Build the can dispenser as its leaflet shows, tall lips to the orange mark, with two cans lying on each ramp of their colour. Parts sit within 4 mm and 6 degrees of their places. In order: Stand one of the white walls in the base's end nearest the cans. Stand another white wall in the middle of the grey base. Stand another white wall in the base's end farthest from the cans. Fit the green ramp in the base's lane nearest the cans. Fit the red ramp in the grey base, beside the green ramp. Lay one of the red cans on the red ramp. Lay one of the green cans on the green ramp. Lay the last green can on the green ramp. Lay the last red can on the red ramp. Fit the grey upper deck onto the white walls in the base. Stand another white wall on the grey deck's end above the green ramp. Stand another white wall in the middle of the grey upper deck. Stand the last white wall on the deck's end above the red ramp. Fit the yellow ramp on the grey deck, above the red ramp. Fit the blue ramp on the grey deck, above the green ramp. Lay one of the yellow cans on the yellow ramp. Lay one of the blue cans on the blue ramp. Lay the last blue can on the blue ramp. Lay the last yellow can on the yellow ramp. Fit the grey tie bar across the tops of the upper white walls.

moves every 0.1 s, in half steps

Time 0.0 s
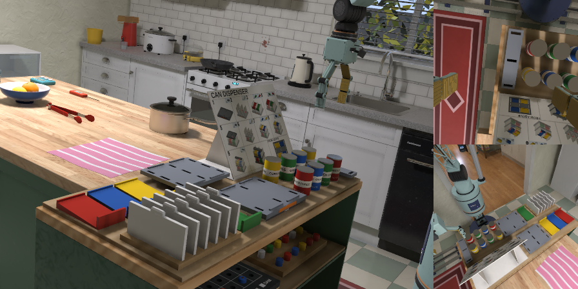C517 R617586702500600500440500420176e655418628

hold
B500500505
B500500518
B500500536
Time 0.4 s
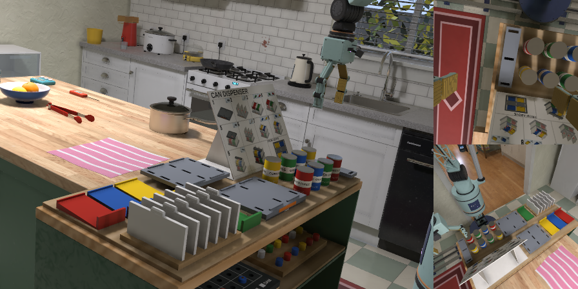C517 R612586699500600500442500418176e654418627

B500500552
B500500563
B500500568
B500500568
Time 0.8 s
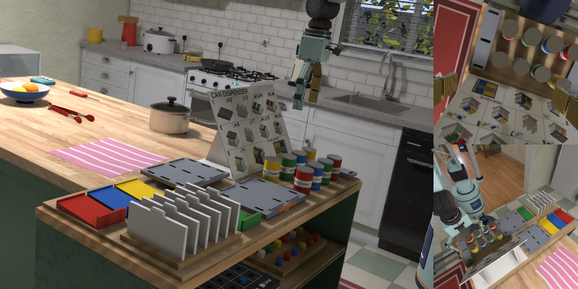C517 R587586681501600500458500409176e642418618

B500500562
B500500550
B500500535
B500500517
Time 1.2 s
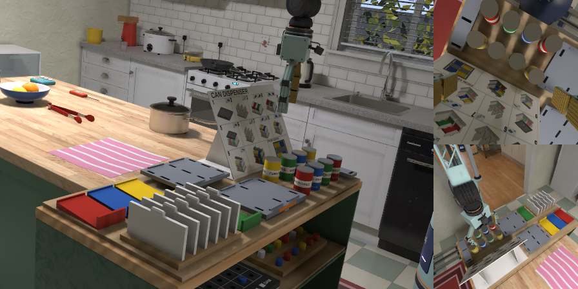C517 R570586665501600501471501404176e632418609

hold
hold
hold
hold
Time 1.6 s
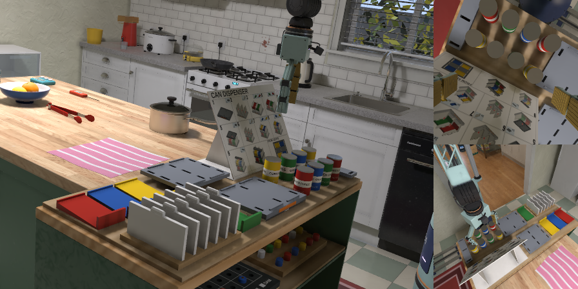C517 R571586665500600500471500404176e632418609

hold
R490500478500502500460
R478500454500504500460
R466502425500508500460
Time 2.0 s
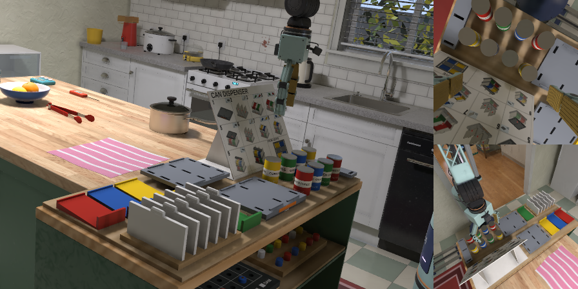C517 R568586659500600500469500405155e632418606

R459504407500510500460
R454506396500510500460
R451508395500510500460
R451510395497510501460
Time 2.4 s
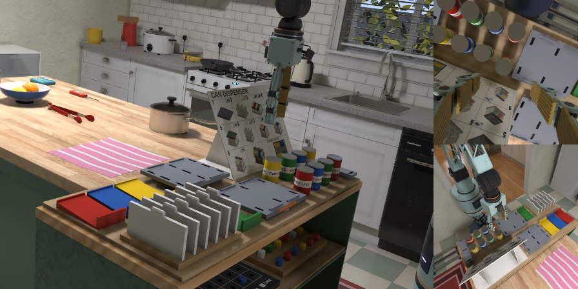C517 R558587638501600502461502408097e627416596

R451510395495510502460
R451508393495510502460
R451510393495510502460
R451512393496510500462
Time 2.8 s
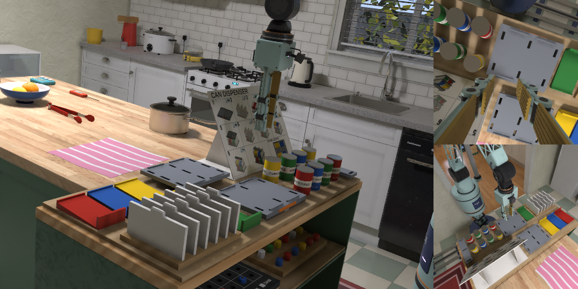C517 R547589616501600502454502411039e621417586

R452512396497510501500
R451512395497510503500
R451512395495510502500
R451514395495510502500
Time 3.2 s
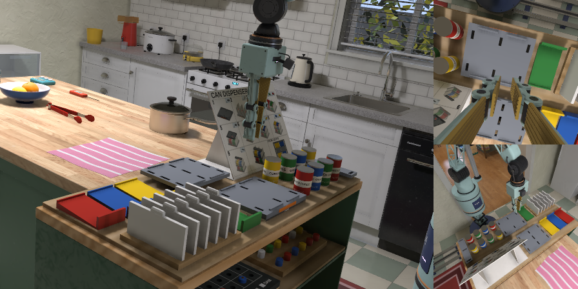C517 R537592595501600502448502415023e613419575

R451516395495510502500
R452518396495510502500
R450518397495510502500
R450520397497508503500
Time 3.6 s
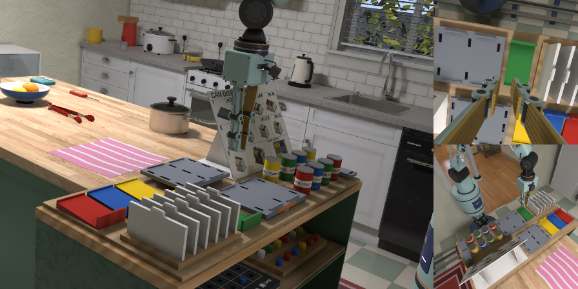C517 R526595573501600502441502419023e605422565

R452522396497506503500
R452526398
R456530404
R463534422
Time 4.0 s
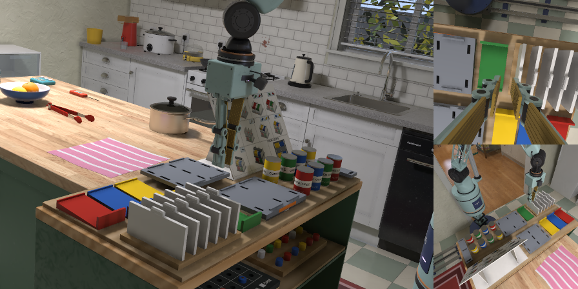C517 R517600553501600502440502420023e596428554

R474538444
R484536470
R494530489
R500516500
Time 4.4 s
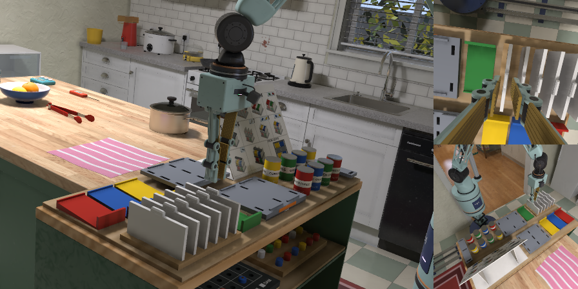C517 R514607547501600501440502420023e590433549

hold
hold
hold
hold
hold
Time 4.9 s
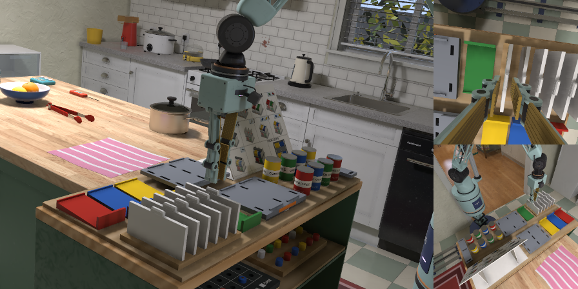C517 R514607547500600500440500420023e590432550

R497520501
R496540500
R496556500
R500556500
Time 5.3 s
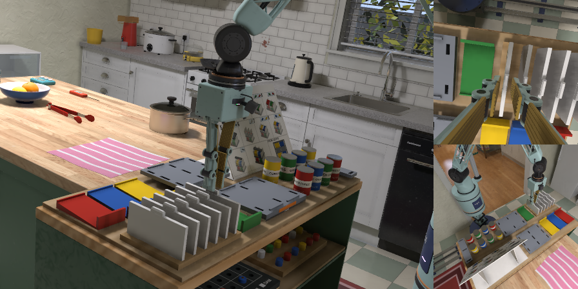C517 R514614547501600500440501420023e585436550

R503544499
R500530500
R500512500
hold
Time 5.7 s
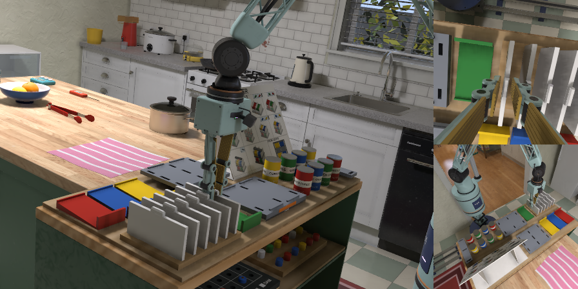C517 R514621547500600500440500420023e581440550

hold
R500500500500500500477
R500500500
hold
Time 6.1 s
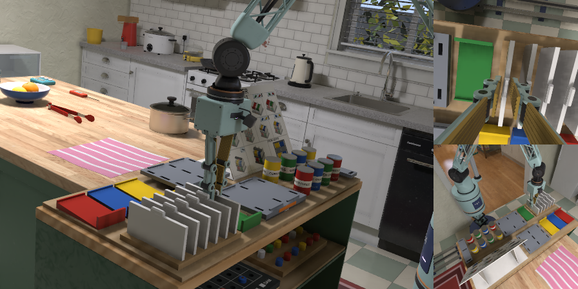C517 R514621547500600500440500420013e581440550

hold
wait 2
R500496500
R500482500
R500464500
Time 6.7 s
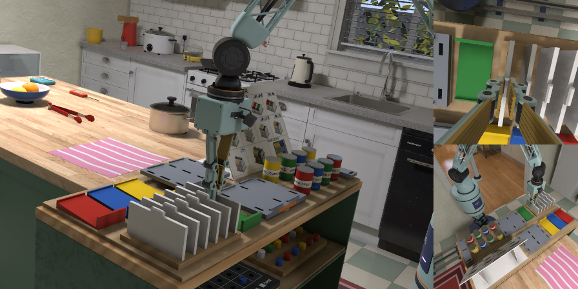C517 R514620547500600500440500420008e582439550

R500458500
R500466500
R500484500
R500494500
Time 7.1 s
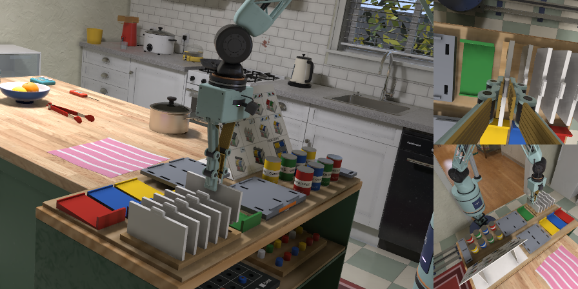C517 R514613547500600500440500420008e586436550

hold
hold
R510484513
R522468531
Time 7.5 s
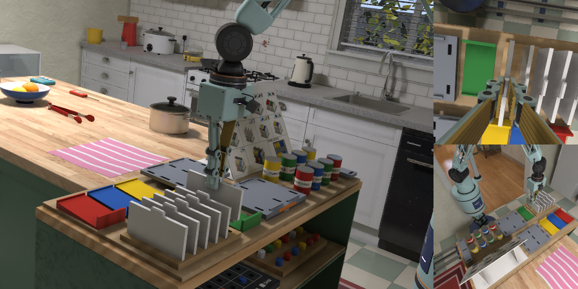C517 R515611549500600501440501420008e587435550

R541462558
R556472580
R563484593
R568488598
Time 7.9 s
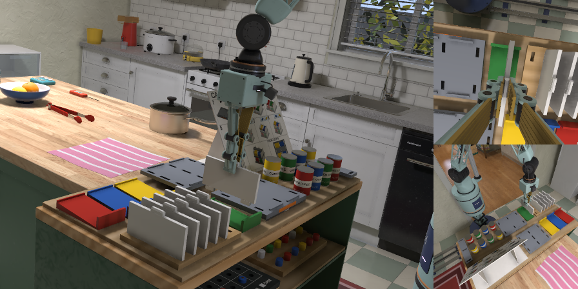C517 R527606565499600499440498420008e597427560

R566494597
R568496598
R568500598
R568502598
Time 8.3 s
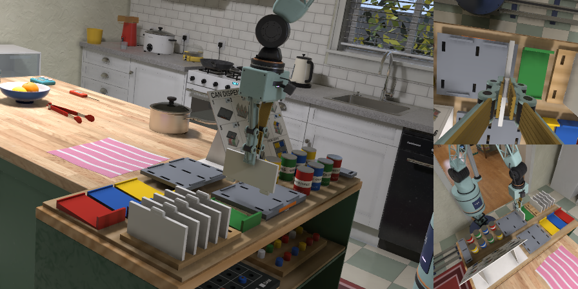C517 R541606585499600499440498420008e605423571

R568504598
R568506598
R568510598
R567512595
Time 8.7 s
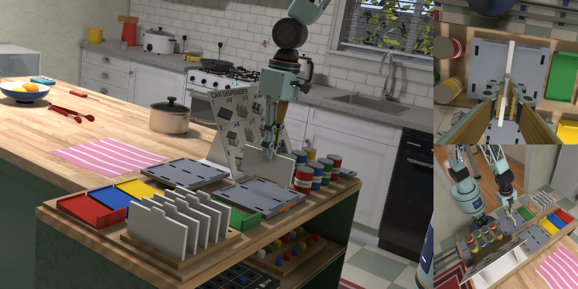C517 R555607605499600498440498420008e612421583

R561514588
R556516580
R542520561
R528522542
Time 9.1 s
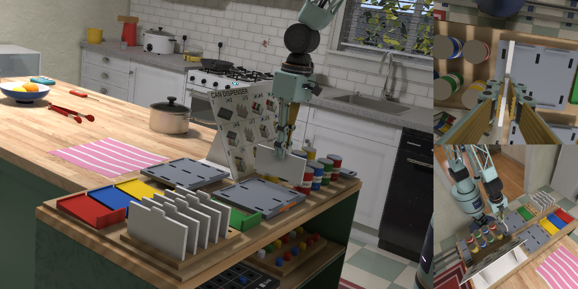C517 R566610620499600499440498420008e616421594

R513526521
R504526506
R498518499
hold
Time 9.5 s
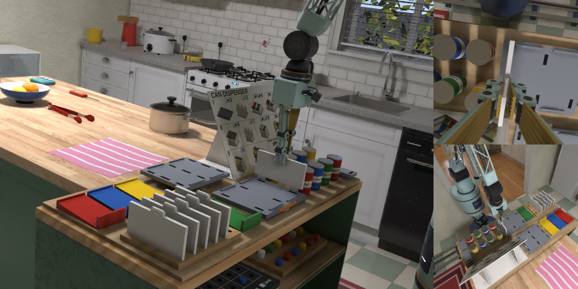C517 R567615621500600500440500420008e612424597

hold
hold
R500506500
R500512500
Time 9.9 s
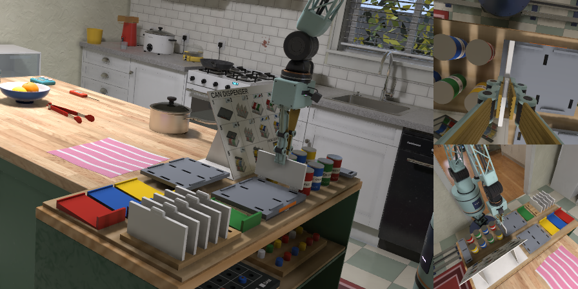C517 R567615621500600500440500420008e612424597

R498516499
R500518500
R500516500
R500514500
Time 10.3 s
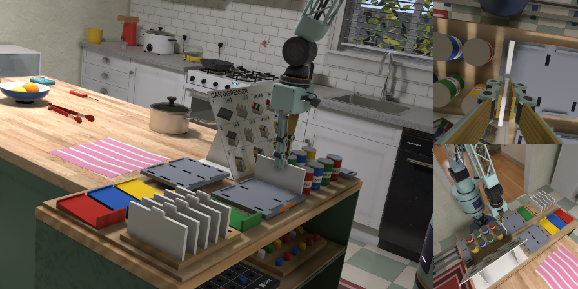C517 R566619621500600500440500420008e609426598

hold
R500504500
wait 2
R500504500500500500515
hold
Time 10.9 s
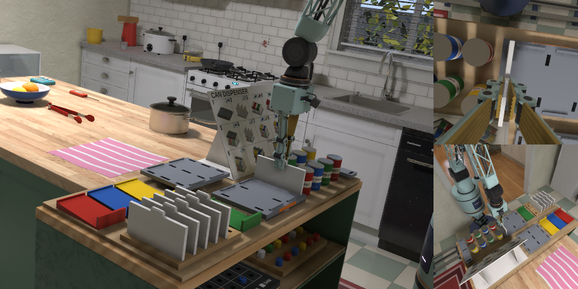C517 R566619621500600500440500420008e609427599

hold
hold
hold
hold
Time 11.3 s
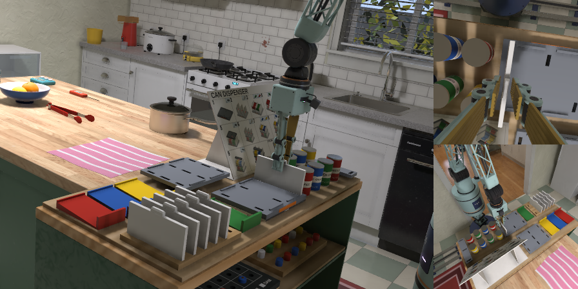C517 R566620621500600500440500420023e608427599

R500488500
R500466500
R493444491
R483434473
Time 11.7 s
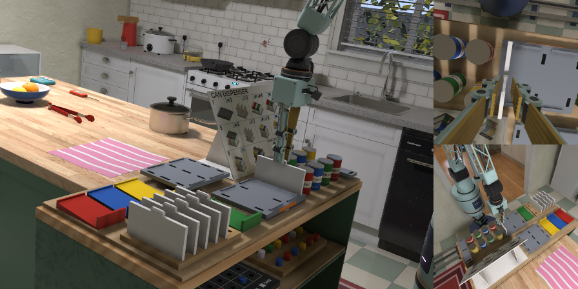C517 R566612620500600500440500420023e613423596

R466440451
R451450430
R438464414
R434476408
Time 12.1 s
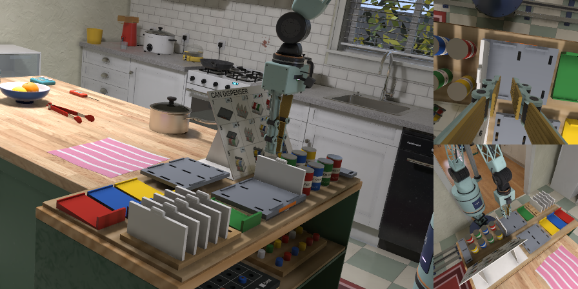C517 R555602605501600501440502420023e616419584

R435484406
R435488406
R435492406
R435496406
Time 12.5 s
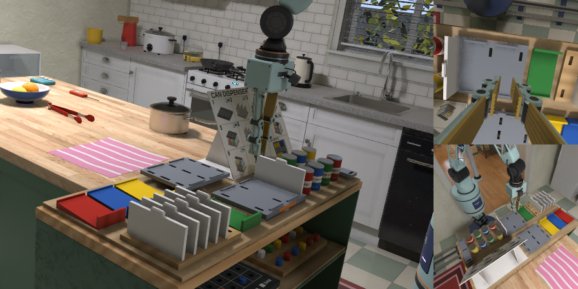C517 R542599586501600502440502420023e611420572

R435500406
R433500405
R433502405
R434506403
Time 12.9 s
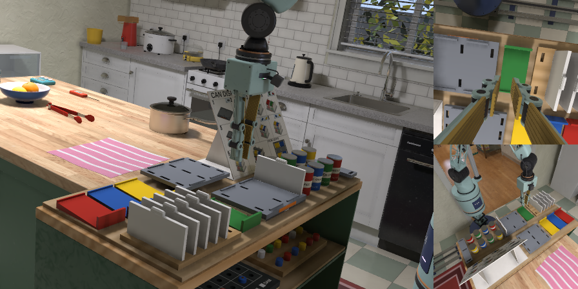C517 R528599567502600502440503420023e603423562

R434508403
R435510406
R437512411
R441516417
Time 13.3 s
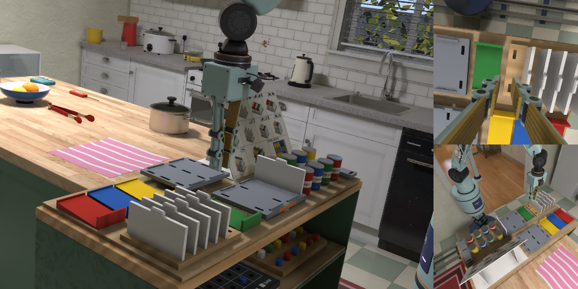C517 R514601549502600502440503420023e594429552

R451518430
R463522448
R479522467
R493524486
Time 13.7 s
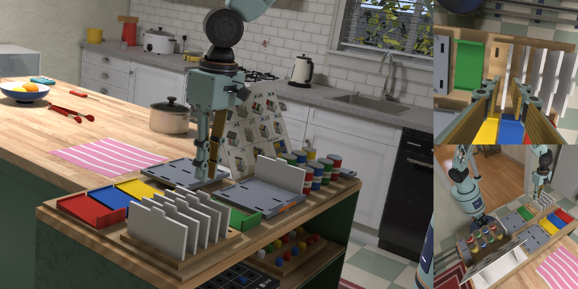C517 R508605539501600501440502420023e588434545

R499520497497502503500
R499512502
hold
hold
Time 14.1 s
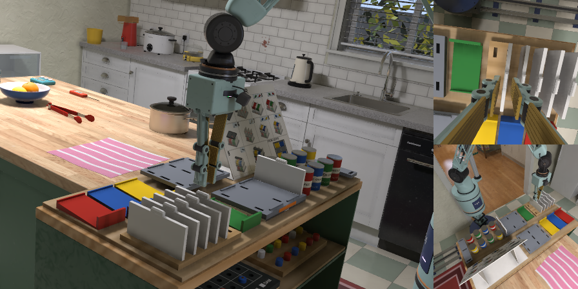C517 R508607539500600500439500420023e587436546

hold
R501518498
R501540498
R500556500
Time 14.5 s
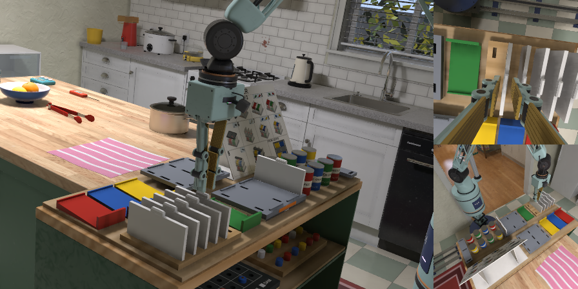C517 R508613539501600500439500421023e585437546

R500556500
R500544500
R500530500
R500512500
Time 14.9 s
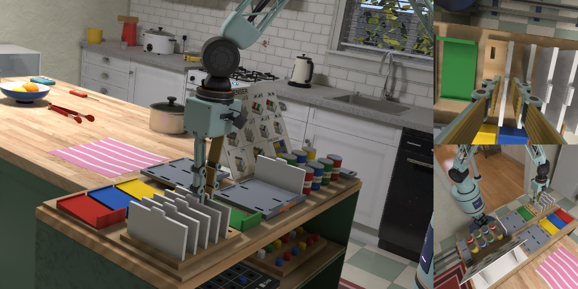C517 R508621539501600500439500421023e579442545

hold
hold
R502500501500498500477
hold
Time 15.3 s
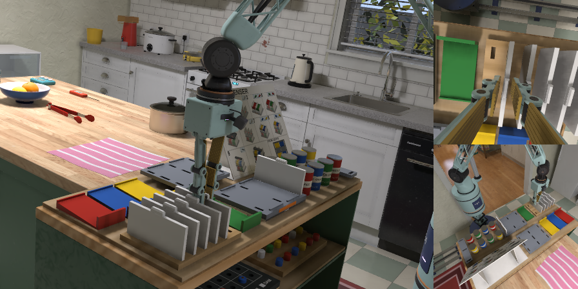C517 R508621539500600500440500420023e579442545

R500500500
hold
hold
hold
R500498500
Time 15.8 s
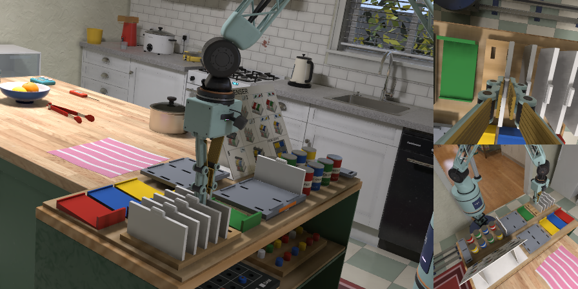C517 R508621539500600500440500420008e579442545

R500482500
R500466500
R500458500
R500466500
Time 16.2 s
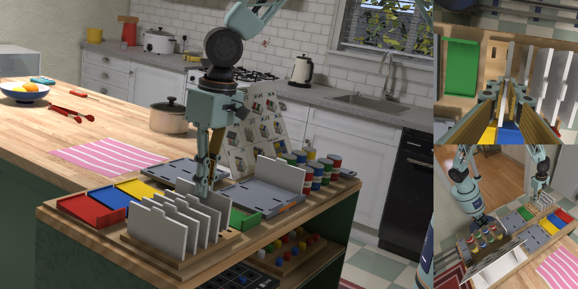C517 R508615539500600500440500420008e582439545

R500482500
hold
hold
hold
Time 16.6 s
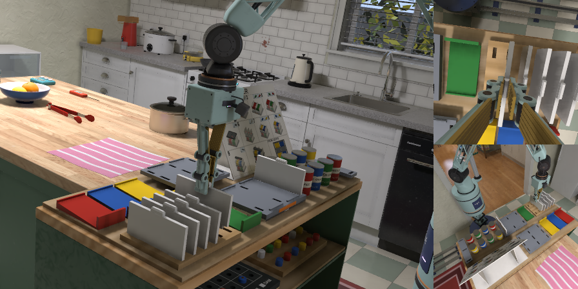C517 R508613539501600500440500420008e584438545

hold
R510494517
R526488537
R542482561
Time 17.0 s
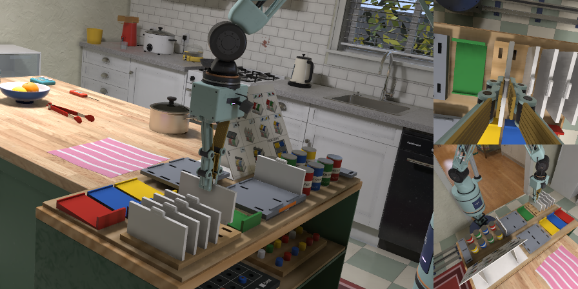C517 R511612544500600500440500420008e585437547

R553482576
R559484587
R563484589
R563486589
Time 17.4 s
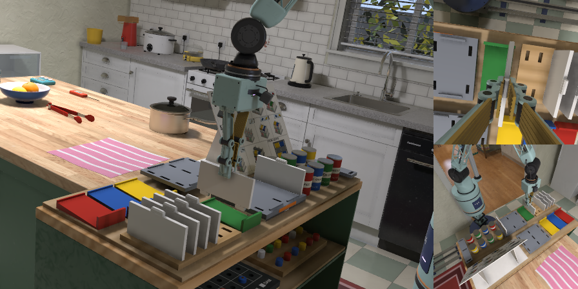C517 R524608561499600499440498420008e594429558

R563488589
R562490591
R562492591
R562494591
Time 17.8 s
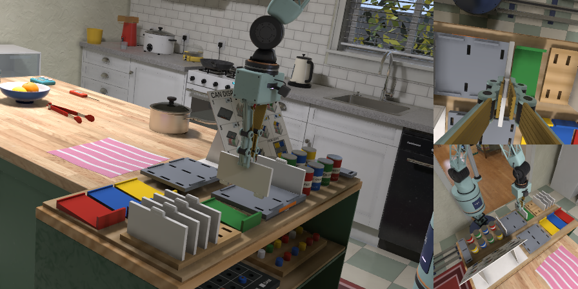C517 R537606580499600498440498420008e602424569

R563498589
R560506586
R555512581
R543524563
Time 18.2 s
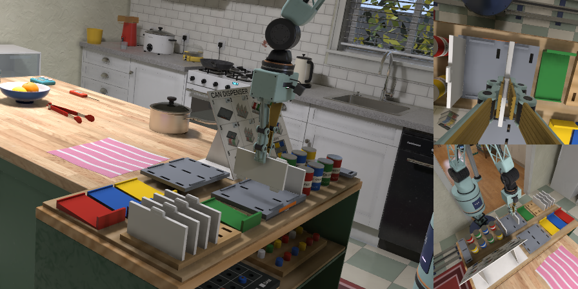C517 R549608597499600498440498420008e608422579

R528534542
R514536519
R504528506
R500514500
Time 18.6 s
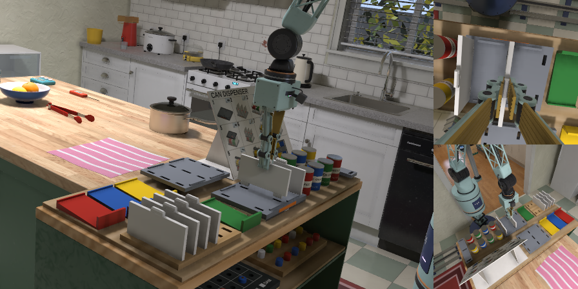C517 R552614601500600500440500420008e605425584

hold
hold
hold
R500506500
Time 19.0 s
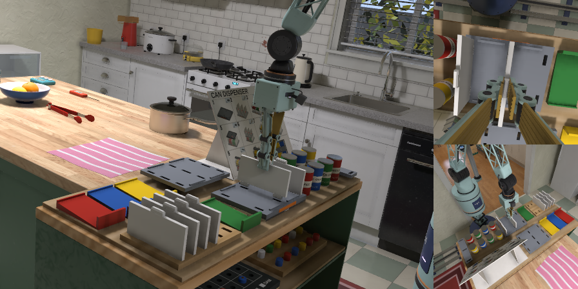C517 R552615601500600500440500420008e604426584

R500512500
R500518500
R500518500
R500516500
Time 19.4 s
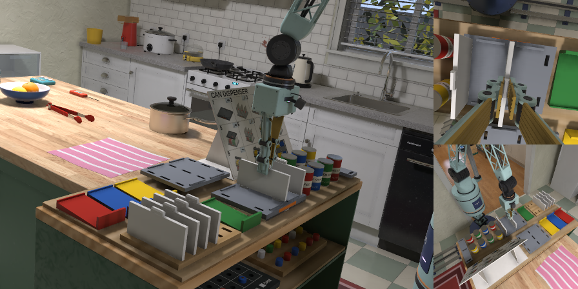C517 R552618601500600500440500420008e602427585

R500514500
R500508500
hold
hold
R500504500500500500515
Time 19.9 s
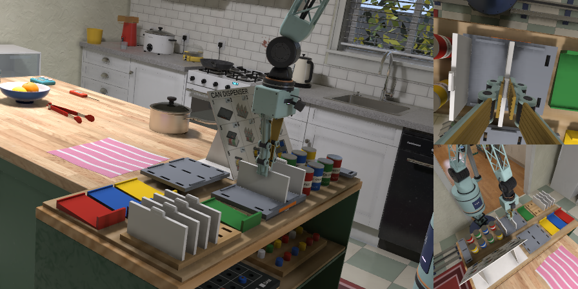C517 R552619601500600500440500420008e601428585

hold
hold
hold
R500488500
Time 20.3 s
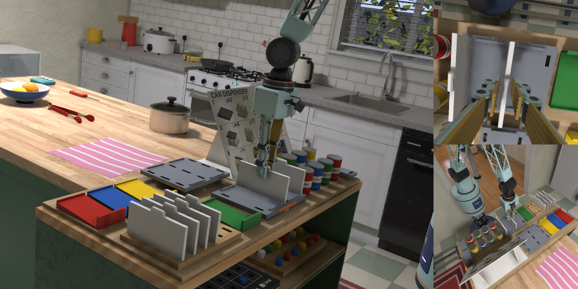C517 R552619601500600500440500420023e600429585

R500468500
R495446491
R486432477
R467434454500500500500
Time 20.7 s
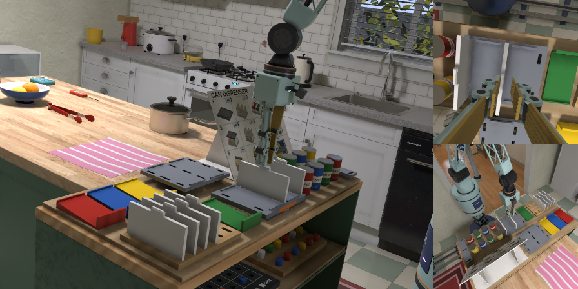C517 R550608598500600500440500420023e607423581

R452448432
R441464417
R437476411
R436482408
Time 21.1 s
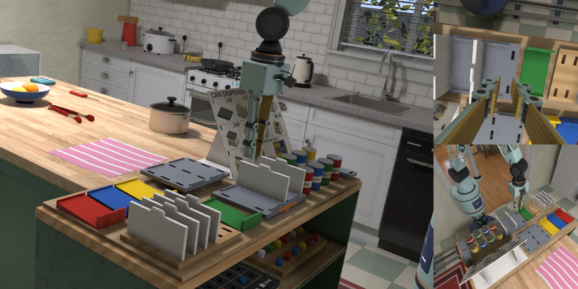C517 R538600582501600501440501420023e608421570

R437490407
R437496407
R437498407
R434500408
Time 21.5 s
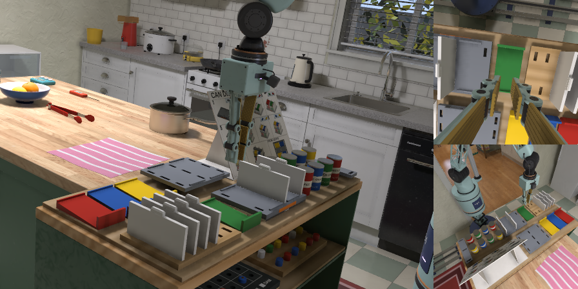C517 R524599563501600502440502420023e602424560

R434504408
R435508406
R437510407
R439514412
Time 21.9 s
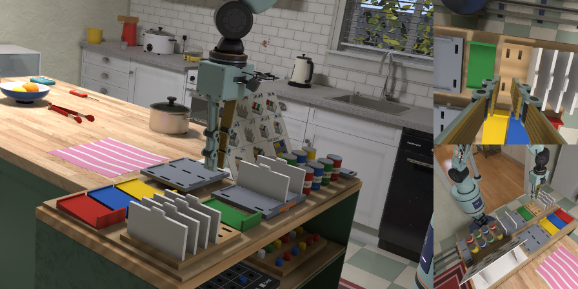C517 R511600544501600502440502420023e593430550

R443516418
R454520433
R466522451
R480524470
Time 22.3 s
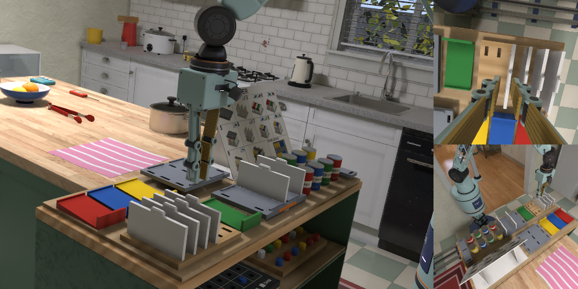C517 R502604532501600501440502420023e586436542

R492524488
R499520497
hold
hold
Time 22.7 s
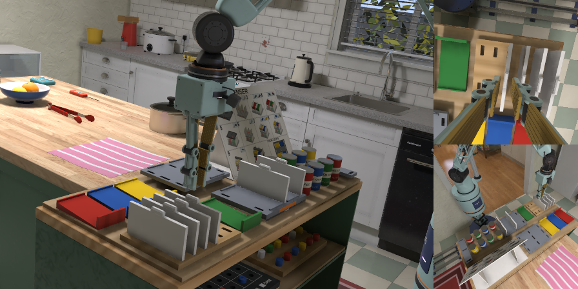C517 R502607531500600500440500420023e584438541

hold
hold
R500520500
R500540500
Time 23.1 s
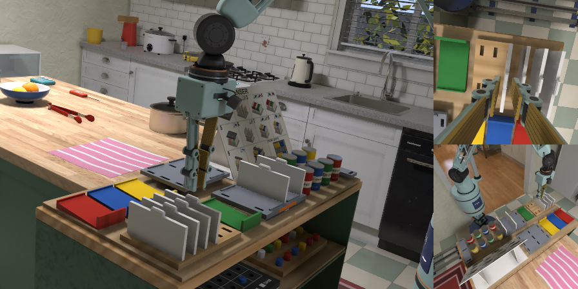C517 R502609531500600500440500420023e583439541

R498558499
R500556500
R500544500
R500528500
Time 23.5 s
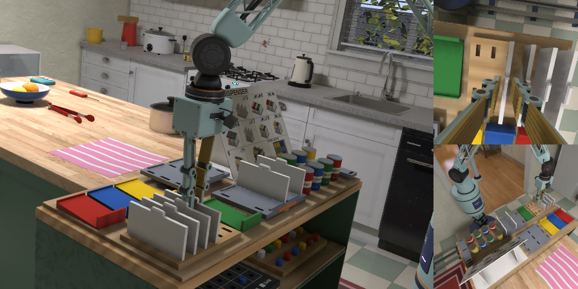C517 R502620531501600500440500420023e577445540

R500512500
R500504500
hold
R500500500500500500477
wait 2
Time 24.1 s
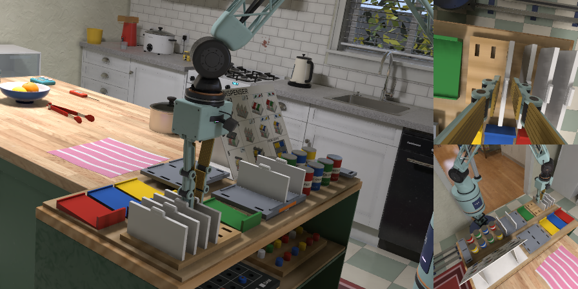C517 R502621531500600500440500420023e576445540

hold
hold
hold
hold
hold
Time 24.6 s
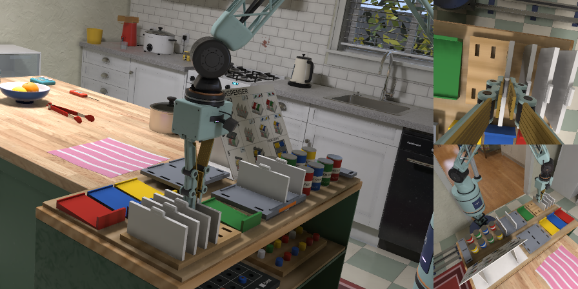C517 R502621531500600500440500420008e576445540

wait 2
R500496500
R500480500
R501464498
R501460498
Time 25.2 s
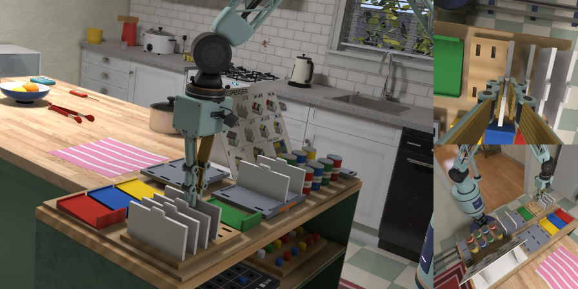C517 R502617531500600500440500420008e579443541

R500468500
R499482502
hold
hold
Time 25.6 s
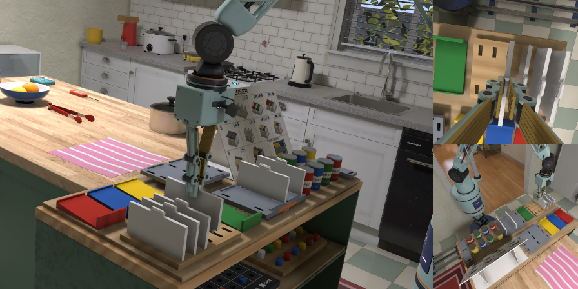C517 R502613531500600500440500420008e581441541

hold
R513494516
R526490537
R542488561
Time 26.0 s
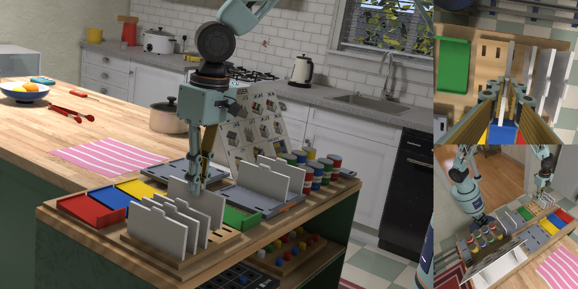C517 R504612534500600500440500420008e583439543

R550488577
R557488587
R561488588
R561492588
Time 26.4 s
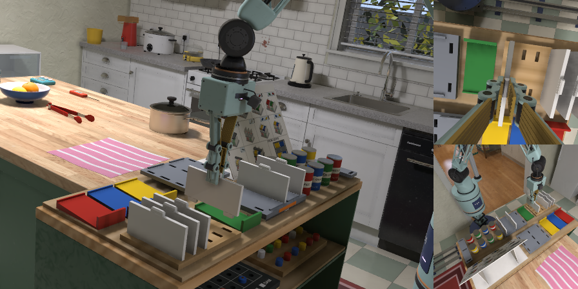C517 R516610551499600499440498420008e590432553

R561494588
R560494590
R561498588
R555502581
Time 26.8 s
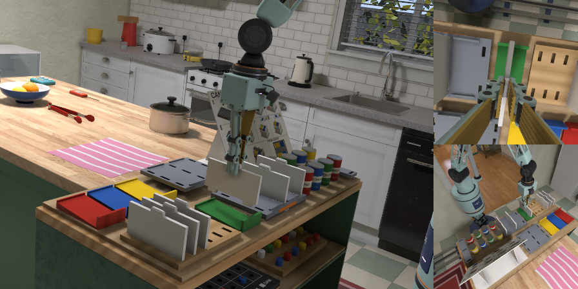C517 R529609570499600499440498420008e597427564

R547506569
R533512551
R523518533
R510524517
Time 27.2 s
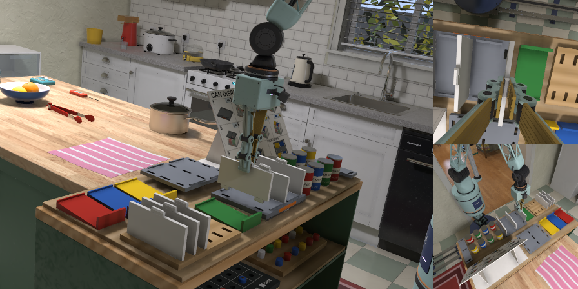C517 R536611581499600499440499420008e599427571

R502524505
R499516497
hold
R500498500
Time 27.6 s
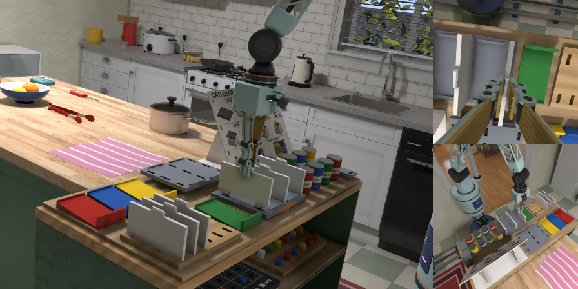C517 R537615581500600500440500420008e596429571

hold
hold
hold
R500506500
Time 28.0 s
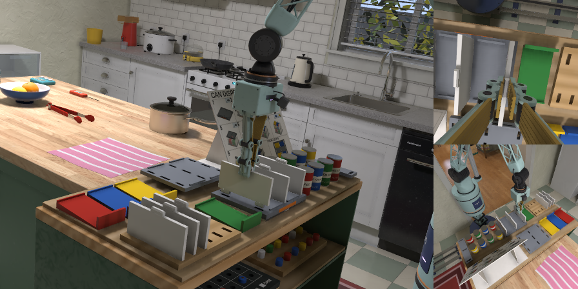C517 R537614582500600500440500420008e597429571

R500512500
R500518500
R500518500
R500516500
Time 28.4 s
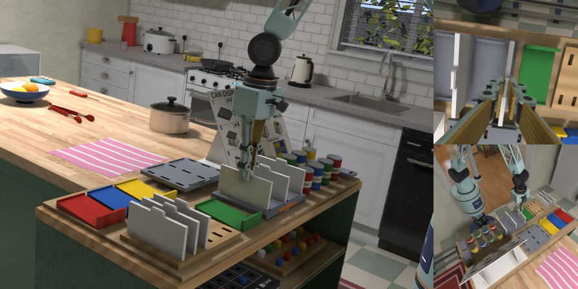C517 R537618582500600500440500420008e594430572

R500514500
R500508500
hold
hold
R500504500500500500515
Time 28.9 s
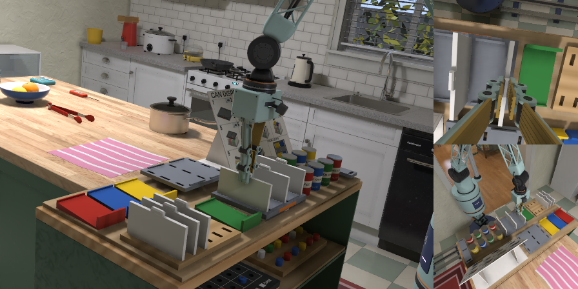C517 R537619582500600500440500420008e593431572

hold
hold
hold
R500488500
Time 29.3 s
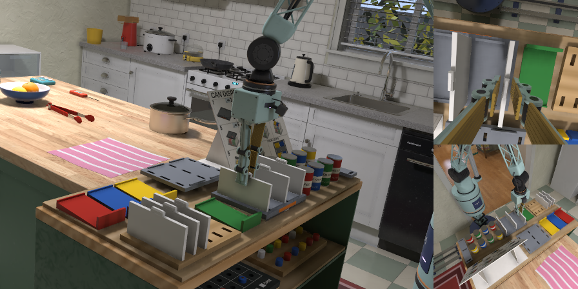C517 R537620582500600500440500420023e593432572

R500468500
R500454500499508502500
R501458498500520500500
R498468495500530500540
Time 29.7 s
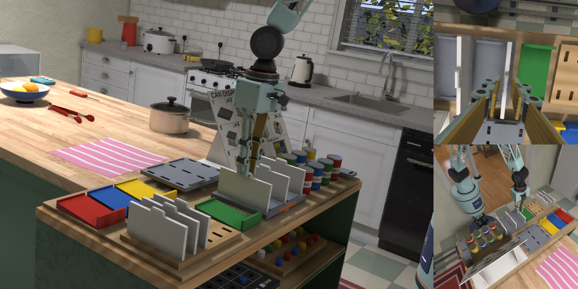C517 R537612582499600500435500424023e599427571

R494474489500536500540
R491476485500538500540
R488480482501538498540
R486488477499538497540
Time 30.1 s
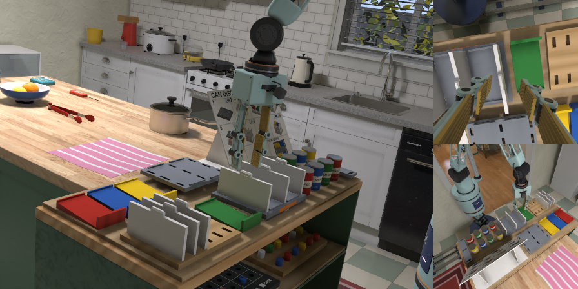C517 R535607579499600501417500444063e602425568

R487494475498536499540
R487502475500536500540
R487506475500536500540
R485510474499538502540
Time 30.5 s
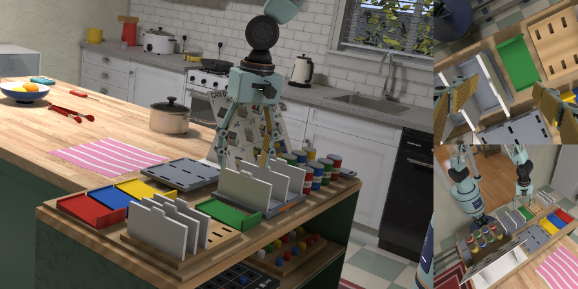C517 R532607574500600501405501469119e600426565

R487512475499538502540
R488514478499536502540
R489518480498536499529
R490522483498536499500
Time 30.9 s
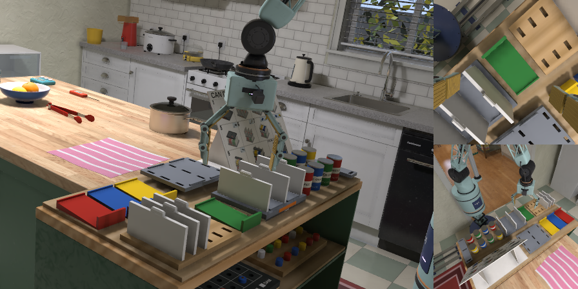C517 R529610569500600501400500496175e596428563

R492524484499536502500
R492526484499536502500
R495526487499536502500
R493528491499536502500
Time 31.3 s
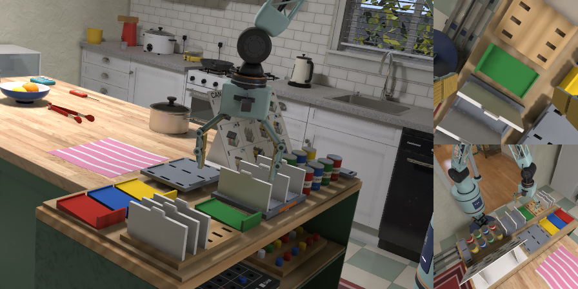C517 R528615566500600500403500523176e592431561

R495528491499536502500
R497528492500536500500
R498530495500536500500
R499526497499532502500
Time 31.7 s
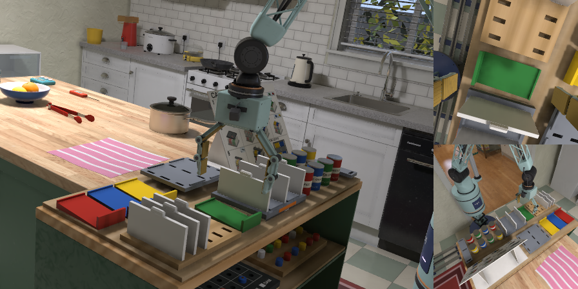C517 R527621564501600501413500549176e587435560

R500520500499526502500
R500518500499518502500
R500522500
R500520500
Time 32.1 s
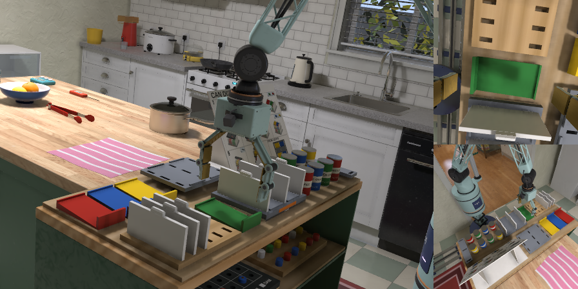C517 R527626564500600500420500560176e584438561

hold
R501502498500500500500
hold
R500500500
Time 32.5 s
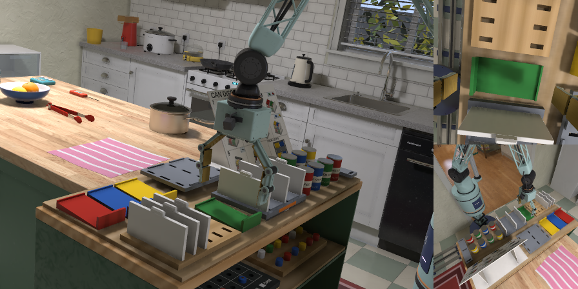C517 R527627564500600500420500560176e583438561

R500510500
R498530499
R498552499
R498562499
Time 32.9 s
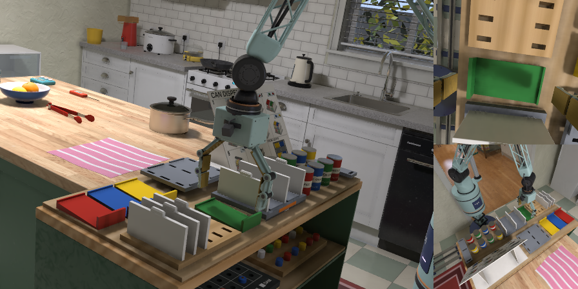C517 R527633564500600500420500560176e579442561

R500556500
R500540500
R500522500
hold
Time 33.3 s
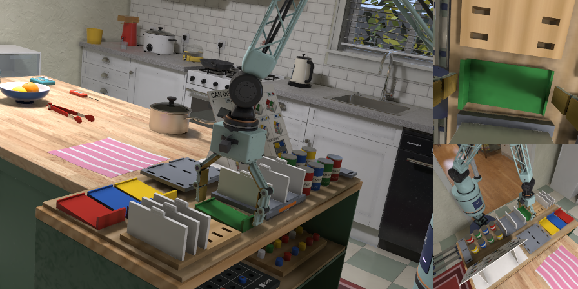C517 R527642564500600500420500560176e573448561

hold
hold
R500500500500500500472
hold
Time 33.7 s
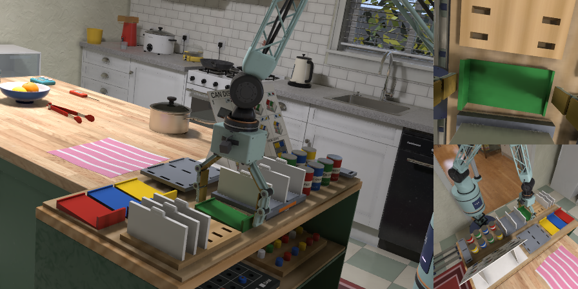C517 R527642564500600500420500560175e573448561

hold
hold
hold
hold
R500490500
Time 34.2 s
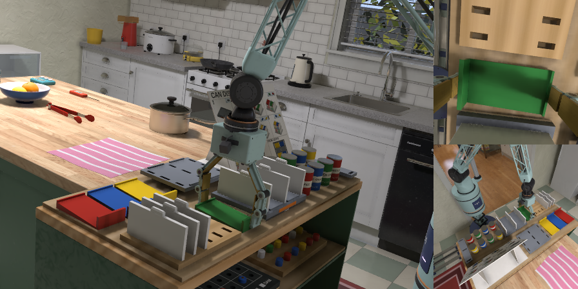C517 R527642564500600500420500560159e573448561

R500472500
R502460501
R502462501
R498474499
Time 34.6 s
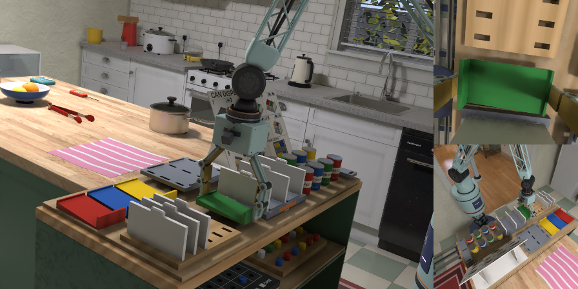C517 R527635564499600500420499560159e577444561

hold
hold
hold
hold
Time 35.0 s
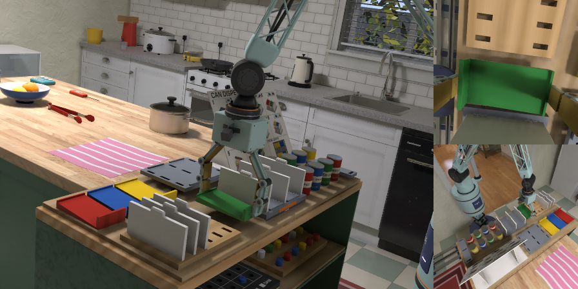C517 R527634564500600500420500560159e578443561

R502476501
R502450501
R505418504
R508406512
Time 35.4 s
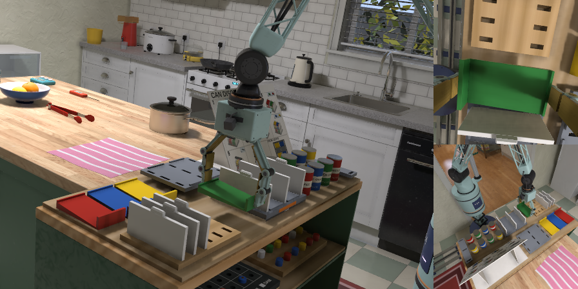C517 R527625564499600500420499560159e585437561

R519404532
R534412553
R547434574
R556454584
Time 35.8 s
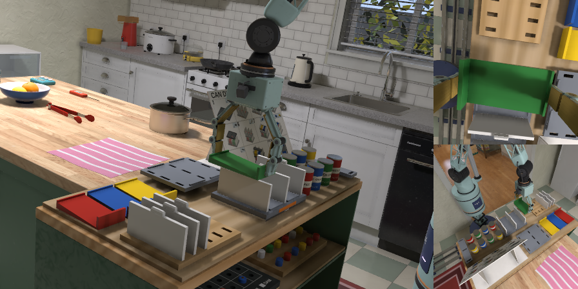C517 R533607574499600500420499560159e601425566

R561474593
R562484595
R564496596
R562506595
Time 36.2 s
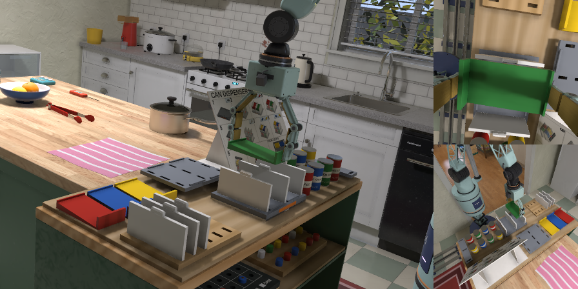C517 R546603593498600498420500560159e611420577

R560516590
R555520581
R542528561
R528530542
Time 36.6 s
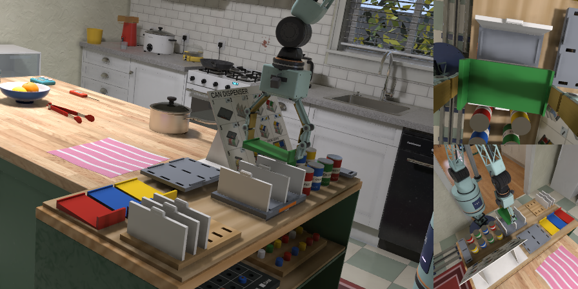C517 R557606609499600498420500560159e614420587

R513530521
R506526507
R502518501
hold
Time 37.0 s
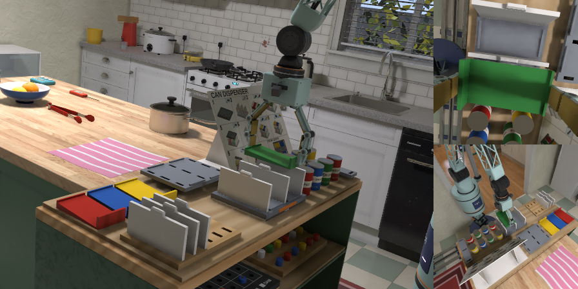C517 R559612611500600500420500560159e610423589

hold
hold
R500506500
R501514498
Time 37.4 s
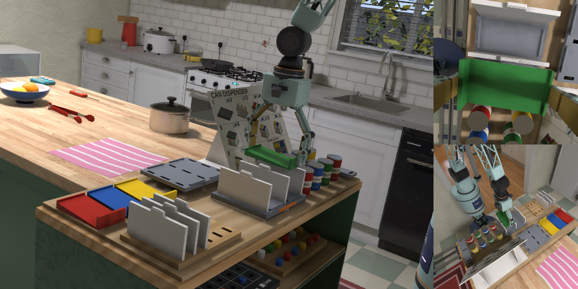C517 R559612611500600500420500560159e610423590

R500524500
R500528500
R500534500
R500542500
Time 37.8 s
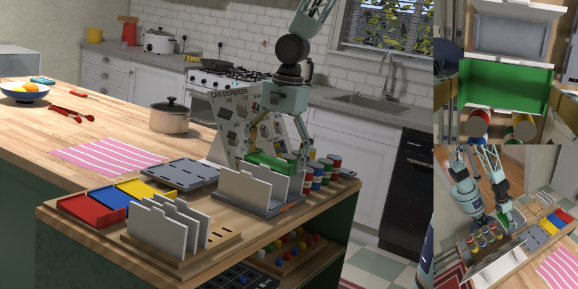C517 R559618611500600500420500560159e605427591

R500554500
R500564500
R500560500
R500548500
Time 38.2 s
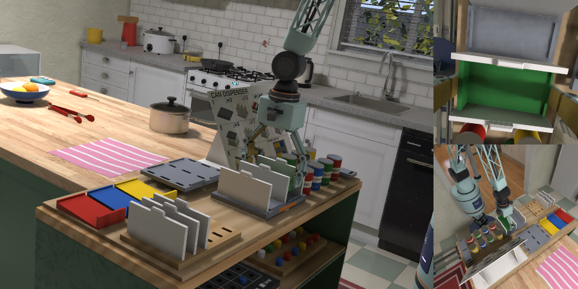C517 R559630611501600500420501560159e596435596

R501532498
R501520498
R500516500
R500512500
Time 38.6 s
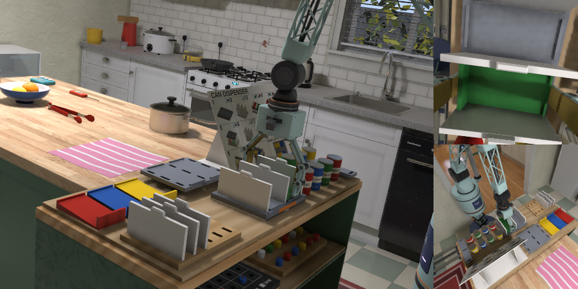C517 R559636611500600500420500560159e591439597

R500508500
hold
hold
R500504500500500500517
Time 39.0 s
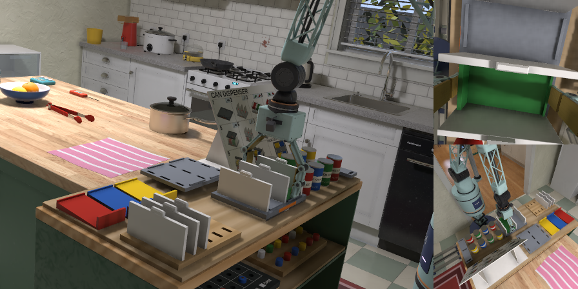C517 R559636611500600500420500560159e591439597

hold
hold
hold
hold
hold
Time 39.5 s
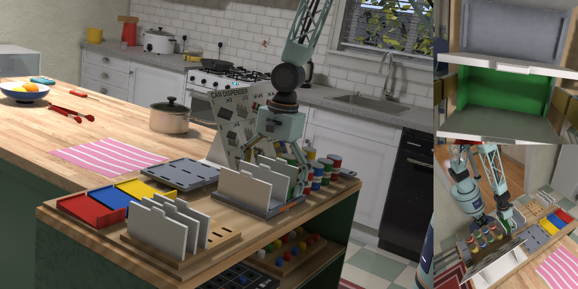C517 R559637611500600500420500560176e591439598

R500486500
R500464500
R496436498
R492414494
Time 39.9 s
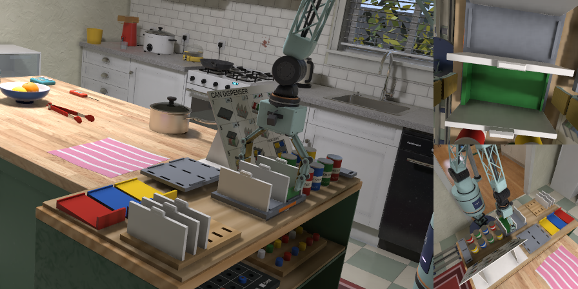C517 R559630611500600500420500560176e596434595

R470412483
R442424467
R413448453
R402466444
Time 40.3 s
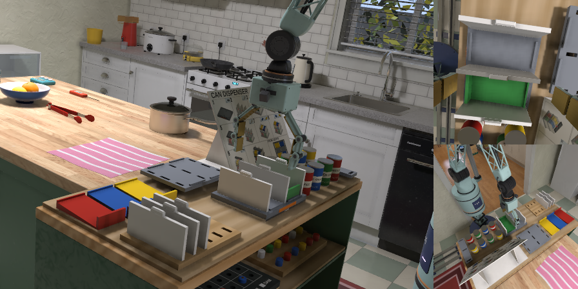C517 R548614605500600501420499560176e603427586

R400478443
R396488442
R396494442
R395498441
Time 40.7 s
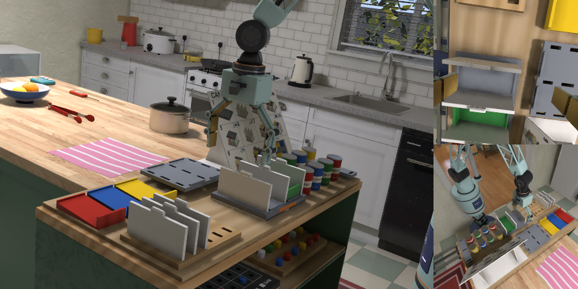C517 R527610594502600501420501561176e595431577

R395502441
R395504441
R397506440
R396508442
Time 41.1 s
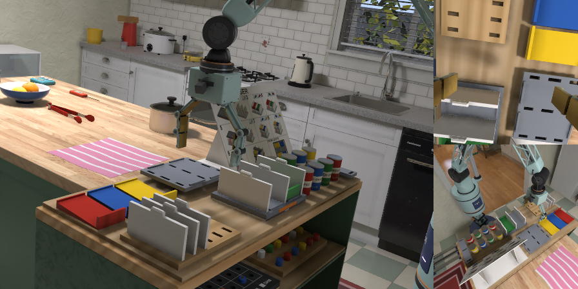C517 R506611582502600501420501561176e583439570

R396512442
R396516442
R397516440
R396516442
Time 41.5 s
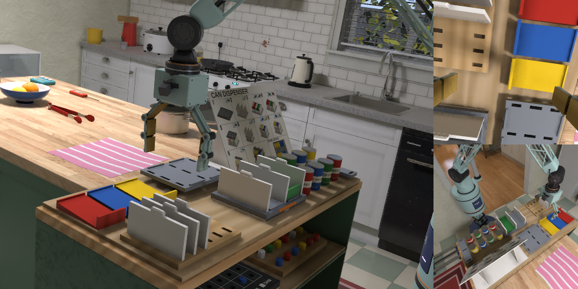C517 R484613570502600501420501560176e571450563

R396518442
R396520442
R396524442
R398526444
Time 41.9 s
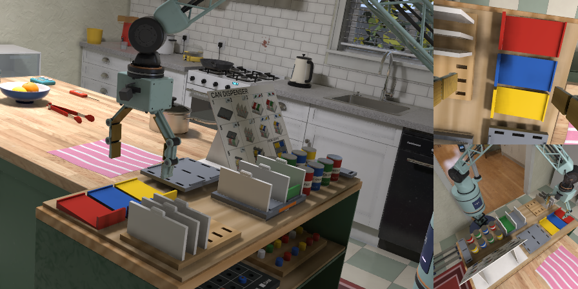C517 R463616558502600501420502560176e559465557

R401528446
R407528448
R423528455
R442528467
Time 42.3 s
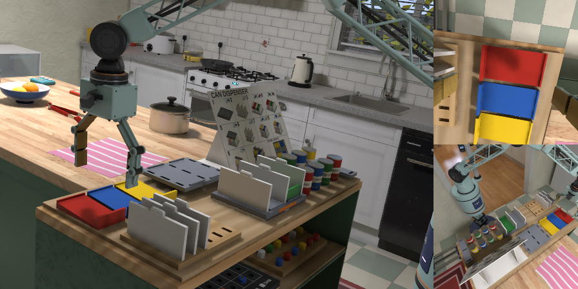C517 R444621548503600501420502560176e548483551

R463528480
R482528492
R494524498
hold
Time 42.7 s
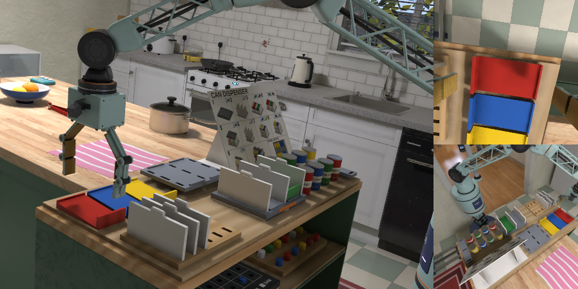C517 R439626545501600500420501560176e544490549

hold
hold
hold
R500522500
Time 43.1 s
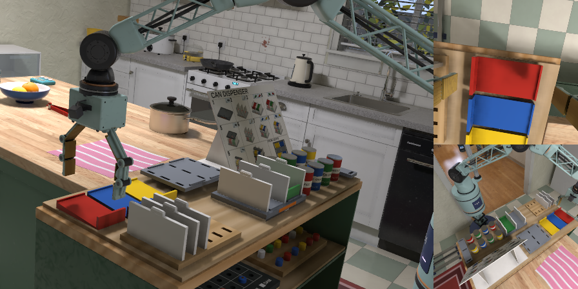C517 R439627545500600500420500560176e545489549

R499544497
R499562497
R498562499
R500548500
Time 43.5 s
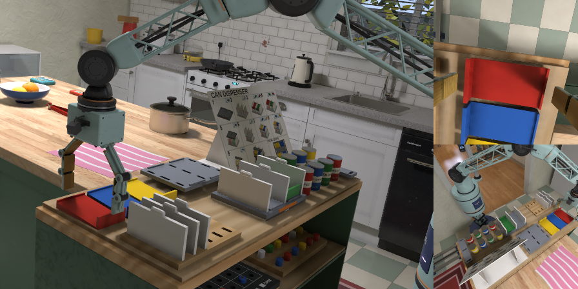C517 R439637545501600500420500560176e542495549

R500534500
hold
R500502500
hold
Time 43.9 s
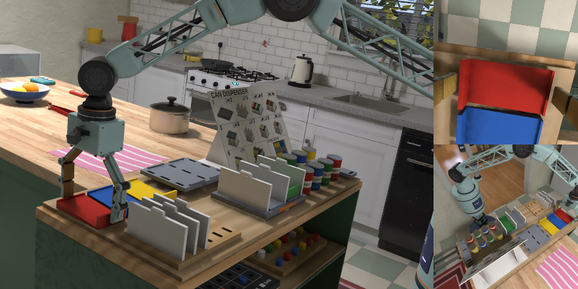C517 R439642545500600500420500560176e541497549

R500500500500500500472
hold
R500500500
hold
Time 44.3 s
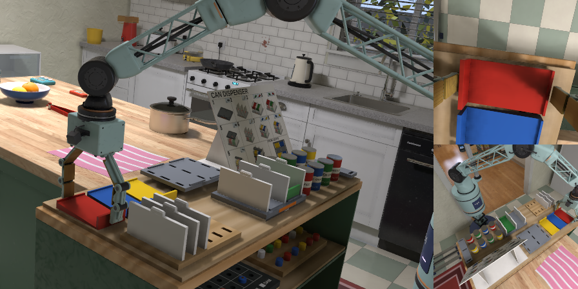C517 R439642545500600500420500560166e541497549

hold
hold
R500498500
R500482500
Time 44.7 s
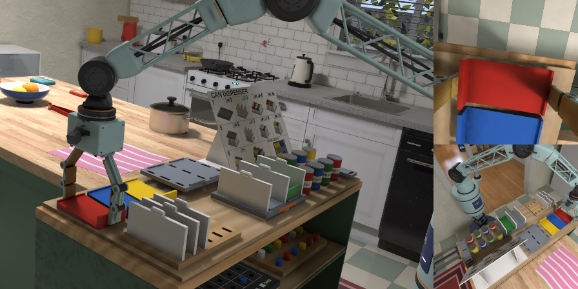C517 R439642545500600500420500560159e541497549

R500466500
R500458500
R500466500
R500482500
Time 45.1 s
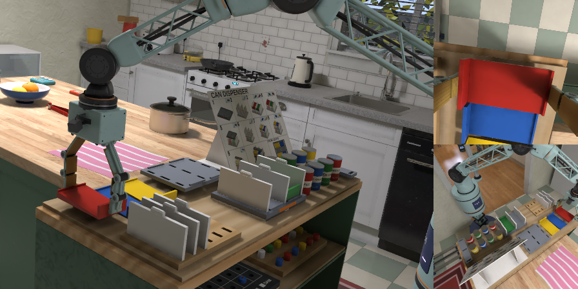C517 R439634545500600500420500560159e543493549

hold
hold
hold
R510482506
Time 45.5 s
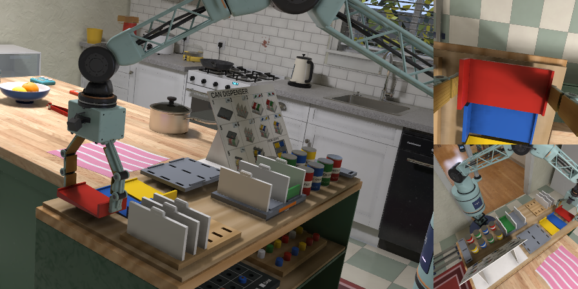C517 R439634545500600500420500560159e543493549

R525466517
R549452533
R568454546
R581456551
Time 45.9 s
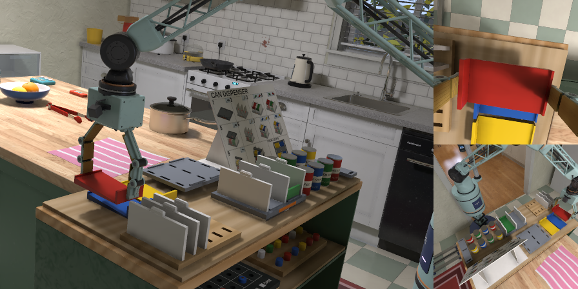C517 R450625552498600500420498560159e550479552

R587458551
R591464553
R592468554
R593468552
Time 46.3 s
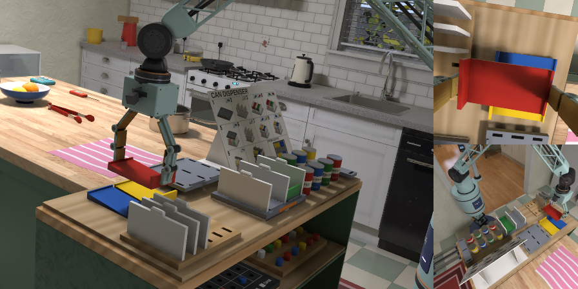C517 R469618563498600500420498560159e562461559

R592470549
R595472548
R596474546
R596476544
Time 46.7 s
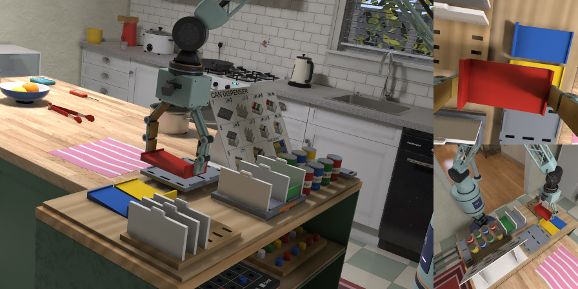C517 R489612573498600500420498560159e574447564

R597478543
R599480543
R600478542
R600482540
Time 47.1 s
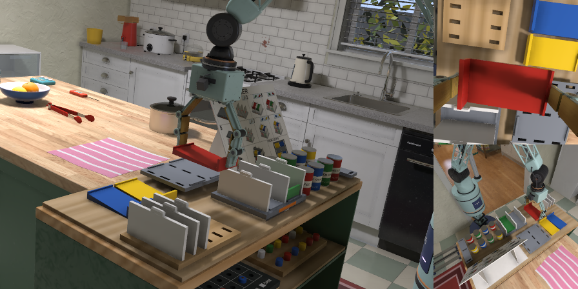C517 R510608581498600500420498560159e587436569

R601484538
R602488536
R603490534
R598496530
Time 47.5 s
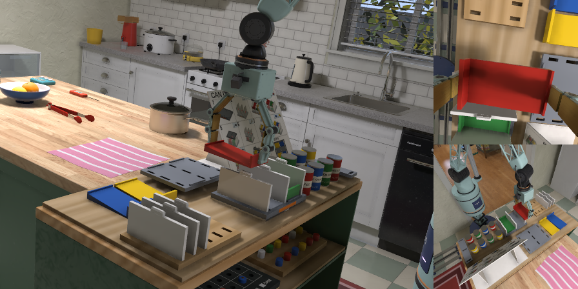C517 R531605588498600500420499560159e600427573

R591504527
R570516520
R546526515
R521528507
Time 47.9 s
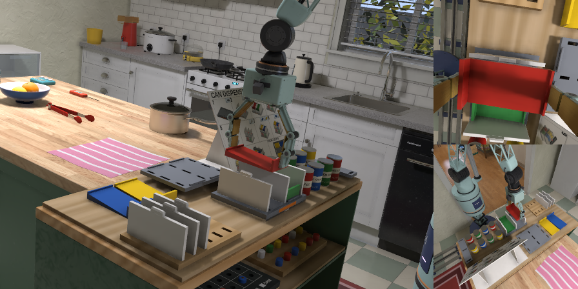C517 R544609592499600500420500560159e605423576

R506524500
R500516500
hold
hold
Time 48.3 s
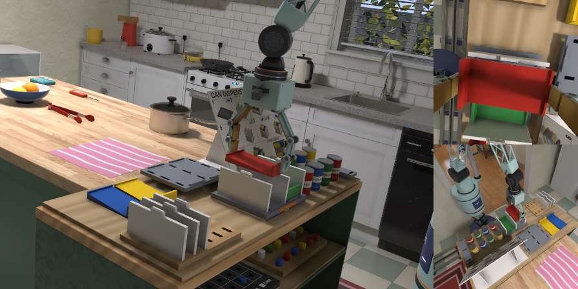C517 R544612592500600500420500560159e602426577

hold
R500506500
R500514500
R498524499
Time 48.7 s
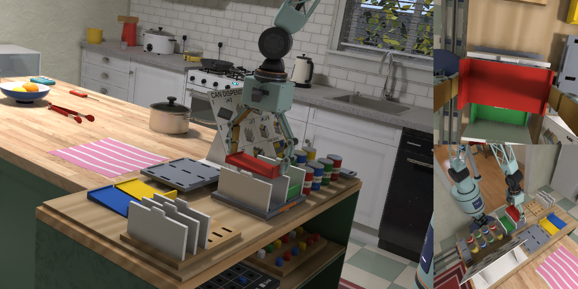C517 R544614592500600500420500560159e601426577

R500528500
R500534500
R500540500
R500554500
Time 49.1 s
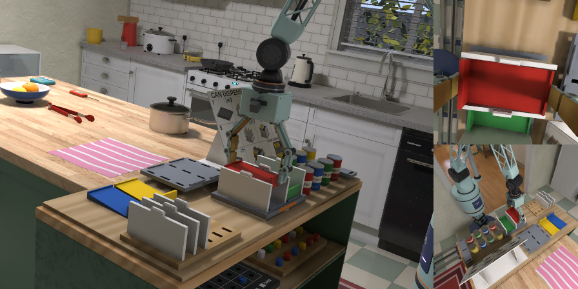C517 R544621592501600500420500560159e596430579

R500564500
R498562499
R500548500
R500532500
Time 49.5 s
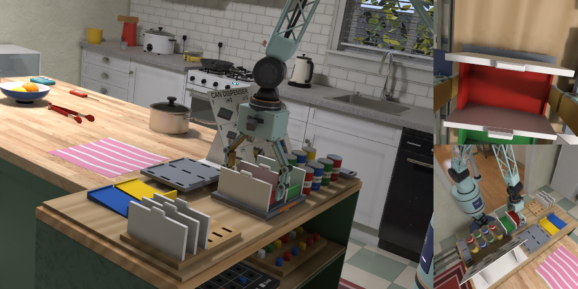C517 R544633592501600500420501560159e586438581

R500522500
R503514499
R503514499
R503512499
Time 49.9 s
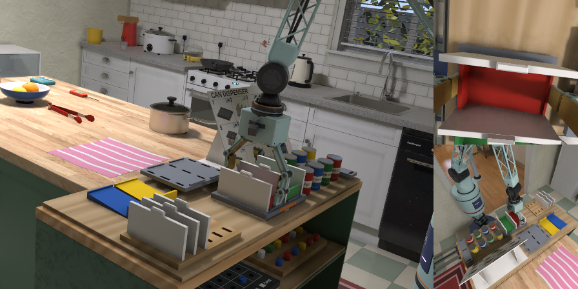C517 R544636592498600502420498560160e584440581

R503510499
hold
hold
R503498499
R503490499
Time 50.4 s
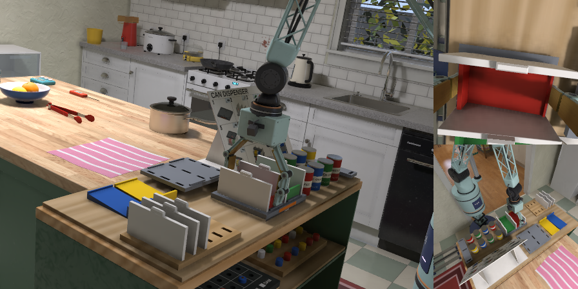C517 R544636591499600501420499560159e584440581

R500492500
R500502500
R501512498
R503512499
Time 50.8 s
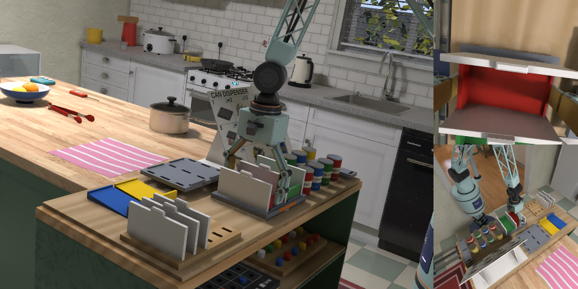C517 R544636591500600500420500560159e584441581

R502506501
R502504501
hold
hold
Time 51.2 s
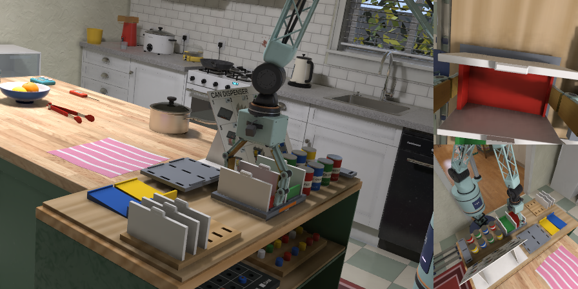C517 R544637591501600499420501560159e583441582

R503494499
R502486501
R500488500
R497500501
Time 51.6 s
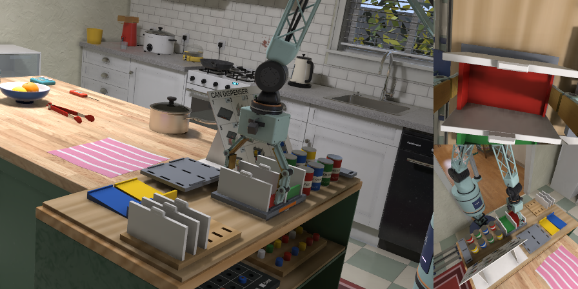C517 R545635591500600500420500560159e585440581

R497512501
R500512500
R500508500
hold
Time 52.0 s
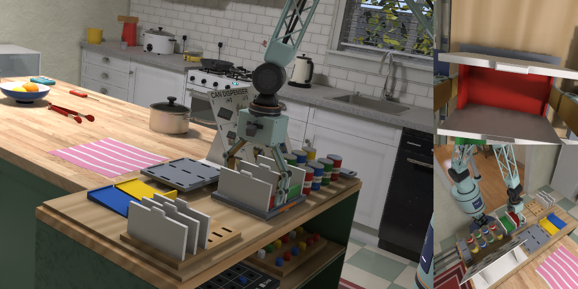C517 R544637591501600500420501560159e583441582

hold
hold
R500492500
R500486500
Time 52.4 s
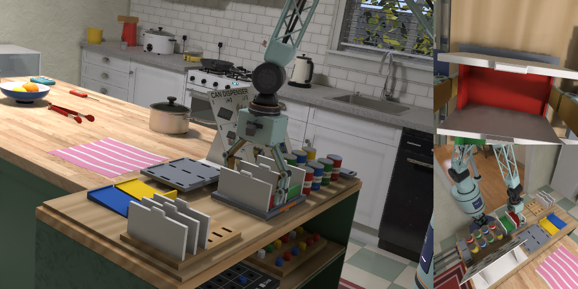C517 R544636592500600500420500560159e584441582

R500490500
R497502501
R497512501
R499512502
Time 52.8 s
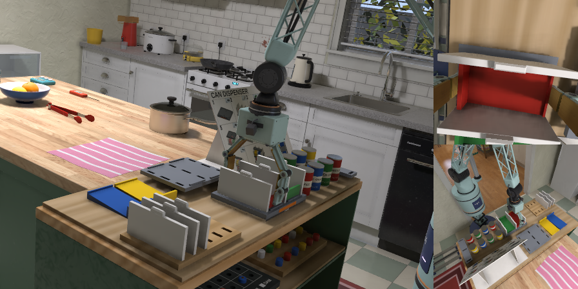C517 R544636592499600501420499560159e584440581

hold
hold
R500498500
R503490499
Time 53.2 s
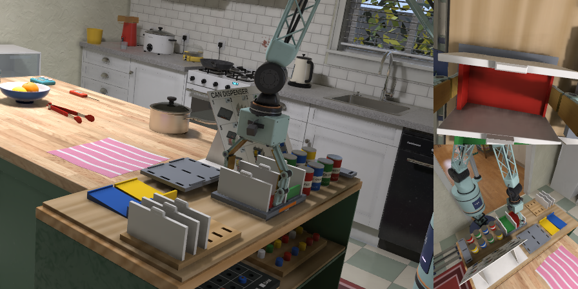C517 R544636592500600501420499560159e584440581

hold
R503500499
R500512500
R500514500
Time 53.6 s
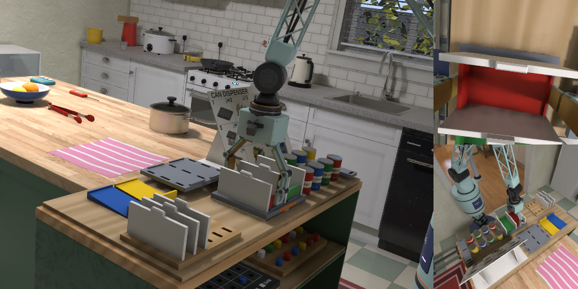C517 R544636592500600500420500560159e584441582

hold
hold
R500502500
hold
R500502500501500503517
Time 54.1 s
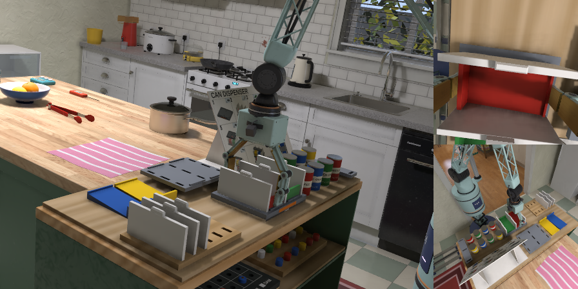C517 R544637592501600499420501560159e583441582

hold
hold
hold
R500500500
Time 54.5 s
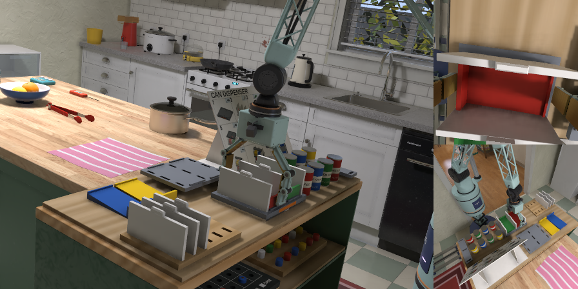C517 R544637592500600500420500560176e583441582

hold
R500496500
R500476500
R500452500
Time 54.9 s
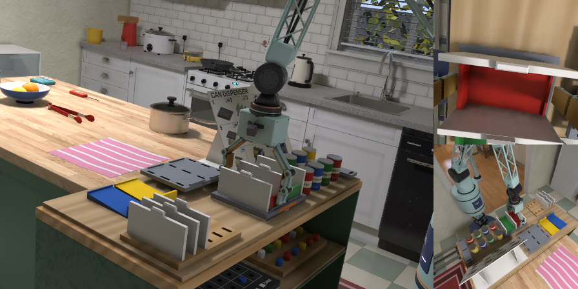C517 R544635592500600500420500560176e585440581

R500422500
R503404503500500500460
R516400518501500498460
R535410536499500497460
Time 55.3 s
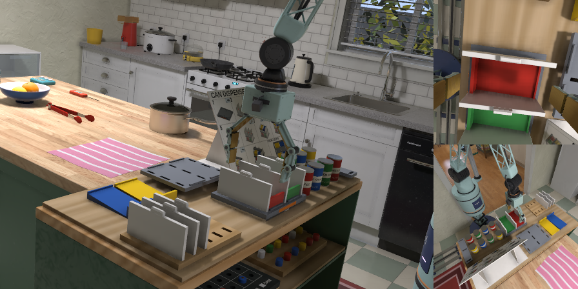C517 R546617593499600501420499560162e599428579

R554432557499500497460
R566450571498500499460
R564468570492500503460
R558480563485500509460
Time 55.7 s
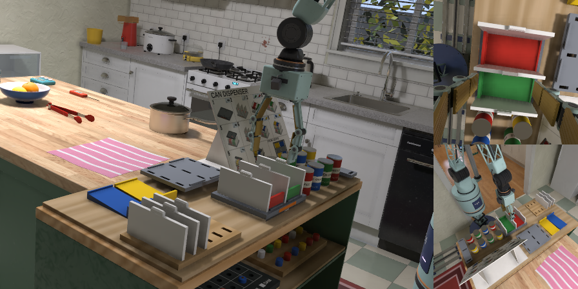C517 R558605605497600498420499560104e616419585

R555486560482500512468
R555490560482500512500
R553492559482500512500
R552496556482500512500
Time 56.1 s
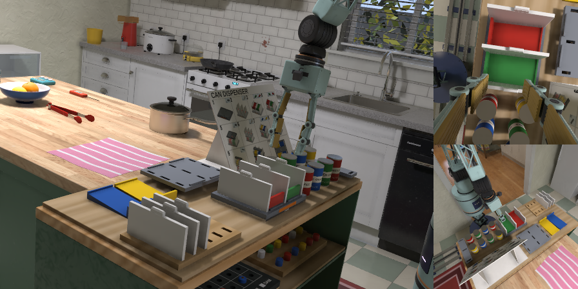C517 R569603618487598484420499560072e627417598

R553498555482500512500
R554498557483500510500
R554500557483500510500
R552502556482500512500
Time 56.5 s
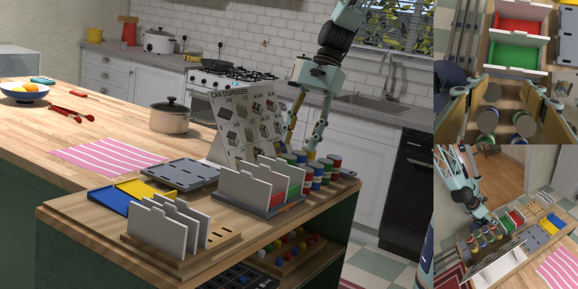C517 R580602629478593472420499560072e636418613

R552504556482500512500
R554504557480500511500
R558504559479500513500
R561506562479500513500
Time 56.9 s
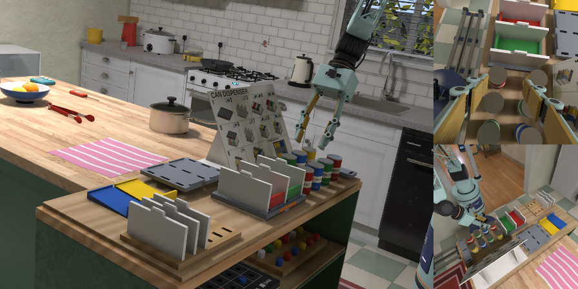C517 R592603641468585459420500561072e645424631

R563510567479498515500
R565512568477498514500
R569516574476500516500
R572518576473500517500
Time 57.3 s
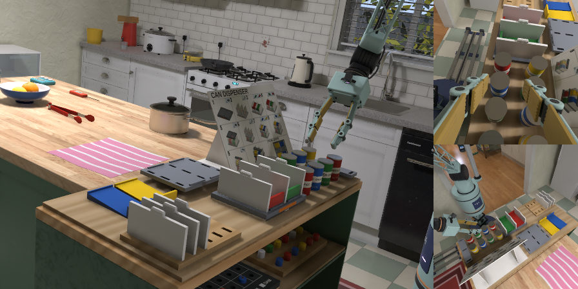C517 R606604655459573446420499560072e657435653

R572520576473500517500
R566522571476498516500
R553522555479498513500
R540524540485500511500
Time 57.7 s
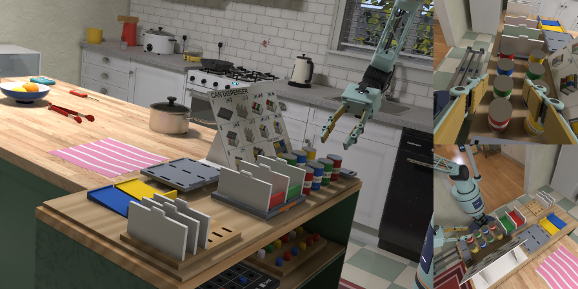C517 R620608670451558435420500560072e670452675

R522526524491500507500
R510526508
R498520499
R496510498501500498500
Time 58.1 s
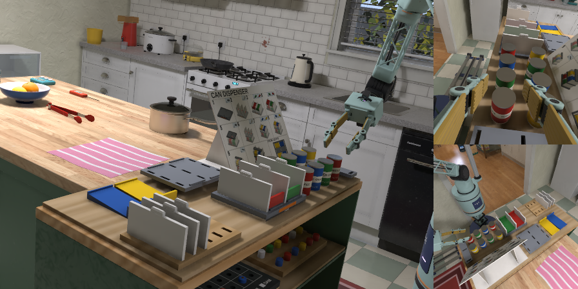C517 R623613673449552432420499560072e673461682

hold
R500500500
hold
R500514500
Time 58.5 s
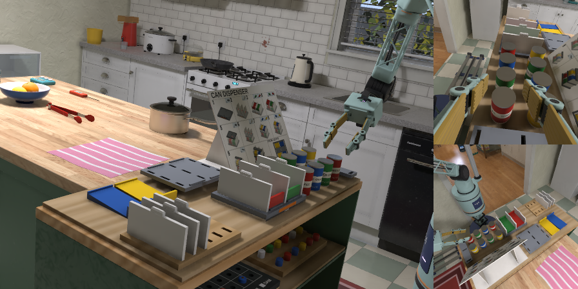C517 R623613673449553432420500560072e673461682

R500534500
R500558500498500499500
R500572500
R500576500
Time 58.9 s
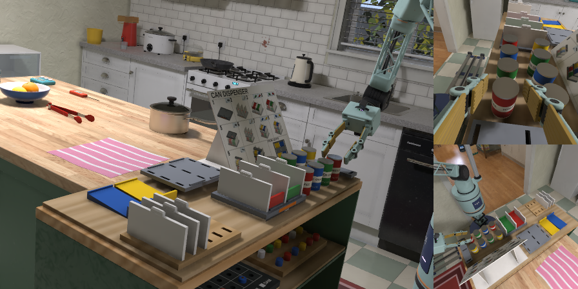C517 R622624673449552432420500560072e672469688

R500570500
R501556498
R500540500
R500522500
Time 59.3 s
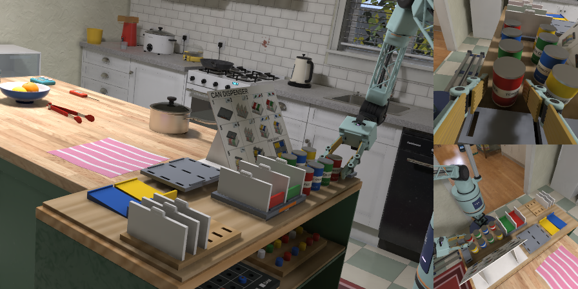C517 R622636673449552431420501560072e671480695

hold
hold
R500500500503500499470
R500500500
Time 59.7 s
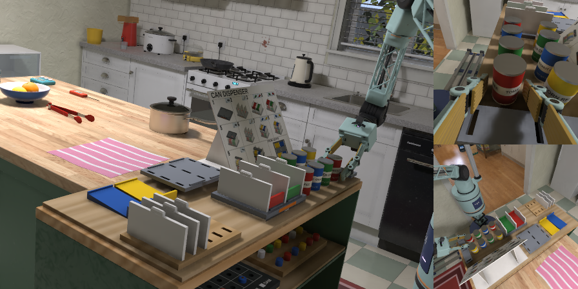C517 R622637673449553432420500560072e671480695

hold
hold
hold
hold
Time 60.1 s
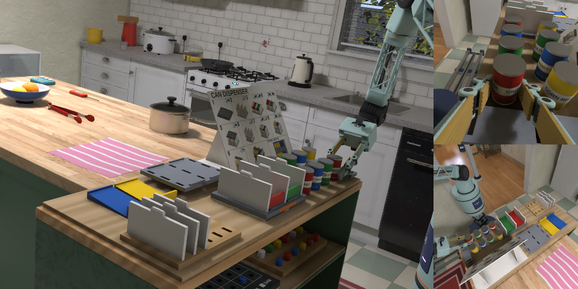C517 R622637673449553432420500560053e671479695

hold
R500488500
R500472500
R500460500
R500460500
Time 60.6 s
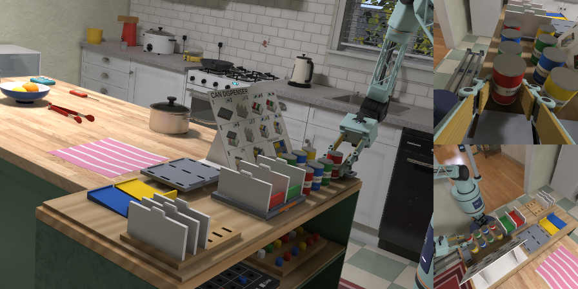C517 R622632673449554433420500560053e671475692

R500474500
hold
R500498500
hold
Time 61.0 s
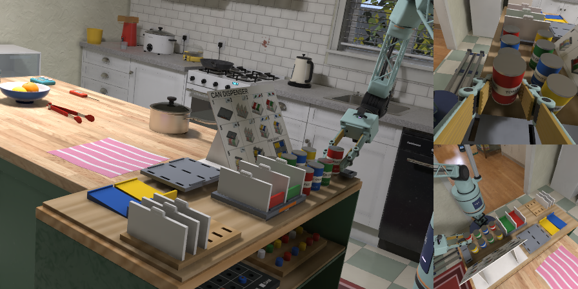C517 R622629673449553432420500560053e671473691

hold
R500486500
R500464500
R497444497507500494500
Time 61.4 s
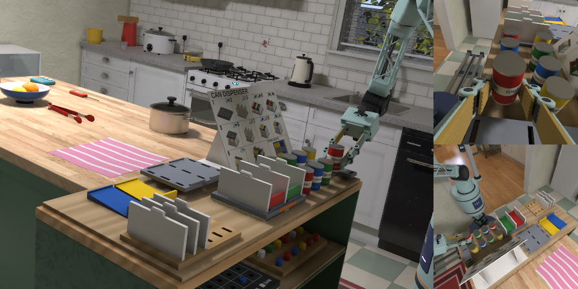C517 R622626673449553432420500560053e671470689

R493432491515500489500
R487426484521498485500
R477430473523498481500
R466434462523498481500
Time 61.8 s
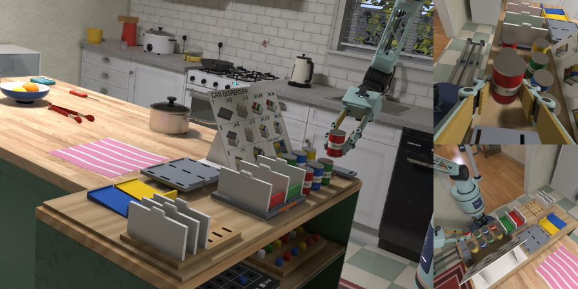C517 R620612669455567441420500561053e668448670

R457440452523498481500
R454446444525498482500
R448454437526500480500
R447462435526500480500
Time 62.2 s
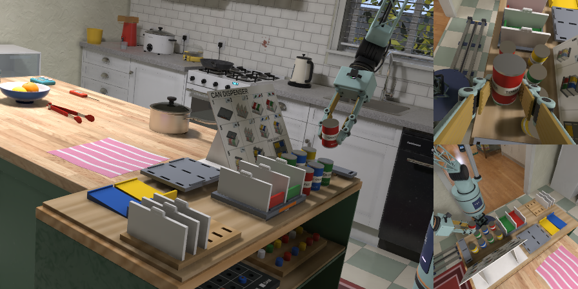C517 R610601658466582455420500560053e658427643

R446468436525500482500
R447476439521498485500
R451480441519498486500
R453484446519500486500
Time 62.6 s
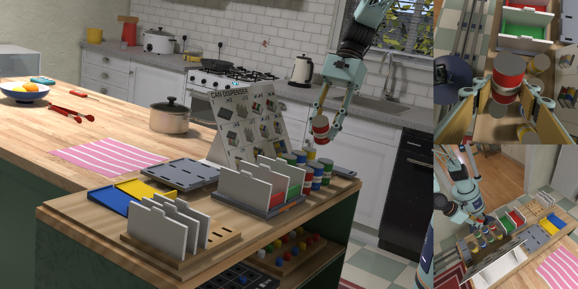C517 R599596645478593470420500560053e650416619

R455486447519500486500
R455488447518500488500
R457490447518500488500
R456492449518500488500
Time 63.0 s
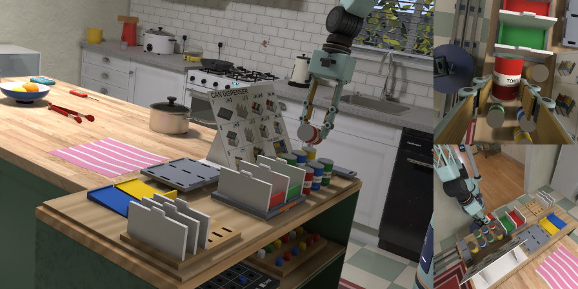C517 R589594634489598484420500560053e644411602

R456494449518500488500
R456496449515500489500
R458498450515500489500
R458500450515500489500
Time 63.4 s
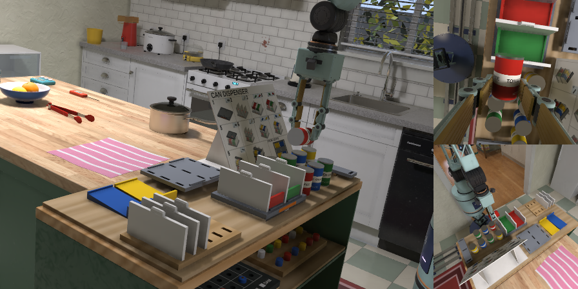C517 R580593624498600498420500560053e637410590

R458500450515500489500
R457500447516500487500
R454502444518500488500
R452506443519500486500
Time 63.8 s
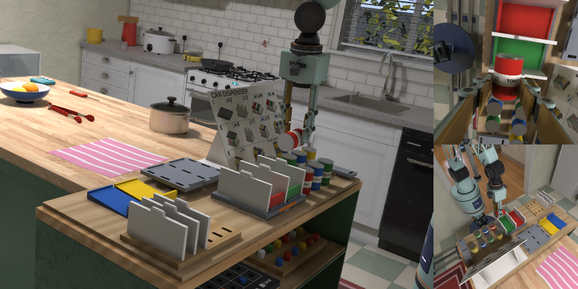C517 R571593613508599511420500560053e627412579

R453510441520500484500
R448512442521500485500
R447514439521500485500
R445520434524500484500
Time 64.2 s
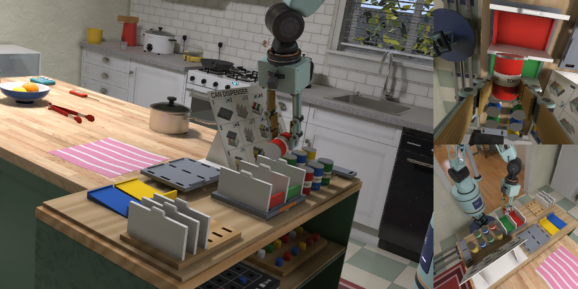C517 R560595601520594527420500560053e611419568

R445528434525500482500
R455536447522500483500
R470540464516498487500
R487536484
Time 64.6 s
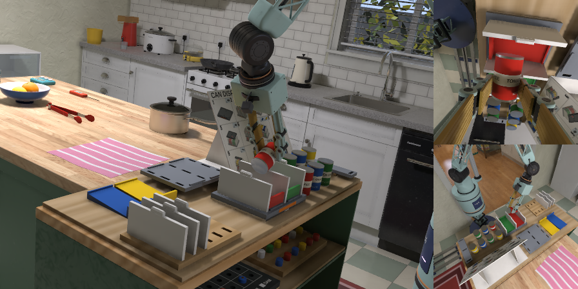C517 R551602590532585542420500560053e590432555

R498526495502500501500
R504512502
hold
hold
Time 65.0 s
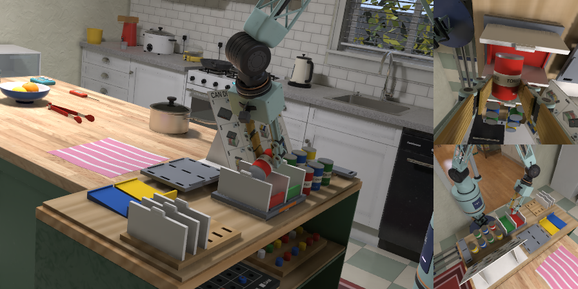C517 R551606589532585542420500560053e588435554

hold
R500494500495500502500
R500490500491500507500
R503484503482500512500
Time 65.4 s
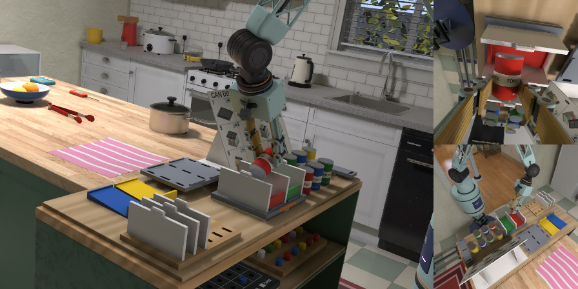C517 R551605589530587540420500560053e590433555

R504482506476500516500
R506486511475500518500
R510494513475500518500
R507502509479500515500
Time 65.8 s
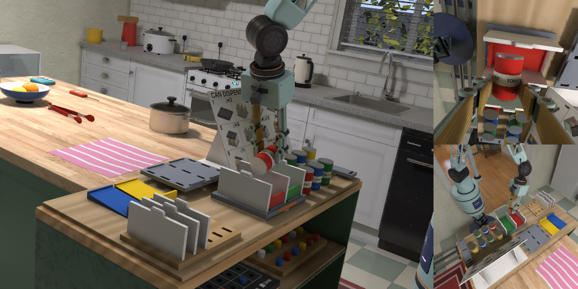C517 R552603591519595526420500560053e601424563

R504506506482500512500
R499510502488500508500
R499508502
R500504500
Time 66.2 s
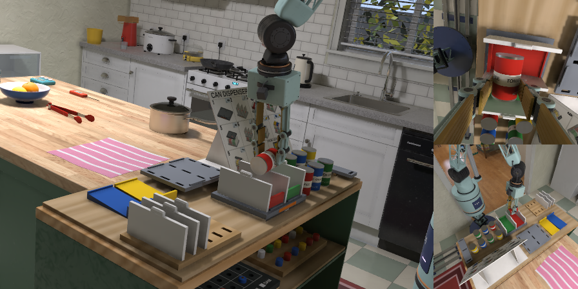C517 R552605592513598517420500560053e605423568

hold
hold
R499500497497502503500
R497500497491502507500
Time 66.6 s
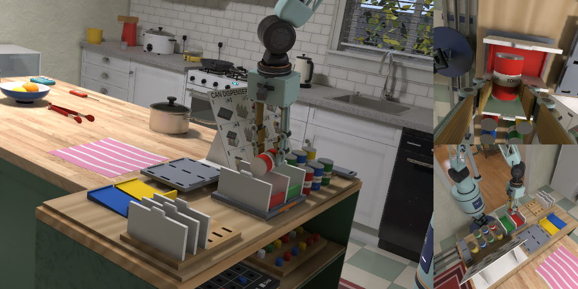C517 R552605592512598516420500560053e605423568

R499498497488500508500
R498498499488500508500
R499498497491500507500
R496502498491500507500
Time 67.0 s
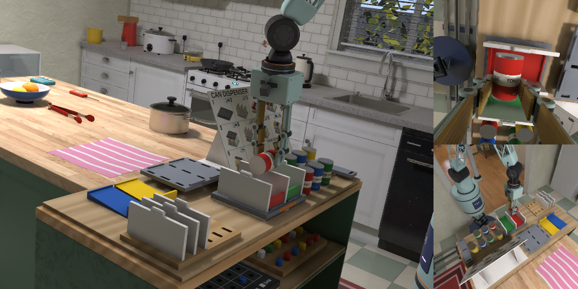C517 R552605591507599509420500560053e608421571

R498518499
R500538500
R500560500
R500568500
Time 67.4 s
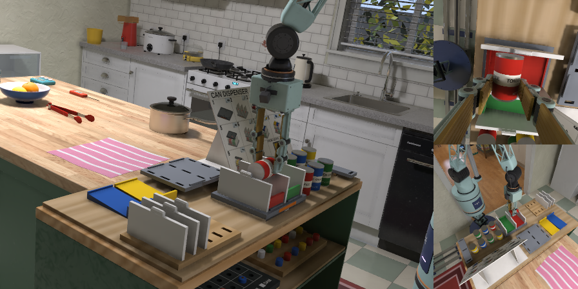C517 R552612591506600506420501560053e603425574

R500564500
R501552498
R501536498
R500524500
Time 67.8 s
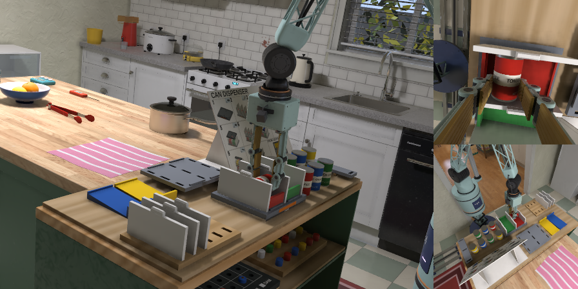C517 R552624591505600507420500560053e593432576

R500510500
hold
hold
hold
R500500500500500500514
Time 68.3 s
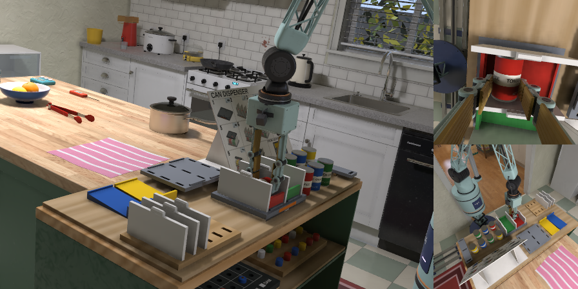C517 R552626591505600507420500560053e592433576

R500500500500500500507
hold
hold
hold
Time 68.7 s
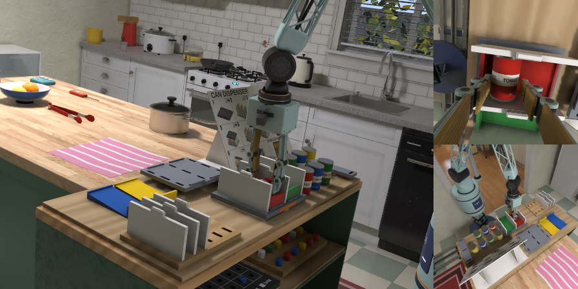C517 R552626591505600507420500560060e592433576

hold
R500488500
R500466500
R503442503496500505500
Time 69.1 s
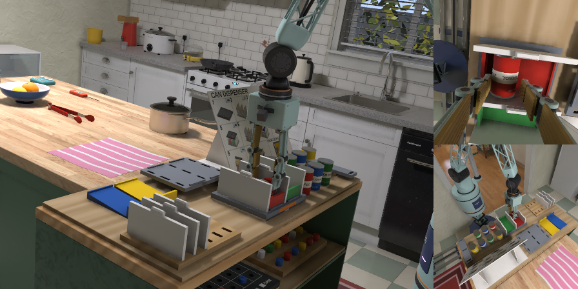C517 R551621591505600506420500560060e595431575

R508428508487500510500
R512424514479500513512
R520430524476500516500
R527440533476500516500
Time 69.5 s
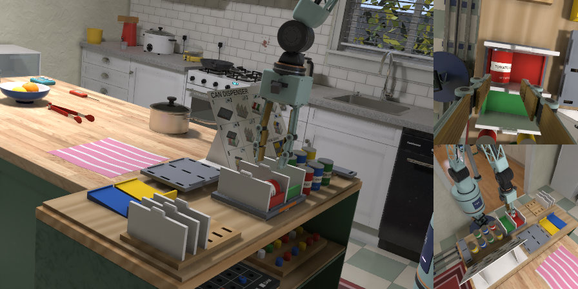C517 R555606594494600494420499560067e612420580

R533448540474500515500
R535458545474500515500
R540468549477500514500
R544474551479500515500
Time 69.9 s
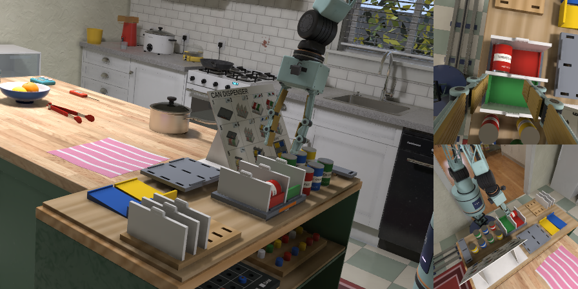C517 R563598604483596478420499560072e627415590

R546480552479500515500
R545488553479500513500
R545494553479500513500
R546496552479500513500
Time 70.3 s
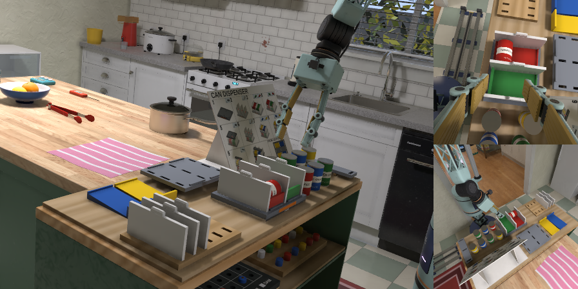C517 R572595614472589464420499560072e636415604

R549498555479500513500
R549502555479500513500
R550506556477498514500
R552510558477498514500
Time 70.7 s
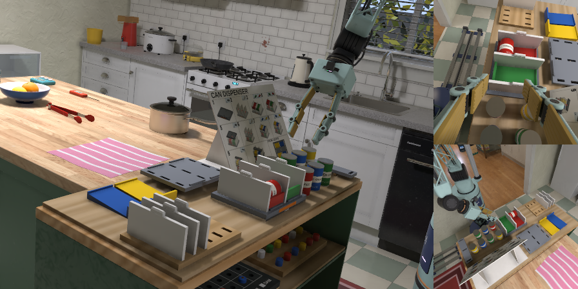C517 R583595626462578451420499560072e642420623

R553514561477500514500
R556516562474500515500
R559518566473498517500
R560524570473498519500
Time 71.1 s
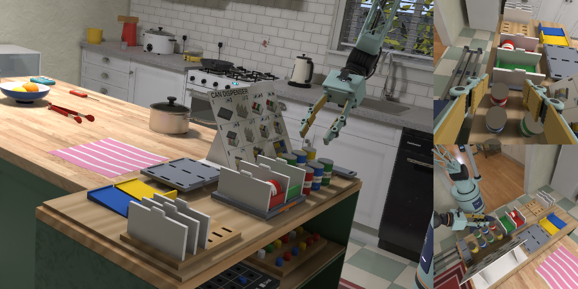C517 R595598639453563439420499560072e650432647

R560530568471498518500
R560536568471500518500
R557540565471500518500
R550544556473500519500
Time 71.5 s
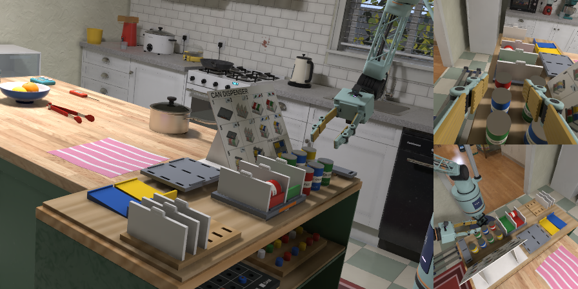C517 R607604653445542428420500561072e661454674

R540550545476498516500
R523548527483498510500
R510538508491500505500
R501526498
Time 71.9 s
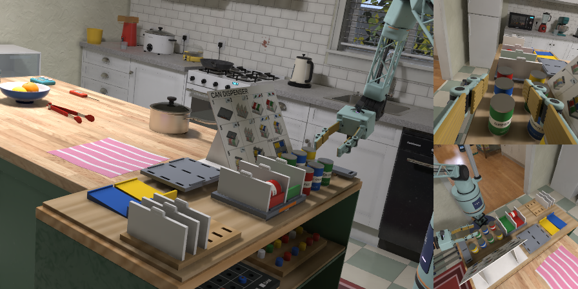C517 R612613658442530424420500560072e666473690

hold
hold
hold
R500518500
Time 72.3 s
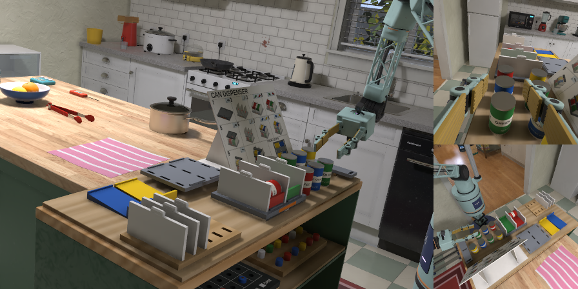C517 R612614658442531424420500561072e666474691

R500538500500498500500
R500556500
R498564499
R501562498
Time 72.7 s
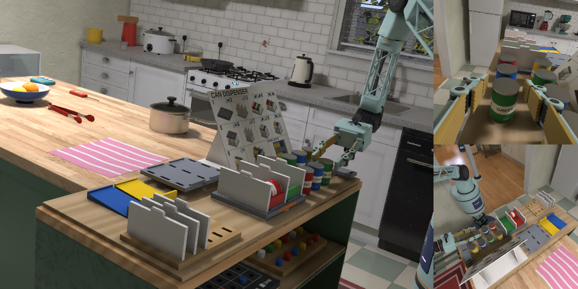C517 R611626658443530423420500560072e665484696

R500554500
R500538500
R500524500
R500512500
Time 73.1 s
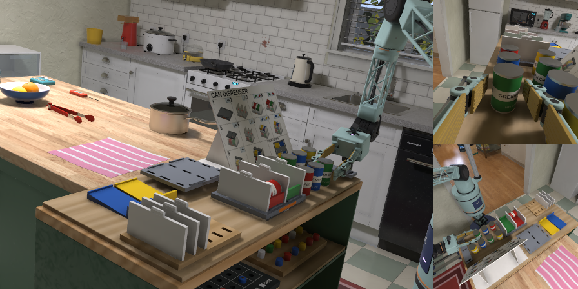C517 R611633658443530423420500560072e664492700

hold
hold
R500500500501500498470
hold
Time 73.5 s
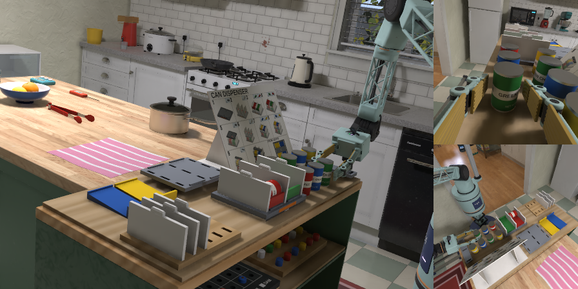C517 R611633658443530424420500560072e664492700

hold
hold
hold
hold
R500496500
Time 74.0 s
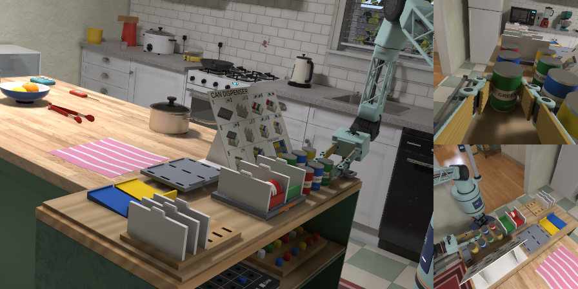C517 R611633658443531424420501560053e664491700

R500482500
R500464500
R500460500
R500466500
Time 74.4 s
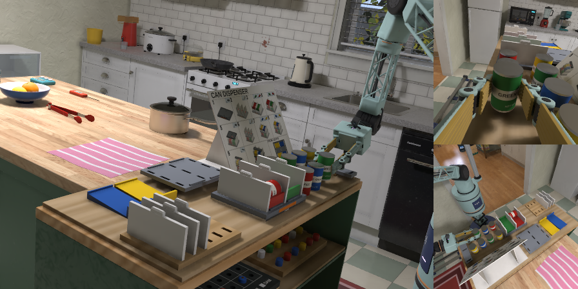C517 R611627658443532424420500560053e664486697

R500480500
hold
hold
hold
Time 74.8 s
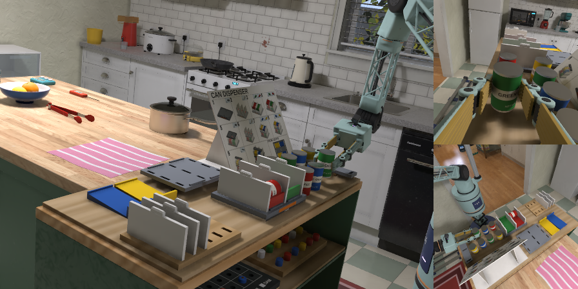C517 R611625658443531424420501560053e664484696

R500484500506500496500
R499466497515500491500
R497450492521500485500
R491442490525500482500
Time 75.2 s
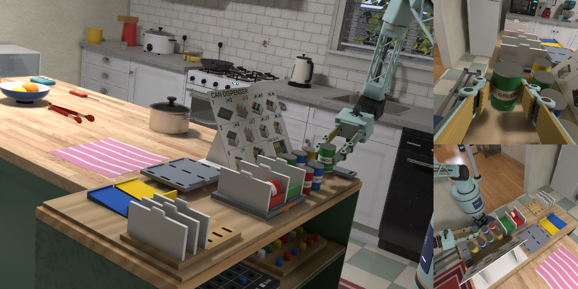C517 R611618657445542428421500561053e664472689

R486440488525498482500
R482442482526498480500
R478446476523498481500
R474448470523498481500
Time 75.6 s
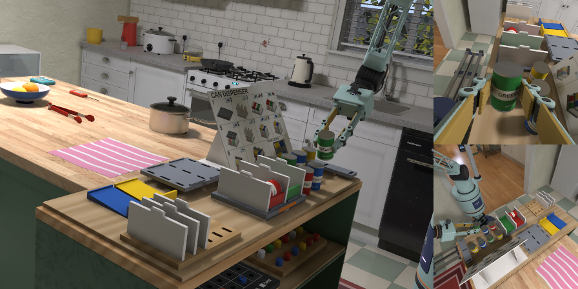C517 R607606653453562437420500560053e660447667

R467452465526500480500
R461456458528500479500
R455460451531500478500
R454466450531500478500
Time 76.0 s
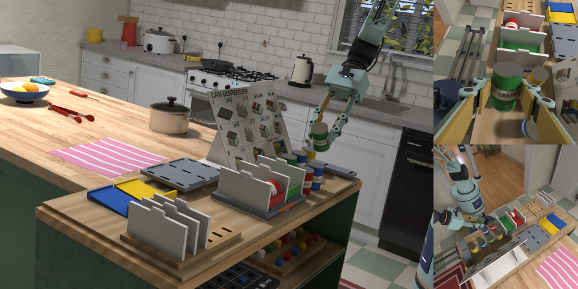C517 R598598644464580452420500561053e653427640

R455472451528500479500
R456478454526498480500
R458484454525498482500
R460488455524500484500
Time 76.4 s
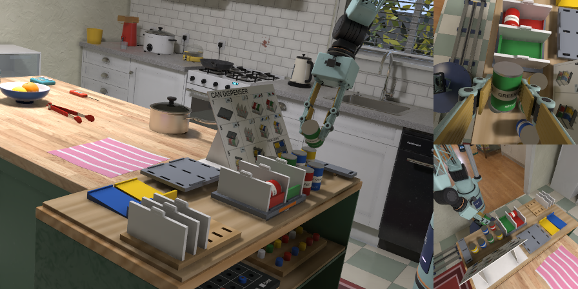C517 R589594634478593469420501560053e646416615

R462490456523500486500
R461492458521500485500
R461496458521500485500
R461500458521500485500
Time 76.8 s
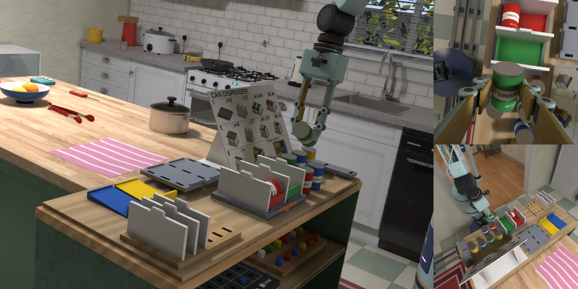C517 R581594625490598486420500560053e641411598

R463500459521500485500
R461502458521500485500
R461506458521500485500
R461510458521500485500
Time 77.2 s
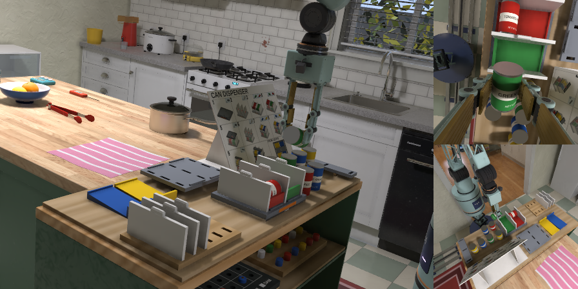C517 R573595617502600502420500560053e632412587

R461512458522500483500
R459518457524500484500
R463526459524500484500
R471532466522500483500
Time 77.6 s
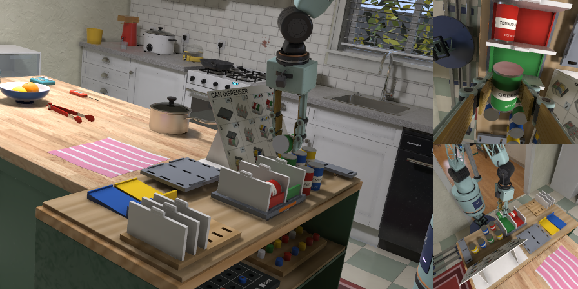C517 R565599608515597519420500560053e617417577

R479536478518500488500
R489534489511500494500
R499526497
R503514499
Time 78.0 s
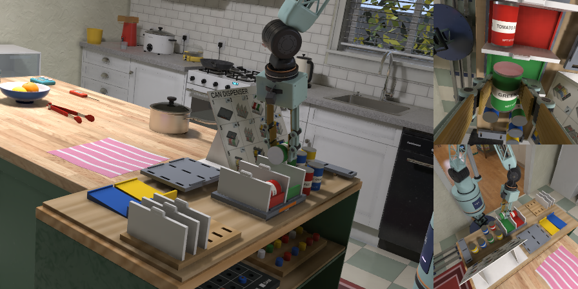C517 R563606606519595526420500560053e605423572

hold
hold
hold
R500514500
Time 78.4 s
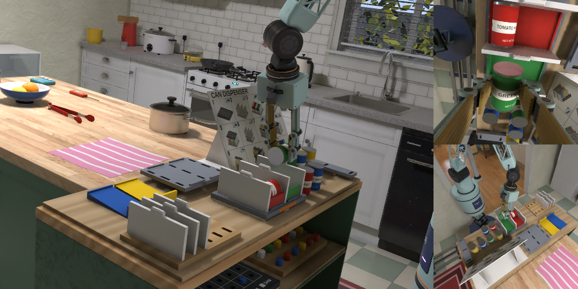C517 R563606606519595525420500560053e605423573

R500528500
R499540502
R500546500
R498556499499500502500
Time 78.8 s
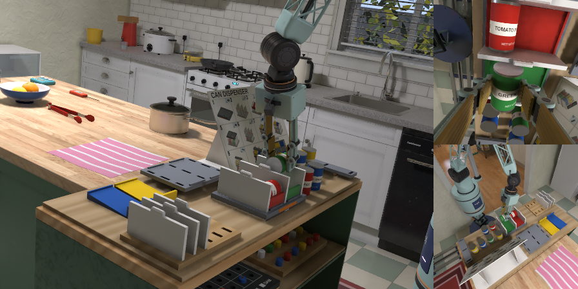C517 R563615606519595525420500560053e599428574

R498564499
R500558500
R501546498
R503528499
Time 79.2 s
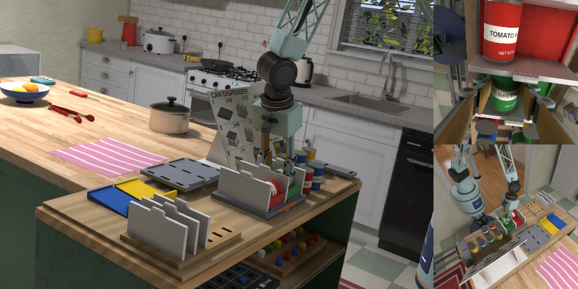C517 R563626606519595525420500560053e589435576

R500518500
R500508500
hold
hold
R500502500500500500514
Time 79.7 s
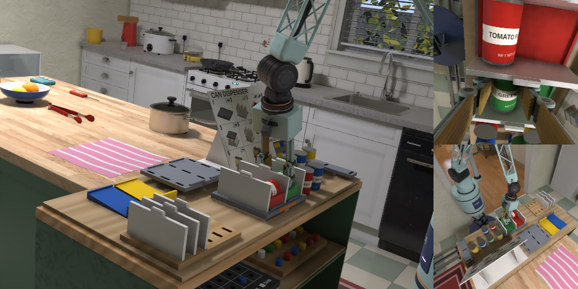C517 R563628606519595525420500560053e587437577

R500502500500500500507
hold
hold
hold
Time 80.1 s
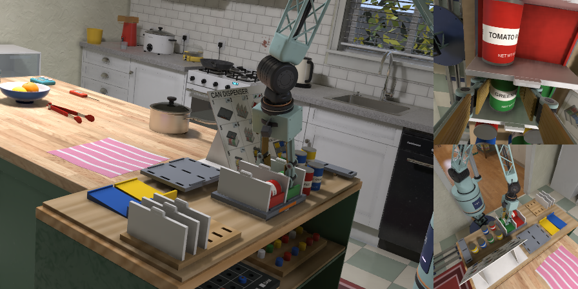C517 R563628606519595525420500560060e587437577

hold
R500496500
R500476500
R500456500497500501500
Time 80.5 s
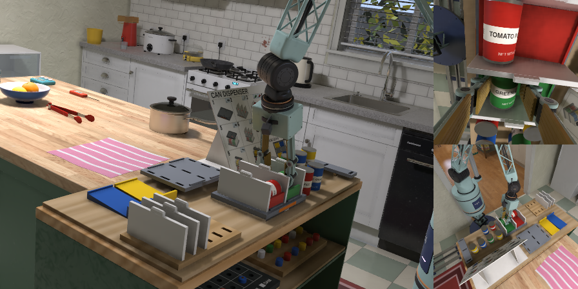C517 R563625606518595525420500560060e588436576

R501436503488500508500
R502430505479502515512
R505430513473502519500
R506438518473500519500
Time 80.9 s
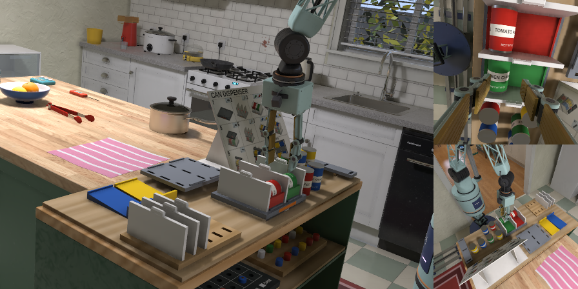C517 R564611608508599512420499560069e606424580

R505446524473500517500
R509450530473500517500
R511454535473500517500
R513462542473500517500
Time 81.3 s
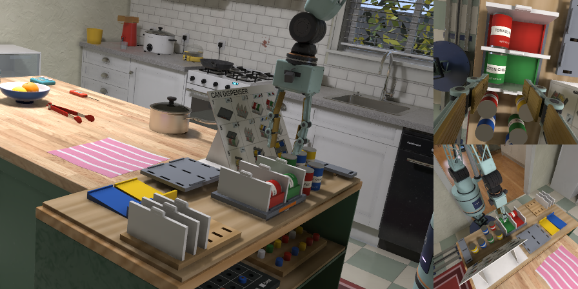C517 R566601614495600494420500560072e623416589

R515470547475500518500
R515476552475500518500
R518482555475500518500
R517490557475500518500
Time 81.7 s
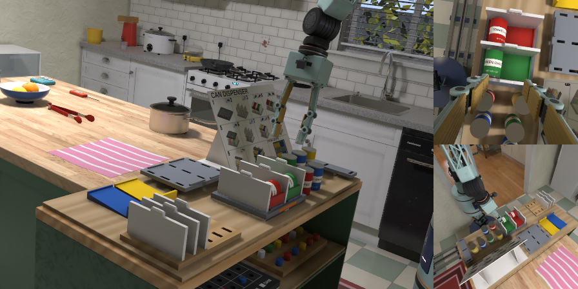C517 R569596624483596477420500560072e632415601

R518498562473500517500
R520502562473500519500
R521508565472500521500
R524514568471500523500
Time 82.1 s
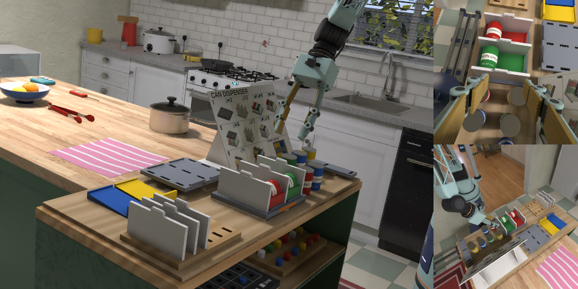C517 R573596637469586459420500560072e637421620

R525522571469500522500
R523530570468500524500
R522536566468500524500
R520542560469502522500
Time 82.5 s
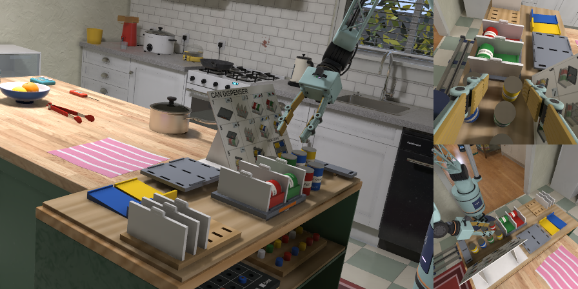C517 R578602652457569442420500560072e640437648

R517546548470502520500
R513548531475500518500
R508544516482500512500
R504534506491500507500
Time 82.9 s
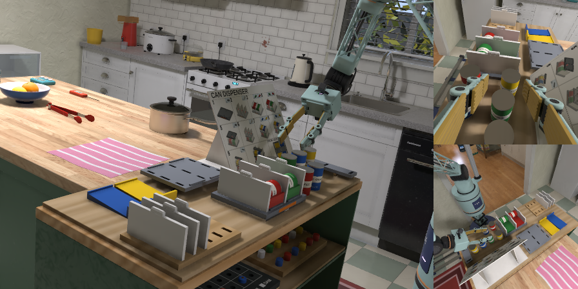C517 R580611658450554432420500560072e642456670

R501524498
R501512498
hold
hold
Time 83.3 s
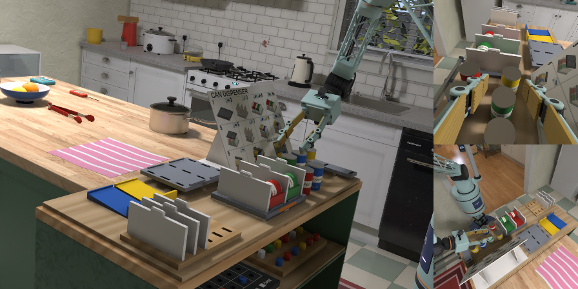C517 R580613658449553432420500560072e641460673

hold
R500520500
R500542500
R500564500
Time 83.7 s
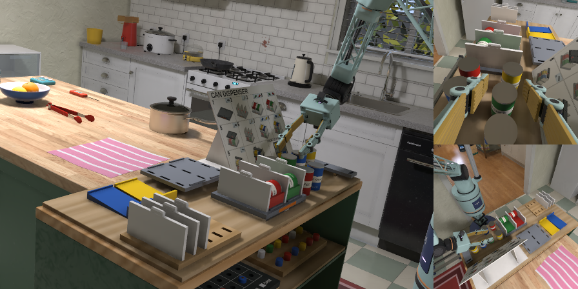C517 R580619658449553432420500560072e640462675

R500572500
R500572500
R500564500
R500546500
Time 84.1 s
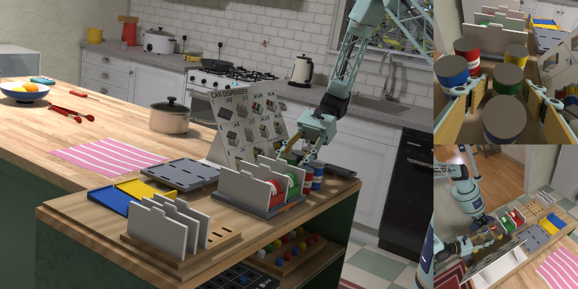C517 R580633658450553431420500559072e637475682

R500528500
R500514500
hold
hold
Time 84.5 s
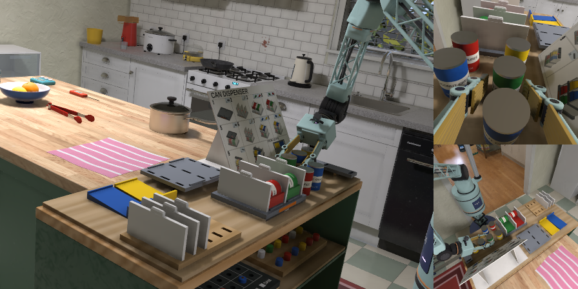C517 R580636658449553432420500560072e636478684

R500498500501500498470
hold
hold
hold
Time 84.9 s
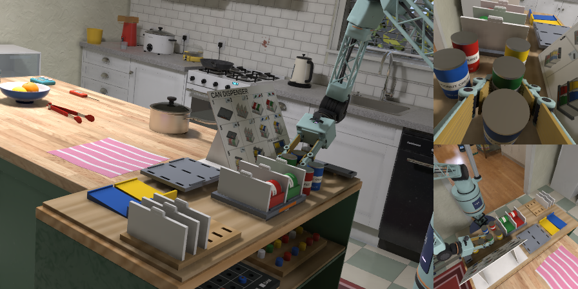C517 R580635658450554432420500560053e636477684

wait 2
R500498500
R500482500
R500466500
R502460501
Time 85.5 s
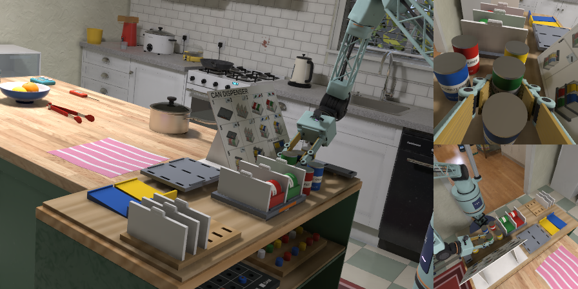C517 R580632658450554432420500560053e637474682

R500466500
R500480500
R500492500
hold
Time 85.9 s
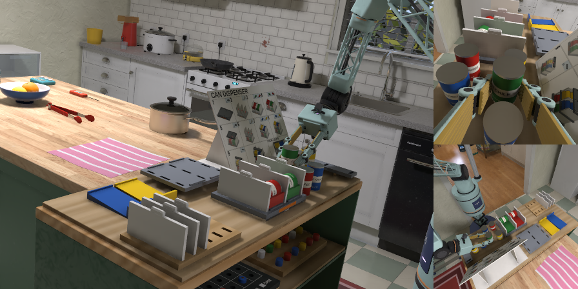C517 R580628658450554433420500560053e638470679

hold
R501488498506500496500
R499474497513500490500
R498456495524500484500
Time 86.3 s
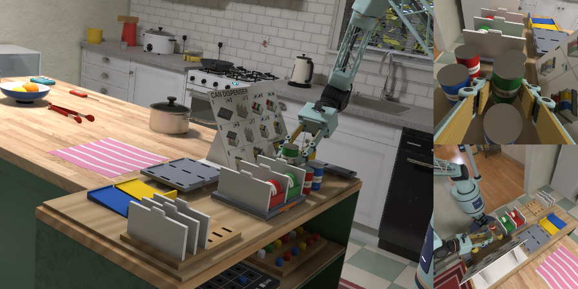C517 R580625658451557434420500560053e638466676

R493448491531500478500
R490444483532500476500
R486446477532498474500
R483450473532498474500
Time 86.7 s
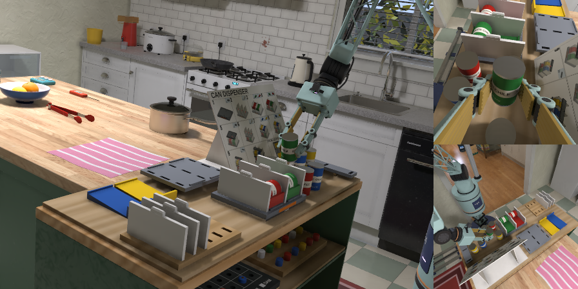C517 R578615655461577449420500561053e636443653

R478452469532498474500
R476458464532498474500
R473462461530498476500
R472466458530500476500
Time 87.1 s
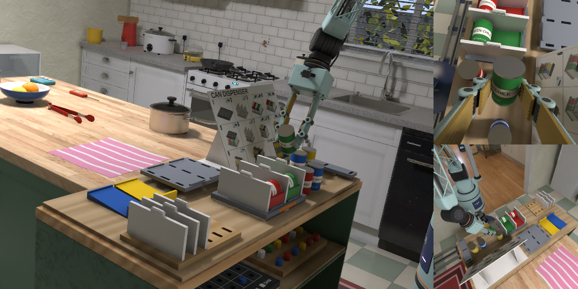C517 R574606648476592468420500560053e632427628

R472468458532500476500
R472472458531500478500
R471478460528498479500
R473482461526498480500
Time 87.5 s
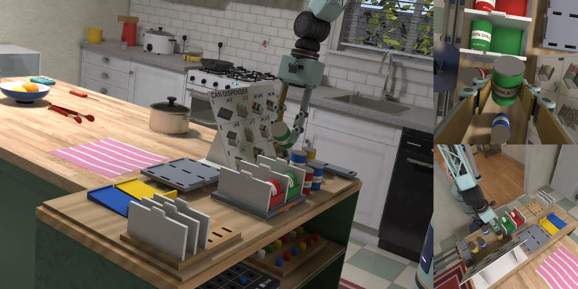C517 R568601639492599489420500560053e627420606

R473484461526500480500
R474488459526500480500
R473490456528500479500
R471494455528500479500
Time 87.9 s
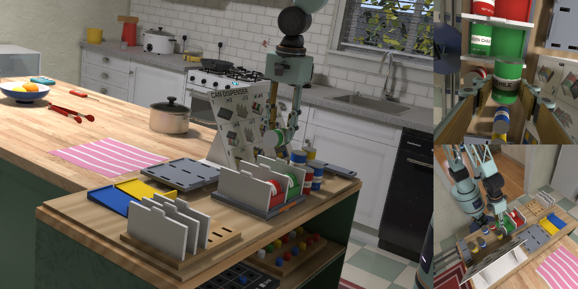C517 R563598631506599508420500560053e620419592

R470496453529500477500
R469502455529500477500
R469510455532500476500
R473516456531500478500
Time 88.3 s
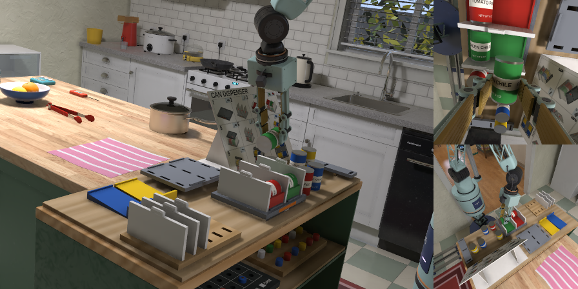C517 R556598622522593528420500561053e605424579

R477524467527500481500
R487530479522500483500
R495532491
R500530496503498497500
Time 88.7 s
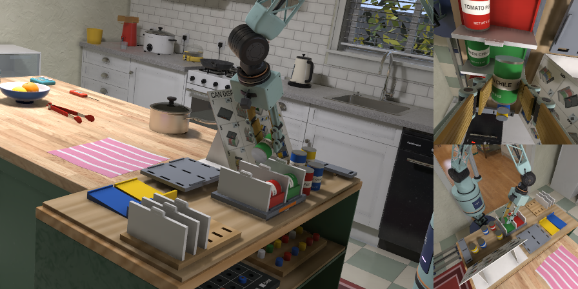C517 R553604617533584543421500561053e590434571

R503516499
hold
hold
hold
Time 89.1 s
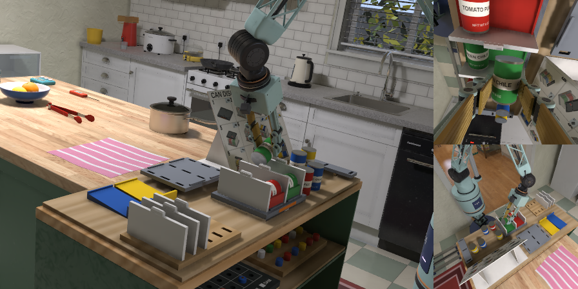C517 R553606617532584543420500560053e588435571

R502496501494502504500
R502490501488502508500
R502484501479500515500
R501480503472500521500
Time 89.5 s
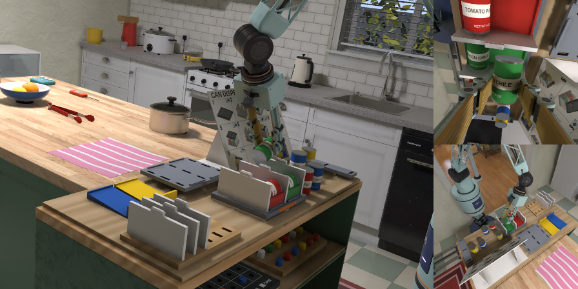C517 R553604617528589537420500560053e594431573

R504478506469500522500
R505482509469500522500
R503494508473500519500
R502504505479502515500
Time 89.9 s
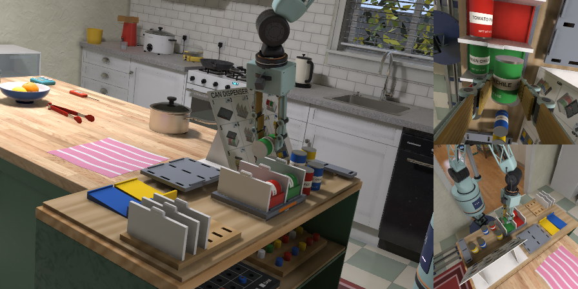C517 R554601618514597518420500560053e608423582

R498510504486500512500
R499508502493500506500
R500504500497500503500
hold
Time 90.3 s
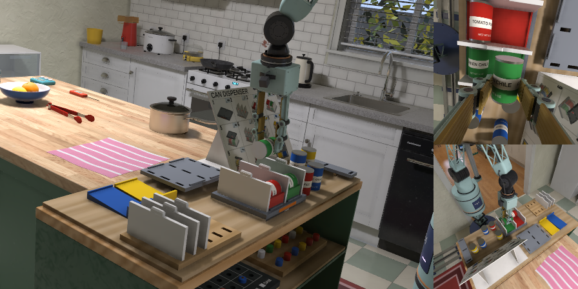C517 R554603618508599511420500560053e610422585

hold
R501512498
R501528498
R498540499
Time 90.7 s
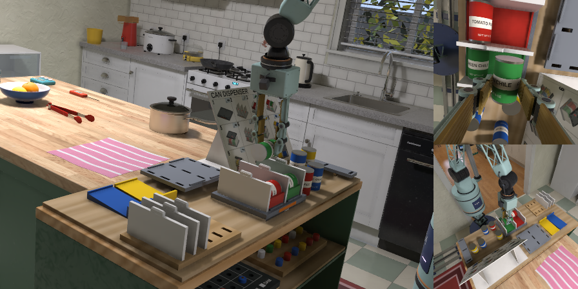C517 R554606618508599511420500560053e608424586

R498544499
R500554500
R500560500499500502500
R500554500
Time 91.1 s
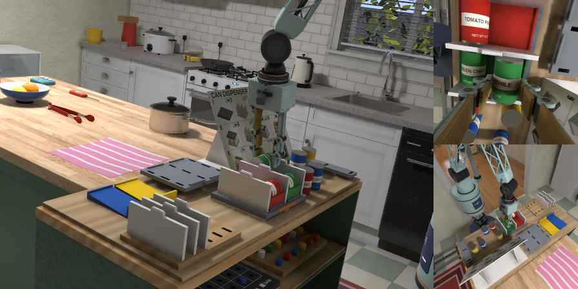C517 R554618618509599511420500560053e600430589

R500542500
R500528500
R500518500
hold
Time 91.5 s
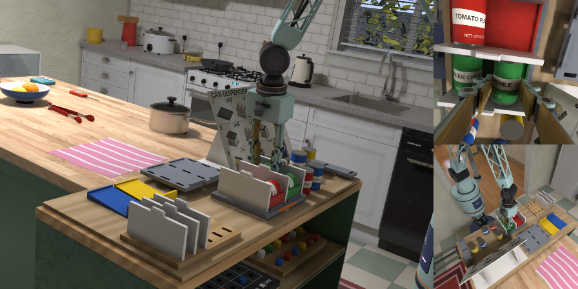C517 R554625618508599511420500560053e595434591

R500502500
hold
hold
R500500500500500500515
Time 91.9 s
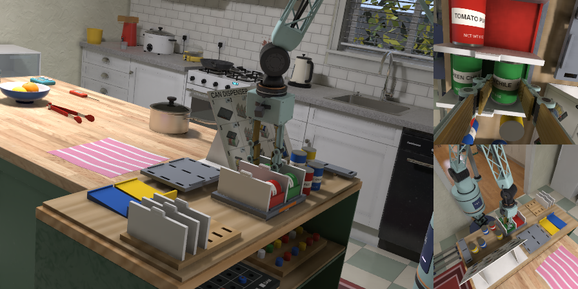C517 R554625618508599511420500560053e594434591

R503500499500500500507
hold
R500500500
hold
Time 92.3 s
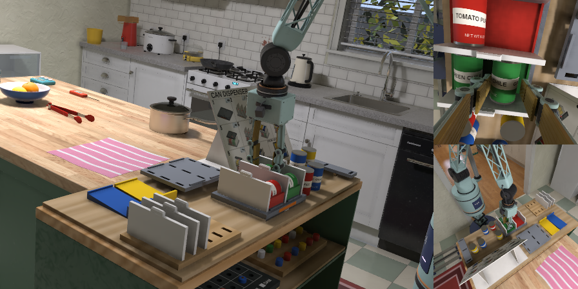C517 R554625618508599511420500560060e595434591

hold
R500496500
R500476500
R502456501
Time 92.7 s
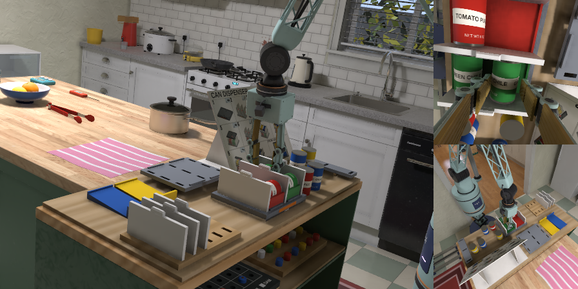C517 R554623618508599511420500560060e596433591

R504448500491500507500
R504456500479500513500
R509462504473500517512
R513464505473500519500
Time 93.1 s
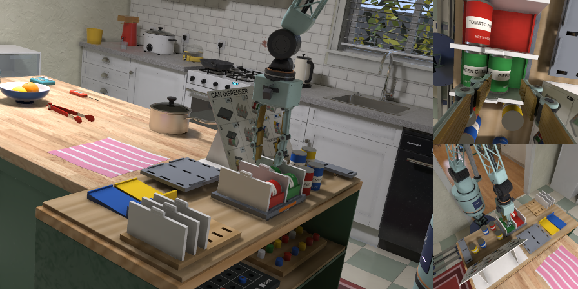C517 R555614618500600501420500560060e607426593

R517464507474500520500
R522466509473500519500
R527470509473500519500
R531472513470500520500
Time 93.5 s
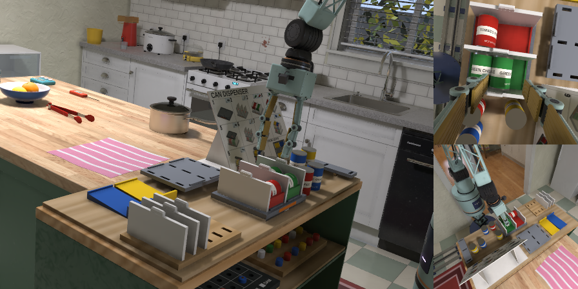C517 R560606619487598484420499560072e620421601

R538474514467500521500
R541476515464500524500
R545480517464500524500
R547484517464500524500
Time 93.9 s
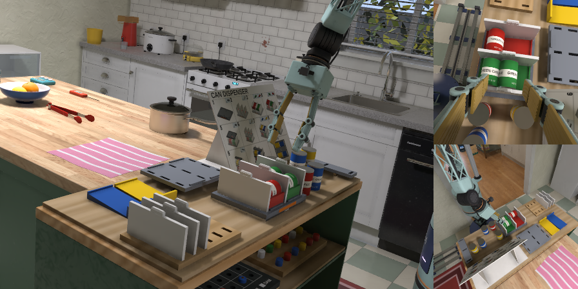C517 R568601622472588463420500560072e631421615

R550490516464500524500
R551498517464500524500
R551504517466500525500
R550510516464500524500
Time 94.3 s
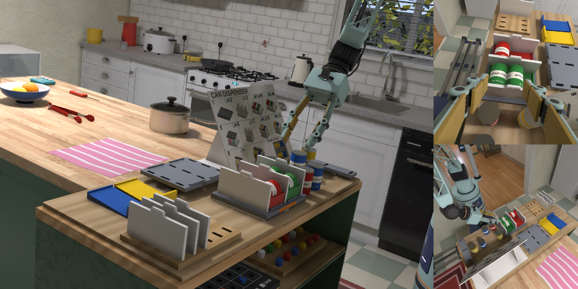C517 R578600625457572445420499560072e638429636

R548518516464500524500
R541528515464498524500
R534536512467498523500
R525540508469498522500
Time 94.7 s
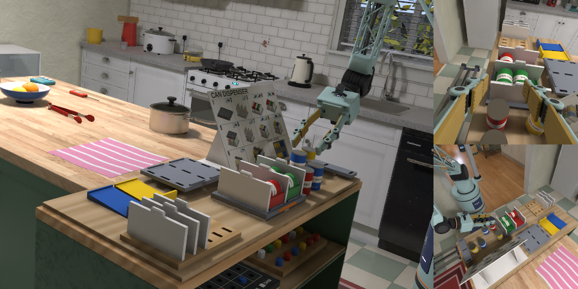C517 R587605628447549431420499560072e643448663

R516538502473500519500
R508536501477500514500
R504532500486500507500
R502526501
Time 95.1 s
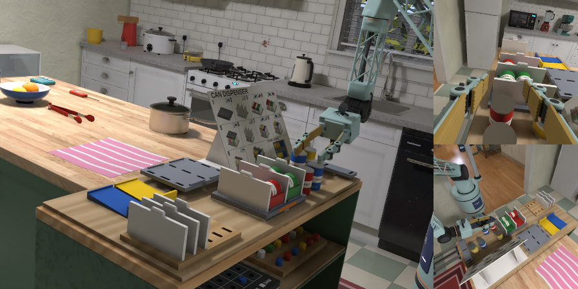C517 R589612629443531424420500560072e643468680

R500514500500500500500
hold
hold
hold
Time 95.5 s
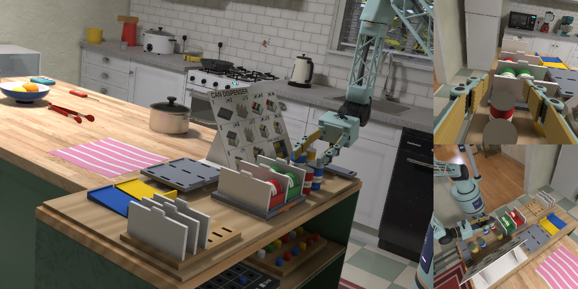C517 R589614629443531424420500560072e642470681

R501518498
R501536498
R500556500
R500562500
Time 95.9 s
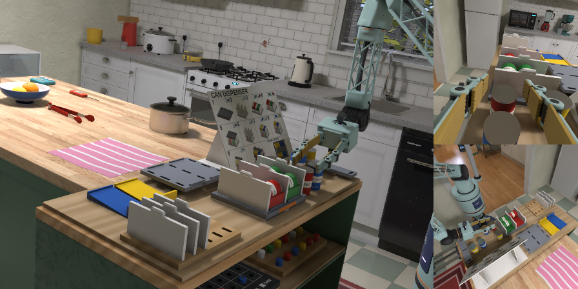C517 R589620628443531424420500560072e641477685

R501562498
R500554500
R500540500
R500526500
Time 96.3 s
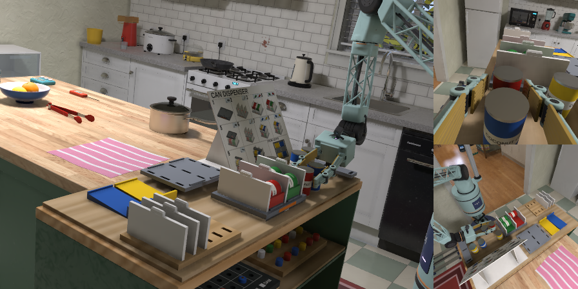C517 R589632628443530424420500560072e638488691

hold
R500502500
hold
R500500500500500500470
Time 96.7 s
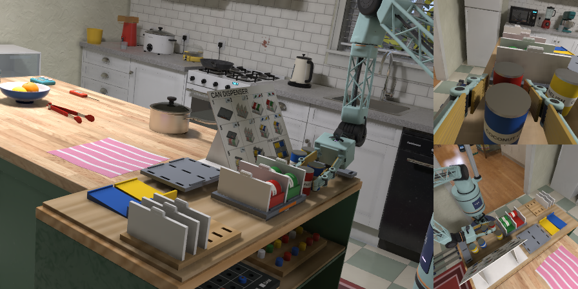C517 R589633628443531424420500560072e638489691

hold
hold
hold
hold
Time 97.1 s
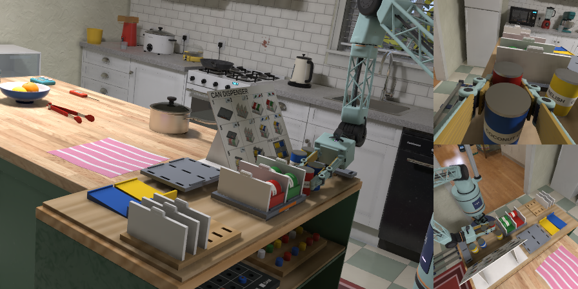C517 R589633628443530424420500560053e638489691

hold
R500498500
R500482500
R500464500
R500460500
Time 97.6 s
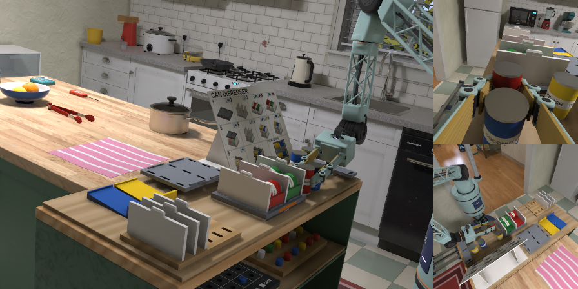C517 R589630628443531424420500560053e639486690

R500466500
R500480500
hold
hold
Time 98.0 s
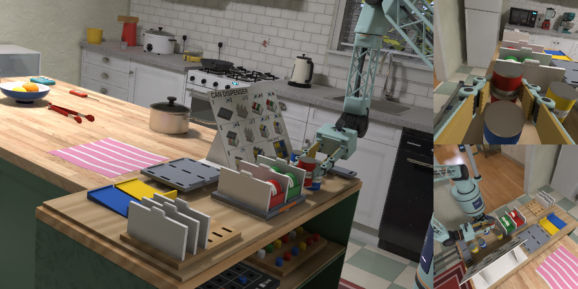C517 R589625628443531424420500560053e640481687

hold
R500484500506500496500
R498468499513500490500
R497454497522500483500
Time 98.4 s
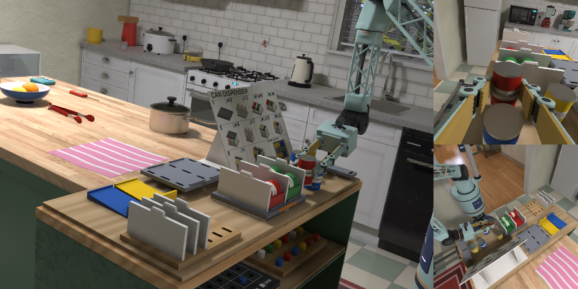C517 R589622628443535425420500560053e640475684

R493448495525500482500
R488444493525498482500
R481444488525498482500
R478448486526498480500
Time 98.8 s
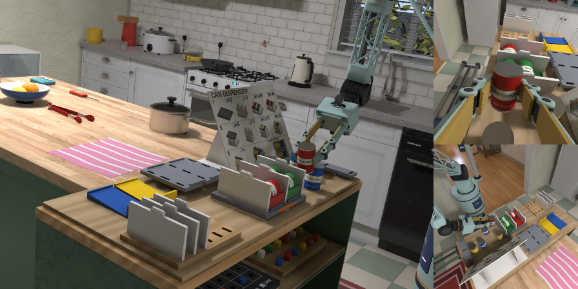C517 R587611627449555433420500561053e640449662

R473450482526498480500
R467450480526500480500
R459454474527500481500
R454458470530500480500
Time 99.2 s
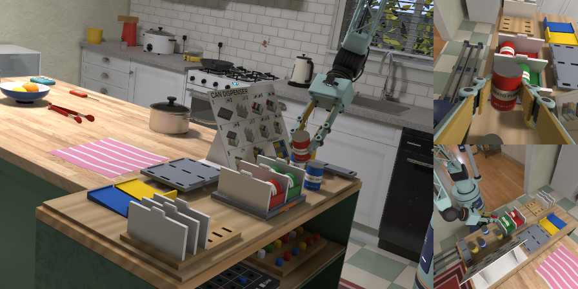C517 R580601623460574446420501560053e637429634

R451466467528500479500
R451472467528500479500
R450476468527500481500
R450480468527500483500
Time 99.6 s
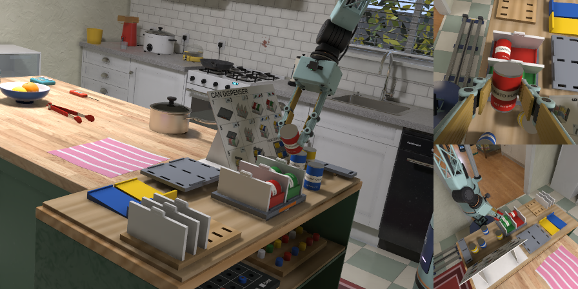C517 R570596616473589462420501560053e634417608

R450484468527500483500
R450490468526500485500
R450492468524500484500
R451496467524500484500
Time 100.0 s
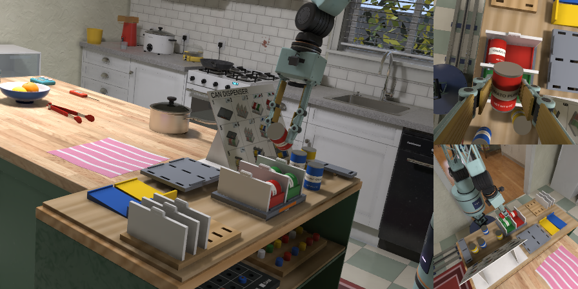C517 R560593609486597480420501560053e629414592

R451500467525500482500
R451502467525500482500
R448508468527502483500
R447512465527500481500
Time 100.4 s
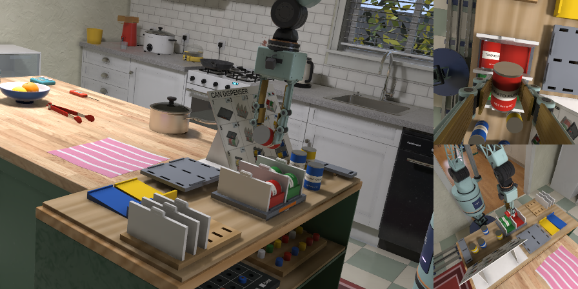C517 R549594603500600498420501560053e618417580

R446520464530500480500
R447526465530500480500
R459532474528500484500
R473538482525500487500
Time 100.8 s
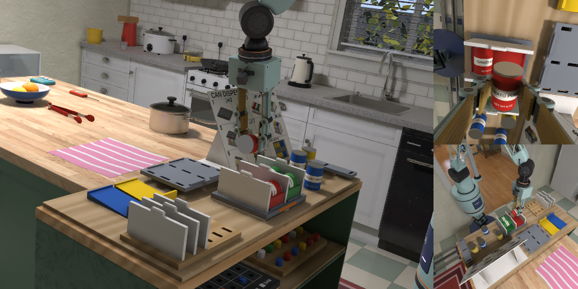C517 R538599596515597518420501560053e600426569

R487536490516500492500
R495532496
R503518499
R504508502
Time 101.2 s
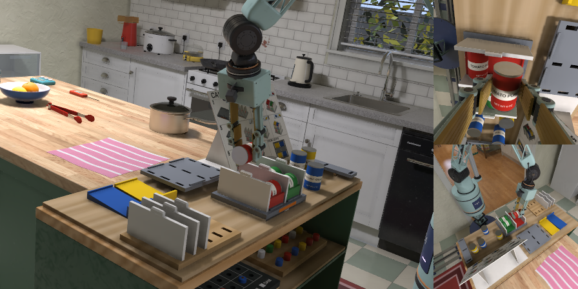C517 R536605595519595526420500560053e592431565

hold
hold
R500512500
R500528500
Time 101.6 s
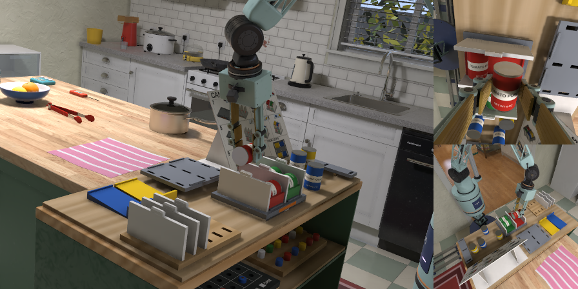C517 R537606595518595525420500560053e592432566

R499540502
R500544500
R500552500
R500560500
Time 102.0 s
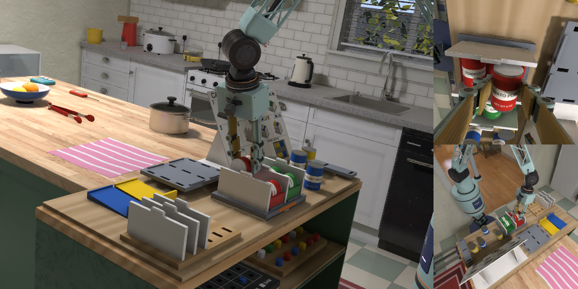C517 R537616595519595525420500560053e585437567

R500556500
R501542498
R501528498
R500518500
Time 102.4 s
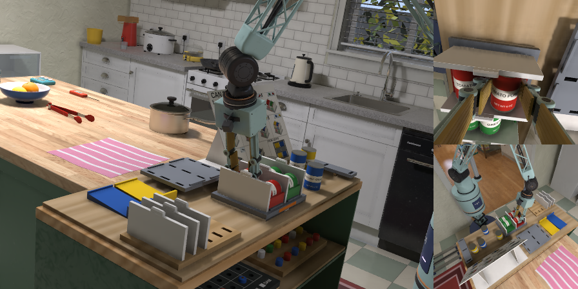C517 R537626595519595525420500560053e579443567

R500508500
hold
hold
R500500500500500500515
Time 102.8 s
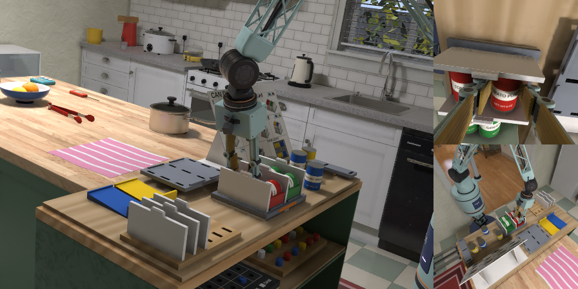C517 R537627595518595525420500560053e578443568

R500500500500500500507
hold
hold
hold
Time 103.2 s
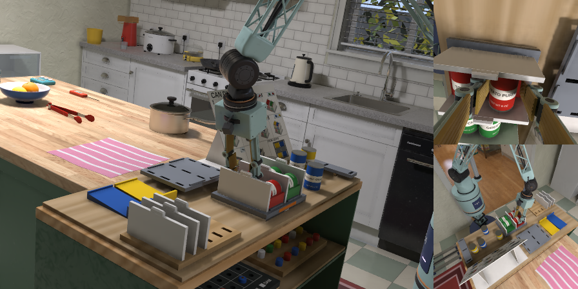C517 R537627595518595525420500560060e578443568

hold
R500488500
R500466500
R500448500
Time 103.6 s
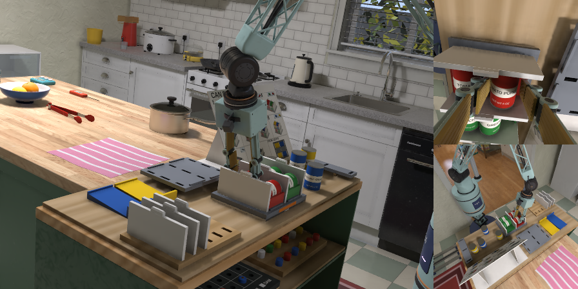C517 R537624595518595525420500560060e580442567

R500444500
R492454510499500497540
R474466526499500497540
R453480545497500501540
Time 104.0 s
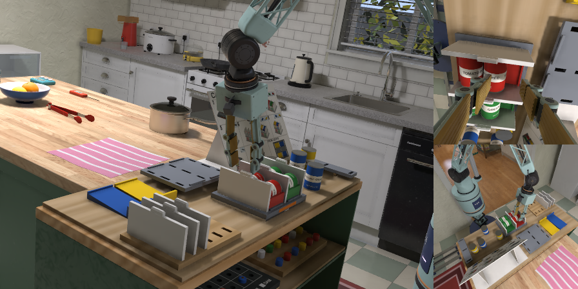C517 R534614597518595525420500560066e586436568

R429492561491500505540
R414500566485500511540
R402508563480500516540
R399512551476500520540
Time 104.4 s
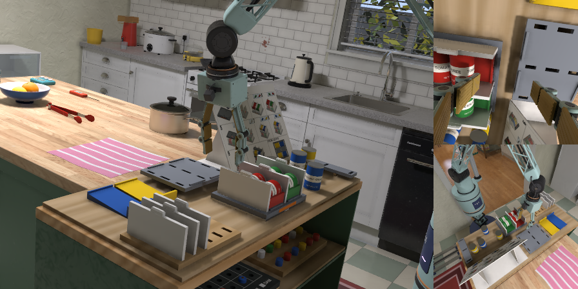C517 R518613610513598515420502560112e583441580

R394520542476500522540
R397530535481500520540
R403542525487500516536
R425552514
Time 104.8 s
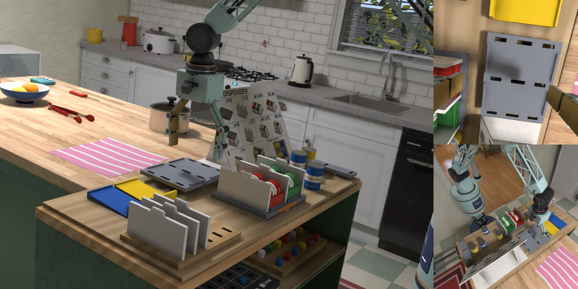C517 R497619617504600501420502560169e575452591

R455560505499500508500
R481556499
R496542498
R501526498
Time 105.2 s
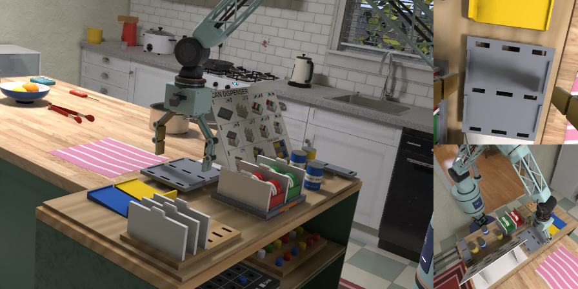C517 R491630618502600500420502560176e568461594

R500510500
R500502500
hold
hold
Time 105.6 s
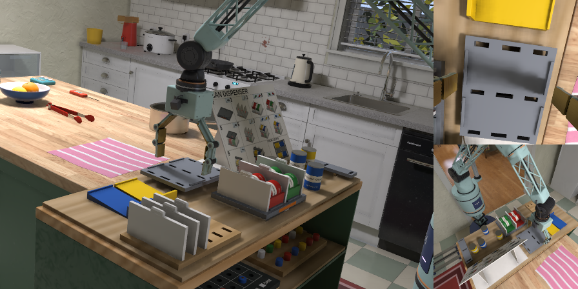C517 R491631618500600500420500560176e568461594

R498514499
R498528499
R498532499
R501522498
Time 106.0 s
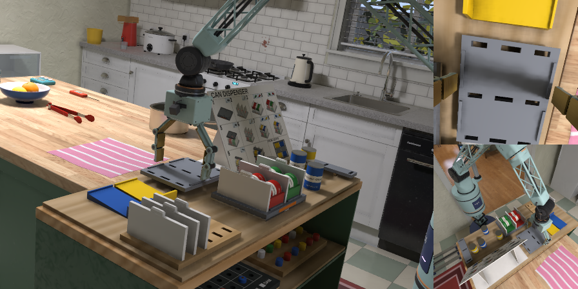C517 R491636618500600500420500560176e566463594

R501514498
R500514500
hold
hold
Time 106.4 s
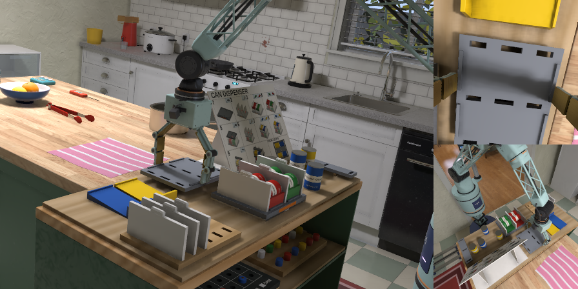C517 R491638618500600500420500560176e565465594

R500504500
hold
R500504500500500500490
R500504500500500500490
R500504500500500500490
hold
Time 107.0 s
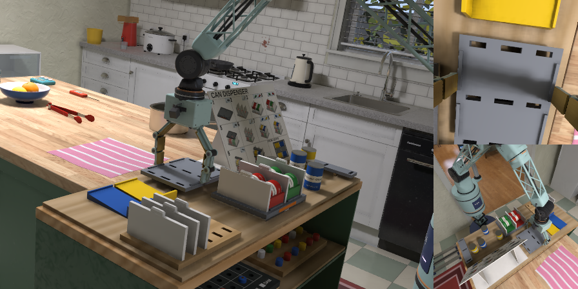C517 R491637618500600500420500560174e565465594

R500502500500500500490
R500488500
R500470500
R500458500
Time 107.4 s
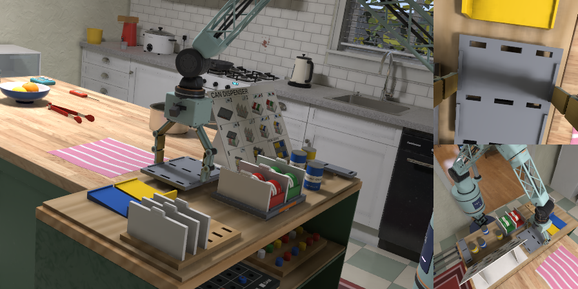C517 R491635618500600500420500560173e567463594

R500462500
R500480500
hold
R500498500
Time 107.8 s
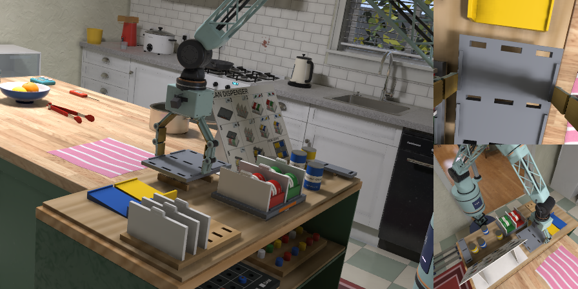C517 R491630618500600500420500560173e569460593

hold
R500494500
R502476496
R506454490
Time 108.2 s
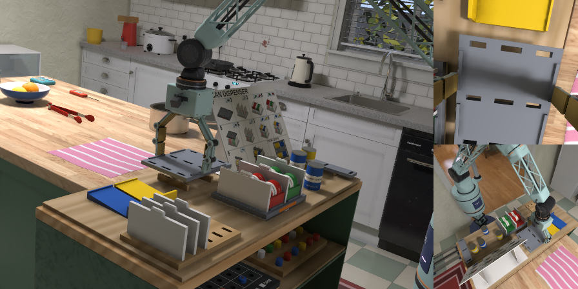C517 R491629618500600500420500560173e569459593

R519430471
R533422451
R550426436
R564438429
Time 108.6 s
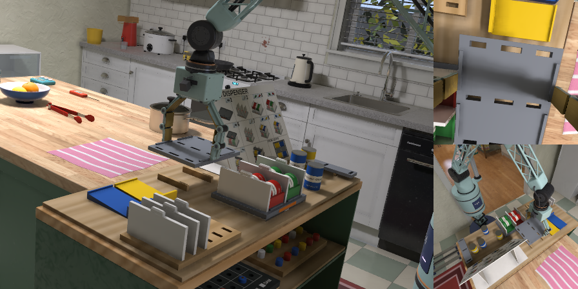C517 R497614609498600501420498560173e579446586

R577456430
R587466437
R599476450
R606484464
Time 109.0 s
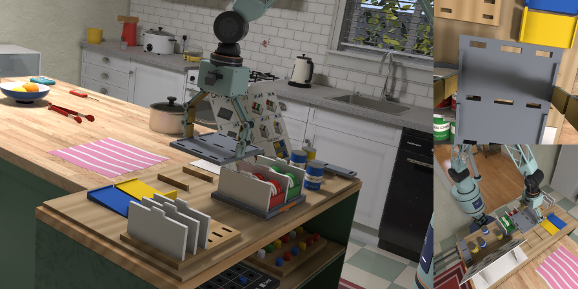C517 R514606596498600501420497560173e592433577

R612492482
R613500495
R605506509
R591512516
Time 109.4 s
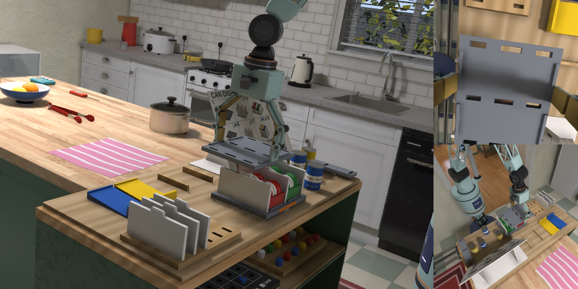C517 R537606593497600500420498560173e604424577

R567518515
R545522512
R521524507
R507524503
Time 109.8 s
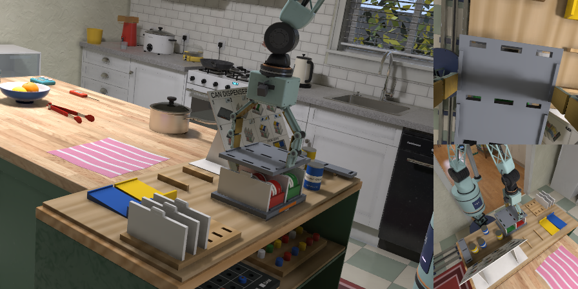C517 R547610596499600499420500560173e605424579

hold
R500504500
hold
hold
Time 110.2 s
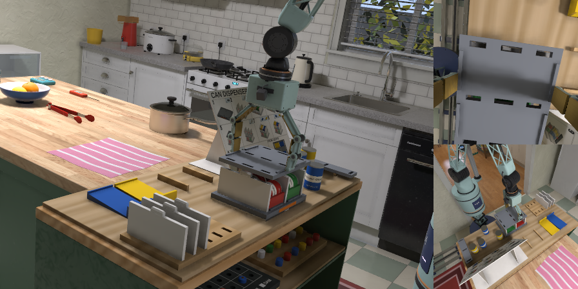C517 R547612596500600500420500560173e604425580

R500506500
R500512500
R499516502
R500514500
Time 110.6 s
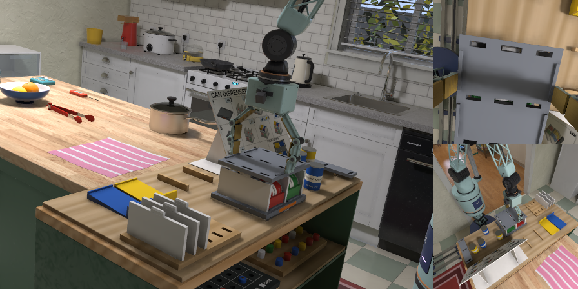C517 R547615596500600500420500560173e602426580

R500514500
R500514500
hold
hold
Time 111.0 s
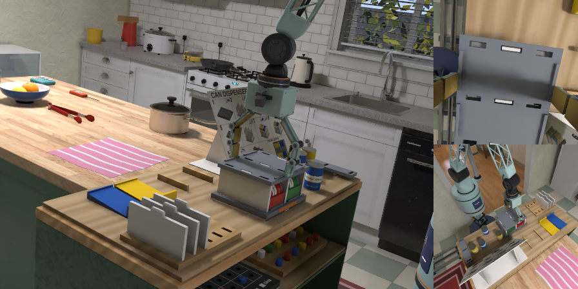C517 R547617596500600500420500560173e600428581

hold
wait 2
R500504500500500500515
hold
R500502500
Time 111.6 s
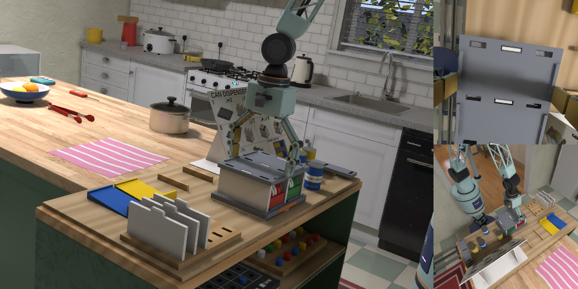C517 R547617596500600500420500560175e600428581

R500484500
R499460497500498500500
R493446486500488500500
R481448473500476500460
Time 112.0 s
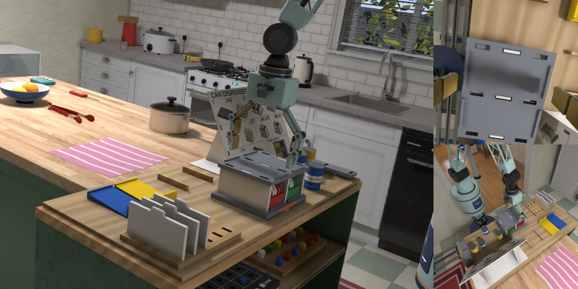C517 R546609594500600500417500556176e605424579

R467460454500468500460
R458468444500464500460
R457478437499462497500
R455482436498462499460
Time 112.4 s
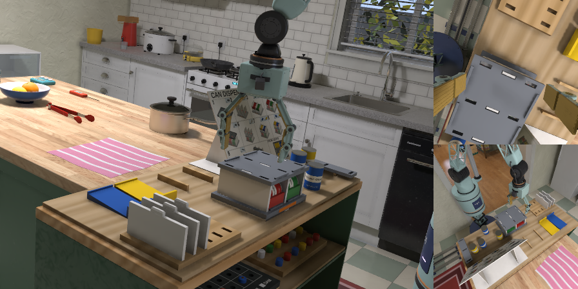C517 R538603582501600501405500532145e606422571

R455484436497462501460
R455486436497462501460
R455488436497462501460
R455490436497464501460
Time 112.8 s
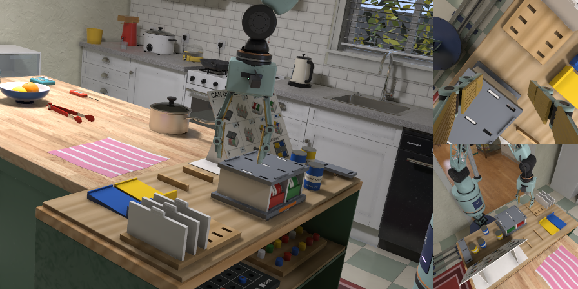C517 R528600569501600501400501504087e603423563

R456490434497464501460
R454494433497462501460
R456496434497462501460
R455496436497462501472
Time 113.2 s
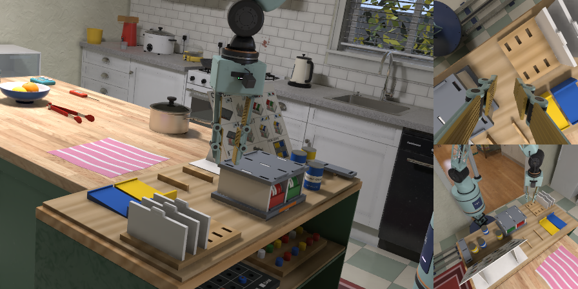C517 R519598555501600501403501477029e599426556

R455496436497462501500
R454500433497464501500
R454502433497464503500
R454502433497462503500
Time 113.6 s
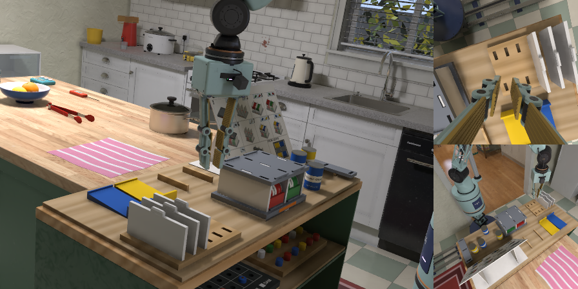C517 R509598542501600501413501452023e593430548

R455504436497462503500
R455510436497462501500
R456514438499464502500
R459518442499466502500
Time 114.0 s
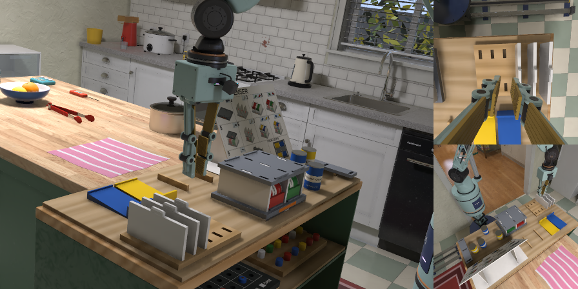C517 R500600529501600501429502430023e587436541

R467524454497470503500
R477530467497476503500
R489530485497486503500
R498526495
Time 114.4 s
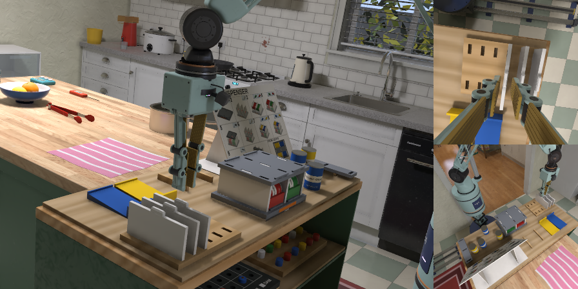C517 R496606523501600500440501420023e581441537

R502514501
R500504500499500502500
hold
hold
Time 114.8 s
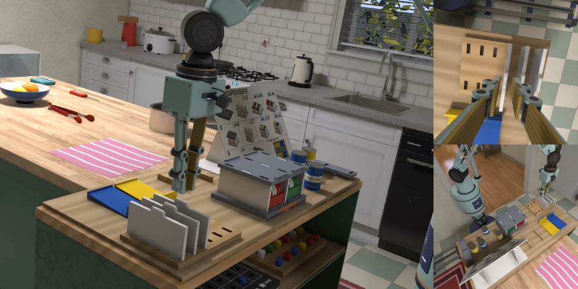C517 R496607523500600500440500420023e581442537

R499520502
R499540502
R499558502
R502556501
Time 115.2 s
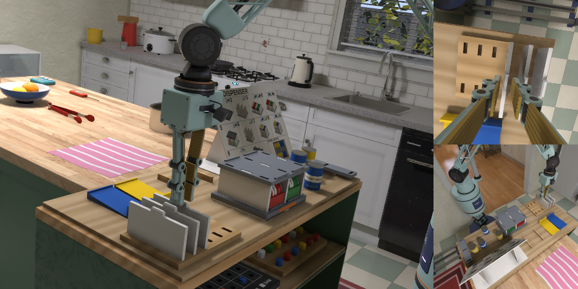C517 R496616523501600500440500420023e577445536

R502544501
R500528500
R500512500
hold
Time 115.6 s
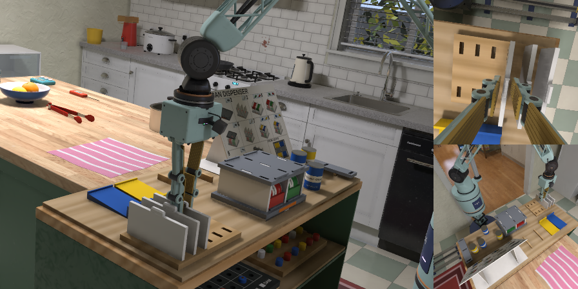C517 R496621523500600500440500420023e574449536

hold
R500500500499500502477
hold
R500500500
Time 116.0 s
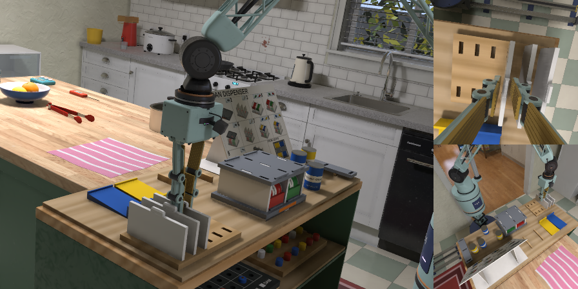C517 R496621523499600500440499420016e574448536

hold
hold
hold
R500496500
R500482500
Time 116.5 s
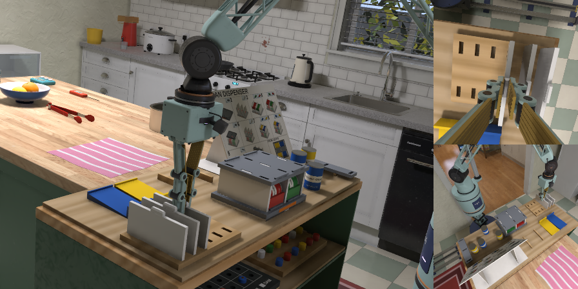C517 R496620523500600500440499420008e574448536

R500466500
R500460500
R500466500501500498500
R500480500
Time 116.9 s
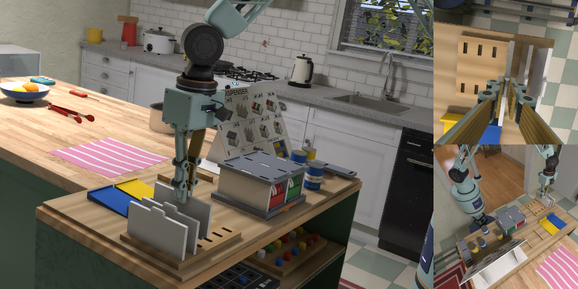C517 R496613523500600500440500420008e578445537

hold
hold
hold
R505480509
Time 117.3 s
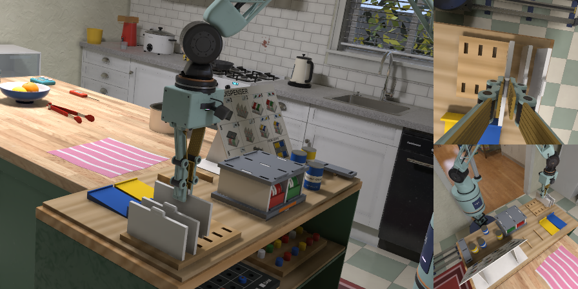C517 R496613523500600500440500420008e578445536

R513458521
R532442544
R545442564
R558450580
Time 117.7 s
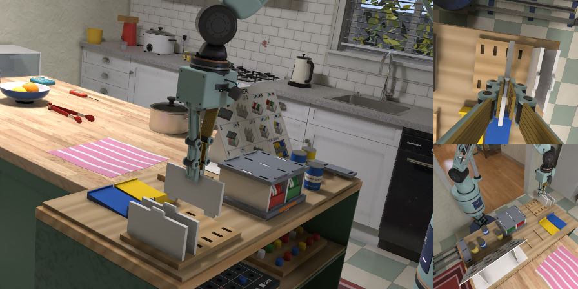C517 R503602533499600499440499420008e587436542

R562456586
R563462587
R563466589
R564470592
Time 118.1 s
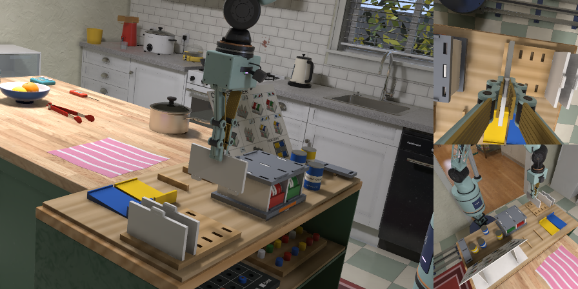C517 R516594551498600499440498420008e599426552

R564474592
R564476592
R564476592
R566478592
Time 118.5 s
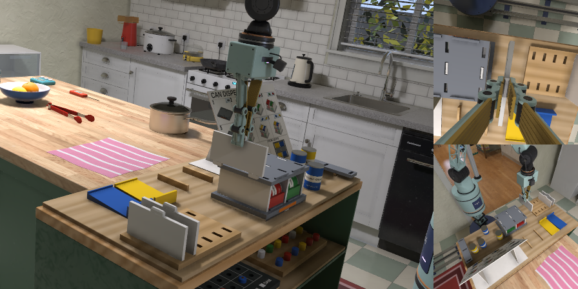C517 R530589570499600498440498420008e610419562

R567480593
R566484592
R565486594
R565488594
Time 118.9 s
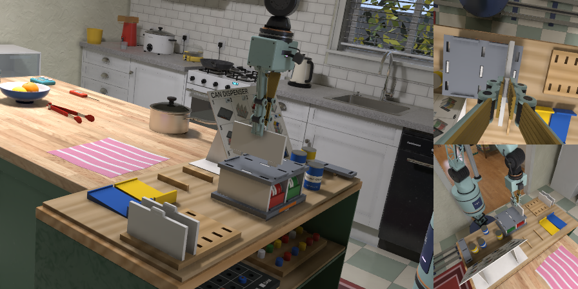C517 R544585589499600498440498420008e621414571

R565490594
R565494594
R566496592
R564502590
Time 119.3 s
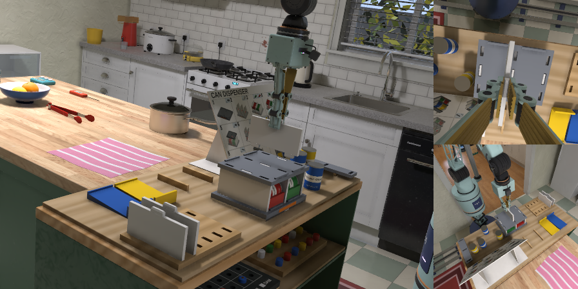C517 R557584608498600498440497420008e630411579

R558508585
R546520567
R533528546
R516530524
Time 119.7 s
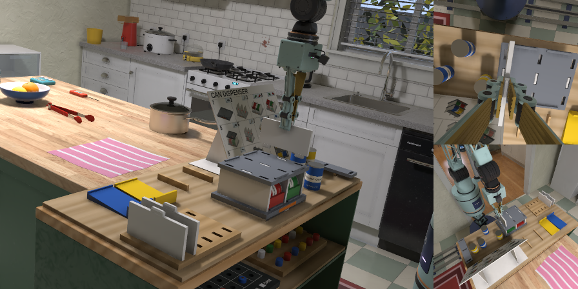C517 R566588621499600498440498420008e633411586

R505526509
R500518500
hold
hold
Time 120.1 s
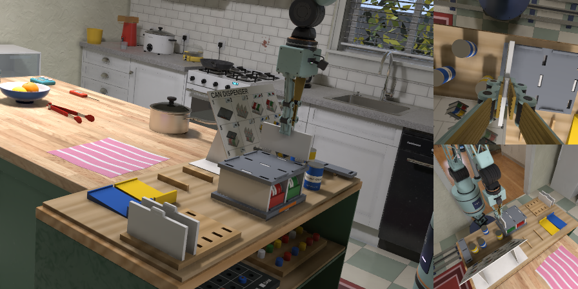C517 R567591621500600500440500420008e630413587

hold
R499506502
R499512502
R499516502
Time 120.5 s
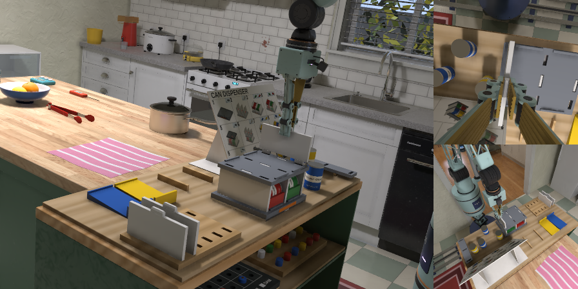C517 R567593621500600500440500420008e629413588

R500516500
R500516500
R500516500
hold
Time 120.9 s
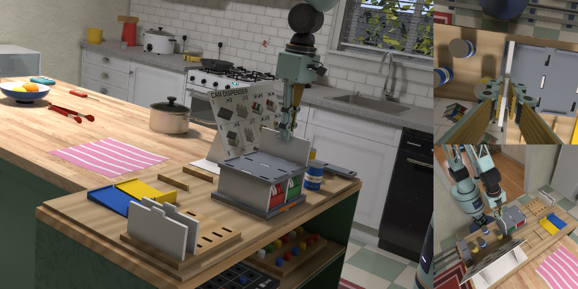C517 R567596621500600500440500420008e627415589

hold
R500504500500500500515
hold
hold
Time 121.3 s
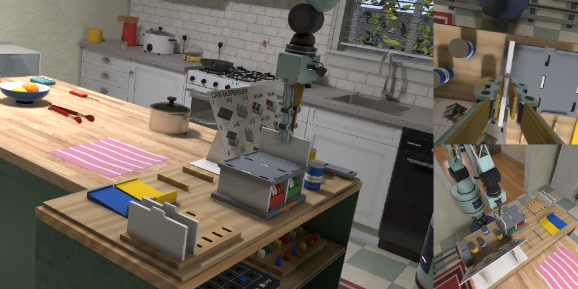C517 R567596621500600500440500420019e626415589

hold
R500496500
R500476500
R497458497
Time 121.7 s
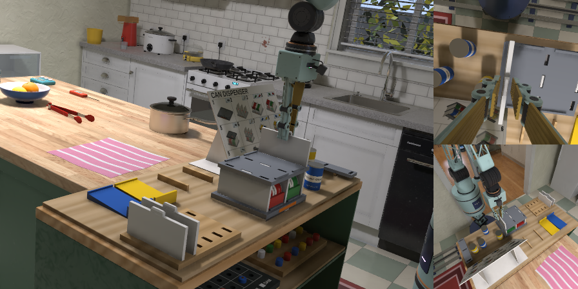C517 R566593621500600500440500420023e627414589

R489446485
R476448468
R461462443
R446476421500500500500
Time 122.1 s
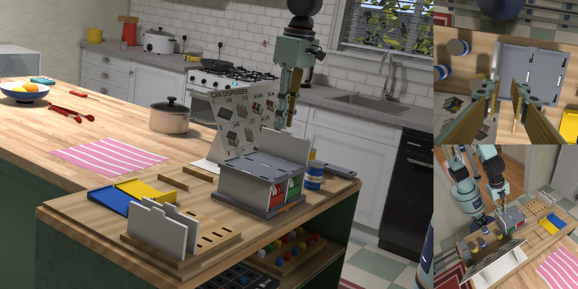C517 R561584613500600501440500420023e632411582

R436490410
R436498408
R436504410
R434510408
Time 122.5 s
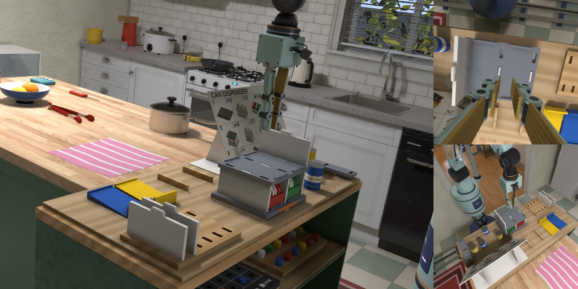C517 R547583594501600502440502420023e626412573

R434512408
R436514408
R436514410
R436518408
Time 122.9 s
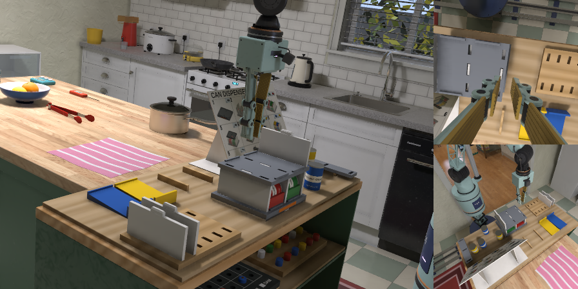C517 R533586576501600502440502420023e616416565

R436518408
R436520408
R436520410
R436524410
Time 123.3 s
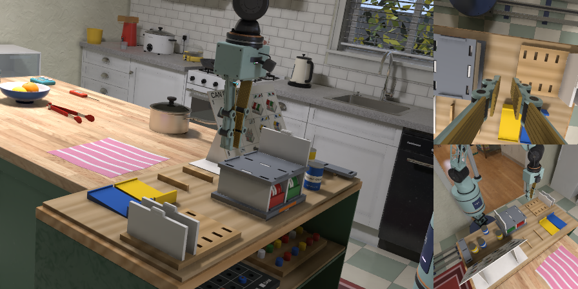C517 R520590557501600502440502420023e605422556

R438524409
R438524409
R437526411
R435528412497498503500
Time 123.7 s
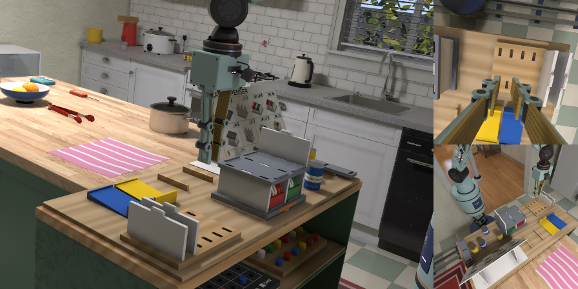C517 R507595539501600502440502420023e594429547

R436530410
R438530414
R442532420
R449532429
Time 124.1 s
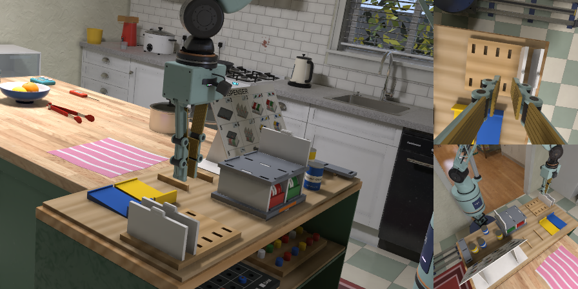C517 R494600521502600502441502420023e584439537

R461530447
R473526465
R485526483
R496524494
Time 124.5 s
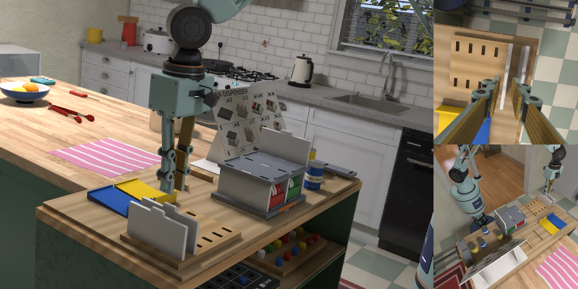C517 R490606515501600501441502420023e578445532

R500516500
hold
hold
hold
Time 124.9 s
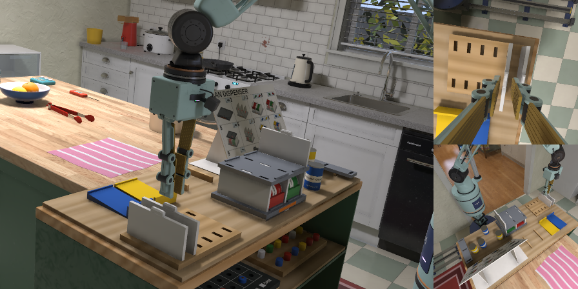C517 R490607515500600500441500419023e578446532

R500520500
R500540500500502500500
R500556500
R502556501
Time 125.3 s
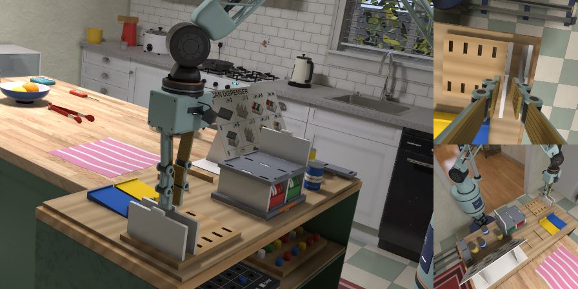C517 R490616515501600500440501420023e574449532

R502544501
R500530500
R500514500
hold
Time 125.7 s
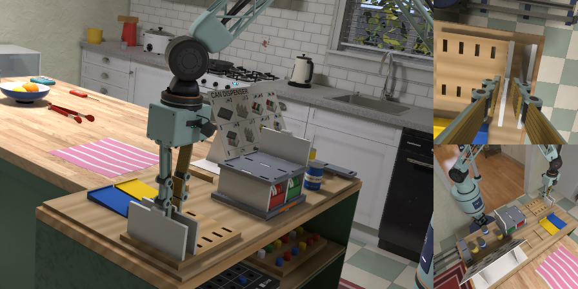C517 R490621515500600500440500420023e571453531

hold
R500498500500500500477
hold
hold
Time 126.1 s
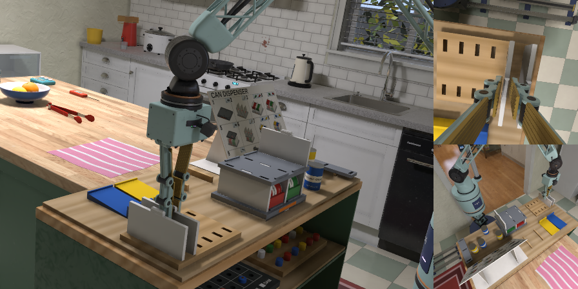C517 R490621515500600500440500420010e571453531

hold
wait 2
R500496500
R500482500
R502466501
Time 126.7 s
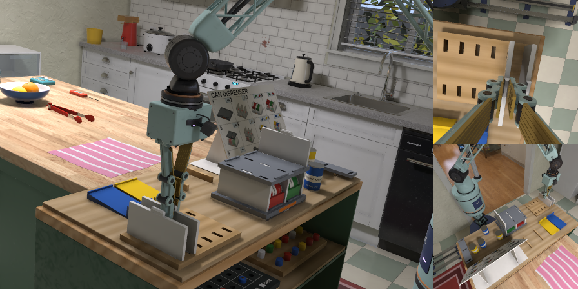C517 R490620515500600500440500420008e572452531

R502460501
R500466500
R498480499
hold
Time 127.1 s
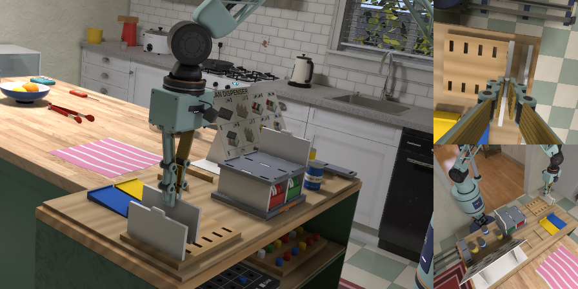C517 R490613515500600500440500420008e575448532

hold
hold
R511490515
R524482536
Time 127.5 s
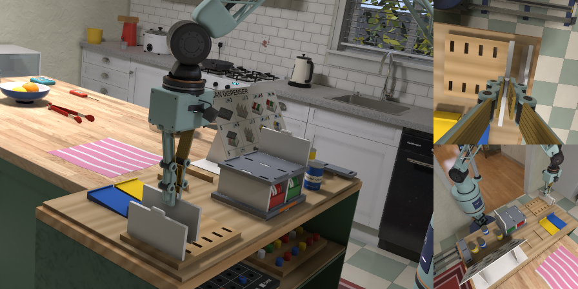C517 R490613516500600501440501420008e576448532

R541472558
R552468574
R559464583
R560464586
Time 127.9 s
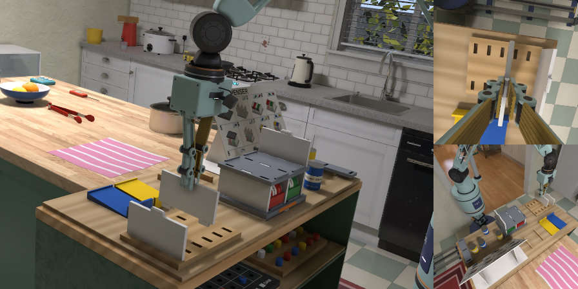C517 R501606530498600500440499420008e584438541

R560466586
R560466586
R560466586
R560468586502500496500
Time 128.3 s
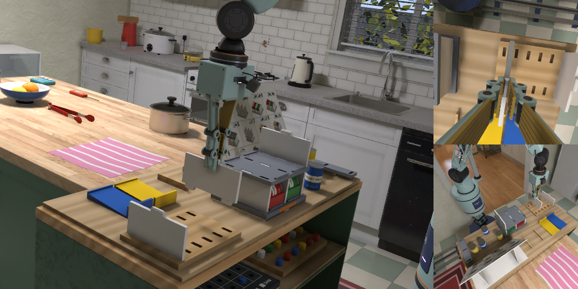C517 R513599548498600499440498420008e595429551

R560470586
R561470588
R561470588
R561472588
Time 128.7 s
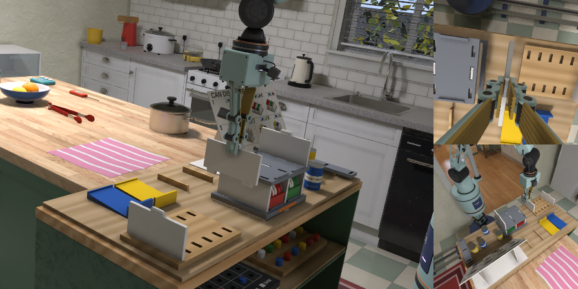C517 R526593566498600498440498420008e607421561

R561472588
R559474587
R561476588
R561480588
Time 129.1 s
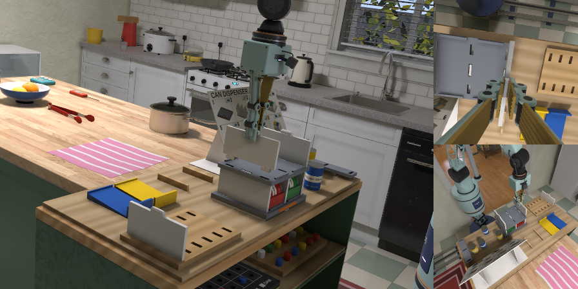C517 R539588583499600498440498420008e618415569

R559486583
R553494576
R541510558
R527520539
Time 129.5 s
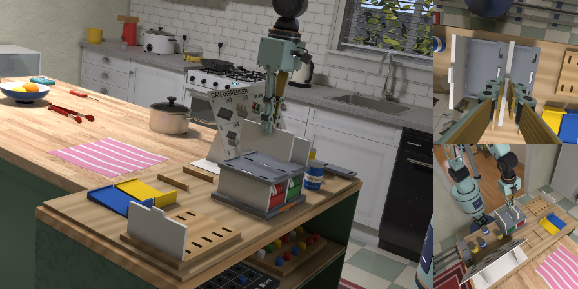C517 R550586599499600498440498420008e625413576

R511528520
R503524508
R500514500
hold
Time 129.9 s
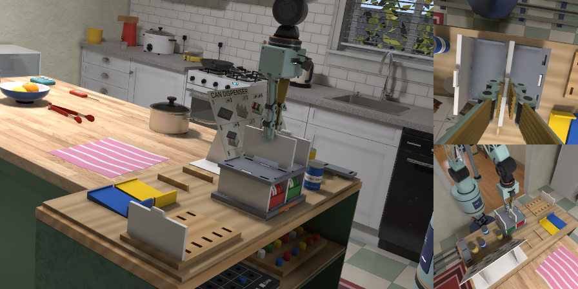C517 R552591601500600500440500420008e622415578

hold
hold
R499506502
R499512502
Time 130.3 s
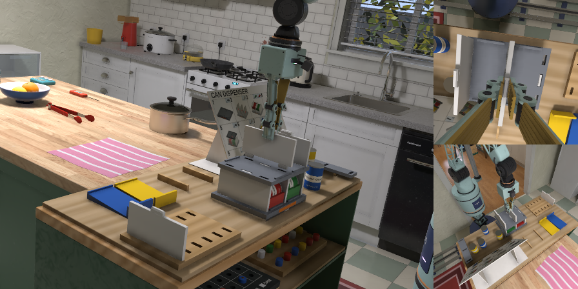C517 R552591601500600500440500420008e622415578

R499518502
R500518500
R500516500
R500514500
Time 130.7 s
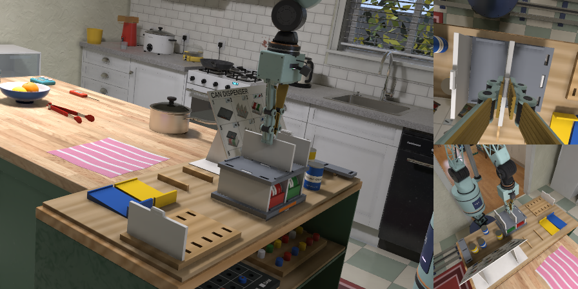C517 R552595602500600500440500420008e619416579

R500508500
R500504500
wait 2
R500504500500500500515
hold
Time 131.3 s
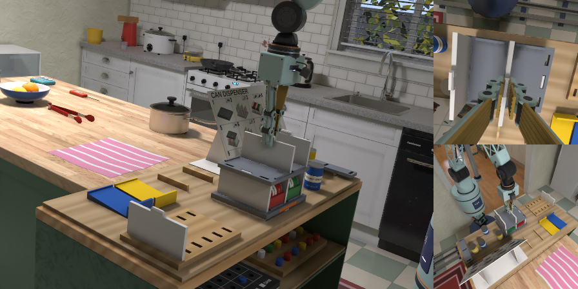C517 R552596602500600500440500420008e618417579

hold
hold
hold
hold
R500488500
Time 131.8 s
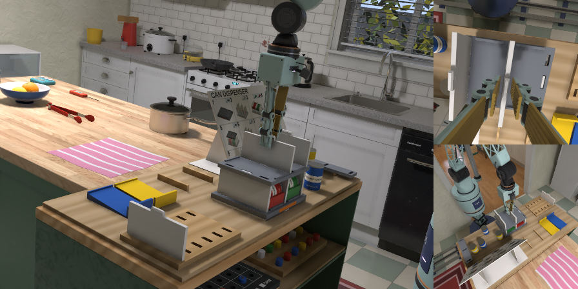C517 R552596602500600500440500420023e618417579

R500464500
R494446489
R482442471
R461454447
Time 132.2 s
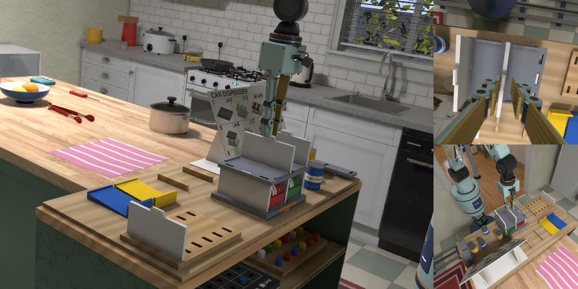C517 R550587599500600500440500420023e624413576

R445470423
R434488408
R430500402
R430508404
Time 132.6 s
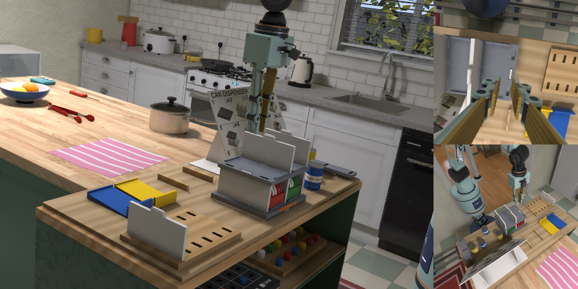C517 R537583582501600501440501420023e619415567

R432512402
R432516402
R432518402
R432520402
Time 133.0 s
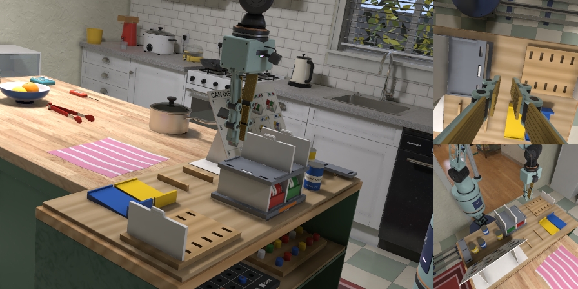C517 R523586562501600502440502420023e608420558

R432522402
R432524402
R432526402
R432528404
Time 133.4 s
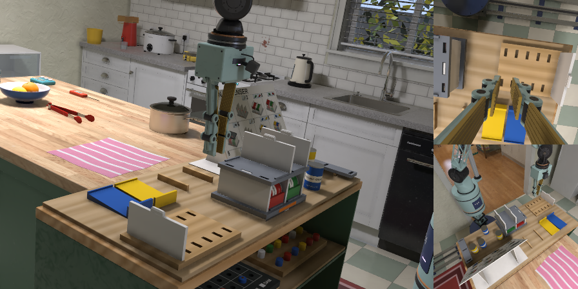C517 R509590543502600501440502420023e597428548

R433528405
R433530405
R433534405
R436536408
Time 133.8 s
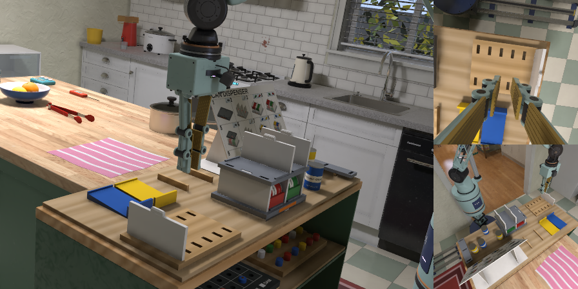C517 R495596523502600501440502420023e585438537

R440536414497498503500
R449534429
R461532447
R477530467
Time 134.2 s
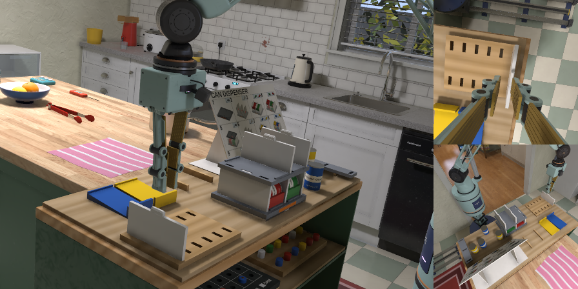C517 R485603509502600501441502420023e576448529

R489528485
R497522497
R500510500
hold
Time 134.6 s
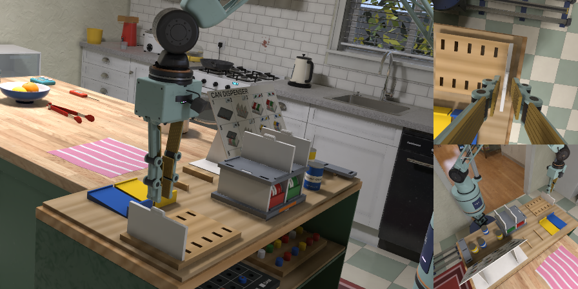C517 R484607507501600500441501420023e574450528

hold
hold
R500520500
R502540501500502500500
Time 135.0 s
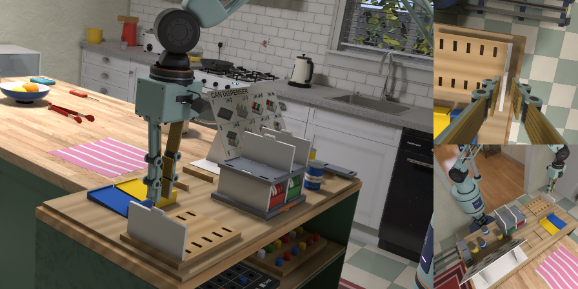C517 R484608507500600500441500420023e574451528

R500558500
R500556500
R500544500
R502530501
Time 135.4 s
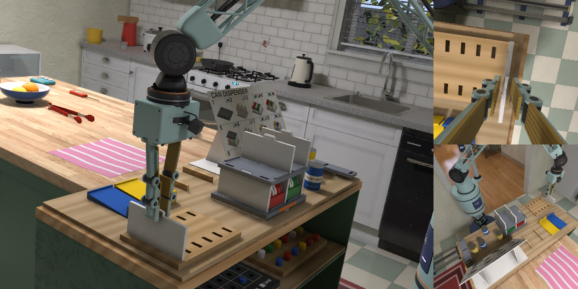C517 R484619507501600500440501420023e569456527

hold
R500502500
hold
R498500499499500502477
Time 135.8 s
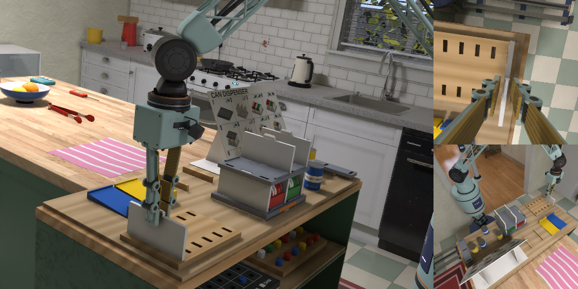C517 R484621507500600500440500420023e569457527

hold
hold
R500500500
hold
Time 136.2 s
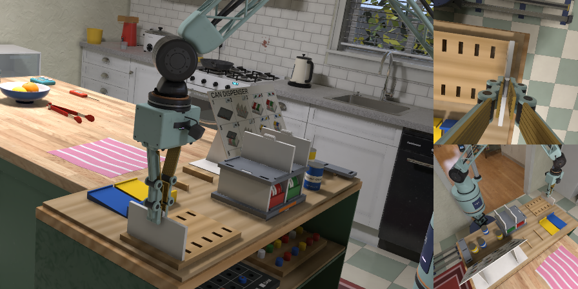C517 R484621507500600500440500420008e569456527

hold
R500498500
R500482500
R500464500
R500458500
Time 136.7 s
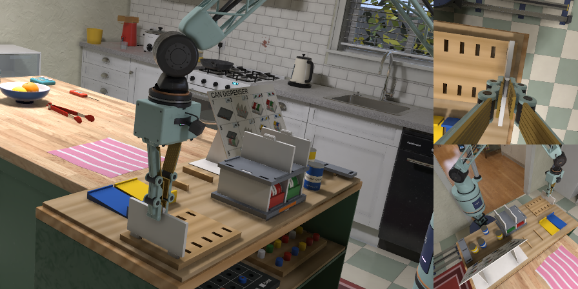C517 R484617507499600500440499420008e570454527

R500468500
R500482500501500498500
hold
hold
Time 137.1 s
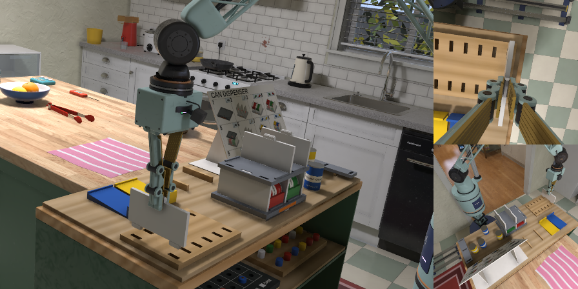C517 R484613507500600500440500420008e572452528

hold
R513492516
R525482534
R541472558
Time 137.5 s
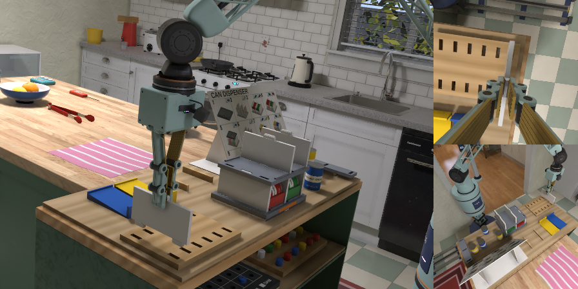C517 R486611510500600500440500420008e574450529

R550468573
R557466582
R558464585
R560466586
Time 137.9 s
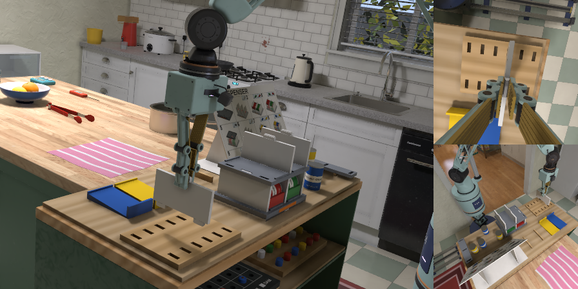C517 R497605526498600499440498420008e584439539

R560468586
R560468586
R558468585
R559468587
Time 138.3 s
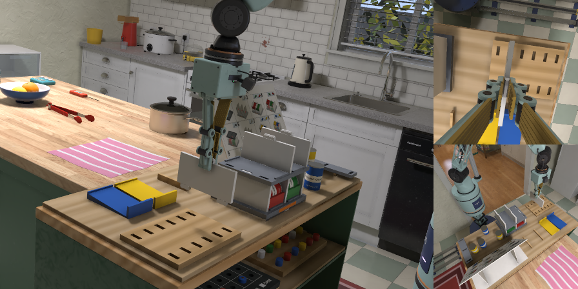C517 R510598544498600499440498420008e594429550

R559470587
R559470587
R560470586
R560474586
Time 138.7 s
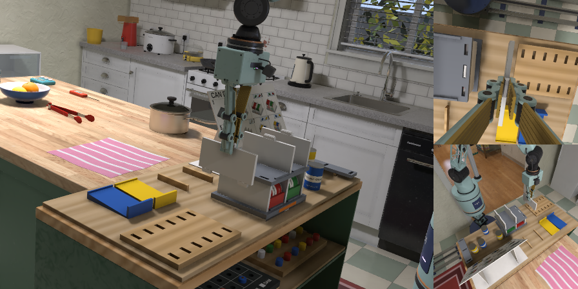C517 R523592562498600498440498420008e606422559

R558476585
R552482578
R545486564
R532498548
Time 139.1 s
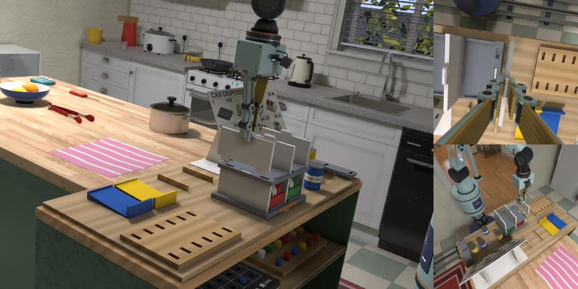C517 R534588577499600498440498420008e615417567

R519508532
R508518516
R503520503
R500514500
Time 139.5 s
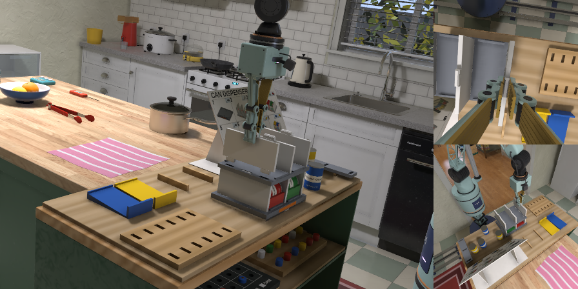C517 R537591582500600499440499420008e614417569

hold
hold
hold
R500506500
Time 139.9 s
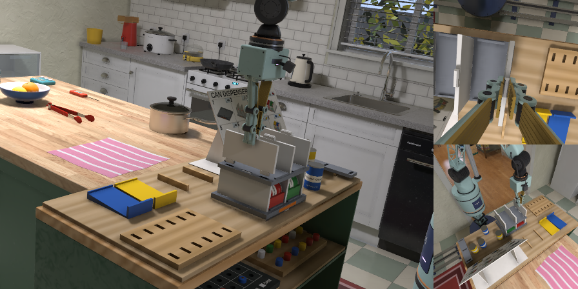C517 R537591582500600500440500420008e613418568

R500512500
R500518500
R500518500
R500518500
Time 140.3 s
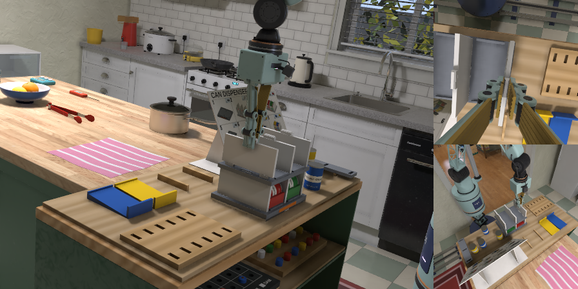C517 R537594582500600500440500420008e611419569

R500516500502500501500
hold
hold
hold
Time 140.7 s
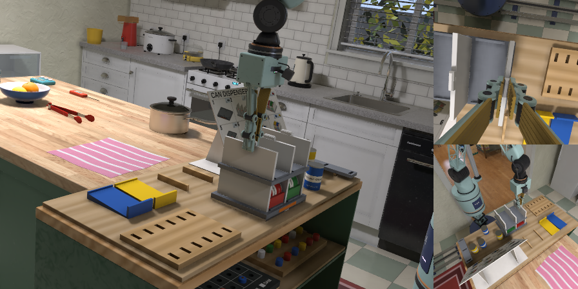C517 R537596582500600500440500420008e610420569

hold
R500504500500500500515
hold
hold
hold
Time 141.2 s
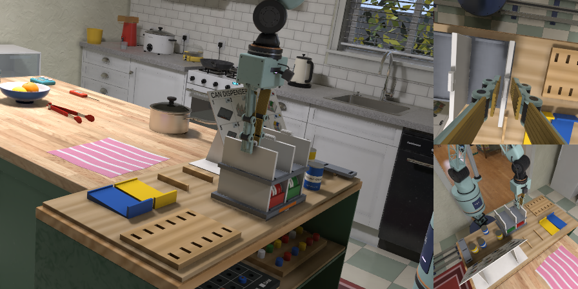C517 R537597582500600500440500420023e610420569

R500488500
R499468502
R493448501500506500500
R480440500500520500500
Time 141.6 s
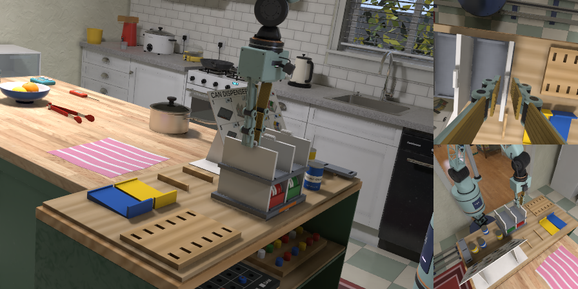C517 R536591582500600500439500421023e614418568

R461450501500532500540
R443468502500536500540
R430488501498538499540
R424504501498538499540
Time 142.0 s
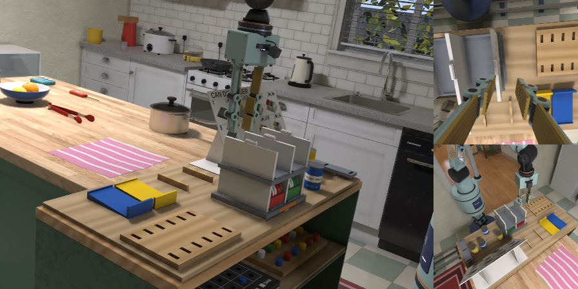C517 R526583582500600500421500438051e612418568

R423512503500538500540
R425518503502538501540
R426520502501538503540
R428524502500536504540
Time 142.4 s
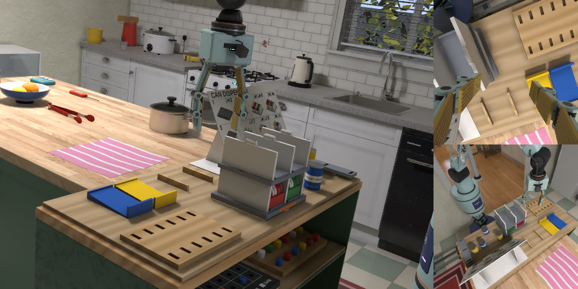C517 R510586583501600500407501462108e599426569

R428528500500536504540
R430534501499538502540
R432536502501538503539
R432538502500536504500
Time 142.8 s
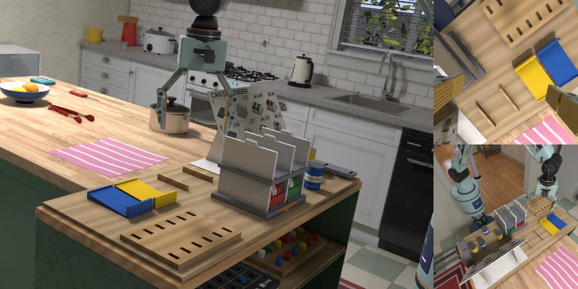C517 R495592584502600500401502489165e587436570

R435540499500536504500
R437544500500538504500
R439550501500538504500
R443550502500536504500
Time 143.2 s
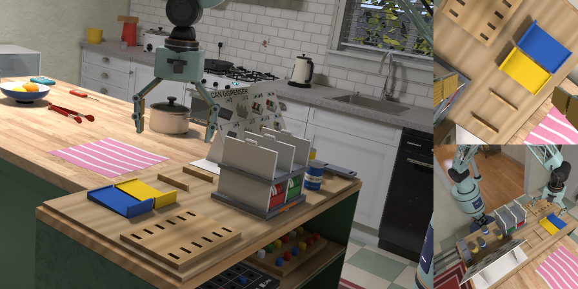C517 R482601584502600500401502517176e575447571

R447554502500536504500
R452560502500536504500
R459562500500536504500
R464566502500536504500
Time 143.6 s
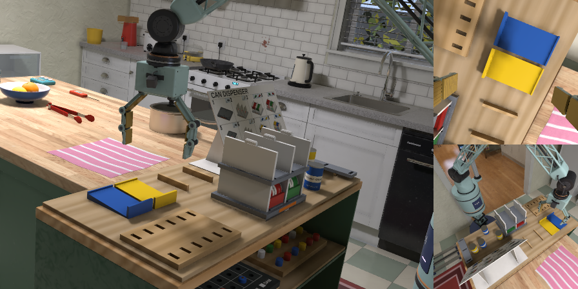C517 R472613584502600500409502542176e565458572

R476562501500532504500
R487556501502526505500
R496544500501518503500
R500532500501510503500
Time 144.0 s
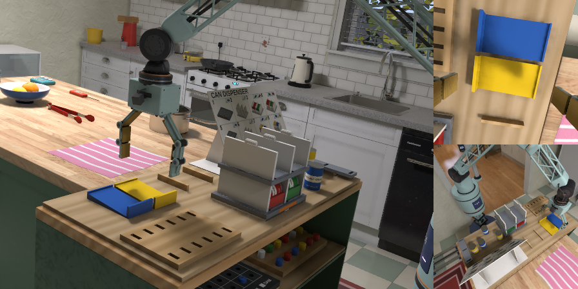C517 R469624584501600500420501559176e559466572

R501520503
R502510501
hold
hold
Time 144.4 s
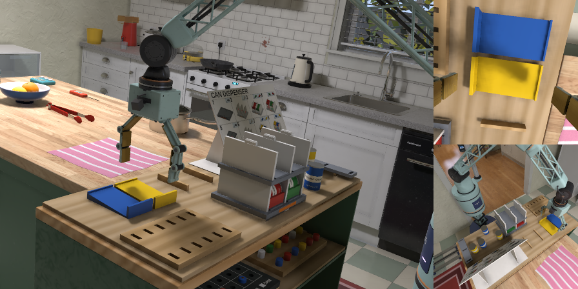C517 R469627585500600500420500561176e559467572

hold
R498522499
R498544499
R498562499
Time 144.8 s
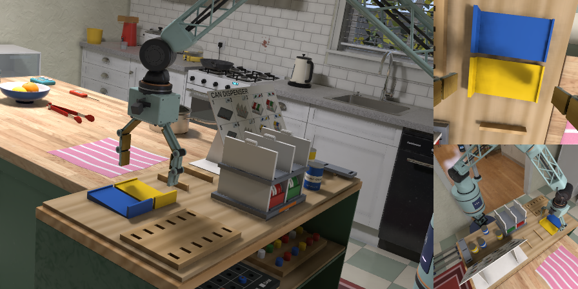C517 R468631584501600500420500560176e557470572

R498560499
R500548500
R500532500
R500512500
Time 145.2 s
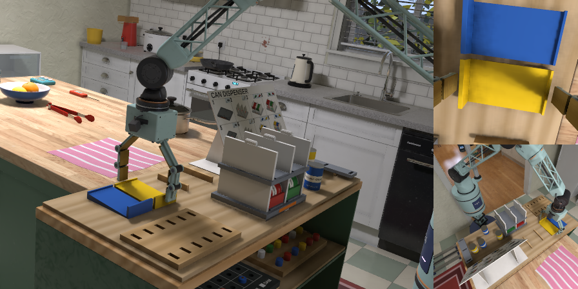C517 R468641584501600500420501560176e553476573

R500504500
hold
R501500498499500502472
hold
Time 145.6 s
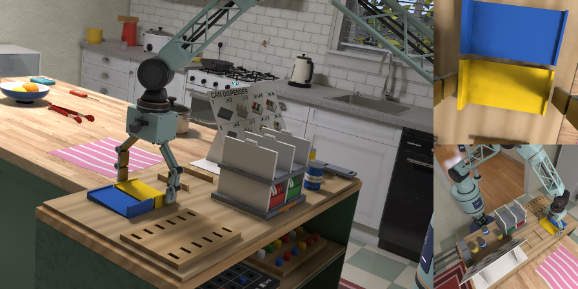C517 R468642584500600500420500560176e553476573

R500500500
hold
hold
hold
R500498500
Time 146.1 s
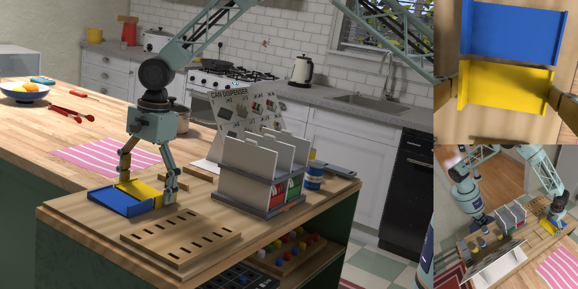C517 R468642584500600500420500560159e553476573

R500482500
R500466500
R502458501
R500466500
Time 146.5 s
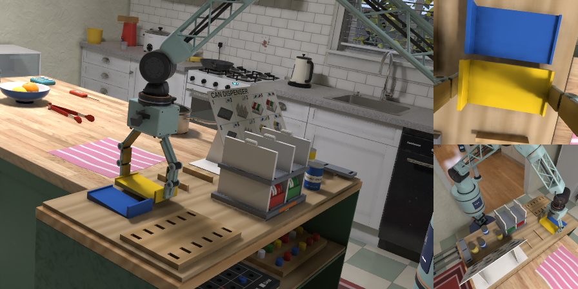C517 R468636584499600500420499560159e555472573

R500482500
R500494500
hold
hold
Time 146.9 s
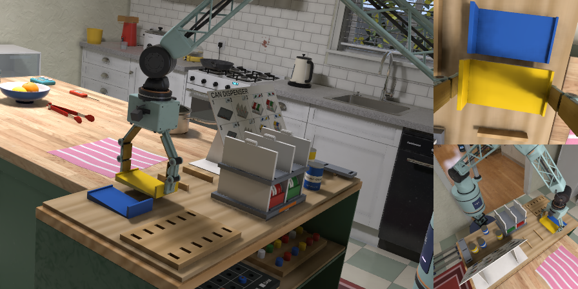C517 R468634584500600500420500560159e556471573

R500476500
R500450500
R508418501
R519404501
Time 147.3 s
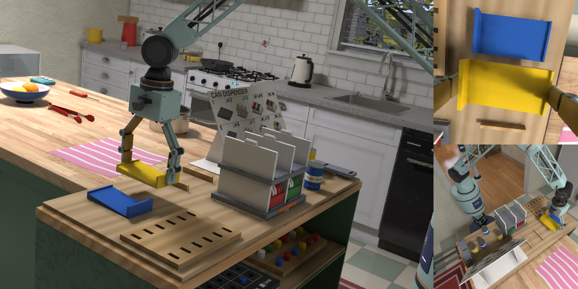C517 R469625584499600500420499560159e560465572

R535398504
R552400504
R566410508
R577418508
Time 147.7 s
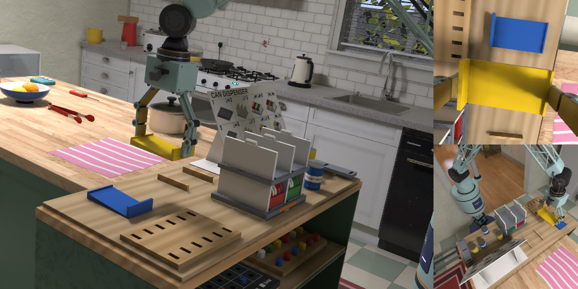C517 R479605585498600500420498560159e574448572

R585426509
R592434508
R598444510
R603450513
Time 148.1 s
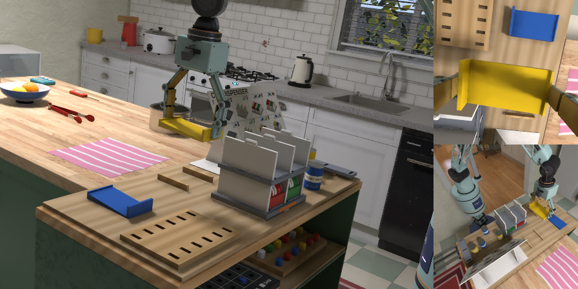C517 R497590587497600500420497560159e591433571

R606458512
R608464510
R610472511
R612480512
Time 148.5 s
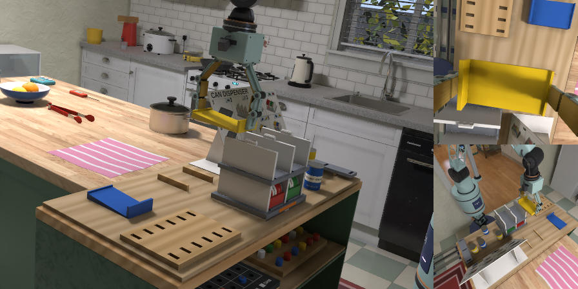C517 R520583589497600500420498560159e609420571

R609490513
R604502511
R583518509
R558532507
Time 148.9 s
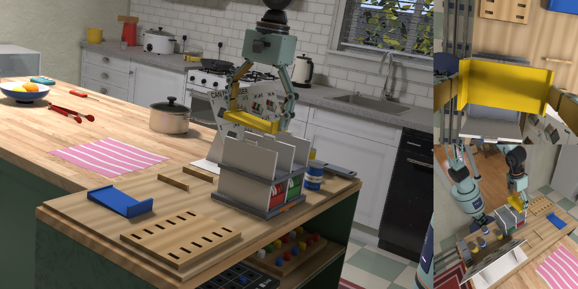C517 R540583591497600500420498560159e622413572

R529536503
R508530501
R500516500
hold
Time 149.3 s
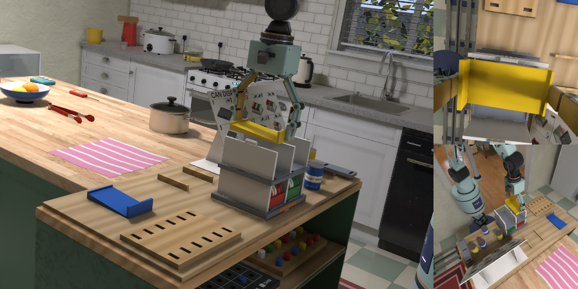C517 R544589591500600500420500560159e620415573

hold
hold
R503508499
R503516499
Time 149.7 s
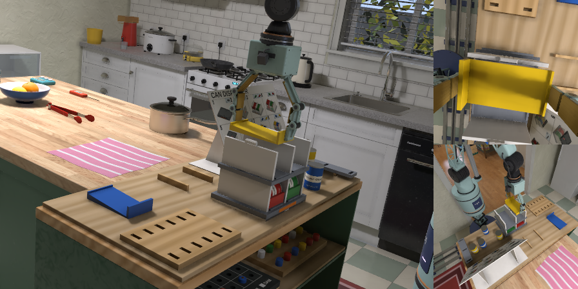C517 R544589591500600500420500560159e619415573

R500522500
R500526500
R500534500
R500542500
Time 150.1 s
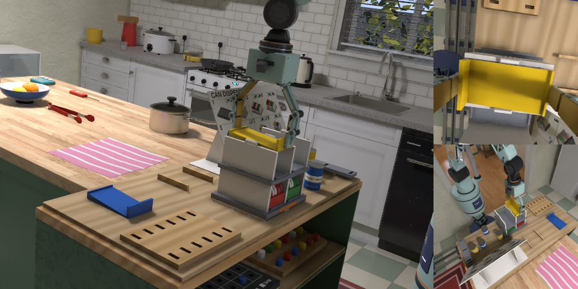C517 R544595591500600500420500560159e615417574

R500554500
R500564500
R500560500
R500546500
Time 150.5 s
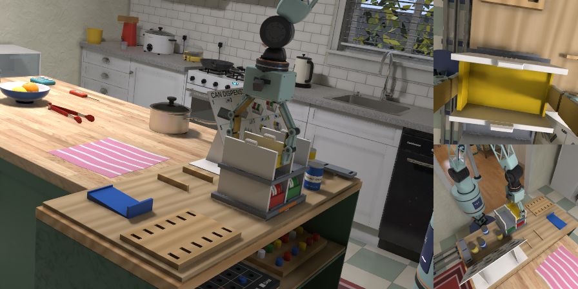C517 R544607591500600500420501560159e606423576

R501530498
R500522500
R500516500
R502514501
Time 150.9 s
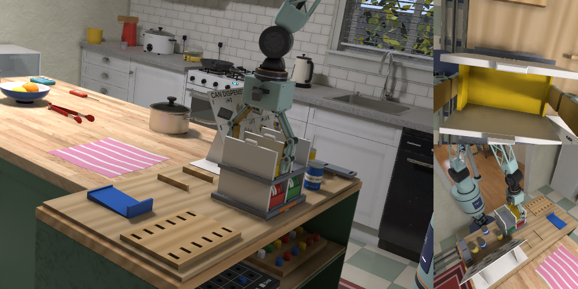C517 R544613591500600500420500560159e602426577

hold
hold
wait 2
R500504500500500500517
hold
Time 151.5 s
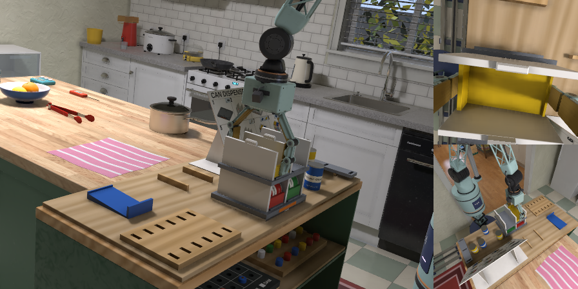C517 R544613591500600500420500560161e601426577

hold
R498500499
hold
hold
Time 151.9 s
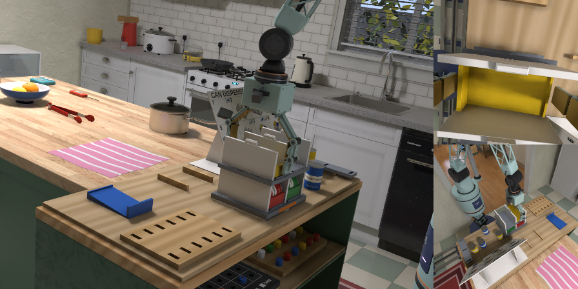C517 R544614591500600500420500560176e601426577

R500488500
R500464500
R494436498
R483412495
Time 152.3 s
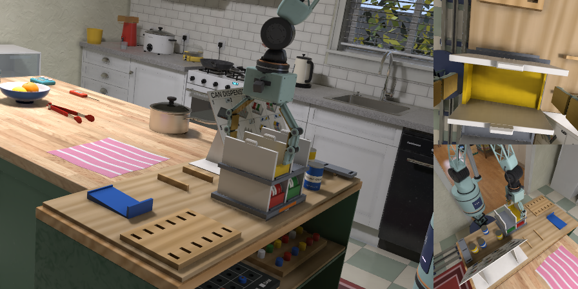C517 R543605591499600500420499560176e606423576

R460412488
R429428477
R404458471
R392488468
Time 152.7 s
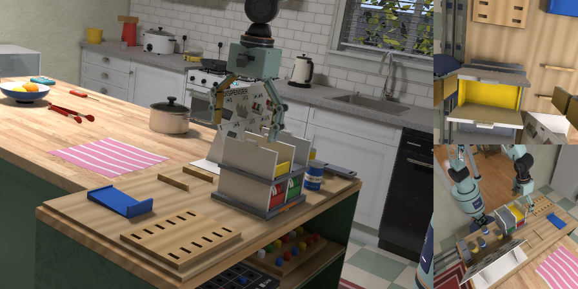C517 R528591587500600500420500560176e610420571

R390508467
R388520466
R388528466
R390536467
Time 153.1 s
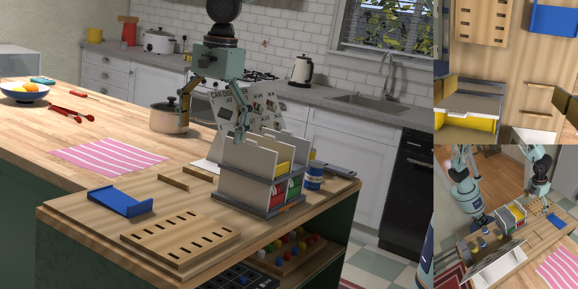C517 R505595580502600500420501561176e594430568

R393542466
R396546468
R398550468
R398552468
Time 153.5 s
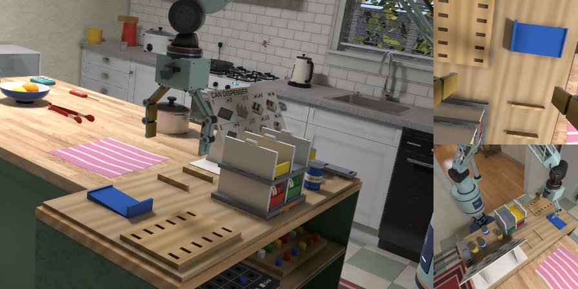C517 R484604574502600500420502560176e577445566

R398556468
R400558469
R404562471
R413560475
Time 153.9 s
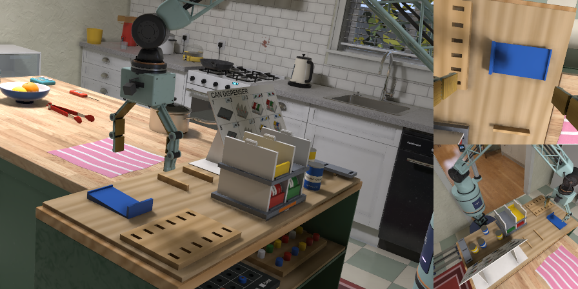C517 R464615568502600500420502560176e561462563

R427556478
R447550482
R468540489
R486532496
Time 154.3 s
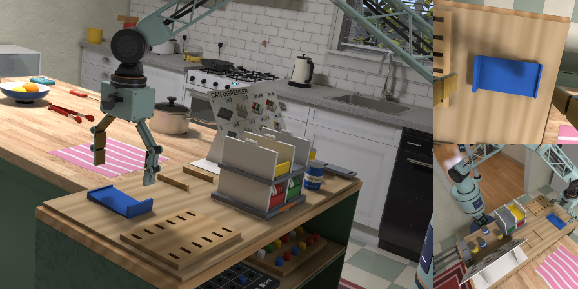C517 R454625565502600500420501560176e552475561

R496522500
R500512500
hold
R500500500
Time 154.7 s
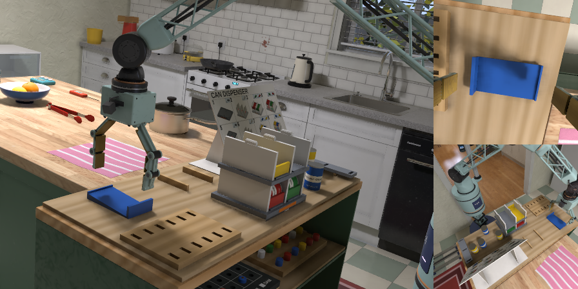C517 R454627565500600500420500560176e552476561

hold
hold
R500522500
R498544499
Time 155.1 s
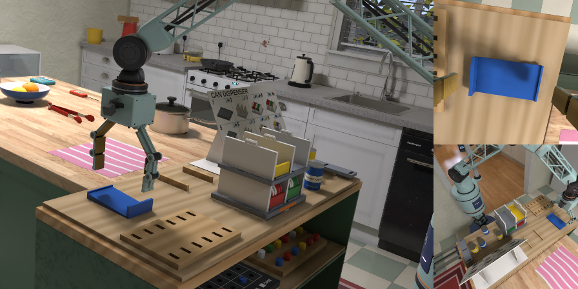C517 R454629565500600500420500560176e552476561

R496564498
R498560499
R500548500
R500532500
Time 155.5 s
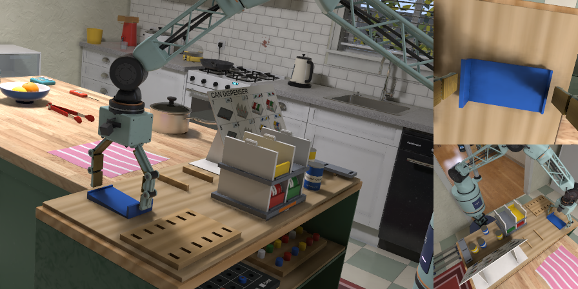C517 R454641565500600500420500560176e547484561

R500514500
hold
hold
R500498500500500500472
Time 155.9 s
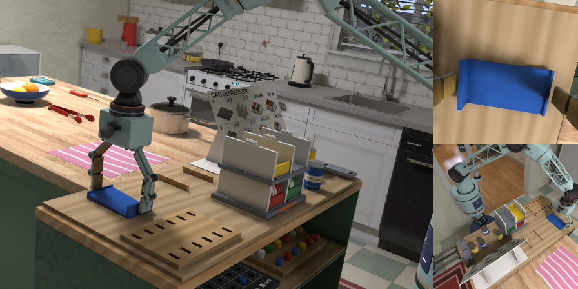C517 R454642565500600500420500560176e547485561

R500500500
hold
hold
hold
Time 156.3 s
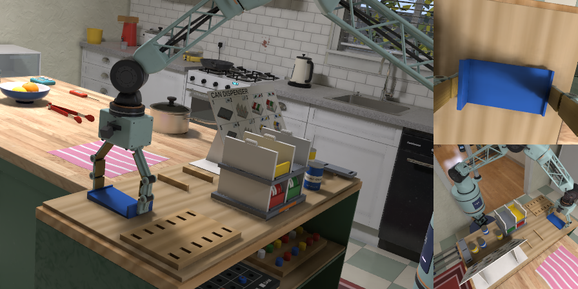C517 R454642565500600500420500560159e547485561

hold
R500496500
R500482500
R500466500
R500458500
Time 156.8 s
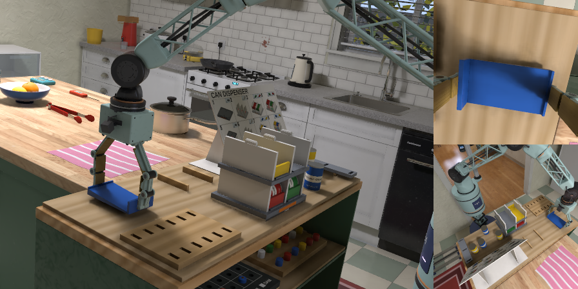C517 R454637565499600500420500560159e548483561

R500464500
R500480500
hold
hold
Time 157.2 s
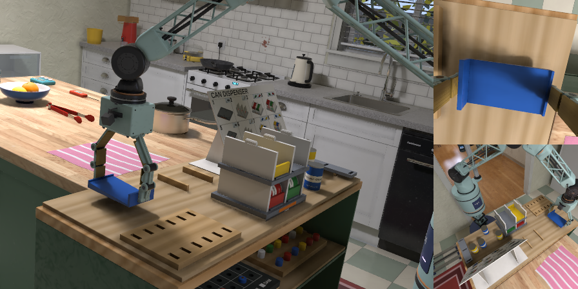C517 R454634565500600500420500560159e550480561

hold
hold
R500478500
R502452501
R517424507
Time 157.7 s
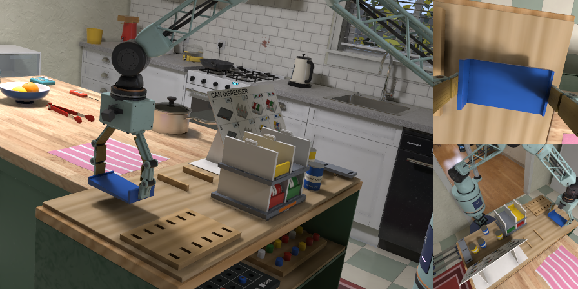C517 R454629565500600500420500560159e551477561

R532412516
R553412524
R568418530
R579430535
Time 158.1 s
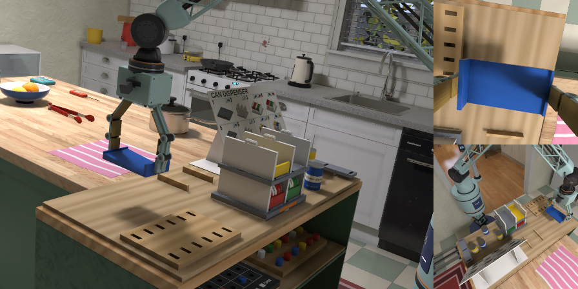C517 R464612569498600500420498560159e563460563

R586436538
R587442541
R589446541
R593452543
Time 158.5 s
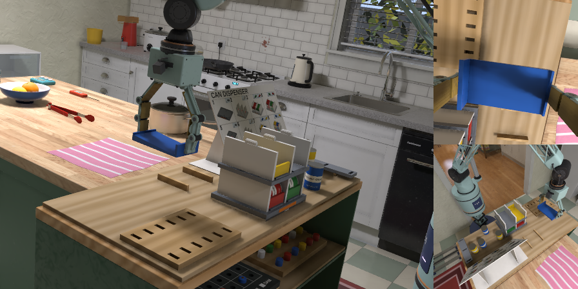C517 R482600577497600500420498560159e578444567

R594454544
R595456542
R594460544
R596462544
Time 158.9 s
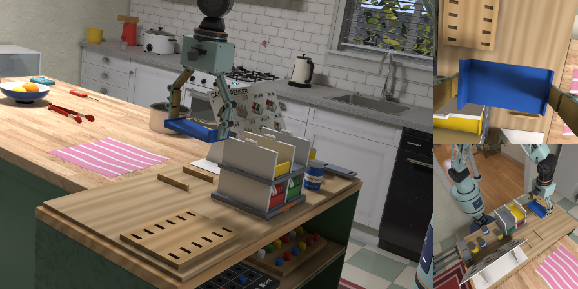C517 R501590586497600500420498560159e593431571

R596466544
R598468545
R600472546
R600476546
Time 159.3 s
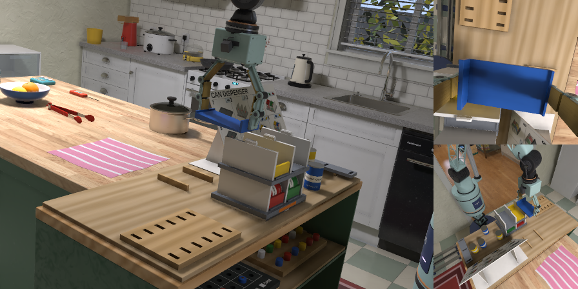C517 R522584595498600500420498560159e610421574

R600478546
R602482547
R602488547
R600498546
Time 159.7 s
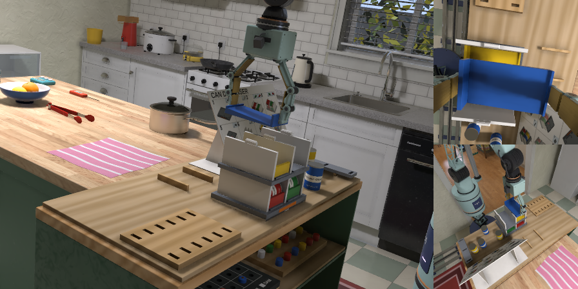C517 R543580604498600499420498560159e625413577

R594510544
R572528534
R547540522
R521540511
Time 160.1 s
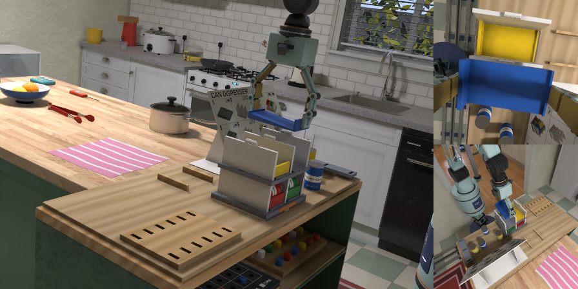C517 R558585611498600499420499560159e631411581

R507530503
R502516501
hold
hold
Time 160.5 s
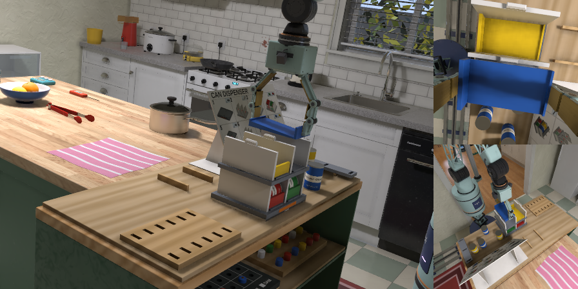C517 R559589611500600500420500560159e628413582

hold
R501508498
R501516498
R500522500
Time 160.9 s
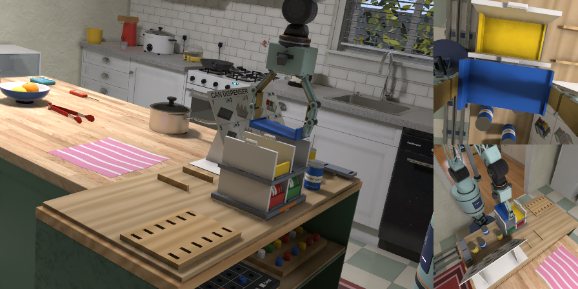C517 R559590611500600500420500560159e627413582

R500526500
R500534500
R500542500
R500554500
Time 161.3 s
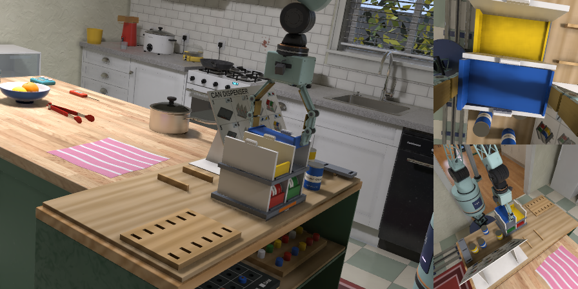C517 R559597611500600500420500560159e621416585

R500562500
R500560500
R500548500
R502532501
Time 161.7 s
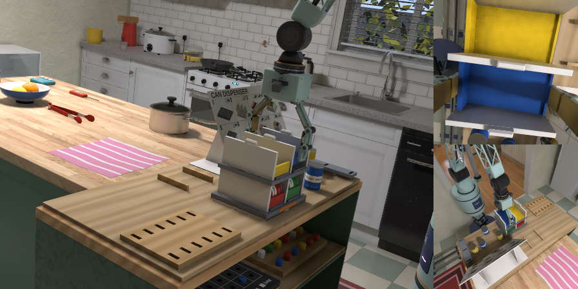C517 R559609611500600500420501560159e612422589

R502522501
R501516498
R500512500
R498512499
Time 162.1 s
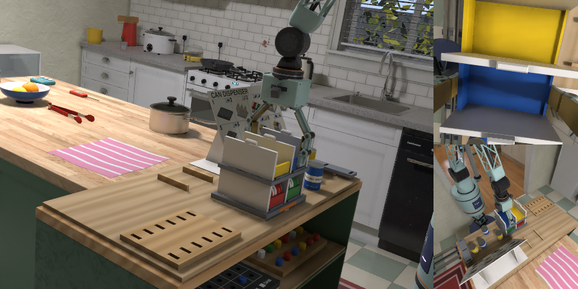C517 R559613611502600499420502560159e609424590

hold
R503506499
hold
hold
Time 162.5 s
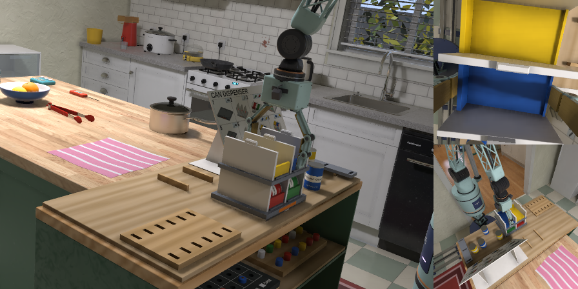C517 R559614611499600500420499560159e609424590

R501502498501500498517
hold
hold
hold
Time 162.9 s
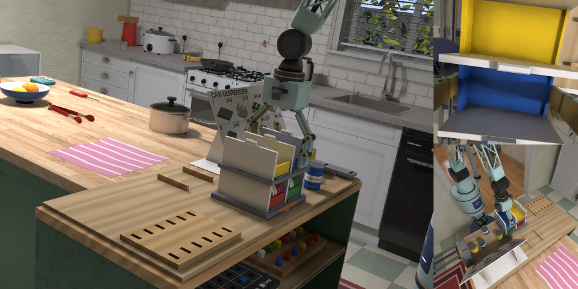C517 R559614611500600500420500560169e609424590

hold
R500500500
R499496502
R500478500
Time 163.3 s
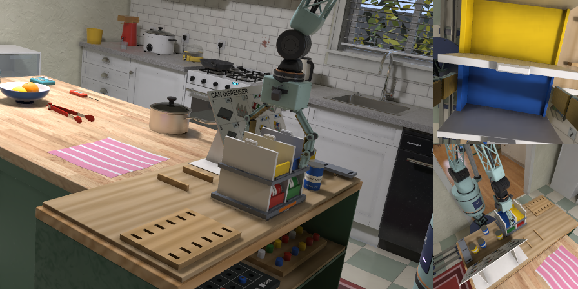C517 R559614611500600501420500560176e609424590

R500452500497500501500
R501422503493500506500
R505404509485500509460
R514404523479500513460
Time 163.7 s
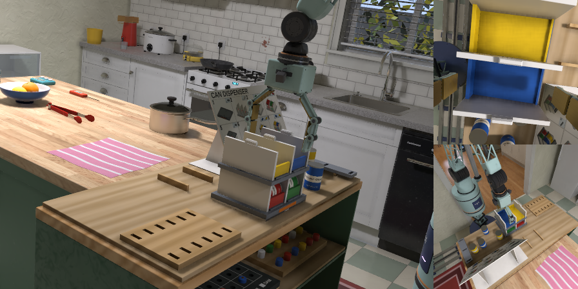C517 R560599612496600496420499560176e622416587

R521416539473500517460
R528438553473500517500
R531460561473500517460
R533476566476500516460
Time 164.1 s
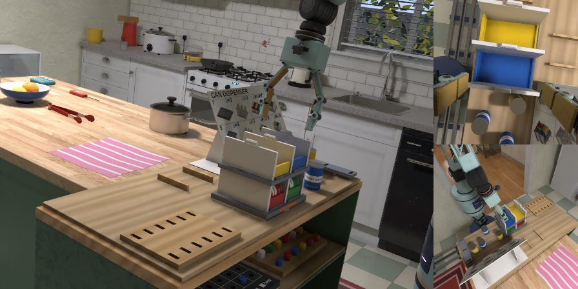C517 R565585621484597480420499560138e638411594

R536488569476500516460
R540496571477500514460
R539504573477502514460
R540510575476502516468
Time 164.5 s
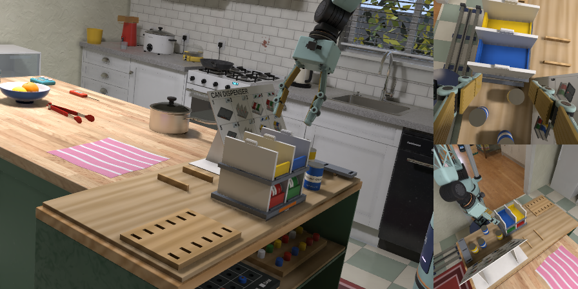C517 R573584636473590465420500560090e643415610

R544514577476500516500
R543522583475500518500
R546528586473500519500
R550534588472500521500
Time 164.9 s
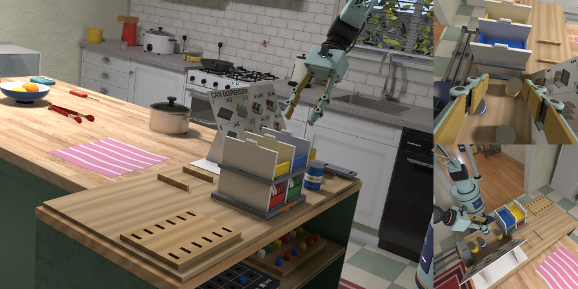C517 R582587652462577449420500560072e647425635

R548538587472500521500
R545542584472500521500
R544546581472500521500
R543548579473500519500
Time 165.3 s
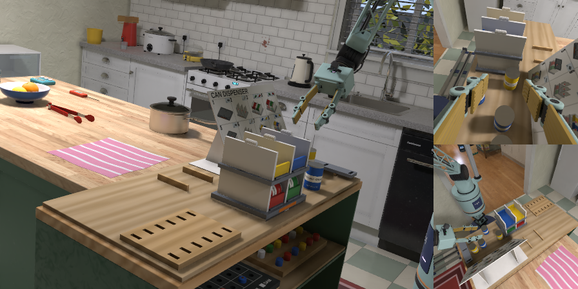C517 R592595670452559435420500560072e654445664

R542550572473502519500
R539552568474502520500
R534556560475502518500
R526558548478502517500
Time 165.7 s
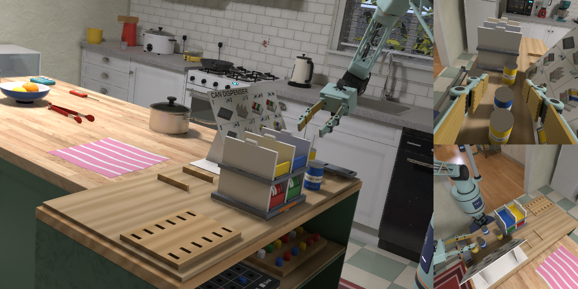C517 R600605684445540426420500560072e660470687

R516554528484502513500
R506542511
R500526500
hold
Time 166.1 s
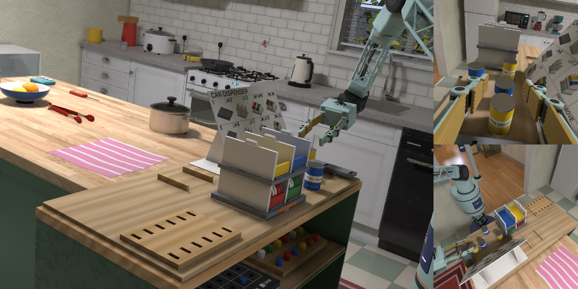C517 R602613688443531424420500560072e662484696

R500504500501500498500
hold
R500500500500500500500
hold
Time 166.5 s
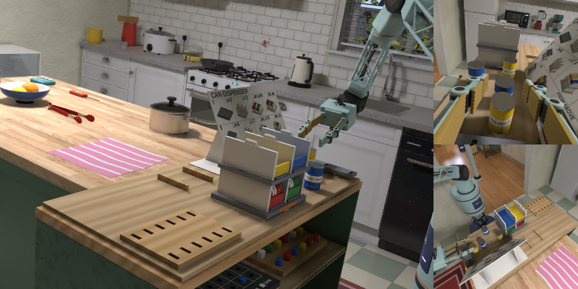C517 R602614688443531424420500560072e662484696

R500510500
R500528500
R500546500
R500560500
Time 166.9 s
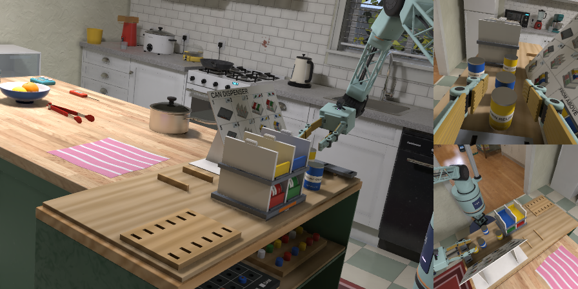C517 R603619688443531424420500560072e662488698

R500564500
R500560500
R500546500
R500532500
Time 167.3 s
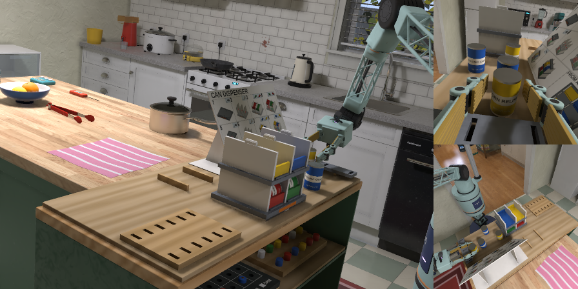C517 R603631688443530423420500560072e661499703

R500518500
hold
R500500500
R501500498501500498470
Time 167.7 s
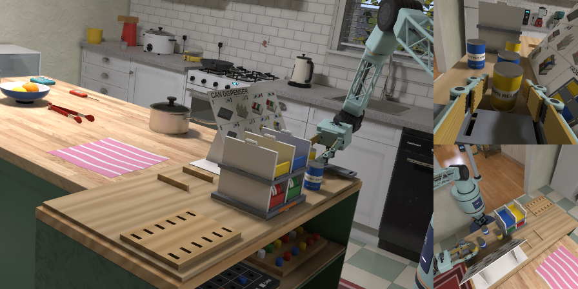C517 R603633688443530424420500560072e661500703

hold
R500500500
hold
hold
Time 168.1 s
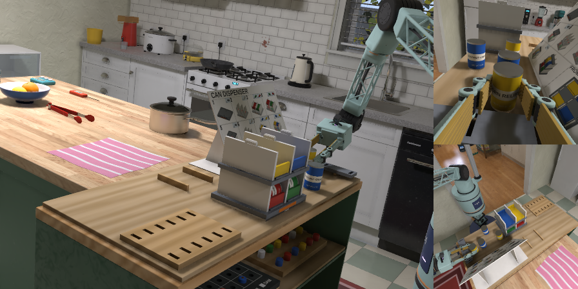C517 R603633688443531424420500560053e661500703

hold
R500498500
R500482500
R500464500
R500458500
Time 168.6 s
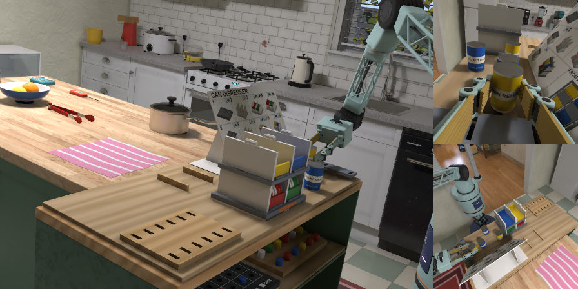C517 R603630688443531424420500560053e661497702

R500466500
R500480500
hold
hold
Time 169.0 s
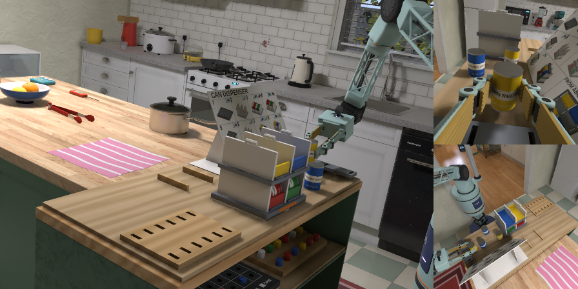C517 R603625688443532424420500560053e661493700

hold
R500476500
R500452500503500499500
R497432492512500492500
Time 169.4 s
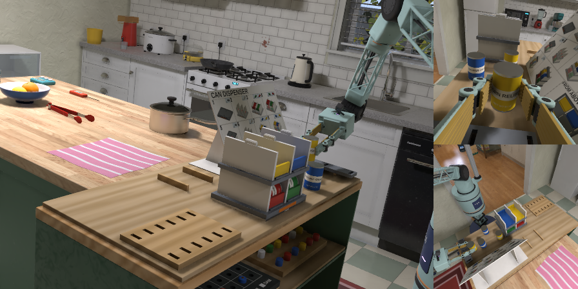C517 R603621688443531424420500560053e662489698

R492424484519500486500
R486422472523498481500
R480426464525498482500
R475432455523498481500
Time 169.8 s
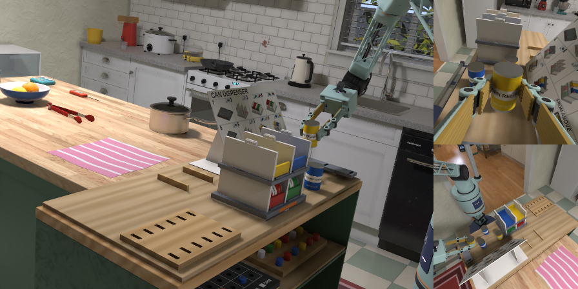C517 R600605683447549431421500561053e659463681

R473438445522498483500
R469444439523498481500
R465448433523498481500
R463450428526498480500
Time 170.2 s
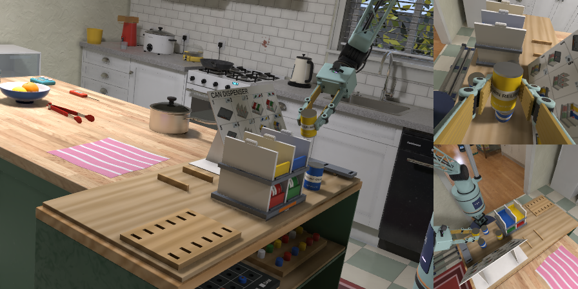C517 R593594670455566441421500561053e654440658

R460454425526498480500
R458456418526498480500
R455460416526498478500
R457466417526498480500
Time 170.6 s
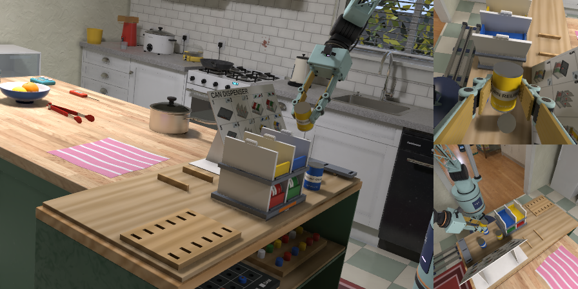C517 R584585653466583455420500560053e648422629

R458470420525500482500
R461474423521500485500
R463476428521500485500
R464480431521500485500
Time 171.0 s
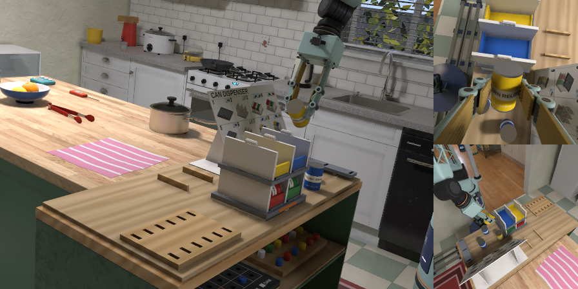C517 R575580637478593471420500560053e646412604

R465482433519500486500
R465484433518500488500
R465486433516498487500
R465488433516498487500
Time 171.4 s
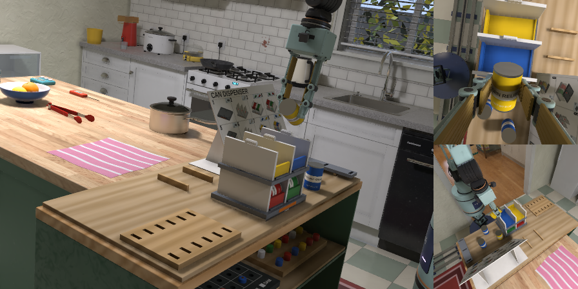C517 R568577623489598486420500560053e644408588

R467490434516500487500
R467492434516500487500
R467494434518500488500
R465496433519500486500
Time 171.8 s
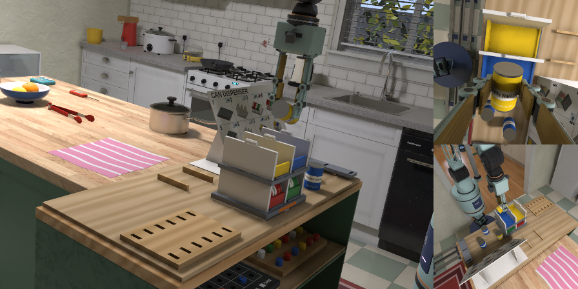C517 R561575610499600500420500560053e639408577

R465496433517500485500
R464500431517500485500
R462508430519500486500
R464512431519500486500
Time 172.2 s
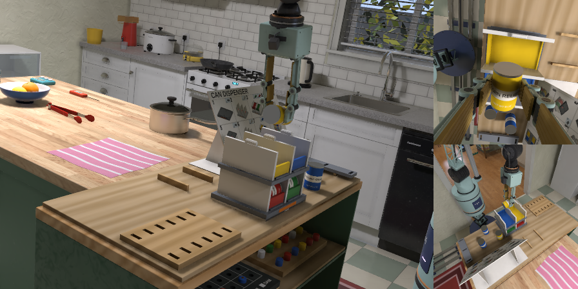C517 R553575596511598514420500560053e628410567

R470522442516500487500
R478530458514500488500
R488532478
R497526492
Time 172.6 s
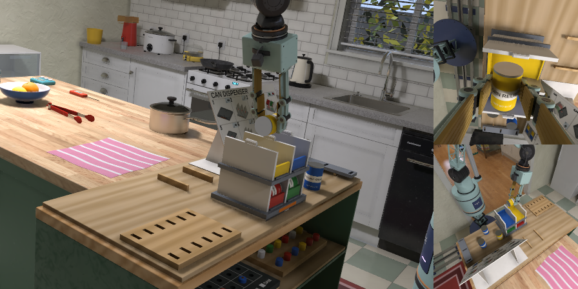C517 R548581586519595525420500560053e615416560

R502512501
hold
hold
R502498501503500499500
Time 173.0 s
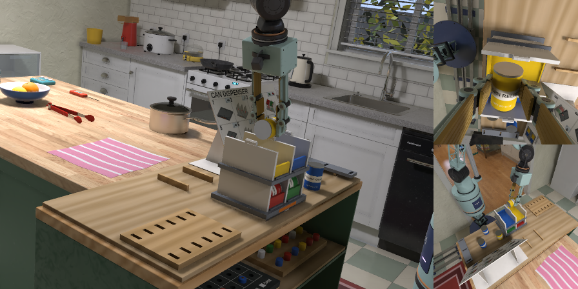C517 R548583586518595524420500560053e614417560

hold
R500508500
R500522500
R500538500
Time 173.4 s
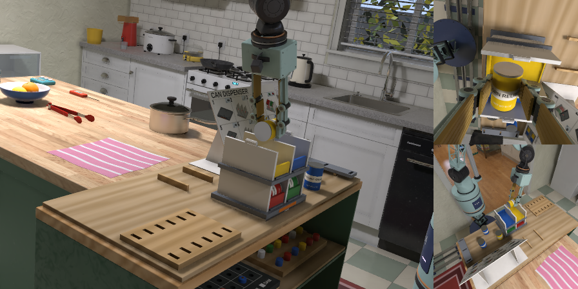C517 R548585586519595525420500560053e612418560

R498544499
R500550500
R500560500
R500560500
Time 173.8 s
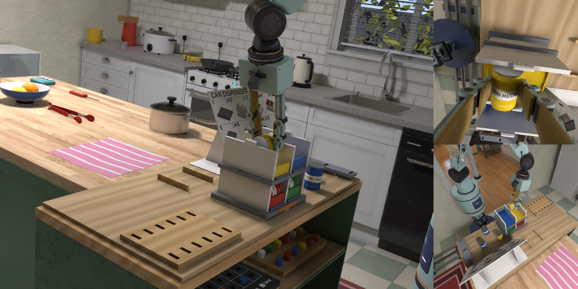C517 R548596586519595525420500560053e605422560

R500552500
R500534500
R500522500
R498510499
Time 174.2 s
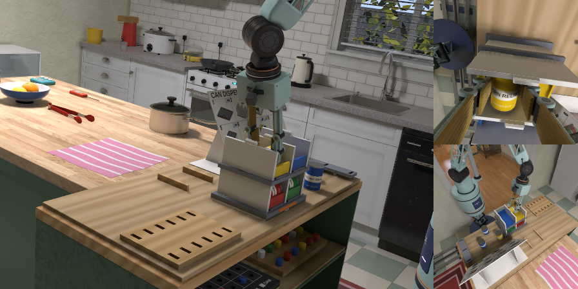C517 R548604587519595525420500560053e598426561

R501504498
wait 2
R500500500500500500514
R500500500500500500507
hold
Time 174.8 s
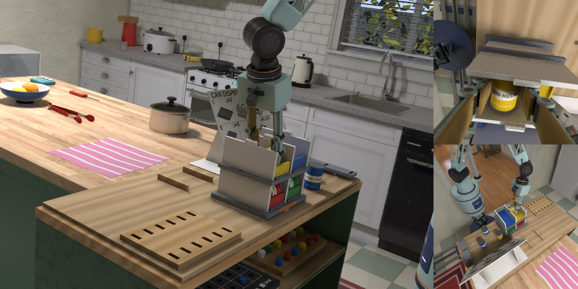C517 R548605586518595525420500560053e598426561

hold
hold
hold
hold
hold
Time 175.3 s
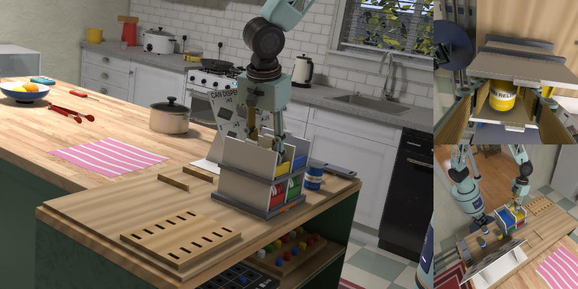C517 R548605586518595525420500560060e598426561

hold
R500486500
R500466500
R502440505494500504500
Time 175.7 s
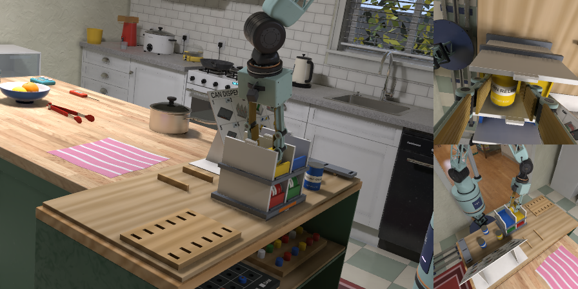C517 R548600586518595525420500560060e601425561

R504422510482500512512
R513418527473500517500
R521428543472500521500
R526448556472500521500
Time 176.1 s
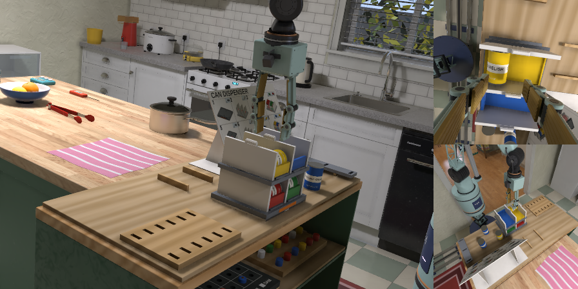C517 R551585593505600508420499560072e621414568

R528466562473502517500
R530478564476502516500
R528488564478500517500
R532496563479500515500
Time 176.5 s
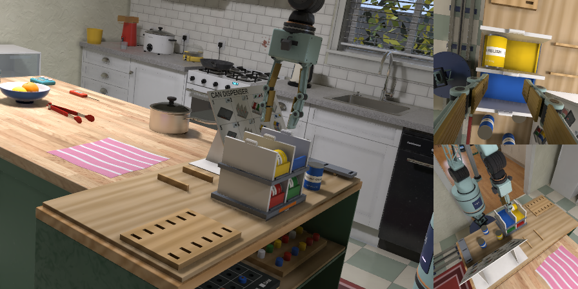C517 R558581605492599490420500560072e635409579

R530500562479500515500
R528506562479500515500
R531508561480500516500
R530512562480500516500
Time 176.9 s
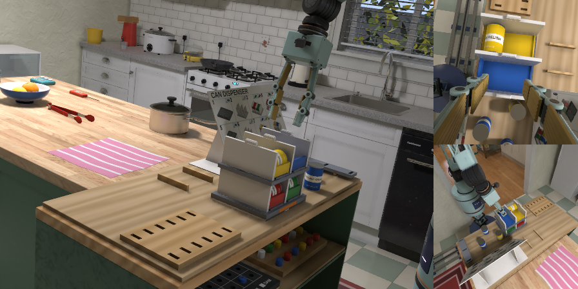C517 R564582618481595475420500560072e640410592

R530516562479500515500
R531518565479500515500
R531520567478500517500
R532524568476500516500
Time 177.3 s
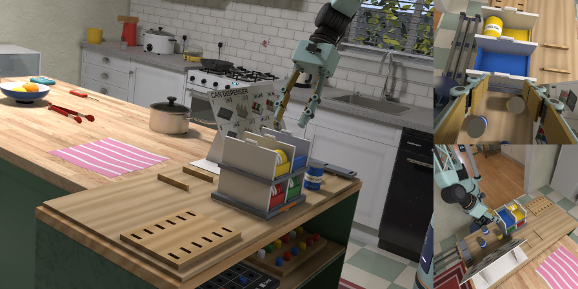C517 R571585632469586460420500560072e641415610

R534526570475500518500
R536532576473500519500
R539536577472500521500
R539540579471500523500
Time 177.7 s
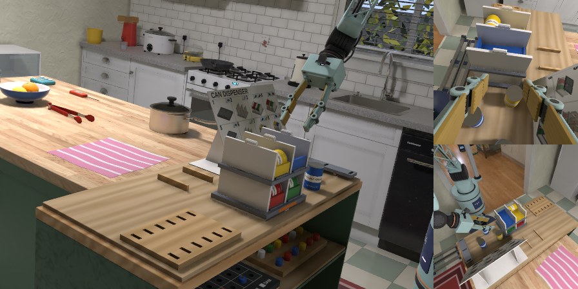C517 R579592648458572444420500560072e643428637

R538540576469500522500
R535542573470500520500
R534544570473500519500
R532546563473500519500
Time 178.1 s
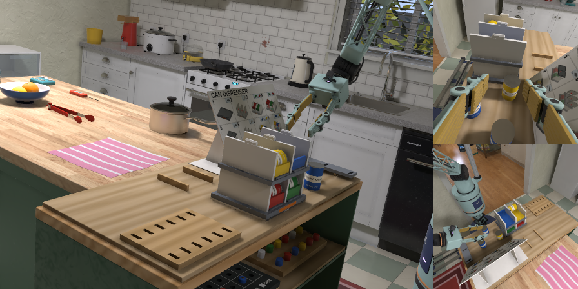C517 R586600663449552432420500560072e648449665

R531550561473500519500
R524552551474502520500
R519550538478502517500
R510544522485502511500
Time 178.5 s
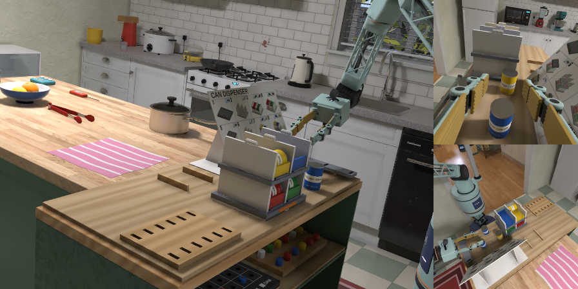C517 R591610673443533424420500560072e653473687

R501536507
R499522497
R500508496
hold
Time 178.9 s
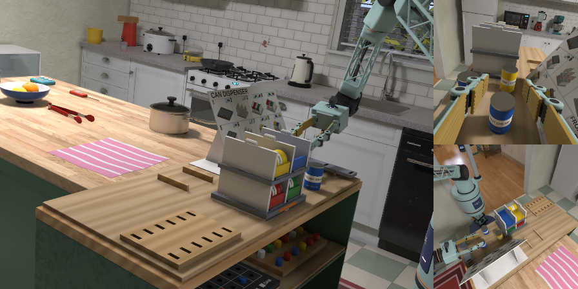C517 R591614673443530424420500560072e653480691

hold
R500504500
R500518500
R500536500500498500500
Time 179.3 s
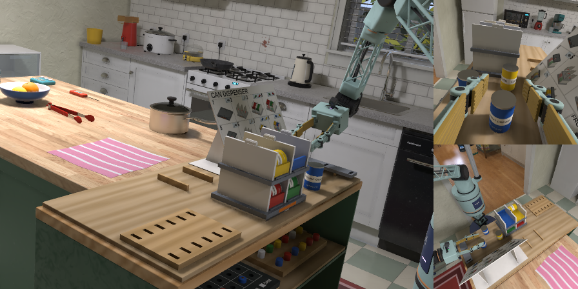C517 R591616673443531424420500560072e653480691

R500554500
R500564500
R501562498
R500554500
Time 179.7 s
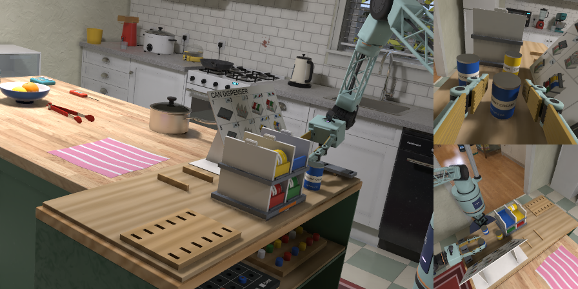C517 R591629673443530423420500559072e651491697

R500538500
R500526500
R500512500
hold
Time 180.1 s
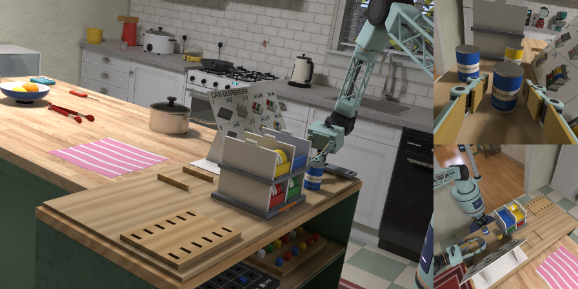C517 R591633673443530423420500560072e650497699

hold
R500500500501500498470
hold
R500500500500500500500
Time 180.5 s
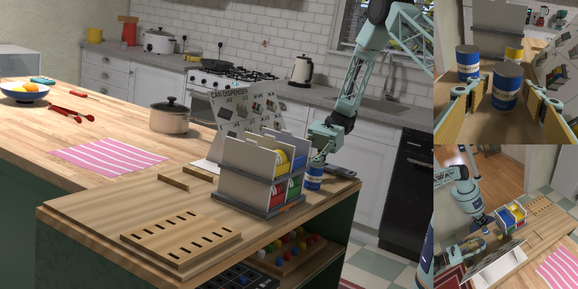C517 R591633673443531424420500560067e650496699

hold
hold
hold
R500496500
R500482500
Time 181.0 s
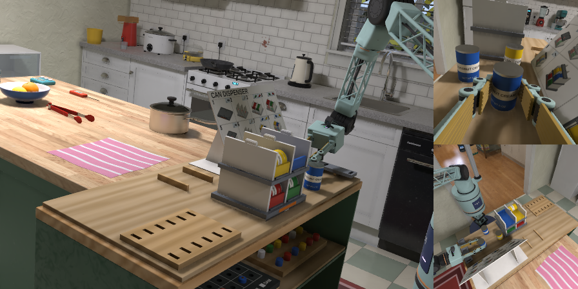C517 R591633673443531424420500560053e650496699

R500466500
R500460500
R500466500
R500480500
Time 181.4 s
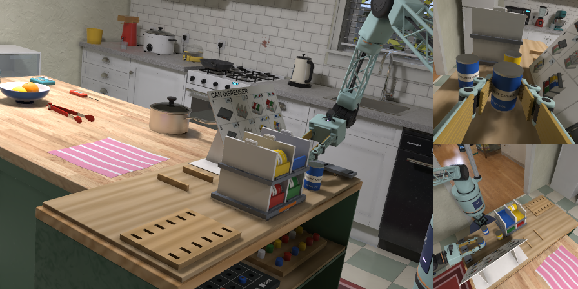C517 R591626673443532424420500560053e651489696

hold
hold
hold
R498484495506500496500
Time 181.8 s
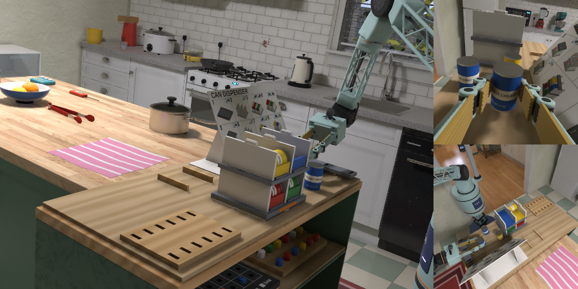C517 R591625673443531424420500560053e651489696

R496466488513500490500
R491452475522500483500
R486448466527500481500
R483448458528498479500
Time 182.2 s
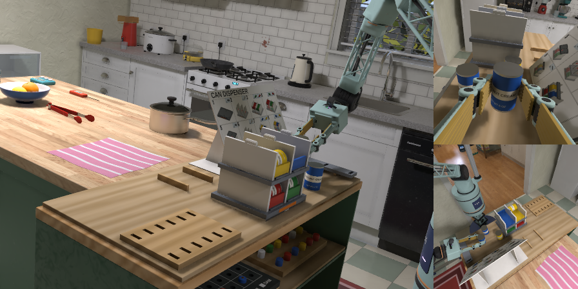C517 R590617668446545429421500561053e650470684

R482446456528498479500
R481448453526498478500
R480448450527498477500
R480450450529498477500
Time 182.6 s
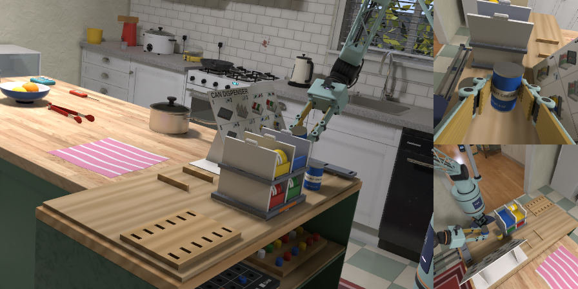C517 R585607659454566441421500561053e645445660

R478450448529498477500
R477450445529498477500
R474450442529498477500
R475448440532498476500
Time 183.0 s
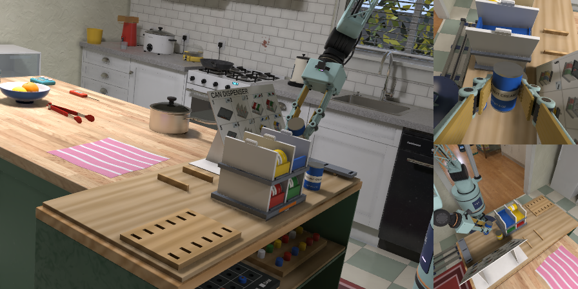C517 R581597647467584457420500560053e642425632

R477452441529500477500
R477456441528500479500
R476460444526498480500
R477460445526498480500
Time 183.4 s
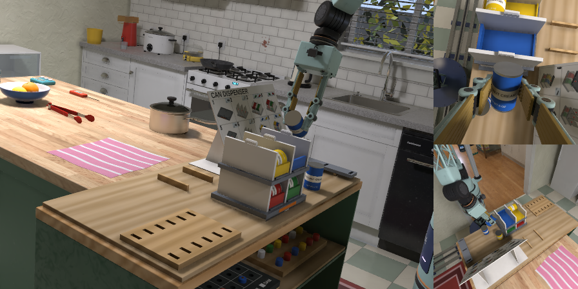C517 R576588635482595476420500560053e642413604

R478464448524500480500
R478466448523500481500
R477468447523500481500
R479470446523500481500
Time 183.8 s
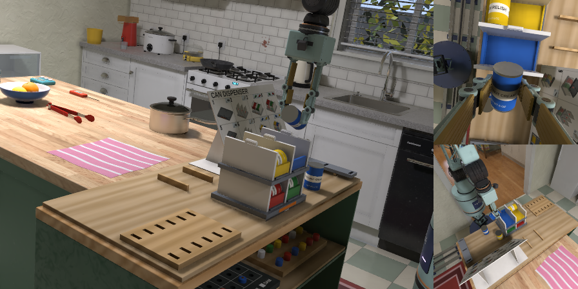C517 R571580624496600495420500560053e641408586

R478474448522500483500
R477480447522500483500
R476486444522500483500
R477494445523500481500
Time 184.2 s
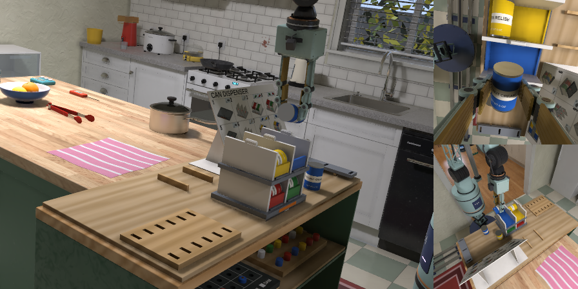C517 R566576613509599512420500560053e637408574

R482510456520500482500
R486528470519500486500
R493536486510500491500
R500532496
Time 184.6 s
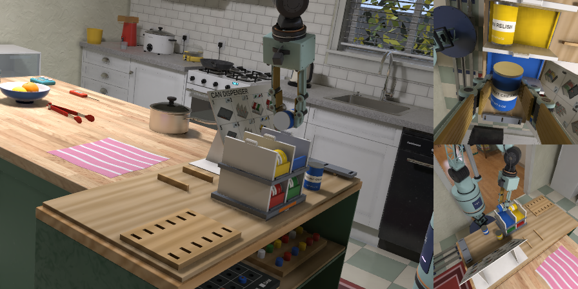C517 R563580606519595526420500560053e624412568

R503516499
hold
hold
hold
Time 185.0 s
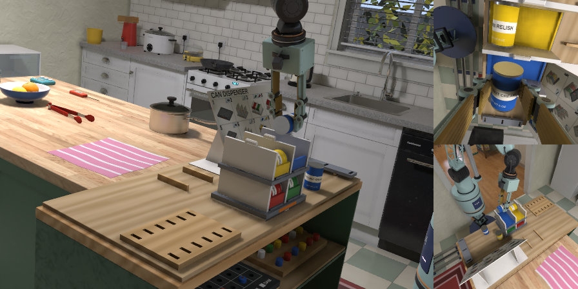C517 R563582606519595525420500560053e623413569

R500514500
R500530500
R499542502
R500546500
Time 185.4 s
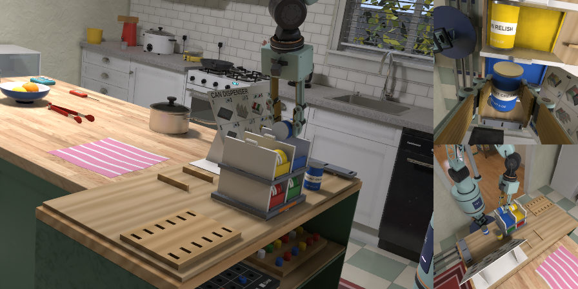C517 R563588606520595525420501560053e619415570

R500556500
R500564500
R500558500
R498544499
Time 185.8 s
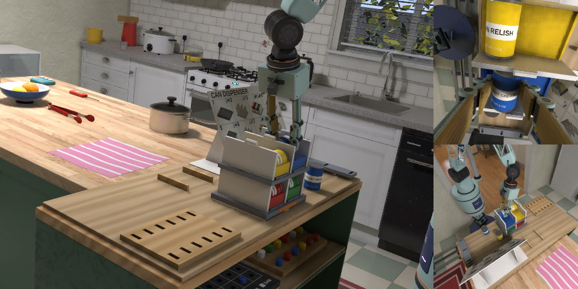C517 R563601606520595525420501560053e609421572

R501528498
R501518498
R500508500
R500502500
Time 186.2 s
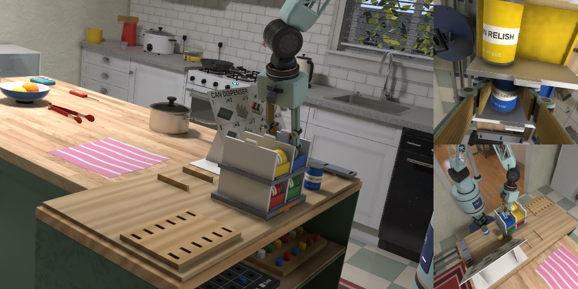C517 R563605606519595525420500560053e606423573

hold
hold
R500502500500500500515
R500502500500500500507
hold
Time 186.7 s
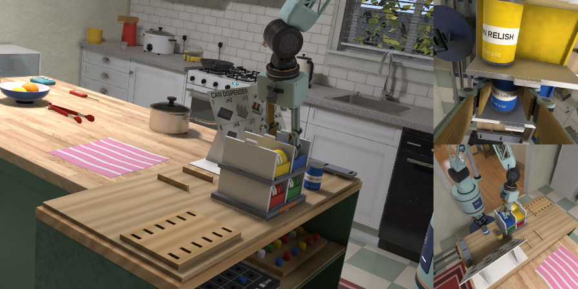C517 R563605606519595525420500560057e606423573

hold
R500488500
R500466500
R502446501494500504500
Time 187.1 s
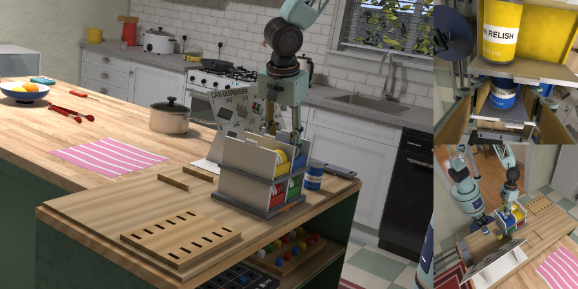C517 R563602606519595525420500560060e608421572

R502438501484500513500
R506438507473500517512
R512438512469500522500
R516444518467502521500
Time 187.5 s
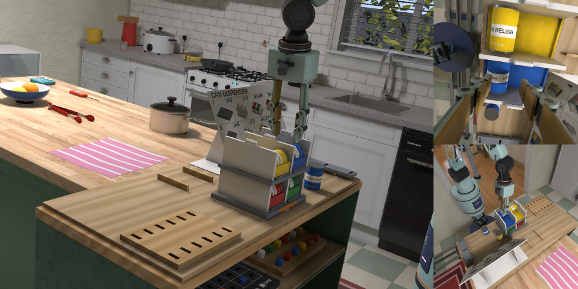C517 R564590607508599511420500560062e627412576

R524450525469502522500
R526462532470500520500
R533478535473500519500
R535490536473500517500
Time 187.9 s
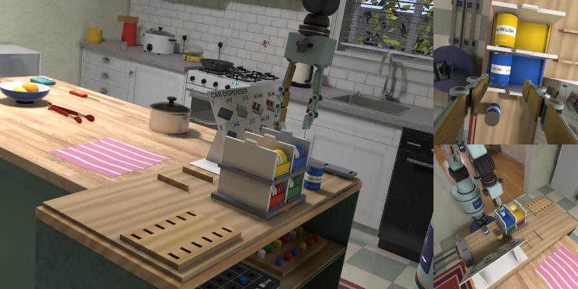C517 R570581613493599490420500560072e642407583

R534500538475500518500
R534508538475500518500
R537514537475500518500
R537520537475500518500
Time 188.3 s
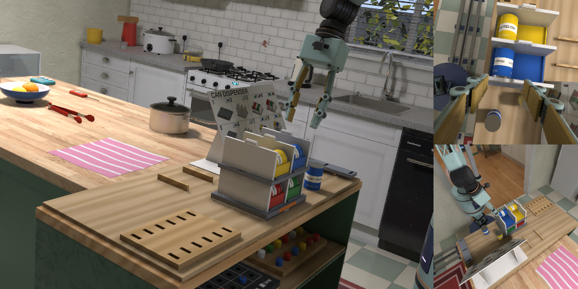C517 R577582620479594473420500560072e647409595

R537524537473500517500
R537528537473500519500
R536532539473500519500
R537534537472500521500
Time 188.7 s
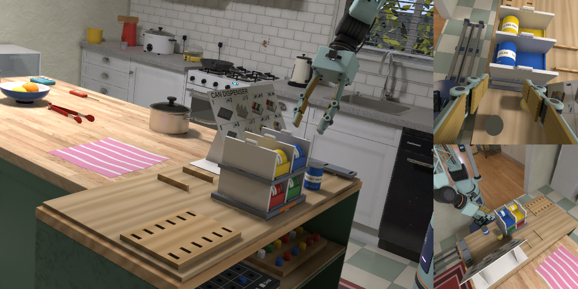C517 R585588628466583456420500560072e648416616

R535538536470500520500
R535540536469500522500
R534542534470500520500
R531544530470500520500
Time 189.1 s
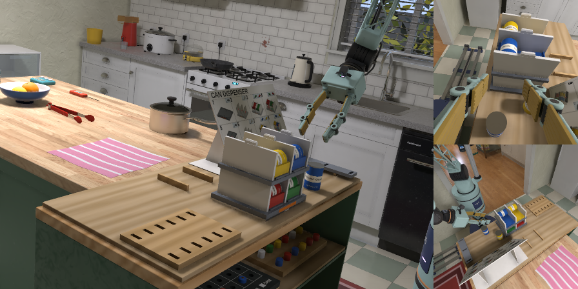C517 R592596635454565440420500560072e650431645

R529544529472498521500
R527546529473498519500
R525546523473500519500
R518544518475500518500
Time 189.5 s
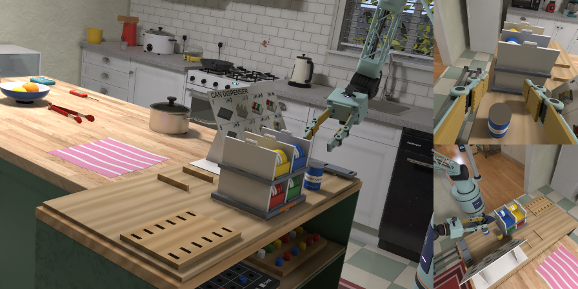C517 R598605641446544428420500560072e653453672

R514542514479500515500
R508536506485500511500
R504532502491502505500
R500522500
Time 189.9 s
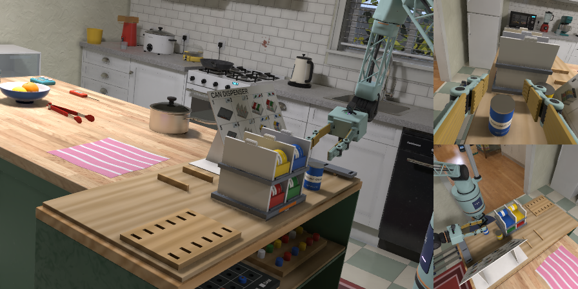C517 R600613643443530424420500560072e655471686

hold
hold
hold
hold
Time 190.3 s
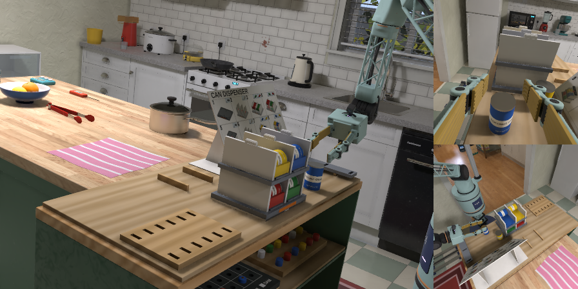C517 R600614643443531424420500560072e654471686

R502518501
R502538501
R500556500
R500564500
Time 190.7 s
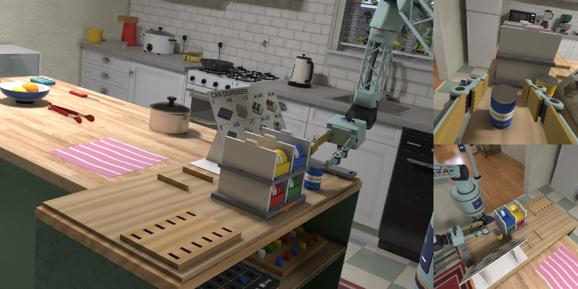C517 R600620643443531424420500560072e654478690

R501562498
R500554500
R500538500
R499526502503500499500
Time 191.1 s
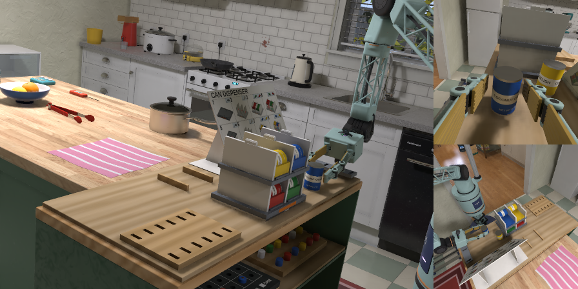C517 R600632643443530424420500560072e652489696

R500512500
hold
hold
R500500500501500498470
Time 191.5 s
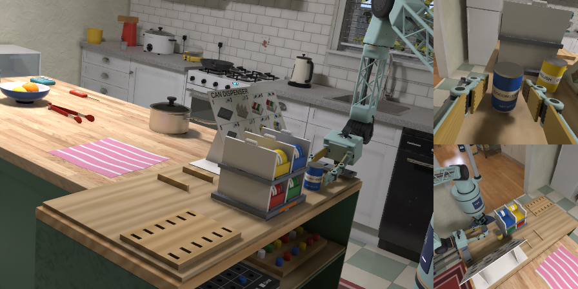C517 R600633643443531424420500560072e652490696

hold
hold
hold
hold
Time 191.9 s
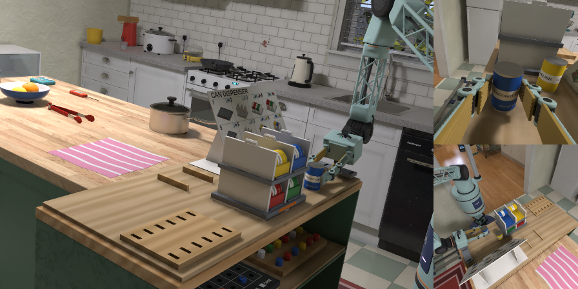C517 R600633643443531424420500560053e652489696

hold
R500498500
R500482500
R500464500
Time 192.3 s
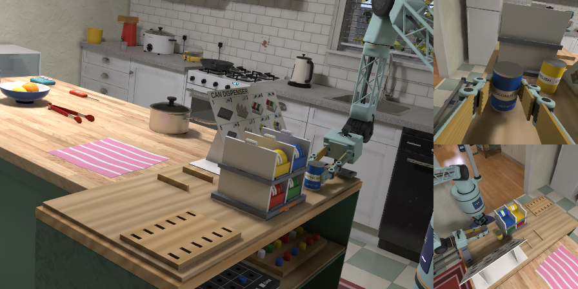C517 R600631643443531424420501560053e652488695

R500460500
R500466500
R500480500
hold
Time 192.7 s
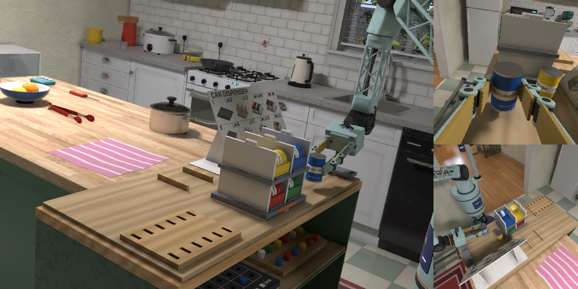C517 R600625643443532424420500560053e653481692

hold
hold
R500484500506500496500
R498468499513500490500
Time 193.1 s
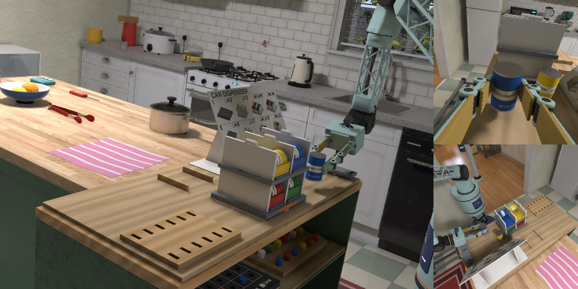C517 R600623643443533425420501560053e653480691

R493452495521500485500
R488446493524500484500
R485444489525498482500
R481446488525498482500
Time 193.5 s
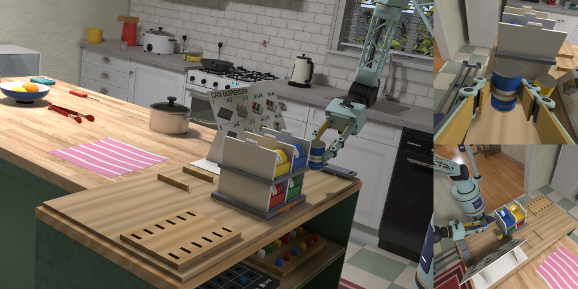C517 R598613641448553432420500561053e651457674

R477446488526498480500
R474446485526500480500
R470446483526500480500
R465446479527500481500
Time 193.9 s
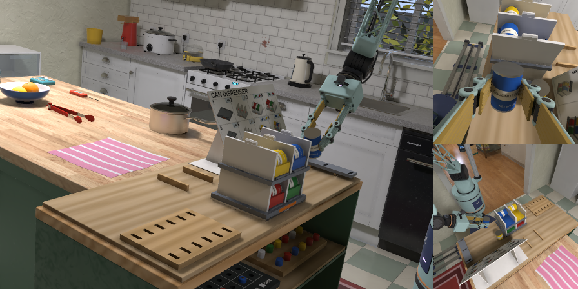C517 R592602638458571444420500560053e647434649

R462444478528498479500
R461446475529500477500
R459448474529500477500
R457452473530500480500
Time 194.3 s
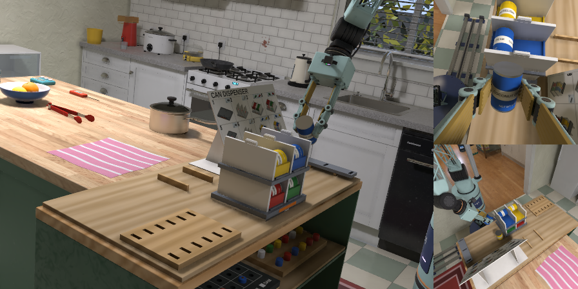C517 R583591633472588461420501560053e645418620

R456456475529500482500
R454458474527500481500
R455460473525500482500
R453462472525500482500
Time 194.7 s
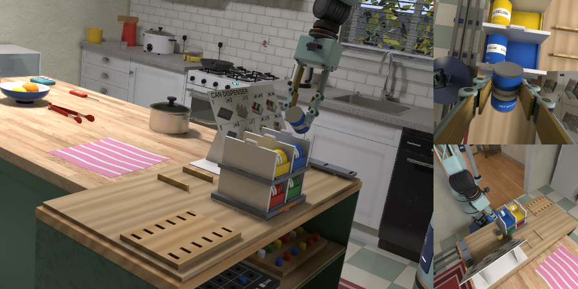C517 R574583628486597480420501560053e644410598

R453464472527500483500
R453468472525500482500
R451472471526500480500
R450476470526500480500
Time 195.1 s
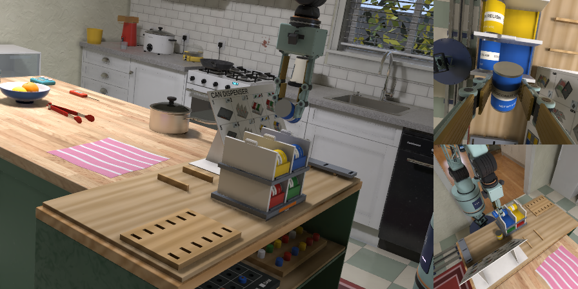C517 R564576622500600499420501560053e639409584

R447482467527500481500
R445494466527500481500
R448510470527500481500
R464528478525500482500
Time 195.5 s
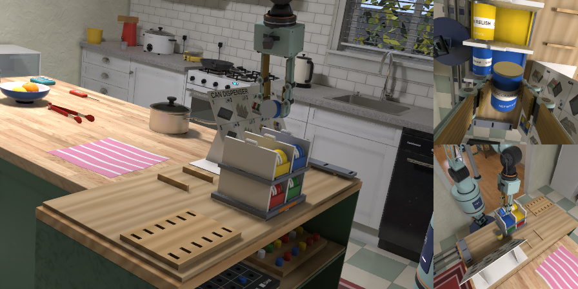C517 R553576616515597519420500560053e626412576

R481538488521500487500
R493536495
R500526500
R502512501
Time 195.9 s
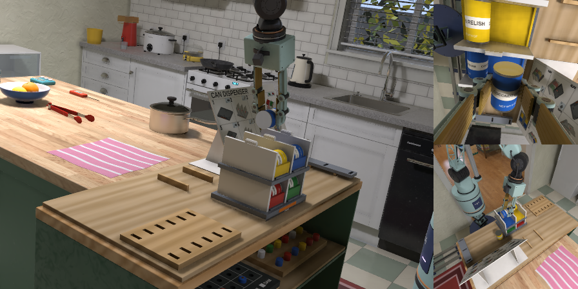C517 R552583615519595526420500560053e615417573

hold
R501498498
hold
R500504500501500498500
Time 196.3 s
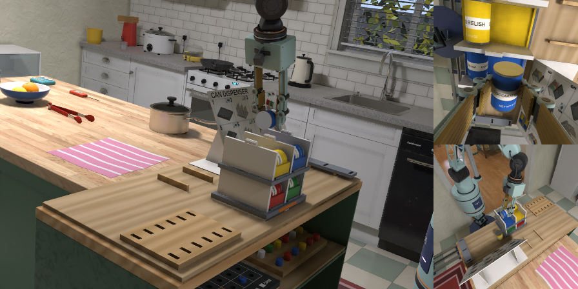C517 R552583615518595525420499560053e616417574

R500516500
R500530500
R500540500
R500546500
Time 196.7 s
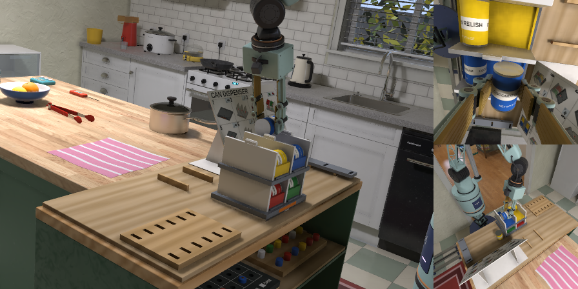C517 R552590615520595525420500561053e611420575

R500556500
R500558500
R500552500
R501538498
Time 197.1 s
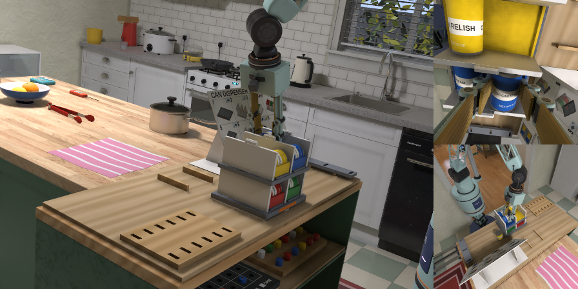C517 R552601615520595525420500561053e603425577

R501526498
R500516500
R500506500
hold
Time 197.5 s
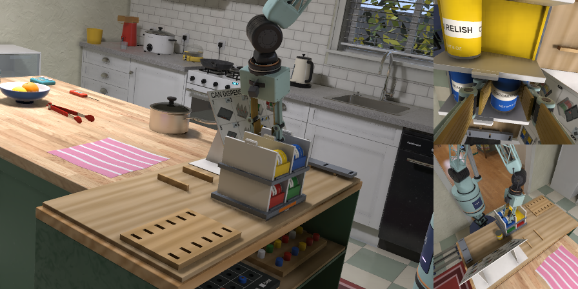C517 R552604615519595525420500560053e601427577

hold
R500502500500500500514
R500502500500500500507
hold
hold
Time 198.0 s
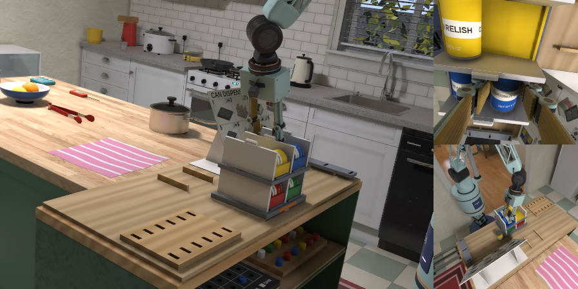C517 R552604615519595526420500560060e601427577

R500492500
R500472500
R500450500497500501500
R501432503491500507500
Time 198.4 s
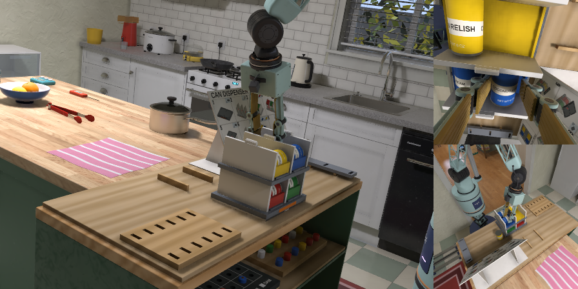C517 R552599615519595525420500560060e605424576

R503430508485500511512
R508442516476500516500
R512456524470500520500
R516466535467500523500
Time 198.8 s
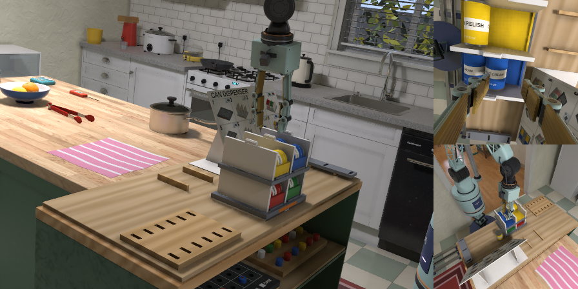C517 R553587618508599511420500560071e621415581

R518472540467500523500
R518482544467500523500
R519490547467502523500
R522496546466502525500
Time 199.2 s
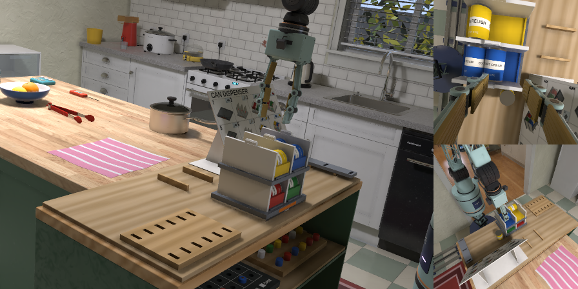C517 R557582626491599488420500560072e633413592

R522504546466500525500
R520512545467500523500
R518520544468500524500
R516530539468500524500
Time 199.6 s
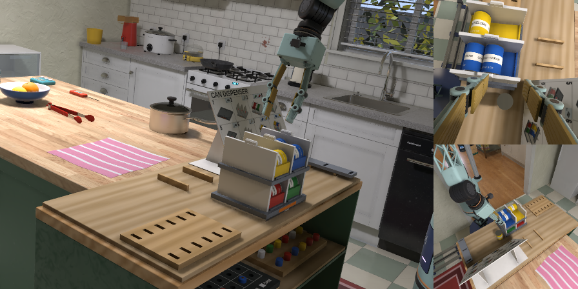C517 R561584635475591466420500560072e636417610

R516536535468500524500
R514542530467500523500
R512544524466502525500
R509548521468502526500
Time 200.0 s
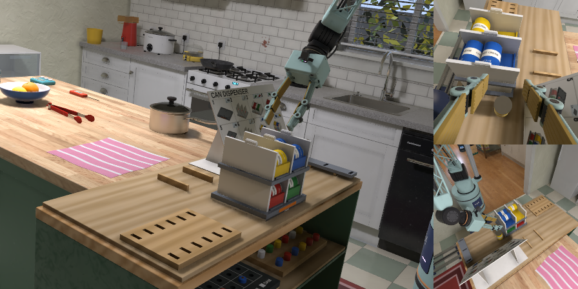C517 R564592641461575447420500560072e635429634

R508550516468500524500
R506550511468500524500
R503552508467500523500
R503550503467500523500
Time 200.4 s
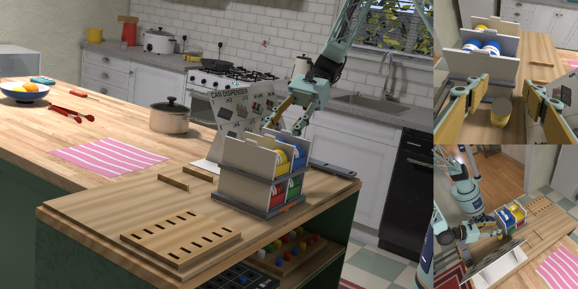C517 R565602644450554432420500560072e632449658

R503548503469502522500
R502542501474502520500
R502534501480502516500
R501530498488500508500
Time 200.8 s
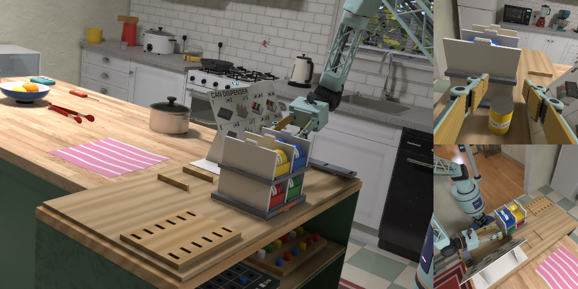C517 R565611645443533425420500560072e630470676

R501524498
hold
R500504500
hold
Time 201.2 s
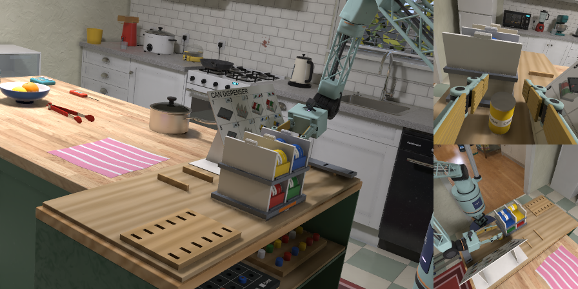C517 R565614645443531424420500560072e629475679

hold
R500518500
R501538498
R500556500
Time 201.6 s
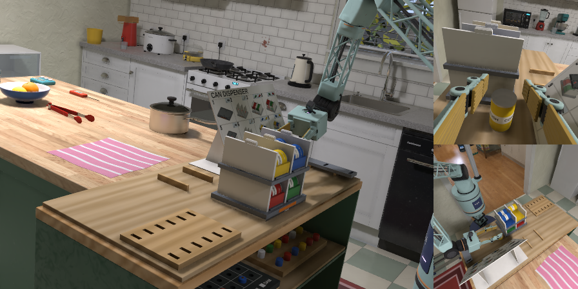C517 R566617645443531424420500560072e628477680

R500564500
R500562500
R500554500
R500538500
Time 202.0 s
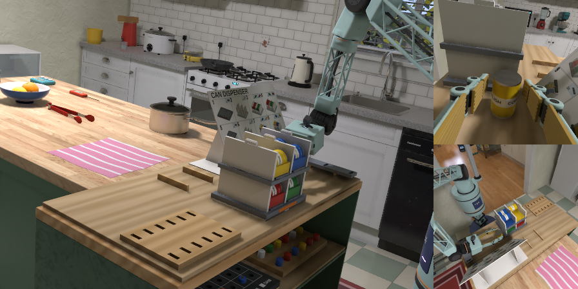C517 R566630645443530423420500559072e625489686

R500526500
R500512500
hold
hold
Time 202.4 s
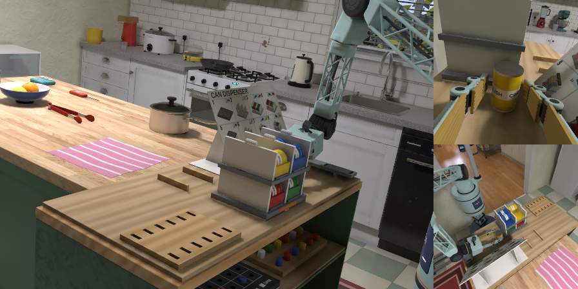C517 R566633645443531424420500560072e625492687

R500500500500500500470
hold
hold
hold
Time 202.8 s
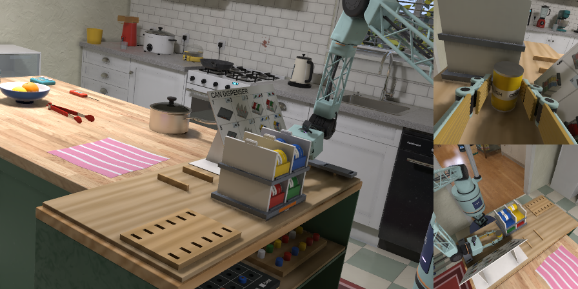C517 R566633645443531424420500560053e625492687

hold
hold
R500498500
R500482500
R500464500
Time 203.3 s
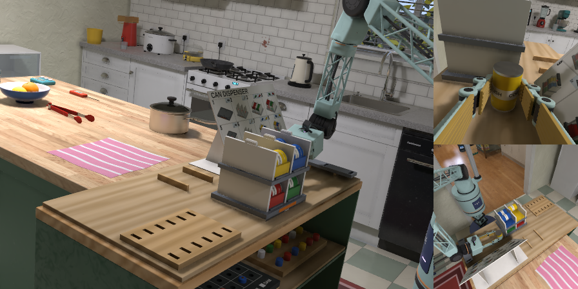C517 R566632645443531424420500560053e625491686

R500458500
R500466500
R500480500
hold
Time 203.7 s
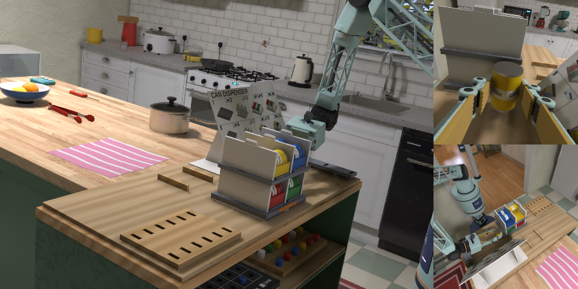C517 R566625645443532424420500560053e626484683

hold
hold
R500478500
R500452500
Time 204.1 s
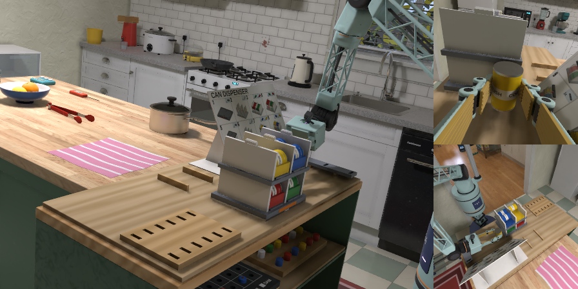C517 R566624645443530424420500560053e627484683

R502428501509500493500
R500420500516500487500
R500422496522498483500
R496430494525498482500
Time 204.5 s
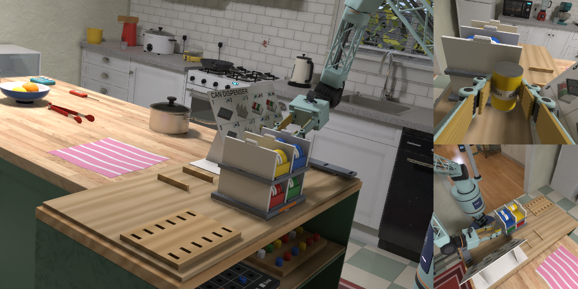C517 R566609644445542428420500561053e631462670

R495434491525498482500
R494432489526498480500
R491432485527498481500
R487432479528498479500
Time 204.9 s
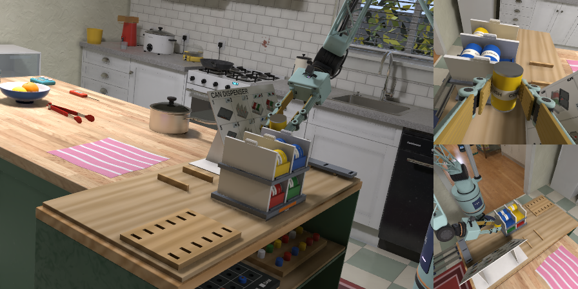C517 R564595642453562438420500560053e634439647

R485434474528500479500
R481436468529500477500
R479438461531500478500
R474442454532498476500
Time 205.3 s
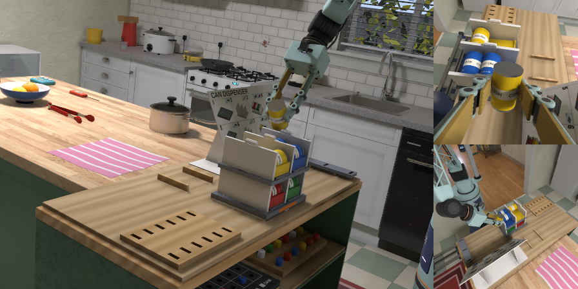C517 R561582636465581453420500560053e637421619

R471448449531498478500
R468456448529500477500
R467464445528500479500
R467474443527500481500
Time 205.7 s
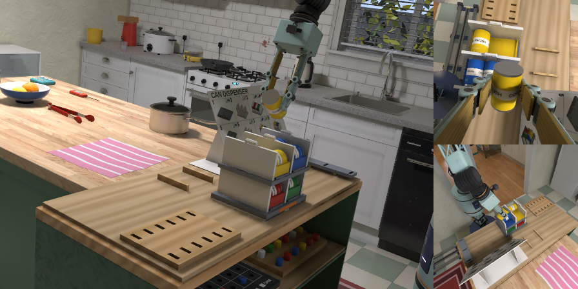C517 R554572625480594472420501560053e639411596

R468482441525500482500
R467488443525500482500
R467494443525500482500
R467500443525500482500
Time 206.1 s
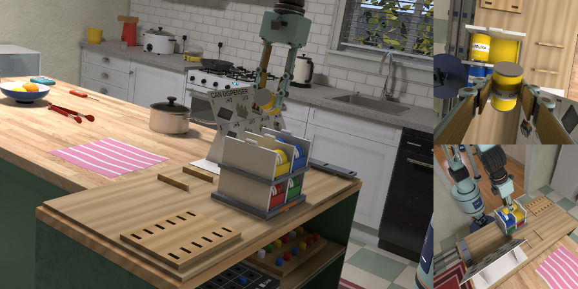C517 R548570614493599491420500560053e635410582

R468506441525500482500
R466512442526500480500
R467522443526500478500
R468530446528500479500
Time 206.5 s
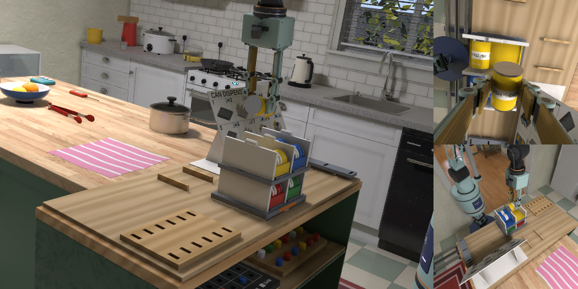C517 R541572602508599511420500560053e622413571

R476538458525500482500
R484542472521498487500
R493538486511498494500
R500528496503500499500
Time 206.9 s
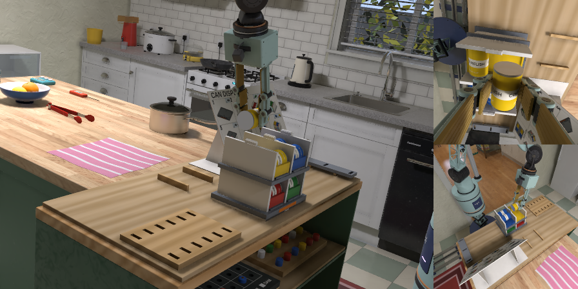C517 R536581595519595526420500560053e607421564

R503514499
R502504501497500501500
R500500500
hold
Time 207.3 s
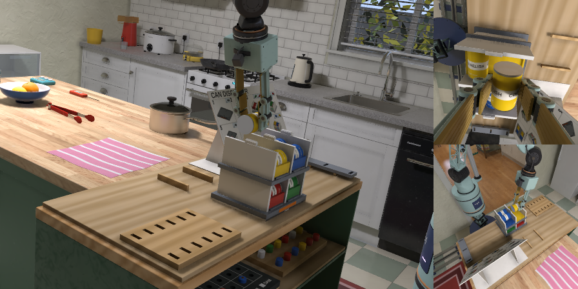C517 R537583595519595525420500560053e607421564

hold
R500512500
R500526500
R500538500
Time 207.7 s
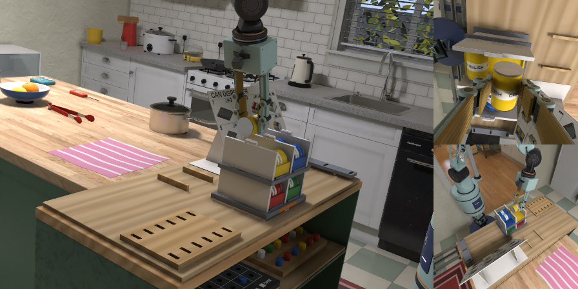C517 R537585595519595525420500560053e605422565

R501542498
R500552500
R500560500
R500556500
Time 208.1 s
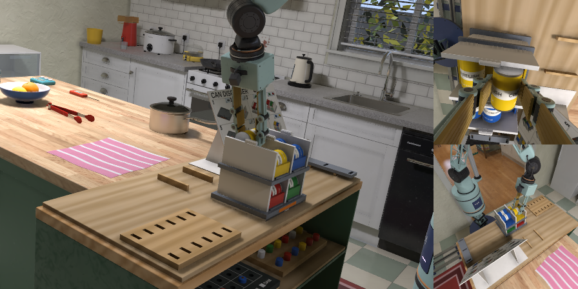C517 R537596595519595525420500560053e598427565

R501542498
R500528500
R500518500
R500508500
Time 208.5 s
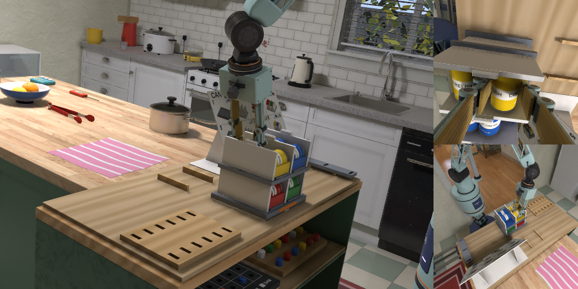C517 R537603595519595525420500560053e593430566

hold
R500500500
hold
R500500500500500500515
R500500500500500500507
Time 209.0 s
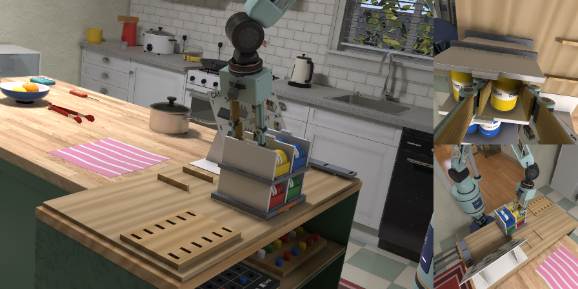C517 R537604595519595525420500560053e593430566

hold
hold
hold
hold
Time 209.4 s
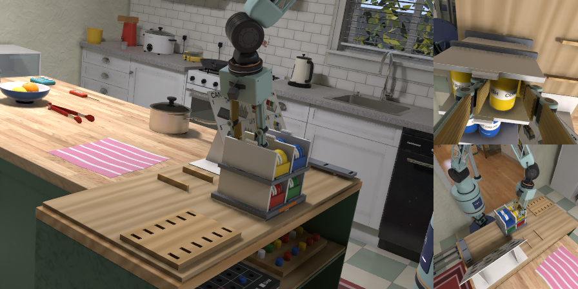C517 R537604595519595525420500560060e593430566

R500498500
R500480500
R500456500
R503428503498494499500
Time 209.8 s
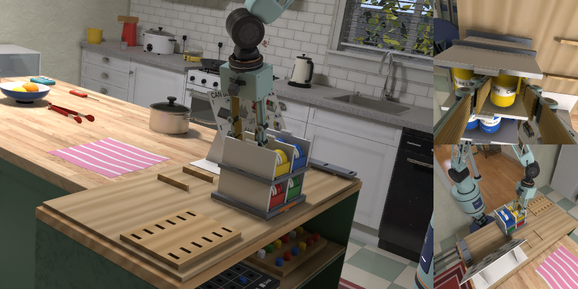C517 R537600595518595525420500560060e596428566

R509416510496488498520
R529424534494480498500
R549442559494472498500
R566466580493466497500
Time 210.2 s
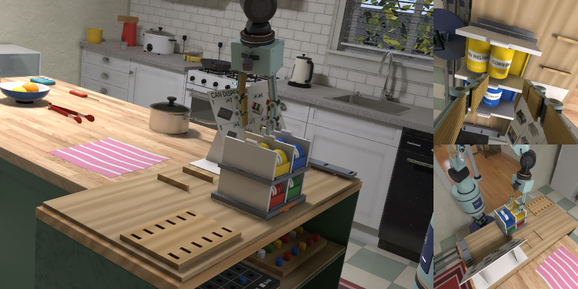C517 R542584602515596524412502548078e611419568

R570484586493464497500
R572500588493466497500
R572508588494466498500
R574514587494466498500
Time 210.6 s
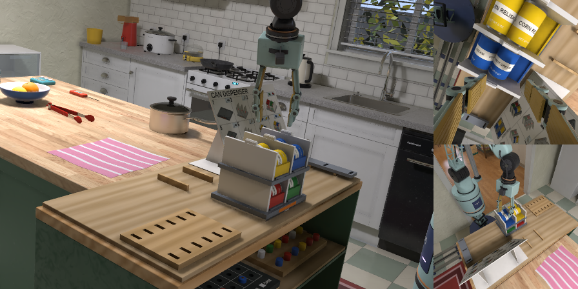C517 R557583619510597521403505524080e624413577

R573516585494464498500
R572520586494464498500
R572524586496466498500
R570528586496466498500
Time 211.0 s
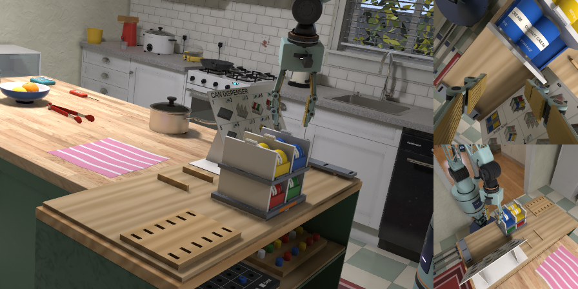C517 R572587637505598517400505497080e633412587

R571528584497464497500
R570530586495464496500
R571532584495466496500
R570536586497466497500
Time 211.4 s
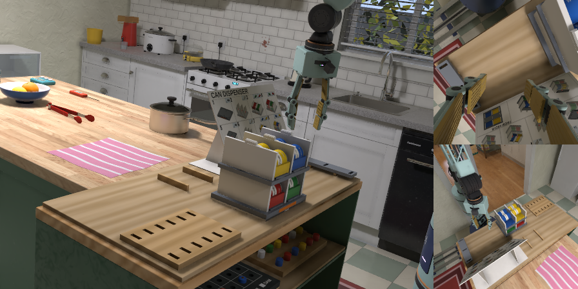C517 R587594654502599512404505471080e638413600

R569536583497466497500
R569538583497466497500
R569542583495466496500
R568544582494464498500
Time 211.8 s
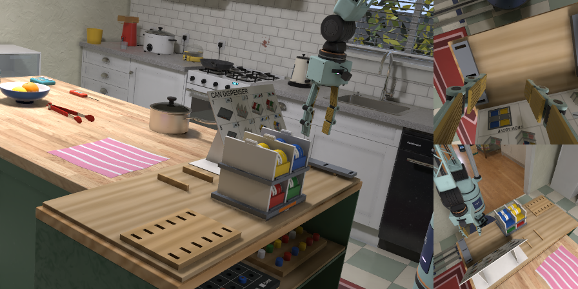C517 R602601671500600507415503448080e642417616

R568546582494464498500
R565548579497466497500
R561552573497468497500
R551554560497472497500
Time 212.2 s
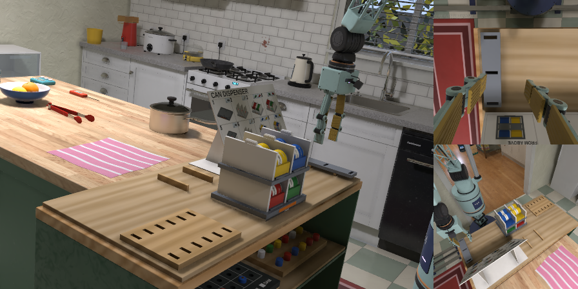C517 R615611687499600501431500427080e646425634

R539552547499478497500
R520542524502486496500
R507532509503494497500
R500518500
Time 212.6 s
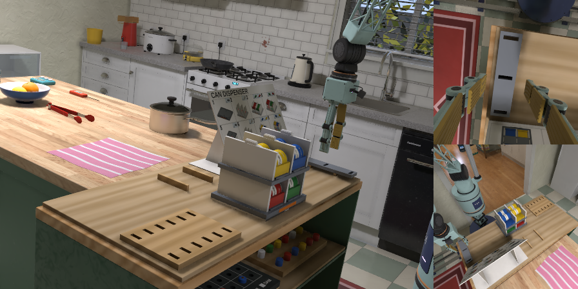C517 R621620693499600499440499420080e646432644

hold
hold
R499500502
hold
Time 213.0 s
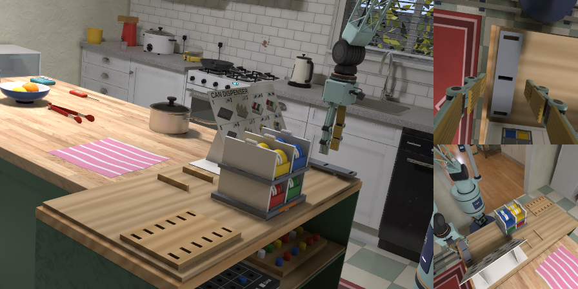C517 R621621693500600500440500420080e646432644

hold
R500522500
R499544502
R498562504
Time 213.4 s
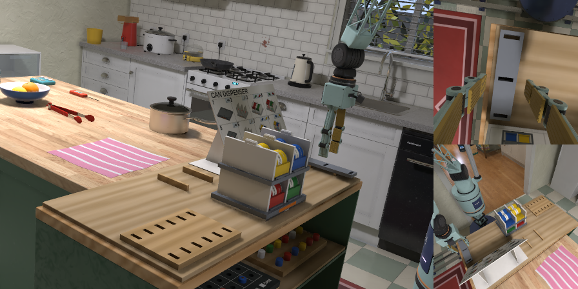C517 R621625693500600500440500420080e644435647

R502560501
R503548499
R500532500
R500514500
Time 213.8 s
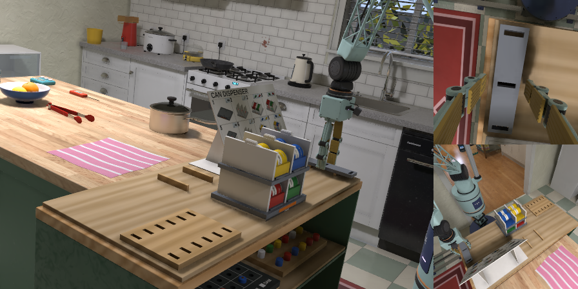C517 R621636694500600499440500420080e641442654

R500504500
hold
R500498500500500500462
R500500500
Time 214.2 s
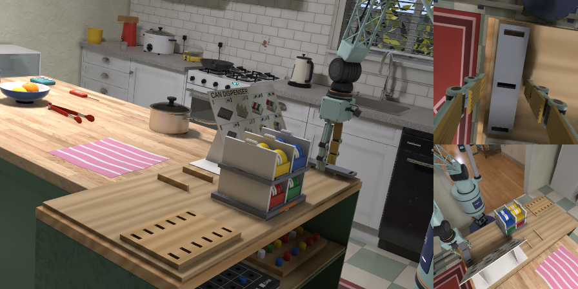C517 R621636694500600500440500420079e640442655

hold
hold
hold
hold
R500496500
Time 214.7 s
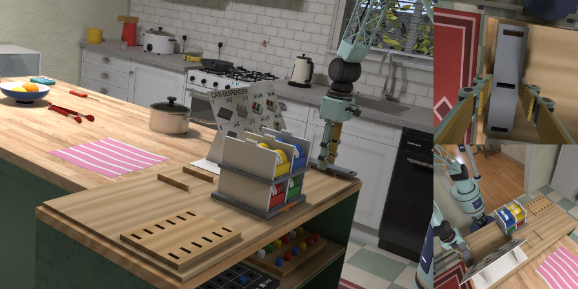C517 R621636694500600500440500420053e640442655

R500482500
R500466500
R500460500
R500466500500500500500
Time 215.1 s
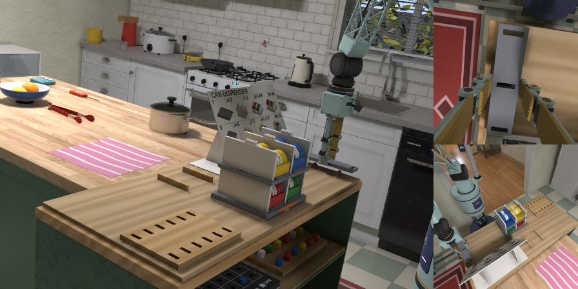C517 R621631694500600500440500420053e642438651

R500480500
hold
hold
hold
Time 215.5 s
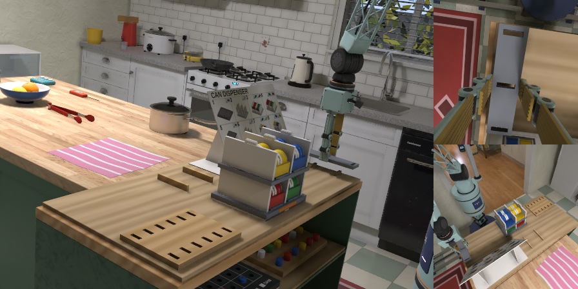C517 R621628694500600500440500420053e643436649

R495476496500508500500
R490452487500518500500
R480426470500526500500
R465420453500532500500
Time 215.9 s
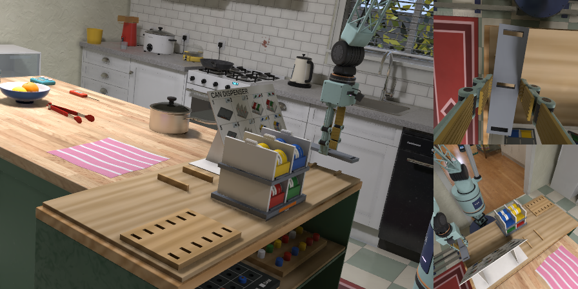C517 R619620691500600501431500427053e645430642

R453420437498536499500
R448426426497538501500
R444434422496538500500
R441440419496538500500
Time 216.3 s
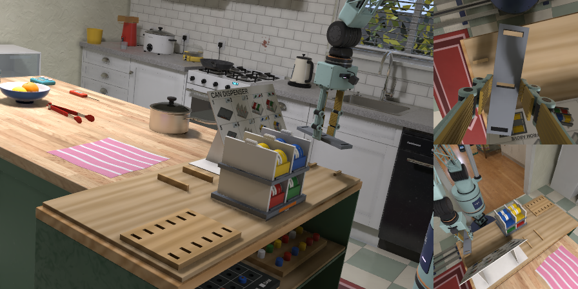C517 R608604677500600502414501449053e644420623

R437444417495538502500
R438448416495538502500
R437452413495538502500
R435456412495538502500
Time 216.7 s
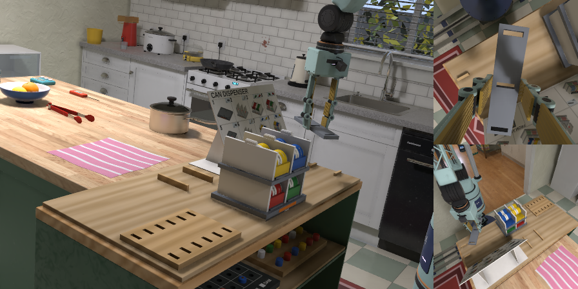C517 R595593660501600502403501475053e643413606

R436460410495538502500
R436462410495538502500
R432466409494538504500
R432466409494538504500
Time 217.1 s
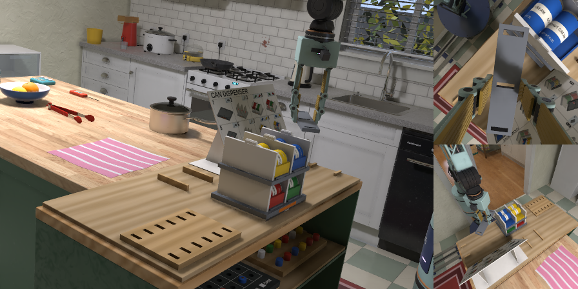C517 R581584641501600502400501503053e641410593

R433470407495538502500
R433476407495538502500
R431480406495538502500
R431484406494538504500
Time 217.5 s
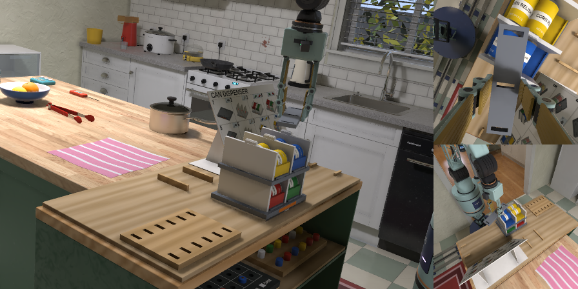C517 R567579622501600502405500531053e639409583

R431494406494538504500
R434506410497536503500
R445526429497532503500
R462540450495526502500
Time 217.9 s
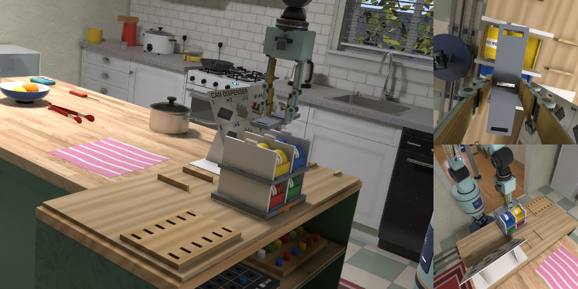C517 R554580605501600502416500555053e631410576

R482542475494514504500
R495532491
R502518501
hold
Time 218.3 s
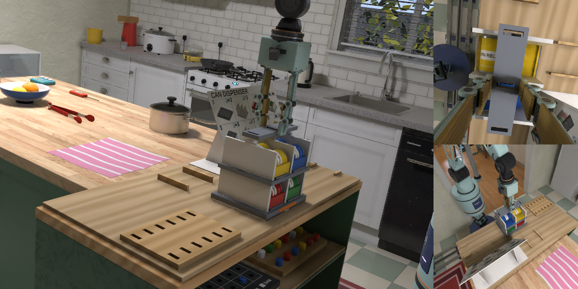C517 R552586601500600500420500560053e626413577

hold
hold
R498506499
R500512500
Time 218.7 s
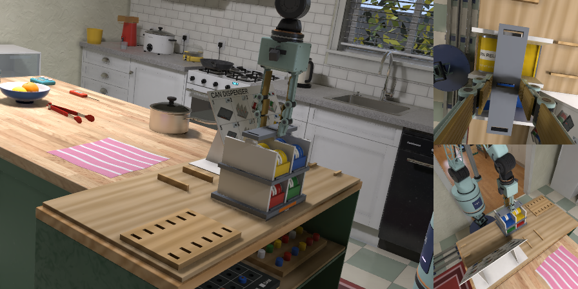C517 R552587601500600500420500560053e625413577

R499516502
R499518502500502500500
R500516500
R500514500
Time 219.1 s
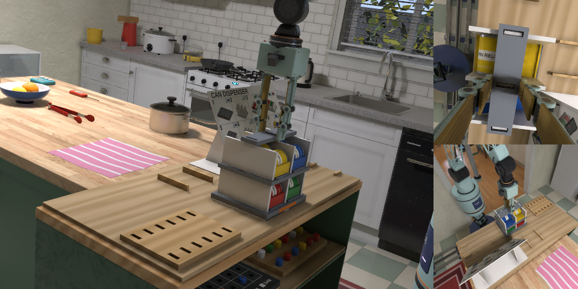C517 R552591602500600499420500560053e623414578

R500508500
hold
hold
R500506500500500500526
hold
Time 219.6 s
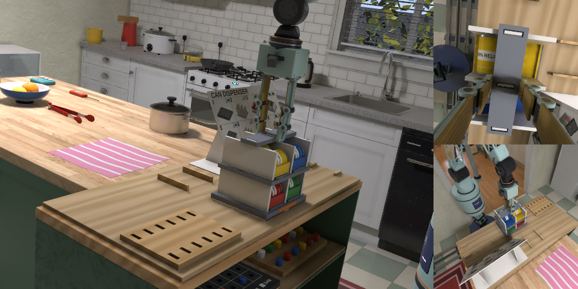C517 R552591602500600500420500560053e622414578

hold
hold
hold
hold
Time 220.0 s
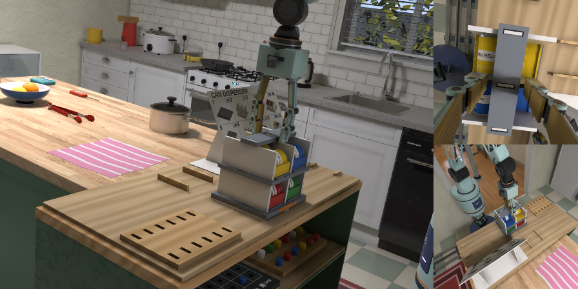C517 R552591602500600500420500560079e622415578

R500494500500500500540
R500478500500500500540
R503452499500500500540
R503428499500500500540
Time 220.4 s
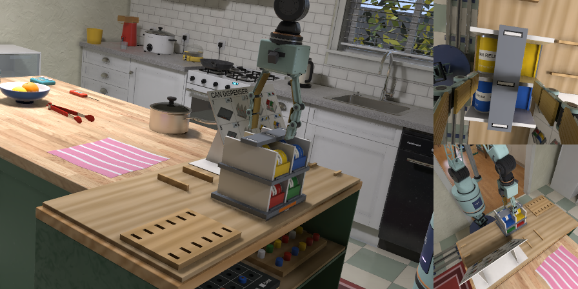C517 R552587602500600500420500560117e626413577

R500416500500500500540
R500416500500500500540
R498424499498500499530
R500436500
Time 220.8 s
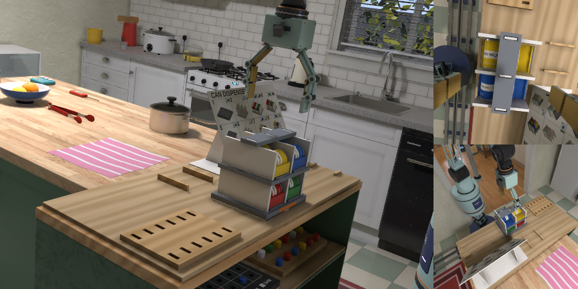C517 R552569601499600500420499560174e638407573

R499454502
R500470500
R500484500
R498494499501500498500
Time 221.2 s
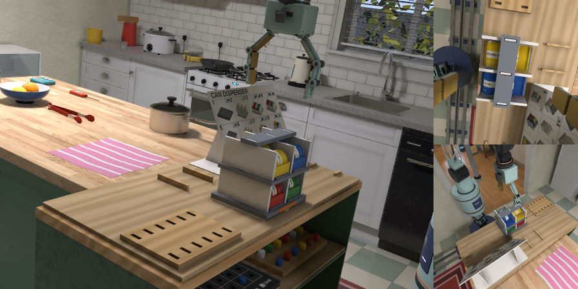C517 R552562602499600499420500560176e642406572

hold
R500500500
hold
hold
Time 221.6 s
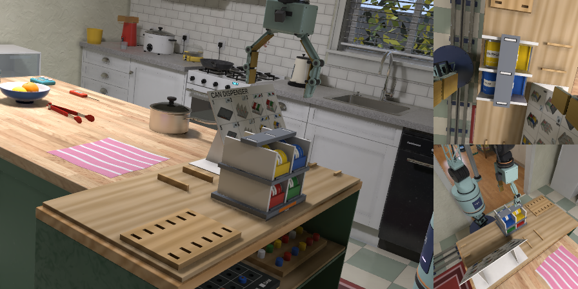C517 R552562602500600500420500560175e642406572

hold
hold
hold
hold
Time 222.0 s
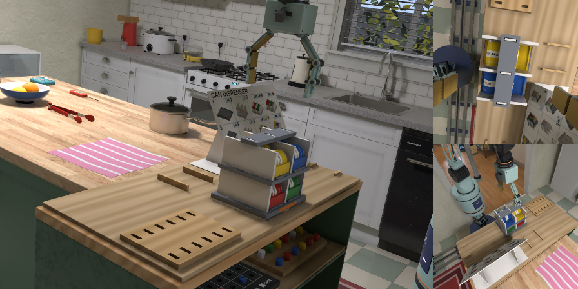C517 R552562602500600500420500560175e642406572

hold
hold
hold
hold
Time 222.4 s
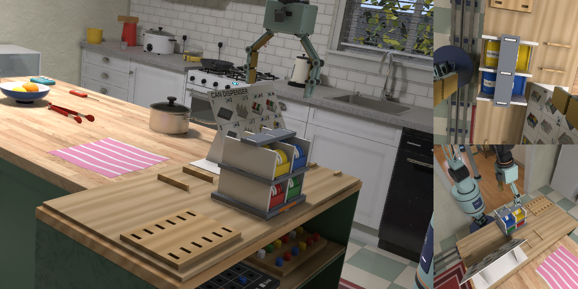C517 R552562602500600500420500560175e642406572

done
